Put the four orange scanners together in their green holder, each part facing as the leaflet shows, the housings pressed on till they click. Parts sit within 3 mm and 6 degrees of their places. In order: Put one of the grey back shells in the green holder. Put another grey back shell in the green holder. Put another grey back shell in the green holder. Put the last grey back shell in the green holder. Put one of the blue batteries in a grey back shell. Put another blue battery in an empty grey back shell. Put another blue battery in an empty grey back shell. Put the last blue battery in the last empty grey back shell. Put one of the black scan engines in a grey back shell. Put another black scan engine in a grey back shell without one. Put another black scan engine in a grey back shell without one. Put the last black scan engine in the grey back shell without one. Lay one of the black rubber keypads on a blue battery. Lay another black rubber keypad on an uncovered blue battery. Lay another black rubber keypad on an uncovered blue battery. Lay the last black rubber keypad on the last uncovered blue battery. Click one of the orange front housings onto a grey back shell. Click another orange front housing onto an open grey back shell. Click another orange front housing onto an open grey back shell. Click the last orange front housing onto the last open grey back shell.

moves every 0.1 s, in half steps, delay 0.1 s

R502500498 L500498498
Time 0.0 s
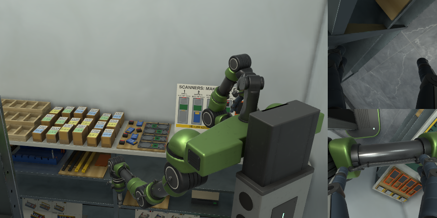C525 R593664595500600500448500585126t500425646i512574647m488574647e567687637 L437811636475588541545548425126t500575645i512426647m488426647e488744554

L510506490
L523518479500502500500
L554542451502504500500
L586564418502506502500
L621574398500510500500
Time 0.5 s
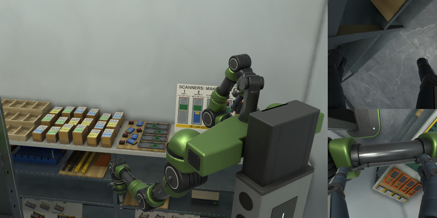C525 R593664595500600500448500585126t500425646i512574647m488574647e568687637 L440813634475588541545548424126t500575645i512426647m488426647e490748550

L645568397496516498500
L642548425492520496500
L616526466490520496500
L576510494490514496500
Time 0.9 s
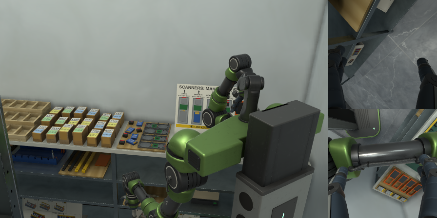C525 R593664594500600500448500585126t500425646i512574647m488574647e568687637 L461825619479588541539547421126t500575645i512426647m488426647e505762532

L540502504
L518500503496504498500
hold
R500498496
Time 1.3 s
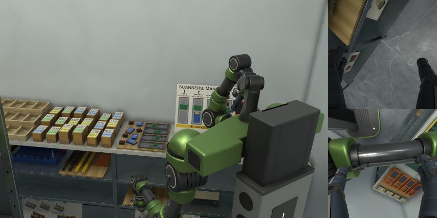C525 R593664595500600499448501585126t500425646i512574647m488574647e568687637 L470826618483591539535542417126t500575645i512426647m488426647e508763532

hold
hold
R500496498 L500494498
R500488498e500492500 L500488498e498488502
R500480498e500484500 L500480498e498480502
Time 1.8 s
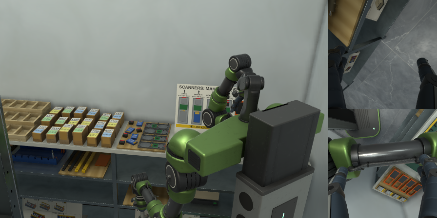C525 R593664595500600500448500585126t500425646i512574647m488574647e567687637 L471826618483591539535542416126t500575645i512426647m488426647e508763532

R502472498e500476500 L500472498e498468504
R502464498e500468500 L500464500e498462504
R502456498e500460500 L500454500e498454504
R500448498e500452500 L500446500e498448504
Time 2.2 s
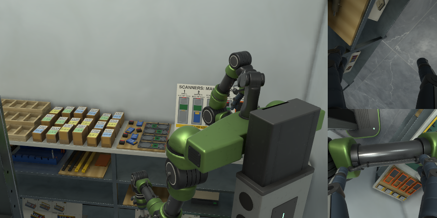C525 R593660595500600500448500585126t500425646i512574647m488574647e567683637 L470822618483591539535542416126t500575645i512426647m488426647e508759532

R500440496e500444500 L500438498e498444502
R500432496e498436500 L500432498e498442502
R500434496e500436500 L500434498e498442502
R502436498e500440500 L500436498e498442502
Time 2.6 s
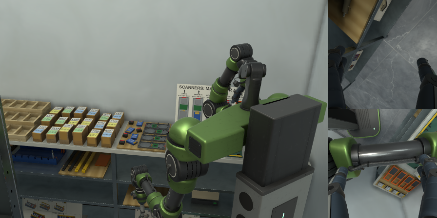C525 R593651595500600500448500585126t500425646i512574647m488574647e567674637 L470813618483591539535542416126t500575645i512426647m488426647e508750532

R502442498e500446500 L500440498e498442502
R502440498e500444500 L500440498e498442502
R500440498e500444500 L502440498e498442504
R500442498e500448500 L502444500e498442504
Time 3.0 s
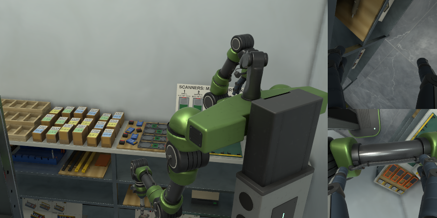C525 R593641595500600500448500585126t500425646i512574647m488574647e567664637 L470803618483591539535542416126t500575645i512426647m488426647e508741532

R500444498e500448500 L502444500e498442504
R500446498e500450500 L500446500e498442504
R502444498e500448500 L500442498e498442502
R502440496e500444500 L500440498e498442502
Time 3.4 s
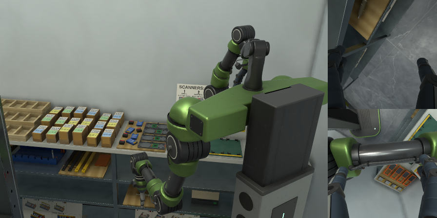C525 R593632595500600500448500585126t500425646i512574647m488574647e567655637 L470794618483591539535542416126t500575645i512426647m488426647e508732532

R502442496e500444500 L500440498e498442502
R500442496e500446500 L500442498e498442504
R500446498e500450500 L500444498e498442504
R500442498e500446500 L500442498e498442504
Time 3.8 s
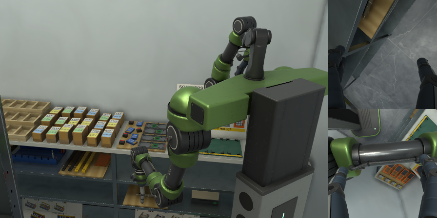C525 R593622595500600500448500585126t500425646i512574647m488574647e567646637 L470785618483591539535542416126t500575645i512426647m488426647e508723532

R500442498e500448500 L500442498e498442504
R502442498e500446500 L500442498e498442504
R502442496e500446500 L502440498e498442504
R502442496e500446500 L502442498e498442504
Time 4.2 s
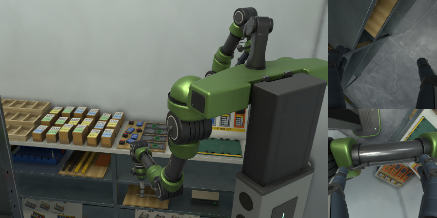C525 R593613595500600500448500585126t500425646i512574647m488574647e567637637 L470776618483591539535542416126t500575645i512426647m488426647e508714532

R500444496e500448500 L502442500e498442504
R500446498e500450500 L500446498e498442504
R500444498e500448500 L500442498e498442504
R500440498e500446500 L500440498e498442504
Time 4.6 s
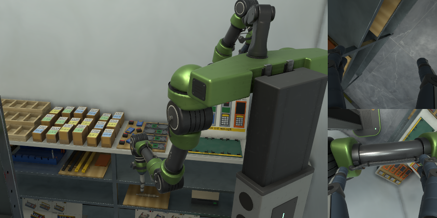C525 R593604595500600500448500585126t500425646i512574647m488574647e567628637 L470766618483591539535542416126t500575645i512426647m488426647e508705532

R502442498e500446500 L500442498e498442504
R502442496e500446500 L500442498e498442504
R502442496e500446500 L500442498e498442504
R500442496e500446500 L500442498e498442504
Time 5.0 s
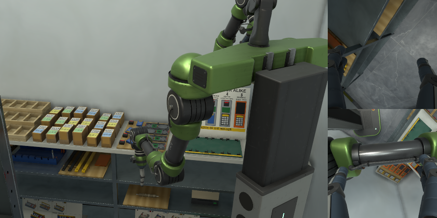C525 R593595595500600500448500585126t500425646i512574647m488574647e567619637 L470757618483591539535542416126t500575645i512426647m488426647e508696532

R500444498e500448500 L502442498e498442504
R500446498e500450500 L502444498e498442504
R502444498e500448500 L502444498e498442504
R502444496e500448500 L500442498e498442504
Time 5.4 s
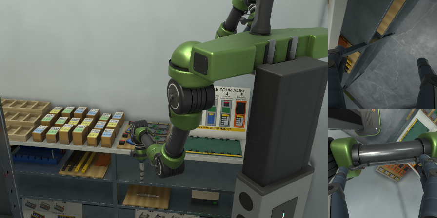C525 R593586595500600500448500585126t500425646i512574647m488574647e567610637 L470748618483591539535542416126t500575645i512426647m488426647e508687531

R502442496e500446500 L500440498e498442504
R500442496e500446500 L500440498e498442504
R500444498e500448500 L500444498e498442504
R500444498e500448500 L500444498e498442504
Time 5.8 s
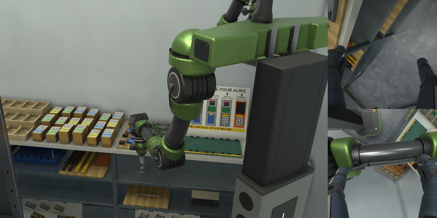C525 R593577595500600500448500585126t500425646i512574647m488574647e567600637 L470739618483591539535542416126t500575645i512426647m488426647e508678531

R502446498e500452500 L500446498e498442504
R502450496e500456498 L502450500e498442504
R502458496e500462498 L502458498e498444506
R500468496 L502466498e498456504
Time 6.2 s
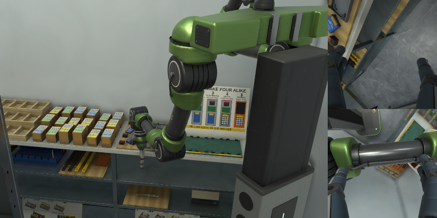C525 R593568595500600500448500585126t500425646i512574647m488574647e567592637 L470731618483591539535542416126t500575645i512426647m488426647e508669531

R500476498 L500476498e498470504
L500484498e498484504
hold
hold
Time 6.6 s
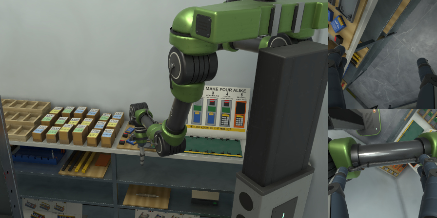C525 R593564595500600499448501585126t500425645i512574647m488574647e567588637 L470726618483591539535542416126t500575645i512426647m488426647e508663532

R502496496
hold
hold
hold
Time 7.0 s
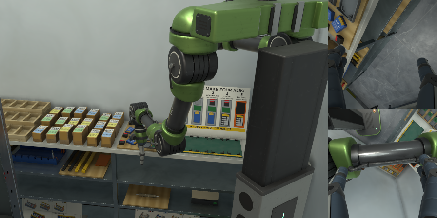C525 R593564595500600500448500585126t500425645i512574647m488574647e567587637 L470726618483591539535542416126t500575645i512426647m488426647e508663532

hold
R500488498e500492500 L500488498e498486504
R500470498e500474500 L500470498e498468504
R500450496e500454500 L500450498e498452504
R502438496e500442500 L502438498e498444504
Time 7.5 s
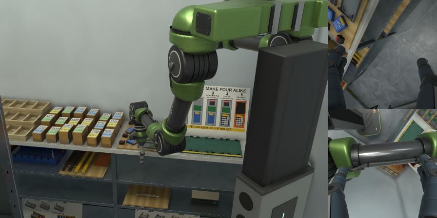C525 R593562595500600500448500585126t500425645i512574647m488574647e568586637 L470725618483591539535542416126t500575645i512426647m488426647e508661532

R502436494e500442500 L502436498e498442504
R502444496e500450500 L502444498e498442504
R500462498e500468498 L500460498e498454504
hold
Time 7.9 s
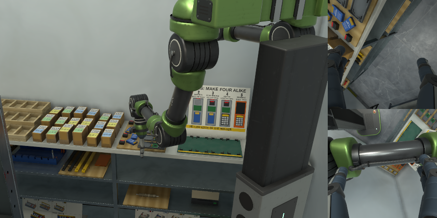C525 R593552595500600500448500585126t500425645i512574647m488574647e567576637 L470715618483591539535542416126t500575645i512426647m488426647e508652532

R500494498
hold
hold
hold
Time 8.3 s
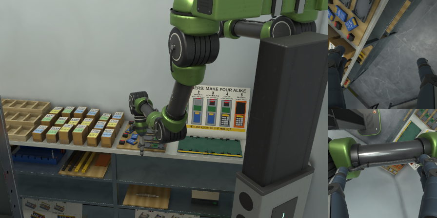C525 R593550595500600500448500585126t500425645i512574647m488574647e567574637 L470713618483591539535542416126t500575645i512426647m488426647e508649532

B505502500
R502498496 B512504501
B521507501
B529510501
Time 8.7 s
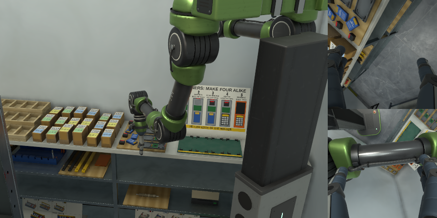C525 R593550595500600500448500585126t500425645i512574647m488574647e566574639 L469712619483591539535543416126t500575645i512426647m488426647e506649533

B537514502
B543516502
B547517502
B550517503
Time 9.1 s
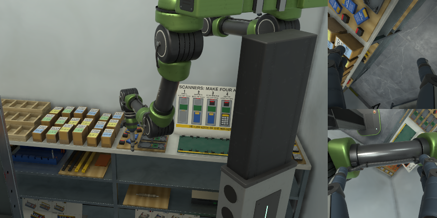C525 R579550606500600500447500585126t500425645i512574647m488574647e553574648 L456712628483591539535542416126t500575645i512426647m488426647e494649543

B552518503
B553519503
B552519502
B549517502
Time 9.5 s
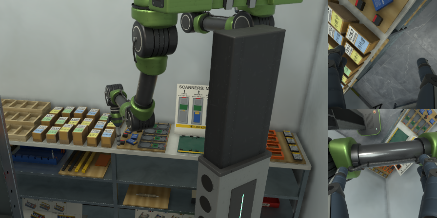C525 R561550620500600500447500585126t500425645i512574647m488574647e534574662 L437712642483591539536542417126t500575645i512426647m488426647e476649556

B545516502
B540514503
B534512502
B527509501
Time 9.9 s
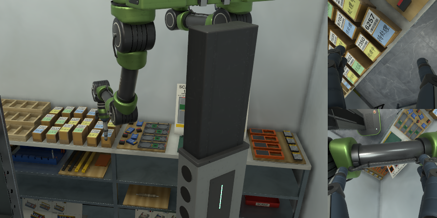C525 R543550633500600499446501584126t500425645i512574647m488574647e517573675 L420713654483591538536542417126t500575645i512426647m488426647e460649567

B519507501
B510504501
hold
hold
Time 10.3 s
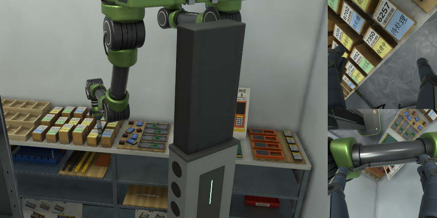C525 R536550639500600499446501584126t500425646i512574647m488574647e510573680 L412713659482591538537542417126t500575645i512426647m488426647e453649573

hold
hold
hold
hold
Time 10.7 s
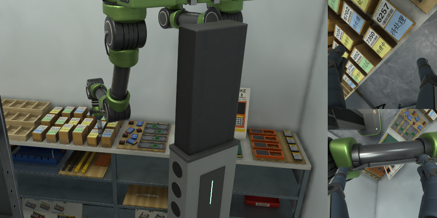C525 R537550637500600500446500584126t500425645i512574647m488574647e510574680 L413712658482591538536542417126t500575645i512426647m488426647e452649573

hold
hold
hold
hold
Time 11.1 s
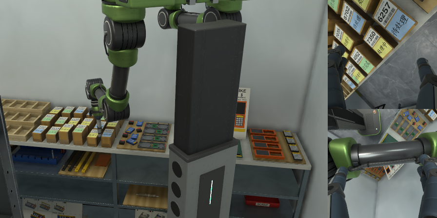C525 R536550639500600499446501584126t500425645i512574647m488574647e510574680 L413713659482591538537542417126t500575645i512426647m488426647e452649573

hold
hold
hold
R500500500490502492500t500504500i500496500m500496500 L507502488
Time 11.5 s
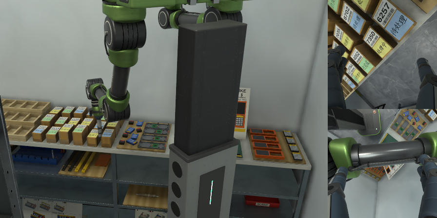C525 R536550638500600500446500584126t500425645i512574647m488574647e510574680 L413712658482591538537542417126t500575645i512426647m488426647e452649573

R500502502477502481500t500512500i500488500m500488500 L515504473502500500500
R498502510452504462500t500512500 L533506446504502502500
R495502518431504445500t500511499i500490499m500490499 L548506420508502504500
R488504531413504428500t500511499i500490499m500490499 L563504389510504504500
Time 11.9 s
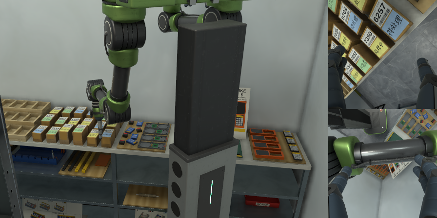C525 R536550639509599489447514584111t500435646i512563647m488563647e510580679 L415713655482590539536543417126t500575645i512426647m488426647e454651569

R482506543406502417500t500511500i500489500m500489500 L573498365512504505500
R471510555402500411500t500513500i500488500m500488500 L577488354512504505500
R465514564402496409500t500513500i500487500m500487500 L577476350512504505500
R456524576400492409500t500503500i500498500m500498500 L577458354514504505500
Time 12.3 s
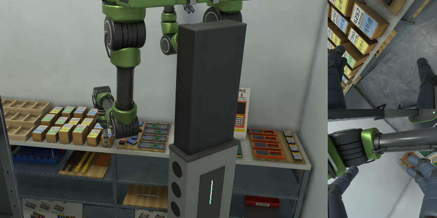C525 R535550644546569444468571562086t500448645i512551647m488551647e514608670 L426713636481587544533548419126t500575645i512426647m488426647e465656546

R450534586400488409500t500513499i500490500m500490500 L577442358514504505500
R441548593400484411500t500501500i500499500m500499500 L573426365514504505500
R435562599400480411500t500513499i500489500m500489500 L566414375512504505500
R429580605400478413500t500499500i500498500m500498500 L555410391512504505500
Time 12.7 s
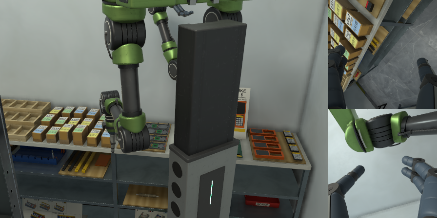C525 R527553657568501427512599512066t500459645i512542647m488542647e525633651 L438705614479583551530555422126t500575645i512426647m488426647e476653519

R425596610398476415500i500499500m500499500 L542416408510504504500
R418618616396474419500 L529432433
R412638620394472421500 L520450457506502502500
R412662618392472425500 L511470479
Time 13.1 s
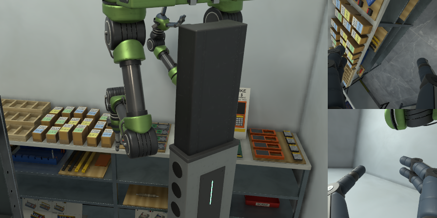C525 R515565675560433455557574465064t500459645i512540647m488540647e539649630 L445692598478580556527560425126t500575645i512426647m488426647e482645499

R413682610389472427500
R417704600387474428500
R418718590385476430500
R422728582383480432500
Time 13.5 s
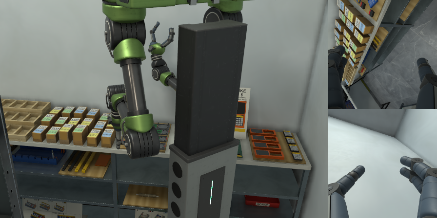C525 R499593696527405514584516448065t500458645i512540647m488540647e552655610 L447688596478579558527562426126t500575645i512426647m488426647e484643496

R428722575387484436500
R447680556408488450500
R464630536434492465500
R479584521457494478500
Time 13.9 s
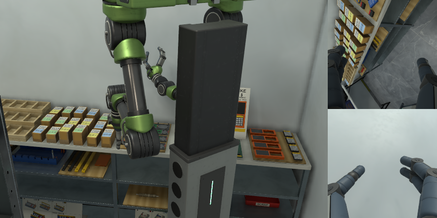C525 R487629709492428568583457465065t500458645i512540647m488540647e561656599 L447688595478579558527562426126t500575645i512426647m488426647e484643496

R487548511475496487500
R494522506486498493500
hold
hold
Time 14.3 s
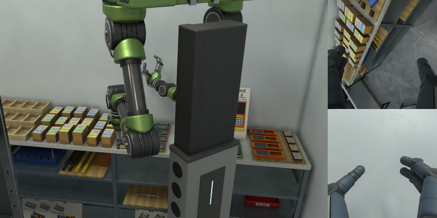C525 R484641713483443580579443477065t500458645i512540647m488540647e563656597 L447688596478579558527562426126t500575645i512426647m488426647e484643496

hold
hold
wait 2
R502496496
hold
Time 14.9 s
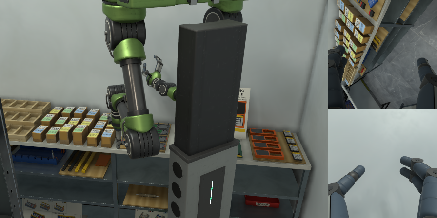C525 R484641713483444581579443477065t500458645i512540647m488540647e563656597 L447688596478579558527562426126t500575645i512426647m488426647e484643496

hold
hold
hold
R488516507488496495500
R469536515474492491500
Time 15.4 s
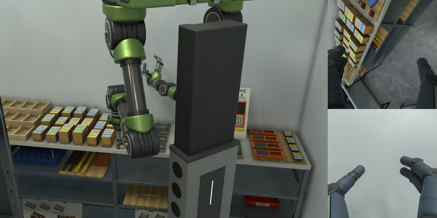C525 R484640712483444581579443478065t500458645i512540647m488540647e563656597 L447688595478579558527562426126t500575645i512426647m488426647e484643496

R443578523447484481500
R421618522421478472500
R416656506400474463500
R421684480388472459500
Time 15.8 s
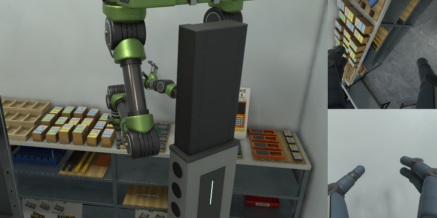C525 R474654716471472592573432503065t500458645i512540647m488540647e561656600 L447688595478579558527562426126t500575645i512426647m488426647e484643496

R441700445382474454500
R462708414382474450500
R490708381384476446500
R515700357389476443500
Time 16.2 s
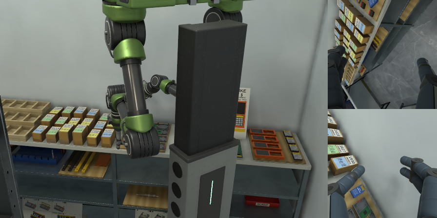C525 R464688708459539583552435556065t500458645i512540647m488540647e554656607 L447688596478579558527562426126t500575645i512426647m488426647e483643496

R544684338393478441500
R568666331399480439500
R592642330405482437500
R604620341413482440500
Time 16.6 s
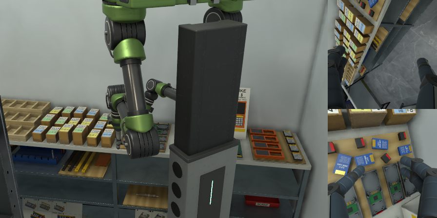C525 R471719682473587541526466590065t500458645i512540647m488540647e549655612 L447688596478579558527562426126t500575645i512426647m488426647e483643496

R592586370430486451500
R571558407450490464500
R543532446469494478500
hold
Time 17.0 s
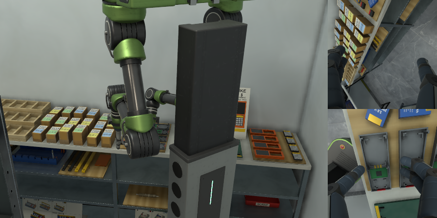C525 R485733661497600504514496599065t500458645i512540647m488540647e546654615 L447688596478579558527562426126t500575645i512426647m488426647e484643496

hold
R502500496498500498500
hold
hold
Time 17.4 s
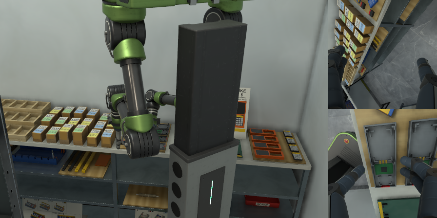C525 R487735659500600499513501599065t500458645i512540647m488540647e545654616 L447688596478579558527562426126t500575645i512426647m488426647e484643496

hold
R504510500
R508522500
R506532502
R504536502
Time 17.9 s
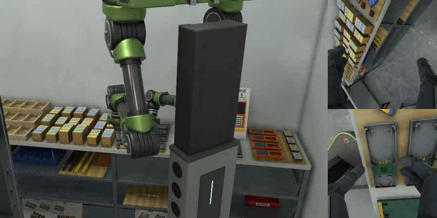C525 R487736659500600499513501599065t500458645i512540647m488540647e545654617 L447688596478579558527562426126t500575645i512426647m488426647e484643496

R500530502
R500522500502500500500
R500512500
R502506498
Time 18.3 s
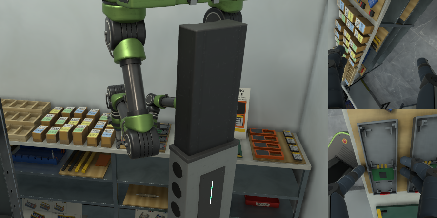C525 R487741660500600500513500599065t500458645i512540647m488540647e544653619 L447688596478579558527562426126t500575645i512426647m488426647e484643496

hold
hold
hold
Rt500505500i500495500m500495500
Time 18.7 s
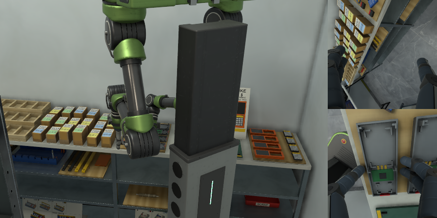C525 R487741660500600501513499599065t500458645i512540646m488540646e544653618 L447688595478579558527562426126t500575645i512426647m488426647e484643496

hold
Rt500505500
Rt500500501i500495500m500495500
R502502498i500495500m500495500
R502500498i500495500m500495500
R502494498i500499500m500499500
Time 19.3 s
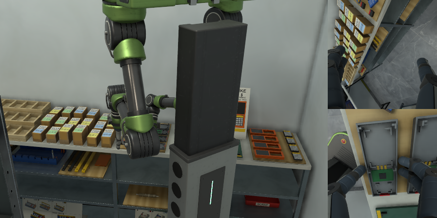C525 R487741660500600501513499599060t500460646i512537646m488537646e544653618 L447688595478579558527562426126t500575645i512426647m488426647e484643496

R502484498t500507499i500497500m500497500
R502474498t500512498i500493499m500493499
R502466500t500515497i500490499m500490499
R502470500t500509498i500493499m500493499
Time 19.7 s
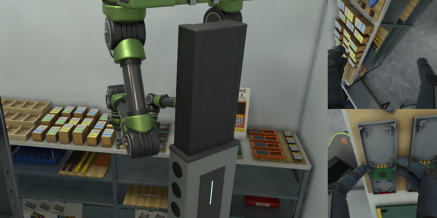C525 R487740660500600500513500599052t500465645i512533646m488533646e544653618 L447688596478579558527562426126t500575645i512426647m488426647e484643496

R502480500t500509498i500493499m500493499
Rt500494502i500505501m500505501
hold
Rt500492502
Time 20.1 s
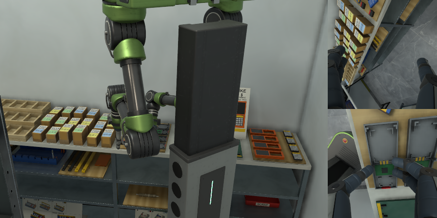C525 R487736660500600500513500599033t500475643i512526645m488526645e545654617 L447688596478579558527562426126t500575645i512426647m488426647e484643496

hold
Rt500496500i500504500m500504500
R502496500t500491500i500509500m500509500
R504494502
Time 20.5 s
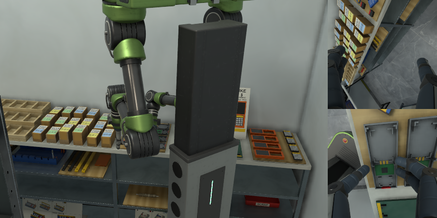C525 R487736660500600500513500599048t500467645i512532647m488532647e545654617 L447688596478579558527562426126t500575645i512426647m488426647e484643496

R504492504500502500500
R504494504
hold
Rt500499500
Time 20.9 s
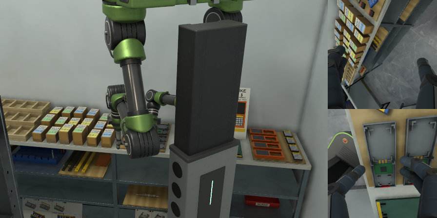C525 R488735661500600500514500599064t500459645i512540647m488540647e545654617 L447688596478579558527562426126t500575645i512426647m488426647e484643496

R502498500
hold
hold
R502516494
R502532492
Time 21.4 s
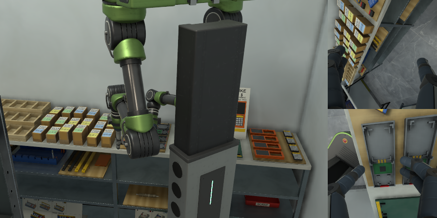C525 R488735661500600500514500599065t500458645i512540647m488540646e545654617 L447688596478579558527562426126t500575645i512426647m488426647e484643496

R502536490
R500528492
hold
R500508492
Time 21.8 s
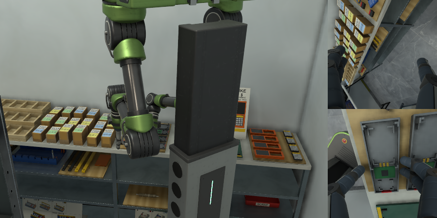C525 R488740660500600500514500599065t500458645i512540646m488540646e544653618 L447688596478579558527562426126t500575645i512426647m488426647e484643496

R500502492
R500500490
R500494492
R500488496
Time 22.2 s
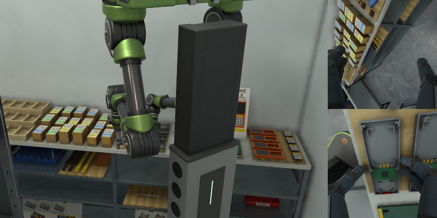C525 R488741659500600500514500599065t500458645i512540647m488540646e545653617 L447688596478579558527562426126t500575645i512426647m488426647e484643496

R502482502
R502482506
R502486506
hold
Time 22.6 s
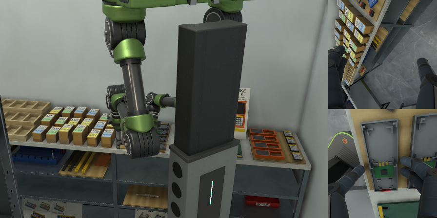C525 R488739659500600500514500599065t500458645i512540647m488540646e545654617 L447688596478579558527562426126t500575645i512426647m488426647e484643496

hold
hold
R502502498
R502506498
R502514500
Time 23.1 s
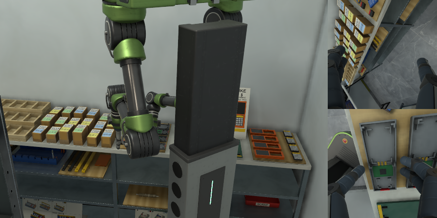C525 R488738660500600500514500599065t500458645i512540647m488540646e545654617 L447688596478579558527562426126t500575645i512426647m488426647e484643496

R502520500
R500520500
R500514498
R500508500
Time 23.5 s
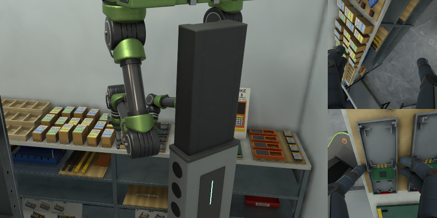C525 R488741660500600500514500599065t500458645i512540647m488540646e544653618 L447688596478579558527562426126t500575645i512426647m488426647e484643496

hold
hold
hold
Ri500501500
hold
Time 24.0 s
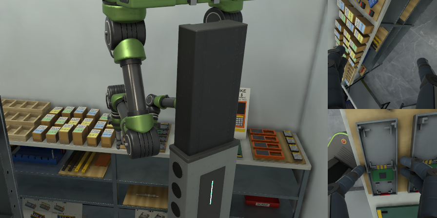C525 R488742660500600501514499599064t500458645i512540646m488540646e544653618 L447688595478579558527562426126t500575645i512426647m488426647e484643496

Rt500505500i500495500m500495500
hold
Rt500505500
Rt500501500i500495500m500495500
R502502496m500495500
R502500496i500495500
R502494496i500500501m500500501
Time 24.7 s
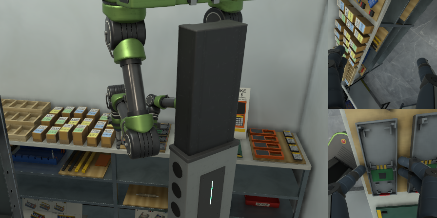C525 R488742660500600501514499599059t500460646i512536646m488536646e544653618 L447688595478579558527562426126t500575645i512426647m488426647e484643496

R502484498t500507499i500496500m500496500
R502472498t500512498i500492499m500492499
R502464500t500515497i500489498m500489498
R504468498t500509499i500493499m500493499
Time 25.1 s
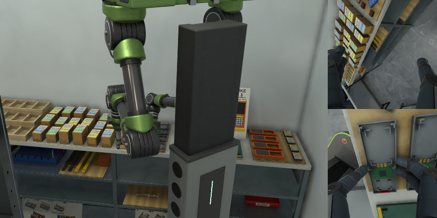C525 R488739660500600500514500599046t500468644i512531646m488531646e545653617 L447688596478579558527562426126t500575645i512426647m488426647e484643496

R502480500t500508499i500494499m500494499
Rt500493502i500506501m500506501
hold
hold
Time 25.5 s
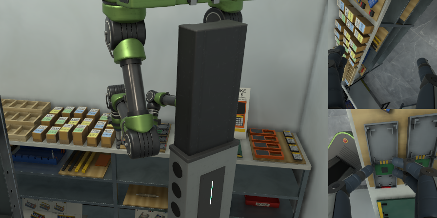C525 R488736660500600500514500599038t500472644i512527646m488528646e546654616 L447688596478579558527562426126t500575645i512426647m488426647e484643496

hold
R502498500t500495500i500505500m500504500
R504496500t500491500i500509500m500509500
R504494502500502500500
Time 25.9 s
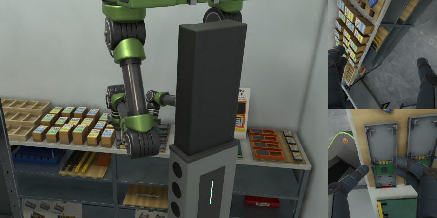C525 R488736660500600500514500599051t500465645i512534646m488533646e546654617 L447688596478579558527562426126t500575645i512426647m488426647e484643496

R504494502
R504496502
hold
hold
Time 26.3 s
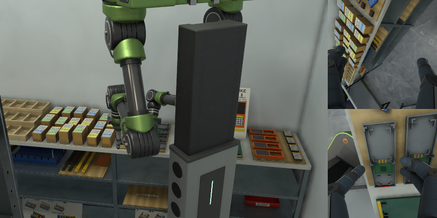C525 R488735660500600500515500599064t500459645i512540646m488540646e546654617 L447688596478579558527562426126t500575645i512426647m488426647e484643496

hold
R500516494
R500532490
R500536490
R500528492
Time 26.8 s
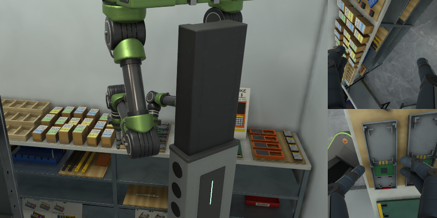C525 R488738660500600500515500599065t500459645i512540646m488540646e545654617 L447688596478579558527562426126t500575645i512426647m488426647e484643496

R500516494
R498506492
R498502490
R501500488
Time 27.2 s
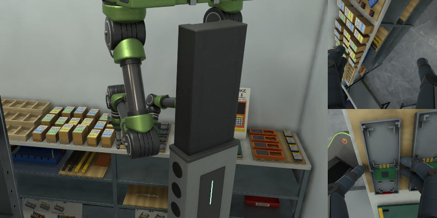C525 R488741659500600500515500599065t500459645i512540646m488541646e545654617 L447688596478579558527562426126t500575645i512426647m488426647e484643496

R500496492
R502490496
R502484502
R504482506
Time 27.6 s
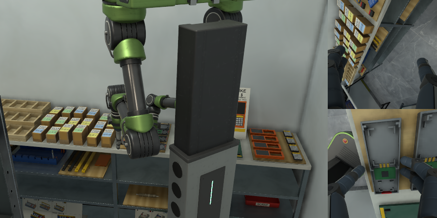C525 R488740658500600500515500599065t500459645i512541646m488541646e545654616 L447688596478579558527562426126t500575645i512426647m488426647e484643496

R502486506
hold
hold
hold
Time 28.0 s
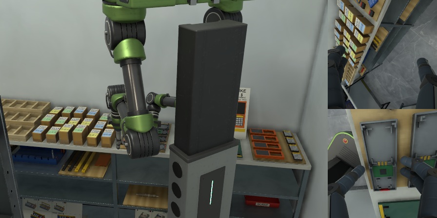C525 R488738659500600500515500599065t500459645i512541646m488541646e546654616 L447688596478579558527562426126t500575645i512426647m488426647e484643496

hold
R500502500
R500504500
R500512500500502502500
R502516498
R502518498
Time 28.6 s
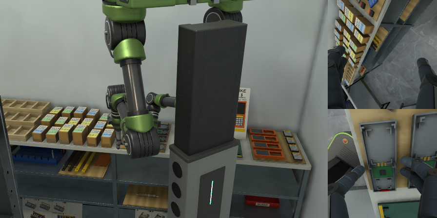C525 R488739659500600500515500599065t500459645i512541646m488541646e545654617 L447688596478579558527562426126t500575645i512426647m488426647e484643496

R502512498500500500500
hold
R500502500
hold
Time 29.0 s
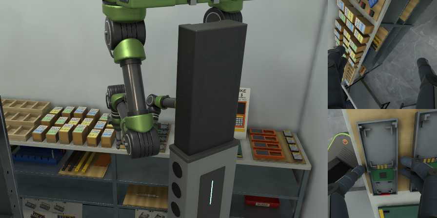C525 R488741659500600500515500599065t500459645i512540646m488540646e545654617 L447688596478579558527562426126t500575645i512426647m488426647e484643496

Ri500500501m500500501
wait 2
Rt500505500i500495500m500495500
hold
Rt500505500i500495500m500495500
Rt500505500i500495500m500495500
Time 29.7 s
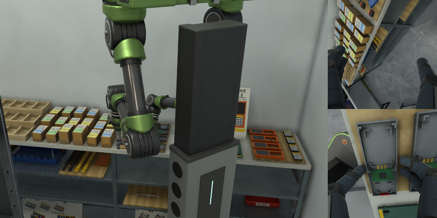C525 R488741659500600500516500599060t500462645i512538647m488538647e545653617 L447688595478579558527562426126t500575645i512426647m488426647e484643496

Ri500495500m500495500
R502502496t500502500i500498500m500498500
Rt500507499i500494499m500495499
Rt500512498i500491499m500491499
Rt500513497i500489498m500489498
R502498498t500513497i500488498m500488498
R502492498
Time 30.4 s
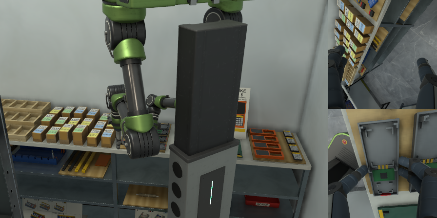C525 R488741659500600500515500599053t500466645i512536646m488536646e545653617 L447688596478579558527562426126t500575645i512426647m488426647e484643496

R502482498
R502472498
R502466498
R502470498
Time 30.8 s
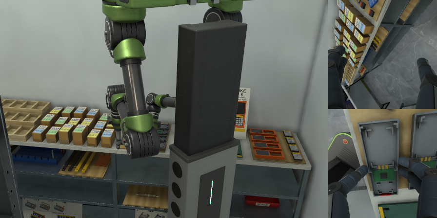C525 R488739659500600500515500599053t500466645i512536646m488536646e545654617 L447688596478579558527562426126t500575645i512426647m488426647e484643496

hold
hold
hold
hold
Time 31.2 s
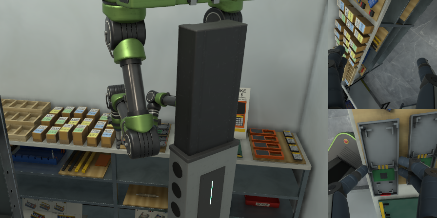C525 R488736659500600500515500599053t500466645i512536646m488536646e546654616 L447688596478579558527562426126t500575645i512426647m488426647e484643496

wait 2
R514486499504494504500
R530476497508486508500
R562472499515472515500
R594474501523456517500
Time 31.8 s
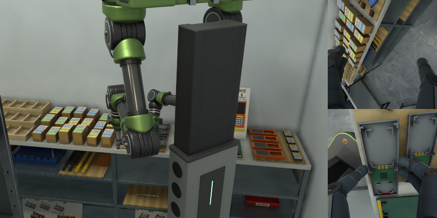C525 R490734659497600502511498599053t500466645i512536646m488536646e548654614 L446688596478579558527562426126t500575645i512426647m488426647e484643496

R626480502533442516500
R648484501540430510500
R660490502536424496500
R664494502529420483500
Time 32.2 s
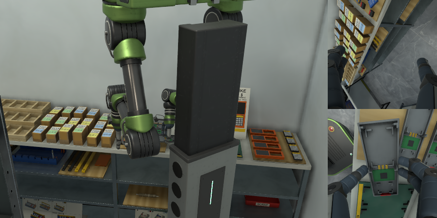C525 R510731660485597517481481596053t500466645i512536646m488536646e560656600 L447688596478579558527562426126t500575645i512426647m488426647e484643496

R664498506519420471500
R664504506510420464500
R666510508496420462500
R666514508482418463500
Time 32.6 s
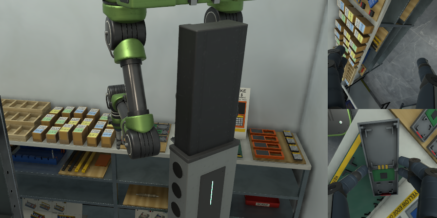C525 R536731661489597521439476575053t500466645i512536646m488536646e566655587 L447688595478579558527562426126t500575645i512426647m488426647e484643496

R666516510473418469500
R664518512471418477500
R652522511477424485500
R634526508484434491500
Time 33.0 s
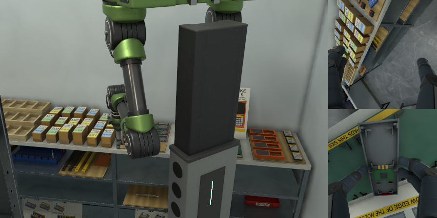C525 R562733663497600505409495542053t500466645i512536646m488536646e563655585 L447688595478579558527562426126t500575645i512426647m488426647e484643496

R602530505492450494500
R570532501498464496500
R540526500
R520516501500490498500
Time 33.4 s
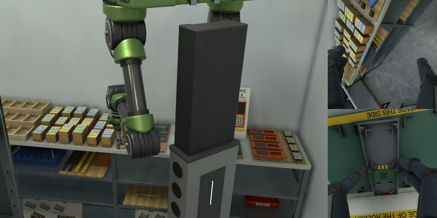C525 R578738664498600499401498516053t500466645i512536646m488536646e559655585 L447688595478579558527562426126t500575645i512426647m488426647e484643496

hold
hold
hold
hold
hold
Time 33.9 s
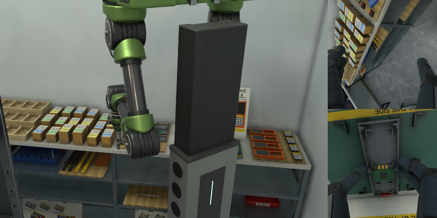C525 R580739664499600499401499513053t500466645i512536646m488536646e559655586 L447688595478579558527562426126t500575645i512426647m488426647e484643496

hold
R498500500
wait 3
R500500498
R498502498
R498508496
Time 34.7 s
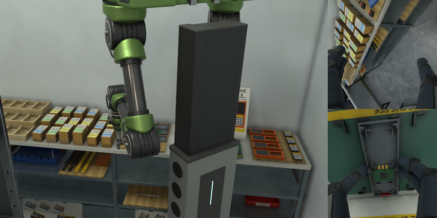C525 R580739664499600499401499513053t500466645i512536646m488536646e559655586 L447688595478579558527562426126t500575645i512426647m488426647e484643496

R498514498
hold
hold
hold
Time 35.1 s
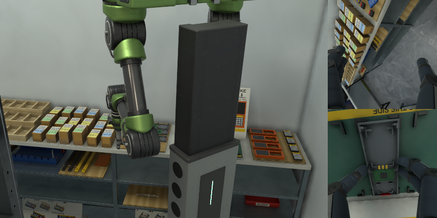C525 R580741664499600499401499513053t500466645i512536646m488536646e559655586 L447688595478579558527562426126t500575645i512426647m488426647e484643496

R500500498
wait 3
Rt500509499i500491499m500491499
Rt500503500i500497500m500497500
Rt500499500i500501500m500501500
R500498500t500498500i500502500m500502500
R502492500t500497500i500503500m500503500
R500484498t500496500i500504500m500504500
R500474498
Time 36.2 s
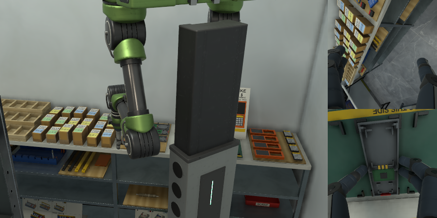C525 R580741664499600499401499513058t500463645i512538647m488538646e559655586 L447688595478579558527562426126t500575645i512426647m488426647e484643496

R496464498t500497500i500502500m500502500
R488460501500506500500t500498500
R474460505500514500500
R445464509504528500500
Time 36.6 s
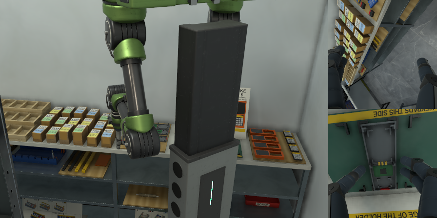C525 R579736664499600499401499514064t500460645i512541647m488541646e559655584 L447688595478579558527562426126t500575645i512426647m488426647e484643496

R417468518508542500500
R387474521514558503500
R363478525522570507500
R349482525529578517500
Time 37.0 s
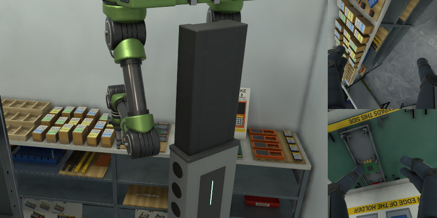C525 R568731666500600504406498533064t500459645i512541647m488541646e561655587 L447688595478579558527562426126t500575645i512426647m488426647e484643496

R343486524533580528500
R341490524528580535500
R339494524516580539500
R336500528502580540500
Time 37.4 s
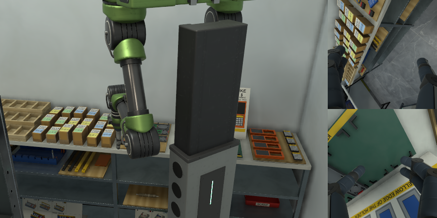C525 R543729671494597522429480568064t500459645i512541647m488541646e563655591 L447688596478579558527562426126t500575645i512426647m488426647e483643496

R334506530488578535500
R334508532475578527500
R336510532463578514500
R350514531458574502500
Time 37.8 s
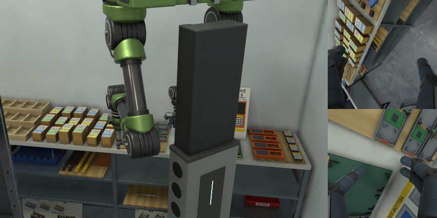C525 R517729675487596525469472591064t500459645i512541647m488541646e559656603 L447688595478579558527562426126t500575645i512426647m488426647e483643496

R367518528458564492500
R399524519465550488500
R431526513473534487500
R464520506482520491500
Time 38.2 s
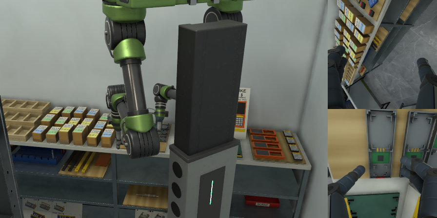C525 R494732679495600507504493600064t500459645i512541647m488541646e544652624 L447688596478579558527562426126t500575645i512426647m488426647e483643496

hold
hold
hold
hold
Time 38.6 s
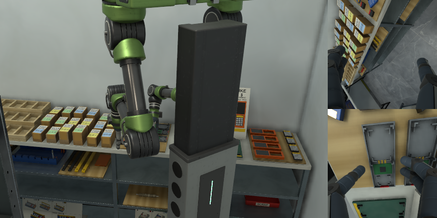C525 R490735680500600500513500599064t500459645i512541647m488541646e538648632 L447688596478579558527562426126t500575645i512426647m488426647e484643496

hold
R502510500
R502522500
R502530498
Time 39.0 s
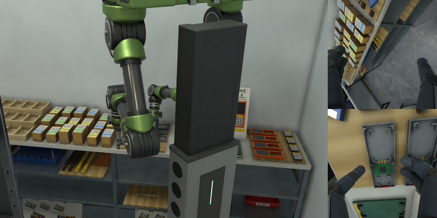C525 R490735680500600500513500599064t500459645i512541647m488541646e538648632 L447688596478579558527562426126t500575645i512426647m488426647e484643496

R502532498
R502526498
R500520498
hold
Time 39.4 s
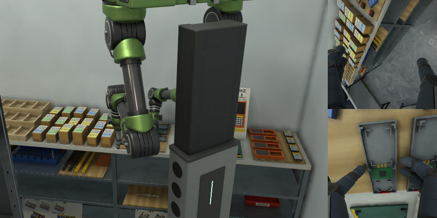C525 R490740680500600499513501599064t500459645i512541647m488541646e537647634 L447688596478579558527562426126t500575645i512426647m488426647e484643496

hold
hold
hold
hold
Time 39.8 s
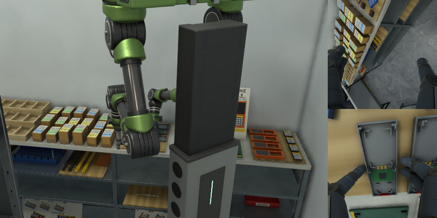C525 R490741680500600500513500599064t500459645i512541646m488541646e536647635 L447688595478579558527562426126t500575645i512426647m488426647e484643496

Rt500505500i500495500m500495500
hold
Rt500505500
Rt500505500i500495500m500495500
Ri500495500m500495500
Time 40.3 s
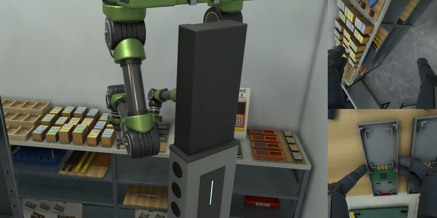C525 R490741680500600500513500599058t500463645i512538646m488538646e536647635 L447688596478579558527562426126t500575645i512426647m488426647e484643496

Rt500500501
Rt500502500i500498500m500498500
Rt500507499i500495500m500495500
R504496496t500513498i500491499m500491499
R504486496t500514497i500490499m500490499
R504474496t500514497i500488498m500488498
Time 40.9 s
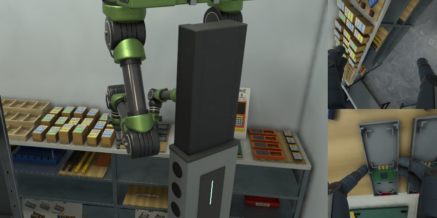C525 R490741680500600500513500599053t500466645i512536646m488536646e536647635 L447688596478579558527562426126t500575645i512426647m488426647e484643496

R502464500
R502468500
R500478500
hold
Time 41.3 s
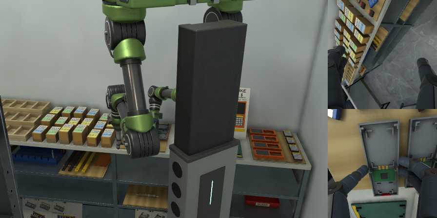C525 R490737680500600500513500599053t500466645i512536646m488536646e538648633 L447688596478579558527562426126t500575645i512426647m488426647e484643496

hold
hold
R514484495506492504500
R532472492514480511500
R567468481527460515500
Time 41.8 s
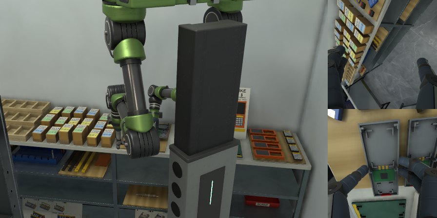C525 R490736680499600500512500599053t500466645i512536646m488536646e538648632 L446688596478579558527562426126t500575645i512426647m488426647e484643496

R597468473539438518500
R630474464546418508500
R650478459546404496500
R664486460533396480500
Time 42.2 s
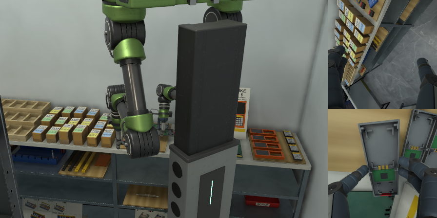C525 R503731678488598516484482597053t500466645i512536646m488536646e552655614 L447688596478579558527562426126t500575645i512426647m488426647e484643496

R668494462518392467500
R670500466498388458500
R666506468480390455500
R656514471472396463500
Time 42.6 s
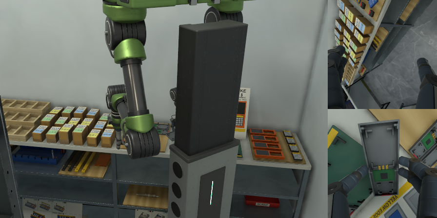C525 R529729672488597523431475568053t500466645i512536646m488536646e562656596 L447688595478579558527562426126t500575645i512426647m488426647e484643496

R639522477469408470500
R609532481475430481500
R577536486485450489500
R545540490492472494500
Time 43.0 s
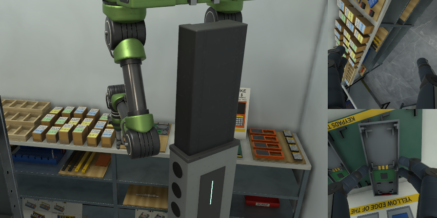C525 R552732668497600504403496525053t500466645i512536646m488536646e563655591 L447688596478579558527562426126t500575645i512426647m488426647e484643496

R524542493
R510530496
hold
R500506500
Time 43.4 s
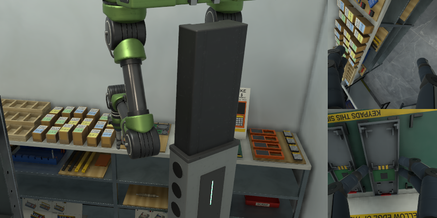C525 R558739666499600500401499513053t500466645i512536646m488536646e563655590 L447688595478579558527562426126t500575645i512426647m488426647e484643496

R500502500
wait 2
R500500498
R500502496
R500510496
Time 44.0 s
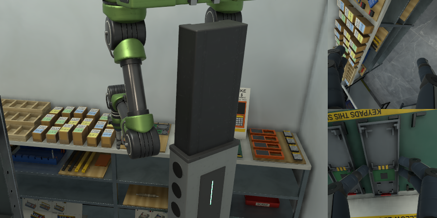C525 R558739666500600500401500513053t500466645i512536646m488536646e563655590 L447688595478579558527562426126t500575645i512426647m488426647e484643496

R500514498
R500512500
hold
R500502500
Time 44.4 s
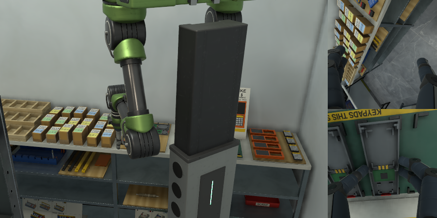C525 R558741666500600500401500513053t500466645i512536646m488536646e563655591 L447688595478579558527562426126t500575645i512426647m488426647e484643496

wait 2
R502502500498498500500t500506499i500494499m500494499
Rt500501500i500500501m500500501
Rt500499500i500502500m500502500
R500500498500500500500t500497500i500503500m500503500
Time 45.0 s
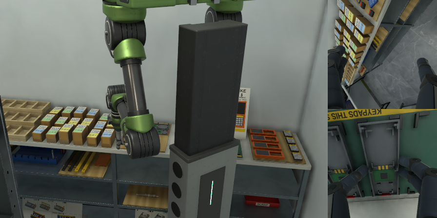C525 R558741666500600499401500513054t500466645i512537646m488537646e562656591 L447688595478579558527562426126t500575645i512426647m488426647e484643496

R500494498t500496500i500504500m500504500
R500484498t500496500i500504500m500504500
R500472498t500496500i500502500m500502500
R498460498t500497500
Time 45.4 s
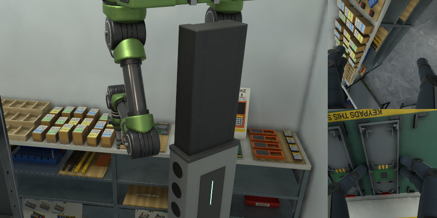C525 R558740666500600499401500513062t500461645i512541647m488541646e562656591 L447688596478579558527562426126t500575645i512426647m488426647e484643496

R490440500
R478422505502500500500
R451418514506500500500
R425424524508500502500
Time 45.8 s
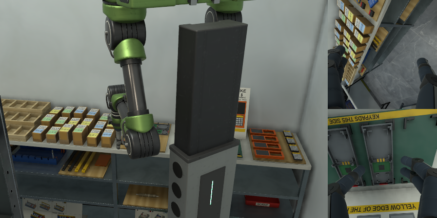C525 R556730666500600500401500513065t500459645i512541647m488541646e563655589 L447688595478579558527562426126t500575645i512426647m488426647e484643496

R392432537514500505500
R367438550516496507500
R353448557512484507500
R351458565506470504500
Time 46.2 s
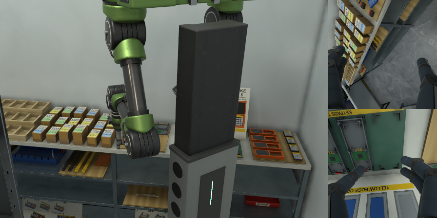C525 R539719673498600508401497512065t500459645i512541647m488541646e563656593 L447688595478579558527562426126t500575645i512426647m488426647e484643496

R358468571498450500500
R370478576492430494500
R382488582488412491500
R396500585488398489500
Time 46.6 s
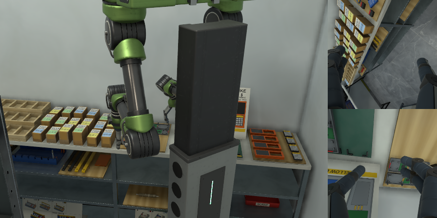C525 R517715684497600506401498483065t500459645i512541647m488541646e555656608 L447688596478579558527562426126t500575645i512426647m488426647e483643496

R407512592492390494500
R421522594496386496500
R435532599500388498500
R449540598502392500500
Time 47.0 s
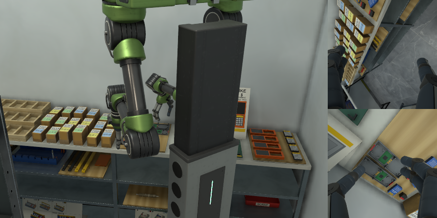C525 R501717699500600499428499430065t500459645i512541647m488541646e544653620 L446688596478579558527562426126t500575645i512426647m488426647e483643496

R466552590502404502500
R478564579502418502500
R487578559504440502500
R492582540504458502500
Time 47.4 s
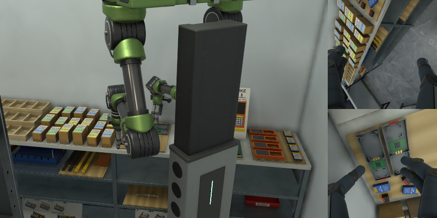C525 R495726714501600499473499404065t500459645i512541647m488541646e540650628 L447688596478579558527562426126t500575645i512426647m488426647e484643496

R497564520
hold
hold
hold
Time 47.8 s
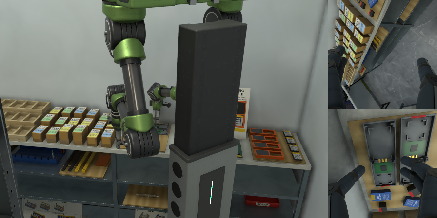C525 R494735718501600500486500401065t500459645i512541647m488541646e537647634 L447688596478579558527562426126t500575645i512426647m488426647e484643496

hold
hold
hold
R504512504
R506524510500498500500
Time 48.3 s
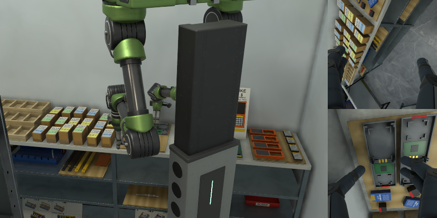C525 R494735718500600500486500401065t500459645i512541647m488541646e537647634 L447688596478579558527562426126t500575645i512426647m488426647e484643496

R506528510
R504522508
R504512510
R505506514t500499500
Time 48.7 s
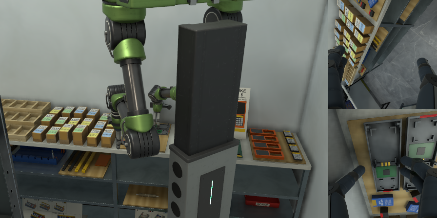C525 R495739719500600500487500401065t500459645i512541647m488541646e536646637 L447688596478579558527562426126t500575645i512426647m488426647e484643496

R505502520
R507500526t500497500i500499500
R507494526t500496500m500499500
R507490522t500494500
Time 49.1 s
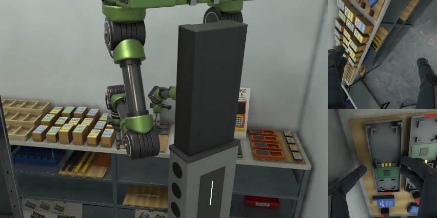C525 R495740720501600502487502401062t500462646i512541646m488541646e535645638 L446688595478579558527562426126t500575645i512426647m488426647e484643496

R503488514t500491499
R504488508t500490499
R502488506t500488499
Rt500488499
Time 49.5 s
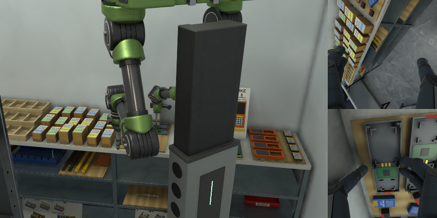C525 R495739720501600502488502401059t500464646i512541647m488541646e535645637 L446688595478579558527562426126t500575645i512426647m488426647e483643496

Rt500488498
Rt500489498
Rt500489498
hold
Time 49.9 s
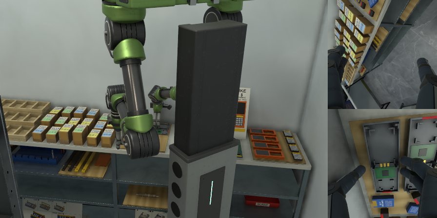C525 R495739719501600501488501401064t500459646i512540647m488540646e536646637 L446688595478579558527562426126t500575645i512426647m488426647e484643496

hold
R501490516498502504500
R499492518
R501496518
R501498522
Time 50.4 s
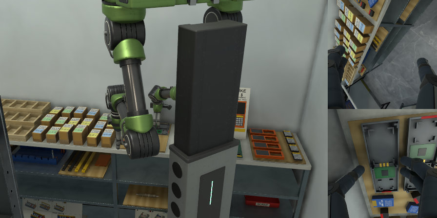C525 R495739719500600501487501401065t500458646i512540647m488540646e536646637 L446688595478579558527562426126t500575645i512426647m488426647e484643496

R503500526
R504498532
R504498536
R504494538
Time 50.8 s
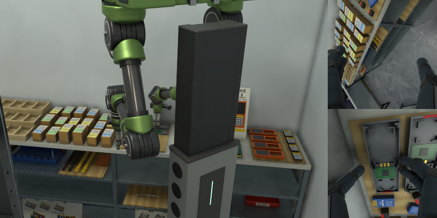C525 R495739720500600503487503401065t500458646i512540647m488540646e535645637 L446688594478579558527562426126t500575645i512426647m488426647e484643496

R504490538t500491498
R502486532
R501484526t500488498
R501482522
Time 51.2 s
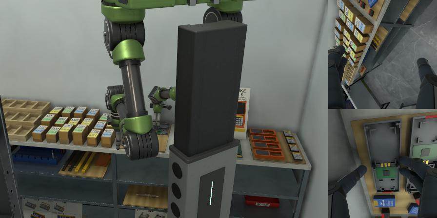C525 R495739720501600504488504401061t500462646i512540647m488540646e535645637 L446688594478579558527562426126t500575645i512426647m488426647e483643496

Rt500486498
Rt500485498
hold
R501484524494502504500t500484497
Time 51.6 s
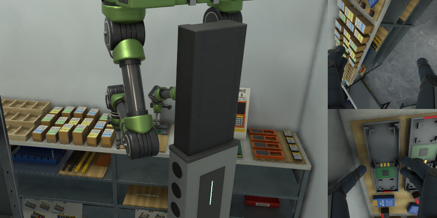C525 R495739720501600502488502401062t500461646i512540647m488540646e536646637 L446688595478579558527562426126t500575645i512426647m488426647e483643496

hold
Rt500484497
hold
R501486526t500485497
R501490526
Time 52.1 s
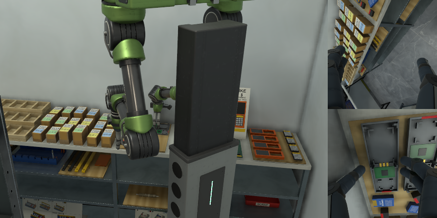C525 R495739719500600501488501401064t500459646i512540647m488540646e536645637 L446688595478579558527562426126t500575645i512426647m488426647e483643496

R499494526
R499498528496500504500t500485497
R498498532
R500496536t500487497
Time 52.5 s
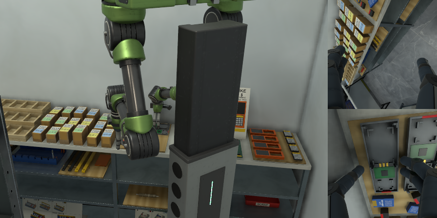C525 R495739719500600502487502401067t500457645i512540647m488540646e535645637 L446688595478579558527562426126t500575645i512426647m488426647e483643496

R502496542
R502494544t500488497
R500488546t500488497m500501500
R500482544t500488497 L502500510498500500500
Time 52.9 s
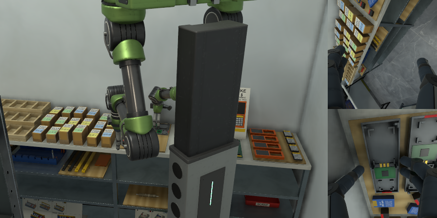C525 R495740720500600504488504401065t500458645i512540646m488540646e535645638 L446688594478578558527562426126t500575645i512426647m488426647e483643496

R498478540
R498476534
hold
Rt500483497
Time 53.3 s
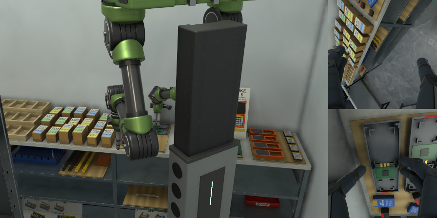C525 R495739720500600503488503401062t500461645i512540646m488541646e536646637 L446688595478579558527562426126t500575645i512426647m488426647e483643496

R498478534
Rt500482497
hold
Rt500482497
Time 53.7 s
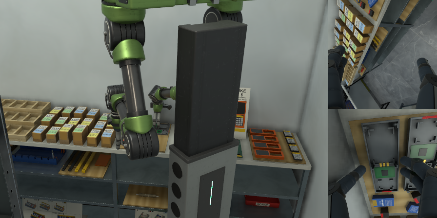C525 R495739719500600501488501401063t500460645i512540646m488541646e536645637 L446688595478579558527562426126t500575645i512426647m488426647e483643496

R497480526496500502500t500482497
R496478508498500500500
R492474490t500482496
R491470472
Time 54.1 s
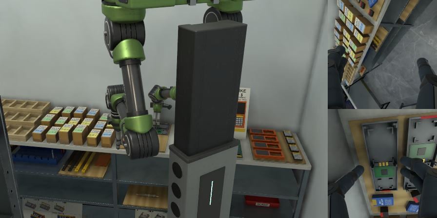C525 R495738719500600502488502401069t500455645i512540646m488541646e536646637 L446688595478579557527561426126t500575645i512426647m488426647e483643496

R492474454t500490497
R493480436t500498499
R493486436t500511502
R496490456t500515503
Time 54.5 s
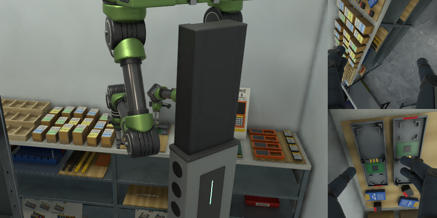C525 R493734713500600501488501401080t500443642i512540646m488541646e539649630 L447688596478579557527561426126t500575645i512426647m488426647e484643497

Rt500513503
hold
hold
hold
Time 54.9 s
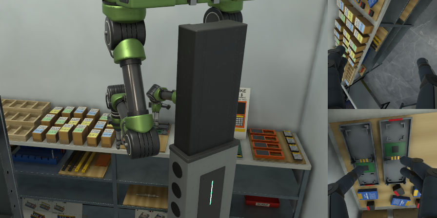C525 R493734708500600500488500401066t500457645i512540646m488541646e541651626 L446688595478579557527561426126t500575645i512426647m488426647e483643496

R498486462
R493474428
R496476426
R498484452
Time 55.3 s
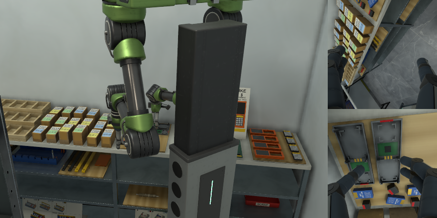C525 R492732702500600500488500401065t500458646i512540646m488541646e542652622 L446688596478579557527561426126t500575645i512426647m488426647e484643496

hold
hold
hold
hold
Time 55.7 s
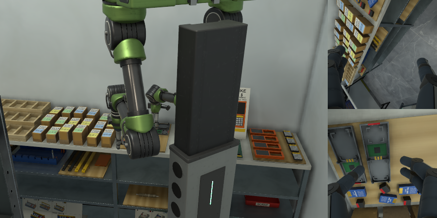C525 R492730698500600500488500401065t500458646i512540646m488541646e545653618 L447688595478579557527561426126t500575645i512426647m488426647e484643496

B501502498
B504508492
B509518484
B515527475
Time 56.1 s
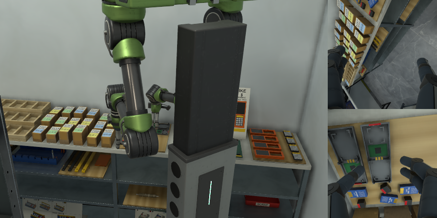C525 R493730699500600500486500401065t500458646i512540646m488541646e544653618 L446688596479579558525561425126t500575645i512426647m488426647e482643496

B520536467
B524543459
R494500502 B528550453
B531554448
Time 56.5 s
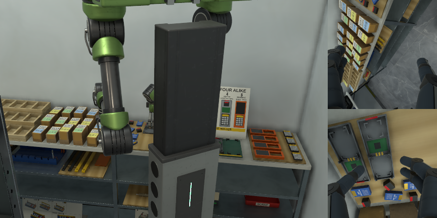C525 R489730700500600500476500403065t500458646i512540646m488541646e534653614 L432688603485579560518561423126t500575645i512426647m488426647e461643500

B533558445
B535560443
R500500500 B536561442
B535560442
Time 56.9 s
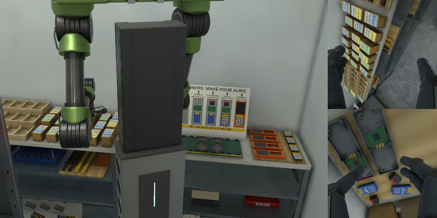C525 R485730703500600500461500408065t500458646i512540646m488541646e516653612 L413688617495579561505561421126t500575645i512426647m488426647e426643509

B534558444
B532555448
B528550453
B524543458
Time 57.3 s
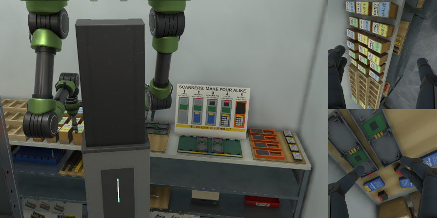C525 R481730707500600500447500415065t500458646i512540646m488541646e497653612 L396688633505579561493561421126t500575645i512426647m488426647e391643526

B520536465
B515528473
B510519482
B505509491
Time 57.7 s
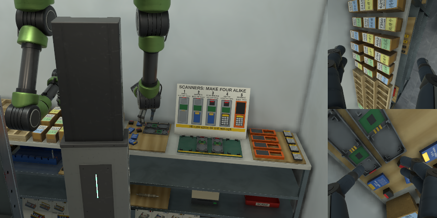C525 R479730710500600500439500421065t500458646i512540646m488541646e485653613 L388688644511579560485561422126t500575645i512426647m488426647e371643539

hold
hold
hold
hold
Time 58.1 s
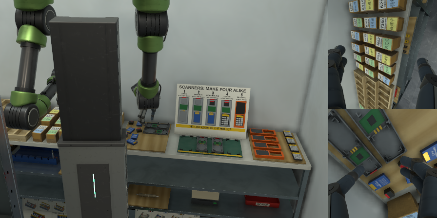C525 R480730710500600500438500421065t500458646i512540646m488541646e484653613 L388688645511579560485561423126t500575645i512426647m488426647e368643541

hold
R498498498500510500500
R502496494500524500500
R510496490500550500500
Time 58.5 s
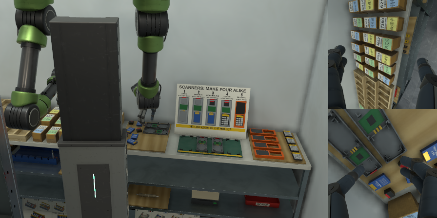C525 R480730710500600500436500423065t500458646i512540646m488541646e484653614 L388688645511579560485561422126t500575645i512426647m488426647e368643541

R517496489500576500500
R519498487500602500500
R519502485500618500500
R519502485500628498500
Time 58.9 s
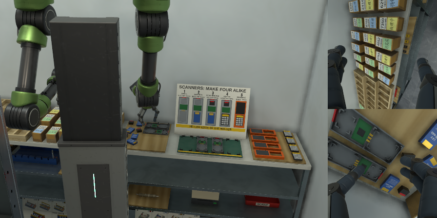C525 R482730708499600500410499456065t500458646i512540646m488541646e483652617 L388688645511579560485561422126t500575645i512426647m488426647e368643541

R521502483498632498500
R521502481498632498500
R523502481498632498500
R523506481498632500500
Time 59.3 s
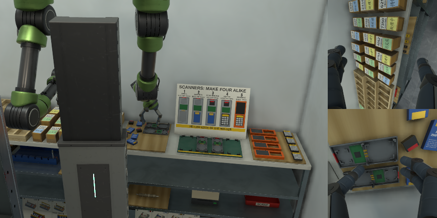C525 R485731705500600501404499527065t500458646i512540646m488541646e481649627 L388688645511579560485561422126t500575645i512426647m488426647e368643541

R523508481498632500500
R523508481498632500500
R523510483498632500500
R521508483498624500500
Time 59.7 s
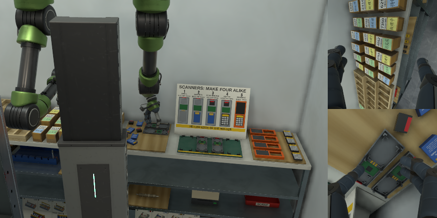C525 R488733703500600501447499584065t500458646i512540646m488541646e484644637 L388688645511579560485561422126t500575645i512426647m488426647e368643541

R519510483498610502500
R515508487498586502500
R511508488498560500500
R506506494500534500500
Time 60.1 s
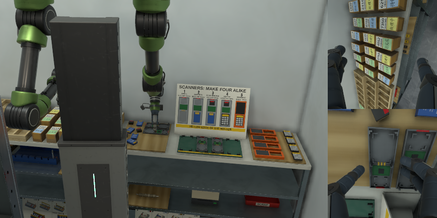C525 R491734701500600500503500600065t500458646i512540646m488541646e489643640 L388688645511579560485561422126t500575645i512426647m488426647e368643541

hold
hold
hold
R500498496
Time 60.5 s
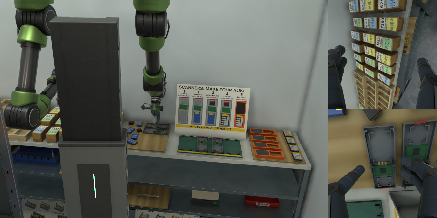C525 R491735700500600500513500599065t500458646i512540646m488541646e490643640 L388688645511579560485561422126t500575645i512426647m488426647e368643541

hold
hold
hold
R504514494
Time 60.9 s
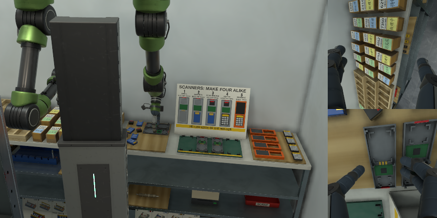C525 R491735700500600500513500599065t500458646i512540646m488541646e490643639 L388688645511579560485561422126t500575645i512426647m488426647e368643541

R508528490
R508532490
R506526492
R502514492
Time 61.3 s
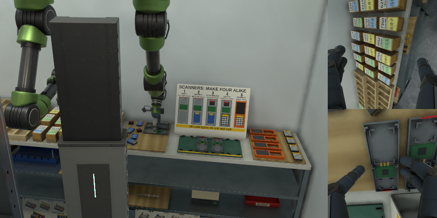C525 R492739699500600500513500599065t500458646i512540646m488541646e490642641 L388688645511579560485561422126t500575645i512426647m488426647e368643541

R499506488
R497502482
R497500480
R499494486i500501500
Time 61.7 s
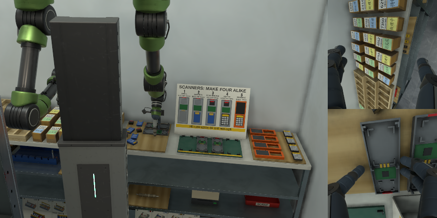C525 R492740697500600500513500599065t500458646i512540646m488541646e490643640 L388688645511579560485561422126t500575645i512426647m488426647e368643541

R500488492
R502484502
R502484508
hold
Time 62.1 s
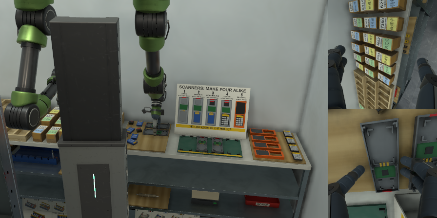C525 R492739697500600500513500599066t500458646i512541646m488541646e490644637 L388688645511579560485561422126t500575645i512426647m488426647e368643541

hold
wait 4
R502498498
hold
hold
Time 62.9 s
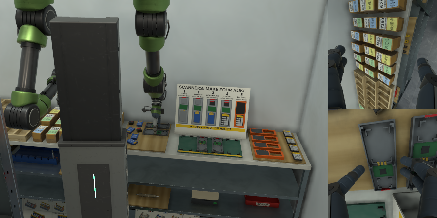C525 R493738697500600500513500599066t500458646i512541646m488541646e490644638 L388688645511579560485561422126t500575645i512426647m488426647e368643541

R500498496
hold
hold
hold
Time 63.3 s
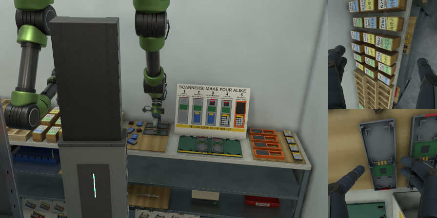C525 R493738697500600500513500599066t500458646i512541646m488541646e490644637 L388688645511579560485561422126t500575645i512426647m488426647e368643541

R498502500500498500500
R496506500500494500500
R496514500
R498520498
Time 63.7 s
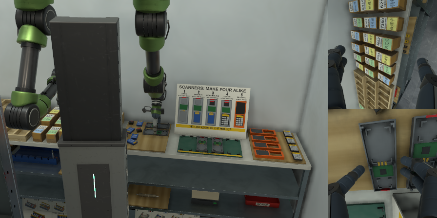C525 R492739697500600500511500599066t500458646i512541646m488541646e490644638 L388688645511579560485561422126t500575645i512426647m488426647e368643541

R498520498
R500514498
R500508498
hold
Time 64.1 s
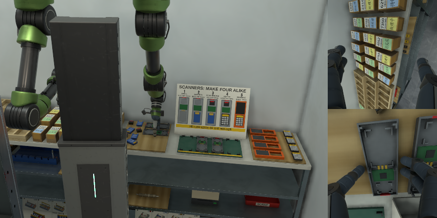C525 R492741697500600500510500599066t500458646i512541646m488541646e490642641 L388688645511579560485561422126t500575645i512426647m488426647e368643541

hold
hold
hold
Rt500505500i500495501m500495501
Ri500495500m500495500
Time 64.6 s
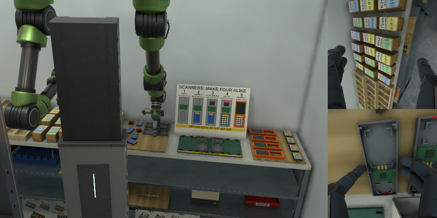C525 R492741697500600500510500599066t500458646i512540646m488540646e490642641 L388688645511579560485561422126t500575645i512426647m488426647e368643541

hold
Rt500505500i500495500m500495500
Rt500505500i500495500m500495500
R498500496t500505500m500495500
R500494496t500502500i500499500m500499500
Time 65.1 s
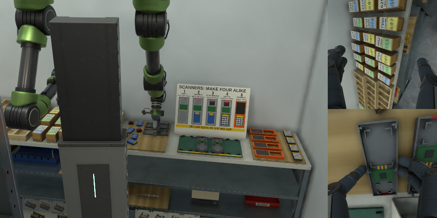C525 R492741698500600500510500599057t500462646i512536646m488536646e490642641 L388688645511579560485561422126t500575645i512426647m488426647e368643541

R500484496t500507499i500495500m500495500
R502474498t500512498i500491499m500491499
R500466498t500513497i500490498m500490498
R500468496t500514497i500489498m500488498
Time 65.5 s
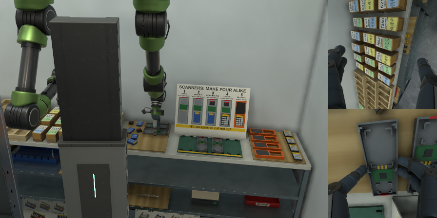C525 R492740698500600500510500599054t500464645i512535647m488535647e490643639 L388688645511579560485561422126t500575645i512426647m488426647e368643541

Ri500488498
hold
hold
hold
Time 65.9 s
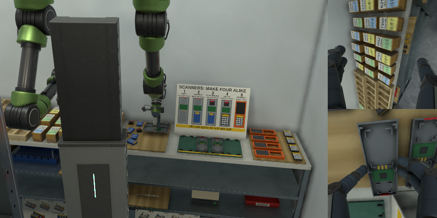C525 R492736697500600500510500599053t500465645i512535646m488535647e490645636 L388688645511579560485561422126t500575645i512426647m488426647e368643541

R508488490518496499500
R517480479532490498500
R534472456536480494500
R551468436530470491500
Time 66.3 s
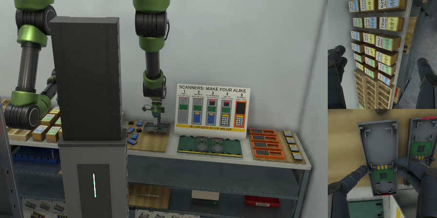C525 R493735697500600506509494599053t500465645i512535646m488535647e490648629 L388688645511579560485561422126t500575645i512426647m488426647e368643541

R578472426519458487500
R604478423507448484500
R628484430491442484500
R643488439477440487500
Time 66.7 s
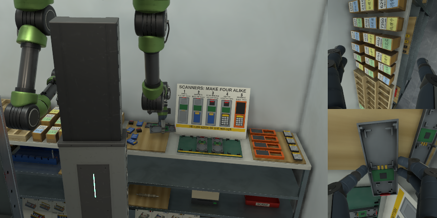C525 R504730687502598521487480597053t500465645i512535646m488535647e490654609 L388688645511579560485561423126t500575645i512426647m488426647e368643541

R655490449470440493500
R662492458470438497500
R666490464474438501500
R670490468482436501500
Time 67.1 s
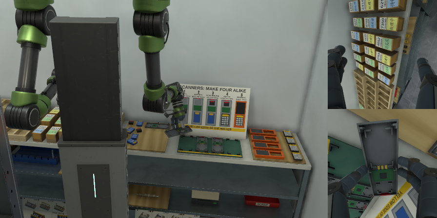C525 R528729678502600509455493589053t500465645i512535646m488535647e493654608 L388688645511579560485561422126t500575645i512426647m488426647e368643541

R672494468488436499500
R674498468494436500500
R670504468496438498500
R668510468498438498500
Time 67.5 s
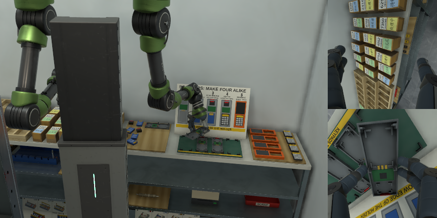C525 R555728673498600501427498568053t500465645i512535646m488535647e500653612 L388688645511579560485561422126t500575645i512426647m488426647e368643541

R666514466500438496500
R662516462502438498500
R646518459502442498500
R624518458502450496500
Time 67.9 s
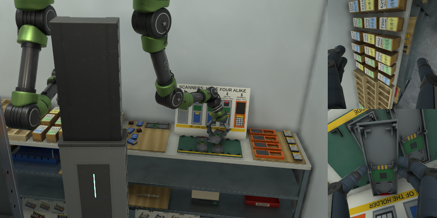C525 R582730668498600500408498540053t500465645i512535646m488535647e509651615 L388688645511579560485561422126t500575645i512426647m488426647e368643541

R590522464502462496500
R559524471502474496500
R533530484502484498500
R512536491
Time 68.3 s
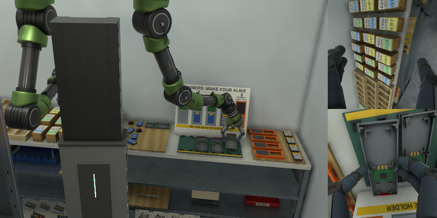C525 R599734662499600500401499516053t500465645i512535646m488535647e518648615 L388688645511579560485561422126t500575645i512426647m488426647e368643541

R504528498
hold
hold
R498498498
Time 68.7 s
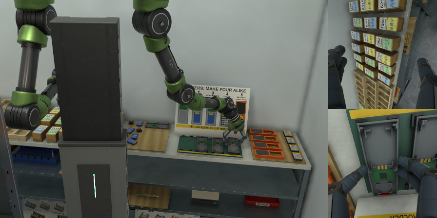C525 R601739661499600500401499513053t500465645i512535646m488535647e521646616 L388688645511579560485561422126t500575645i512426647m488426647e368643541

R498498498
hold
R498498498
R498498496
R498502496
R496510494
R496514496
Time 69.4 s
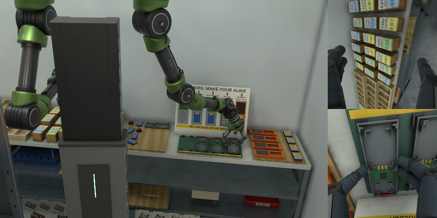C525 R601740661499600501401499513053t500465645i512535646m488535647e521646616 L388688645511579560485561422126t500575645i512426647m488426647e368643541

hold
R498504498
hold
hold
Rt500510498i500491498m500490498
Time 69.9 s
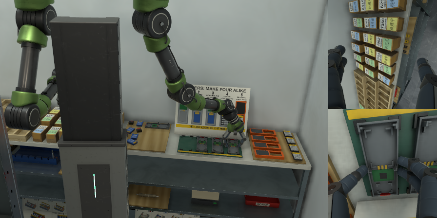C525 R601741661499600501401499513053t500465645i512535646m488535647e522646617 L388688645511579560485561422126t500575645i512426647m488426647e368643541

Rt500504500i500496500m500496500
Rt500499500i500501500m500501500
R498498498t500498500i500502500m500502500
R498492496t500497500i500503500m500503500
R498482496t500496500i500504500m500504500
R498470498t500496500i500504500m500504500
R498462500
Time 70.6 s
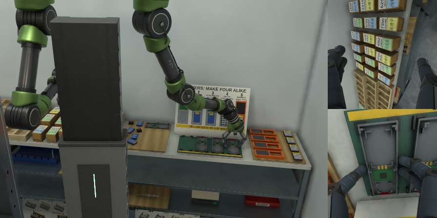C525 R600740660499600501401499513061t500460645i512538647m488538647e521646616 L388688645511579560485561422126t500575645i512426647m488426647e368643541

R496468500
hold
hold
hold
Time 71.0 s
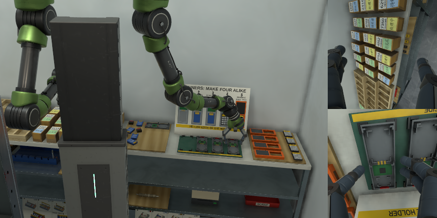C525 R600736660499600501401499513065t500458645i512540647m488540647e519648615 L388688645511579560485561422126t500575645i512426647m488426647e368643541

hold
R494490506500496500500t500496500i500504500m500504500
R485482515500492500500t500488500i500512500m500512500
R464476530500484500500
R444474543500476500500
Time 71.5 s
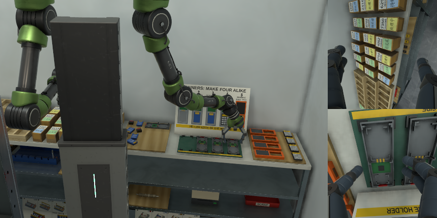C525 R599734662499600500401499511078t500452645i512547647m488547647e518648614 L388688645511579560485561422126t500575645i512426647m488426647e368643541

R415476554500464500500t500497500
R395478557500456500500
R373482550500450500500
R362482539502448500500
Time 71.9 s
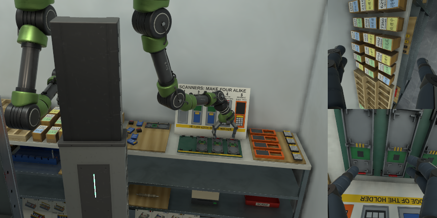C525 R586731671499600500400499491088t500447645i512552647m488552647e510651612 L388688645511579560485561422126t500575645i512426647m488426647e368643541

R351482525502448500500
R343484512502446500500
R338488504502446500500
R334492502502446500500
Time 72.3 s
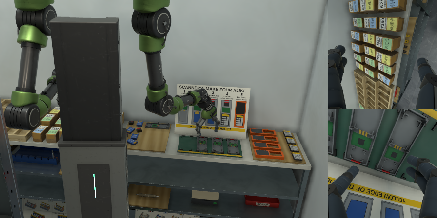C525 R562728675500600500407500462088t500447645i512552647m488552647e497655603 L388688645511579560485561422126t500575645i512426647m488426647e368643541

R334496500500446500500
R336500502500446502500
R341502508500446502500
R345504519502446502500
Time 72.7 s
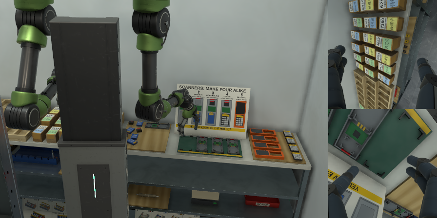C525 R536728676501600500423500436088t500447645i512552647m488552647e486656589 L388688645511579560485561422126t500575645i512426647m488426647e368643541

R352506531502446502500
R360508545502448502500
R373510564500448502500
R384512584500446502500
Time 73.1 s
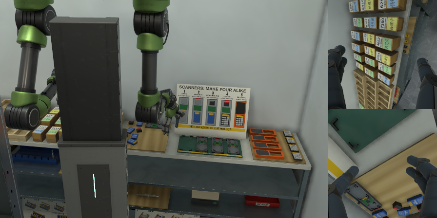C525 R512728681501600500445501417088t500447645i512552647m488552647e486656583 L388688645511579560485561423126t500575645i512426647m488426647e368643541

R401514609500446502500
R416516630500448502500
R435520637502454502500
R452522630502462502500
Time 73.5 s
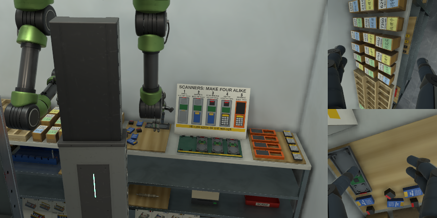C525 R496731698501600500472500404088t500447645i512552647m488552647e488656594 L388688645511579560485561422126t500575645i512426647m488426647e368643541

R469524605502472502500
R484520577502482502500
R494514544502490500500
R499506520
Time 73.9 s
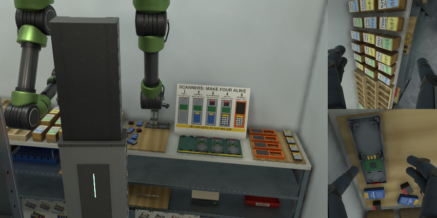C525 R491735714500600500487500401088t500447645i512552647m488552647e488654613 L388688645511579560485561422126t500575645i512426647m488426647e368643541

hold
hold
hold
hold
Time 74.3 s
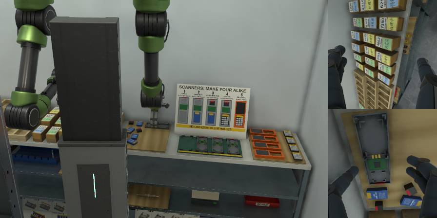C525 R491736716501600500488500401088t500447645i512552647m488552647e488653616 L388688645511579560485561422126t500575645i512426647m488426647e368643541

R498508500
R496516498
R496526498
R496528496
R498524496
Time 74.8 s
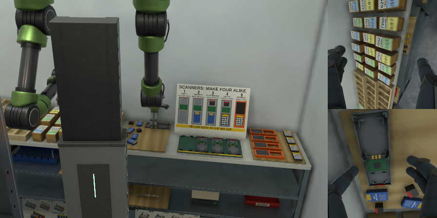C525 R491738716501600500488500401088t500447645i512552647m488552647e488653617 L388688645511579560485561422126t500575645i512426647m488426647e368643541

R498520496
hold
hold
hold
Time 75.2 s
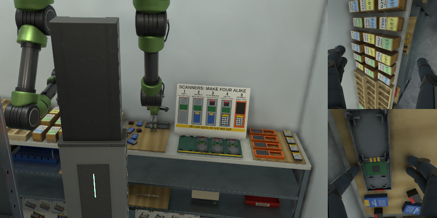C525 R490741716501600501488501401089t500447645i512552647m488552647e488652618 L388688645511579560485561422126t500575645i512426647m488426647e368643541

hold
Rt500509500i500491500m500491500
Rt500513500i500488500m500488500
R500502496500500500500t500513500i500488500m500488500
R500502498t500512500i500488500m500488500
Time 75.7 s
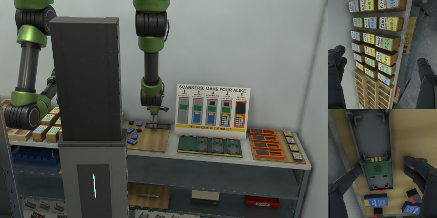C525 R490741716500600500488500401073t500456645i512545646m488546646e488652619 L388688645511579560485561422126t500575645i512426647m488426647e368643541

Rt500505500i500488500m500488500
Rt500505500i500495500m500494500
Rt500505500i500495500m500495500
Rt500502500i500499500m500499500
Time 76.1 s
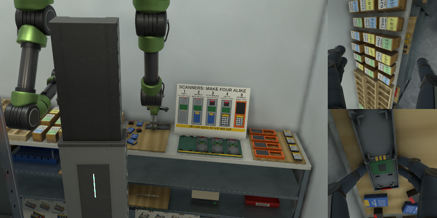C525 R490741716500600500488500401056t500463645i512536646m488537646e488652619 L388688645511579560485561422126t500575645i512426647m488426647e368643541

Rt500506499i500494499m500494499
R500498496t500511498i500491499m500490499
R500494496t500513497i500489498m500488498
R500484496t500513498i500489499m500488499
R500476498t500513498
R500470498
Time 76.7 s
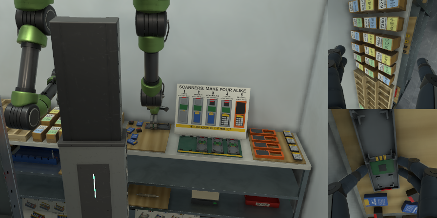C525 R490740716500600500488500401053t500465645i512534646m488536646e488652618 L388688645511579560485561422126t500575645i512426647m488426647e368643541

R500472498i500489498
hold
hold
hold
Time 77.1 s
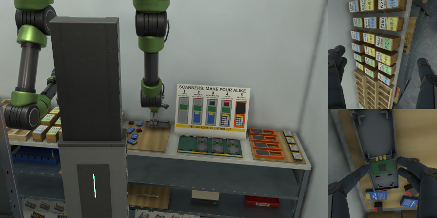C525 R490737716500600500488500401053t500465645i512534647m488536647e488653616 L388688645511579560485561422126t500575645i512426647m488426647e368643541

hold
R500488490500506500500
R503478478500514500500
R508470454500532500500
R516470427500550500500
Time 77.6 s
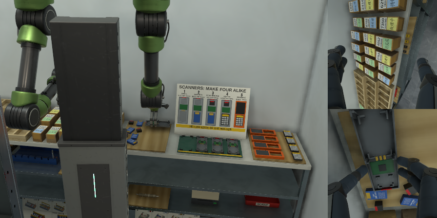C525 R491735715500600500485500401053t500465645i512534647m488536647e488653615 L388688645511579560485561422126t500575645i512426647m488426647e368643541

R523474393500570500500
R533478365498586500500
R547484346498598500500
R562486341498604500500
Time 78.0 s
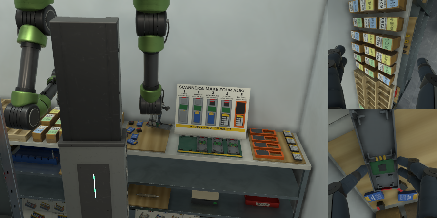C525 R494731700500600500454500411053t500465645i512534647m488536647e487656601 L388688645511579560485561422126t500575645i512426647m488426647e368643541

R581492348498606500500
R597496367498608498500
R619504402496606498500
R635512438496604498500
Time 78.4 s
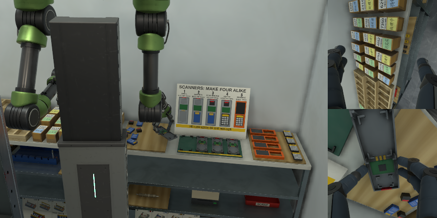C525 R505729676498600500413499451053t500465645i512534647m488536647e487656583 L388688645511579560485561423126t500575645i512426647m488426647e368643541

R643516479496594498500
R636520509496580498500
R611524525496558498500
R583528528498540498500
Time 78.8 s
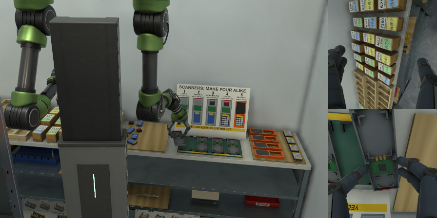C525 R527732669498600499400498502053t500465645i512534647m488536647e487656589 L388688645511579560485561423126t500575645i512426647m488426647e368643541

R549534520498522500500
R523534511
R506526502
R500514498
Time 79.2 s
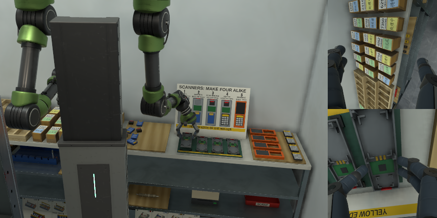C525 R537737673498600499402499520053t500465645i512534647m488536647e491656601 L388688645511579560485561422126t500575645i512426647m488426647e368643541

R498504498500500498500
R500500500
hold
hold
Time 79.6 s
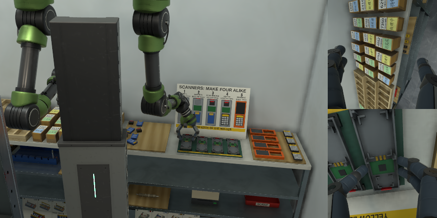C525 R537739673499600498402499520053t500465645i512534647m488536647e491655601 L388688645511579560485561422126t500575645i512426647m488426647e368643541

R500502500
R500506502
R500512502
R498516500
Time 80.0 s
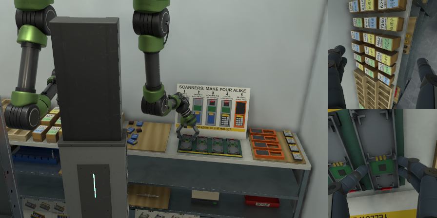C525 R537740674499600498402499520053t500465645i512534647m488536647e491655602 L388688645511579560485561422126t500575645i512426647m488426647e368643541

hold
R498508498
hold
hold
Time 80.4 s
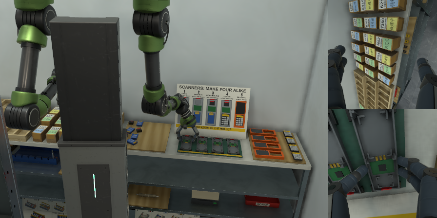C525 R537741674499600498402499520053t500465645i512534647m488536647e492655603 L388688645511579560485561422126t500575645i512426647m488426647e368643541

hold
R500502498500498500500t500510499i500492499m500492499
Rt500503500i500497500m500497500
Rt500499500i500501500m500501500
R498500498t500498500i500502500m500502500
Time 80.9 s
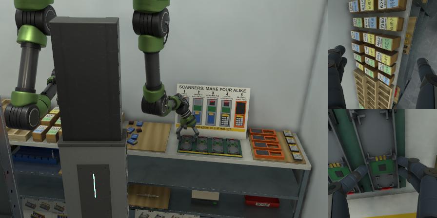C525 R537741674499600499402499519055t500464645i512535647m488536647e492655603 L388688645511579560485561422126t500575645i512426647m488426647e368643541

R498494498t500497500i500503500m500504500
R498484498t500496500i500504500m500505500
R500472498t500496500i500505500
R498460500500502500500m500502500
R488456503
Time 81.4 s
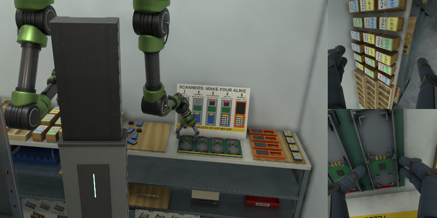C525 R537740674499600498402499519063t500460645i512539647m488541647e491655602 L388688645511579560485561422126t500575645i512426647m488426647e368643541

R469458511
R439462519500504500500
R406466530500506500500
R376470538500510500500
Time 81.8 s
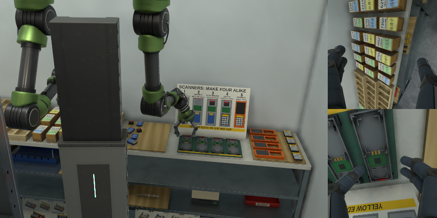C525 R533733675499600499402500521065t500458645i512541647m488541647e490656600 L388688645511579560485561422126t500575645i512426647m488426647e368643541

R354478545500510500500
R338484546500512500500
R331492548500512500500
R328496546502512500500
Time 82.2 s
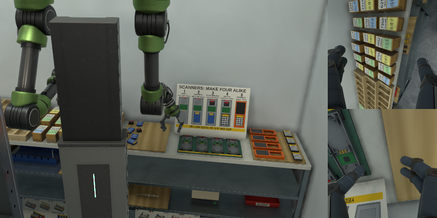C525 R512729682500600499403500526065t500458645i512541647m488541647e488655603 L388688645511579560485561422126t500575645i512426647m488426647e368643541

R326502546500512502500
R326508546500512502500
R331512548500512502500
R344518545502510502500
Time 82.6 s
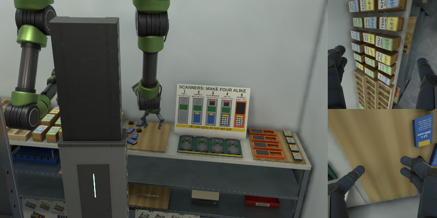C525 R484729690501600499405501532065t500458645i512541647m488541647e483653613 L388688645511579560485561422126t500575645i512426647m488426647e368643541

R362522539502510502500
R394528529500508502500
R427530520500506502500
R459524510
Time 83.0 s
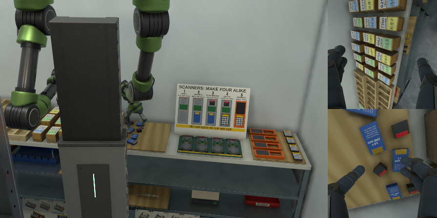C525 R461733696501600500407501538065t500458645i512541647m488541647e474648627 L388688645511579560485561422126t500575645i512426647m488426647e368643541

hold
hold
hold
hold
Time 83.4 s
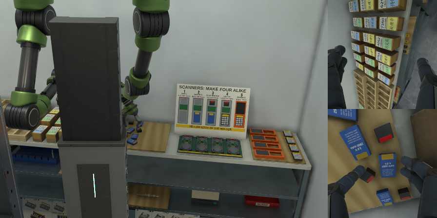C525 R456736698500600500408500539065t500458645i512541647m488541647e470645632 L388688645511579560485561422126t500575645i512426647m488426647e368643541

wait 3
R502500500
hold
R502500500
hold
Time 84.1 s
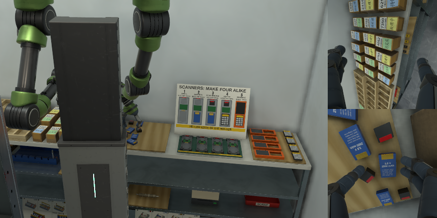C525 R456736698500600500408500539065t500458645i512541647m488541647e470645632 L388688645511579560485561422126t500575645i512426647m488426647e368643541

hold
R502506500
R504512502
R504518502
R502520500
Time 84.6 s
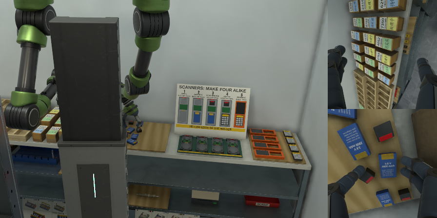C525 R456737699500600500408500539065t500458645i512541647m488541647e470644633 L388688645511579560485561422126t500575645i512426647m488426647e368643541

R502518498
R502514500
hold
hold
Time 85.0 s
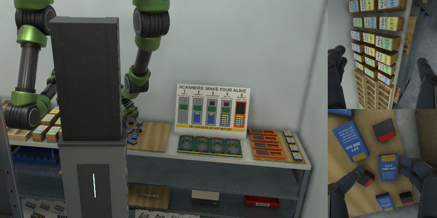C525 R456740699500600500408500539065t500458645i512541647m488541647e469643636 L388688645511579560485561422126t500575645i512426647m488426647e368643541

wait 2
Rt500504500i500496500m500496500
Rt500512500i500488500m500488500
Rt500512500i500488500m500488500
Rt500512500i500488500m500488500
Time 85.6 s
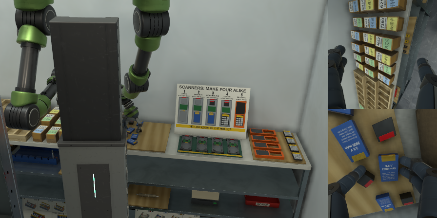C525 R457741699500600500408500539058t500462645i512537647m488537647e469643636 L388688645511579560485561422126t500575645i512426647m488426647e368643541

Rt500511500i500488500m500488500
Rt500503499i500497499m500497499
Rt500502500i500497500m500497500
Rt500502500
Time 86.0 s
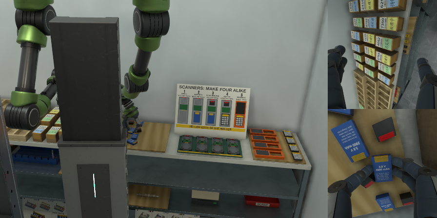C525 R457741699500600500408500539034t500474645i512525647m488525646e469643636 L388688645511579560485561422126t500575645i512426647m488426647e368643541

Rt500506499i500495499m500495499
Rt500509498i500493498m500493498
Ri500492498m500493498
R500498498m500493498
R500494498
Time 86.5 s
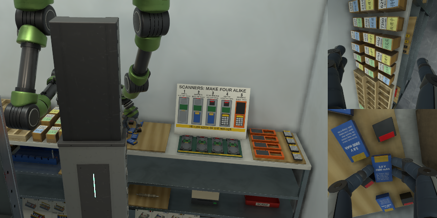C525 R457741699500600500408500539031t500476645i512523646m488524646e469643636 L388688645511579560485561422126t500575645i512426647m488426647e368643541

R500488500t500508498
R500480500
R500474500
R500470500
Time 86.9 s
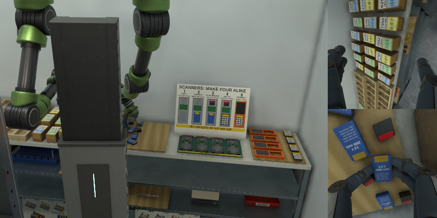C525 R456739699500600500408500539031t500476645i512523646m488524646e469643635 L388688645511579560485561422126t500575645i512426647m488426647e368643541

R500476500
hold
hold
hold
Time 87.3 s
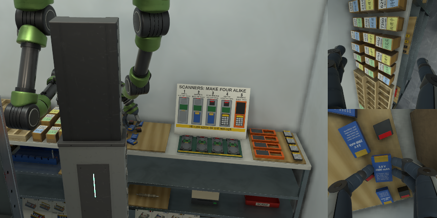C525 R456736699500600500408500539031t500476645i512523646m488524646e470644633 L388688645511579560485561422126t500575645i512426647m488426647e368643541

hold
R514488495504508500500
R533480488508520502500
R565472473516542505500
R596470461522564509500
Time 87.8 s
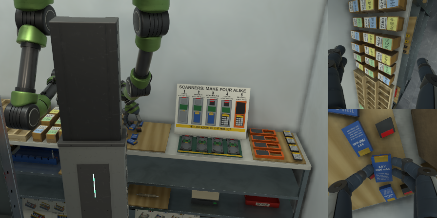C525 R459734699500600502410499544031t500476645i512523646m488524646e472646631 L388688645511579560485561422126t500575645i512426647m488426647e368643541

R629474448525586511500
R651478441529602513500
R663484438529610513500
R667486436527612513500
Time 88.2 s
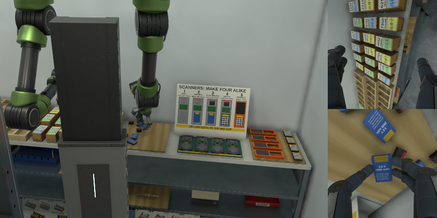C525 R479730691498598517441485579030t500476645i512523646m488524646e483653615 L388688645511579560485561422126t500575645i512426647m488426647e368643541

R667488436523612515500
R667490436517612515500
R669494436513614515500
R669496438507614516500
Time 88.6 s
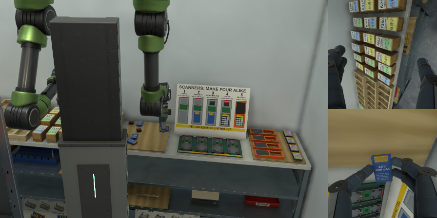C525 R506728682504596529499471596030t500476645i512523646m488524646e489656600 L388688645511579560485561422126t500575645i512426647m488426647e368643541

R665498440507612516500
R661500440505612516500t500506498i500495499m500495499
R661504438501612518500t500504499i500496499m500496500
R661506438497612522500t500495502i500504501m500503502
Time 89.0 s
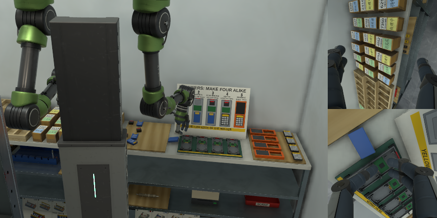C525 R533728672513595528558470575015t500484643i512516645m488517644e491656598 L388688645511579560485561422126t500575645i512426647m488426647e368643541

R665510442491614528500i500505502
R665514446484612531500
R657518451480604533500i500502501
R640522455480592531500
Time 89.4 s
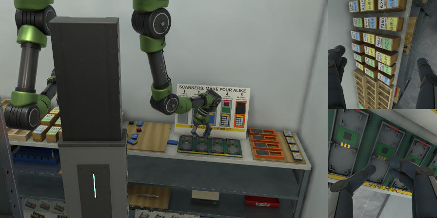C525 R559730663511598514595486526024t500479645i512520647m488520646e503654605 L388688645511579560485561423126t500575645i512426647m488426647e368643541

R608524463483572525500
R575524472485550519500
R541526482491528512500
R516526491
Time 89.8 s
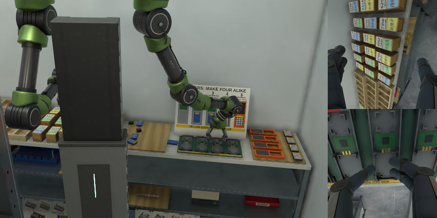C525 R577735658499600502599501488024t500479645i512520647m488520646e524646614 L388688645511579560485561422126t500575645i512426647m488426647e368643541

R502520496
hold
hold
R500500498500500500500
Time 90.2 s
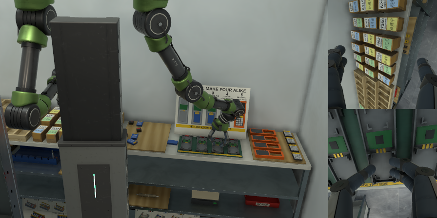C525 R578738657498600501599502485024t500479645i512520647m488520646e530642616 L388688645511579560485561422126t500575645i512426647m488426647e368643541

hold
R498498498
R498486500t500491500i500509500m500509500
R500468500t500482500i500517500m500517500
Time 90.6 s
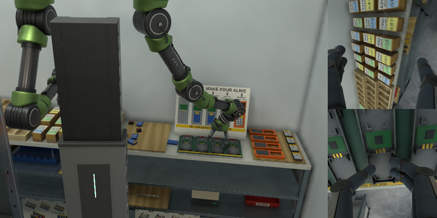C525 R578738657498600501599502485025t500479645i512520647m488521646e531642616 L388688645511579560485561422126t500575645i512426647m488426647e368643541

R500444500t500476500i500524500m500524500
R498426498t500473500i500527500m500527500
R496428496t500477500i500524500m500523500
hold
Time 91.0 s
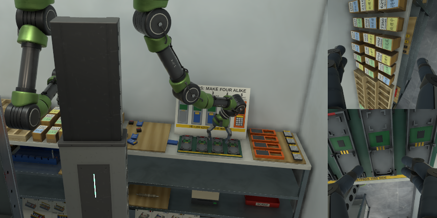C525 R578730657498600501599502485078t500451646i512547647m488547647e527644614 L388688645511579560485561422126t500575645i512426647m488426647e368643541

R496476498
hold
hold
hold
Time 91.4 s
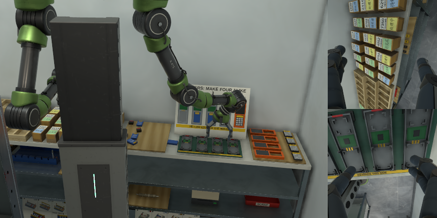C525 R578725657498600501599502485099t500441646i512558647m488557647e525646613 L388688645511579560485561422126t500575645i512426647m488426647e368643541

Rm500501500
hold
hold
R496496498
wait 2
R498498498
hold
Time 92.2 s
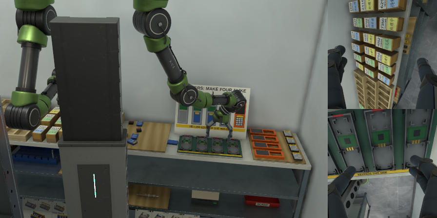C525 R578725657498600501599502485100t500441646i512558647m488558647e524646613 L388688645511579560485561422126t500575645i512426647m488426647e368643541

hold
R486488501500510500500t500508500i500493500m500493500
R472478505500520500500t500512500i500489500m500489500
R445478511498542500500t500512500i500489500m500489500
R419482518498564498500t500512500i500489500m500489500
R389492525498588498500t500512500i500489500m500489500
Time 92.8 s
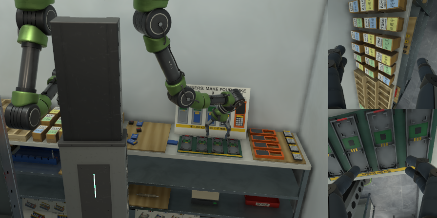C525 R575723658498600501597502475081t500451646i512549647m488549647e520648610 L388688645511579560485561422126t500575645i512426647m488426647e368643541

R368500530500604500500t500512500i500489500m500489500
R354508533500614500500t500512500i500488500m500488500
R348516535502618500500t500505500i500490500m500494500
R348526535502620500500t500505500i500495500m500495500
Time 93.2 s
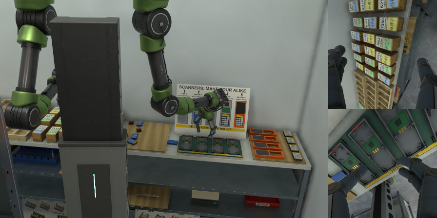C525 R556723663500600499572500430055t500465646i512537647m488536647e500655600 L388688645511579560485561422126t500575645i512426647m488426647e368643541

R352534535502620500500t500502500m500498500
R366538532502610498500t500506499i500497499m500495499
R382540530502596498500t500502499i500498499m500498499
R411540526504572498500t500499500i500498500m500498500
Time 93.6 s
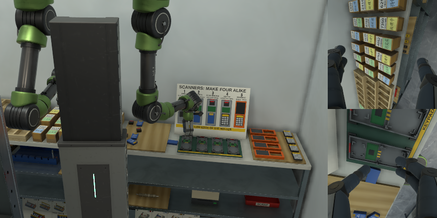C525 R533728668499600498514498401045t500470646i512531647m488532647e483656585 L388688645511579560485561422126t500575645i512426647m488426647e368643541

R439540519506550498500t500498500
R465530510
R484516505
R494506502502504500500
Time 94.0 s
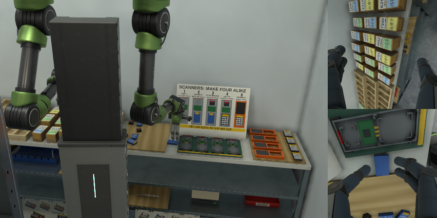C525 R521734671500600500480500402043t500469645i512529647m488530647e482655579 L388688645511579560485561422126t500575645i512426647m488426647e368643541

hold
hold
hold
R500502498
R500508498500502498500
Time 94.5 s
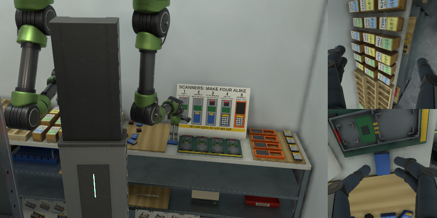C525 R520735672500600501478501402043t500469645i512529647m488530647e482655579 L388688645511579560485561422126t500575645i512426647m488426647e368643541

R500518498
R498528498
R500534498500500500500
R500534500
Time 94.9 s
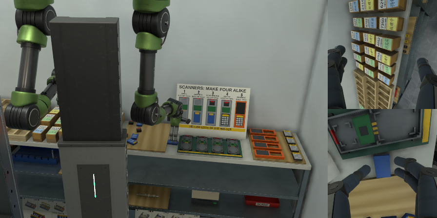C525 R520738672501600501477501403043t500469645i512529647m488530647e482655579 L388688645511579560485561422126t500575645i512426647m488426647e368643541

R500528500
R500520500
R498514500
R500506500
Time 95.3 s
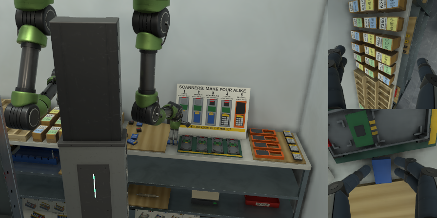C525 R520742672501600500478501403043t500469645i512529647m488530647e483655581 L388688645511579560485561422126t500575645i512426647m488426647e368643541

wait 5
R500500498
hold
hold
Rt500504501i500495500m500495500
R500500500
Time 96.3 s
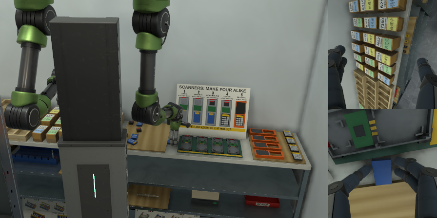C525 R520743672501600501478501403043t500469645i512529647m488530647e483655581 L388688645511579560485561422126t500575645i512426647m488426647e368643541

Rt500504500i500495500m500495500
Rt500506500i500495500m500495500
Rt500502500i500499500m500499500
Rt500505499i500497499m500497499
R500500498t500508497i500494498m500494498
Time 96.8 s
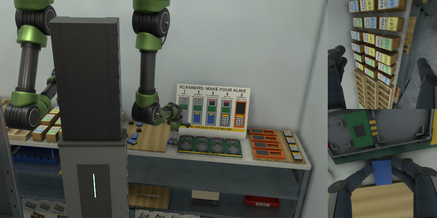C525 R520743672501600501478501403033t500474646i512524647m488524647e483655581 L388688645511579560485561422126t500575645i512426647m488426647e368643541

Rt500509497i500493498
Rt500509497i500492498m500493498
R500498498
R500492498
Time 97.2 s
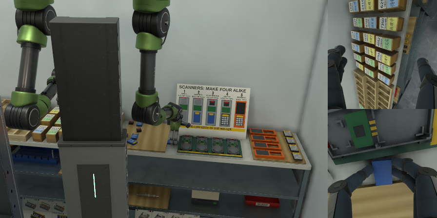C525 R520743672501600501478501403030t500476645i512524647m488524646e483655581 L388688645511579560485561422126t500575645i512426647m488426647e368643541

R500486498t500508498
R500478500
R500472500
R500472500
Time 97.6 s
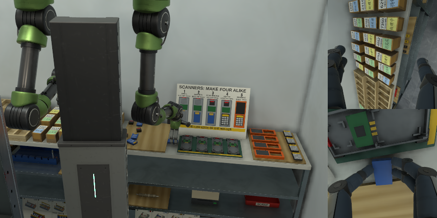C525 R520741672501600501478501403030t500476645i512524647m488524646e483655580 L388688645511579560485561422126t500575645i512426647m488426647e368643541

hold
R500490500
hold
hold
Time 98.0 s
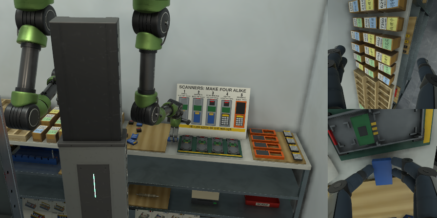C525 R520738672501600501478501403030t500476645i512524647m488524646e482655579 L388688645511579560485561422126t500575645i512426647m488426647e368643541

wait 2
R490492500500496500500
R476486503500488500500
R450484508498476500500
R423486512498464500500
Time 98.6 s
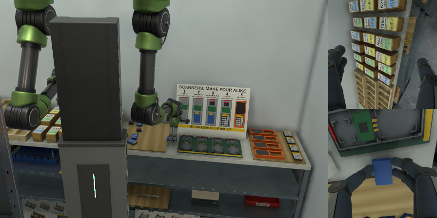C525 R518737672501600500481501402030t500476645i512524647m488524646e482655579 L388688645511579560485561422126t500575645i512426647m488426647e368643541

R405494513498456502500
R401500513500456502500
R417508512500462502500
R439514509500472502500
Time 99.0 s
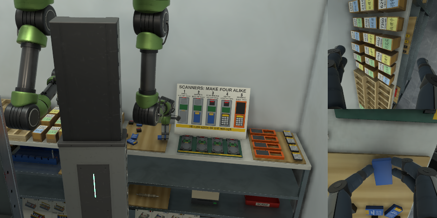C525 R504736674501600499503499400030t500476645i512524647m488524646e484655577 L388688645511579560485561422126t500575645i512426647m488426647e368643541

R468518506
R486520503
R496518502
R498514502
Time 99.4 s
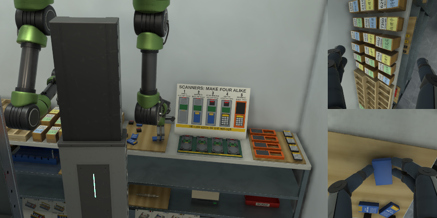C525 R498739675500600499513499401030t500476645i512524647m488524646e485655578 L388688645511579560485561422126t500575645i512426647m488426647e368643541

R500510500
hold
R500502500
hold
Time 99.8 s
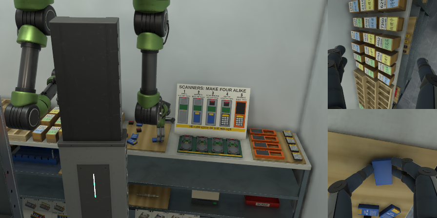C525 R498741676500600499513499401030t500476645i512524647m488524646e485655579 L388688645511579560485561422126t500575645i512426647m488426647e368643541

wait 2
Rt500504499i500496499m500496499
R500498498500498500500t500499500i500499500m500499500
Rt500498500i500502500m500502500
R500494498500500500500t500498500i500503500m500503500
R500486498t500497500i500504500m500504500
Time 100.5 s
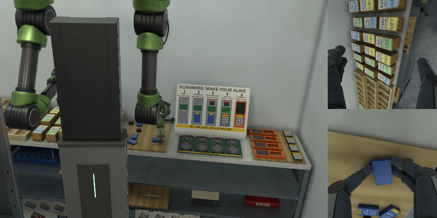C525 R498741676500600499514499401034t500474645i512525647m488525647e485655579 L388688645511579560485561422126t500575645i512426647m488426647e368643541

R500474500t500496500i500505500m500505500
R500460498
R500450498
R500458498t500499500
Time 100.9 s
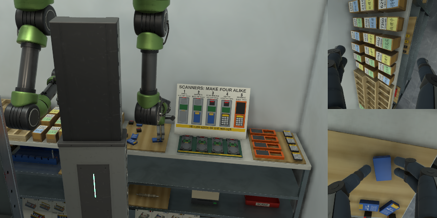C525 R498737676500600499513499401042t500470645i512529647m488529647e485655578 L388688645511579560485561422126t500575645i512426647m488426647e368643541

R500474498t500499500
hold
hold
hold
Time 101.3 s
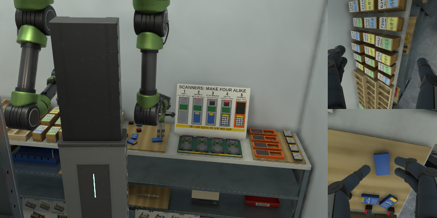C525 R498732675500600499513499401044t500469645i512530647m488530647e485655576 L388688645511579560485561422126t500575645i512426647m488426647e368643541

R500500500500492500500t500496500i500504500m500504500
R498498500500480500500t500489500i500511500m500511500
R498500500500460500500i500510500m500510500
R496502500500440500500
R494506500500418500500
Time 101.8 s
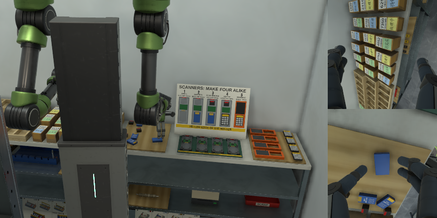C525 R498732675500600499522499402060t500461645i512538647m488538647e485655577 L388688645511579560485561422126t500575645i512426647m488426647e368643541

R492508502502400502500
R492508504502390502500
R490510504502384502500
R490510504502382502500
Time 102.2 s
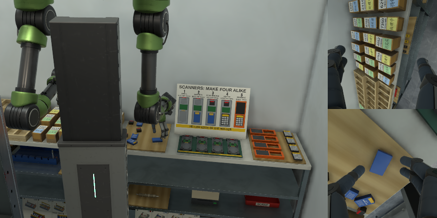C525 R497734675501600499566499425065t500458645i512540647m488540647e485656582 L388688645511579560485561423126t500575645i512426647m488426647e368643541

R490512502500384502500
R492510502500394502500
R494508502500408502500
R494506502500432502500
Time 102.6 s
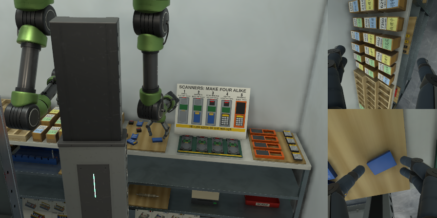C525 R495736676501600500598499479065t500458645i512540647m488540647e488656593 L388688645511579560485561422126t500575645i512426647m488426647e368643541

R496506500498454502500
R496504500498474500500
R498502498
hold
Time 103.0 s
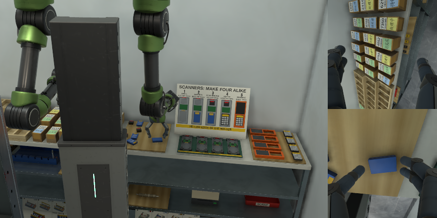C525 R494737676500600500599500511065t500458645i512540647m488540647e490656599 L388688645511579560485561422126t500575645i512426647m488426647e368643541

hold
hold
R502500498
R504504496
R504508496
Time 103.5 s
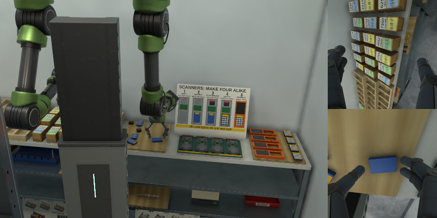C525 R494737676500600500599500513065t500458645i512540647m488540647e490656599 L388688645511579560485561422126t500575645i512426647m488426647e368643541

R502512498
R500514498
R500514498
R500512498
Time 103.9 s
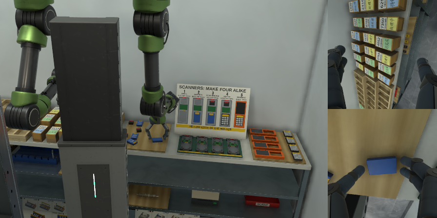C525 R495739676500600500599500513065t500458645i512540647m488540647e490656600 L388688645511579560485561422126t500575645i512426647m488426647e368643541

R500510498
hold
hold
hold
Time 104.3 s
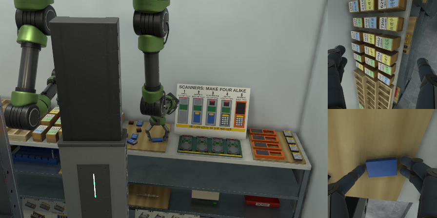C525 R495741676500600500599500513065t500458645i512540647m488540647e490656600 L388688645511579560485561422126t500575645i512426647m488426647e368643541

hold
Rt500505500i500495500m500495500
hold
Rt500505500i500495500m500495500
Rt500505500i500495500m500495500
Rt500501500i500499500m500499500
Rt500504499i500497499m500497499
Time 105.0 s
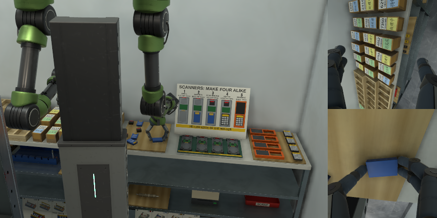C525 R495741676500600500599500513054t500464645i512535647m488535646e490656600 L388688645511579560485561422126t500575645i512426647m488426647e368643541

Rt500507499i500495499m500495499
Rt500509499i500493499m500493499
hold
R500496498t500509499i500492499m500492499
R500492498
R500484498
R500478498
R500472498
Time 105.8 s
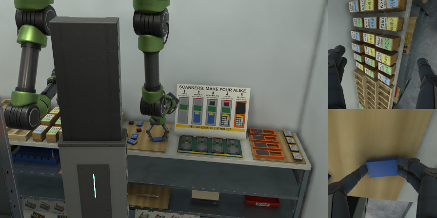C525 R495740675500600500599500513052t500465645i512534647m488534646e490656600 L388688645511579560485561422126t500575645i512426647m488426647e368643541

R500474498
hold
R500490498
hold
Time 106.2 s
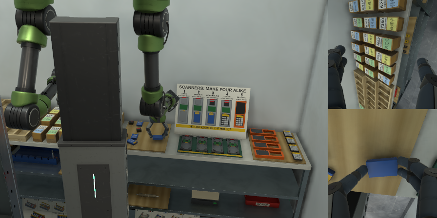C525 R495736675500600500599500513052t500465645i512534647m488534646e490656598 L388688645511579560485561422126t500575645i512426647m488426647e368643541

hold
hold
R500498490506500500500
R499498480512500503500
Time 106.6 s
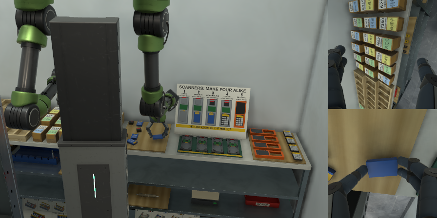C525 R495736675500600500599500513052t500465645i512534647m488534646e490656598 L388688645511579560485561422126t500575645i512426647m488426647e368643541

R498498464524500503500
R496498454536500506500
R499498448552500507500
R498500454568500509500
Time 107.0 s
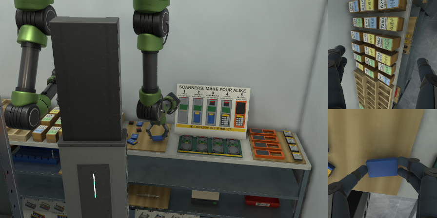C525 R494736671498599513599501513052t500465645i512534647m488534646e487656590 L388688645511579560485561422126t500575645i512426647m488426647e368643541

R499502472584500510500
R500504496597500513500
R501506520605500513500
R504508534607502513500
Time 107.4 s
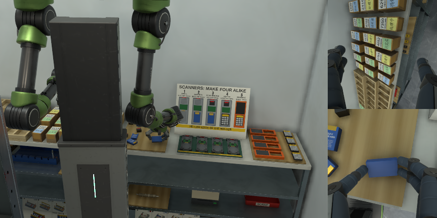C525 R494736668490582556599502514052t500465645i512534647m488534646e477654573 L388688644511579560485561423126t500575645i512426647m488426647e368643541

R506508534602502511500
R509506526590504508500
R506506510576502508500
R504504498560502505500
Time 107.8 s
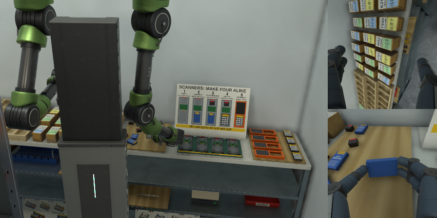C525 R494737674487541590599501514052t500465645i512534647m488534646e476655579 L388688645511579560485561422126t500575645i512426647m488426647e368643541

R502502492544502504500
R500500492528502503500
R498506494516500501500
R498512496
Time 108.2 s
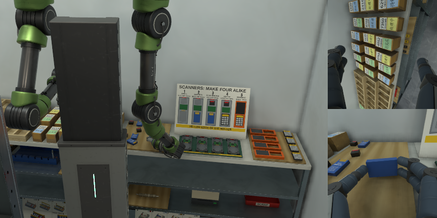C525 R495737673487517598599501513052t500465645i512534647m488534646e483656587 L388688645511579560485561422126t500575645i512426647m488426647e368643541

R498514498
R500512500
R500510500
hold
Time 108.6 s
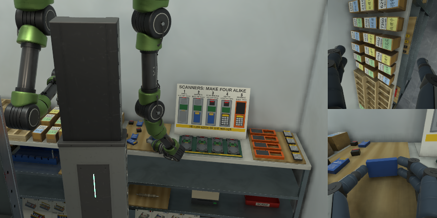C525 R495739673487515598599500513052t500465645i512534647m488534646e487656591 L388688645511579560485561422126t500575645i512426647m488426647e368643541

R500504498
hold
hold
hold
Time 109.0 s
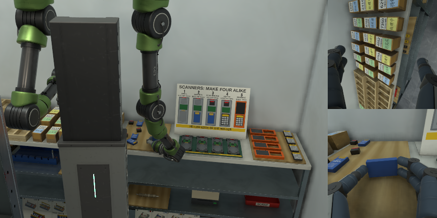C525 R495739672487516598599500514052t500465645i512534647m488534646e488656592 L388688645511579560485561422126t500575645i512426647m488426647e368643541

Rt500507499i500495500m500495500
Rt500502500i500498500m500498500
R500498498t500499500i500501500m500501500
R500498494t500498500i500502500m500502500
R501496486t500497500i500503500m500503500
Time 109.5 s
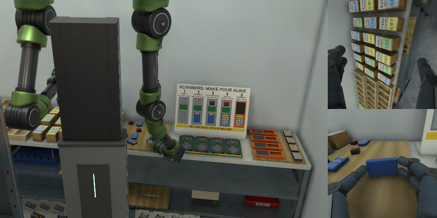C525 R495739672487516598599500514055t500463645i512536647m488536647e488656592 L388688645511579560485561422126t500575645i512426647m488426647e368643541

R503494478t500496500i500504500m500504500
R503482476t500495500i500505500m500504500
R505468478
R501470486i500502500m500502500
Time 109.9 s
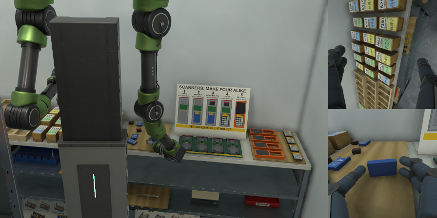C525 R495738669487516598599500514063t500459645i512540647m488539647e485656590 L388688645511579560485561422126t500575645i512426647m488426647e368643541

R500480492
hold
hold
hold
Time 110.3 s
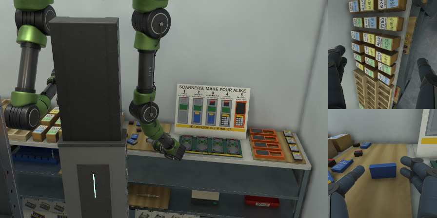C525 R495735668487516598599500514066t500458645i512541647m488540647e481656586 L388688645511579560485561423126t500575645i512426647m488426647e368643541

hold
hold
R500490496t500508500i500492500m500492500
R500482494t500512500i500488500m500488500
R502482494496498494500t500512500i500488500m500488500
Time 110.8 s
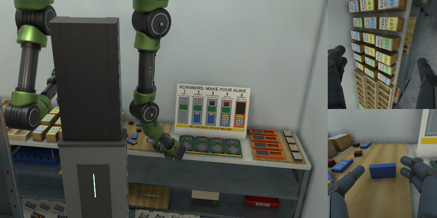C525 R495735668487516598599500514063t500459645i512540647m488540647e480656586 L388688645511579560485561422126t500575645i512426647m488426647e368643541

R506486496493496486500t500512500i500488500m500488500
R512490499481494469500t500501500i500498500m500499500
R518490503472488453500t500505499i500496499m500496499
R522490505461480432500t500505500i500494500m500495500
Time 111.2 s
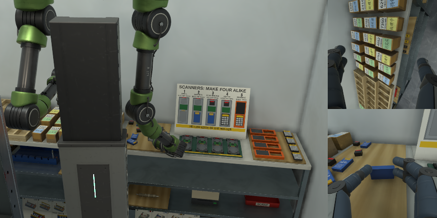C525 R496732667486520597599494515037t500473646i512526647m488526647e476655583 L388688645511579560485561423126t500575645i512426647m488426647e368643541

R524488507454470418500t500505500i500495500m500495500
R522486509448458409500t500504500i500496500m500496500
R517484511444450407500t500503499i500497499m500497499
R509486514442440409500t500500501i500499500m500499500
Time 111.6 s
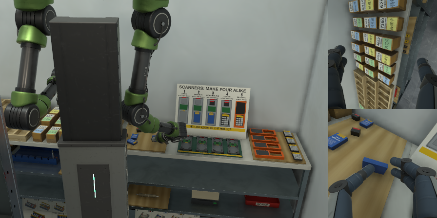C525 R499732668486548586585462535028t500477645i512522647m488522647e470653574 L388688645511579560485561423126t500575645i512426647m488426647e368643541

R499488516440432415500t500503499i500497499m500498499
R491488518440426423500t500506498i500495499m500496499
R483490517439424433500t500501500i500500501m500500501
R479492517445428445500t500498501i500502501m500501501
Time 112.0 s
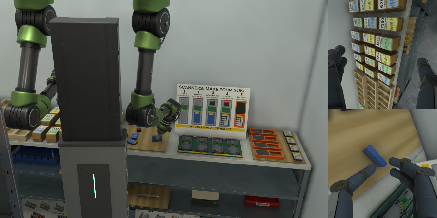C525 R499731669490579561542448575022t500480644i512519646m488520646e480654573 L388688645511579560485561423126t500575645i512426647m488426647e368643541

R477494513452436460500
R480496509463452472500
R484498505475466483500
R490500502484480491500
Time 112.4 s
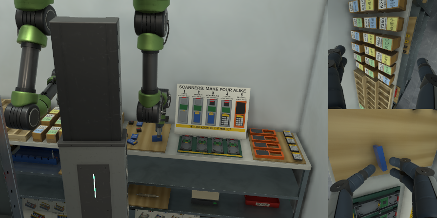C525 R496730671495594534498466594025t500478645i512521647m488521647e487656585 L388688645511579560485561422126t500575645i512426647m488426647e368643541

hold
hold
hold
hold
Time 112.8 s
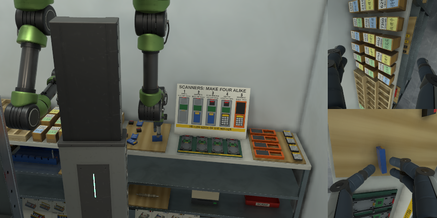C525 R495730671497596527488473595025t500478645i512521647m488521647e487656589 L388688645511579560485561422126t500575645i512426647m488426647e368643541

R500502502
R500506504500498500500
R500514506
R500522506
R500526508
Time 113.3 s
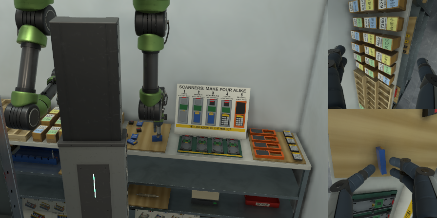C525 R495731672496596527488473595025t500478645i512521647m488521647e487656590 L388688645511579560485561422126t500575645i512426647m488426647e368643541

R500526508
R500522508
R500516504
R500510502
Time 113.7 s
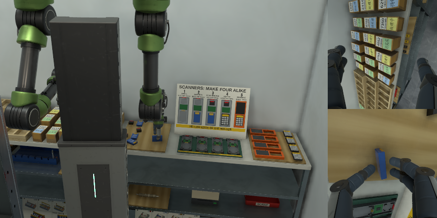C525 R495735673496596527488473595025t500478645i512521647m488521647e488656592 L388688645511579560485561422126t500575645i512426647m488426647e368643541

hold
hold
hold
Rt500504500i500495500m500496500
Rt500505500i500494500m500495500
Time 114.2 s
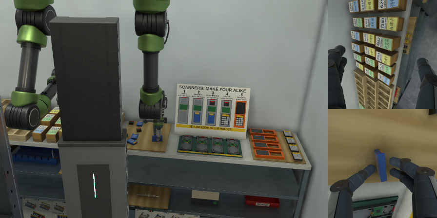C525 R495737674496596527488473595025t500478645i512521647m488521647e488656593 L388688645511579560485561422126t500575645i512426647m488426647e368643541

Rt500505500m500495500
Rt500505500i500494500m500495500
Rt500505500i500494500m500495500
Rt500505500i500494500m500495500
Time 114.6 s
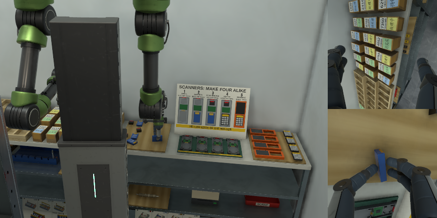C525 R495737674496596527488473595015t500484645i512515647m488516647e488656593 L388688645511579560485561422126t500575645i512426647m488426647e368643541

Rt500503500i500494500m500495500
Rt500502499i500497499m500498499
Rt500506497i500495497m500496498
Rt500509496i500493496m500494497
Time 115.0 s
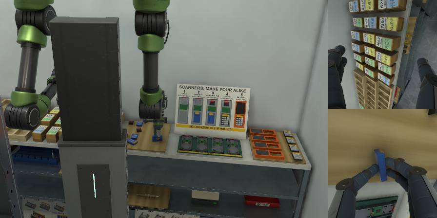C525 R495737674496596527488473595009t500486646i512512648m488513647e488656593 L388688645511579560485561422126t500575645i512426647m488426647e368643541

hold
R500498498t500509497
R500494498
R500488496
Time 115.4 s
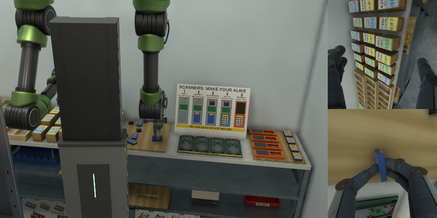C525 R495737674496596527488473595008t500486645i512511646m488512646e488656593 L388688645511579560485561422126t500575645i512426647m488426647e368643541

R500482494
R500476490
R501474488
R500480492
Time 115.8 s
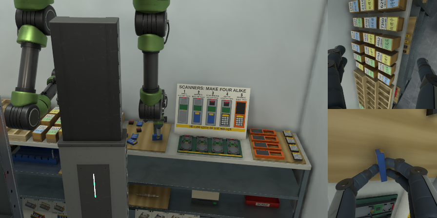C525 R495735673496596527488473595008t500487645i512511646m488512646e488656591 L388688645511579560485561422126t500575645i512426647m488426647e368643541

R500488494
R500494498
hold
hold
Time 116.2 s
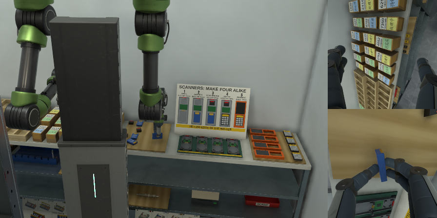C525 R495732672496596527488473595008t500487645i512511646m488512646e487656590 L388688645511579560485561422126t500575645i512426647m488426647e368643541

hold
R500498500504494504500
R502498502510488506500
R502500504521476513500
R504504508533464520500
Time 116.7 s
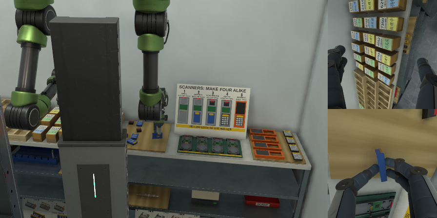C525 R495732673493595529485470594008t500487645i512511646m488512646e487656589 L388688645511579560485561422126t500575645i512426647m488426647e368643541

R505508514547452524500
R507512518559446527500
R505512516563448525500
R503514512559454519500
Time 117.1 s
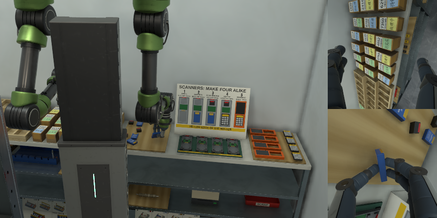C525 R495733676470583547468445577008t500487645i512511646m488512646e486656583 L388688645511579560485561422126t500575645i512426647m488426647e368643541

R504512510547466512500
R502512506534478508500
R502514504
R502516500510496502500
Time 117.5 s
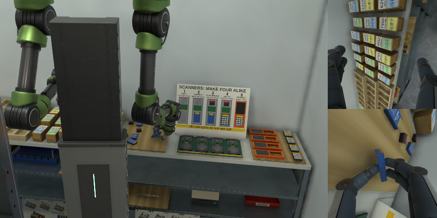C525 R495735678454566559461425554008t500487645i512511646m488512646e483655580 L388688645511579560485561422126t500575645i512426647m488426647e368643541

R500516498
R500512498
R500510500
hold
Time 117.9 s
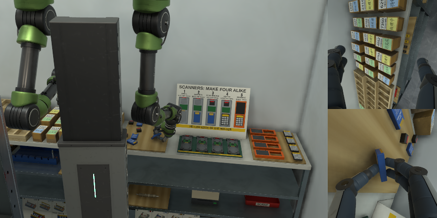C525 R495738678453564561461423551008t500487645i512511646m488512646e483655580 L388688645511579560485561422126t500575645i512426647m488426647e368643541

R500504500
hold
hold
Rt500507497i500496499m500496499
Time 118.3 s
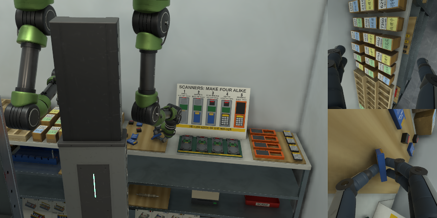C525 R495738678453564561461423551008t500487645i512511646m488512646e483655580 L388688645511579560485561422126t500575645i512426647m488426647e368643541

Rt500502499i500498499m500499499
R500498498t500499500i500501500m500501500
R502496496t500498500i500502500m500502500
R509492488t500497500i500503500m500503500
R513488483
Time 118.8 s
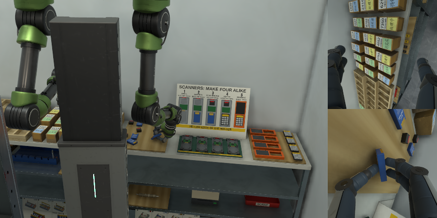C525 R496738678453564561461423551011t500485646i512513647m488513646e483655580 L388688645511579560485561422126t500575645i512426647m488426647e368643541

R519482475m500501500
R519476471
R519466471
R515460475i500501500
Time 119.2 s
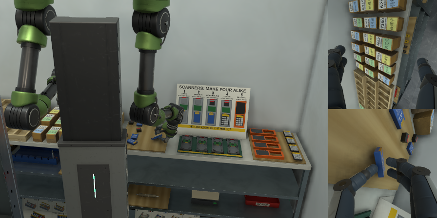C525 R498736675453564561461423551015t500483646i512515647m488515646e481655578 L388688645511579560485561422126t500575645i512426647m488426647e368643541

R511466485
Rm500501500
hold
hold
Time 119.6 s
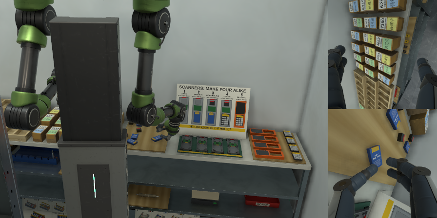C525 R500730671453564561461423551015t500483646i512516647m488515646e478654576 L388688645511579560485561423126t500575645i512426647m488426647e368643541

R500498500
hold
R498498500496500498500t500492500i500509500m500508500
R496498504490500492500t500487500i500513500m500513500
R492498510479498483500i500512500
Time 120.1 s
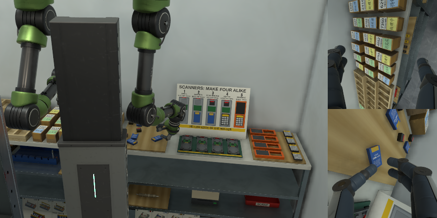C525 R500730671453565560461424552023t500479646i512519647m488519646e478654576 L388688645511579560485561422126t500575645i512426647m488426647e368643541

R487502517465498470500
R481510523448496457500
R476518531431496445500
R476522535425496440500
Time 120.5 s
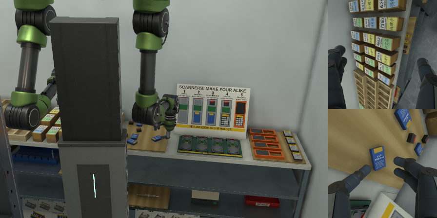C525 R498732673465583544449444565041t500470646i512529647m488529647e483655579 L388688645511579560485561423126t500575645i512426647m488426647e368643541

R478522537429496442500
R481518529440498451500
R485516521458498464500
R489510512473498479500
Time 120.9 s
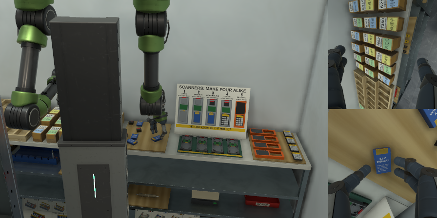C525 R496736678493599508437489577042t500470646i512529647m488529647e488656601 L388688645511579560485561422126t500575645i512426647m488426647e368643541

hold
hold
hold
R500500498500500500500
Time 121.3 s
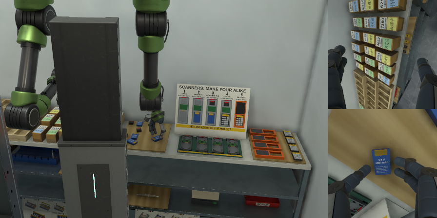C525 R495737679500600500436500577042t500470646i512529647m488529647e487654610 L388688645511579560485561422126t500575645i512426647m488426647e368643541

hold
hold
R500502500
R500504500
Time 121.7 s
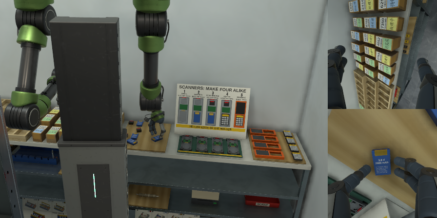C525 R495737679500600500436500577042t500470646i512529647m488529647e487654611 L388688645511579560485561422126t500575645i512426647m488426647e368643541

R500512500
R500520498
R500522498
R500516498
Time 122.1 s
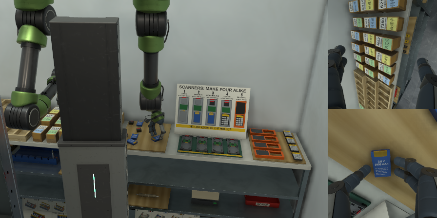C525 R495739679500600500436500577042t500470646i512529647m488529647e487654612 L388688645511579560485561422126t500575645i512426647m488426647e368643541

hold
hold
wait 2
Rt500505500i500495500m500495500
hold
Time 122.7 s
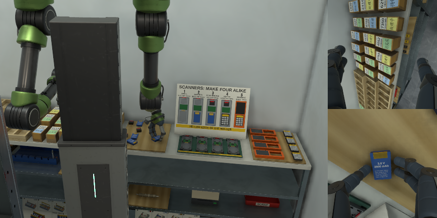C525 R495741679500600500436500577042t500470646i512529647m488529647e487654612 L388688645511579560485561422126t500575645i512426647m488426647e368643541

R500500498t500505500i500495500m500495500
Rt500505500i500495500m500495500
Rt500501500i500499500m500499500
Rt500504499i500497499m500497499
Rt500507497i500495498m500495498
Rt500509497i500493498m500494498
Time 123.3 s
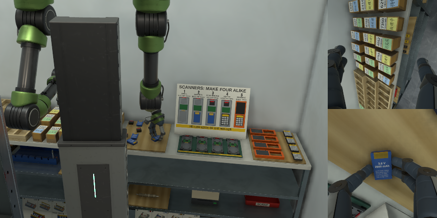C525 R495741679500600500436500577032t500475646i512524647m488524647e487654612 L388688645511579560485561422126t500575645i512426647m488426647e368643541

R500498498
R500496498m500493499
R500490498t500508498i500493498
R500484498
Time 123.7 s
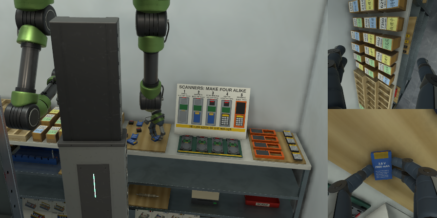C525 R495741679500600500436500577031t500476645i512524646m488524646e487654612 L388688645511579560485561422126t500575645i512426647m488426647e368643541

R500476500
R500472500
R500474500
hold
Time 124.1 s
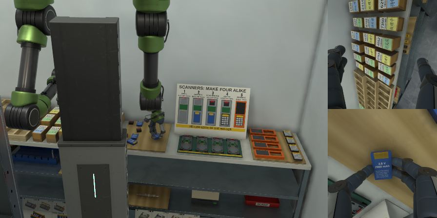C525 R495737679500600500436500577031t500476645i512524646m488524647e487654611 L388688645511579560485561422126t500575645i512426647m488426647e368643541

hold
R500496498
hold
hold
R512494495508510498500
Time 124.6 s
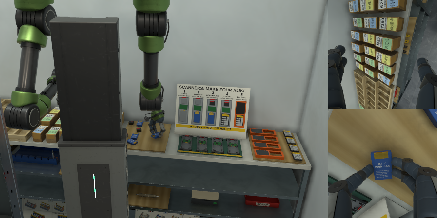C525 R495736679500600500436500577031t500476645i512524646m488524647e487654610 L388688645511579560485561422126t500575645i512426647m488426647e368643541

R527490489516522499500
R553486479524544499500
R580486470528566499500
R608486463530590499500
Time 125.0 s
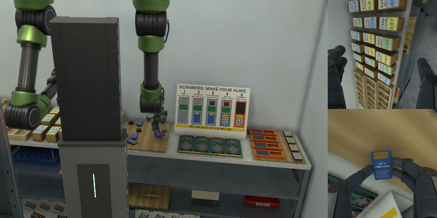C525 R500735678501600508448493585031t500476645i512524646m488524647e488655606 L388688645511579560485561422126t500575645i512426647m488426647e368643541

R626486460528608501500
R640488457524618505500
R646490455520622507500
R648492453514622509500
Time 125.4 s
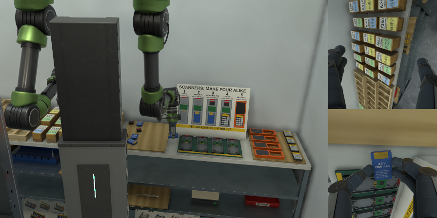C525 R520733672508597521504479598031t500476645i512524646m488524647e489656598 L388688645511579560485561423126t500575645i512426647m488426647e368643541

R648492453512622511500
R650496455505622514500
R652502459501622518500
R652506461495622524500
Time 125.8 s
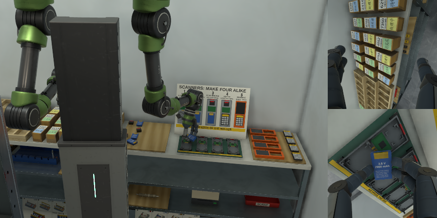C525 R544732665515597518566476572031t500476645i512524646m488524647e494655600 L388688645511579560485561422126t500575645i512426647m488426647e368643541

R648508461489620527500
R638508463487612527500
R620508464487598525500
R592508470489576517500
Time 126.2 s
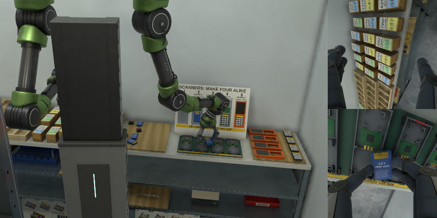C525 R567734659508600504598491517031t500476645i512524646m488524647e511651610 L388688645511579560485561422126t500575645i512426647m488426647e368643541

R561510479491552512500
R531518487494528506500
R510522492
R502518496
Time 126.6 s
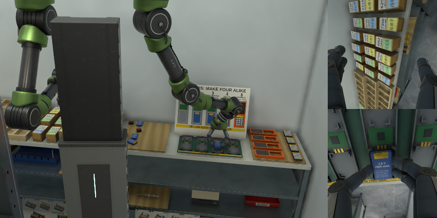C525 R578736656501600498599498488031t500476645i512524646m488524647e526645614 L388688645511579560485561423126t500575645i512426647m488426647e368643541

R498510498500502500500
hold
hold
R498498498
hold
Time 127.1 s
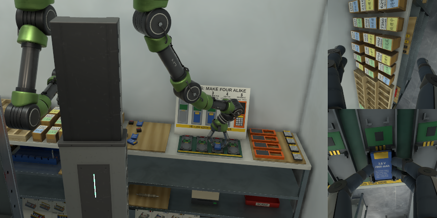C525 R578739656501600498599499486031t500476645i512524646m488524647e528643615 L388688645511579560485561422126t500575645i512426647m488426647e368643541

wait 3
Rm500492497
hold
hold
R498496498
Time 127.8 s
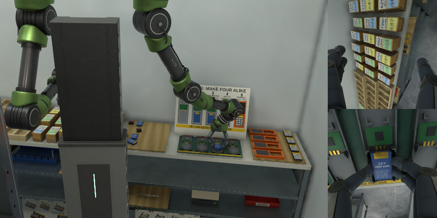C525 R578739656501600498599499486030t500476645i512524646m488523646e528643615 L388688645511579560485561422126t500575645i512426647m488426647e368643541

R498496496500498500500
R496500496
R496504496
hold
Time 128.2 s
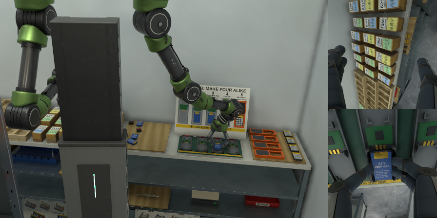C525 R577739655501600498599499487030t500476645i512524646m488523646e528643615 L388688645511579560485561422126t500575645i512426647m488426647e368643541

hold
hold
R500502500
R502502500
hold
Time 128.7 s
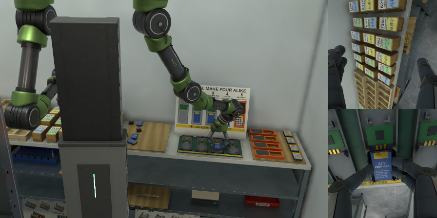C525 R577739655501600498599499487030t500476645i512524646m488523646e529643615 L388688645511579560485561422126t500575645i512426647m488426647e368643541

R502500500500500498500
hold
hold
hold
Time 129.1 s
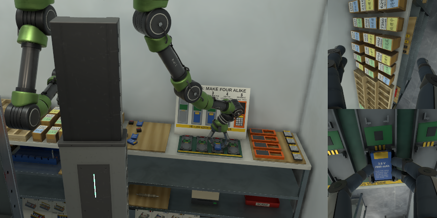C525 R578739656501600498599498487030t500476645i512524646m488523646e529643616 L388688645511579560485561422126t500575645i512426647m488426647e368643541

R498496500
R498494500
hold
R498496498
R498498498
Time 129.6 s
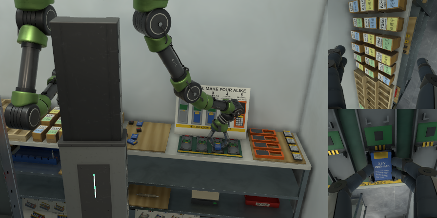C525 R578739656501600498599498487030t500476645i512524646m488523646e529643616 L388688645511579560485561422126t500575645i512426647m488426647e368643541

R498500498
hold
R498500498
hold
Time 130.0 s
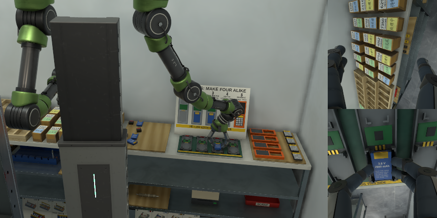C525 R578739656501600498599498487030t500476645i512524646m488523646e529643616 L388688645511579560485561422126t500575645i512426647m488426647e368643541

hold
Rt500504499i500497499m500497499
Rt500499500i500500501m500499500
Rt500498500i500502500m500501500
R498496500t500497500i500503500m500503500
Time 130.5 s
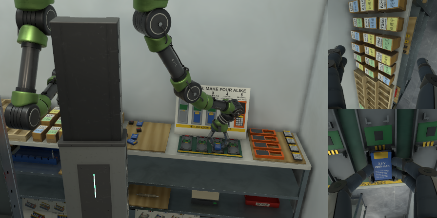C525 R578739656501600498599498487032t500475645i512525647m488524646e529643616 L388688645511579560485561422126t500575645i512426647m488426647e368643541

R498494498t500496500i500504499m500504500
R498488498i500503500m500503500
R498480498t500497500
R498476498
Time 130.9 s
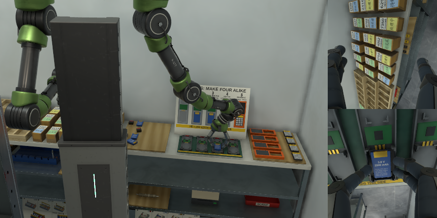C525 R578738655501600498599498487039t500472645i512528646m488528646e528643615 L388688645511579560485561422126t500575645i512426647m488426647e368643541

R496480498i500501500m500501500
hold
hold
hold
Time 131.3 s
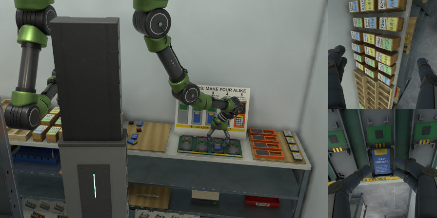C525 R578735655502600498599498487041t500471645i512529646m488528646e526645614 L388688645511579560485561422126t500575645i512426647m488426647e368643541

R500498500
hold
hold
R486488501
R470480505
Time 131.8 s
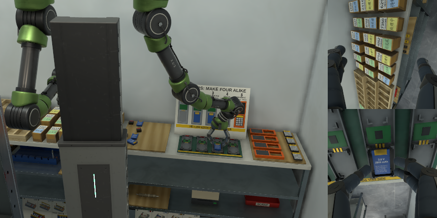C525 R578735656501600498599498487041t500470645i512529646m488528646e527645614 L388688645511579560485561422126t500575645i512426647m488426647e368643541

R439474511
R413472520
R382474528502500500500
R360476535
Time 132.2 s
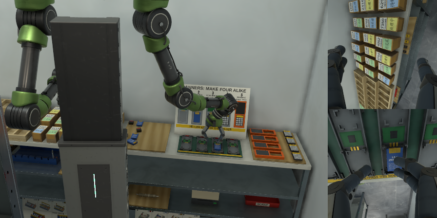C525 R569732658502600498599498487041t500470645i512529646m488529646e519648612 L388688645511579560485561422126t500575645i512426647m488426647e368643541

R344480537502500502500
R336484536
R334488538
R336492540502500502500
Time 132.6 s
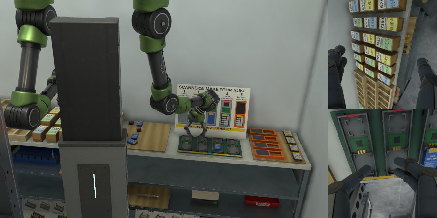C525 R544729664502600498599498487041t500470645i512529646m488529646e502654605 L388688645511579560485561422126t500575645i512426647m488426647e368643541

R338496542
R340498540
R338502540
R338504540
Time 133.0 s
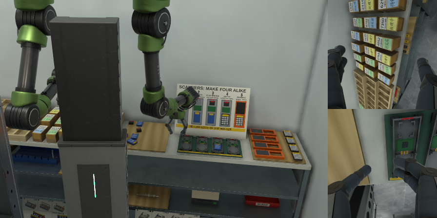C525 R518728671502600498599498487041t500470645i512529646m488529646e492656598 L388688645511579560485561422126t500575645i512426647m488426647e368643541

R336508540504500504500
R338508538
R336514536
R338518534
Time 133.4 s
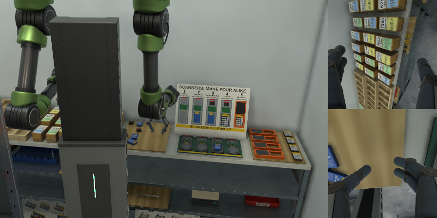C525 R492729677501600499599499488041t500470645i512529646m488529646e488656594 L388688645511579560485561422126t500575645i512426647m488426647e368643541

R350522533
R368524532
R401526525
R433526519
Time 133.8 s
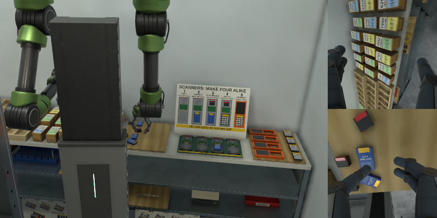C525 R469732682501600499599499488041t500470645i512529646m488529646e488656596 L388688645511579560485561422126t500575645i512426647m488426647e368643541

R463520510
hold
hold
hold
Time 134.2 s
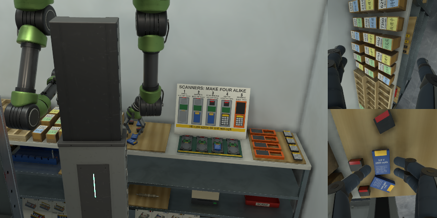C525 R462736684500600500599500487041t500470645i512529646m488529646e487656600 L388688645511579560485561422126t500575645i512426647m488426647e368643541

hold
hold
hold
R502500500
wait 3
R500508494
R500514492
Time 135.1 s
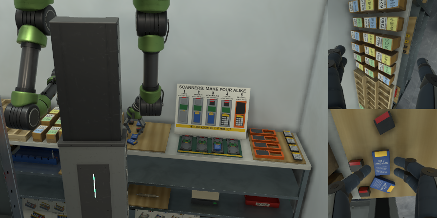C525 R462736685500600500599500487041t500470645i512529646m488529646e487656600 L388688645511579560485561422126t500575645i512426647m488426647e368643541

R500522490
R498524494
R498520496
R498516498
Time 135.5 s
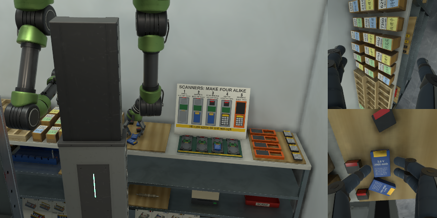C525 R462739684500600500599500488041t500470645i512529646m488529646e487656600 L388688645511579560485561422126t500575645i512426647m488426647e368643541

hold
hold
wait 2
Rt500503500i500496500m500496500
Rt500504500i500495500
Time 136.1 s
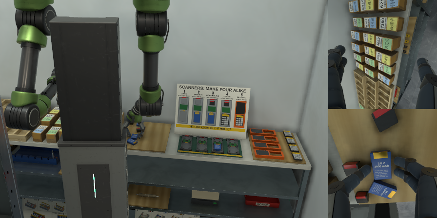C525 R462741683500600500599500487041t500471645i512529646m488528646e487656600 L388688645511579560485561422126t500575645i512426647m488426647e368643541

Rm500496500
Rt500504500i500495500m500496500
Rt500504500i500495500m500496500
Rt500500501i500499500m500500501
Rt500503499i500498499m500498499
Rt500507498i500495499m500496499
Rt500508497i500494498m500494498
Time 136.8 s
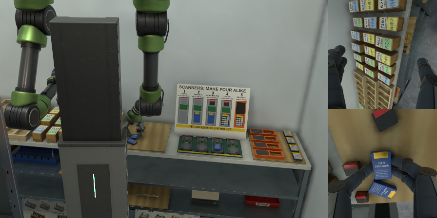C525 R462741683500600500599500487032t500475645i512524647m488524647e487656600 L388688645511579560485561422126t500575645i512426647m488426647e368643541

R500498500
R500494500t500508498i500493498m500493498
R500488500
R500480500
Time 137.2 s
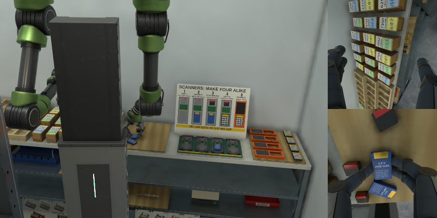C525 R462740684500600500599500488031t500476645i512524646m488523646e487656600 L388688645511579560485561422126t500575645i512426647m488426647e368643541

R502474498
R502472498
R502478498
hold
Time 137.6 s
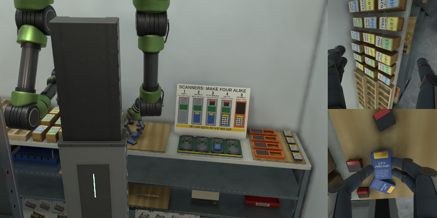C525 R462737683500600500599500487031t500476645i512523646m488523646e487656599 L388688645511579560485561422126t500575645i512426647m488426647e368643541

hold
hold
hold
R512486495
R529476489
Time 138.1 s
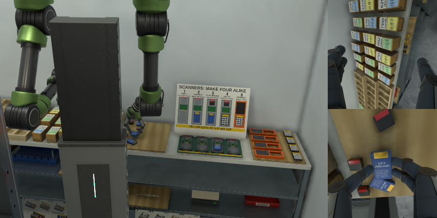C525 R462736684500600500599500488031t500476645i512523646m488523646e487656599 L388688645511579560485561422126t500575645i512426647m488426647e368643541

R561470481
R593470472
R626474462
R650476455500502500500
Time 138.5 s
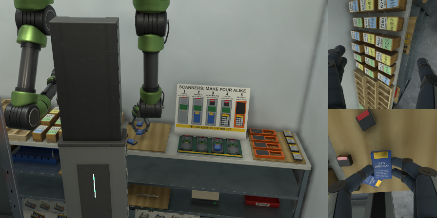C525 R472731681500600500599500487031t500476645i512523646m488523646e488656595 L388688645511579560485561422126t500575645i512426647m488426647e368643541

R663482452
R668486454
R668490454
R668494454
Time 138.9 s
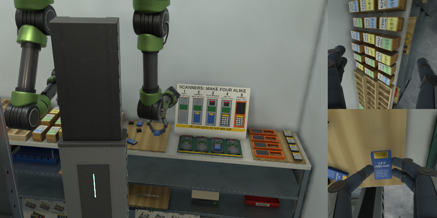C525 R498729674499600501599501487031t500476645i512523646m488523646e488656591 L388688645511579560485561423126t500575645i512426647m488426647e368643541

R666498454
R668504454
R667510452
R667514452
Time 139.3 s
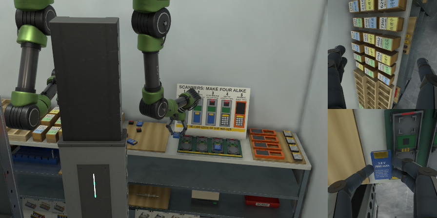C525 R525728667499600501599501487031t500476645i512523646m488523646e491656596 L388688645511579560485561422126t500575645i512426647m488426647e368643541

R654518453
R636520459
R604526467
R571530477
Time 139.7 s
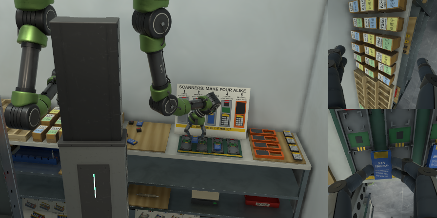C525 R549732660499600501599501487031t500476645i512523646m488523646e501654603 L388688645511579560485561422126t500575645i512426647m488426647e368643541

R541532488
R518532495
R506522496
R500512498
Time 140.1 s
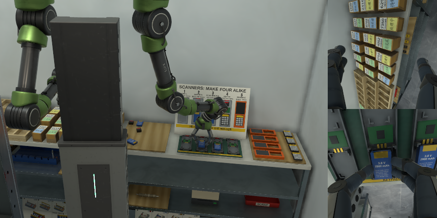C525 R556737658499600500599501487031t500476645i512523646m488523646e509652607 L388688645511579560485561422126t500575645i512426647m488426647e368643541

hold
hold
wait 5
R500498498502498500500
hold
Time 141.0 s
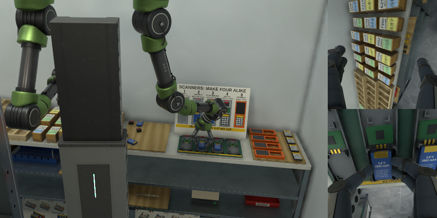C525 R556738658500600500599500487031t500476645i512523646m488523646e509652607 L388688645511579560485561422126t500575645i512426647m488426647e368643541

R502502498
R500506498
hold
hold
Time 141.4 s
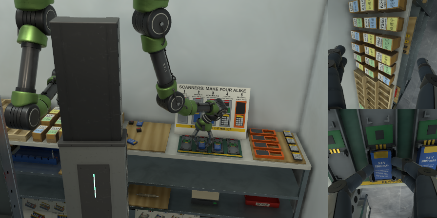C525 R556739658500600501599501488031t500476645i512523646m488523646e509652607 L388688645511579560485561422126t500575645i512426647m488426647e368643541

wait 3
Rt500504499i500496499m500497499
R500500500t500499500i500499500m500499500
Rt500498500i500502500m500502500
R500498500t500497500i500503500m500503500
R500494500500500500500t500497500i500504500m500504500
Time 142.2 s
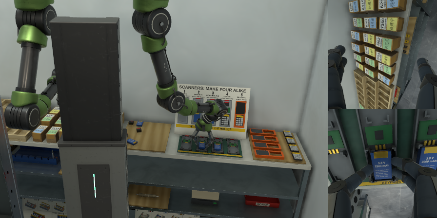C525 R557739658499600501599501488033t500474645i512525647m488525646e510652608 L388688645511579560485561422126t500575645i512426647m488426647e368643541

R500490500t500497500i500503500m500503500
R500482498
R498476498i500502500
R486470499t500499500m500501500
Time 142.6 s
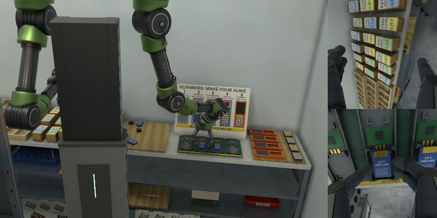C525 R557737658499600501599501488039t500471645i512528647m488528646e510652608 L388688645511579560485561422126t500575645i512426647m488426647e368643541

R468466502t500499501
R436466507500498500500
R405468511500494500500
R369474514500484500500
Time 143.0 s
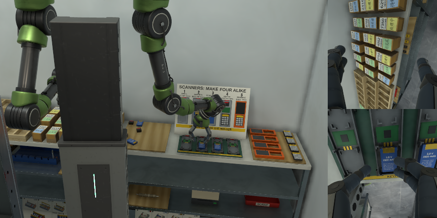C525 R551732659500600501599501488041t500470646i512529647m488528646e505653605 L388688645511579560485561422126t500575645i512426647m488426647e368643541

R345476515500472500500
R331482514500458500500
R327488512500448500500
R323494511500440502500
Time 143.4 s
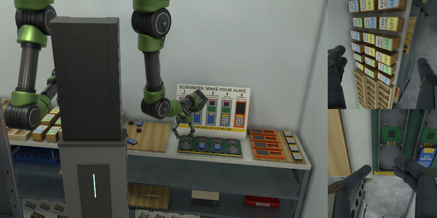C525 R527729661500600500600500504041t500470646i512529647m488528646e493656597 L388688645511579560485561422126t500575645i512426647m488426647e368643541

R323498515500436502500
R325502516500434502500
R327504514500434502500
R325512512500434502500
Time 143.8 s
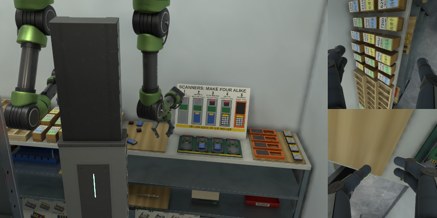C525 R499729664501600500592499538041t500470646i512529647m488528646e487656591 L388688645511579560485561422126t500575645i512426647m488426647e368643541

R325516512500436504500
R335524512500440504500
R353528513502448504500
R389530511502460502500
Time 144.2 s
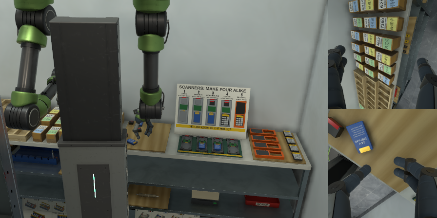C525 R472731665501600500574500567041t500470646i512529647m488528646e488656593 L388688645511579560485561422126t500575645i512426647m488426647e368643541

R424530508500472502500
R458522504500484502500
hold
hold
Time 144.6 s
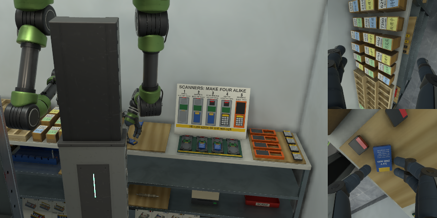C525 R459736667501600500562500578041t500470646i512529647m488528646e486656599 L388688645511579560485561422126t500575645i512426647m488426647e368643541

hold
hold
hold
R500500500
R502500500
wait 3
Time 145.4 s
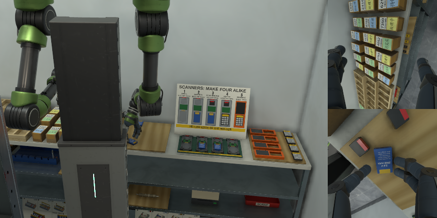C525 R459736667500600500562500578041t500470646i512529647m488528646e486656600 L388688645511579560485561422126t500575645i512426647m488426647e368643541

R500506502
R502514506
R502520508
R502522506
R500520502
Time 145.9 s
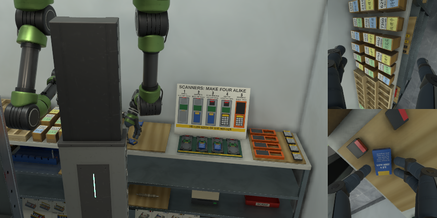C525 R459738668500600500562500578041t500470646i512529647m488528646e486656601 L388688645511579560485561422126t500575645i512426647m488426647e368643541

R500514502
hold
hold
hold
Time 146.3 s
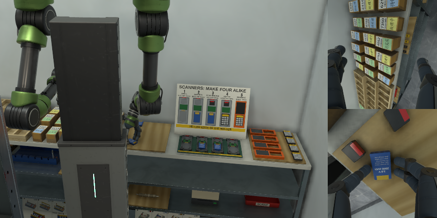C525 R459741668500600500562500578041t500470646i512529647m488528646e485655603 L388688645511579560485561422126t500575645i512426647m488426647e368643541

R500500498
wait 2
Rt500505500i500495500m500496500
hold
Rt500506500i500495500m500496500
Rt500505500i500495500m500496500
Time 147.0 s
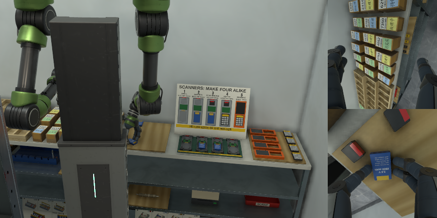C525 R459741668500600500562500578035t500473646i512526647m488526646e485655603 L388688645511579560485561422126t500575645i512426647m488426647e368643541

Rt500501500i500499500m500496500
Rt500503499i500498500m500499500
Rt500506498i500496499m500497499
Rt500510497i500494498m500495498
Ri500493498m500494498
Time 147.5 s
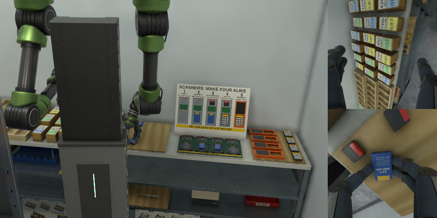C525 R459741668500600500562500578032t500476646i512525647m488525647e485655603 L388688645511579560485561422126t500575645i512426647m488426647e368643541

R500496500t500509497i500492498m500493498
R500490500
R500482500
R500476498
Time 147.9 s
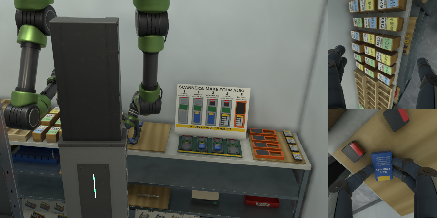C525 R459740669500600500562500578030t500477645i512524647m488524646e485655603 L388688645511579560485561422126t500575645i512426647m488426647e368643541

R500470498
R502472498
R502480498
hold
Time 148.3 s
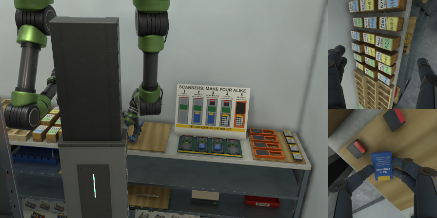C525 R459736669500600500562500578030t500477645i512524647m488524646e486656601 L388688645511579560485561422126t500575645i512426647m488426647e368643541

hold
hold
R514490497508494502500
R532480494516486505500
R567474489524472503500
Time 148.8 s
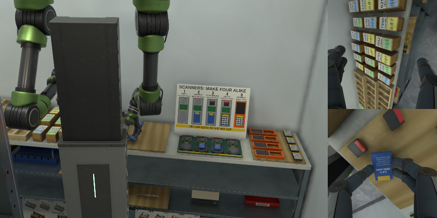C525 R460735669500600501562500579030t500477645i512524647m488524646e486656601 L388688645511579560485561422126t500575645i512426647m488426647e368643541

R599474485532458502500
R629476478534444492500
R651478473533436484500
R663480476523430473500
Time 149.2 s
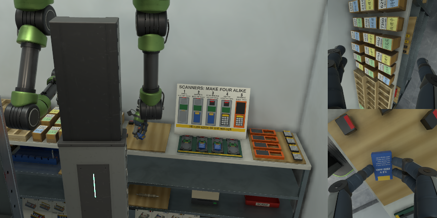C525 R473731667496599516545487588030t500477645i512524647m488524646e488656590 L388688645511579560485561422126t500575645i512426647m488426647e368643541

R671482478512428469500
R673484478500428464500
R675488478490428465500
R675492476477428471500
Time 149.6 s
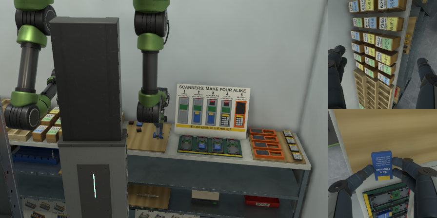C525 R500728664501597526506474596030t500477645i512524647m488524646e486656583 L388688645511579560485561423126t500575645i512426647m488426647e368643541

R677494477467426480500
R677496479464426490500
R675500478464426498500
R675502480472424501500
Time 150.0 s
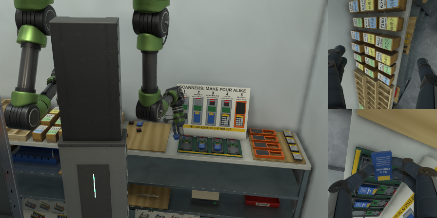C525 R528727661504599514464488593030t500477645i512524647m488524646e487656590 L388688645511579560485561423126t500575645i512426647m488426647e368643541

R675504480480424501500
R675508480488424501500
R675510478492424500500
R677514479496424498500
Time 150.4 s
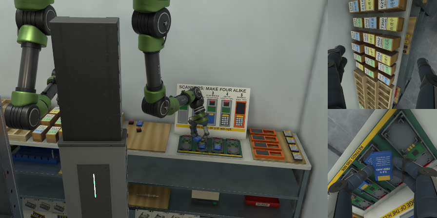C525 R556728658498600502430497571030t500477645i512524647m488524646e494655600 L388688645511579560485561422126t500575645i512426647m488426647e368643541

R677514479500424498500
R665518482502430496500
R645520485502438496500
R611522487502452496500
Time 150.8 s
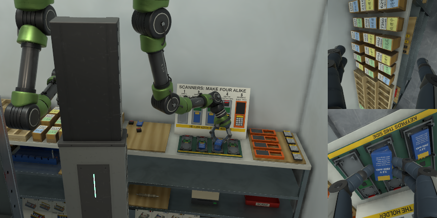C525 R583731655496600500407497537030t500477645i512524647m488524646e505653607 L388688645511579560485561422126t500575645i512426647m488426647e368643541

R579524488502466496500
R544526492
R522528493502490498500
R506520496
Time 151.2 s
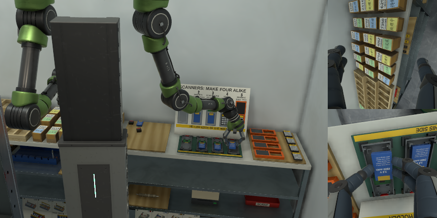C525 R599736653497600500401497515030t500477645i512524647m488524646e515650610 L388688645511579560485561422126t500575645i512426647m488426647e368643541

hold
hold
Rt500507498
hold
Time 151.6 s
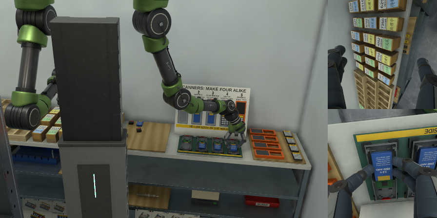C525 R600738652498600500401498513030t500477645i512524647m488524646e517649610 L388688645511579560485561422126t500575645i512426647m488426647e368643541

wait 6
R498498498
R498500498
R498504498
R498504498
hold
hold
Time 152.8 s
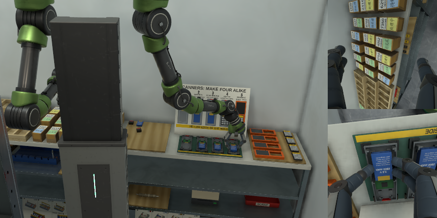C525 R600739652498600500401498513030t500477645i512524647m488524646e517649611 L388688645511579560485561422126t500575645i512426647m488426647e368643541

hold
R498500498t500504499i500496499m500496499
Rt500501500i500499500m500499500
R498498498t500498500i500502500m500502500
Rt500497500i500503500m500503500
R500494498t500495500i500504500m500504500
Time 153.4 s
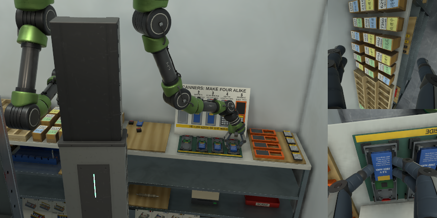C525 R600739652498600500401498513032t500476645i512525647m488525646e517649611 L388688645511579560485561422126t500575645i512426647m488426647e368643541

R500490498
R500482498t500496500m500501500
R498474496t500497500
R496460496
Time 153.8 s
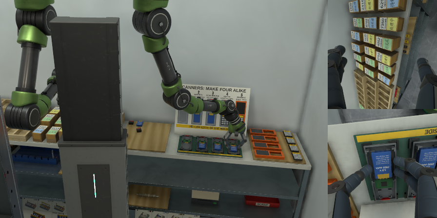C525 R600738652498600500401498513040t500472645i512529647m488529646e516650610 L388688645511579560485561422126t500575645i512426647m488426647e368643541

R498442498
R498418498
R498394500498500500500
R498370502
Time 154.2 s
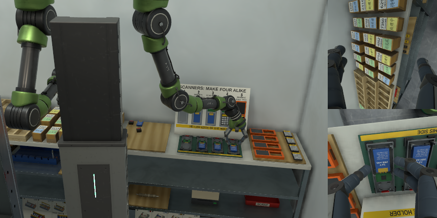C525 R600730652498600500401498513041t500470645i512529647m488529646e513651608 L388688645511579560485561422126t500575645i512426647m488426647e368643541

R498352502
R496346500500500500500
R496348498
R496368498
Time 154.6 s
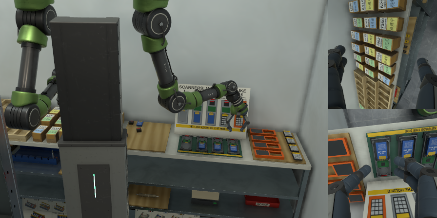C525 R600708652498600500401498513041t500470645i512529647m488529646e511652607 L388688645511579560485561422126t500575645i512426647m488426647e368643541

R498392496
R500430498
hold
hold
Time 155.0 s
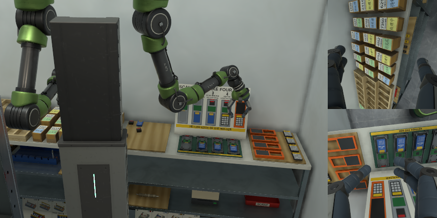C525 R599690652499600500401499513041t500470645i512529647m488529646e512651608 L388688645511579560485561422126t500575645i512426647m488426647e368643541

hold
hold
hold
R498504498e500508500 L498508498e500508500
R498518498e500520500 L498520498e500520500
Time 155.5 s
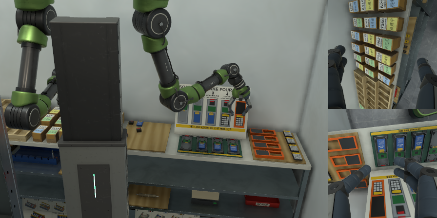C525 R600688652498600500401498513041t500470645i512529647m488529646e513651608 L388688645511579560485561422126t500575645i512426647m488426647e368643541

R498536498e500536500 L498538498e500536500
R498552498e500548500 L498554498e500546498
R498564498e498554500 L498564498e500552498
R498562498e498556500 L498564498e500554498
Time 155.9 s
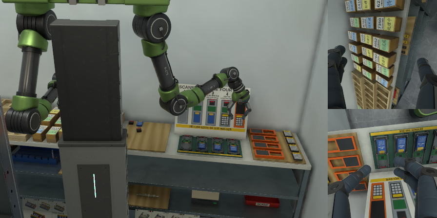C525 R600694652498600500401498513041t500470645i512529647m488529646e513656608 L388694645511579560485561422126t500575645i512426647m488426647e368648541

R498558498e500556500 L498558500e500556500
R498552500e500556500 L498554500e500556500
R498552500e500556500 L498554498e500556500
R498554500e500556500 L498556498e500556500
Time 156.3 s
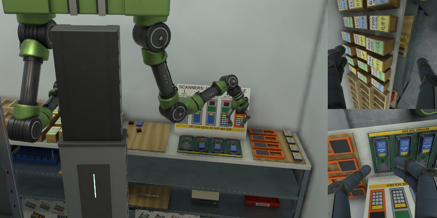C525 R600704652498600500401498513041t500470645i512529647m488529646e512665608 L388704645511579560485561422126t500575645i512426647m488426647e368657541

R498554498e500556500 L498556498e500556500
R498554498e500556500 L498556498e500556500
R498554498e500556500 L498554498e500556500
R498550498e502556500 L498552498e500556500
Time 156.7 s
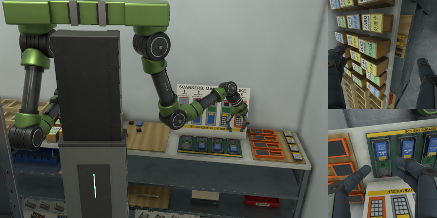C525 R600713652498600500401498513041t500470645i512529647m488529646e512674608 L388713645511579560485561422126t500575645i512426647m488426647e368665540

R498542498e502556502 L498544500e500558502
R498528498e502542502 L498530500e500544502
hold
hold
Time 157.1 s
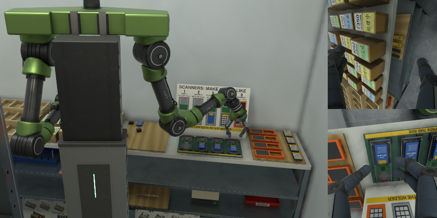C525 R600720652498600500401498513041t500470645i512529647m488529646e513682608 L388720645511579560485561423126t500575645i512426647m488426647e368674541

hold
R498498500
R488488505
R473478513
R445474527
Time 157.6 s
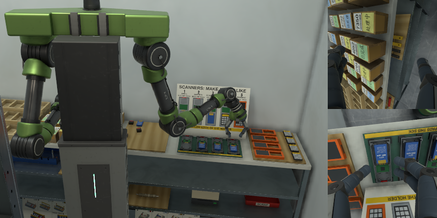C525 R599719652498600500401498513041t500470645i512529647m488529646e513683608 L388720645511579560485561422126t500575645i512426647m488426647e368675541

R414478542 L498500498
R383482560
R362486573
R352490579500500500500
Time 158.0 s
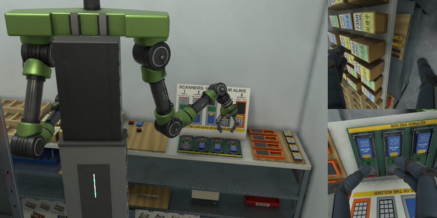C525 R585716660499600500401499513041t500470645i512529647m488529646e507685608 L388720645511579560485561422126t500575645i512426647m488426647e368675541

R348494581
R350498581
R348504581
R350508583
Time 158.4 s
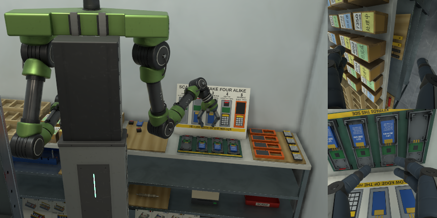C525 R561715673499600500401499513041t500470645i512529647m488529646e499686607 L388720645511579560485561422126t500575645i512426647m488426647e368675541

R348510583500500500500
R350512583
R350512583
R348516583
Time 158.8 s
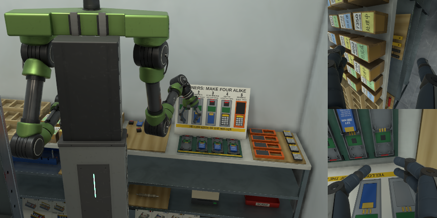C525 R537717686500600500401500513041t500470645i512529647m488529646e494686610 L388720645511579560485561422126t500575645i512426647m488426647e368675541

R346520581
R346524581
R348526581
R350528581
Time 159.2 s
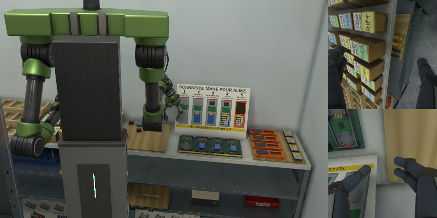C525 R513720700500600499401500513041t500470645i512529647m488529646e490685617 L388720645511579560485561422126t500575645i512426647m488426647e368675541

R350530579
R350532577
R352536575502500500500
R362540569
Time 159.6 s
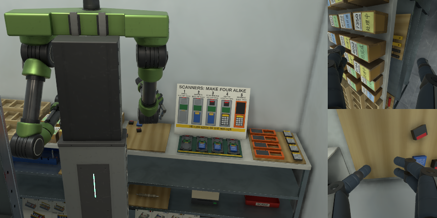C525 R489726713500600499401500513041t500470645i512529647m488529646e483680629 L388720645511579560485561422126t500575645i512426647m488426647e368675541

R379542562
R408542548
R436538533
R465528518
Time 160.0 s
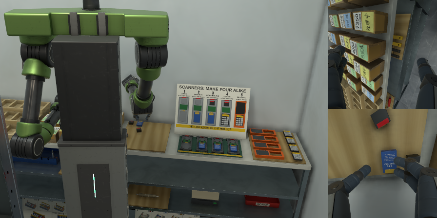C525 R470733723501600500401501513041t500470645i512529647m488529646e475673641 L388720645511579560485561422126t500575645i512426647m488426647e368675541

hold
hold
hold
hold
hold
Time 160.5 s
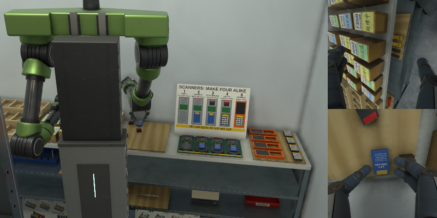C525 R467736724500600500401500513041t500470645i512529647m488529646e472671644 L388720645511579560485561422126t500575645i512426647m488426647e368675540

hold
hold
R502500498
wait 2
R506506498
R508514500
R508522500
R506526500
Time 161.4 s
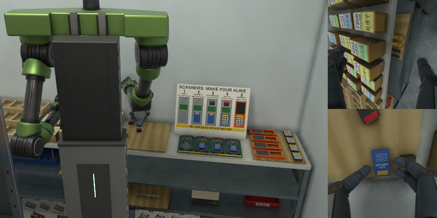C525 R467737724500600500401500513041t500470645i512529647m488529646e473671644 L388720645511579560485561422126t500575645i512426647m488426647e368675540

R502522500
R502516500
hold
R502504498
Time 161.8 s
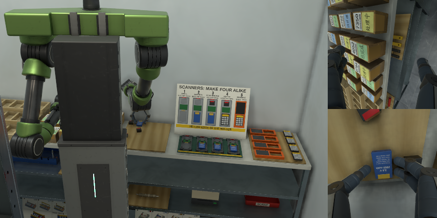C525 R468740725500600500401500513041t500470645i512529647m488529646e473670645 L388720645511579560485561422126t500575645i512426647m488426647e368675540

hold
hold
hold
Rt500503501i500495500m500496500
Rt500504501m500495500
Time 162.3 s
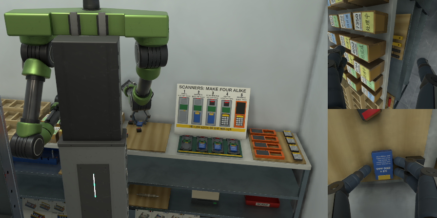C525 R468741725500600500401500513041t500470645i512529647m488528646e473670645 L388720645511579560485561422126t500575645i512426647m488426647e368675540

Rt500504500i500494500
Rt500505500i500494500m500495500
Rt500502500i500499500m500499500
Rt500505499i500497499m500498500
Rt500508498i500495498m500495499
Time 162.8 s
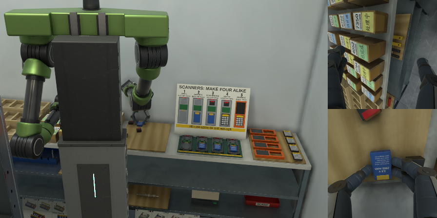C525 R468741725500600500401500513033t500474646i512524647m488524647e473670645 L388720645511579560485561422126t500575645i512426647m488426647e368675540

Rt500509497i500493498m500494498
R500498498t500509497i500492498m500493498
R500496498m500493498
R500494498
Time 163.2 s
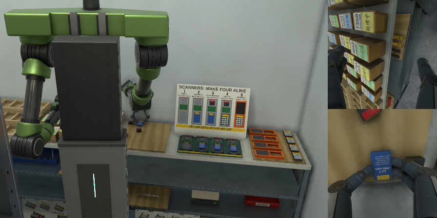C525 R468741725500600500401500513030t500476645i512523647m488523646e473670645 L388720645511579560485561422126t500575645i512426647m488426647e368675540

R500488498
R500480498
R500474498
R500472498
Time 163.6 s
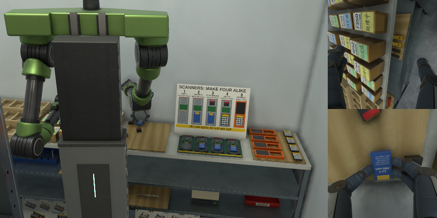C525 R468739725500600500401500513030t500476645i512523647m488523646e473670645 L388720645511579560485561422126t500575645i512426647m488426647e368675540

R500478500
hold
hold
hold
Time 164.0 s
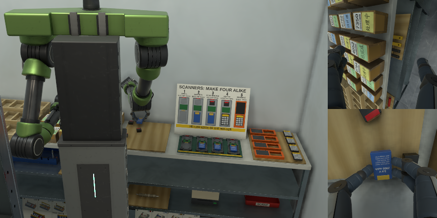C525 R468736725500600500401500513030t500476645i512523647m488523646e473671644 L388720645511579560485561422126t500575645i512426647m488426647e368675540

hold
R511486488
R523476477
R546470456
R565470437
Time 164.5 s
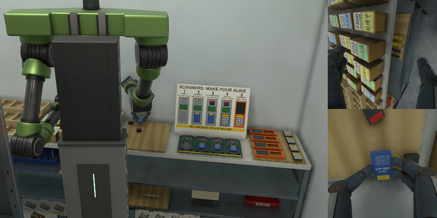C525 R470734723500600500401500513030t500476645i512523647m488523646e474672643 L388720645511579560485561422126t500575645i512426647m488426647e368675540

R590472414
R607476395
R618482386
R620486384
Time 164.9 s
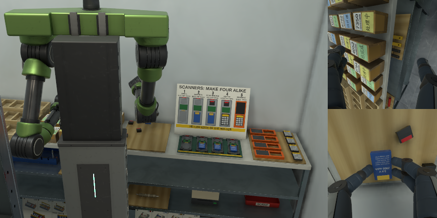C525 R484730710500600501401500513030t500476645i512523647m488523646e480680630 L388720645511579560485561422126t500575645i512426647m488426647e368675540

R620490386498500500500
R618494386
R620500384
R622506380500500500500
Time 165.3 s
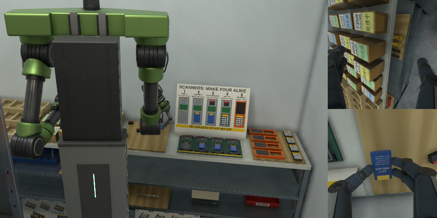C525 R503729692499600500401499513030t500476645i512523647m488523646e487686611 L388720645511579560485561422126t500575645i512426647m488426647e368675541

R622508380
R618512384
R607516395
R595520406
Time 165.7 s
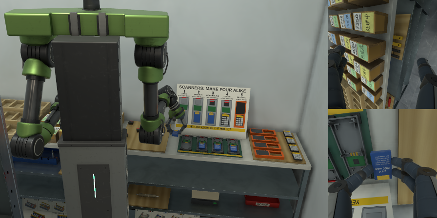C525 R523730673498600500401498513030t500476645i512523647m488523646e488688594 L388720645511579560485561422126t500575645i512426647m488426647e368675541

R571526429
R550532450
R529534473500500500500
R515534487
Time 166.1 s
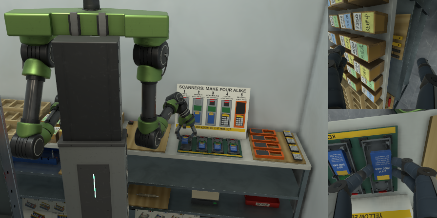C525 R534734662498600500401498513030t500476645i512523647m488523646e485688585 L388720645511579560485561422126t500575645i512426647m488426647e368675541

hold
R500512498
hold
hold
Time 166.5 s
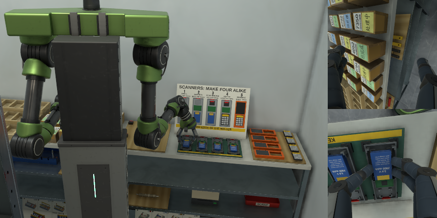C525 R536738661498600500401498513030t500476645i512523647m488523646e485688584 L388720645511579560485561422126t500575645i512426647m488426647e368675541

hold
R500500500
R500502500500498500500
R500506500
R500506500
hold
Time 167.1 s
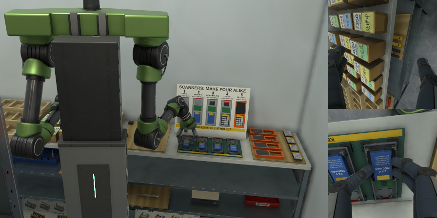C525 R536739661498600500401498513030t500476645i512523647m488523646e485688584 L388720645511579560485561422126t500575645i512426647m488426647e368675541

R500502498
Rt500507499i500491498m500492498
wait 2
Rt500504499i500496499m500496499
R502502498t500500499i500501500m500501500
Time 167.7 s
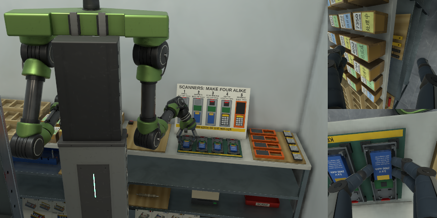C525 R536739661498600500401498512030t500476645i512523647m488523646e484688584 L388720645511579560485561422126t500575645i512426647m488426647e368675541

Rt500499500i500502500m500502500
R502500498t500497500i500503500m500503500
R500496500t500495500i500504500m500504500
R500490500i500504500
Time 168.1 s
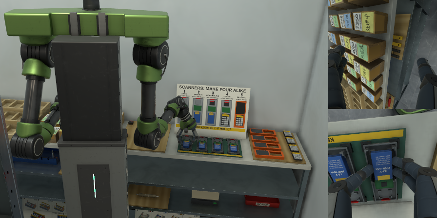C525 R536739661498600500401498512032t500476645i512525647m488526647e484688584 L388720645511579560485561422126t500575645i512426647m488426647e368675541

R500482500t500494501i500504500m500503500
R500476500t500498501i500503500
R500480498i500501500
hold
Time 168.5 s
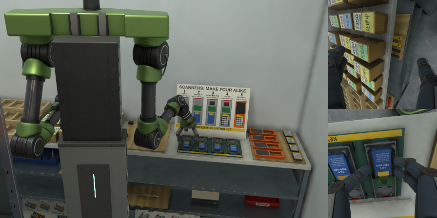C525 R536737661498600500401498512041t500470645i512529647m488529647e485688585 L388720645511579560485561422126t500575645i512426647m488426647e368675541

hold
Rt500499500
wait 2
R488486505500498500500t500502500i500498500m500499500
R473474513500496500500t500506499i500496499m500496499
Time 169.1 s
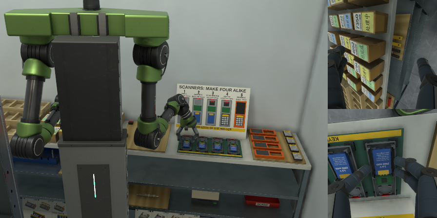C525 R536736661498600500401498512042t500470645i512529647m488529647e485688585 L388720645511579560485561422126t500575645i512426647m488426647e368675541

R449468530502492500500t500501500i500498500m500499500
R424468546502488498500t500504499i500496499m500496499
R395474565500484498500t500501500i500499500m500500501
R374478578500480500500t500504499i500497499m500497499
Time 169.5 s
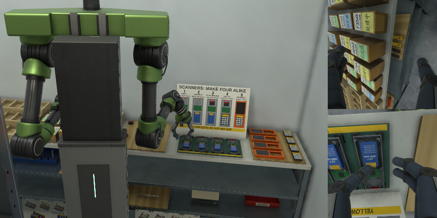C525 R527731666499600501400499508035t500474645i512526646m488526646e485688585 L388720645511579560485561422126t500575645i512426647m488426647e368675541

R360486585500478500500t500499501i500500501m500500501
R354490587500478500500
R350496587500476500500
R350502585500476502500t500499500
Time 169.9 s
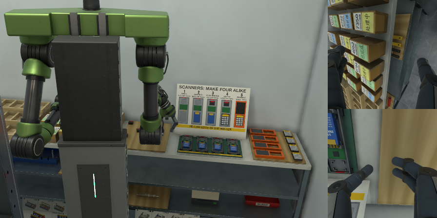C525 R506729680500600500400500496035t500474646i512526647m488526647e488688593 L388720645511579560485561422126t500575645i512426647m488426647e368675541

R352508585500476502500
R358514581500478502500
R370520576500480500500
R387526567500482500500
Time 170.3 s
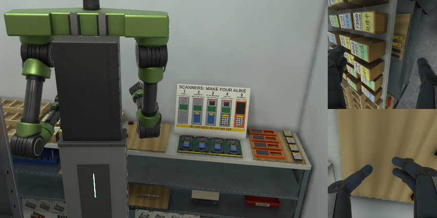C525 R482730693501600500401501483035t500473645i512526647m488526647e485687606 L388720645511579560485561422126t500575645i512426647m488426647e368675541

R413532552500486502500
R440532535500490502500
R467524518
hold
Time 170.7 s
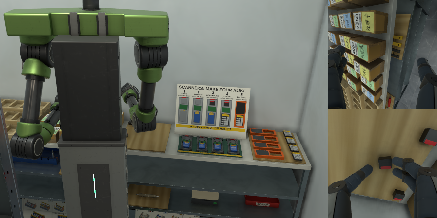C525 R468735702501600499403501476035t500473645i512526647m488526647e479685616 L388720645511579560485561422126t500575645i512426647m488426647e368675541

R496504500
hold
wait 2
R500506496
R502512494
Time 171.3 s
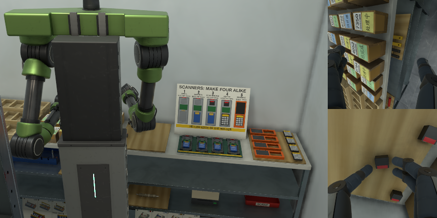C525 R467736702500600500403500475035t500473645i512526647m488526647e478684617 L388720645511579560485561422126t500575645i512426647m488426647e368675541

R502520494
R502522496
R502518496
R502514498
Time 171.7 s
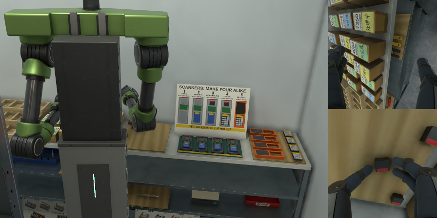C525 R467739702500600500403500475035t500473645i512526647m488526647e479684616 L388720645511579560485561422126t500575645i512426647m488426647e368675541

hold
R500504498
hold
hold
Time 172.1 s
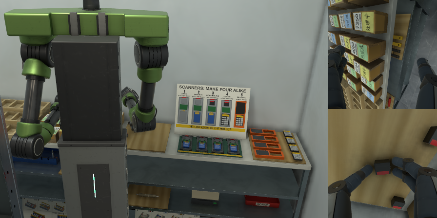C525 R467741702500600500403500475035t500473645i512526647m488526647e479685616 L388720645511579560485561422126t500575645i512426647m488426647e368675541

hold
Rt500505500i500494499m500494499
hold
Rt500505500i500494500m500494500
Rt500505500i500495500m500495500
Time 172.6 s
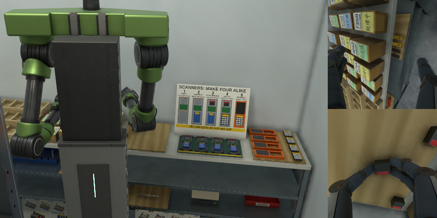C525 R467741702500600500403500475027t500477645i512521646m488521646e479685616 L388720645511579560485561422126t500575645i512426647m488426647e368675541

Rt500502500i500499500m500499500
Rt500505498i500497498m500497498
Rt500509497i500494498m500495498
Rt500509497i500493498m500493498
Rt500509497i500492498
R502494496m500492498
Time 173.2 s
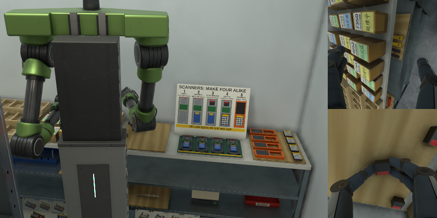C525 R467741702500600500403500475024t500479645i512520646m488520646e479685616 L388720645511579560485561422126t500575645i512426647m488426647e368675541

R502490496
R502482496
R500476498
R500472498
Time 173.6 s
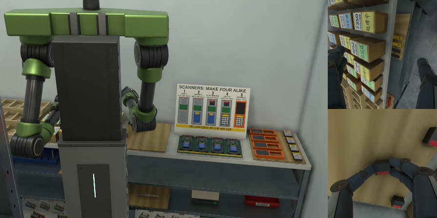C525 R468740702500600500403500475023t500479645i512520646m488520646e479685616 L388720645511579560485561422126t500575645i512426647m488426647e368675541

R500474498
hold
hold
hold
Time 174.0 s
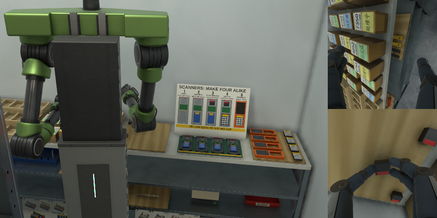C525 R467736702500600500403500475023t500479645i512520646m488520646e479685616 L388720645511579560485561422126t500575645i512426647m488426647e368675541

hold
R512488497
R530480493500502500500
R561474487500504500500
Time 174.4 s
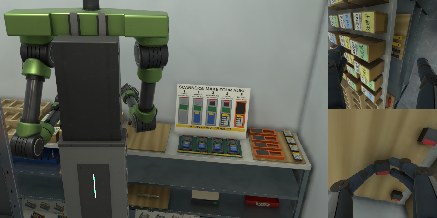C525 R468735702500600500403500475023t500479645i512520646m488520646e479685616 L388720645511579560485561422126t500575645i512426647m488426647e368675541

R591474480500508500500
R623476472502510500500
R648480465502512500500
R664482460500514500500
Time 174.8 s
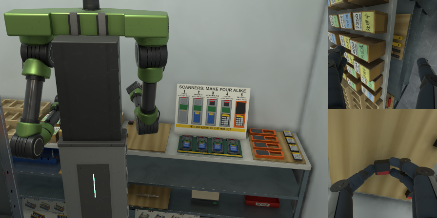C525 R483731699500600500402500479023t500479645i512520646m488520646e483686612 L388720645511579560485561422126t500575645i512426647m488426647e368675541

R670484458500514500500
R672486458500514500500
R672486462500514500500
R672490464500514498500
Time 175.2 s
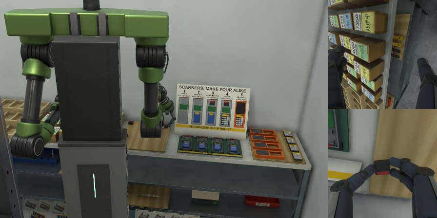C525 R510729693499600500401499487023t500479645i512520646m488520646e488687606 L388720645511579560485561422126t500575645i512426647m488426647e368675541

R672494466500514498500
R672498466500514498500
R670498464500514498500
R670500464500514498500
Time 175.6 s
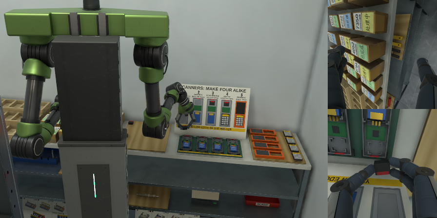C525 R538728687498600500400498495023t500479645i512520646m488520646e492687606 L388720645511579560485561422126t500575645i512426647m488426647e368675541

R670500464500514498500
R668506464500514498500
R668510464500514498500
R668514464500514498500
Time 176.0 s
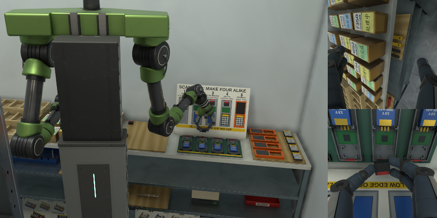C525 R565729682498600500400498502023t500479645i512520646m488520646e500686610 L388720645511579560485561422126t500575645i512426647m488426647e368675541

R666512466500514500500
R654514467500512500500
R635518473500510498500
R601524477500508498500
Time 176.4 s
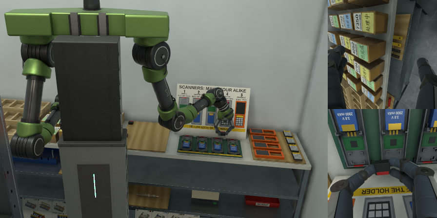C525 R591731677498600500401498510023t500479645i512520646m488520646e512681617 L388720645511579560485561422126t500575645i512426647m488426647e368675541

R571526483500506498500
R539528490
R516528495
hold
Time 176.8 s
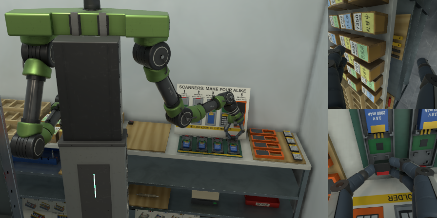C525 R603736674498600500401498513023t500479645i512520646m488520646e521678620 L388720645511579560485561422126t500575645i512426647m488426647e368675541

R498510498
hold
hold
hold
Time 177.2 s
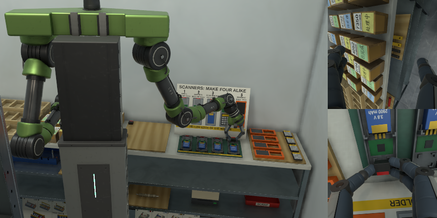C525 R603738674498600500401498513023t500479645i512520646m488520646e521677620 L388720645511579560485561422126t500575645i512426647m488426647e368675541

hold
hold
hold
R496496498
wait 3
R498500498
R496502498500502500500
R496504498
R496506498
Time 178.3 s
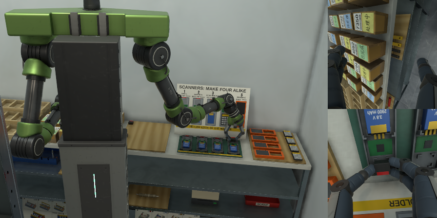C525 R603738674498600500401498513023t500479645i512520646m488520646e521678620 L388720645511579560485561422126t500575645i512426647m488426647e368675541

hold
hold
hold
R500498498
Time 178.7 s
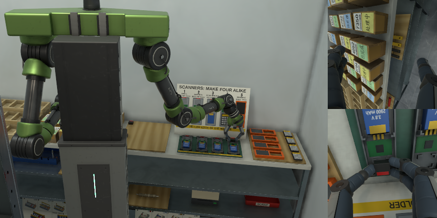C525 R602739674498600500401498514023t500479645i512520646m488520646e521678620 L388720645511579560485561422126t500575645i512426647m488426647e368675541

R500496498
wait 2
R500498498
R500500498
hold
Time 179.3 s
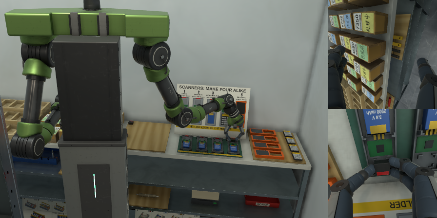C525 R603739674498600500401498514023t500479645i512520646m488520646e521678620 L388720645511579560485561422126t500575645i512426647m488426647e368675541

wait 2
Rt500506498i500494498m500494498
R498498498500498500500t500502499i500498499m500498499
Rt500499500i500501500m500501500
R496496498t500498500i500502500m500502500
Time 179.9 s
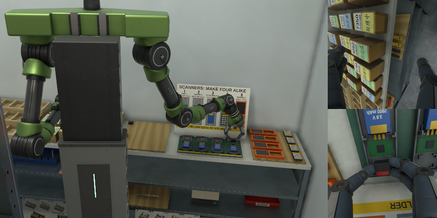C525 R603739674498600500401498514024t500479645i512520646m488520646e521677620 L388720645511579560485561422126t500575645i512426647m488426647e368675541

R496492498t500497500i500503500m500503500
R498486498t500497500i500504500m500504500
R498480498m500503500
R498476498t500498500
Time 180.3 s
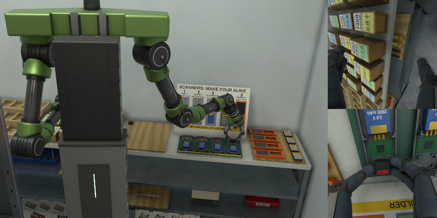C525 R603738674498600500401498513030t500476645i512523647m488523646e521678620 L388720645511579560485561422126t500575645i512426647m488426647e368675541

Rm500501500
R498488498
Rt500499500
hold
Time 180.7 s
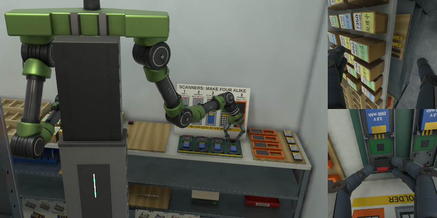C525 R603736674498600500401498513034t500474645i512525647m488525646e520678620 L388720645511579560485561422126t500575645i512426647m488426647e368675541

hold
R484490499t500491500i500509500m500509500
R466482500500502498500t500483500i500517500m500517500
R434476501t500476500i500524500m500524500
R404474501t500474500i500527500m500526500
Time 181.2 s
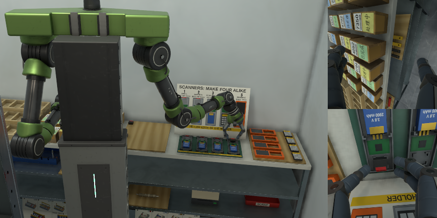C525 R601735674498600500401498513049t500466645i512532647m488532647e519678619 L388720645511579560485561422126t500575645i512426647m488426647e368675541

R370476506m500519500
R345478511
R329482520
R321484525
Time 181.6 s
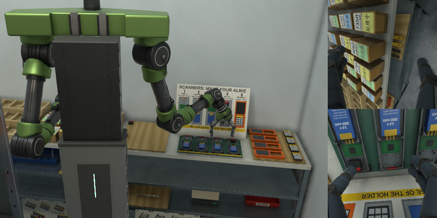C525 R583731675500600500401500514099t500441645i512557647m488557647e508683614 L388720645511579560485561422126t500575645i512426647m488426647e368675541

R322488529
R326492532
R330494536
R332494542
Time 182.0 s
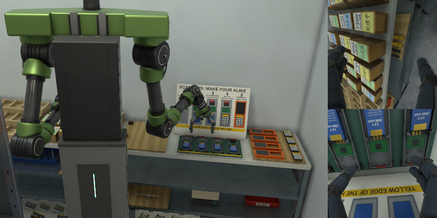C525 R555729679500600500401500514101t500440645i512559647m488558647e496687607 L388720645511579560485561422126t500575645i512426647m488426647e368675541

R334496546
R335498550
R337498556500498500500
R341500562
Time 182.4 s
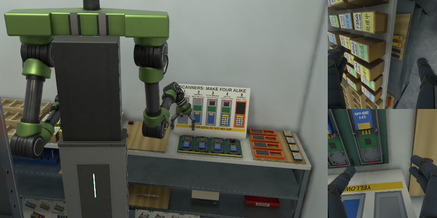C525 R528728686500600500401500514101t500440645i512559647m488558647e491687606 L388720645511579560485561422126t500575645i512426647m488426647e368675541

R342504570
R346508579
R348510585
R350512589
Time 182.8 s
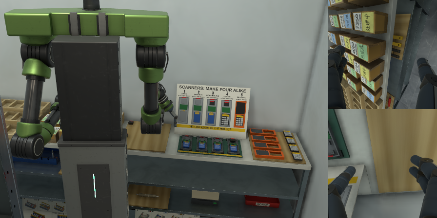C525 R503729697501600500401501513101t500440645i512559647m488558647e487685614 L388720645511579560485561422126t500575645i512426647m488426647e368675541

R353512593
R357516593
R372516590
R388518581
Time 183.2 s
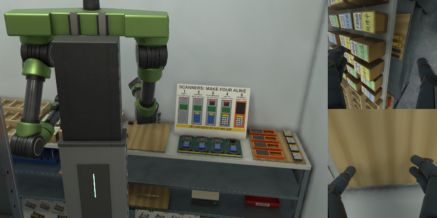C525 R479732712501600499401501513101t500440645i512559647m488558647e479679630 L388720645511579560485561422126t500575645i512426647m488426647e368675541

R415520562
R442520543
R469516523
hold
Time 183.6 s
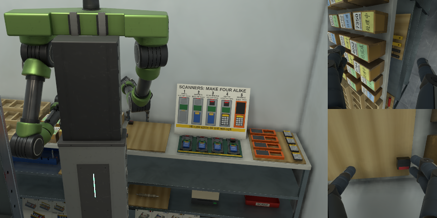C525 R464735723501600499401501513101t500440645i512559647m488558647e471670644 L388720645511579560485561422126t500575645i512426647m488426647e368675540

hold
R500498500
hold
hold
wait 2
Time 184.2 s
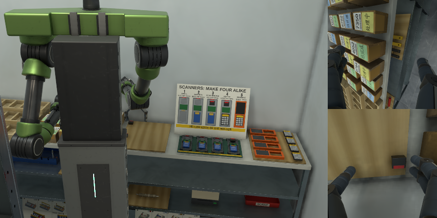C525 R462736725500600500401500513101t500440645i512559647m488558647e470669646 L388720645511579560485561422126t500575645i512426647m488426647e368675540

R504500498
hold
hold
hold
hold
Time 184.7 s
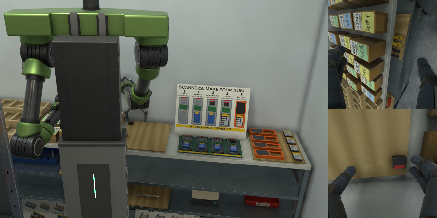C525 R462736725500600500401500513101t500440645i512559647m488558647e470669646 L388720645511579560485561422126t500575645i512426647m488426647e368675540

R498502500500504500500
R496506500
R496514500500504500500
R498522498
R500522498
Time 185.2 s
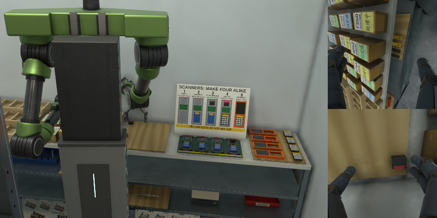C525 R462738725500600500401500515101t500440645i512559647m488558647e470668647 L388720645511579560485561422126t500575645i512426647m488426647e368675540

R500516498
hold
R500502498
hold
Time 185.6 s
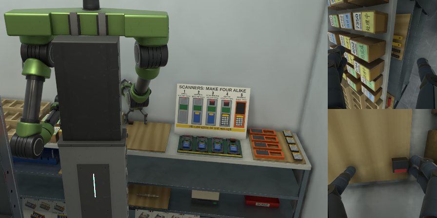C525 R462741725500600500401500515101t500440645i512559647m488558647e470668647 L388720645511579560485561422126t500575645i512426647m488426647e368675540

hold
Rt500509500i500492500m500492500
Rt500512500i500489500m500489500
Rt500512500i500489500m500489500
Rt500512500i500489500m500489500
Rt500512500i500488500m500488500
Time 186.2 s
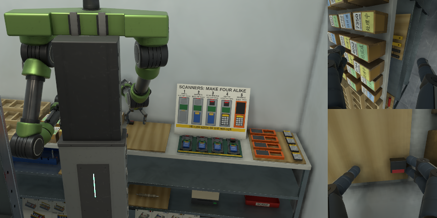C525 R461741725500600500401500515081t500451645i512549647m488549647e470668647 L388720645511579560485561422126t500575645i512426647m488426647e368675540

Rt500512500i500488500m500488500
Rt500512500i500488500m500488500
Rt500512500i500488500m500488500
Rt500502500i500499500m500499500
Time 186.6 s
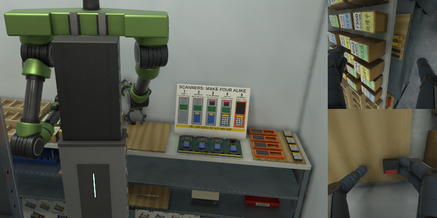C525 R461741725500600500401500515054t500465646i512536647m488536647e470668647 L388720645511579560485561422126t500575645i512426647m488426647e368675540

Rt500507499i500494499m500494499
Rt500501500i500498500m500498500
Rt500508499i500493499m500493499
Rt500501500i500497500m500497500
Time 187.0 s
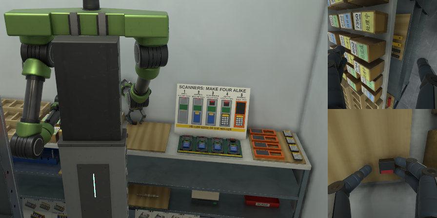C525 R461741725500600500401500515040t500472645i512530646m488529647e470668647 L388720645511579560485561422126t500575645i512426647m488426647e368675540

Rt500504499i500497499m500497499
Rt500499500i500499500m500499500
hold
Rt500498501
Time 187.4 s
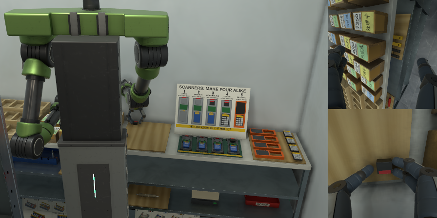C525 R461741725500600500401500515034t500474645i512526646m488526646e470668647 L388720645511579560485561422126t500575645i512426647m488426647e368675540

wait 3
Rt500505500i500496500m500496500
hold
Rt500505500i500496500m500496500
Rt500505500i500496500m500496500
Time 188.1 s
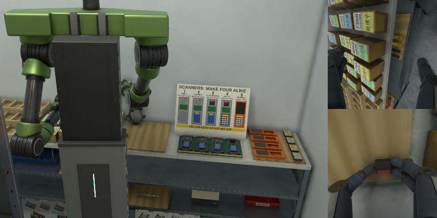C525 R461741725500600500401500515028t500477646i512523646m488523646e470668647 L388720645511579560485561422126t500575645i512426647m488426647e368675540

Rt500504500i500496500m500496500
Rt500501500i500501500m500501500
Rt500504498i500498499m500498499
Rt500508497i500495498m500495498
Rt500510496i500492498m500492498
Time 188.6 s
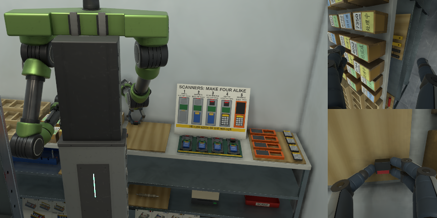C525 R461741725500600500401500515025t500480645i512522646m488522646e470668647 L388720645511579560485561422126t500575645i512426647m488426647e368675540

hold
hold
R500496498t500508498m500492498
R500490498
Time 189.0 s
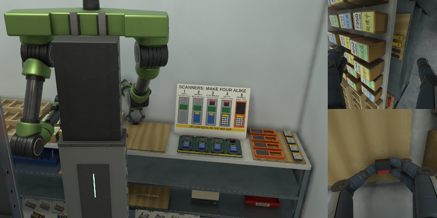C525 R461741725500600500401500515023t500481645i512522646m488521646e470668647 L388720645511579560485561422126t500575645i512426647m488426647e368675540

R500484498
R500476498
R500472498
R500474496
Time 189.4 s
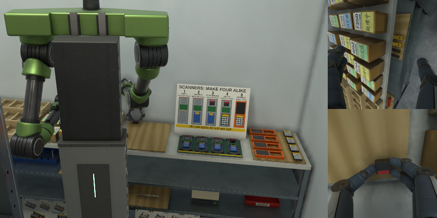C525 R461738725500600500401500515023t500480645i512521646m488521646e470668647 L388720645511579560485561422126t500575645i512426647m488426647e368675540

R500482496
hold
hold
hold
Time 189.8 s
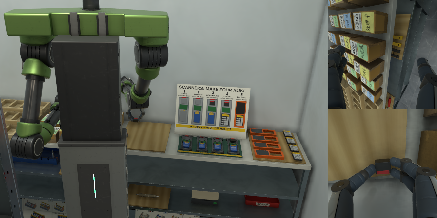C525 R461736725500600500401500515023t500480645i512521646m488521646e470669646 L388720645511579560485561422126t500575645i512426647m488426647e368675540

R512488493
R529480483
R562474463
R593472444
R624478426
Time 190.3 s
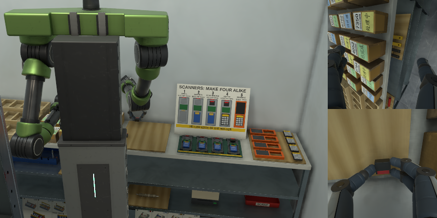C525 R465733723500600500401500515023t500480645i512521646m488521646e472671643 L388720645511579560485561422126t500575645i512426647m488426647e368675540

R642482417
R652484411500498500500
R656484413
R660488416500498500500
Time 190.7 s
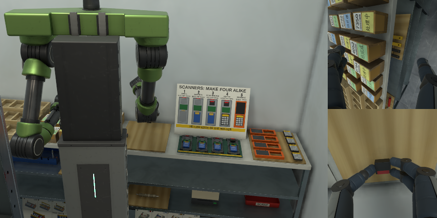C525 R486730711499600500401499515023t500480645i512521646m488521646e482680629 L388720645511579560485561422126t500575645i512426647m488426647e368675540

R662492420
R664494424
R664494428500498500500
R665496432
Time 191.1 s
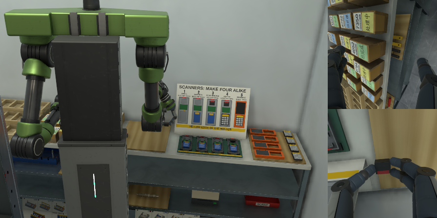C525 R512729698499600500401499514023t500480645i512521646m488521646e489685616 L388720645511579560485561422126t500575645i512426647m488426647e368675541

R667500436
R669504442
R673508448
R673510452500498498500
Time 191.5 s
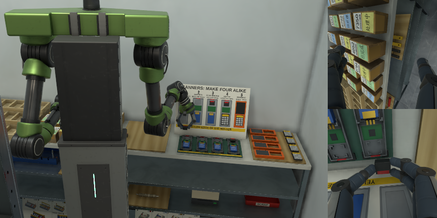C525 R539729688498600500401498513023t500480645i512521646m488521646e494686610 L388720645511579560485561422126t500575645i512426647m488426647e368675541

R672514454
R658518460
R640522465
R605526475502500500500
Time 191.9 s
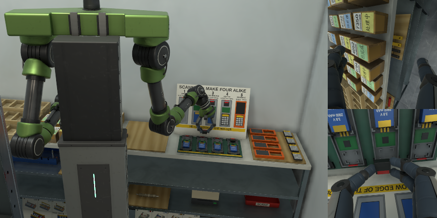C525 R566731681498600500401498512023t500480645i512521646m488521646e502685612 L388720645511579560485561422126t500575645i512426647m488426647e368675541

R575526484
R540528492
R518528495
R504522498
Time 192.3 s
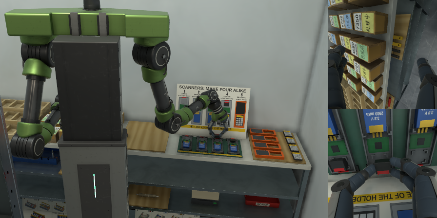C525 R581735678497600500401497512023t500480645i512521646m488521646e508683615 L388720645511579560485561422126t500575645i512426647m488426647e368675541

hold
hold
R498500498500498498500
R498498498
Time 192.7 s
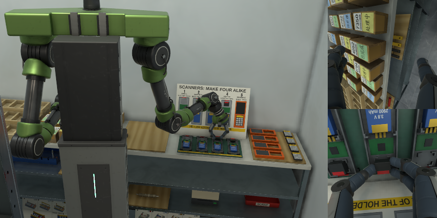C525 R582738677497600500401497512023t500480645i512521646m488521646e508683615 L388720645511579560485561422126t500575645i512426647m488426647e368675541

hold
hold
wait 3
R496498498
hold
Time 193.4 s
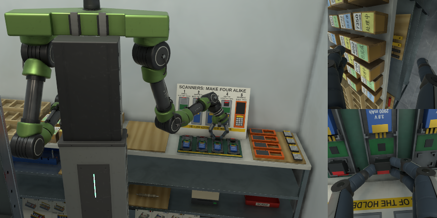C525 R582738677498600500401498511023t500480645i512521646m488521646e508683614 L388720645511579560485561422126t500575645i512426647m488426647e368675541

hold
hold
R500498498500502500500
R500500498498502502500
R500502498
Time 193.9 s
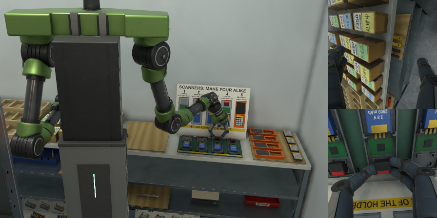C525 R581738677498600500401498512023t500480645i512521646m488521646e508683614 L388720645511579560485561422126t500575645i512426647m488426647e368675541

R500506498
hold
hold
hold
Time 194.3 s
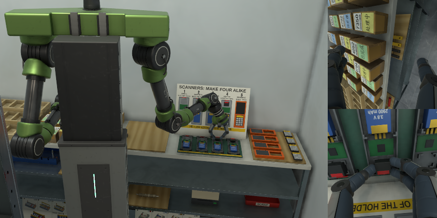C525 R581739677497600499401497512023t500480645i512521646m488521646e508683615 L388720645511579560485561422126t500575645i512426647m488426647e368675541

hold
Rt500504499i500496499m500496499
Rt500499500i500499500m500499500
R498496498t500499500i500502500m500502500
R498494498t500497500i500503500m500503500
R498492498t500497500i500504500m500504500
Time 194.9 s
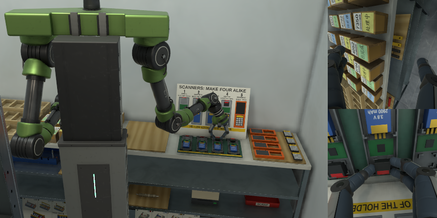C525 R581739677497600499401497512026t500479645i512522646m488522647e508683615 L388720645511579560485561422126t500575645i512426647m488426647e368675541

R498488498t500497500
R498482500t500497500i500501500
R496476500t500497500
R486472503500496500500
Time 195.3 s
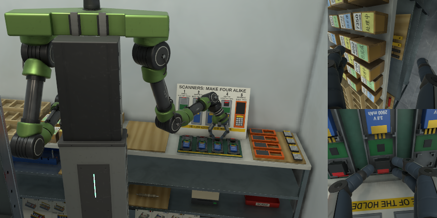C525 R581738677497600499401497512033t500476645i512525646m488525647e508683615 L388720645511579560485561422126t500575645i512426647m488426647e368675541

R470468505500494500500
R441466513500486500500
R411462520502480498500
R377462526502474500500
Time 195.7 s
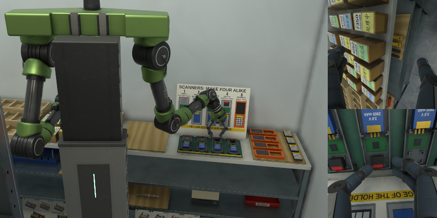C525 R578733678497600499400498509035t500473646i512525646m488525647e506684614 L388720645511579560485561422126t500575645i512426647m488426647e368675541

R354460531502470500500
R338462534500466500500
R334464538500464500500
R332466540500464500500
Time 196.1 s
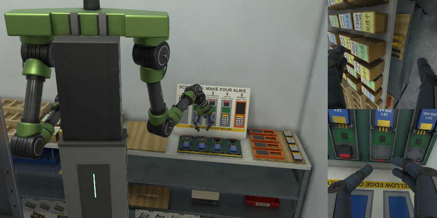C525 R556727683498600500400498493035t500473646i512525646m488525647e497686609 L388720645511579560485561422126t500575645i512426647m488426647e368675541

R334466542502464502500
R336464540502464502500
R336464538502464502500
R334464540500464500500
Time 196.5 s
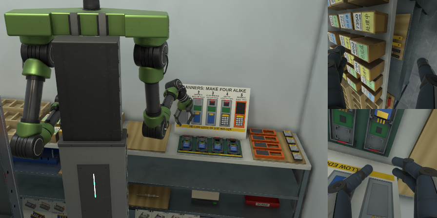C525 R530722690499600500404499474035t500473646i512525646m488526647e491687605 L388720645511579560485561422126t500575645i512426647m488426647e368675541

R330466542500464500500
R330468542500464502500
R330472540500464502500
R334476538500464502500
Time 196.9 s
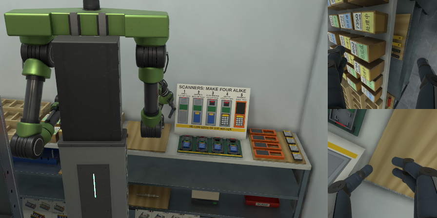C525 R503716697500600500411500455035t500473646i512525646m488526647e487687607 L388720645511579560485561422126t500575645i512426647m488426647e368675541

R336478538502462502500
R334480540502462502500
R332482542502464502500
R330484542500464500500
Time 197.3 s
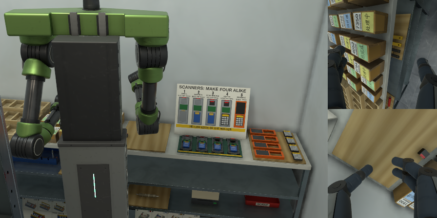C525 R477713703500600500422500438035t500473646i512525646m488526647e482686613 L388720645511579560485561422126t500575645i512426647m488426647e368675541

R330488540500464500500
R332490538500464500500
R336494536500464502500
R350496535502466502500
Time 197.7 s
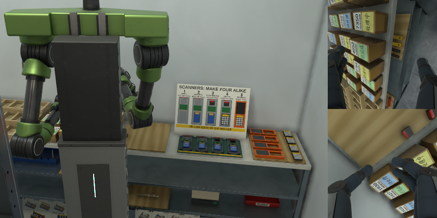C525 R449711710501600500436500423035t500473646i512525646m488526647e473682622 L388720645511579560485561422126t500575645i512426647m488426647e368675541

R368500532502470502500
R399506523502478502500
R431512515500486502500
R462510506
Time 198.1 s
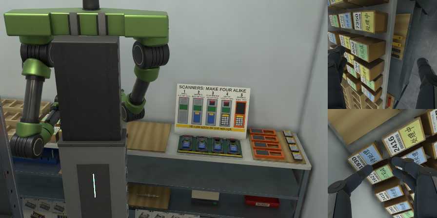C525 R427711715501600500450500413035t500473646i512525646m488526647e463677630 L388720645511579560485561422126t500575645i512426647m488426647e368675541

R484506501500496500500
hold
hold
hold
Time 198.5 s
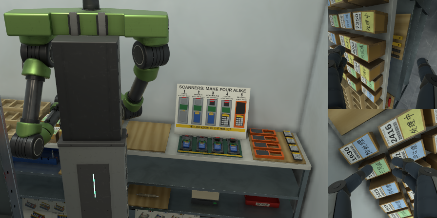C525 R422712716501600500453500412035t500473646i512525646m488526647e460675631 L388720645511579560485561422126t500575645i512426647m488426647e368675541

hold
hold
R504498498
R506500498
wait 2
R502498498
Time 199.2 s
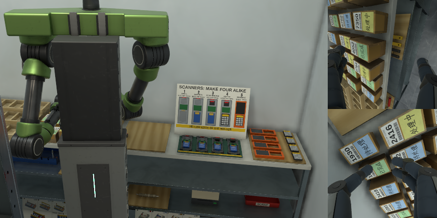C525 R422713716501600500453500412035t500473646i512525646m488526647e461675631 L388720645511579560485561422126t500575645i512426647m488426647e368675541

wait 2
B499498501
B495491505
B490482512
B485472518
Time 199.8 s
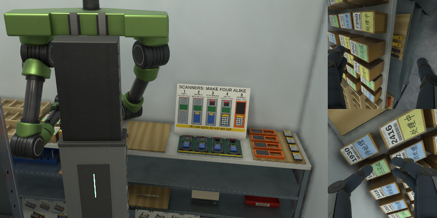C525 R422713716501600500454500411035t500473646i512525646m488526647e462675630 L388721644511579560485561422126t500575645i512426647m488426647e370675540

R510496492502500502500 B481464524
R508496494 B476455528
B473449533
B471444536
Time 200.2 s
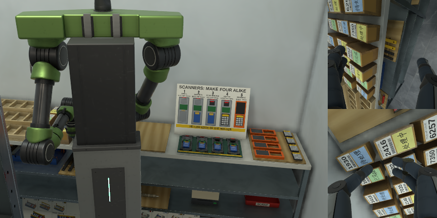C525 R428713708501600500460500409035t500473646i512525646m488526647e473676625 L398720634507579561490561422126t500575645i512426647m488426647e386675528

B470440539
B468438540
B468437541
B468439540
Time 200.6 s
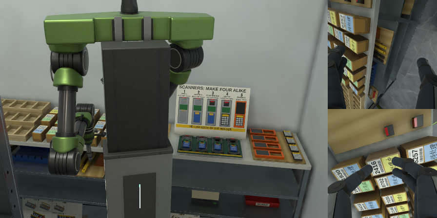C525 R438713695500600500470501405035t500473646i512525646m488526647e492676618 L417720618500579561499561421126t500575645i512426647m488426647e416675512

B470441538
B472446535
B475452531
B478459526
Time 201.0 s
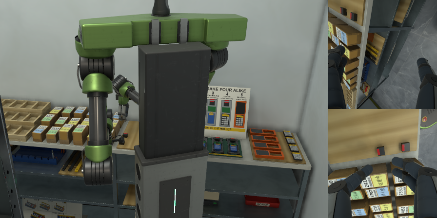C525 R450712683500600501481501402035t500473646i512525646m488526647e511676613 L437720605493579561508561421126t500575645i512426647m488426647e448675500

B482467521
R496500500 B487476516
B492486510
hold
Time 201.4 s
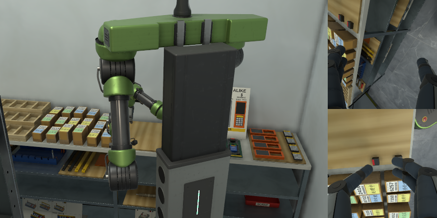C525 R458712677500600501487501401035t500473646i512525646m488526647e523676610 L450720598489579560513561422126t500575645i512426647m488426647e468675494

hold
hold
hold
hold
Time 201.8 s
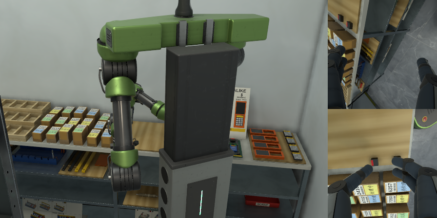C525 R457713677500600500488501401035t500473646i512525646m488526647e524676610 L450720597489579560513561422126t500575645i512426647m488426647e469675493

hold
R500502492t500501500m500499500
R491512486t500504499i500497499m500497499
R477538473t500502500i500498500m500498500 L500500500
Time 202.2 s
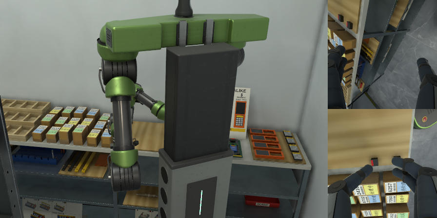C525 R457713677500600501488501401035t500473646i512525646m488525647e524676610 L451720597489579560513561422126t500575645i512426647m488426647e469675493

R466566460t500503499i500497499m500497499
R460592450t500499500i500501500m500501500
R459604446i500500501m500500501
R466596454t500499501i500501501m500501501
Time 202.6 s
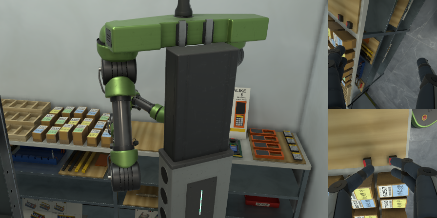C525 R452721671501600500488501401029t500476645i512523646m488523646e523676608 L450720597489579560513561422126t500575645i512426647m488426647e469675493

R474578467
R485548481
R494524492
hold
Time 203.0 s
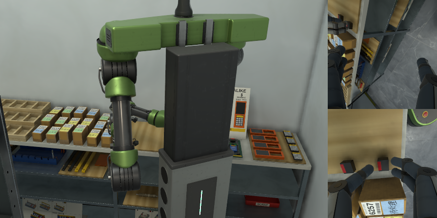C525 R447735665501600501488501401032t500475646i512524647m488524647e521675606 L450720597489579560513561422126t500575645i512426647m488426647e469675493

hold
hold
hold
hold
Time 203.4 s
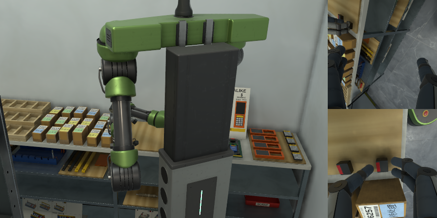C525 R447736665500600500488501401031t500475646i512524647m488524647e521675606 L450720597489579560513561422126t500575645i512426647m488426647e469675493

hold
R500498498
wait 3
R496500502
R492504504500502500500
R492510504
R496516502
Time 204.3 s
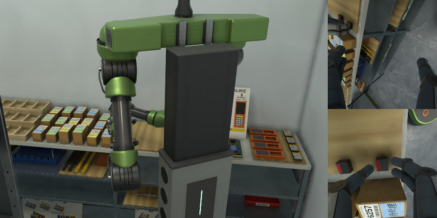C525 R446737665500600500487500401031t500475646i512524647m488524647e520675606 L450720597489579560513561422126t500575645i512426647m488426647e469675493

R498518500
R500518500
R502514498
R502510500
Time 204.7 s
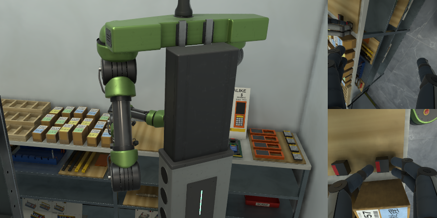C525 R445740666500600500487500401031t500475646i512524647m488524647e518674607 L450720597489579560513561422126t500575645i512426647m488426647e469675493

hold
hold
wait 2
Rt500506500i500495500m500494500
hold
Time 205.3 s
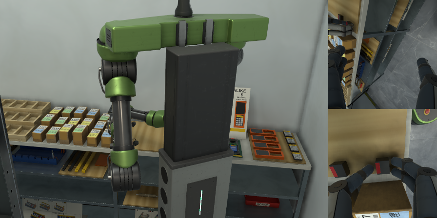C525 R445741666500600500487500401031t500475646i512524647m488524647e518673607 L450720597489579560513561422126t500575645i512426647m488426647e469675493

Rt500506500i500495500m500494500
Rt500505500i500495500m500495500
Rt500503499i500498499m500498499
Rt500506497i500496498m500495498
Rt500510496i500493497m500492497
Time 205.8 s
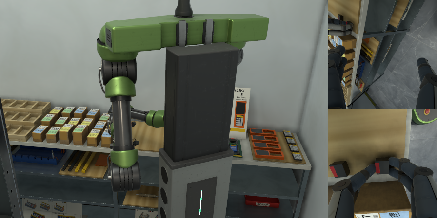C525 R445741666500600500487501401021t500481646i512519647m488519647e518674607 L450720597489579560513561422126t500575645i512426647m488426647e469675493

hold
R502498498i500492498m500492497
R502496498
R502490498
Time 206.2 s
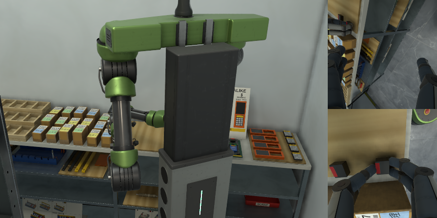C525 R445741666500600500487500401019t500482645i512519646m488518647e518674607 L450720597489579560513561422126t500575645i512426647m488426647e469675493

R502484498
R502476498
R502470500
R502472500
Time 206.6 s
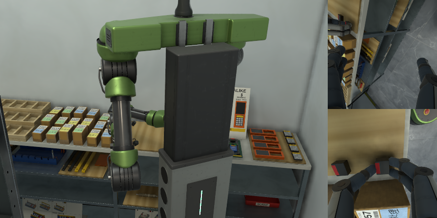C525 R445739666500600501487501401019t500482645i512519647m488518647e519674607 L450720597489579560513561422126t500575645i512426647m488426647e469675493

hold
R502490500
hold
hold
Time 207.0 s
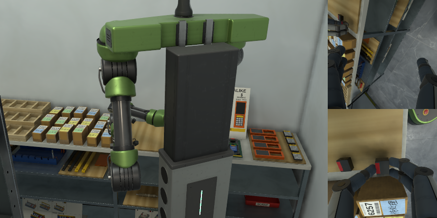C525 R445736666500600501487501401019t500482645i512519647m488518647e519674607 L450720597489579560513561422126t500575645i512426647m488426647e469675493

hold
R516488501
R534478502
R570472505
R602472509
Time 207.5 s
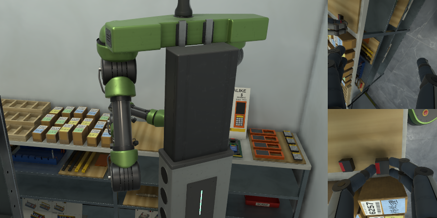C525 R447734666500600500487501401019t500482645i512519647m488518647e520675606 L450720597489579560513561422126t500575645i512426647m488426647e469675493

R635474515
R657476520
R671482520498498500500
R675488520
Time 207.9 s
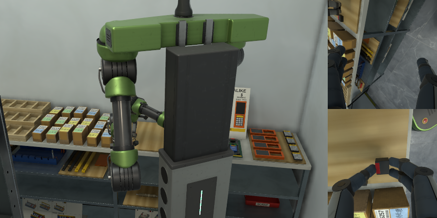C525 R465730668500600501487501401019t500482645i512519647m488518646e534682602 L450720597489579560513561422126t500575645i512426647m488426647e470675493

R677492521
R677494521
R679496521
R679498521500498498500
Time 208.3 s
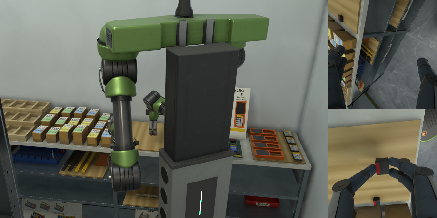C525 R494728672500600500488499401019t500482645i512519647m488518646e552687594 L450720598489579560513561422126t500575645i512426647m488426647e470675493

R679502521
R679506521
R681512519
R679516517
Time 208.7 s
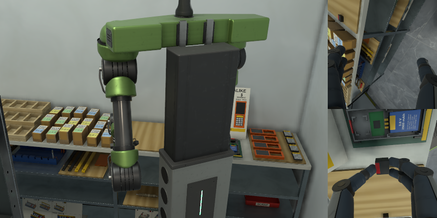C525 R522729676500600499489499401019t500482645i512519647m488518646e562688585 L451720597489579560513561422126t500575645i512426647m488426647e470675493

R666520514500500496500
R646522513
R609526513
R576530510
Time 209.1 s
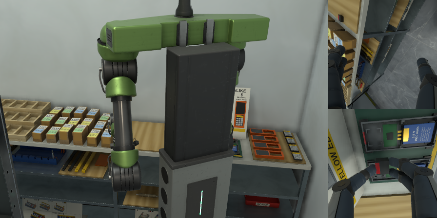C525 R550732679500600499489499401019t500482645i512519647m488518646e564688578 L451720597489579560513561422126t500575645i512426647m488426647e470675493

R542534506
R520532501
R508524498
hold
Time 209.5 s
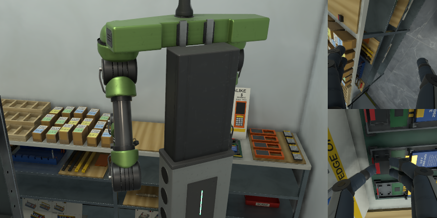C525 R559737680501600499489499401019t500482645i512519647m488518646e563688578 L451720597489579560513561422126t500575645i512426647m488426647e469675493

hold
R500500500
hold
hold
hold
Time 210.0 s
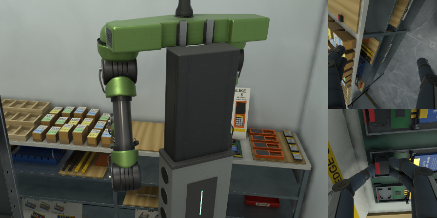C525 R560739680501600499489499401019t500482645i512519647m488518646e563688577 L451720597489579560513561422126t500575645i512426647m488426647e469675493

hold
R498500500
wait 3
R498496498
R496496496
hold
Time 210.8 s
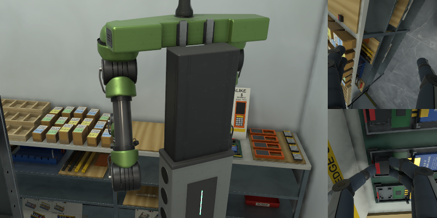C525 R559739680501600499489499401019t500482645i512519647m488518646e563688578 L451720597489579560513561422126t500575645i512426647m488426647e469675493

R496502496
R498504498
hold
R500502500
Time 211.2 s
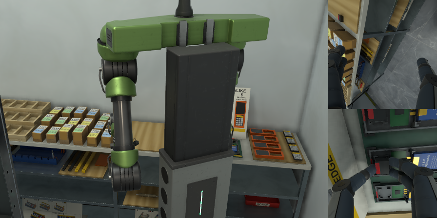C525 R559739680501600499489499401019t500482645i512519647m488518646e563688577 L451720597489579560513561422126t500575645i512426647m488426647e469675493

R500502500
hold
hold
R500500498
R502498500
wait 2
R502500500
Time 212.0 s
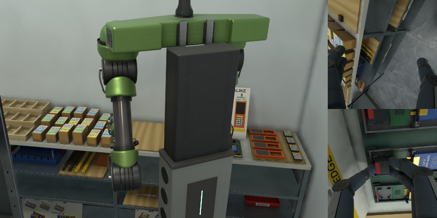C525 R559739680501600499489499401019t500482645i512519647m488518646e563688577 L451720597489579560513561422126t500575645i512426647m488426647e469675493

R502502498500498500500
hold
R500502498
hold
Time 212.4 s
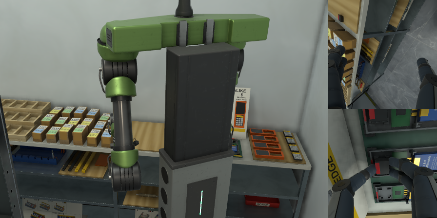C525 R559739680501600499490499401019t500482645i512519647m488518646e563688577 L451720597489579560513561422126t500575645i512426647m488426647e469675493

hold
R500498498498502500500
R500496498
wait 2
R500500500
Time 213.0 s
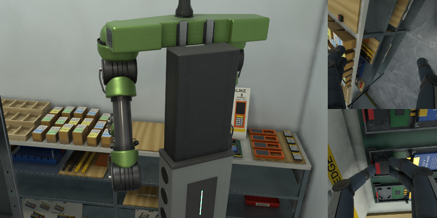C525 R559739680501600498489499401019t500482645i512519647m488518646e563688578 L451720597489579560513561422126t500575645i512426647m488426647e469675493

R500504500
hold
hold
Ri500491497
hold
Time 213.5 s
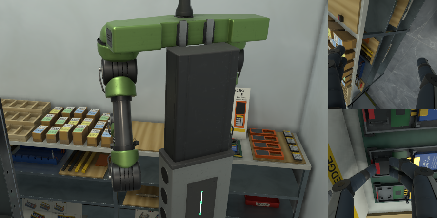C525 R559739680501600498489499401019t500482645i512519646m488518646e563688578 L451720597489579560513561422126t500575645i512426647m488426647e469675493

hold
R500498498
R502496496
hold
R502496498
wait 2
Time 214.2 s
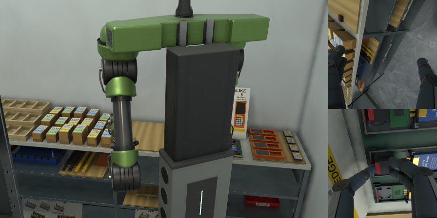C525 R559738680501600498489498401019t500482645i512519646m488518646e563688577 L451720597489579560513561422126t500575645i512426647m488426647e469675493

R498498500
hold
R498502500
R500504498
R500504498
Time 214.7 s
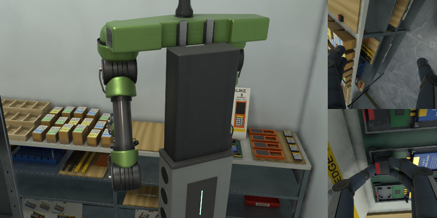C525 R559738680501600498489498401019t500482645i512519646m488518646e563688578 L451720597489579560513561422126t500575645i512426647m488426647e469675493

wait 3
R500504498
R500506498
hold
hold
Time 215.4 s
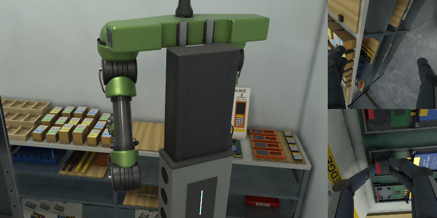C525 R559739680501600499489499401019t500482645i512519646m488518646e563688578 L451720597489579560513561422126t500575645i512426647m488426647e469675493

hold
R500508498
hold
hold
R500508496t500506498i500493497m500494498
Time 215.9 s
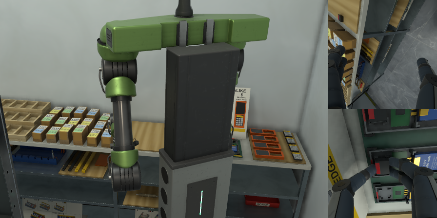C525 R559739680501600499489499401019t500482645i512519646m488518646e563688577 L451720597489579560513561422126t500575645i512426647m488426647e469675493

Rt500502499i500498499m500498499
Rt500499500i500501500m500501500
R500506498t500498500i500502500m500502500
R500502498t500496501i500503500m500503500
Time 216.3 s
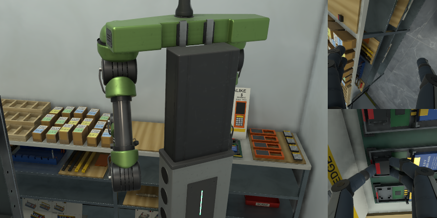C525 R559739680501600499489499401021t500482644i512520646m488519647e563688577 L451720597489579560513561422126t500575645i512426647m488426647e469675493

R500494498i500503500m500503500
R500484498t500495501
R500476500i500501500
R500478500t500498500
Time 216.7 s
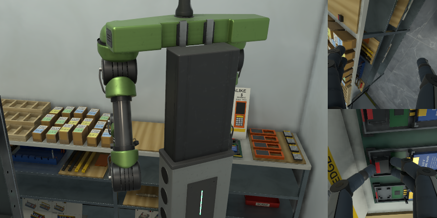C525 R559739680501600498489499401027t500479645i512523647m488523647e563688577 L451720597489579560513561422126t500575645i512426647m488426647e469676493

Rt500499500
hold
Rt500499500
hold
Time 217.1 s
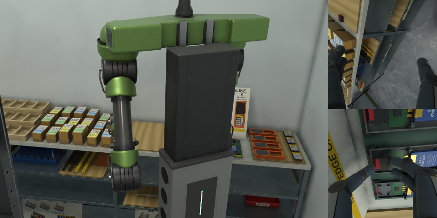C525 R559736680501600498489498401030t500476645i512523647m488523647e563688578 L451720597489579560513561422126t500575645i512426647m488426647e469675493

hold
R488490499
R470480501
R438474501
R406472501502500500500
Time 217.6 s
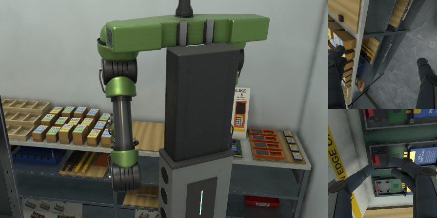C525 R556734680501600498489498401030t500476645i512523647m488523647e563688578 L451720597489579560513561422126t500575645i512426647m488426647e469675493

R372474504
R348476507
R331482508
R323486509500502502500
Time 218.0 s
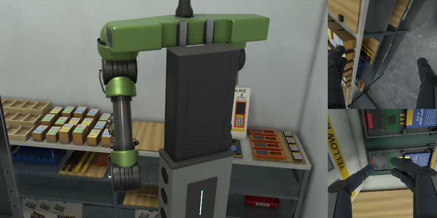C525 R536730681502600499489499401030t500476645i512523647m488523647e563688583 L451720597489579560513561422126t500575645i512426647m488426647e469675493

R323492509
R325492510
R327496510
R327498508502500502500
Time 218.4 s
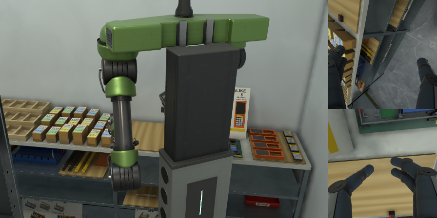C525 R508729683502600499488499401030t500476645i512523647m488523647e555687594 L450720598489579560513561422126t500575645i512426647m488426647e469675493

R327502508
R325504508
R325508510
R327512508502500504500
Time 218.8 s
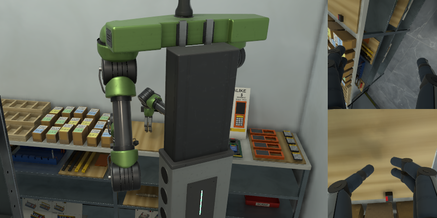C525 R480730684502600500488500401030t500476645i512523647m488523647e541683606 L450720598489579560513561422126t500575645i512426647m488426647e469675493

R342518504
R362520501
R396524501
R430524501
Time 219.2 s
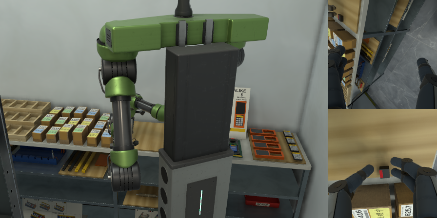C525 R454733685501600500488500401030t500476645i512523647m488523647e522673614 L450720597489579560513561422126t500575645i512426647m488426647e469675493

R464520500
hold
hold
hold
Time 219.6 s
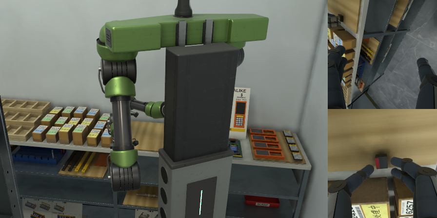C525 R448736686500600500488500401030t500476645i512523647m488523647e515667618 L450720597489579560513561422126t500575645i512426647m488426647e469675493

hold
hold
R502498498
R504498498500502500500
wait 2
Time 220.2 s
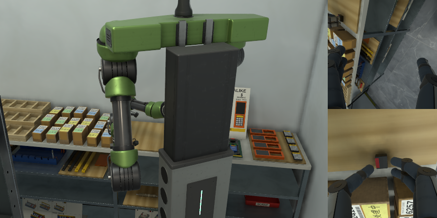C525 R448736686500600500487500401030t500476645i512523647m488523647e515667618 L450720597489579560513561422126t500575645i512426647m488426647e469675493

hold
R502498498
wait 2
R504504498
R506512498
R506518498
R506520500
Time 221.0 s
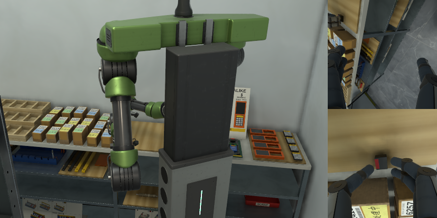C525 R448737685500600500487500401030t500476645i512523647m488523647e515668618 L450720597489579560513561422126t500575645i512426647m488426647e469675493

R504518500
R504514500
hold
hold
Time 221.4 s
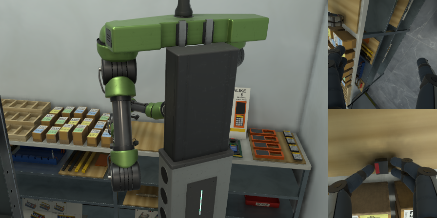C525 R448740686500600500487500401030t500476645i512523647m488523647e515667618 L450720597489579560513561422126t500575645i512426647m488426647e469675493

hold
hold
Rt500504500i500495500m500495500
hold
Rt500504500i500495500m500495500
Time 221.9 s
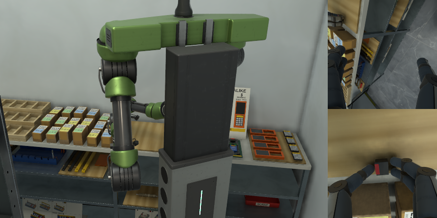C525 R449741686500600500487500401027t500477645i512521647m488521647e515667618 L450720597489579560513561422126t500575645i512426647m488426647e469675493

Rt500504500i500495500m500495500
Rt500499500i500499500m500499500
Rt500503499i500498499m500497499
Rt500507498i500495498m500495498
Rt500510497i500494498m500493498
Ri500494498m500494498
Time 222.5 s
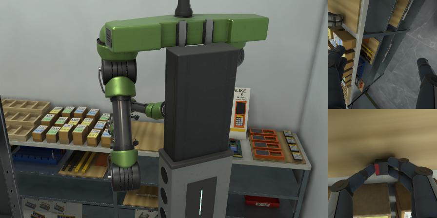C525 R449741686500600500487500401021t500480645i512518646m488518647e515667618 L450720597489579560513561422126t500575645i512426647m488426647e469675493

R502494498t500509497i500493498m500492498
R502490498
R504482498
R504476498
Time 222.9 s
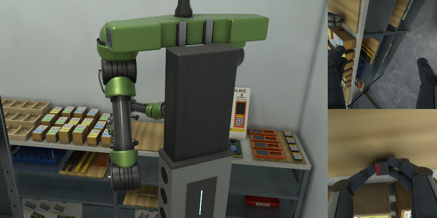C525 R449740686500600500487500401019t500481645i512518646m488517647e515667618 L450720597489579560513561422126t500575645i512426647m488426647e469675493

R502472500
R502476500
hold
hold
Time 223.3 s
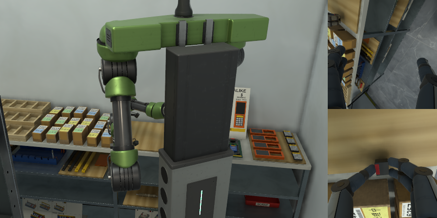C525 R449736686500600500487500401019t500481645i512518646m488517647e516668617 L450720597489579560513561422126t500575645i512426647m488426647e469675493

R502496498
hold
hold
R514486497
R528474497
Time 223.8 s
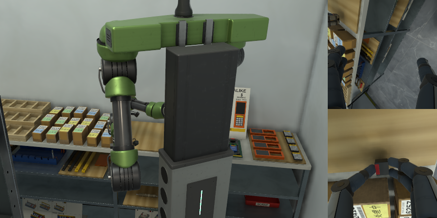C525 R449736685500600500487500401019t500481645i512518646m488517647e516668617 L450720597489579560513561422126t500575645i512426647m488426647e469675493

R558468495
R586466494
R620472494
R644476495
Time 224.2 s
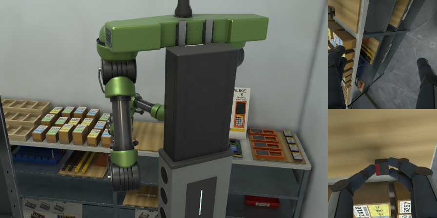C525 R458731685500600501487500401019t500481645i512518646m488517647e522673614 L450720597489579560513561422126t500575645i512426647m488426647e469675493

R658482494
R662486494498500500500
R663490492498498500500
R663494490
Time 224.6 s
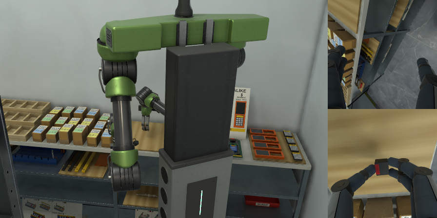C525 R482728684499600500487500401019t500481645i512518646m488517647e539682607 L450720597489579560513561422126t500575645i512426647m488426647e470675493

R665500490
R667504492
R665508490500500500500
R659512490
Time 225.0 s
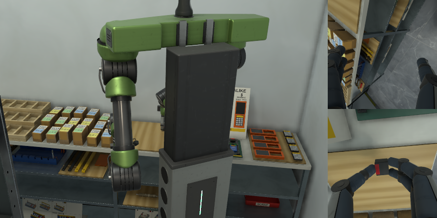C525 R509728683499600499488499401019t500481645i512518646m488517647e553687597 L450720598489579560513561422126t500575645i512426647m488426647e470675493

R645518489500500500500
R627524490
R596530493
R568532495
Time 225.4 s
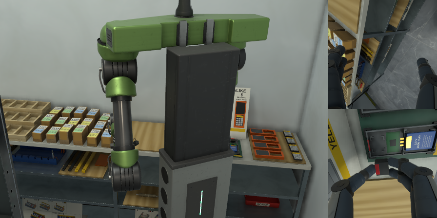C525 R532731682498600499488499401019t500481645i512518646m488517647e561688586 L451720597489579560513561422126t500575645i512426647m488426647e470675493

R538534498
R518534499
R506526498
hold
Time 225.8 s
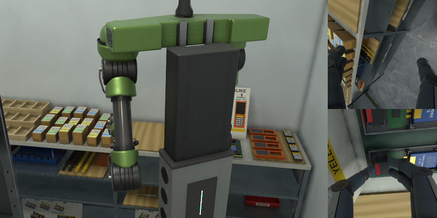C525 R538737682499600499488499401019t500481645i512518646m488517647e563688583 L451720597489579560513561422126t500575645i512426647m488426647e469675493

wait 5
R500498500
hold
hold
R500500502498500500500
R500502504
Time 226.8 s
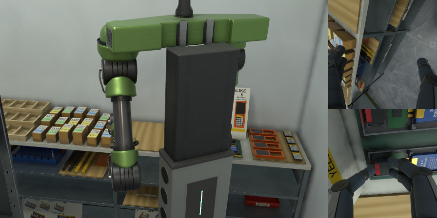C525 R538738682499600499488499401019t500481645i512518646m488517647e563688583 L451720597489579560513561422126t500575645i512426647m488426647e469675493

R500506504498500502500
R500508502
hold
R500504498
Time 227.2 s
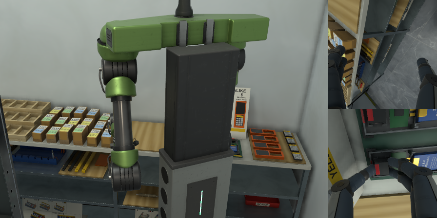C525 R538739683498600498488498401019t500481645i512518646m488517647e563688584 L451720598489579560513561422126t500575645i512426647m488426647e469675493

Rm500491497
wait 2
R500502498t500504499i500496499m500496498
Rt500499500i500499500m500500501
Rt500498500i500502500m500502500
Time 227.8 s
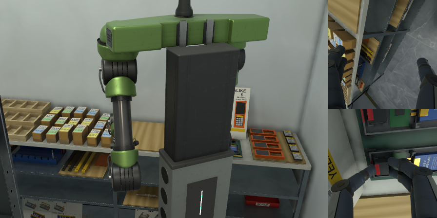C525 R538739683498600499488498401019t500481645i512518646m488517647e563688584 L451720597489579560513561422126t500575645i512426647m488426647e469675493

R500500498t500497500i500503500m500503500
R500496500t500496500i500504499m500503499
R500492500i500503500
R500484500t500497500i500502500m500502500
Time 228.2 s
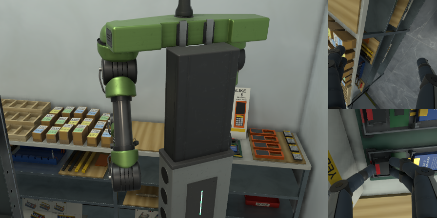C525 R538739682498600498488498401025t500479644i512521647m488520647e563688584 L451720597489579560513561422126t500575645i512426647m488426647e469675493

R500476494m500503500
R498468462t500499501i500501500m500502500
R495464432
R495474432
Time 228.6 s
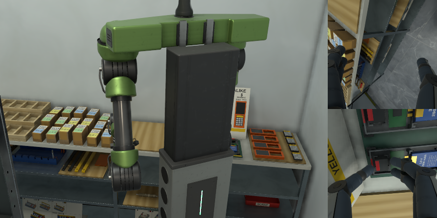C525 R538736682498600498488498401030t500476645i512522646m488523647e563688583 L451720598489579560513561422126t500575645i512426647m488426647e469675493

hold
R499494482
hold
hold
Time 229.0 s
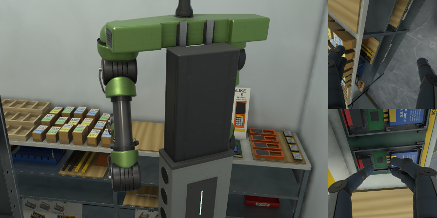C525 R537732673498600499488498401031t500475646i512523647m488524647e565688576 L451720597489579560513561422126t500575645i512426647m488426647e469675493

hold
B501499496
B503495484
B507490466
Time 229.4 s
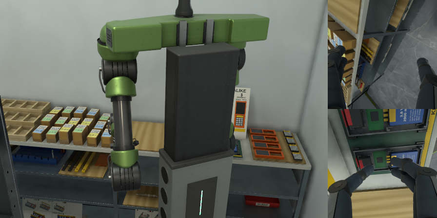C525 R538732673498600498488498401031t500475646i512523647m488524647e565688576 L451720598489579560513561422126t500575645i512426647m488426647e469675494

B510484450
B512480438
B512478432
B513478432
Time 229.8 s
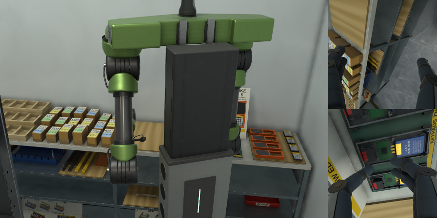C525 R558732675498600499475498403031t500475646i512523647m488524647e573688575 L462720612497579561503561421126t500575645i512426647m488426647e467675506

B512480437
B510483448
B506488463
B503494481
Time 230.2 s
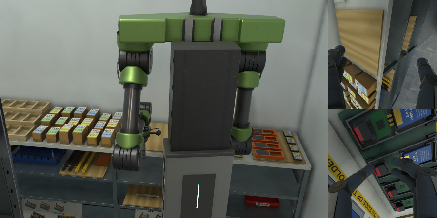C525 R588733674497600499458498409031t500475646i512523647m488524647e584688573 L482720629508579561488561422126t500575645i512426647m488426647e468675524

hold
hold
hold
hold
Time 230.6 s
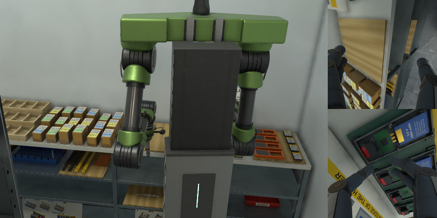C525 R594732672498600499455498411031t500475646i512523647m488524647e587688572 L486720631510579560486561422126t500575645i512426647m488426647e468675527

hold
hold
hold
hold
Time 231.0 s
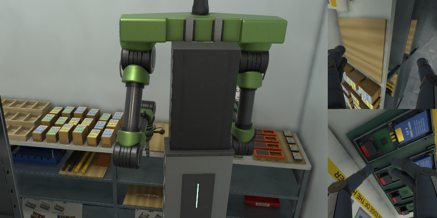C525 R593733673498600499455498411031t500475646i512523647m488524647e586688572 L486720631510579560486561422126t500575645i512426647m488426647e468675527

R512488501500508500500t500499500i500502500m500501500
R530476505500516500500t500490500i500510500m500510500
R563470515500534500500i500510500
R595470525500550498500
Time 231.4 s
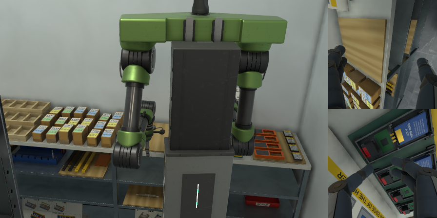C525 R595731673497600499452498412035t500473646i512526647m488526647e586688573 L486720631510579560486561422126t500575645i512426647m488426647e468675527

R626478534498570498500
R650484541498582498500
R662488544498590498500
R668490544498592496500
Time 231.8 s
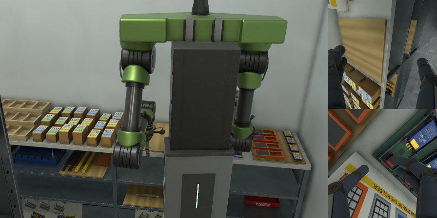C525 R612727678497600499426498433051t500466646i512533647m488533647e587688583 L486720631510579560486561422126t500575645i512426647m488426647e468675527

R668492542498592496500
R668496542498590496500
R668502540498582496500
R668510538500570496500
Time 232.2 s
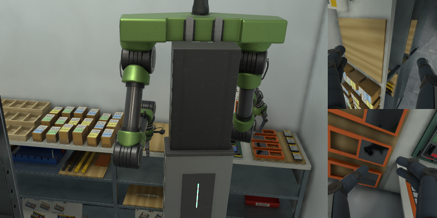C525 R639727685498600499403497477051t500465646i512533647m488533647e594685601 L486720631510579560486561422126t500575645i512426647m488426647e468675527

R672516540500550496500
R670520542500530496500
R660524540500516496500
R640528535
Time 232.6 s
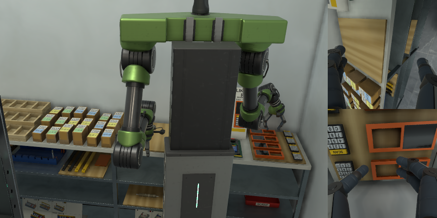C525 R667729692498600499400499510051t500465646i512533647m488533647e608677618 L486720631510579560486561422126t500575645i512426647m488426647e468675527

R605532525
R571532517
R538524508
R516512503
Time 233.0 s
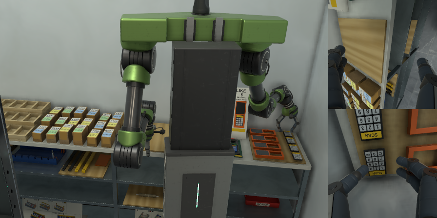C525 R686734697499600499401499513051t500465646i512533647m488533647e620667629 L486720631510579560486561422126t500575645i512426647m488426647e468675527

hold
hold
hold
R498506498
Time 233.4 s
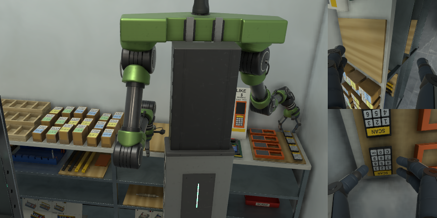C525 R688736697500600500401500513051t500465646i512533647m488533647e622665630 L486720631510579560486561422126t500575645i512426647m488426647e468675527

R500514496
R500520496
R498522496
R496520498
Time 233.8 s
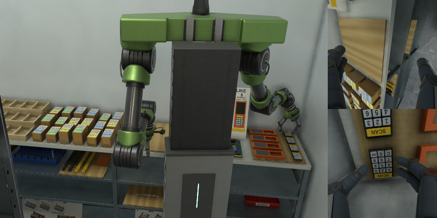C525 R689739697500600500401500513051t500465646i512533647m488533647e622665630 L486720631510579560486561422126t500575645i512426647m488426647e468675527

R496516498
hold
hold
hold
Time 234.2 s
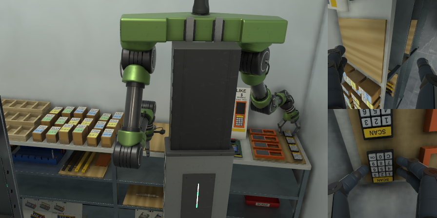C525 R688741697500600500401500513051t500465646i512533647m488533647e623664631 L486720631510579560486561422126t500575645i512426647m488426647e468675527

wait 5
Rt500505500i500495500m500495500
hold
R498496498t500505500i500495500m500495500
Rt500505500i500495500m500495500
R498490498t500503499i500498499m500497499
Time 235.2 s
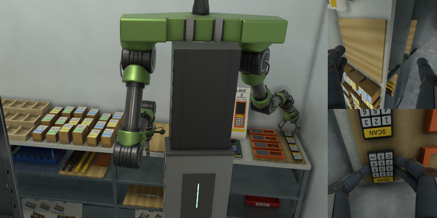C525 R688741697500600500401500513043t500469646i512529647m488529647e623664631 L486720631510579560486561422126t500575645i512426647m488426647e468675527

R498482498t500507498i500495499m500495499
R498476498t500511497i500492498m500492498
R498470496
R498474496t500511497i500491498m500491498
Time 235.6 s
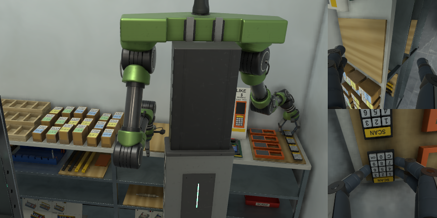C525 R688739697500600500401500513040t500471645i512528646m488528647e622665630 L486720631510579560486561422126t500575645i512426647m488426647e468675527

R498480498
hold
R498494498t500510498
hold
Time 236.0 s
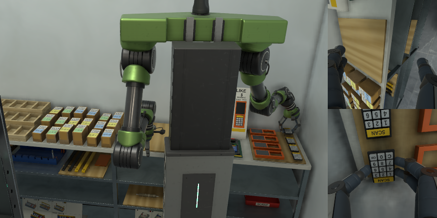C525 R688736697500600500401500513039t500472645i512528646m488528647e622665630 L486720631510579560486561422126t500575645i512426647m488426647e468675527

hold
R486486491
R469476484
R437470471
R408472456
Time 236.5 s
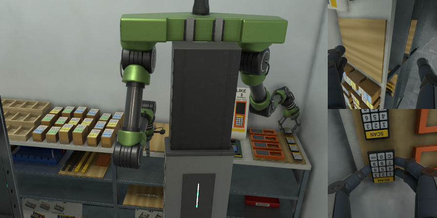C525 R687735696500600500401500513039t500472645i512528646m488528647e620667628 L486720631510579560486561422126t500575645i512426647m488426647e468675527

R379478438
R357482425
R346486418
R342490416500500502500
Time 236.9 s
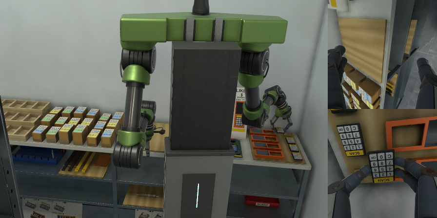C525 R670731688500600500401500513039t500472645i512528646m488528647e608678616 L486720631510579560486561422126t500575645i512426647m488426647e468675527

R342494418
R342498418
R342502418
R342504418498500504500
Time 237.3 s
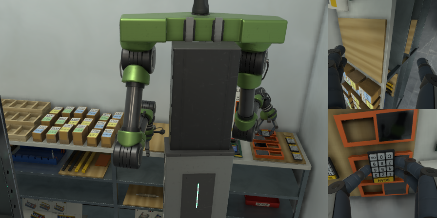C525 R645730675500600501401500513039t500472645i512528646m488528647e594686598 L486720631510579560486561422126t500575645i512426647m488426647e468675527

R340510418
R342514420
R351520425
R367526432
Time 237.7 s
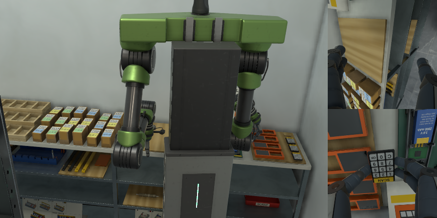C525 R620731663500600500401500513039t500472645i512528646m488528647e587688581 L486720631510579560486561422126t500575645i512426647m488426647e468676527

R400530447
R432532463
R463524480
hold
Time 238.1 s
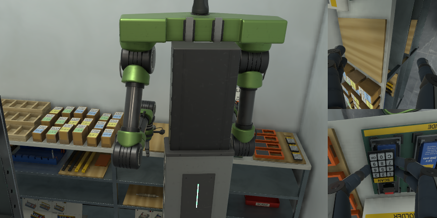C525 R602735653499600500401499513039t500472645i512528646m488528647e587688570 L486720631510579560486561422126t500575645i512426647m488426647e468675527

R494506496
hold
hold
hold
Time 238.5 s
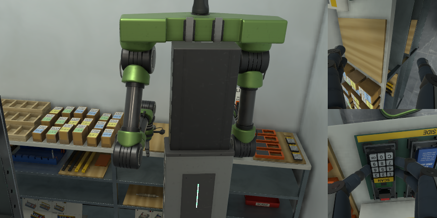C525 R599737652499600500401499513039t500472645i512528646m488528647e587688569 L486720631510579560486561422126t500575645i512426647m488426647e468675527

hold
hold
R502500500
hold
hold
R500500500
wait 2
R500500502
R502502504
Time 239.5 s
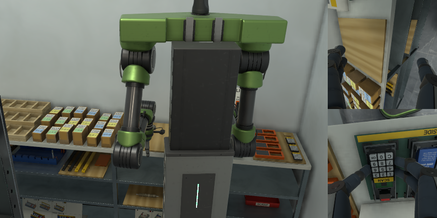C525 R600738652499600500401499513039t500472645i512528646m488528647e587688569 L486720631510579560486561422126t500575645i512426647m488426647e468675527

R502506504
R500510502
R500508500
hold
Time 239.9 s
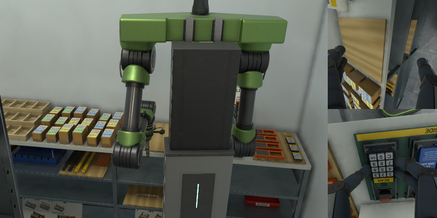C525 R600738653499600500401499513039t500472645i512528646m488528646e587688569 L486720631510579560486561422126t500575645i512426647m488426647e468675527

R500506500
hold
hold
hold
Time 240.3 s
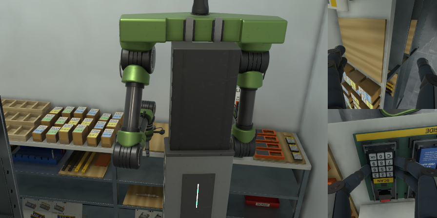C525 R600739653498600500401498513039t500472645i512528646m488528646e587688569 L486720631510579560486561422126t500575645i512426647m488426647e468675527

R502502498
hold
hold
R504502496
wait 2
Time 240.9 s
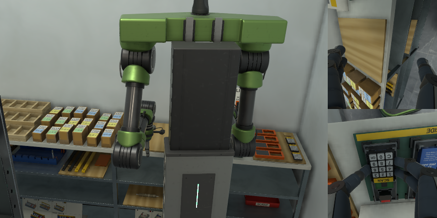C525 R600739653498600500401498513039t500472645i512528646m488528646e587688569 L486720631510579560486561422126t500575645i512426647m488426647e468675527

R500500498
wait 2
Rt500505499i500495499m500495499
Rt500501500i500500501m500500501
Rt500498500i500502500m500502500
R500498498t500497500i500503500m500503500
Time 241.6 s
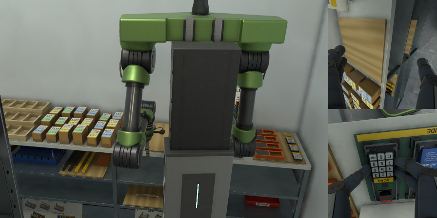C525 R600739653498600500401499513040t500471645i512529647m488528647e587688569 L486720631510579560486561422126t500575645i512426647m488426647e468675527

R500494500t500496500i500504500m500504500
R500486500i500503500m500504500
R500476500t500497500
R500470500
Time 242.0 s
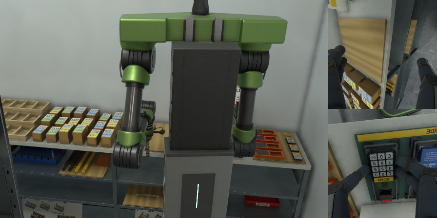C525 R600738653499600500401499513047t500467645i512532647m488532647e587688569 L486720631510579560486561422126t500575645i512426647m488426647e468675527

R500476498i500501500
hold
R500494498
hold
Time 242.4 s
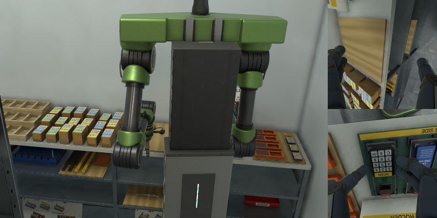C525 R600734653499600500401499513050t500466645i512533647m488533647e587688569 L486720631510579560486561422126t500575645i512426647m488426647e468675527

hold
R500496500 L500496500
R500486500e500486502 L500486498e500486500
R500470500e500470502 L500470500e500470500
R500454500e500454500 L500454498e500454500
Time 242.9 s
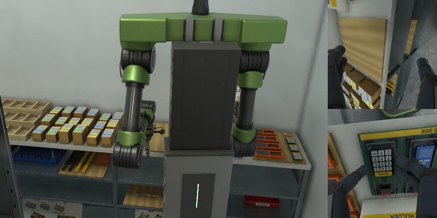C525 R600734652499600500401499513050t500466645i512533647m488534647e587688569 L486720631510579560486561422126t500575645i512426647m488426647e468675527

R500438498e500446502 L500440498e500448500
R500432498e500444502 L500432498e500446502
R500434498e500444502 L500434498e500444502
R500440500e500444502 L500440500e500444502
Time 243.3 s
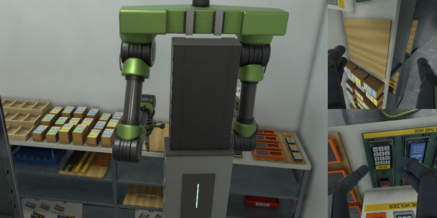C525 R600725653499600500401499513050t500466645i512533647m488534647e587680570 L486711631510579560486561422126t500575645i512426647m488426647e468668527

R500442500e500444502 L500442500e500444500
R500444500e500444500 L500444500e500444500
R500444498e500444500 L500444498e500444500
R500444498e500444500 L500444498e500444500
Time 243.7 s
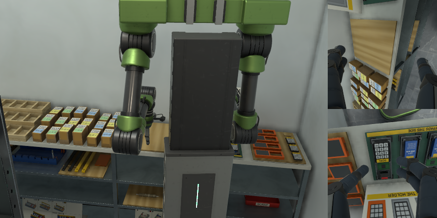C525 R600715653499600500401499513050t500466645i512533647m488534647e587671570 L486701631510579560486561422126t500575645i512426647m488426647e468659527

R500444498e500444500 L500446498e500444500
R500446498e500444500 L500446498e500444500
R500452498e500444500 L500452500e500444498
R500466498e500452498 L500466500e500450498
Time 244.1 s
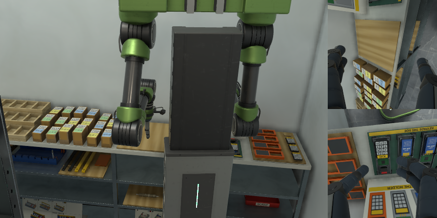C525 R600706653499600500401499513050t500466645i512533647m488534647e587662570 L486693631510579560486561422126t500575645i512426647m488426647e468650527

hold
L500492498
hold
hold
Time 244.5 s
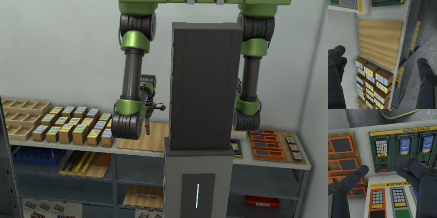C525 R600702652499600499401499513050t500466645i512533647m488534647e587656569 L486689631510579560486561422126t500575645i512426647m488426647e468643527

hold
R500498500
hold
R508492498
R520488495
R547490490
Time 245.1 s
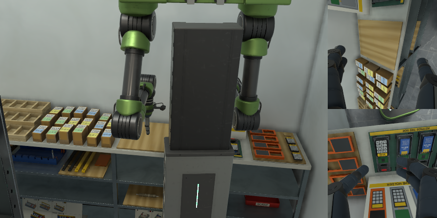C525 R600702653499600500401499513050t500466645i512533647m488534647e587656569 L486688631510579560486561422126t500575645i512426647m488426647e468643527

R571498483
R599512477
R622526472
R634538468
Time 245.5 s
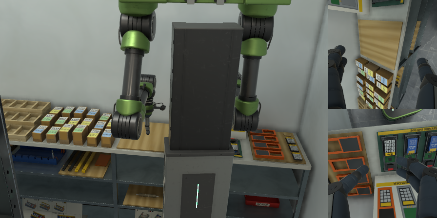C525 R610702651498600500401498513051t500466645i512533647m488534647e585656568 L486688631510579560486561422126t500575645i512426647m488426647e468643527

R642544469
R644552467500500496500
R648556467
R650562465
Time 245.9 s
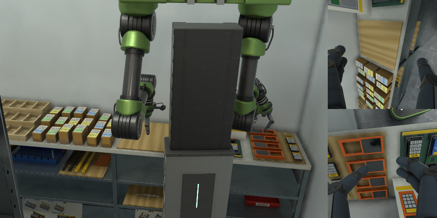C525 R632708646498600499401498513051t500466645i512533647m488534647e582656569 L486688631510579560486561422126t500575645i512426647m488426647e468643527

R652564465
R652570463
R652574465502500496500
R640572469
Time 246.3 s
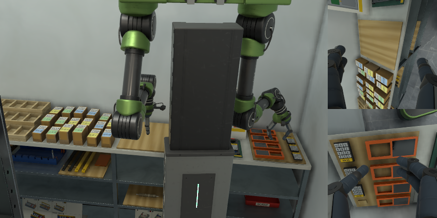C525 R656719641498600499401498513051t500466645i512533647m488534647e585656577 L486688631510579560486561422126t500575645i512426647m488426647e468643527

R622568472
R591562480500500496500
R563556485
R536540492
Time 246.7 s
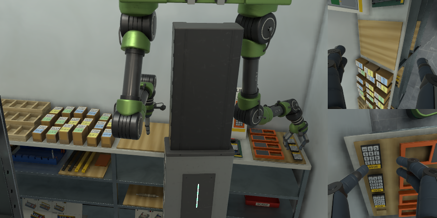C525 R677730637499600500401499513051t500466645i512533647m488534647e594656585 L486688631510579560486561422126t500575645i512426647m488426647e468643527

hold
R504508498
hold
hold
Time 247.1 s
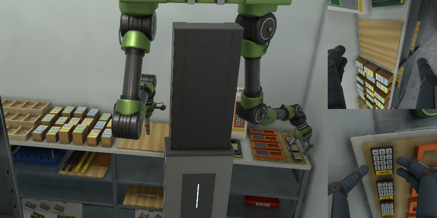C525 R681735636500600500401500513051t500466645i512533647m488534647e598655588 L486688631510579560486561422126t500575645i512426647m488426647e468643527

R496508498
R492516498
R492526498
R494528500
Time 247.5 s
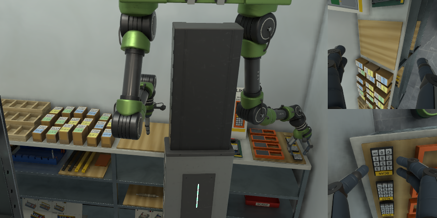C525 R681736636500600500401500513051t500466645i512533647m488534647e598655588 L486688631510579560486561422126t500575645i512426647m488426647e468643527

R498526500
R500520500
hold
hold
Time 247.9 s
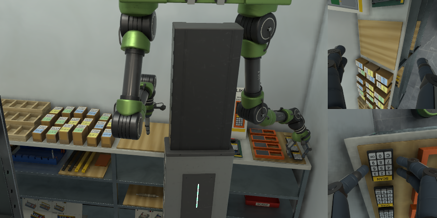C525 R680741636500600500401500513051t500466645i512533647m488534647e599655589 L486688631510579560486561422126t500575645i512426647m488426647e468643527

hold
hold
Rt500505500i500495500m500495500
hold
Rt500505500m500495500
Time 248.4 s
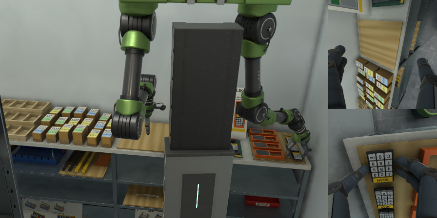C525 R680741636500600500401500513047t500468645i512532647m488532647e599655589 L486688631510579560486561422126t500575645i512426647m488426647e468643527

Rt500505500i500495500m500495500
Rt500501500i500499500m500499500
R498498498t500504499i500497499m500497499
R498494498t500508498i500494499m500494499
R498486500t500511497i500492498m500492498
R498478500
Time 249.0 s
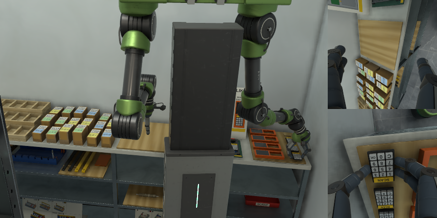C525 R680741636500600500401500513041t500471645i512529646m488529646e599655589 L486688631510579560486561422126t500575645i512426647m488426647e468643527

R498470500t500511497i500491498m500491498
R498474500
R500480500
Rt500510498
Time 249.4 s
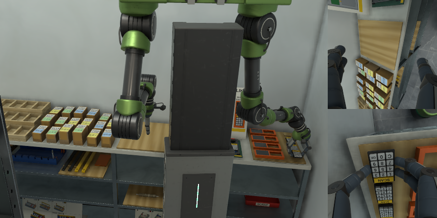C525 R680738636500600500401500513039t500472645i512529646m488528646e597655588 L486688631510579560486561422126t500575645i512426647m488426647e468643527

hold
hold
R484490501
R466480504
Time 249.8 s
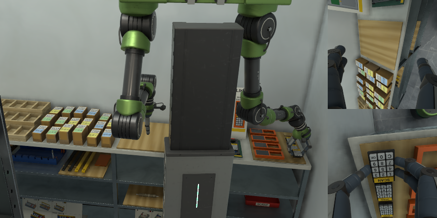C525 R680737636500600500401500513039t500472645i512529646m488528646e597655588 L486688631510579560486561422126t500575645i512426647m488426647e468643527

R429476511
R395476515
R361478523
R336480528
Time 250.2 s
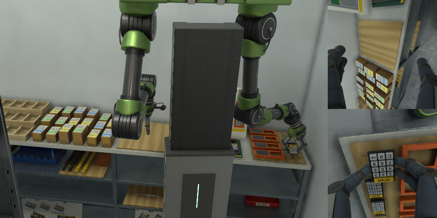C525 R672734637500600500401500513039t500472645i512529646m488528646e591656584 L486688631510579560486561422126t500575645i512426647m488426647e468643527

R324484532
R320486531500500502500
R318490533
R318492533
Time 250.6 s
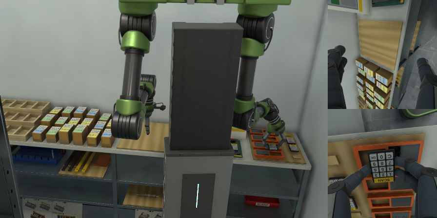C525 R645731642501600500401501513039t500472645i512529646m488528646e583656573 L486688631510579560486561422126t500575645i512426647m488426647e468643527

R318496531
R320496529
R320496529500500504500
R322496531
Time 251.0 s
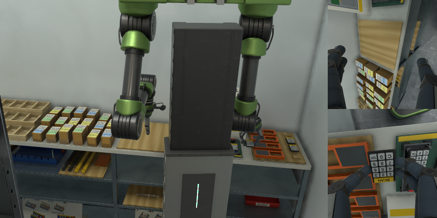C525 R616730647501600500401501513039t500472645i512529646m488528646e584655567 L486688631510579560486561422126t500575645i512426647m488426647e468643527

R320500531
R318506531
R316512531
R318514529
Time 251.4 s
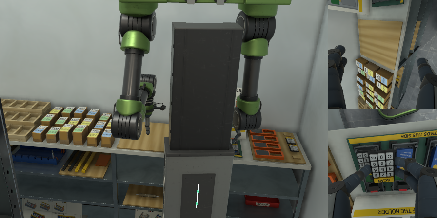C525 R587730652501600500401501513039t500472645i512529646m488528646e588656572 L486688631510579560486561422126t500575645i512426647m488426647e468643527

R320516527
R322516527498500504500
R332518528
R351518527
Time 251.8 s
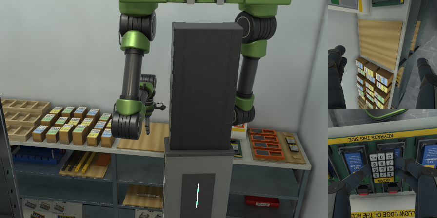C525 R559732657500600500401500513039t500472645i512529646m488528646e582656586 L486688631510579560486561422126t500575645i512426647m488426647e468643527

R385520522
R419520514
R454516506
R480510501
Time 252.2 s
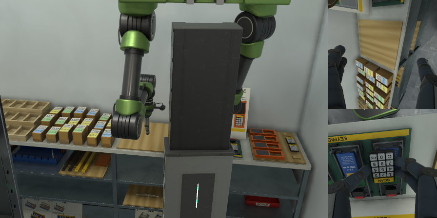C525 R538736661500600499401500513039t500472645i512529646m488528646e571653599 L486688631510579560486561422126t500575645i512426647m488426647e468643527

R494504500
hold
hold
hold
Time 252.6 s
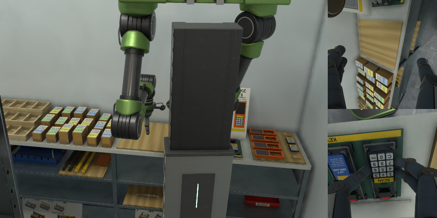C525 R535737661499600499401499513039t500472645i512529646m488528646e569652601 L486688631510579560486561422126t500575645i512426647m488426647e468643527

R504502498
R506504496
R506508496500498500500
R504510498
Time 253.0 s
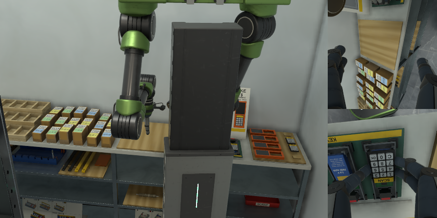C525 R536738661499600499401499513039t500472645i512529646m488528646e569652600 L486688631510579560486561422126t500575645i512426647m488426647e468643527

R502508498
hold
hold
hold
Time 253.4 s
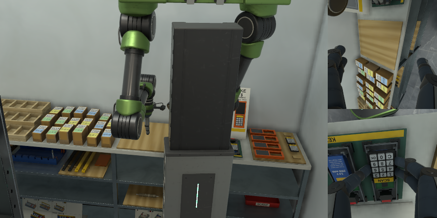C525 R536739661499600499401499512039t500472645i512529646m488528646e569652601 L486688631510579560486561422126t500575645i512426647m488426647e468643527

R500500498t500507499i500493499m500493499
Rt500502500i500498500m500498500
Rt500499500i500501500m500501500
R502498500t500498500i500502500m500503500
R502494500t500497500i500504500m500504500
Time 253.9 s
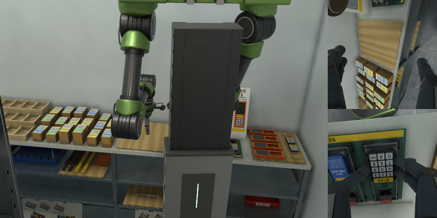C525 R536739661499600499401499512042t500470645i512529647m488529647e569652601 L486688631510579560486561422126t500575645i512426647m488426647e468643527

R502486500t500497500i500504500m500504500
R500476498t500497500i500503500
R502468498
R512468497t500498500
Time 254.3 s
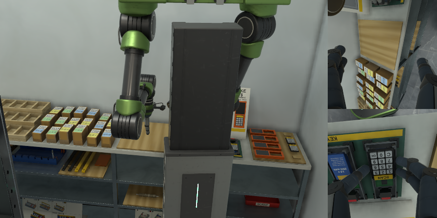C525 R536737661499600499401499512049t500467645i512533647m488533646e570652600 L486688631510579560486561422126t500575645i512426647m488426647e468643527

R528470499
R562474503
R596476507
R630480510
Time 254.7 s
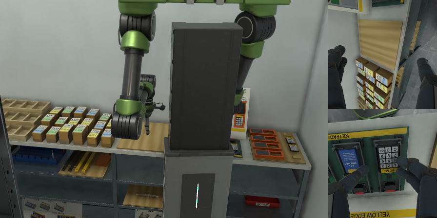C525 R541732662499600499401499512050t500466645i512533647m488533646e573653598 L486688631510579560486561422126t500575645i512426647m488426647e468643527

R652484511 L502500498
R666486514
R673488516
R675490518
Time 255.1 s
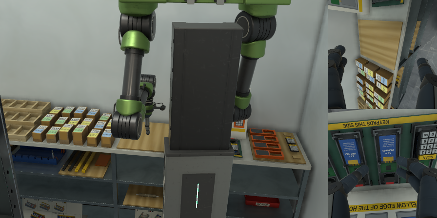C525 R565729664498600499401498512050t500466645i512533647m488533646e581655590 L486688631510579560486561422126t500575645i512426647m488426647e468643527

R675492518
R673494516502502496500
R672494514
R672496510
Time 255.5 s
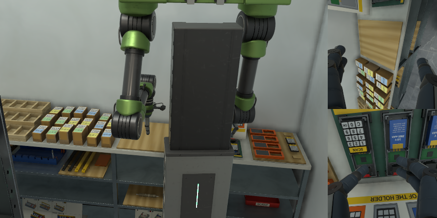C525 R593728667498600499401498512050t500466645i512533647m488533646e585656586 L486688631510579560486561422126t500575645i512426647m488426647e468643527

R672500508
R674502512
R673502516
R675504518
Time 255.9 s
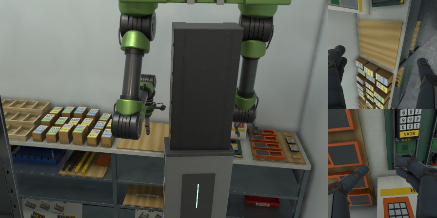C525 R620728669498600499401498513050t500466645i512533647m488533646e588656588 L486688631510579560486561422126t500575645i512426647m488426647e468643527

R673506518
R671510518
R671512518
R669514518502500496500
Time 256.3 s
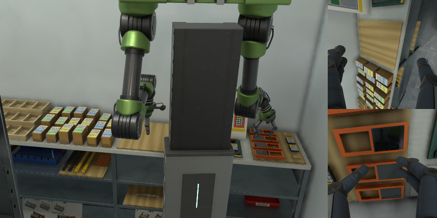C525 R648730672498600499401499513050t500466645i512533647m488533646e594654597 L486688631510579560486561422126t500575645i512426647m488426647e468643527

R667516516
R656518514
R638520513
R604520509
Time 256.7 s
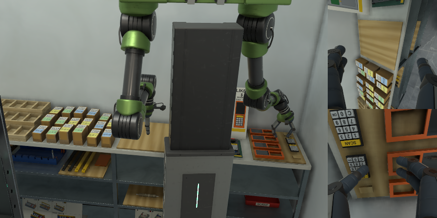C525 R674733675499600500401499513050t500466645i512533647m488533646e608649610 L486688631510579560486561422126t500575645i512426647m488426647e468643527

R572518505
R538512502
hold
hold
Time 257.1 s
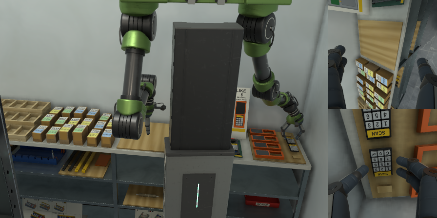C525 R686736676500600500401500513050t500466645i512533647m488533646e619641619 L486688631510579560486561422126t500575645i512426647m488426647e468643527

hold
hold
hold
hold
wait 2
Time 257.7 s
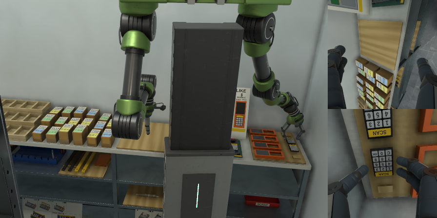C525 R686736676500600500401500513050t500466645i512533647m488533646e620641619 L486688631510579560486561422126t500575645i512426647m488426647e468643527

R498496498
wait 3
R498506500
R498514500
R498522500
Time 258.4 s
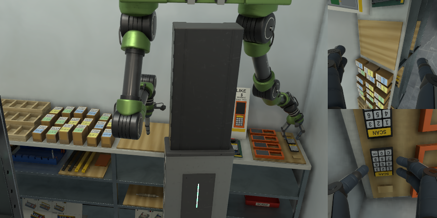C525 R686736677500600500401500513050t500466645i512533647m488533646e620640620 L486688631510579560486561422126t500575645i512426647m488426647e468643527

R498526500
R498524498
R498516500
R498510498
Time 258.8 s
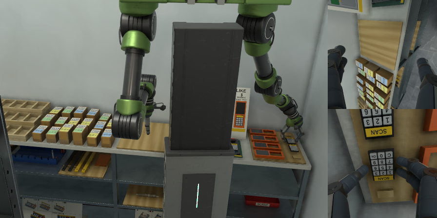C525 R686741677500600500401500513050t500466645i512533647m488533646e623637623 L486688631510579560486561422126t500575645i512426647m488426647e468643527

hold
hold
hold
hold
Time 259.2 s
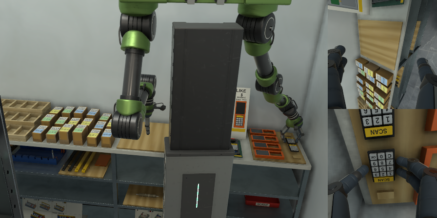C525 R686741677500600500401500513050t500466645i512533646m488533646e624636625 L486688631510579560486561422126t500575645i512426647m488426647e468643527

Rt500504500i500496500m500496500
Rt500505500i500495500m500495500
hold
R496498498t500505500i500495500m500495500
R496494498t500505500i500495500m500495500
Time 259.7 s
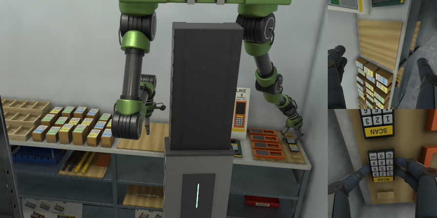C525 R686741677500600500401500513043t500469645i512530646m488529646e624636625 L486688631510579560486561422126t500575645i512426647m488426647e468643527

R498488498t500501500i500499500m500499500
R498480498t500505499i500497499m500497499
R500472498t500509497i500494498m500494498
R498468498t500511497i500492498m500492498
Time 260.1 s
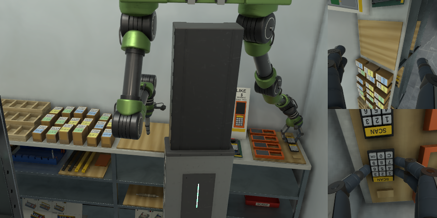C525 R686740677500600500401500513041t500470646i512529646m488528647e622637623 L486688631510579560486561422126t500575645i512426647m488426647e468643527

R498474498
R498484498t500510497i500491498m500491498
hold
hold
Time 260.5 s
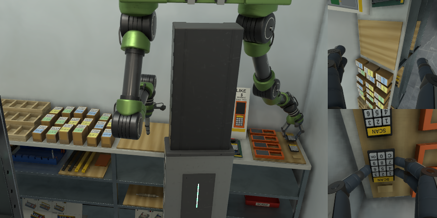C525 R686736677500600500401500513039t500472645i512528646m488528646e620640620 L486688631510579560486561422126t500575645i512426647m488426647e468643527

hold
R484488495
R464478492
R429472487
R395470483
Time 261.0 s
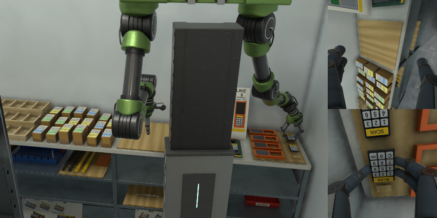C525 R685735677500600500401500513039t500472645i512528646m488528646e618642618 L486688631510579560486561422126t500575645i512426647m488426647e468643527

R361474479
R339478478
R327482474
R321484471
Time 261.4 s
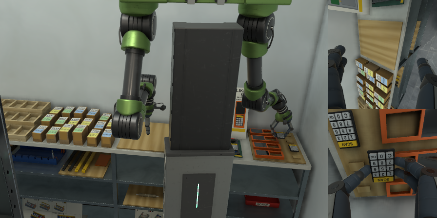C525 R666731674501600500401501513039t500472645i512528646m488528646e603651606 L486688631510579560486561422126t500575645i512426647m488426647e468643527

R321488473
R319492477
R319496477498498504500
R319498475
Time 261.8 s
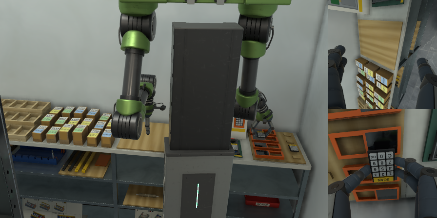C525 R637729670501600500401501513039t500472645i512528646m488528646e591655593 L486688631510579560486561422126t500575645i512426647m488426647e468643527

R319502471
R321504471
R321510471
R323514473
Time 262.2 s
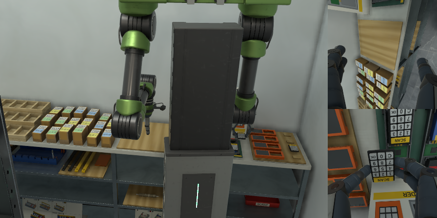C525 R608729666500600500401500512039t500472645i512528646m488528646e587656584 L486688631510579560486561422126t500575645i512426647m488426647e468643527

R323518473
R325522476
R335524476
R351524479
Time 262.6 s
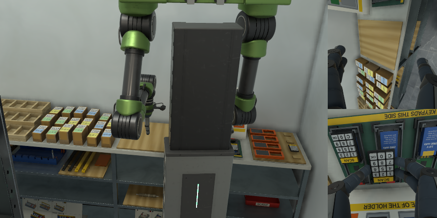C525 R580731662500600500401500512039t500472645i512528646m488528646e585656584 L486688631510579560486561422126t500575645i512426647m488426647e468643527

R385528482
R418528488
R454522492
hold
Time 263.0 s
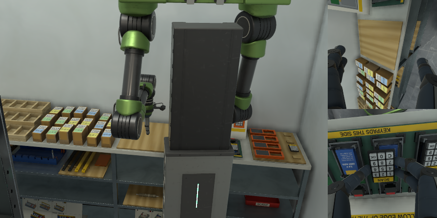C525 R560736659500600499401500512039t500472645i512528646m488528646e581656589 L486688631510579560486561422126t500575645i512426647m488426647e468643527

hold
hold
R500500498500500502500
hold
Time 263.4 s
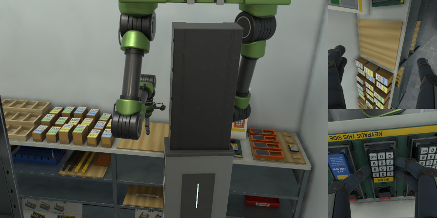C525 R557737659499600499401499512039t500472645i512528646m488528646e580655590 L486688631510579560486561422126t500575645i512426647m488426647e468643527

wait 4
R502500498
hold
hold
R504502498
R504504496500498500500
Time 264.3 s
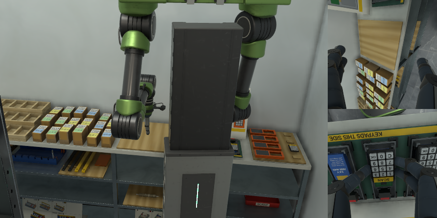C525 R557737659499600499401499512039t500472645i512528646m488528646e580655590 L486688631510579560486561422126t500575645i512426647m488426647e468643527

R504508496
R502510496
hold
hold
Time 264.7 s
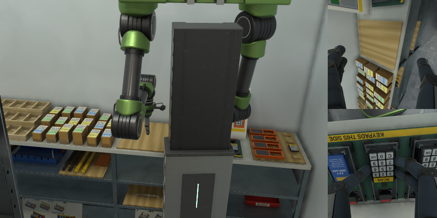C525 R557739659499600499401499511039t500472645i512528646m488528646e581656590 L486688631510579560486561422126t500575645i512426647m488426647e468643527

Rt500509499m500490498
hold
hold
Rt500505499i500496499m500495499
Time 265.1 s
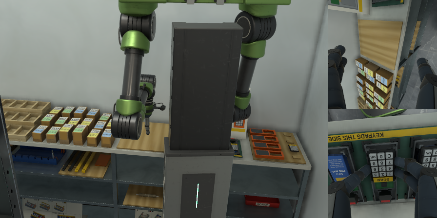C525 R557739659499600499401499511039t500471645i512528646m488528646e581656590 L486688631510579560486561422126t500575645i512426647m488426647e468643527

Rt500500499i500501500m500501500
Rt500499499i500502500m500502500
R502498498t500498499i500503500m500503500
R502494498t500497500i500504500m500504500
R500486500i500503500
R500476500
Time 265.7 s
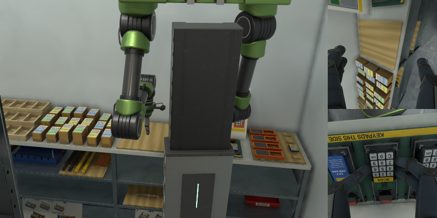C525 R557739658499600499401499511045t500469645i512531646m488531646e581656589 L486688631510579560486561422126t500575645i512426647m488426647e468643527

R500470500t500498500m500502500
R500476498
R500486498
hold
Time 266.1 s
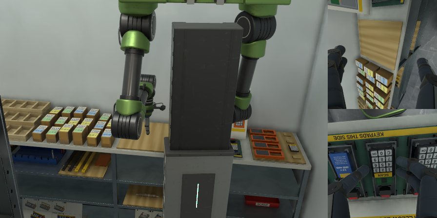C525 R557735659499600499401499511049t500467645i512533646m488533646e581656589 L486688631510579560486561422126t500575645i512426647m488426647e468643527

Rt500499501
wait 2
R500494500 L500494498
R500482500e500484500 L500482498e500484500
R502468498e500470500 L500470498e500470500
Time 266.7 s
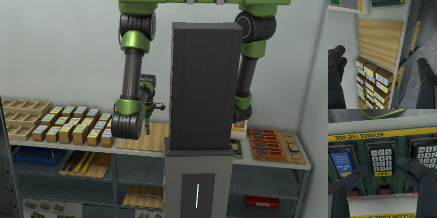C525 R557734659499600499401499511051t500465646i512533646m488533646e581656588 L486688631510579560486561422126t500575645i512426647m488426647e468643527

R502464498e500462500 L500464498e500462500
R502472498e500470500 L502474498e500470500
hold
L502494498
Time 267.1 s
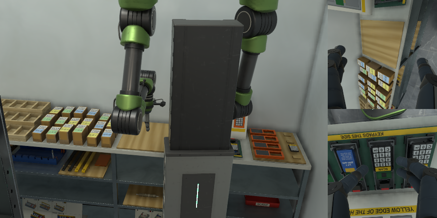C525 R557729658499600499401499511051t500465646i512533646m488533646e581651588 L486683631510579560486561422126t500575645i512426647m488426647e468639527

hold
hold
R512492497
R530484495
R566480495 L500498498
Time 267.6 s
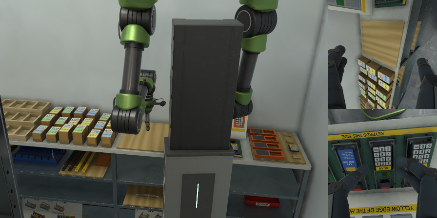C525 R558728658499600499401499511051t500465646i512533646m488533646e581650588 L486683631510579560486561422126t500575645i512426647m488426647e468638527

R600480497
R632484494
R655488491
R667492492502502498500
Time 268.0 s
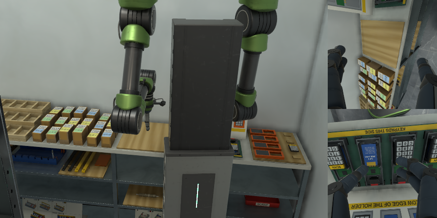C525 R574725658498600499401498511051t500465646i512533646m488533646e585651583 L486683631510579560486561422126t500575645i512426647m488426647e468638527

R672496494
R676498495
R676500495
R676502495
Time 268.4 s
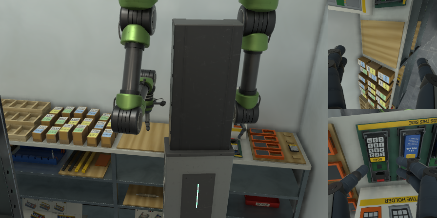C525 R602725658498600499401498512051t500465646i512533646m488533646e587651576 L486683631510579560486561422126t500575645i512426647m488426647e468638527

R676506495
R674508494
R673510492500500496500
R672512494
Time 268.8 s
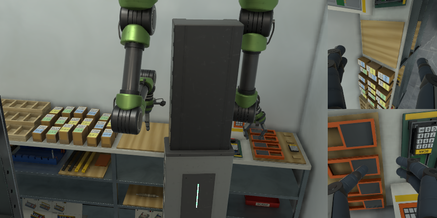C525 R629726657498600500401498512051t500465646i512533646m488533646e586651579 L486683631510579560486561422126t500575645i512426647m488426647e468638527

R674516494
R676518495
R675522492500500496500
R660526494
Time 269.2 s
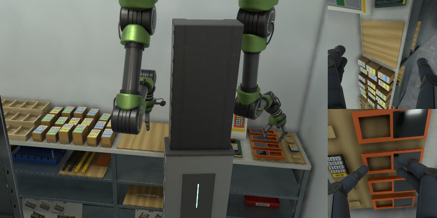C525 R657729656498600499401498512051t500465646i512533646m488533646e592650588 L486683631510579560486561422126t500575645i512426647m488426647e468638527

R642528495502502496500
R608528499
R576526500
R542518500
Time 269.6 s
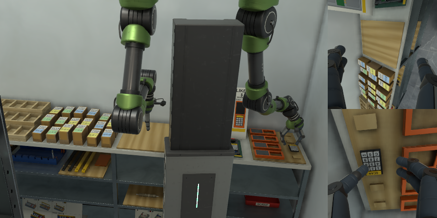C525 R679734656499600500401499513051t500465646i512533646m488533646e605647599 L486683631510579560486561422126t500575645i512426647m488426647e468638527

hold
hold
hold
hold
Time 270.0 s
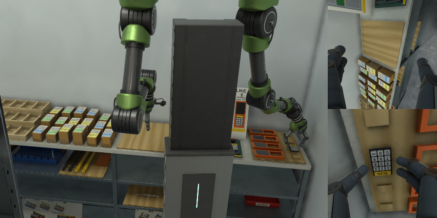C525 R683735656500600500401500513051t500465646i512533646m488533646e610645602 L486683631510579560486561422126t500575645i512426647m488426647e468638527

hold
R498500500
R500504500
R500512502
R502520502
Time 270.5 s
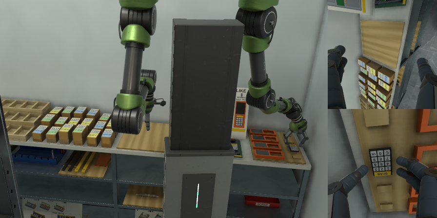C525 R683736656500600500401500513051t500465646i512533646m488533646e610645602 L486683631510579560486561422126t500575645i512426647m488426647e468638527

R502526502
R502526500
R500520500
R500514498
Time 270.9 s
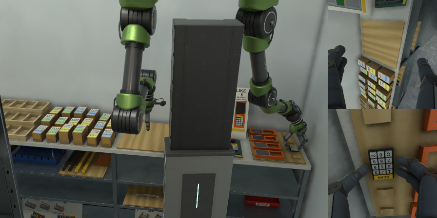C525 R684740657500600500401500513051t500465646i512533646m488533646e612644605 L486683631510579560486561422126t500575645i512426647m488426647e468638527

L498500498
hold
R498500498
hold
hold
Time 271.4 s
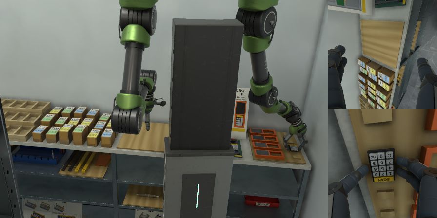C525 R684741657500600500401500513051t500465646i512533646m488533646e613643606 L486683631510579560486561422126t500575645i512426647m488426647e468638527

Rt500505500i500496501m500496501
hold
Rt500505500i500495500m500495500
Rt500505500i500495500m500495500
Rt500502500i500499500m500499500
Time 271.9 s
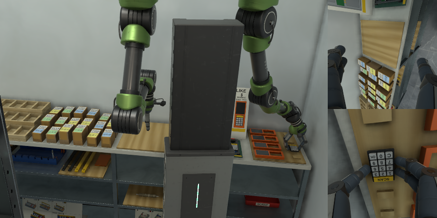C525 R684741657500600500401500513043t500469646i512530647m488530647e613643606 L486683631510579560486561422126t500575645i512426647m488426647e468638527

R498498498t500506498i500497499m500496499
R498492500t500510497i500494498m500493498
R498484500t500512497i500492498m500491498
R498476500t500510498
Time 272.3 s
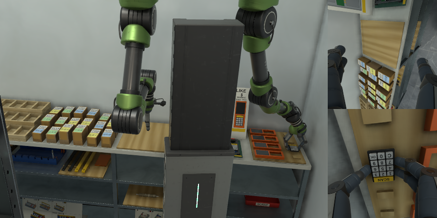C525 R684741657500600500401500513040t500472645i512529646m488529647e613643605 L486683631510579560486561422126t500575645i512426647m488426647e468638527

R498470500i500491498m500491498
R498474500
hold
hold
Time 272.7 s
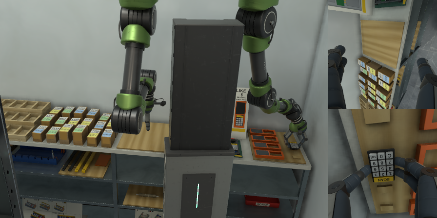C525 R684737657500600500401500513039t500472645i512528646m488528647e611644604 L486683631510579560486561422126t500575645i512426647m488426647e468638527

hold
R500496498
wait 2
R486486497
R470476499
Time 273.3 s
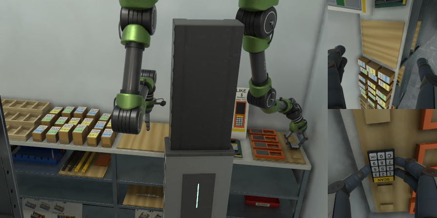C525 R684736657500600500401500513039t500472645i512528646m488528647e611644603 L486683631510579560486561422126t500575645i512426647m488426647e468638527

R440472499
R410472500
R380474498
R358478497
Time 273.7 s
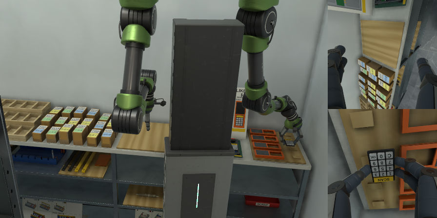C525 R674732657500600500401500513039t500472645i512528646m488528647e604647599 L486683631510579560486561422126t500575645i512426647m488426647e468638527

R344482494
R336486494
R334488494
R334492494
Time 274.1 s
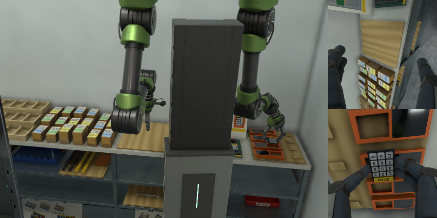C525 R649730657501600500401501513039t500472645i512528646m488528647e592650588 L486683631510579560486561422126t500575645i512426647m488426647e468638527

R334498494
R334504494
R334508496
R334512500
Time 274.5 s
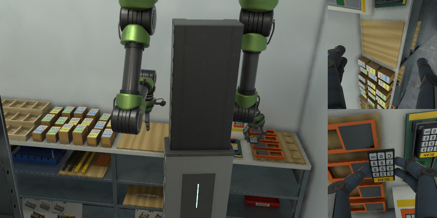C525 R623729656501600500401501513039t500472645i512528646m488528647e586651578 L486683631510579560486561422126t500575645i512426647m488426647e468638527

R334514500
R336516498
R348520497
R366526498
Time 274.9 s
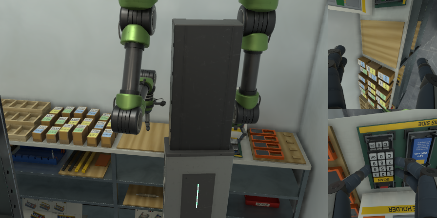C525 R596731656501600501401501513039t500472645i512528646m488528647e587651575 L486683631510579560486561422126t500575645i512426647m488426647e468638527

R400530499
R430530499
R460524500
hold
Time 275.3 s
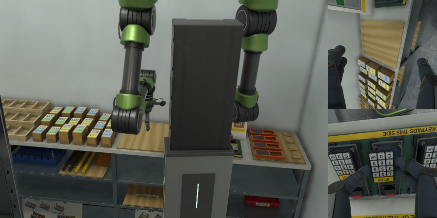C525 R580736655501600501401501513039t500472645i512528646m488528647e586651579 L486683631510579560486561422126t500575645i512426647m488426647e468638527

hold
hold
R500500500500500502500
hold
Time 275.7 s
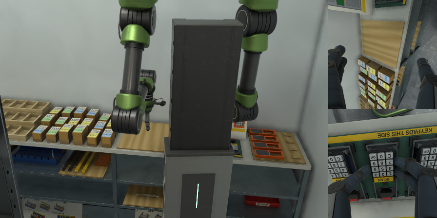C525 R579737655500600500401500513039t500472645i512528646m488528647e586651581 L486683631510579560486561422126t500575645i512426647m488426647e468638527

hold
R498502502
R496504504
R496508504
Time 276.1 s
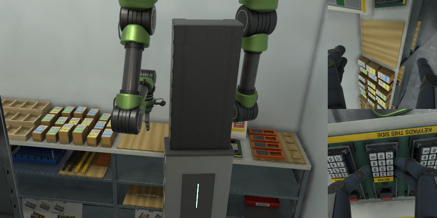C525 R579737656500600500401499513039t500472645i512528646m488528647e586651581 L486683631510579560486561422126t500575645i512426647m488426647e468638527

R498510502
R500510500
R500506498
hold
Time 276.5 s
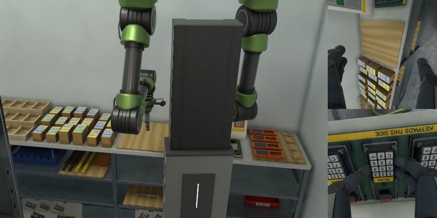C525 R578739656499600500401499513039t500472645i512528646m488528646e586651582 L486683631510579560486561422126t500575645i512426647m488426647e468638527

hold
Rt500505499i500496499m500495499
Rt500501500i500500501m500500501
Rt500499500i500502500m500502500
R500500500t500498500i500503500m500503500
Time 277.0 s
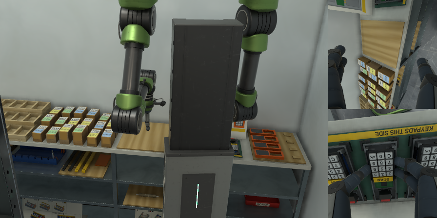C525 R578739656499600500401499513041t500470646i512528646m488528647e586651582 L486683631510579560486561422126t500575645i512426647m488426647e468638527

R500494500t500497500i500504500m500505500
R500484500t500497500i500504500
R500474498t500497500i500502500
R500470498
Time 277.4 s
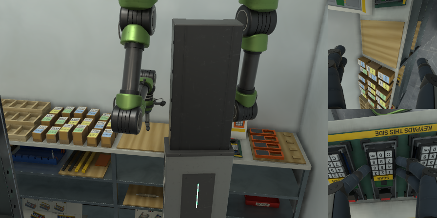C525 R578738656499600500401499513048t500468645i512532646m488533647e586651582 L486683631510579560486561422126t500575645i512426647m488426647e468638527

R500476500t500498500i500501500
hold
R500494500
hold
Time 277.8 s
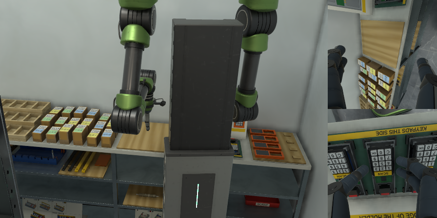C525 R578734656500600500401499513050t500466645i512533646m488533647e586651581 L486683631510579560486561422126t500575645i512426647m488426647e468638527

hold
R512486499500510500500t500496500i500504500m500505500
R530474499500520500500t500493500i500507500m500508500
R566470501500542500500m500507500
R598472505498562500500
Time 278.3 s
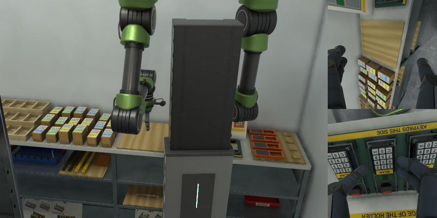C525 R580733656499600500401499517057t500462645i512536646m488537647e586651580 L486683631510579560486561422126t500575645i512426647m488426647e468638527

R630480506498584500500
R652486509498600500500
R666492510498608498500
R672498510498612498500
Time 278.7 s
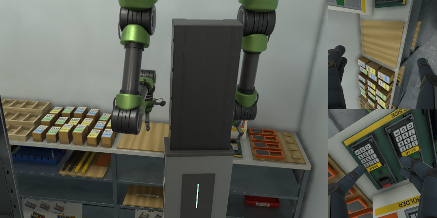C525 R598729658499600500416499554064t500459645i512540646m488540647e586651584 L486683631510579560486561422126t500575645i512426647m488426647e468638527

R674504510498614498500
R674510510498614498500
R664516508498606498500
R646522507498592498500
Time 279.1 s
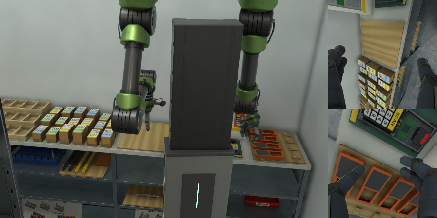C525 R625730660499600500464499593064t500459645i512540646m488540647e593649598 L486683631510579560486561422126t500575645i512426647m488426647e468638527

R610530503498570498500
R574532502500548498500
R540526498500528498500
hold
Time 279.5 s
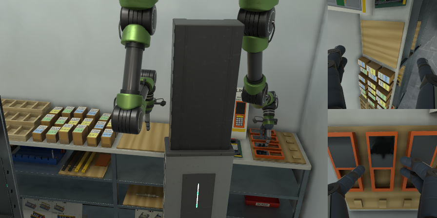C525 R645734661499600499508501600064t500459645i512540646m488540647e606643612 L486683631510579560486561422126t500575645i512426647m488426647e468638527

hold
hold
hold
hold
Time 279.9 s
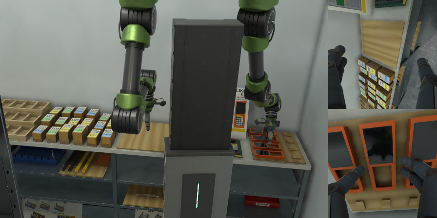C525 R647736661500600500514500599064t500459645i512540646m488540647e608641614 L486683631510579560486561422126t500575645i512426647m488426647e468638527

hold
hold
R496498498
hold
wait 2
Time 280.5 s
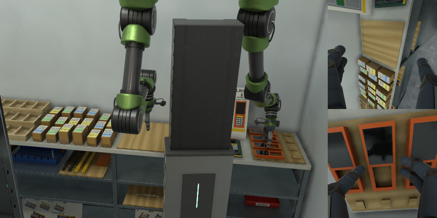C525 R647736661500600500513500599064t500459645i512540646m488540647e608642614 L486683631510579560486561422126t500575645i512426647m488426647e468638527

hold
R502504496
R504512496500498500500
R504518496
R502522496
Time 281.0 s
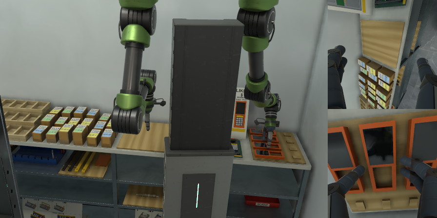C525 R647737661500600500513500599064t500459645i512540646m488540647e609641614 L486683631510579560486561422126t500575645i512426647m488426647e468638527

R500518498
R498514498
R498508498
hold
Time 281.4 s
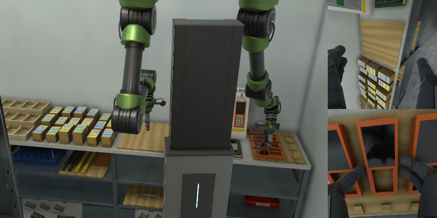C525 R647740661500600499513501599064t500459645i512540646m488540647e610640616 L486683631510579560486561422126t500575645i512426647m488426647e468638527

hold
hold
Rt500504500i500496500m500496500
Rt500505500i500495500m500495500
Rt500505500m500495500
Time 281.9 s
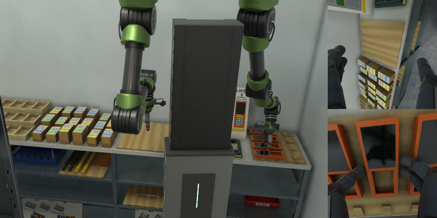C525 R647741661500600500513500599061t500460645i512539646m488539647e610640616 L486683631510579560486561422126t500575645i512426647m488426647e468638527

Rt500505500i500495500m500495500
Rt500502500i500498500m500498500
Rt500509498i500494499m500494499
Rt500515497i500489498m500489498
Rt500517496i500487498m500487498
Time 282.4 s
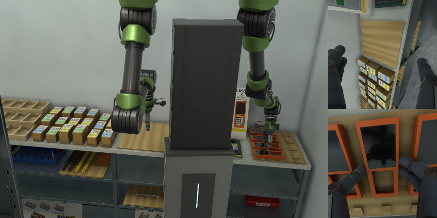C525 R647741661500600500513501599054t500464645i512535646m488536647e610640617 L486683631510579560486561422126t500575645i512426647m488426647e468638527

Rt500517497i500486498m500486498
R498496498i500485498
R498492498
R498486498
R498480496
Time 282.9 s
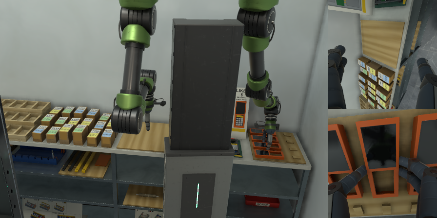C525 R647741661500600500513500599052t500465645i512535647m488535647e610640616 L486683631510579560486561422126t500575645i512426647m488426647e468638527

R498474496
R498472496
R498476496
hold
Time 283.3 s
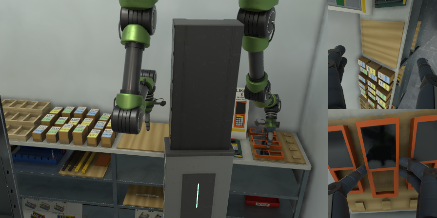C525 R647737660500600500513500599052t500465645i512535647m488535647e609641614 L486683631510579560486561422126t500575645i512426647m488426647e468638527

hold
hold
hold
R486490501506506494500
R470480503514512491500
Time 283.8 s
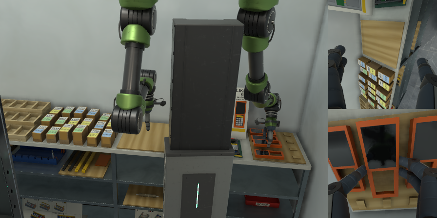C525 R647736660500600500513500599052t500465645i512535647m488535647e608642613 L486683631510579560486561422126t500575645i512426647m488426647e468638527

R436472503523526489500
R402470501526538491500
R368472504528552495500
R346474507526560503500
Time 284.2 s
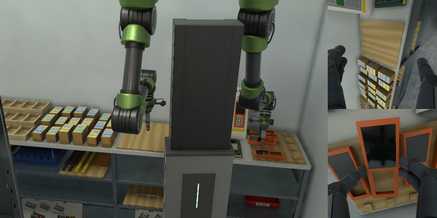C525 R637732661506599511527488596052t500465645i512535647m488535647e600647603 L486683631510579560486561422126t500575645i512426647m488426647e468638527

R333478510519566513500
R327480512509568520500
R325482514495570524500
R323484515483570523500
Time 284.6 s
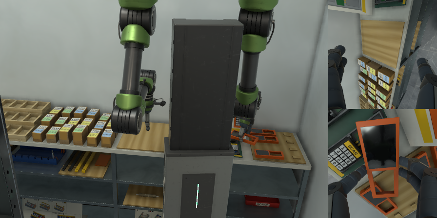C525 R611728663507598518559482578052t500465645i512535647m488535647e590650589 L486683631510579560486561422126t500575645i512426647m488426647e468638527

R325490518477570521500
R327496518477570517500
R327502516483570511500
R325506514490572508500
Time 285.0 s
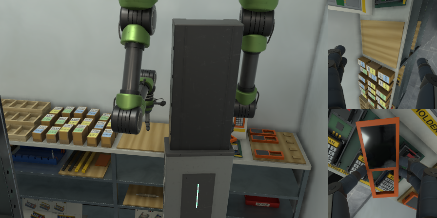C525 R583727666502600505586496551052t500465645i512535647m488535647e588650589 L486683631510579560486561422126t500575645i512426647m488426647e468638527

R325510510496572506500
R327514508500570504500
R338518506502566504500
R356520505502558504500
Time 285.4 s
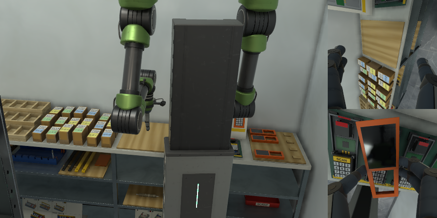C525 R555729668502600501599498514052t500465645i512535647m488535647e585650588 L486683631510579560486561422126t500575645i512426647m488426647e468638527

R388524505502544504500
R422528504502530504500
R456528504502518502500
R480522503
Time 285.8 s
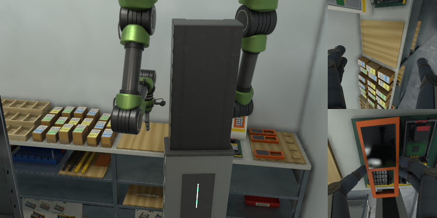C525 R538733669501600501600499490052t500465645i512535647m488535647e583650589 L486683631510579560486561422126t500575645i512426647m488426647e468638527

R494514500
R498506498
R500502498
hold
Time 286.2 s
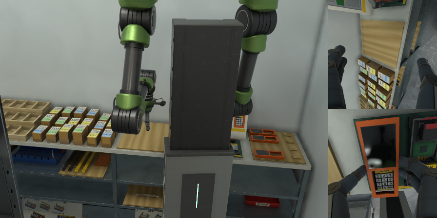C525 R536735669501600501599499488052t500465645i512535647m488535647e582650591 L486683631510579560486561422126t500575645i512426647m488426647e468638527

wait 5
R502500498
R502504498502500502500
R502508498
R502512498
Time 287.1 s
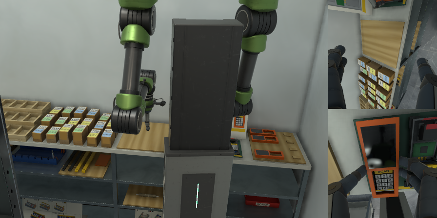C525 R536736669501600502599500488052t500465645i512535647m488535647e582650591 L486683631510579560486561422126t500575645i512426647m488426647e468638527

R502510498
hold
hold
hold
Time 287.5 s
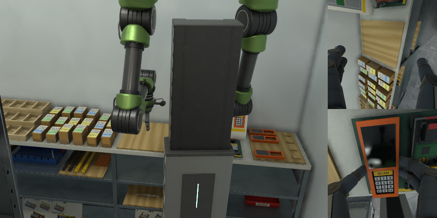C525 R536737669500600502599500488052t500465645i512535647m488535647e582650591 L486683631510579560486561422126t500575645i512426647m488426647e468638527

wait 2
R500500496500500498500
R500504496
R500508498
R500510498
R500512500
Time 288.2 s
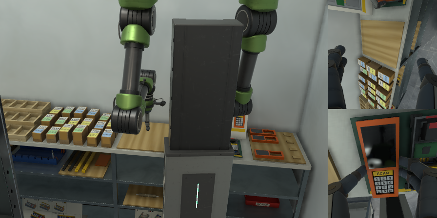C525 R536738669501600502599499488052t500465645i512535647m488535647e582650591 L486683631510579560486561422126t500575645i512426647m488426647e468638527

R500512498
hold
R502506498
R500504498
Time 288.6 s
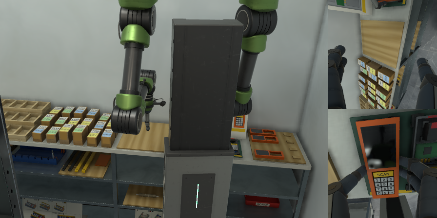C525 R536739669501600502599499488052t500465645i512535647m488535647e582650592 L486683631510579561486561422126t500575645i512426647m488426647e468638527

R500502498
hold
hold
hold
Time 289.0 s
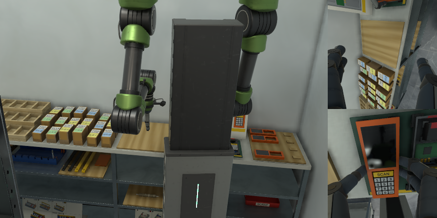C525 R536739669501600502599499488052t500465645i512535647m488535647e582650591 L486683631510579560486561422126t500575645i512426647m488426647e468638527

R500500498
R500496498
hold
hold
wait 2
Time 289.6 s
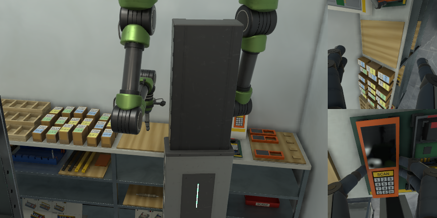C525 R536738669501600502599499488052t500465645i512535647m488535647e582650591 L486683631510579560486561422126t500575645i512426647m488426647e468638527

hold
R502500500
R502504498
hold
R500504498
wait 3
Rt500508499i500492499m500493499
Rt500501500i500499500m500499500
Rt500498500i500502500m500501500
R500502498t500497500i500503500m500503500
R502496498t500496500i500504500m500504500
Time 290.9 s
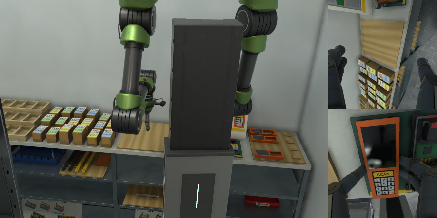C525 R536739669501600502599499488056t500463645i512537647m488537647e582650591 L486683631510579560486561422126t500575645i512426647m488426647e468638527

R502488498t500495500i500504500m500505500
R502476498m500503500
R502470496
R512466493500494500500
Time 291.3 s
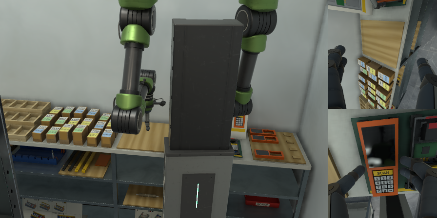C525 R536737669501600502599499488065t500459645i512540647m488541647e582650591 L486683631510579560486561422126t500575645i512426647m488426647e468638527

R529466489500488500500
R561468483500474500500
R591470474498462500500
R626476466498448500500
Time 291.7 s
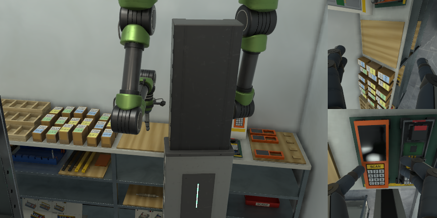C525 R542732667501600502600499496065t500458645i512541647m488541647e584650587 L486683631510579560486561422126t500575645i512426647m488426647e468638527

R650480461498438500500
R664486458502432498500
R670490456504430498500
R673494452508430494500
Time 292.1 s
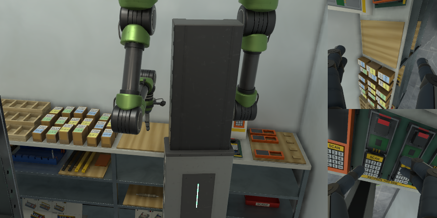C525 R565728662500600503596499529065t500458645i512541647m488541647e586651582 L486683631510579560486561422126t500575645i512426647m488426647e468638527

R673498450512430493500
R673502450519430485500
R671506448521430479500
R669508450517430475500
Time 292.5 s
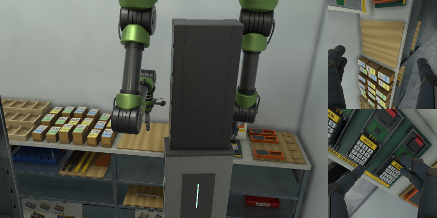C525 R593728655501599512577492563065t500458645i512541647m488541647e586651578 L486683631510579560486561422126t500575645i512426647m488426647e468638527

R667510450507430472500
R667512452495430474500
R664516456485430477500
R656520461477436487500
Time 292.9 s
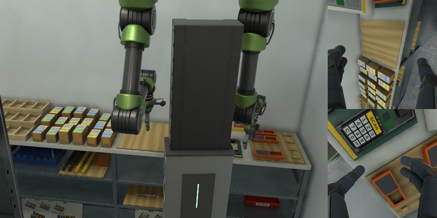C525 R620730647507598519546480586065t500458645i512541647m488541647e585651577 L486683631510579561486561422126t500575645i512426647m488426647e468638527

R640524467470442497500
R611528475470456507500
R579530484471468513500
R547522490
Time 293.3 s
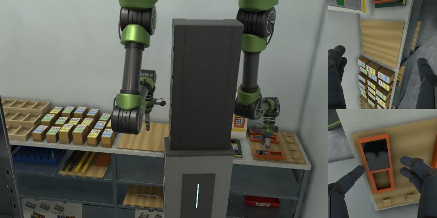C525 R641734642503600507518493598065t500458645i512541647m488541647e593650588 L486683631510579560486561422126t500575645i512426647m488426647e468638527

hold
hold
R500500498498498500500
hold
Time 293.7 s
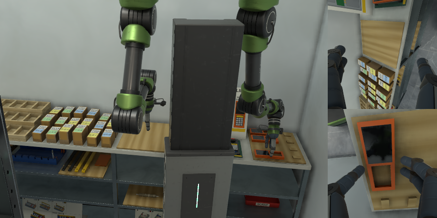C525 R645737641500600500513500599065t500458645i512541647m488541647e598649595 L486683631510579560486561422126t500575645i512426647m488426647e468638527

hold
hold
R498506496
R496512494
R496518492
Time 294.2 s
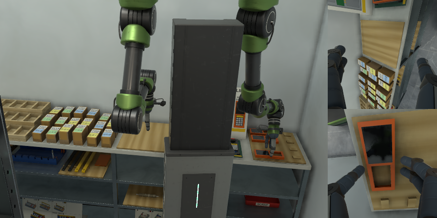C525 R645737641500600500512500599065t500458645i512541647m488541647e599649595 L486683631510579560486561422126t500575645i512426647m488426647e468638527

R496520494
R498518496
R498514498
R498508498
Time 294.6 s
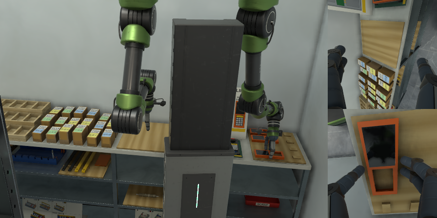C525 R645740640500600500512500599065t500458645i512541647m488541647e599649596 L486683631510579560486561422126t500575645i512426647m488426647e468638527

hold
hold
hold
hold
hold
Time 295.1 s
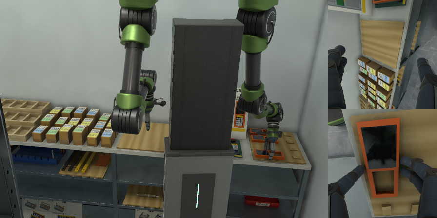C525 R645741640500600500512500599065t500458645i512541647m488541647e599648596 L486683631510579560486561422126t500575645i512426647m488426647e468638527

hold
R498498498
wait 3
Rt500505500i500495500m500495500
hold
Rt500505500i500495500m500495500
Rt500505500i500495500m500495500
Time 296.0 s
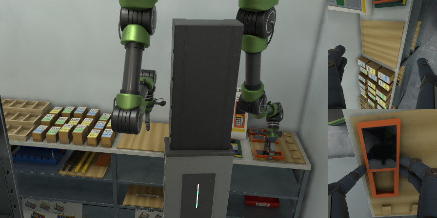C525 R644741640500600500512500599058t500462645i512537647m488537647e599649596 L486683631510579560486561422126t500575645i512426647m488426647e468638527

Rt500503500i500498500m500498500
Rt500509499i500493499m500494499
Rt500515497i500489498m500489498
Rt500516497i500487498m500487498
Rt500517496i500485497m500485497
R500496498
R500490498
R498484498
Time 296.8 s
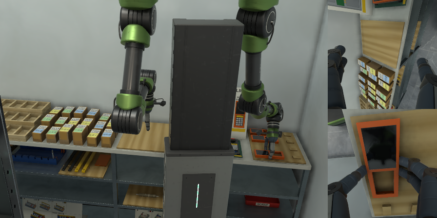C525 R644741640500600500512500599052t500465645i512535647m488535646e599649596 L486683631510579560486561422126t500575645i512426647m488426647e468638527

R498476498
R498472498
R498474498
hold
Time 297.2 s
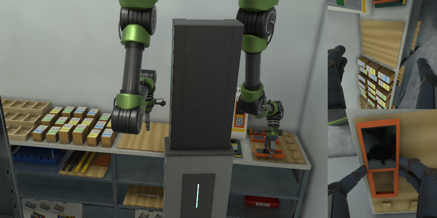C525 R644738640500600500512500599052t500465645i512535646m488535646e598649594 L486683631510579560486561422126t500575645i512426647m488426647e468638527

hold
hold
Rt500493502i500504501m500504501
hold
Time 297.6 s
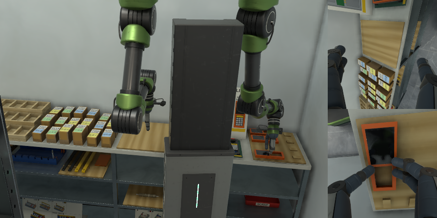C525 R644736640500600500512500599026t500479642i512523644m488523644e598649594 L486683631510579560486561422126t500575645i512426647m488426647e468638527

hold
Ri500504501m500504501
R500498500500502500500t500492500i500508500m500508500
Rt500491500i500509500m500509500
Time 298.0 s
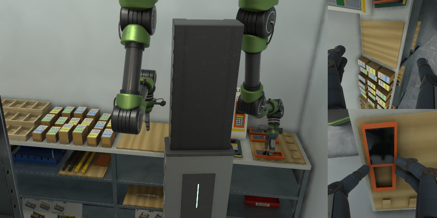C525 R644736640500600500512500599047t500467645i512531646m488531646e598649594 L486683631510579560486561422126t500575645i512426647m488426647e468638527

R502500498i500508500m500508500
R502500498500502500500
R502500498
R502498500500502498500
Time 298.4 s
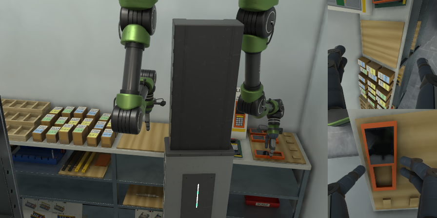C525 R645736640500600500513500599064t500459645i512540646m488540646e598649594 L486683631510579560486561422126t500575645i512426647m488426647e468638527

hold
hold
R498500498
R498500498
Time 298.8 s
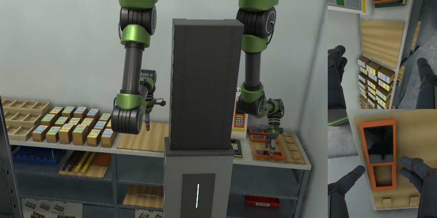C525 R645736640500600500514500599064t500459645i512540646m488540646e598649594 L486683631510579560486561422126t500575645i512426647m488426647e468638527

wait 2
R498506498
R498514496
R498520496
R500522498
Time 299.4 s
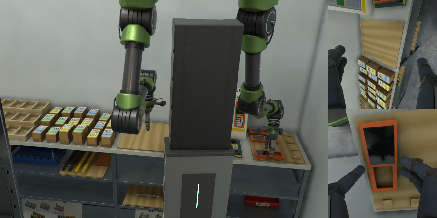C525 R645737640500600500514500599064t500459645i512540646m488540646e598649594 L486683631510579560486561422126t500575645i512426647m488426647e468638527

R500520500
R500516500
hold
hold
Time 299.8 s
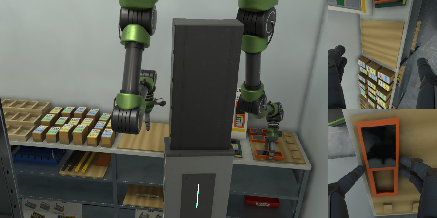C525 R645741640500600500514500599064t500459645i512540646m488540646e599649595 L486683631510579560486561422126t500575645i512426647m488426647e468638527

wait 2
Rt500505500i500495500m500495500
hold
Rt500505500i500495500m500495500
Rt500505500i500495500m500495500
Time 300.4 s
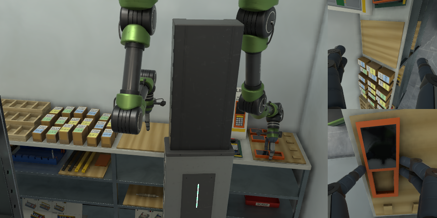C525 R645741640500600500514500599058t500462645i512537646m488537646e599648596 L486683631510579560486561422126t500575645i512426647m488426647e468638527

Rt500503500i500498500m500498500
Rt500509498i500493499m500493499
Rt500516497i500489498m500489498
Rt500516496i500487498m500488498
R500498498t500517497i500486498m500486498
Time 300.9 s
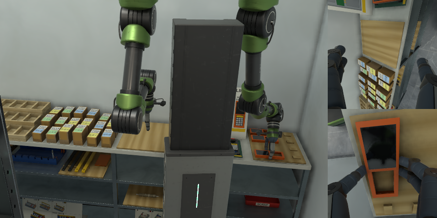C525 R645741640500600500514500599053t500465645i512535646m488535646e599649596 L486683631510579560486561422126t500575645i512426647m488426647e468638527

R500496498
R500490498
R500484498
R500478500
R500472500
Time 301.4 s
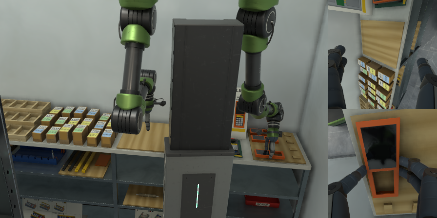C525 R645740639500600500514500599053t500465645i512535647m488535646e599649595 L486683631510579560486561422126t500575645i512426647m488426647e468638527

R498474500
R498480500
R498490498
hold
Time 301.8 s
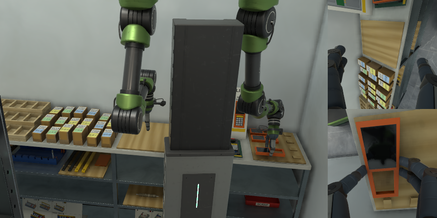C525 R645736640500600500514500599052t500465645i512535647m488535646e598649594 L486683631510579560486561422126t500575645i512426647m488426647e468638527

hold
R488488501508506494500
R472476505517514487500
R441466513527528483500
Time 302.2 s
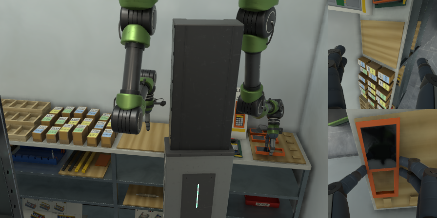C525 R644735640502600501515498599052t500465645i512535647m488535646e597649593 L486683631510579560486561422126t500575645i512426647m488426647e468638527

R413464520533542486500
R382468530530556495500
R362472539524568509500
R350480545515576521500
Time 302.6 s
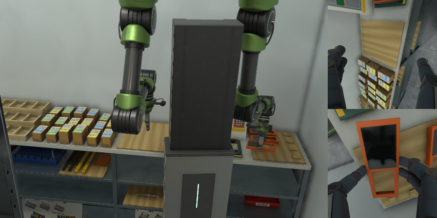C525 R630730644511598516537481591052t500465645i512535647m488535646e588651581 L486683631510579560486561422126t500575645i512426647m488426647e468638527

R346484547509578526500
R343490549495580528500
R343492549483580527500
R341496548477582525500
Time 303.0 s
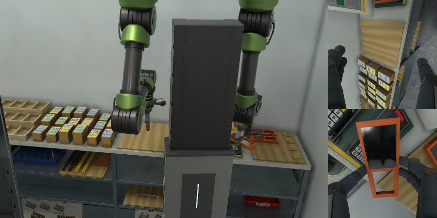C525 R606728652507599515574485566052t500465645i512535647m488535647e585651576 L486683631510579560486561422126t500575645i512426647m488426647e468638527

R340498546477582519500
R339504548483582513500
R343510549490580508500
R356516543496574506500
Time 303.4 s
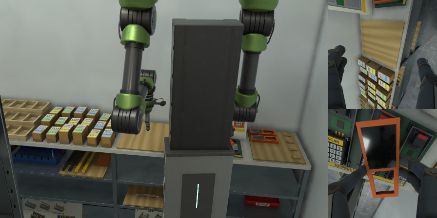C525 R581728660502600502596497527052t500465645i512535647m488535647e587651580 L486683631510579560486561422126t500575645i512426647m488426647e468638527

R372520536500566504500
R403524527502550504500
R431528521502534504500
R461528514502520502500
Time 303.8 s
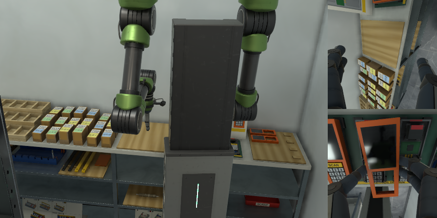C525 R561731665502600499600498493052t500465645i512535647m488535647e586651582 L486683631510579560486561422126t500575645i512426647m488426647e468638527

R482524507
R494516502
hold
hold
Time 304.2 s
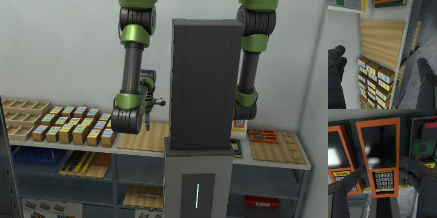C525 R557735667501600500599499487052t500465645i512535647m488535647e586651584 L486683631510579560486561422126t500575645i512426647m488426647e468638527

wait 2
R500500500
R500504500
R500508498
R500512498
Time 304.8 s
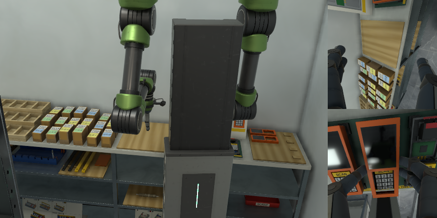C525 R557736667501600500599499487052t500465645i512535647m488535647e586651584 L486683631510579560486561422126t500575645i512426647m488426647e468638527

R500510498
hold
hold
hold
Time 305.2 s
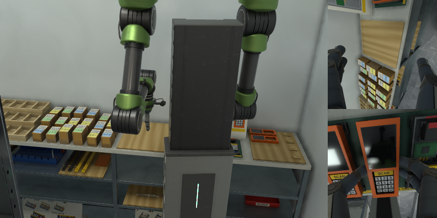C525 R557737667501600500599499487052t500465645i512535647m488535647e586651585 L486683631510579560486561422126t500575645i512426647m488426647e468638527

hold
R500504498
R500508498
R500512498
R500512500
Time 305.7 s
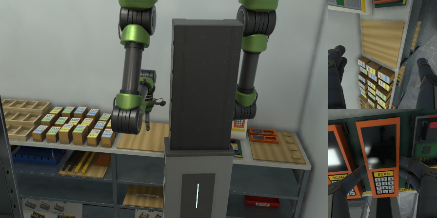C525 R557738667501600500599499487052t500465645i512535647m488535647e586651585 L486683631510579560486561422126t500575645i512426647m488426647e468638527

R500510500
R500510500
R500506500
R500502500
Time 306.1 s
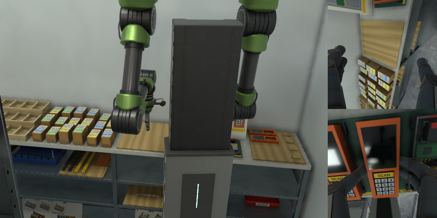C525 R557739667501600500599499487052t500466645i512535647m488535646e586651586 L486683631510579561486561422126t500575645i512426647m488426647e468638527

R500500498
hold
hold
hold
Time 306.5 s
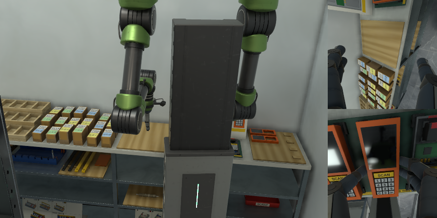C525 R557739667501600500599499487052t500466645i512535647m488535646e586651585 L486683631510579560486561422126t500575645i512426647m488426647e468638527

hold
R500498500
R500494500
hold
R500494500
hold
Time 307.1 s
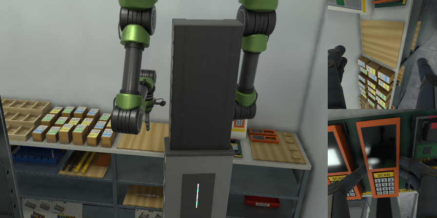C525 R557738667501600500599499487052t500466645i512535647m488535647e586651585 L486683631510579560486561422126t500575645i512426647m488426647e468638527

hold
hold
hold
R500502498
R500506498
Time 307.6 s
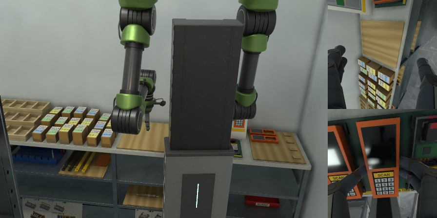C525 R557738667501600500599499487052t500466645i512535647m488535647e586651585 L486683631510579560486561422126t500575645i512426647m488426647e468638527

hold
R500504500
hold
hold
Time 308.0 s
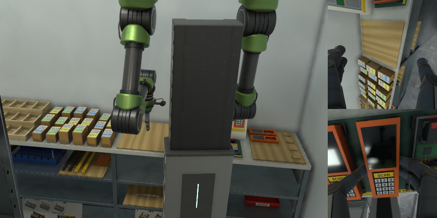C525 R557739667501600500599499487052t500466645i512535647m488535647e586651585 L486683631510579560486561422126t500575645i512426647m488426647e468638527

hold
Rt500508499i500492499m500492499
R500502498t500499500i500499500m500499500
R500500498t500498500i500502500m500502500
Rt500497500i500503500m500503500
R500494498t500497500i500504500m500504500
R500486498t500495500i500504500m500504500
R500476498
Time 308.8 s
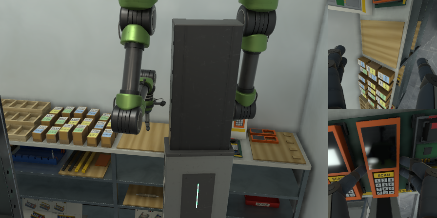C525 R557738667501600500599499487060t500462645i512539647m488539647e586651585 L486683631510579560486561422126t500575645i512426647m488426647e468638527

R500468498i500501500m500501500
R500460498
R500460500
R500470500
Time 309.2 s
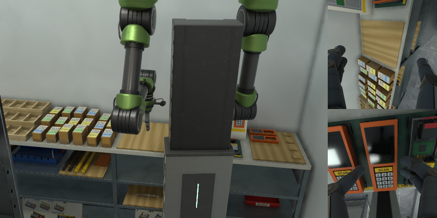C525 R557733667501600500599499487065t500458645i512541647m488541647e586651584 L486683631510579560486561422126t500575645i512426647m488426647e468638527

hold
R500492498
hold
hold
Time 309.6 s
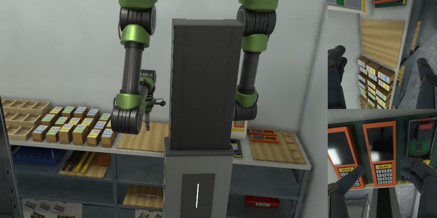C525 R557730667501600500599499487065t500458645i512541647m488541647e586651583 L486683631510579560486561422126t500575645i512426647m488426647e468638527

hold
B499497501
B497490504
B493478508
B490466512
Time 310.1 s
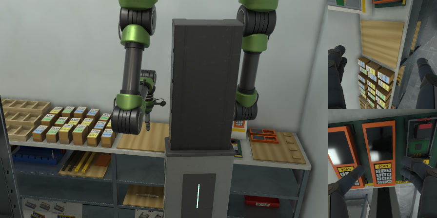C525 R558730667501600500599499487065t500458645i512541647m488541647e588651582 L486683631510579560486561422126t500575645i512426647m488426647e470638526

B487456515
B485447518
R506500498 B483441520
B482436522
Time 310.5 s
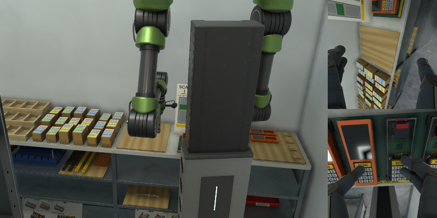C525 R571730663501600500600499492065t500458645i512541647m488541647e604651580 L501683625507579561489561422126t500575645i512426647m488426647e488638520

B481435523
B482436523
B483439522
B484443520
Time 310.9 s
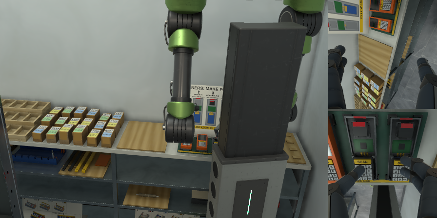C525 R592730660501600500600499498065t500458645i512541647m488541647e629651579 L525683616503579561495561421126t500575645i512426647m488426647e518638511

B485451517
B488460514
B491470511
B495482507
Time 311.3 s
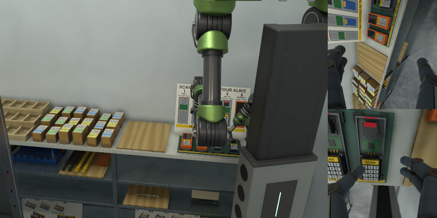C525 R608730658500600500600500503065t500458645i512541647m488541647e649651579 L544682611500579561498561421126t500575645i512426647m488426647e542638505

hold
hold
hold
hold
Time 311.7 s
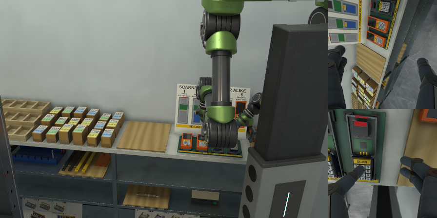C525 R611730658501600500600499505065t500458645i512541647m488541647e654651580 L547683610499579561500561421126t500575645i512426647m488426647e548638504

hold
hold
R514490503500490500500
R523484511500478500500
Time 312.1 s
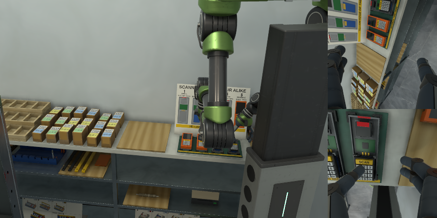C525 R610730658501600500600499505065t500458645i512541647m488541647e654651580 L546683610499579561500561421126t500575645i512426647m488426647e547638504

R545482526500454500500
R568486539500432500500
R593496555500408500500
R609504563498390500500
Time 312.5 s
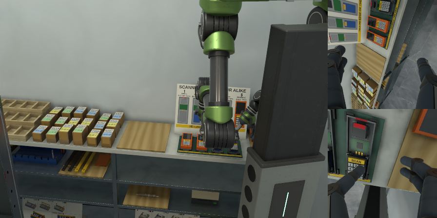C525 R616728661501600501597499525065t500458645i512541647m488541647e653651584 L547683610499579561500561421126t500575645i512426647m488426647e547638504

R619512572498380500500
R621514572496376500500
R615520568496384500500
R603524557498396500500
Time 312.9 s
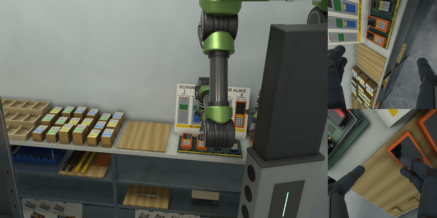C525 R634730672500600501564499577065t500458645i512541647m488541647e652647603 L547683610499579561500561421126t500575645i512426647m488426647e547638504

R578528542498420498500
R555528527498444498500
R531520516500468498500
hold
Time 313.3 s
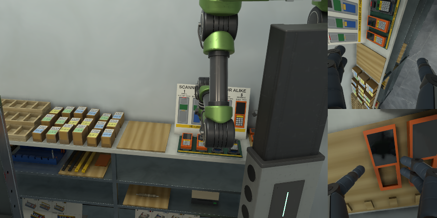C525 R648735680499600500520500598065t500458645i512541647m488541647e654640620 L547683610499579561500561421126t500575645i512426647m488426647e547638504

hold
R502500498
hold
hold
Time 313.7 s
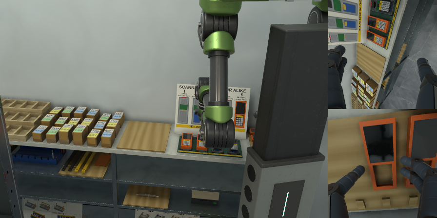C525 R651736681500600500514500599065t500458645i512541647m488541647e654639623 L547683610499579561500561421126t500575645i512426647m488426647e547638504

R498506498
R496514498500498498500
R496520498
R498522498
R500518498500500500500
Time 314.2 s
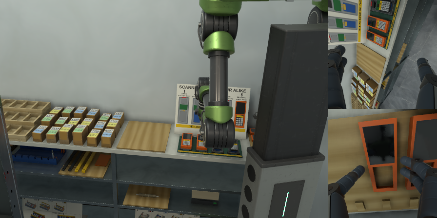C525 R650738681500600500513500599065t500458645i512541647m488541647e654638624 L547683610499579561500561421126t500575645i512426647m488426647e547638504

R500514496
R500508498
hold
hold
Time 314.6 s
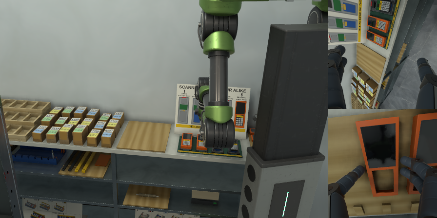C525 R650741681500600500513500599065t500458645i512541647m488541647e654636627 L547683610499579561500561421126t500575645i512426647m488426647e547638504

hold
hold
Rt500505500i500495500m500495500
hold
Rt500505500i500495500m500495500
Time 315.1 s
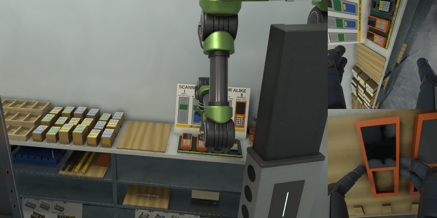C525 R650741681500600500513500599061t500460645i512539647m488539647e654636628 L547683610499579561500561421126t500575645i512426647m488426647e547638504

Rt500505500i500495500m500495500
Rt500503500i500497500m500498500
Rt500509499i500493499m500493499
Rt500515497i500489498m500489498
Rt500516497i500488498m500487498
Rt500517496i500486497m500486497
R500494498
R500490500
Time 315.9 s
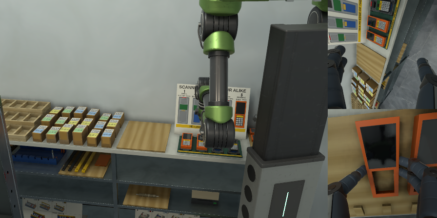C525 R650741681500600500513500599053t500465645i512535647m488535646e654636628 L547683610499579561500561421126t500575645i512426647m488426647e547638504

R500484500
R500478498
R500472498
R500474498
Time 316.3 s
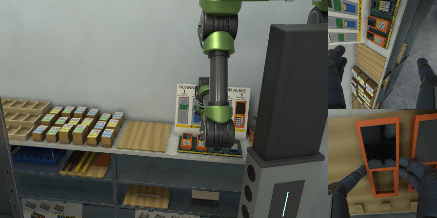C525 R650739681500600500513500599052t500465645i512535646m488535646e654637626 L547683610499579561500561421126t500575645i512426647m488426647e547638504

hold
hold
hold
hold
R493486488508506500500
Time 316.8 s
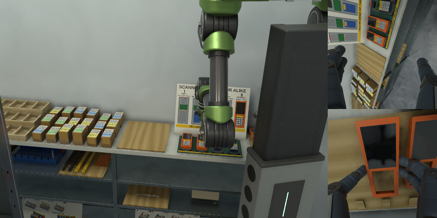C525 R650736681500600500513500599052t500465645i512535646m488535646e654639623 L547683610499579561500561421126t500575645i512426647m488426647e547638504

R483474473514516503500
R462464448518532505500
R439460433516550505500
R407464429502568504500
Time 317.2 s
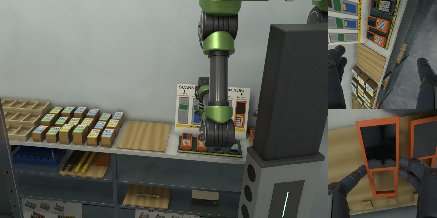C525 R647733677499600507523494597052t500465645i512535646m488535646e654644612 L547683610499579561500561421126t500575645i512426647m488426647e547638504

R379470440490582506500
R356476461484592505500
R341482480486598503500
R330488496490600504500
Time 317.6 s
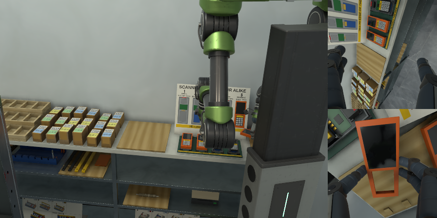C525 R628728668501600504563497578052t500465645i512535646m488535646e652648598 L547683610499579561500561421126t500575645i512426647m488426647e547638504

R326496502494600504500
R326500500498600504500
R330504494500598504500
R349510483502590504500
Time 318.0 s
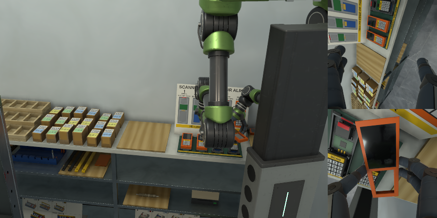C525 R601727669502600500594498533052t500465645i512535646m488535646e647648597 L546683610499579561500561421126t500575645i512426647m488426647e547638504

R373518476502576504500
R409528476502558504500
R441534479502540504500
R469532486
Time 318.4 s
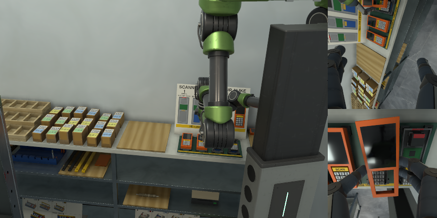C525 R581730665501600499600499493052t500465645i512535646m488535646e643648595 L546683610499579561500561421126t500575645i512426647m488426647e547638504

R486526493502510502500
R496516496
R500508498
hold
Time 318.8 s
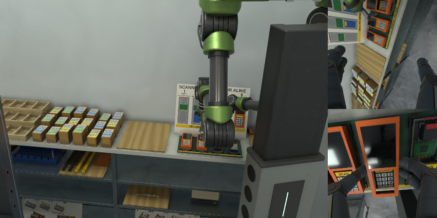C525 R578735664500600500599500486052t500465645i512535646m488535646e642648596 L546683610499579561500561421126t500575645i512426647m488426647e547638504

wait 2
R502502496
R504506496
R504510494
R502512496
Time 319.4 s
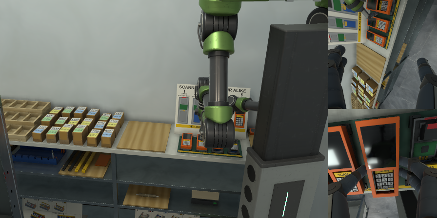C525 R578735664500600500599500486052t500465645i512535646m488535646e642648596 L546683610499579561500561421126t500575645i512426647m488426647e547638504

hold
R500506498
hold
hold
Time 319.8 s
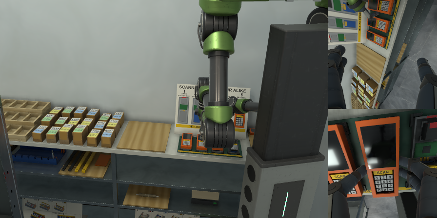C525 R579737664500600500599500486052t500465645i512535646m488535646e641648596 L546683610499579561500561421126t500575645i512426647m488426647e547638504

hold
R502502498
R502506498
R502508498
R502510498
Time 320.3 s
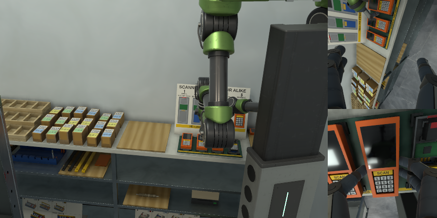C525 R579738664500600500599500486052t500465645i512535646m488535646e641648596 L546683610499579561500561421126t500575645i512426647m488426647e547638504

R502510498
R502510498
R502504498
R502500496
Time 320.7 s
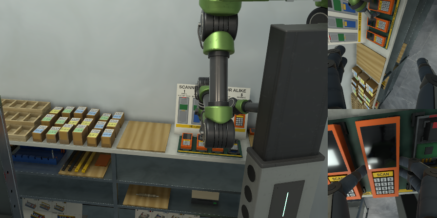C525 R579739664500600500599500486052t500466645i512535646m488535646e641648597 L546683610499579561500561421126t500575645i512426647m488426647e547638504

hold
hold
hold
hold
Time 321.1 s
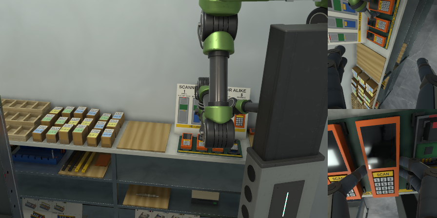C525 R579739664500600500599500486052t500466645i512535646m488535646e641648596 L546683610499579561500561421126t500575645i512426647m488426647e547638504

R502496496
R502494498
R502492498
hold
hold
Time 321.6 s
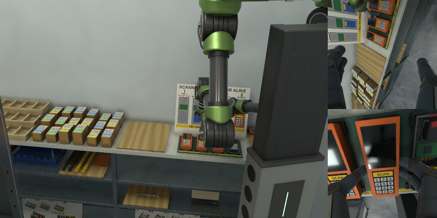C525 R579738664500600500599500486052t500466645i512535646m488535646e641648596 L546683610499579561500561421126t500575645i512426647m488426647e547638504

hold
hold
R500502498
R500506498
hold
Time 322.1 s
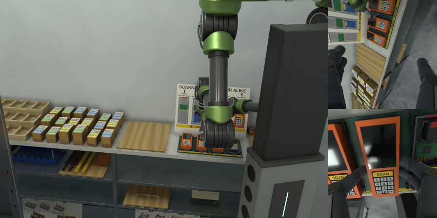C525 R579738664500600500599500486052t500466645i512535646m488535646e641648596 L546683610499579561500561421126t500575645i512426647m488426647e547638504

R502502498
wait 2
Rt500508499i500493499m500493499
R502500498500498500500t500501500i500500501m500500501
Rt500499500i500502500m500502500
R502498500t500498500i500503500m500503500
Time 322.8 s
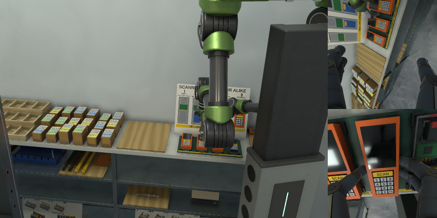C525 R579739664500600500599500487055t500464645i512536647m488536647e641648596 L546683610499579561500561421126t500575645i512426647m488426647e547638504

R502494500t500497500i500504500m500504500
R502486498t500496500
R500476498502502500500i500502500m500502500
R500470498t500497500
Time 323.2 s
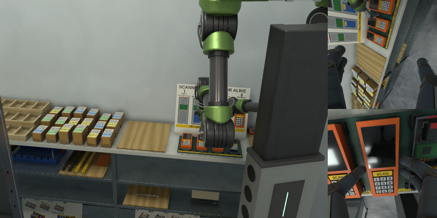C525 R579738664500600500599500487062t500461645i512540647m488540647e641648596 L546683610499579561500561421126t500575645i512426647m488426647e547638504

R500474498
R502484498500500500500
Rt500499501
hold
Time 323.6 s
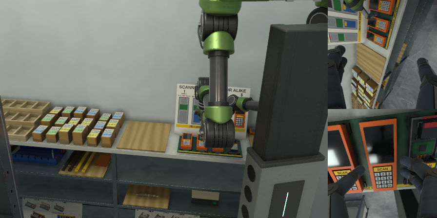C525 R579734664500600500599500486064t500459645i512540647m488540647e642648594 L546683610499579561500561421126t500575645i512426647m488426647e547638504

Ri500501500
hold
R500494496500494500500t500492500i500509500m500509500
R502488490500486500500t500484500i500517500m500517500
R509482480500468500500t500477500i500523500m500523500
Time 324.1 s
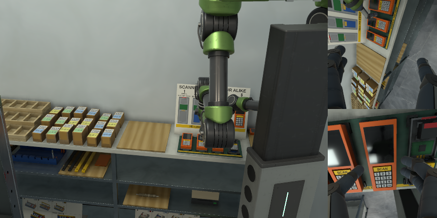C525 R579734664500600500599500488073t500454646i512544647m488544647e642648594 L546683610499579561500561421126t500575645i512426647m488426647e547638504

R520480469500448500500t500474500i500526500m500526500
R534482462500424500500t500483500m500518500
R546482460500404500500t500490499i500510499m500511499
R558484469502388500500
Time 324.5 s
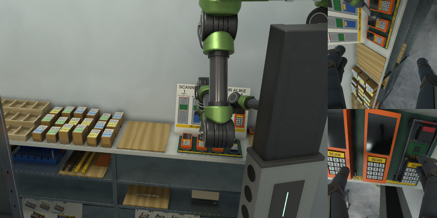C525 R582731659500600501598499518126t500427646i512573647m488572647e644649593 L546683610499579561500561421126t500575645i512426647m488426647e547638504

R569484481502382502500
R576486496506378502500
R578488508508378502500
R575492518514378501500
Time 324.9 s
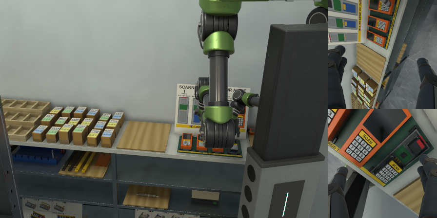C525 R593729656498600504568499574126t500425646i512574646m488574646e645649594 L546683610499579561500561421126t500575645i512426647m488426647e547638504

R573492524518378499500
R573492530524378495500
R570494535528380491500
R568496539525380487500
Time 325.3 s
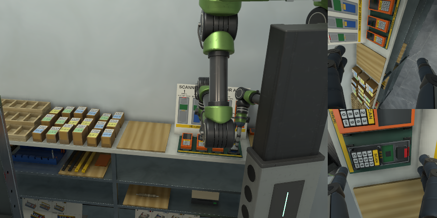C525 R605728660492599512507488599126t500425646i512574646m488574646e645648596 L546683610499579561500561421126t500575645i512426647m488426647e547638504

R564498545517380479500
R562500551507380474500
R559502557497380470500
R559504561491378472500
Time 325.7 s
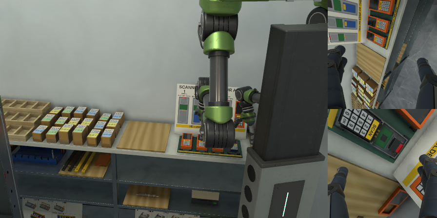C525 R615728668491598516443482580126t500425646i512574646m488574646e645648597 L547683610499579561500561421126t500575645i512426647m488426647e547638504

R559504565487378473500
R561504563487378477500
R563506561489378481500
R563508555491378488500
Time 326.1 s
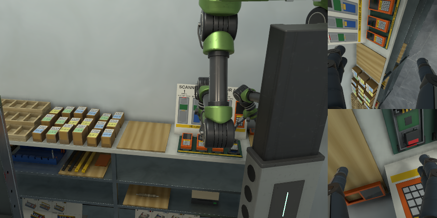C525 R624729678497600505404496527126t500425646i512574646m488574646e642646604 L546683610499579561500561421126t500575645i512426647m488426647e547638504

R564508553494376492500
R566510549498376494500
R568510543500376496500
R570512537502376496500
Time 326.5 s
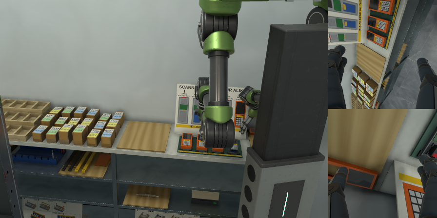C525 R634730686499600499408499461126t500425646i512574646m488574646e645646603 L547683610499579561500561421126t500575645i512426647m488426647e547638504

R571514531502376498500
R569514525504384500500
R565516519504394500500
R555516513506414500500
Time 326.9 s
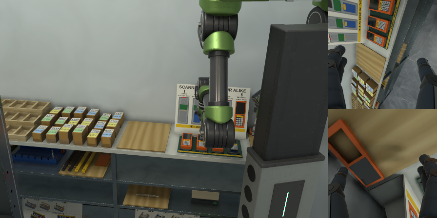C525 R645733691500600497452498412126t500425646i512574646m488574646e650648597 L547683610499579561500561421126t500575645i512426647m488426647e547638504

R542516508506438500500
R528514505506462500500
R514508501504480500500
hold
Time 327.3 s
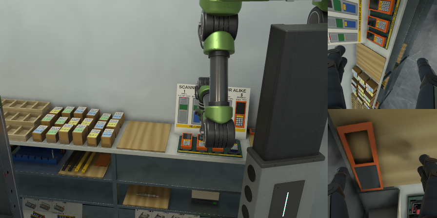C525 R651736693500600500484500401126t500425646i512574646m488574646e653649595 L547683610499579561500561421126t500575645i512426647m488426647e547638504

R502500498
hold
hold
R500506500
R500512500
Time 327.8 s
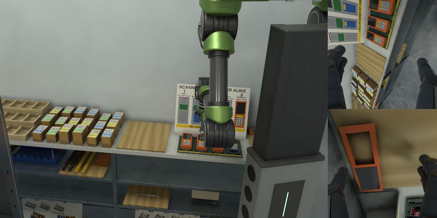C525 R652736693500600500487500401126t500425646i512574646m488574646e654649595 L547683610499579561500561421126t500575645i512426647m488426647e547638504

R500520500
R500522500500498500500
R500520500
R500514500
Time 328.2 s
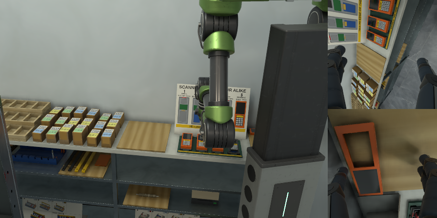C525 R652739693500600500487500401126t500425646i512574646m488574646e654649596 L547683610499579561500561421126t500575645i512426647m488426647e547638504

R500508498
hold
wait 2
Rt500504500i500495500m500495500
Rt500512500i500488500m500487500
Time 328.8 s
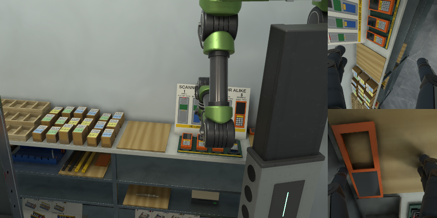C525 R652741693500600500488500401126t500425646i512574646m488574646e654648597 L547683610499579561500561421126t500575645i512426647m488426647e547638504

Rt500512500i500488500
Rt500511500i500489500m500489500
Rt500511500i500489500m500488500
Rt500511500i500488500m500488500
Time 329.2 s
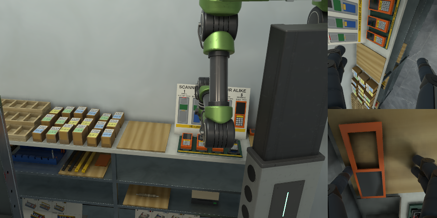C525 R652741693500600500488500401106t500438646i512561647m488561647e654648597 L547683610499579561500561421126t500575645i512426647m488426647e547638504

Rt500511500i500489500m500488500
Rt500511500i500489500m500488500
Rt500511500i500495500m500495500
Rt500504500i500495500m500495500
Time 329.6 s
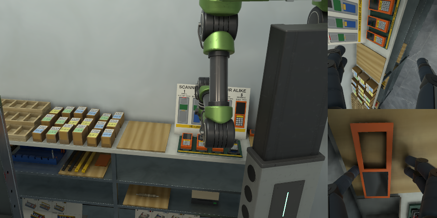C525 R652741693500600500488500401079t500450646i512547647m488546647e654648597 L547683610499579561500561421126t500575645i512426647m488426647e547638504

Rt500504500i500496500m500497500
Rt500503500m500496500
Rt500502500m500498500
Rt500505499i500496500m500495500
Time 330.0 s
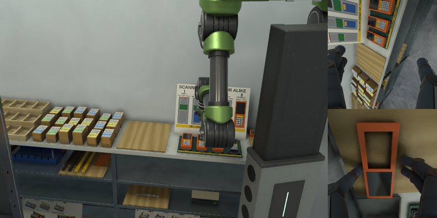C525 R652741693500600500488500401068t500457646i512542647m488541647e654648597 L547683610499579561500561421126t500575645i512426647m488426647e547638504

Rt500501500i500499500m500499500
Rm500501500
Rm500502500
Rt500499500
R500500498
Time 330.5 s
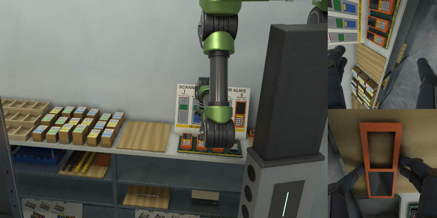C525 R652741693500600500488500401065t500458646i512540647m488540647e654648597 L547683610499579561500561421126t500575645i512426647m488426647e547638504

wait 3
Rt500505500i500495500m500495500
hold
Rt500505500i500495500m500495500
Rt500505500i500495500m500495500
Rt500504499i500497499m500498499
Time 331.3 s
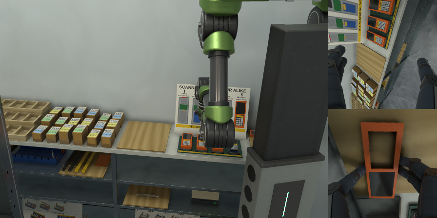C525 R652741693500600500488500401057t500462646i512537647m488536647e654648597 L547683610499579561500561421126t500575645i512426647m488426647e547638504

Rt500510498i500492499m500494499
Rt500516496i500487498m500490498
Rt500516496i500486497m500488498
R500496498t500517496i500484497m500486497
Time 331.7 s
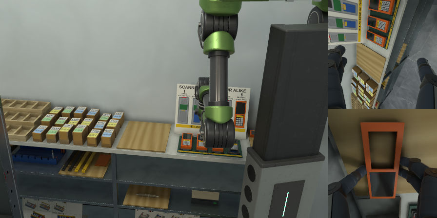C525 R652741693500600500488500401053t500465645i512536647m488534646e654648597 L547683610499579561500561421126t500575645i512426647m488426647e547638504

R500494498t500516497m500486498
R500490498
R500484498
R500476498
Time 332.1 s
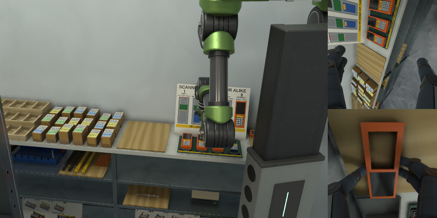C525 R652740693500600500488500401053t500465645i512536646m488534646e654649597 L547683610499579561500561421126t500575645i512426647m488426647e547638504

R500470498
R500474498
R500482500
hold
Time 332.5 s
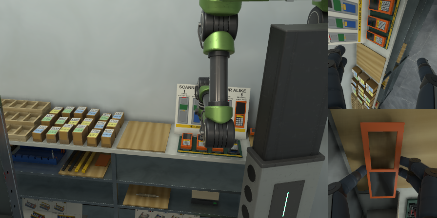C525 R652736693500600500488500401053t500465645i512536646m488534647e654649595 L547683610499579561500561421126t500575645i512426647m488426647e547638504

R500496498
hold
hold
R497488480500506500500
R492480456500514500500
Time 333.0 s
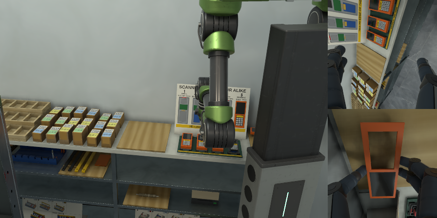C525 R652736693500600500487500401053t500465645i512536646m488534647e654649595 L547683610499579561500561421126t500575645i512426647m488426647e547638504

R482474415500528500500
R470472382500544500500
R449474363500562500500
R430476364500578500500
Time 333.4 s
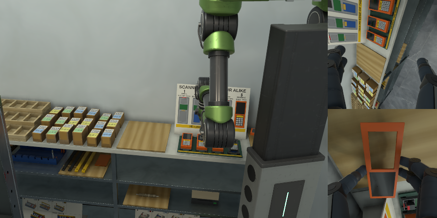C525 R648732680500600500471500404053t500465645i512536646m488534647e654651584 L547683610499579561500561421126t500575645i512426647m488426647e547638504

R409480387502588500500
R394484415502596500500
R380490448502598500500
R373496474500600500500
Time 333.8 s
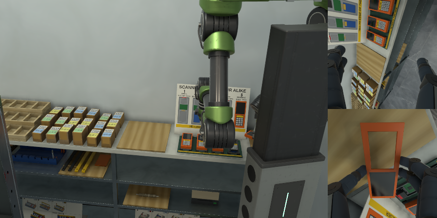C525 R634729662500600501430500428053t500465645i512536646m488534647e656651572 L547683610499579561500561421126t500575645i512426647m488426647e547638504

R368500496500598502500
R368506506498594502500
R380510506498582502500
R398514501498568502500
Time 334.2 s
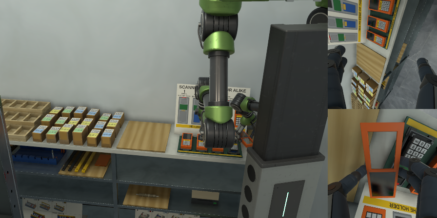C525 R614730660499600502403500474053t500465645i512536646m488534647e648650586 L547683610499579561500561421126t500575645i512426647m488426647e547638504

R426518496498550502500
R452522494498534502500
R476524495498520502500
R490522496
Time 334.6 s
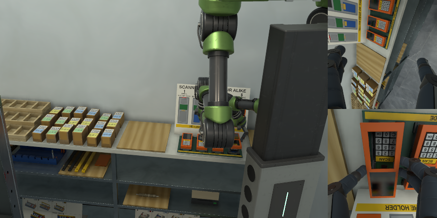C525 R602733660500600502400500502053t500465645i512536646m488534647e637647597 L546683610499579561500561421126t500575645i512426647m488426647e547638504

hold
hold
R500502498
hold
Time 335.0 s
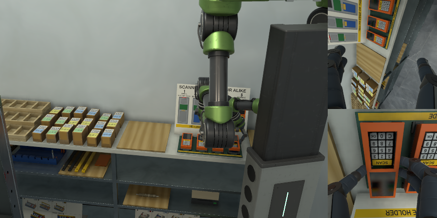C525 R601735660499600502400499505053t500465645i512536646m488534647e635646599 L546683610499579561500561421126t500575645i512426647m488426647e547638504

hold
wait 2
R502502500
R502506500
R502512500
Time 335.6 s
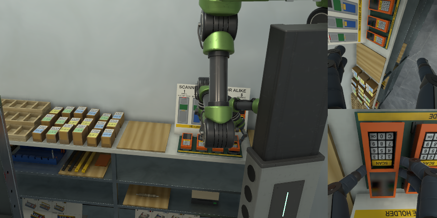C525 R601736660499600501400499504053t500465645i512536646m488534647e635646599 L546683610499579561500561421126t500575645i512426647m488426647e547638504

hold
hold
hold
hold
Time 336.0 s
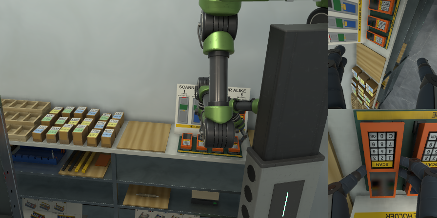C525 R601737660499600501400499505053t500465645i512536646m488534647e634646600 L546683610499579561500561421126t500575645i512426647m488426647e547638504

R500504498
R500508498
R500512498
R502512498
R502512498
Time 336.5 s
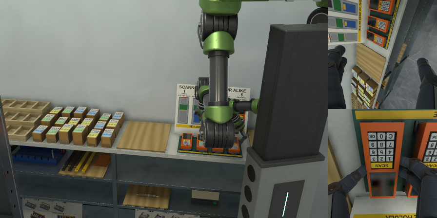C525 R601739660499600501400499504053t500465645i512536646m488534647e634645601 L546683610499579561500561421126t500575645i512426647m488426647e547638504

R502512498
R502506498
R502502498
hold
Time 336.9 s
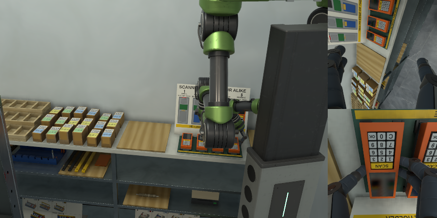C525 R601739660499600502400499504053t500465645i512535646m488534646e634645601 L546683610499579561500561421126t500575645i512426647m488426647e547638504

R504502498
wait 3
R502498498
R502494498
hold
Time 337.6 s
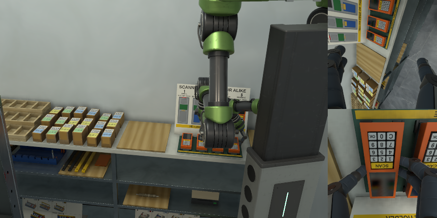C525 R601739660499600502400499504053t500465645i512535646m488534646e634645601 L546683610499579561500561421126t500575645i512426647m488426647e547638504

hold
hold
hold
R502502498
R502506498
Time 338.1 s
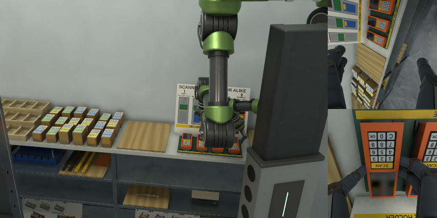C525 R601738660499600501400499505053t500465645i512536646m488534647e634645600 L546683610499579561500561421126t500575645i512426647m488426647e547638504

R502506498
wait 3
Rt500508499i500492499m500493499
Rt500500501i500499500m500499500
Rt500498500i500501500m500502500
R502502498t500497500i500503500m500503500
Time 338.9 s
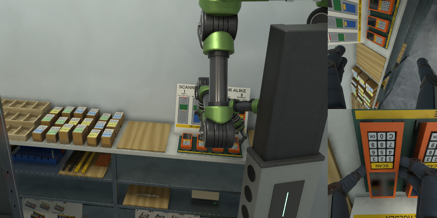C525 R601739660499600502400499505055t500464645i512536646m488535647e634645601 L546683610499579561500561421126t500575645i512426647m488426647e547638504

R502496496t500497499i500504500m500504500
R502486496t500497500i500504500m500504500
R500474498t500497500i500502500m500504500
R500466498502500500500
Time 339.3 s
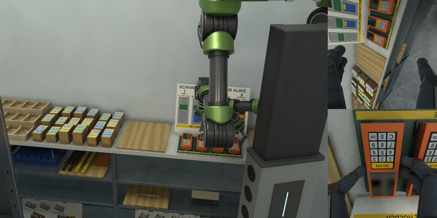C525 R601738660499600501400499505062t500460645i512540646m488539647e634645600 L546683610499579561500561421126t500575645i512426647m488426647e547638504

R498458490508500500500
R501452478514500501500
R504442454528500501500
R505430432542500502500
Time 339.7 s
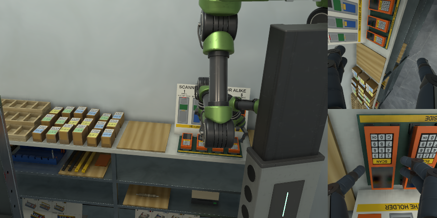C525 R601731658499600506400499505064t500459645i512541646m488540647e637647596 L546683610499579561500561421126t500575645i512426647m488426647e547638504

R507420402558500503500
R506414386570500503500
R506422386570500503500
R505436400564500503500
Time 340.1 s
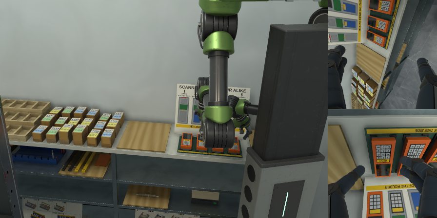C525 R601719644498593537400497504065t500459645i512541646m488540647e652651579 L546683610499579561500561421126t500575645i512426647m488426647e547638504

R506460426550498502500
R504482452534498504500
R501496474
R501502488508500500500
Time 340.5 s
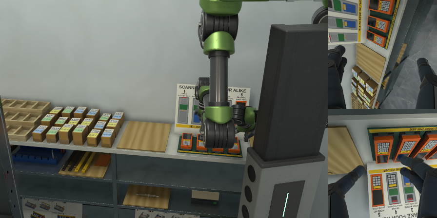C525 R602712633496580560400494502065t500459645i512541646m488540647e666650573 L547683610499579561500561421126t500575645i512426647m488426647e547638504

hold
hold
hold
hold
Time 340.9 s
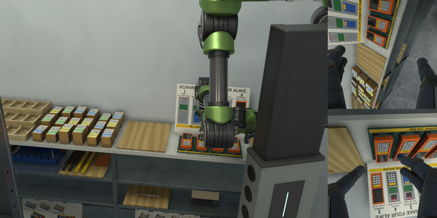C525 R602712632497578562400494502065t500459645i512541646m488540647e667650573 L546683610499579561500561421126t500575645i512426647m488426647e547638504

hold
hold
hold
hold
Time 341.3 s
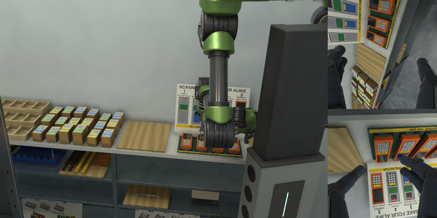C525 R602712632497578562400494502065t500459645i512541646m488540647e667650573 L547683610499579561500561421126t500575645i512426647m488426647e547638504

hold
hold
hold
hold
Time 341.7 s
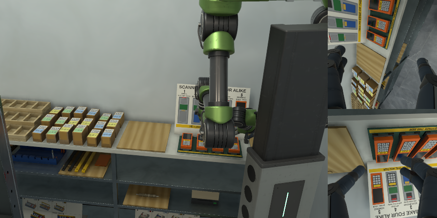C525 R602712632497579562400494502065t500459645i512541646m488540647e667650573 L547683610499579561500561421126t500575645i512426647m488426647e547638504

done
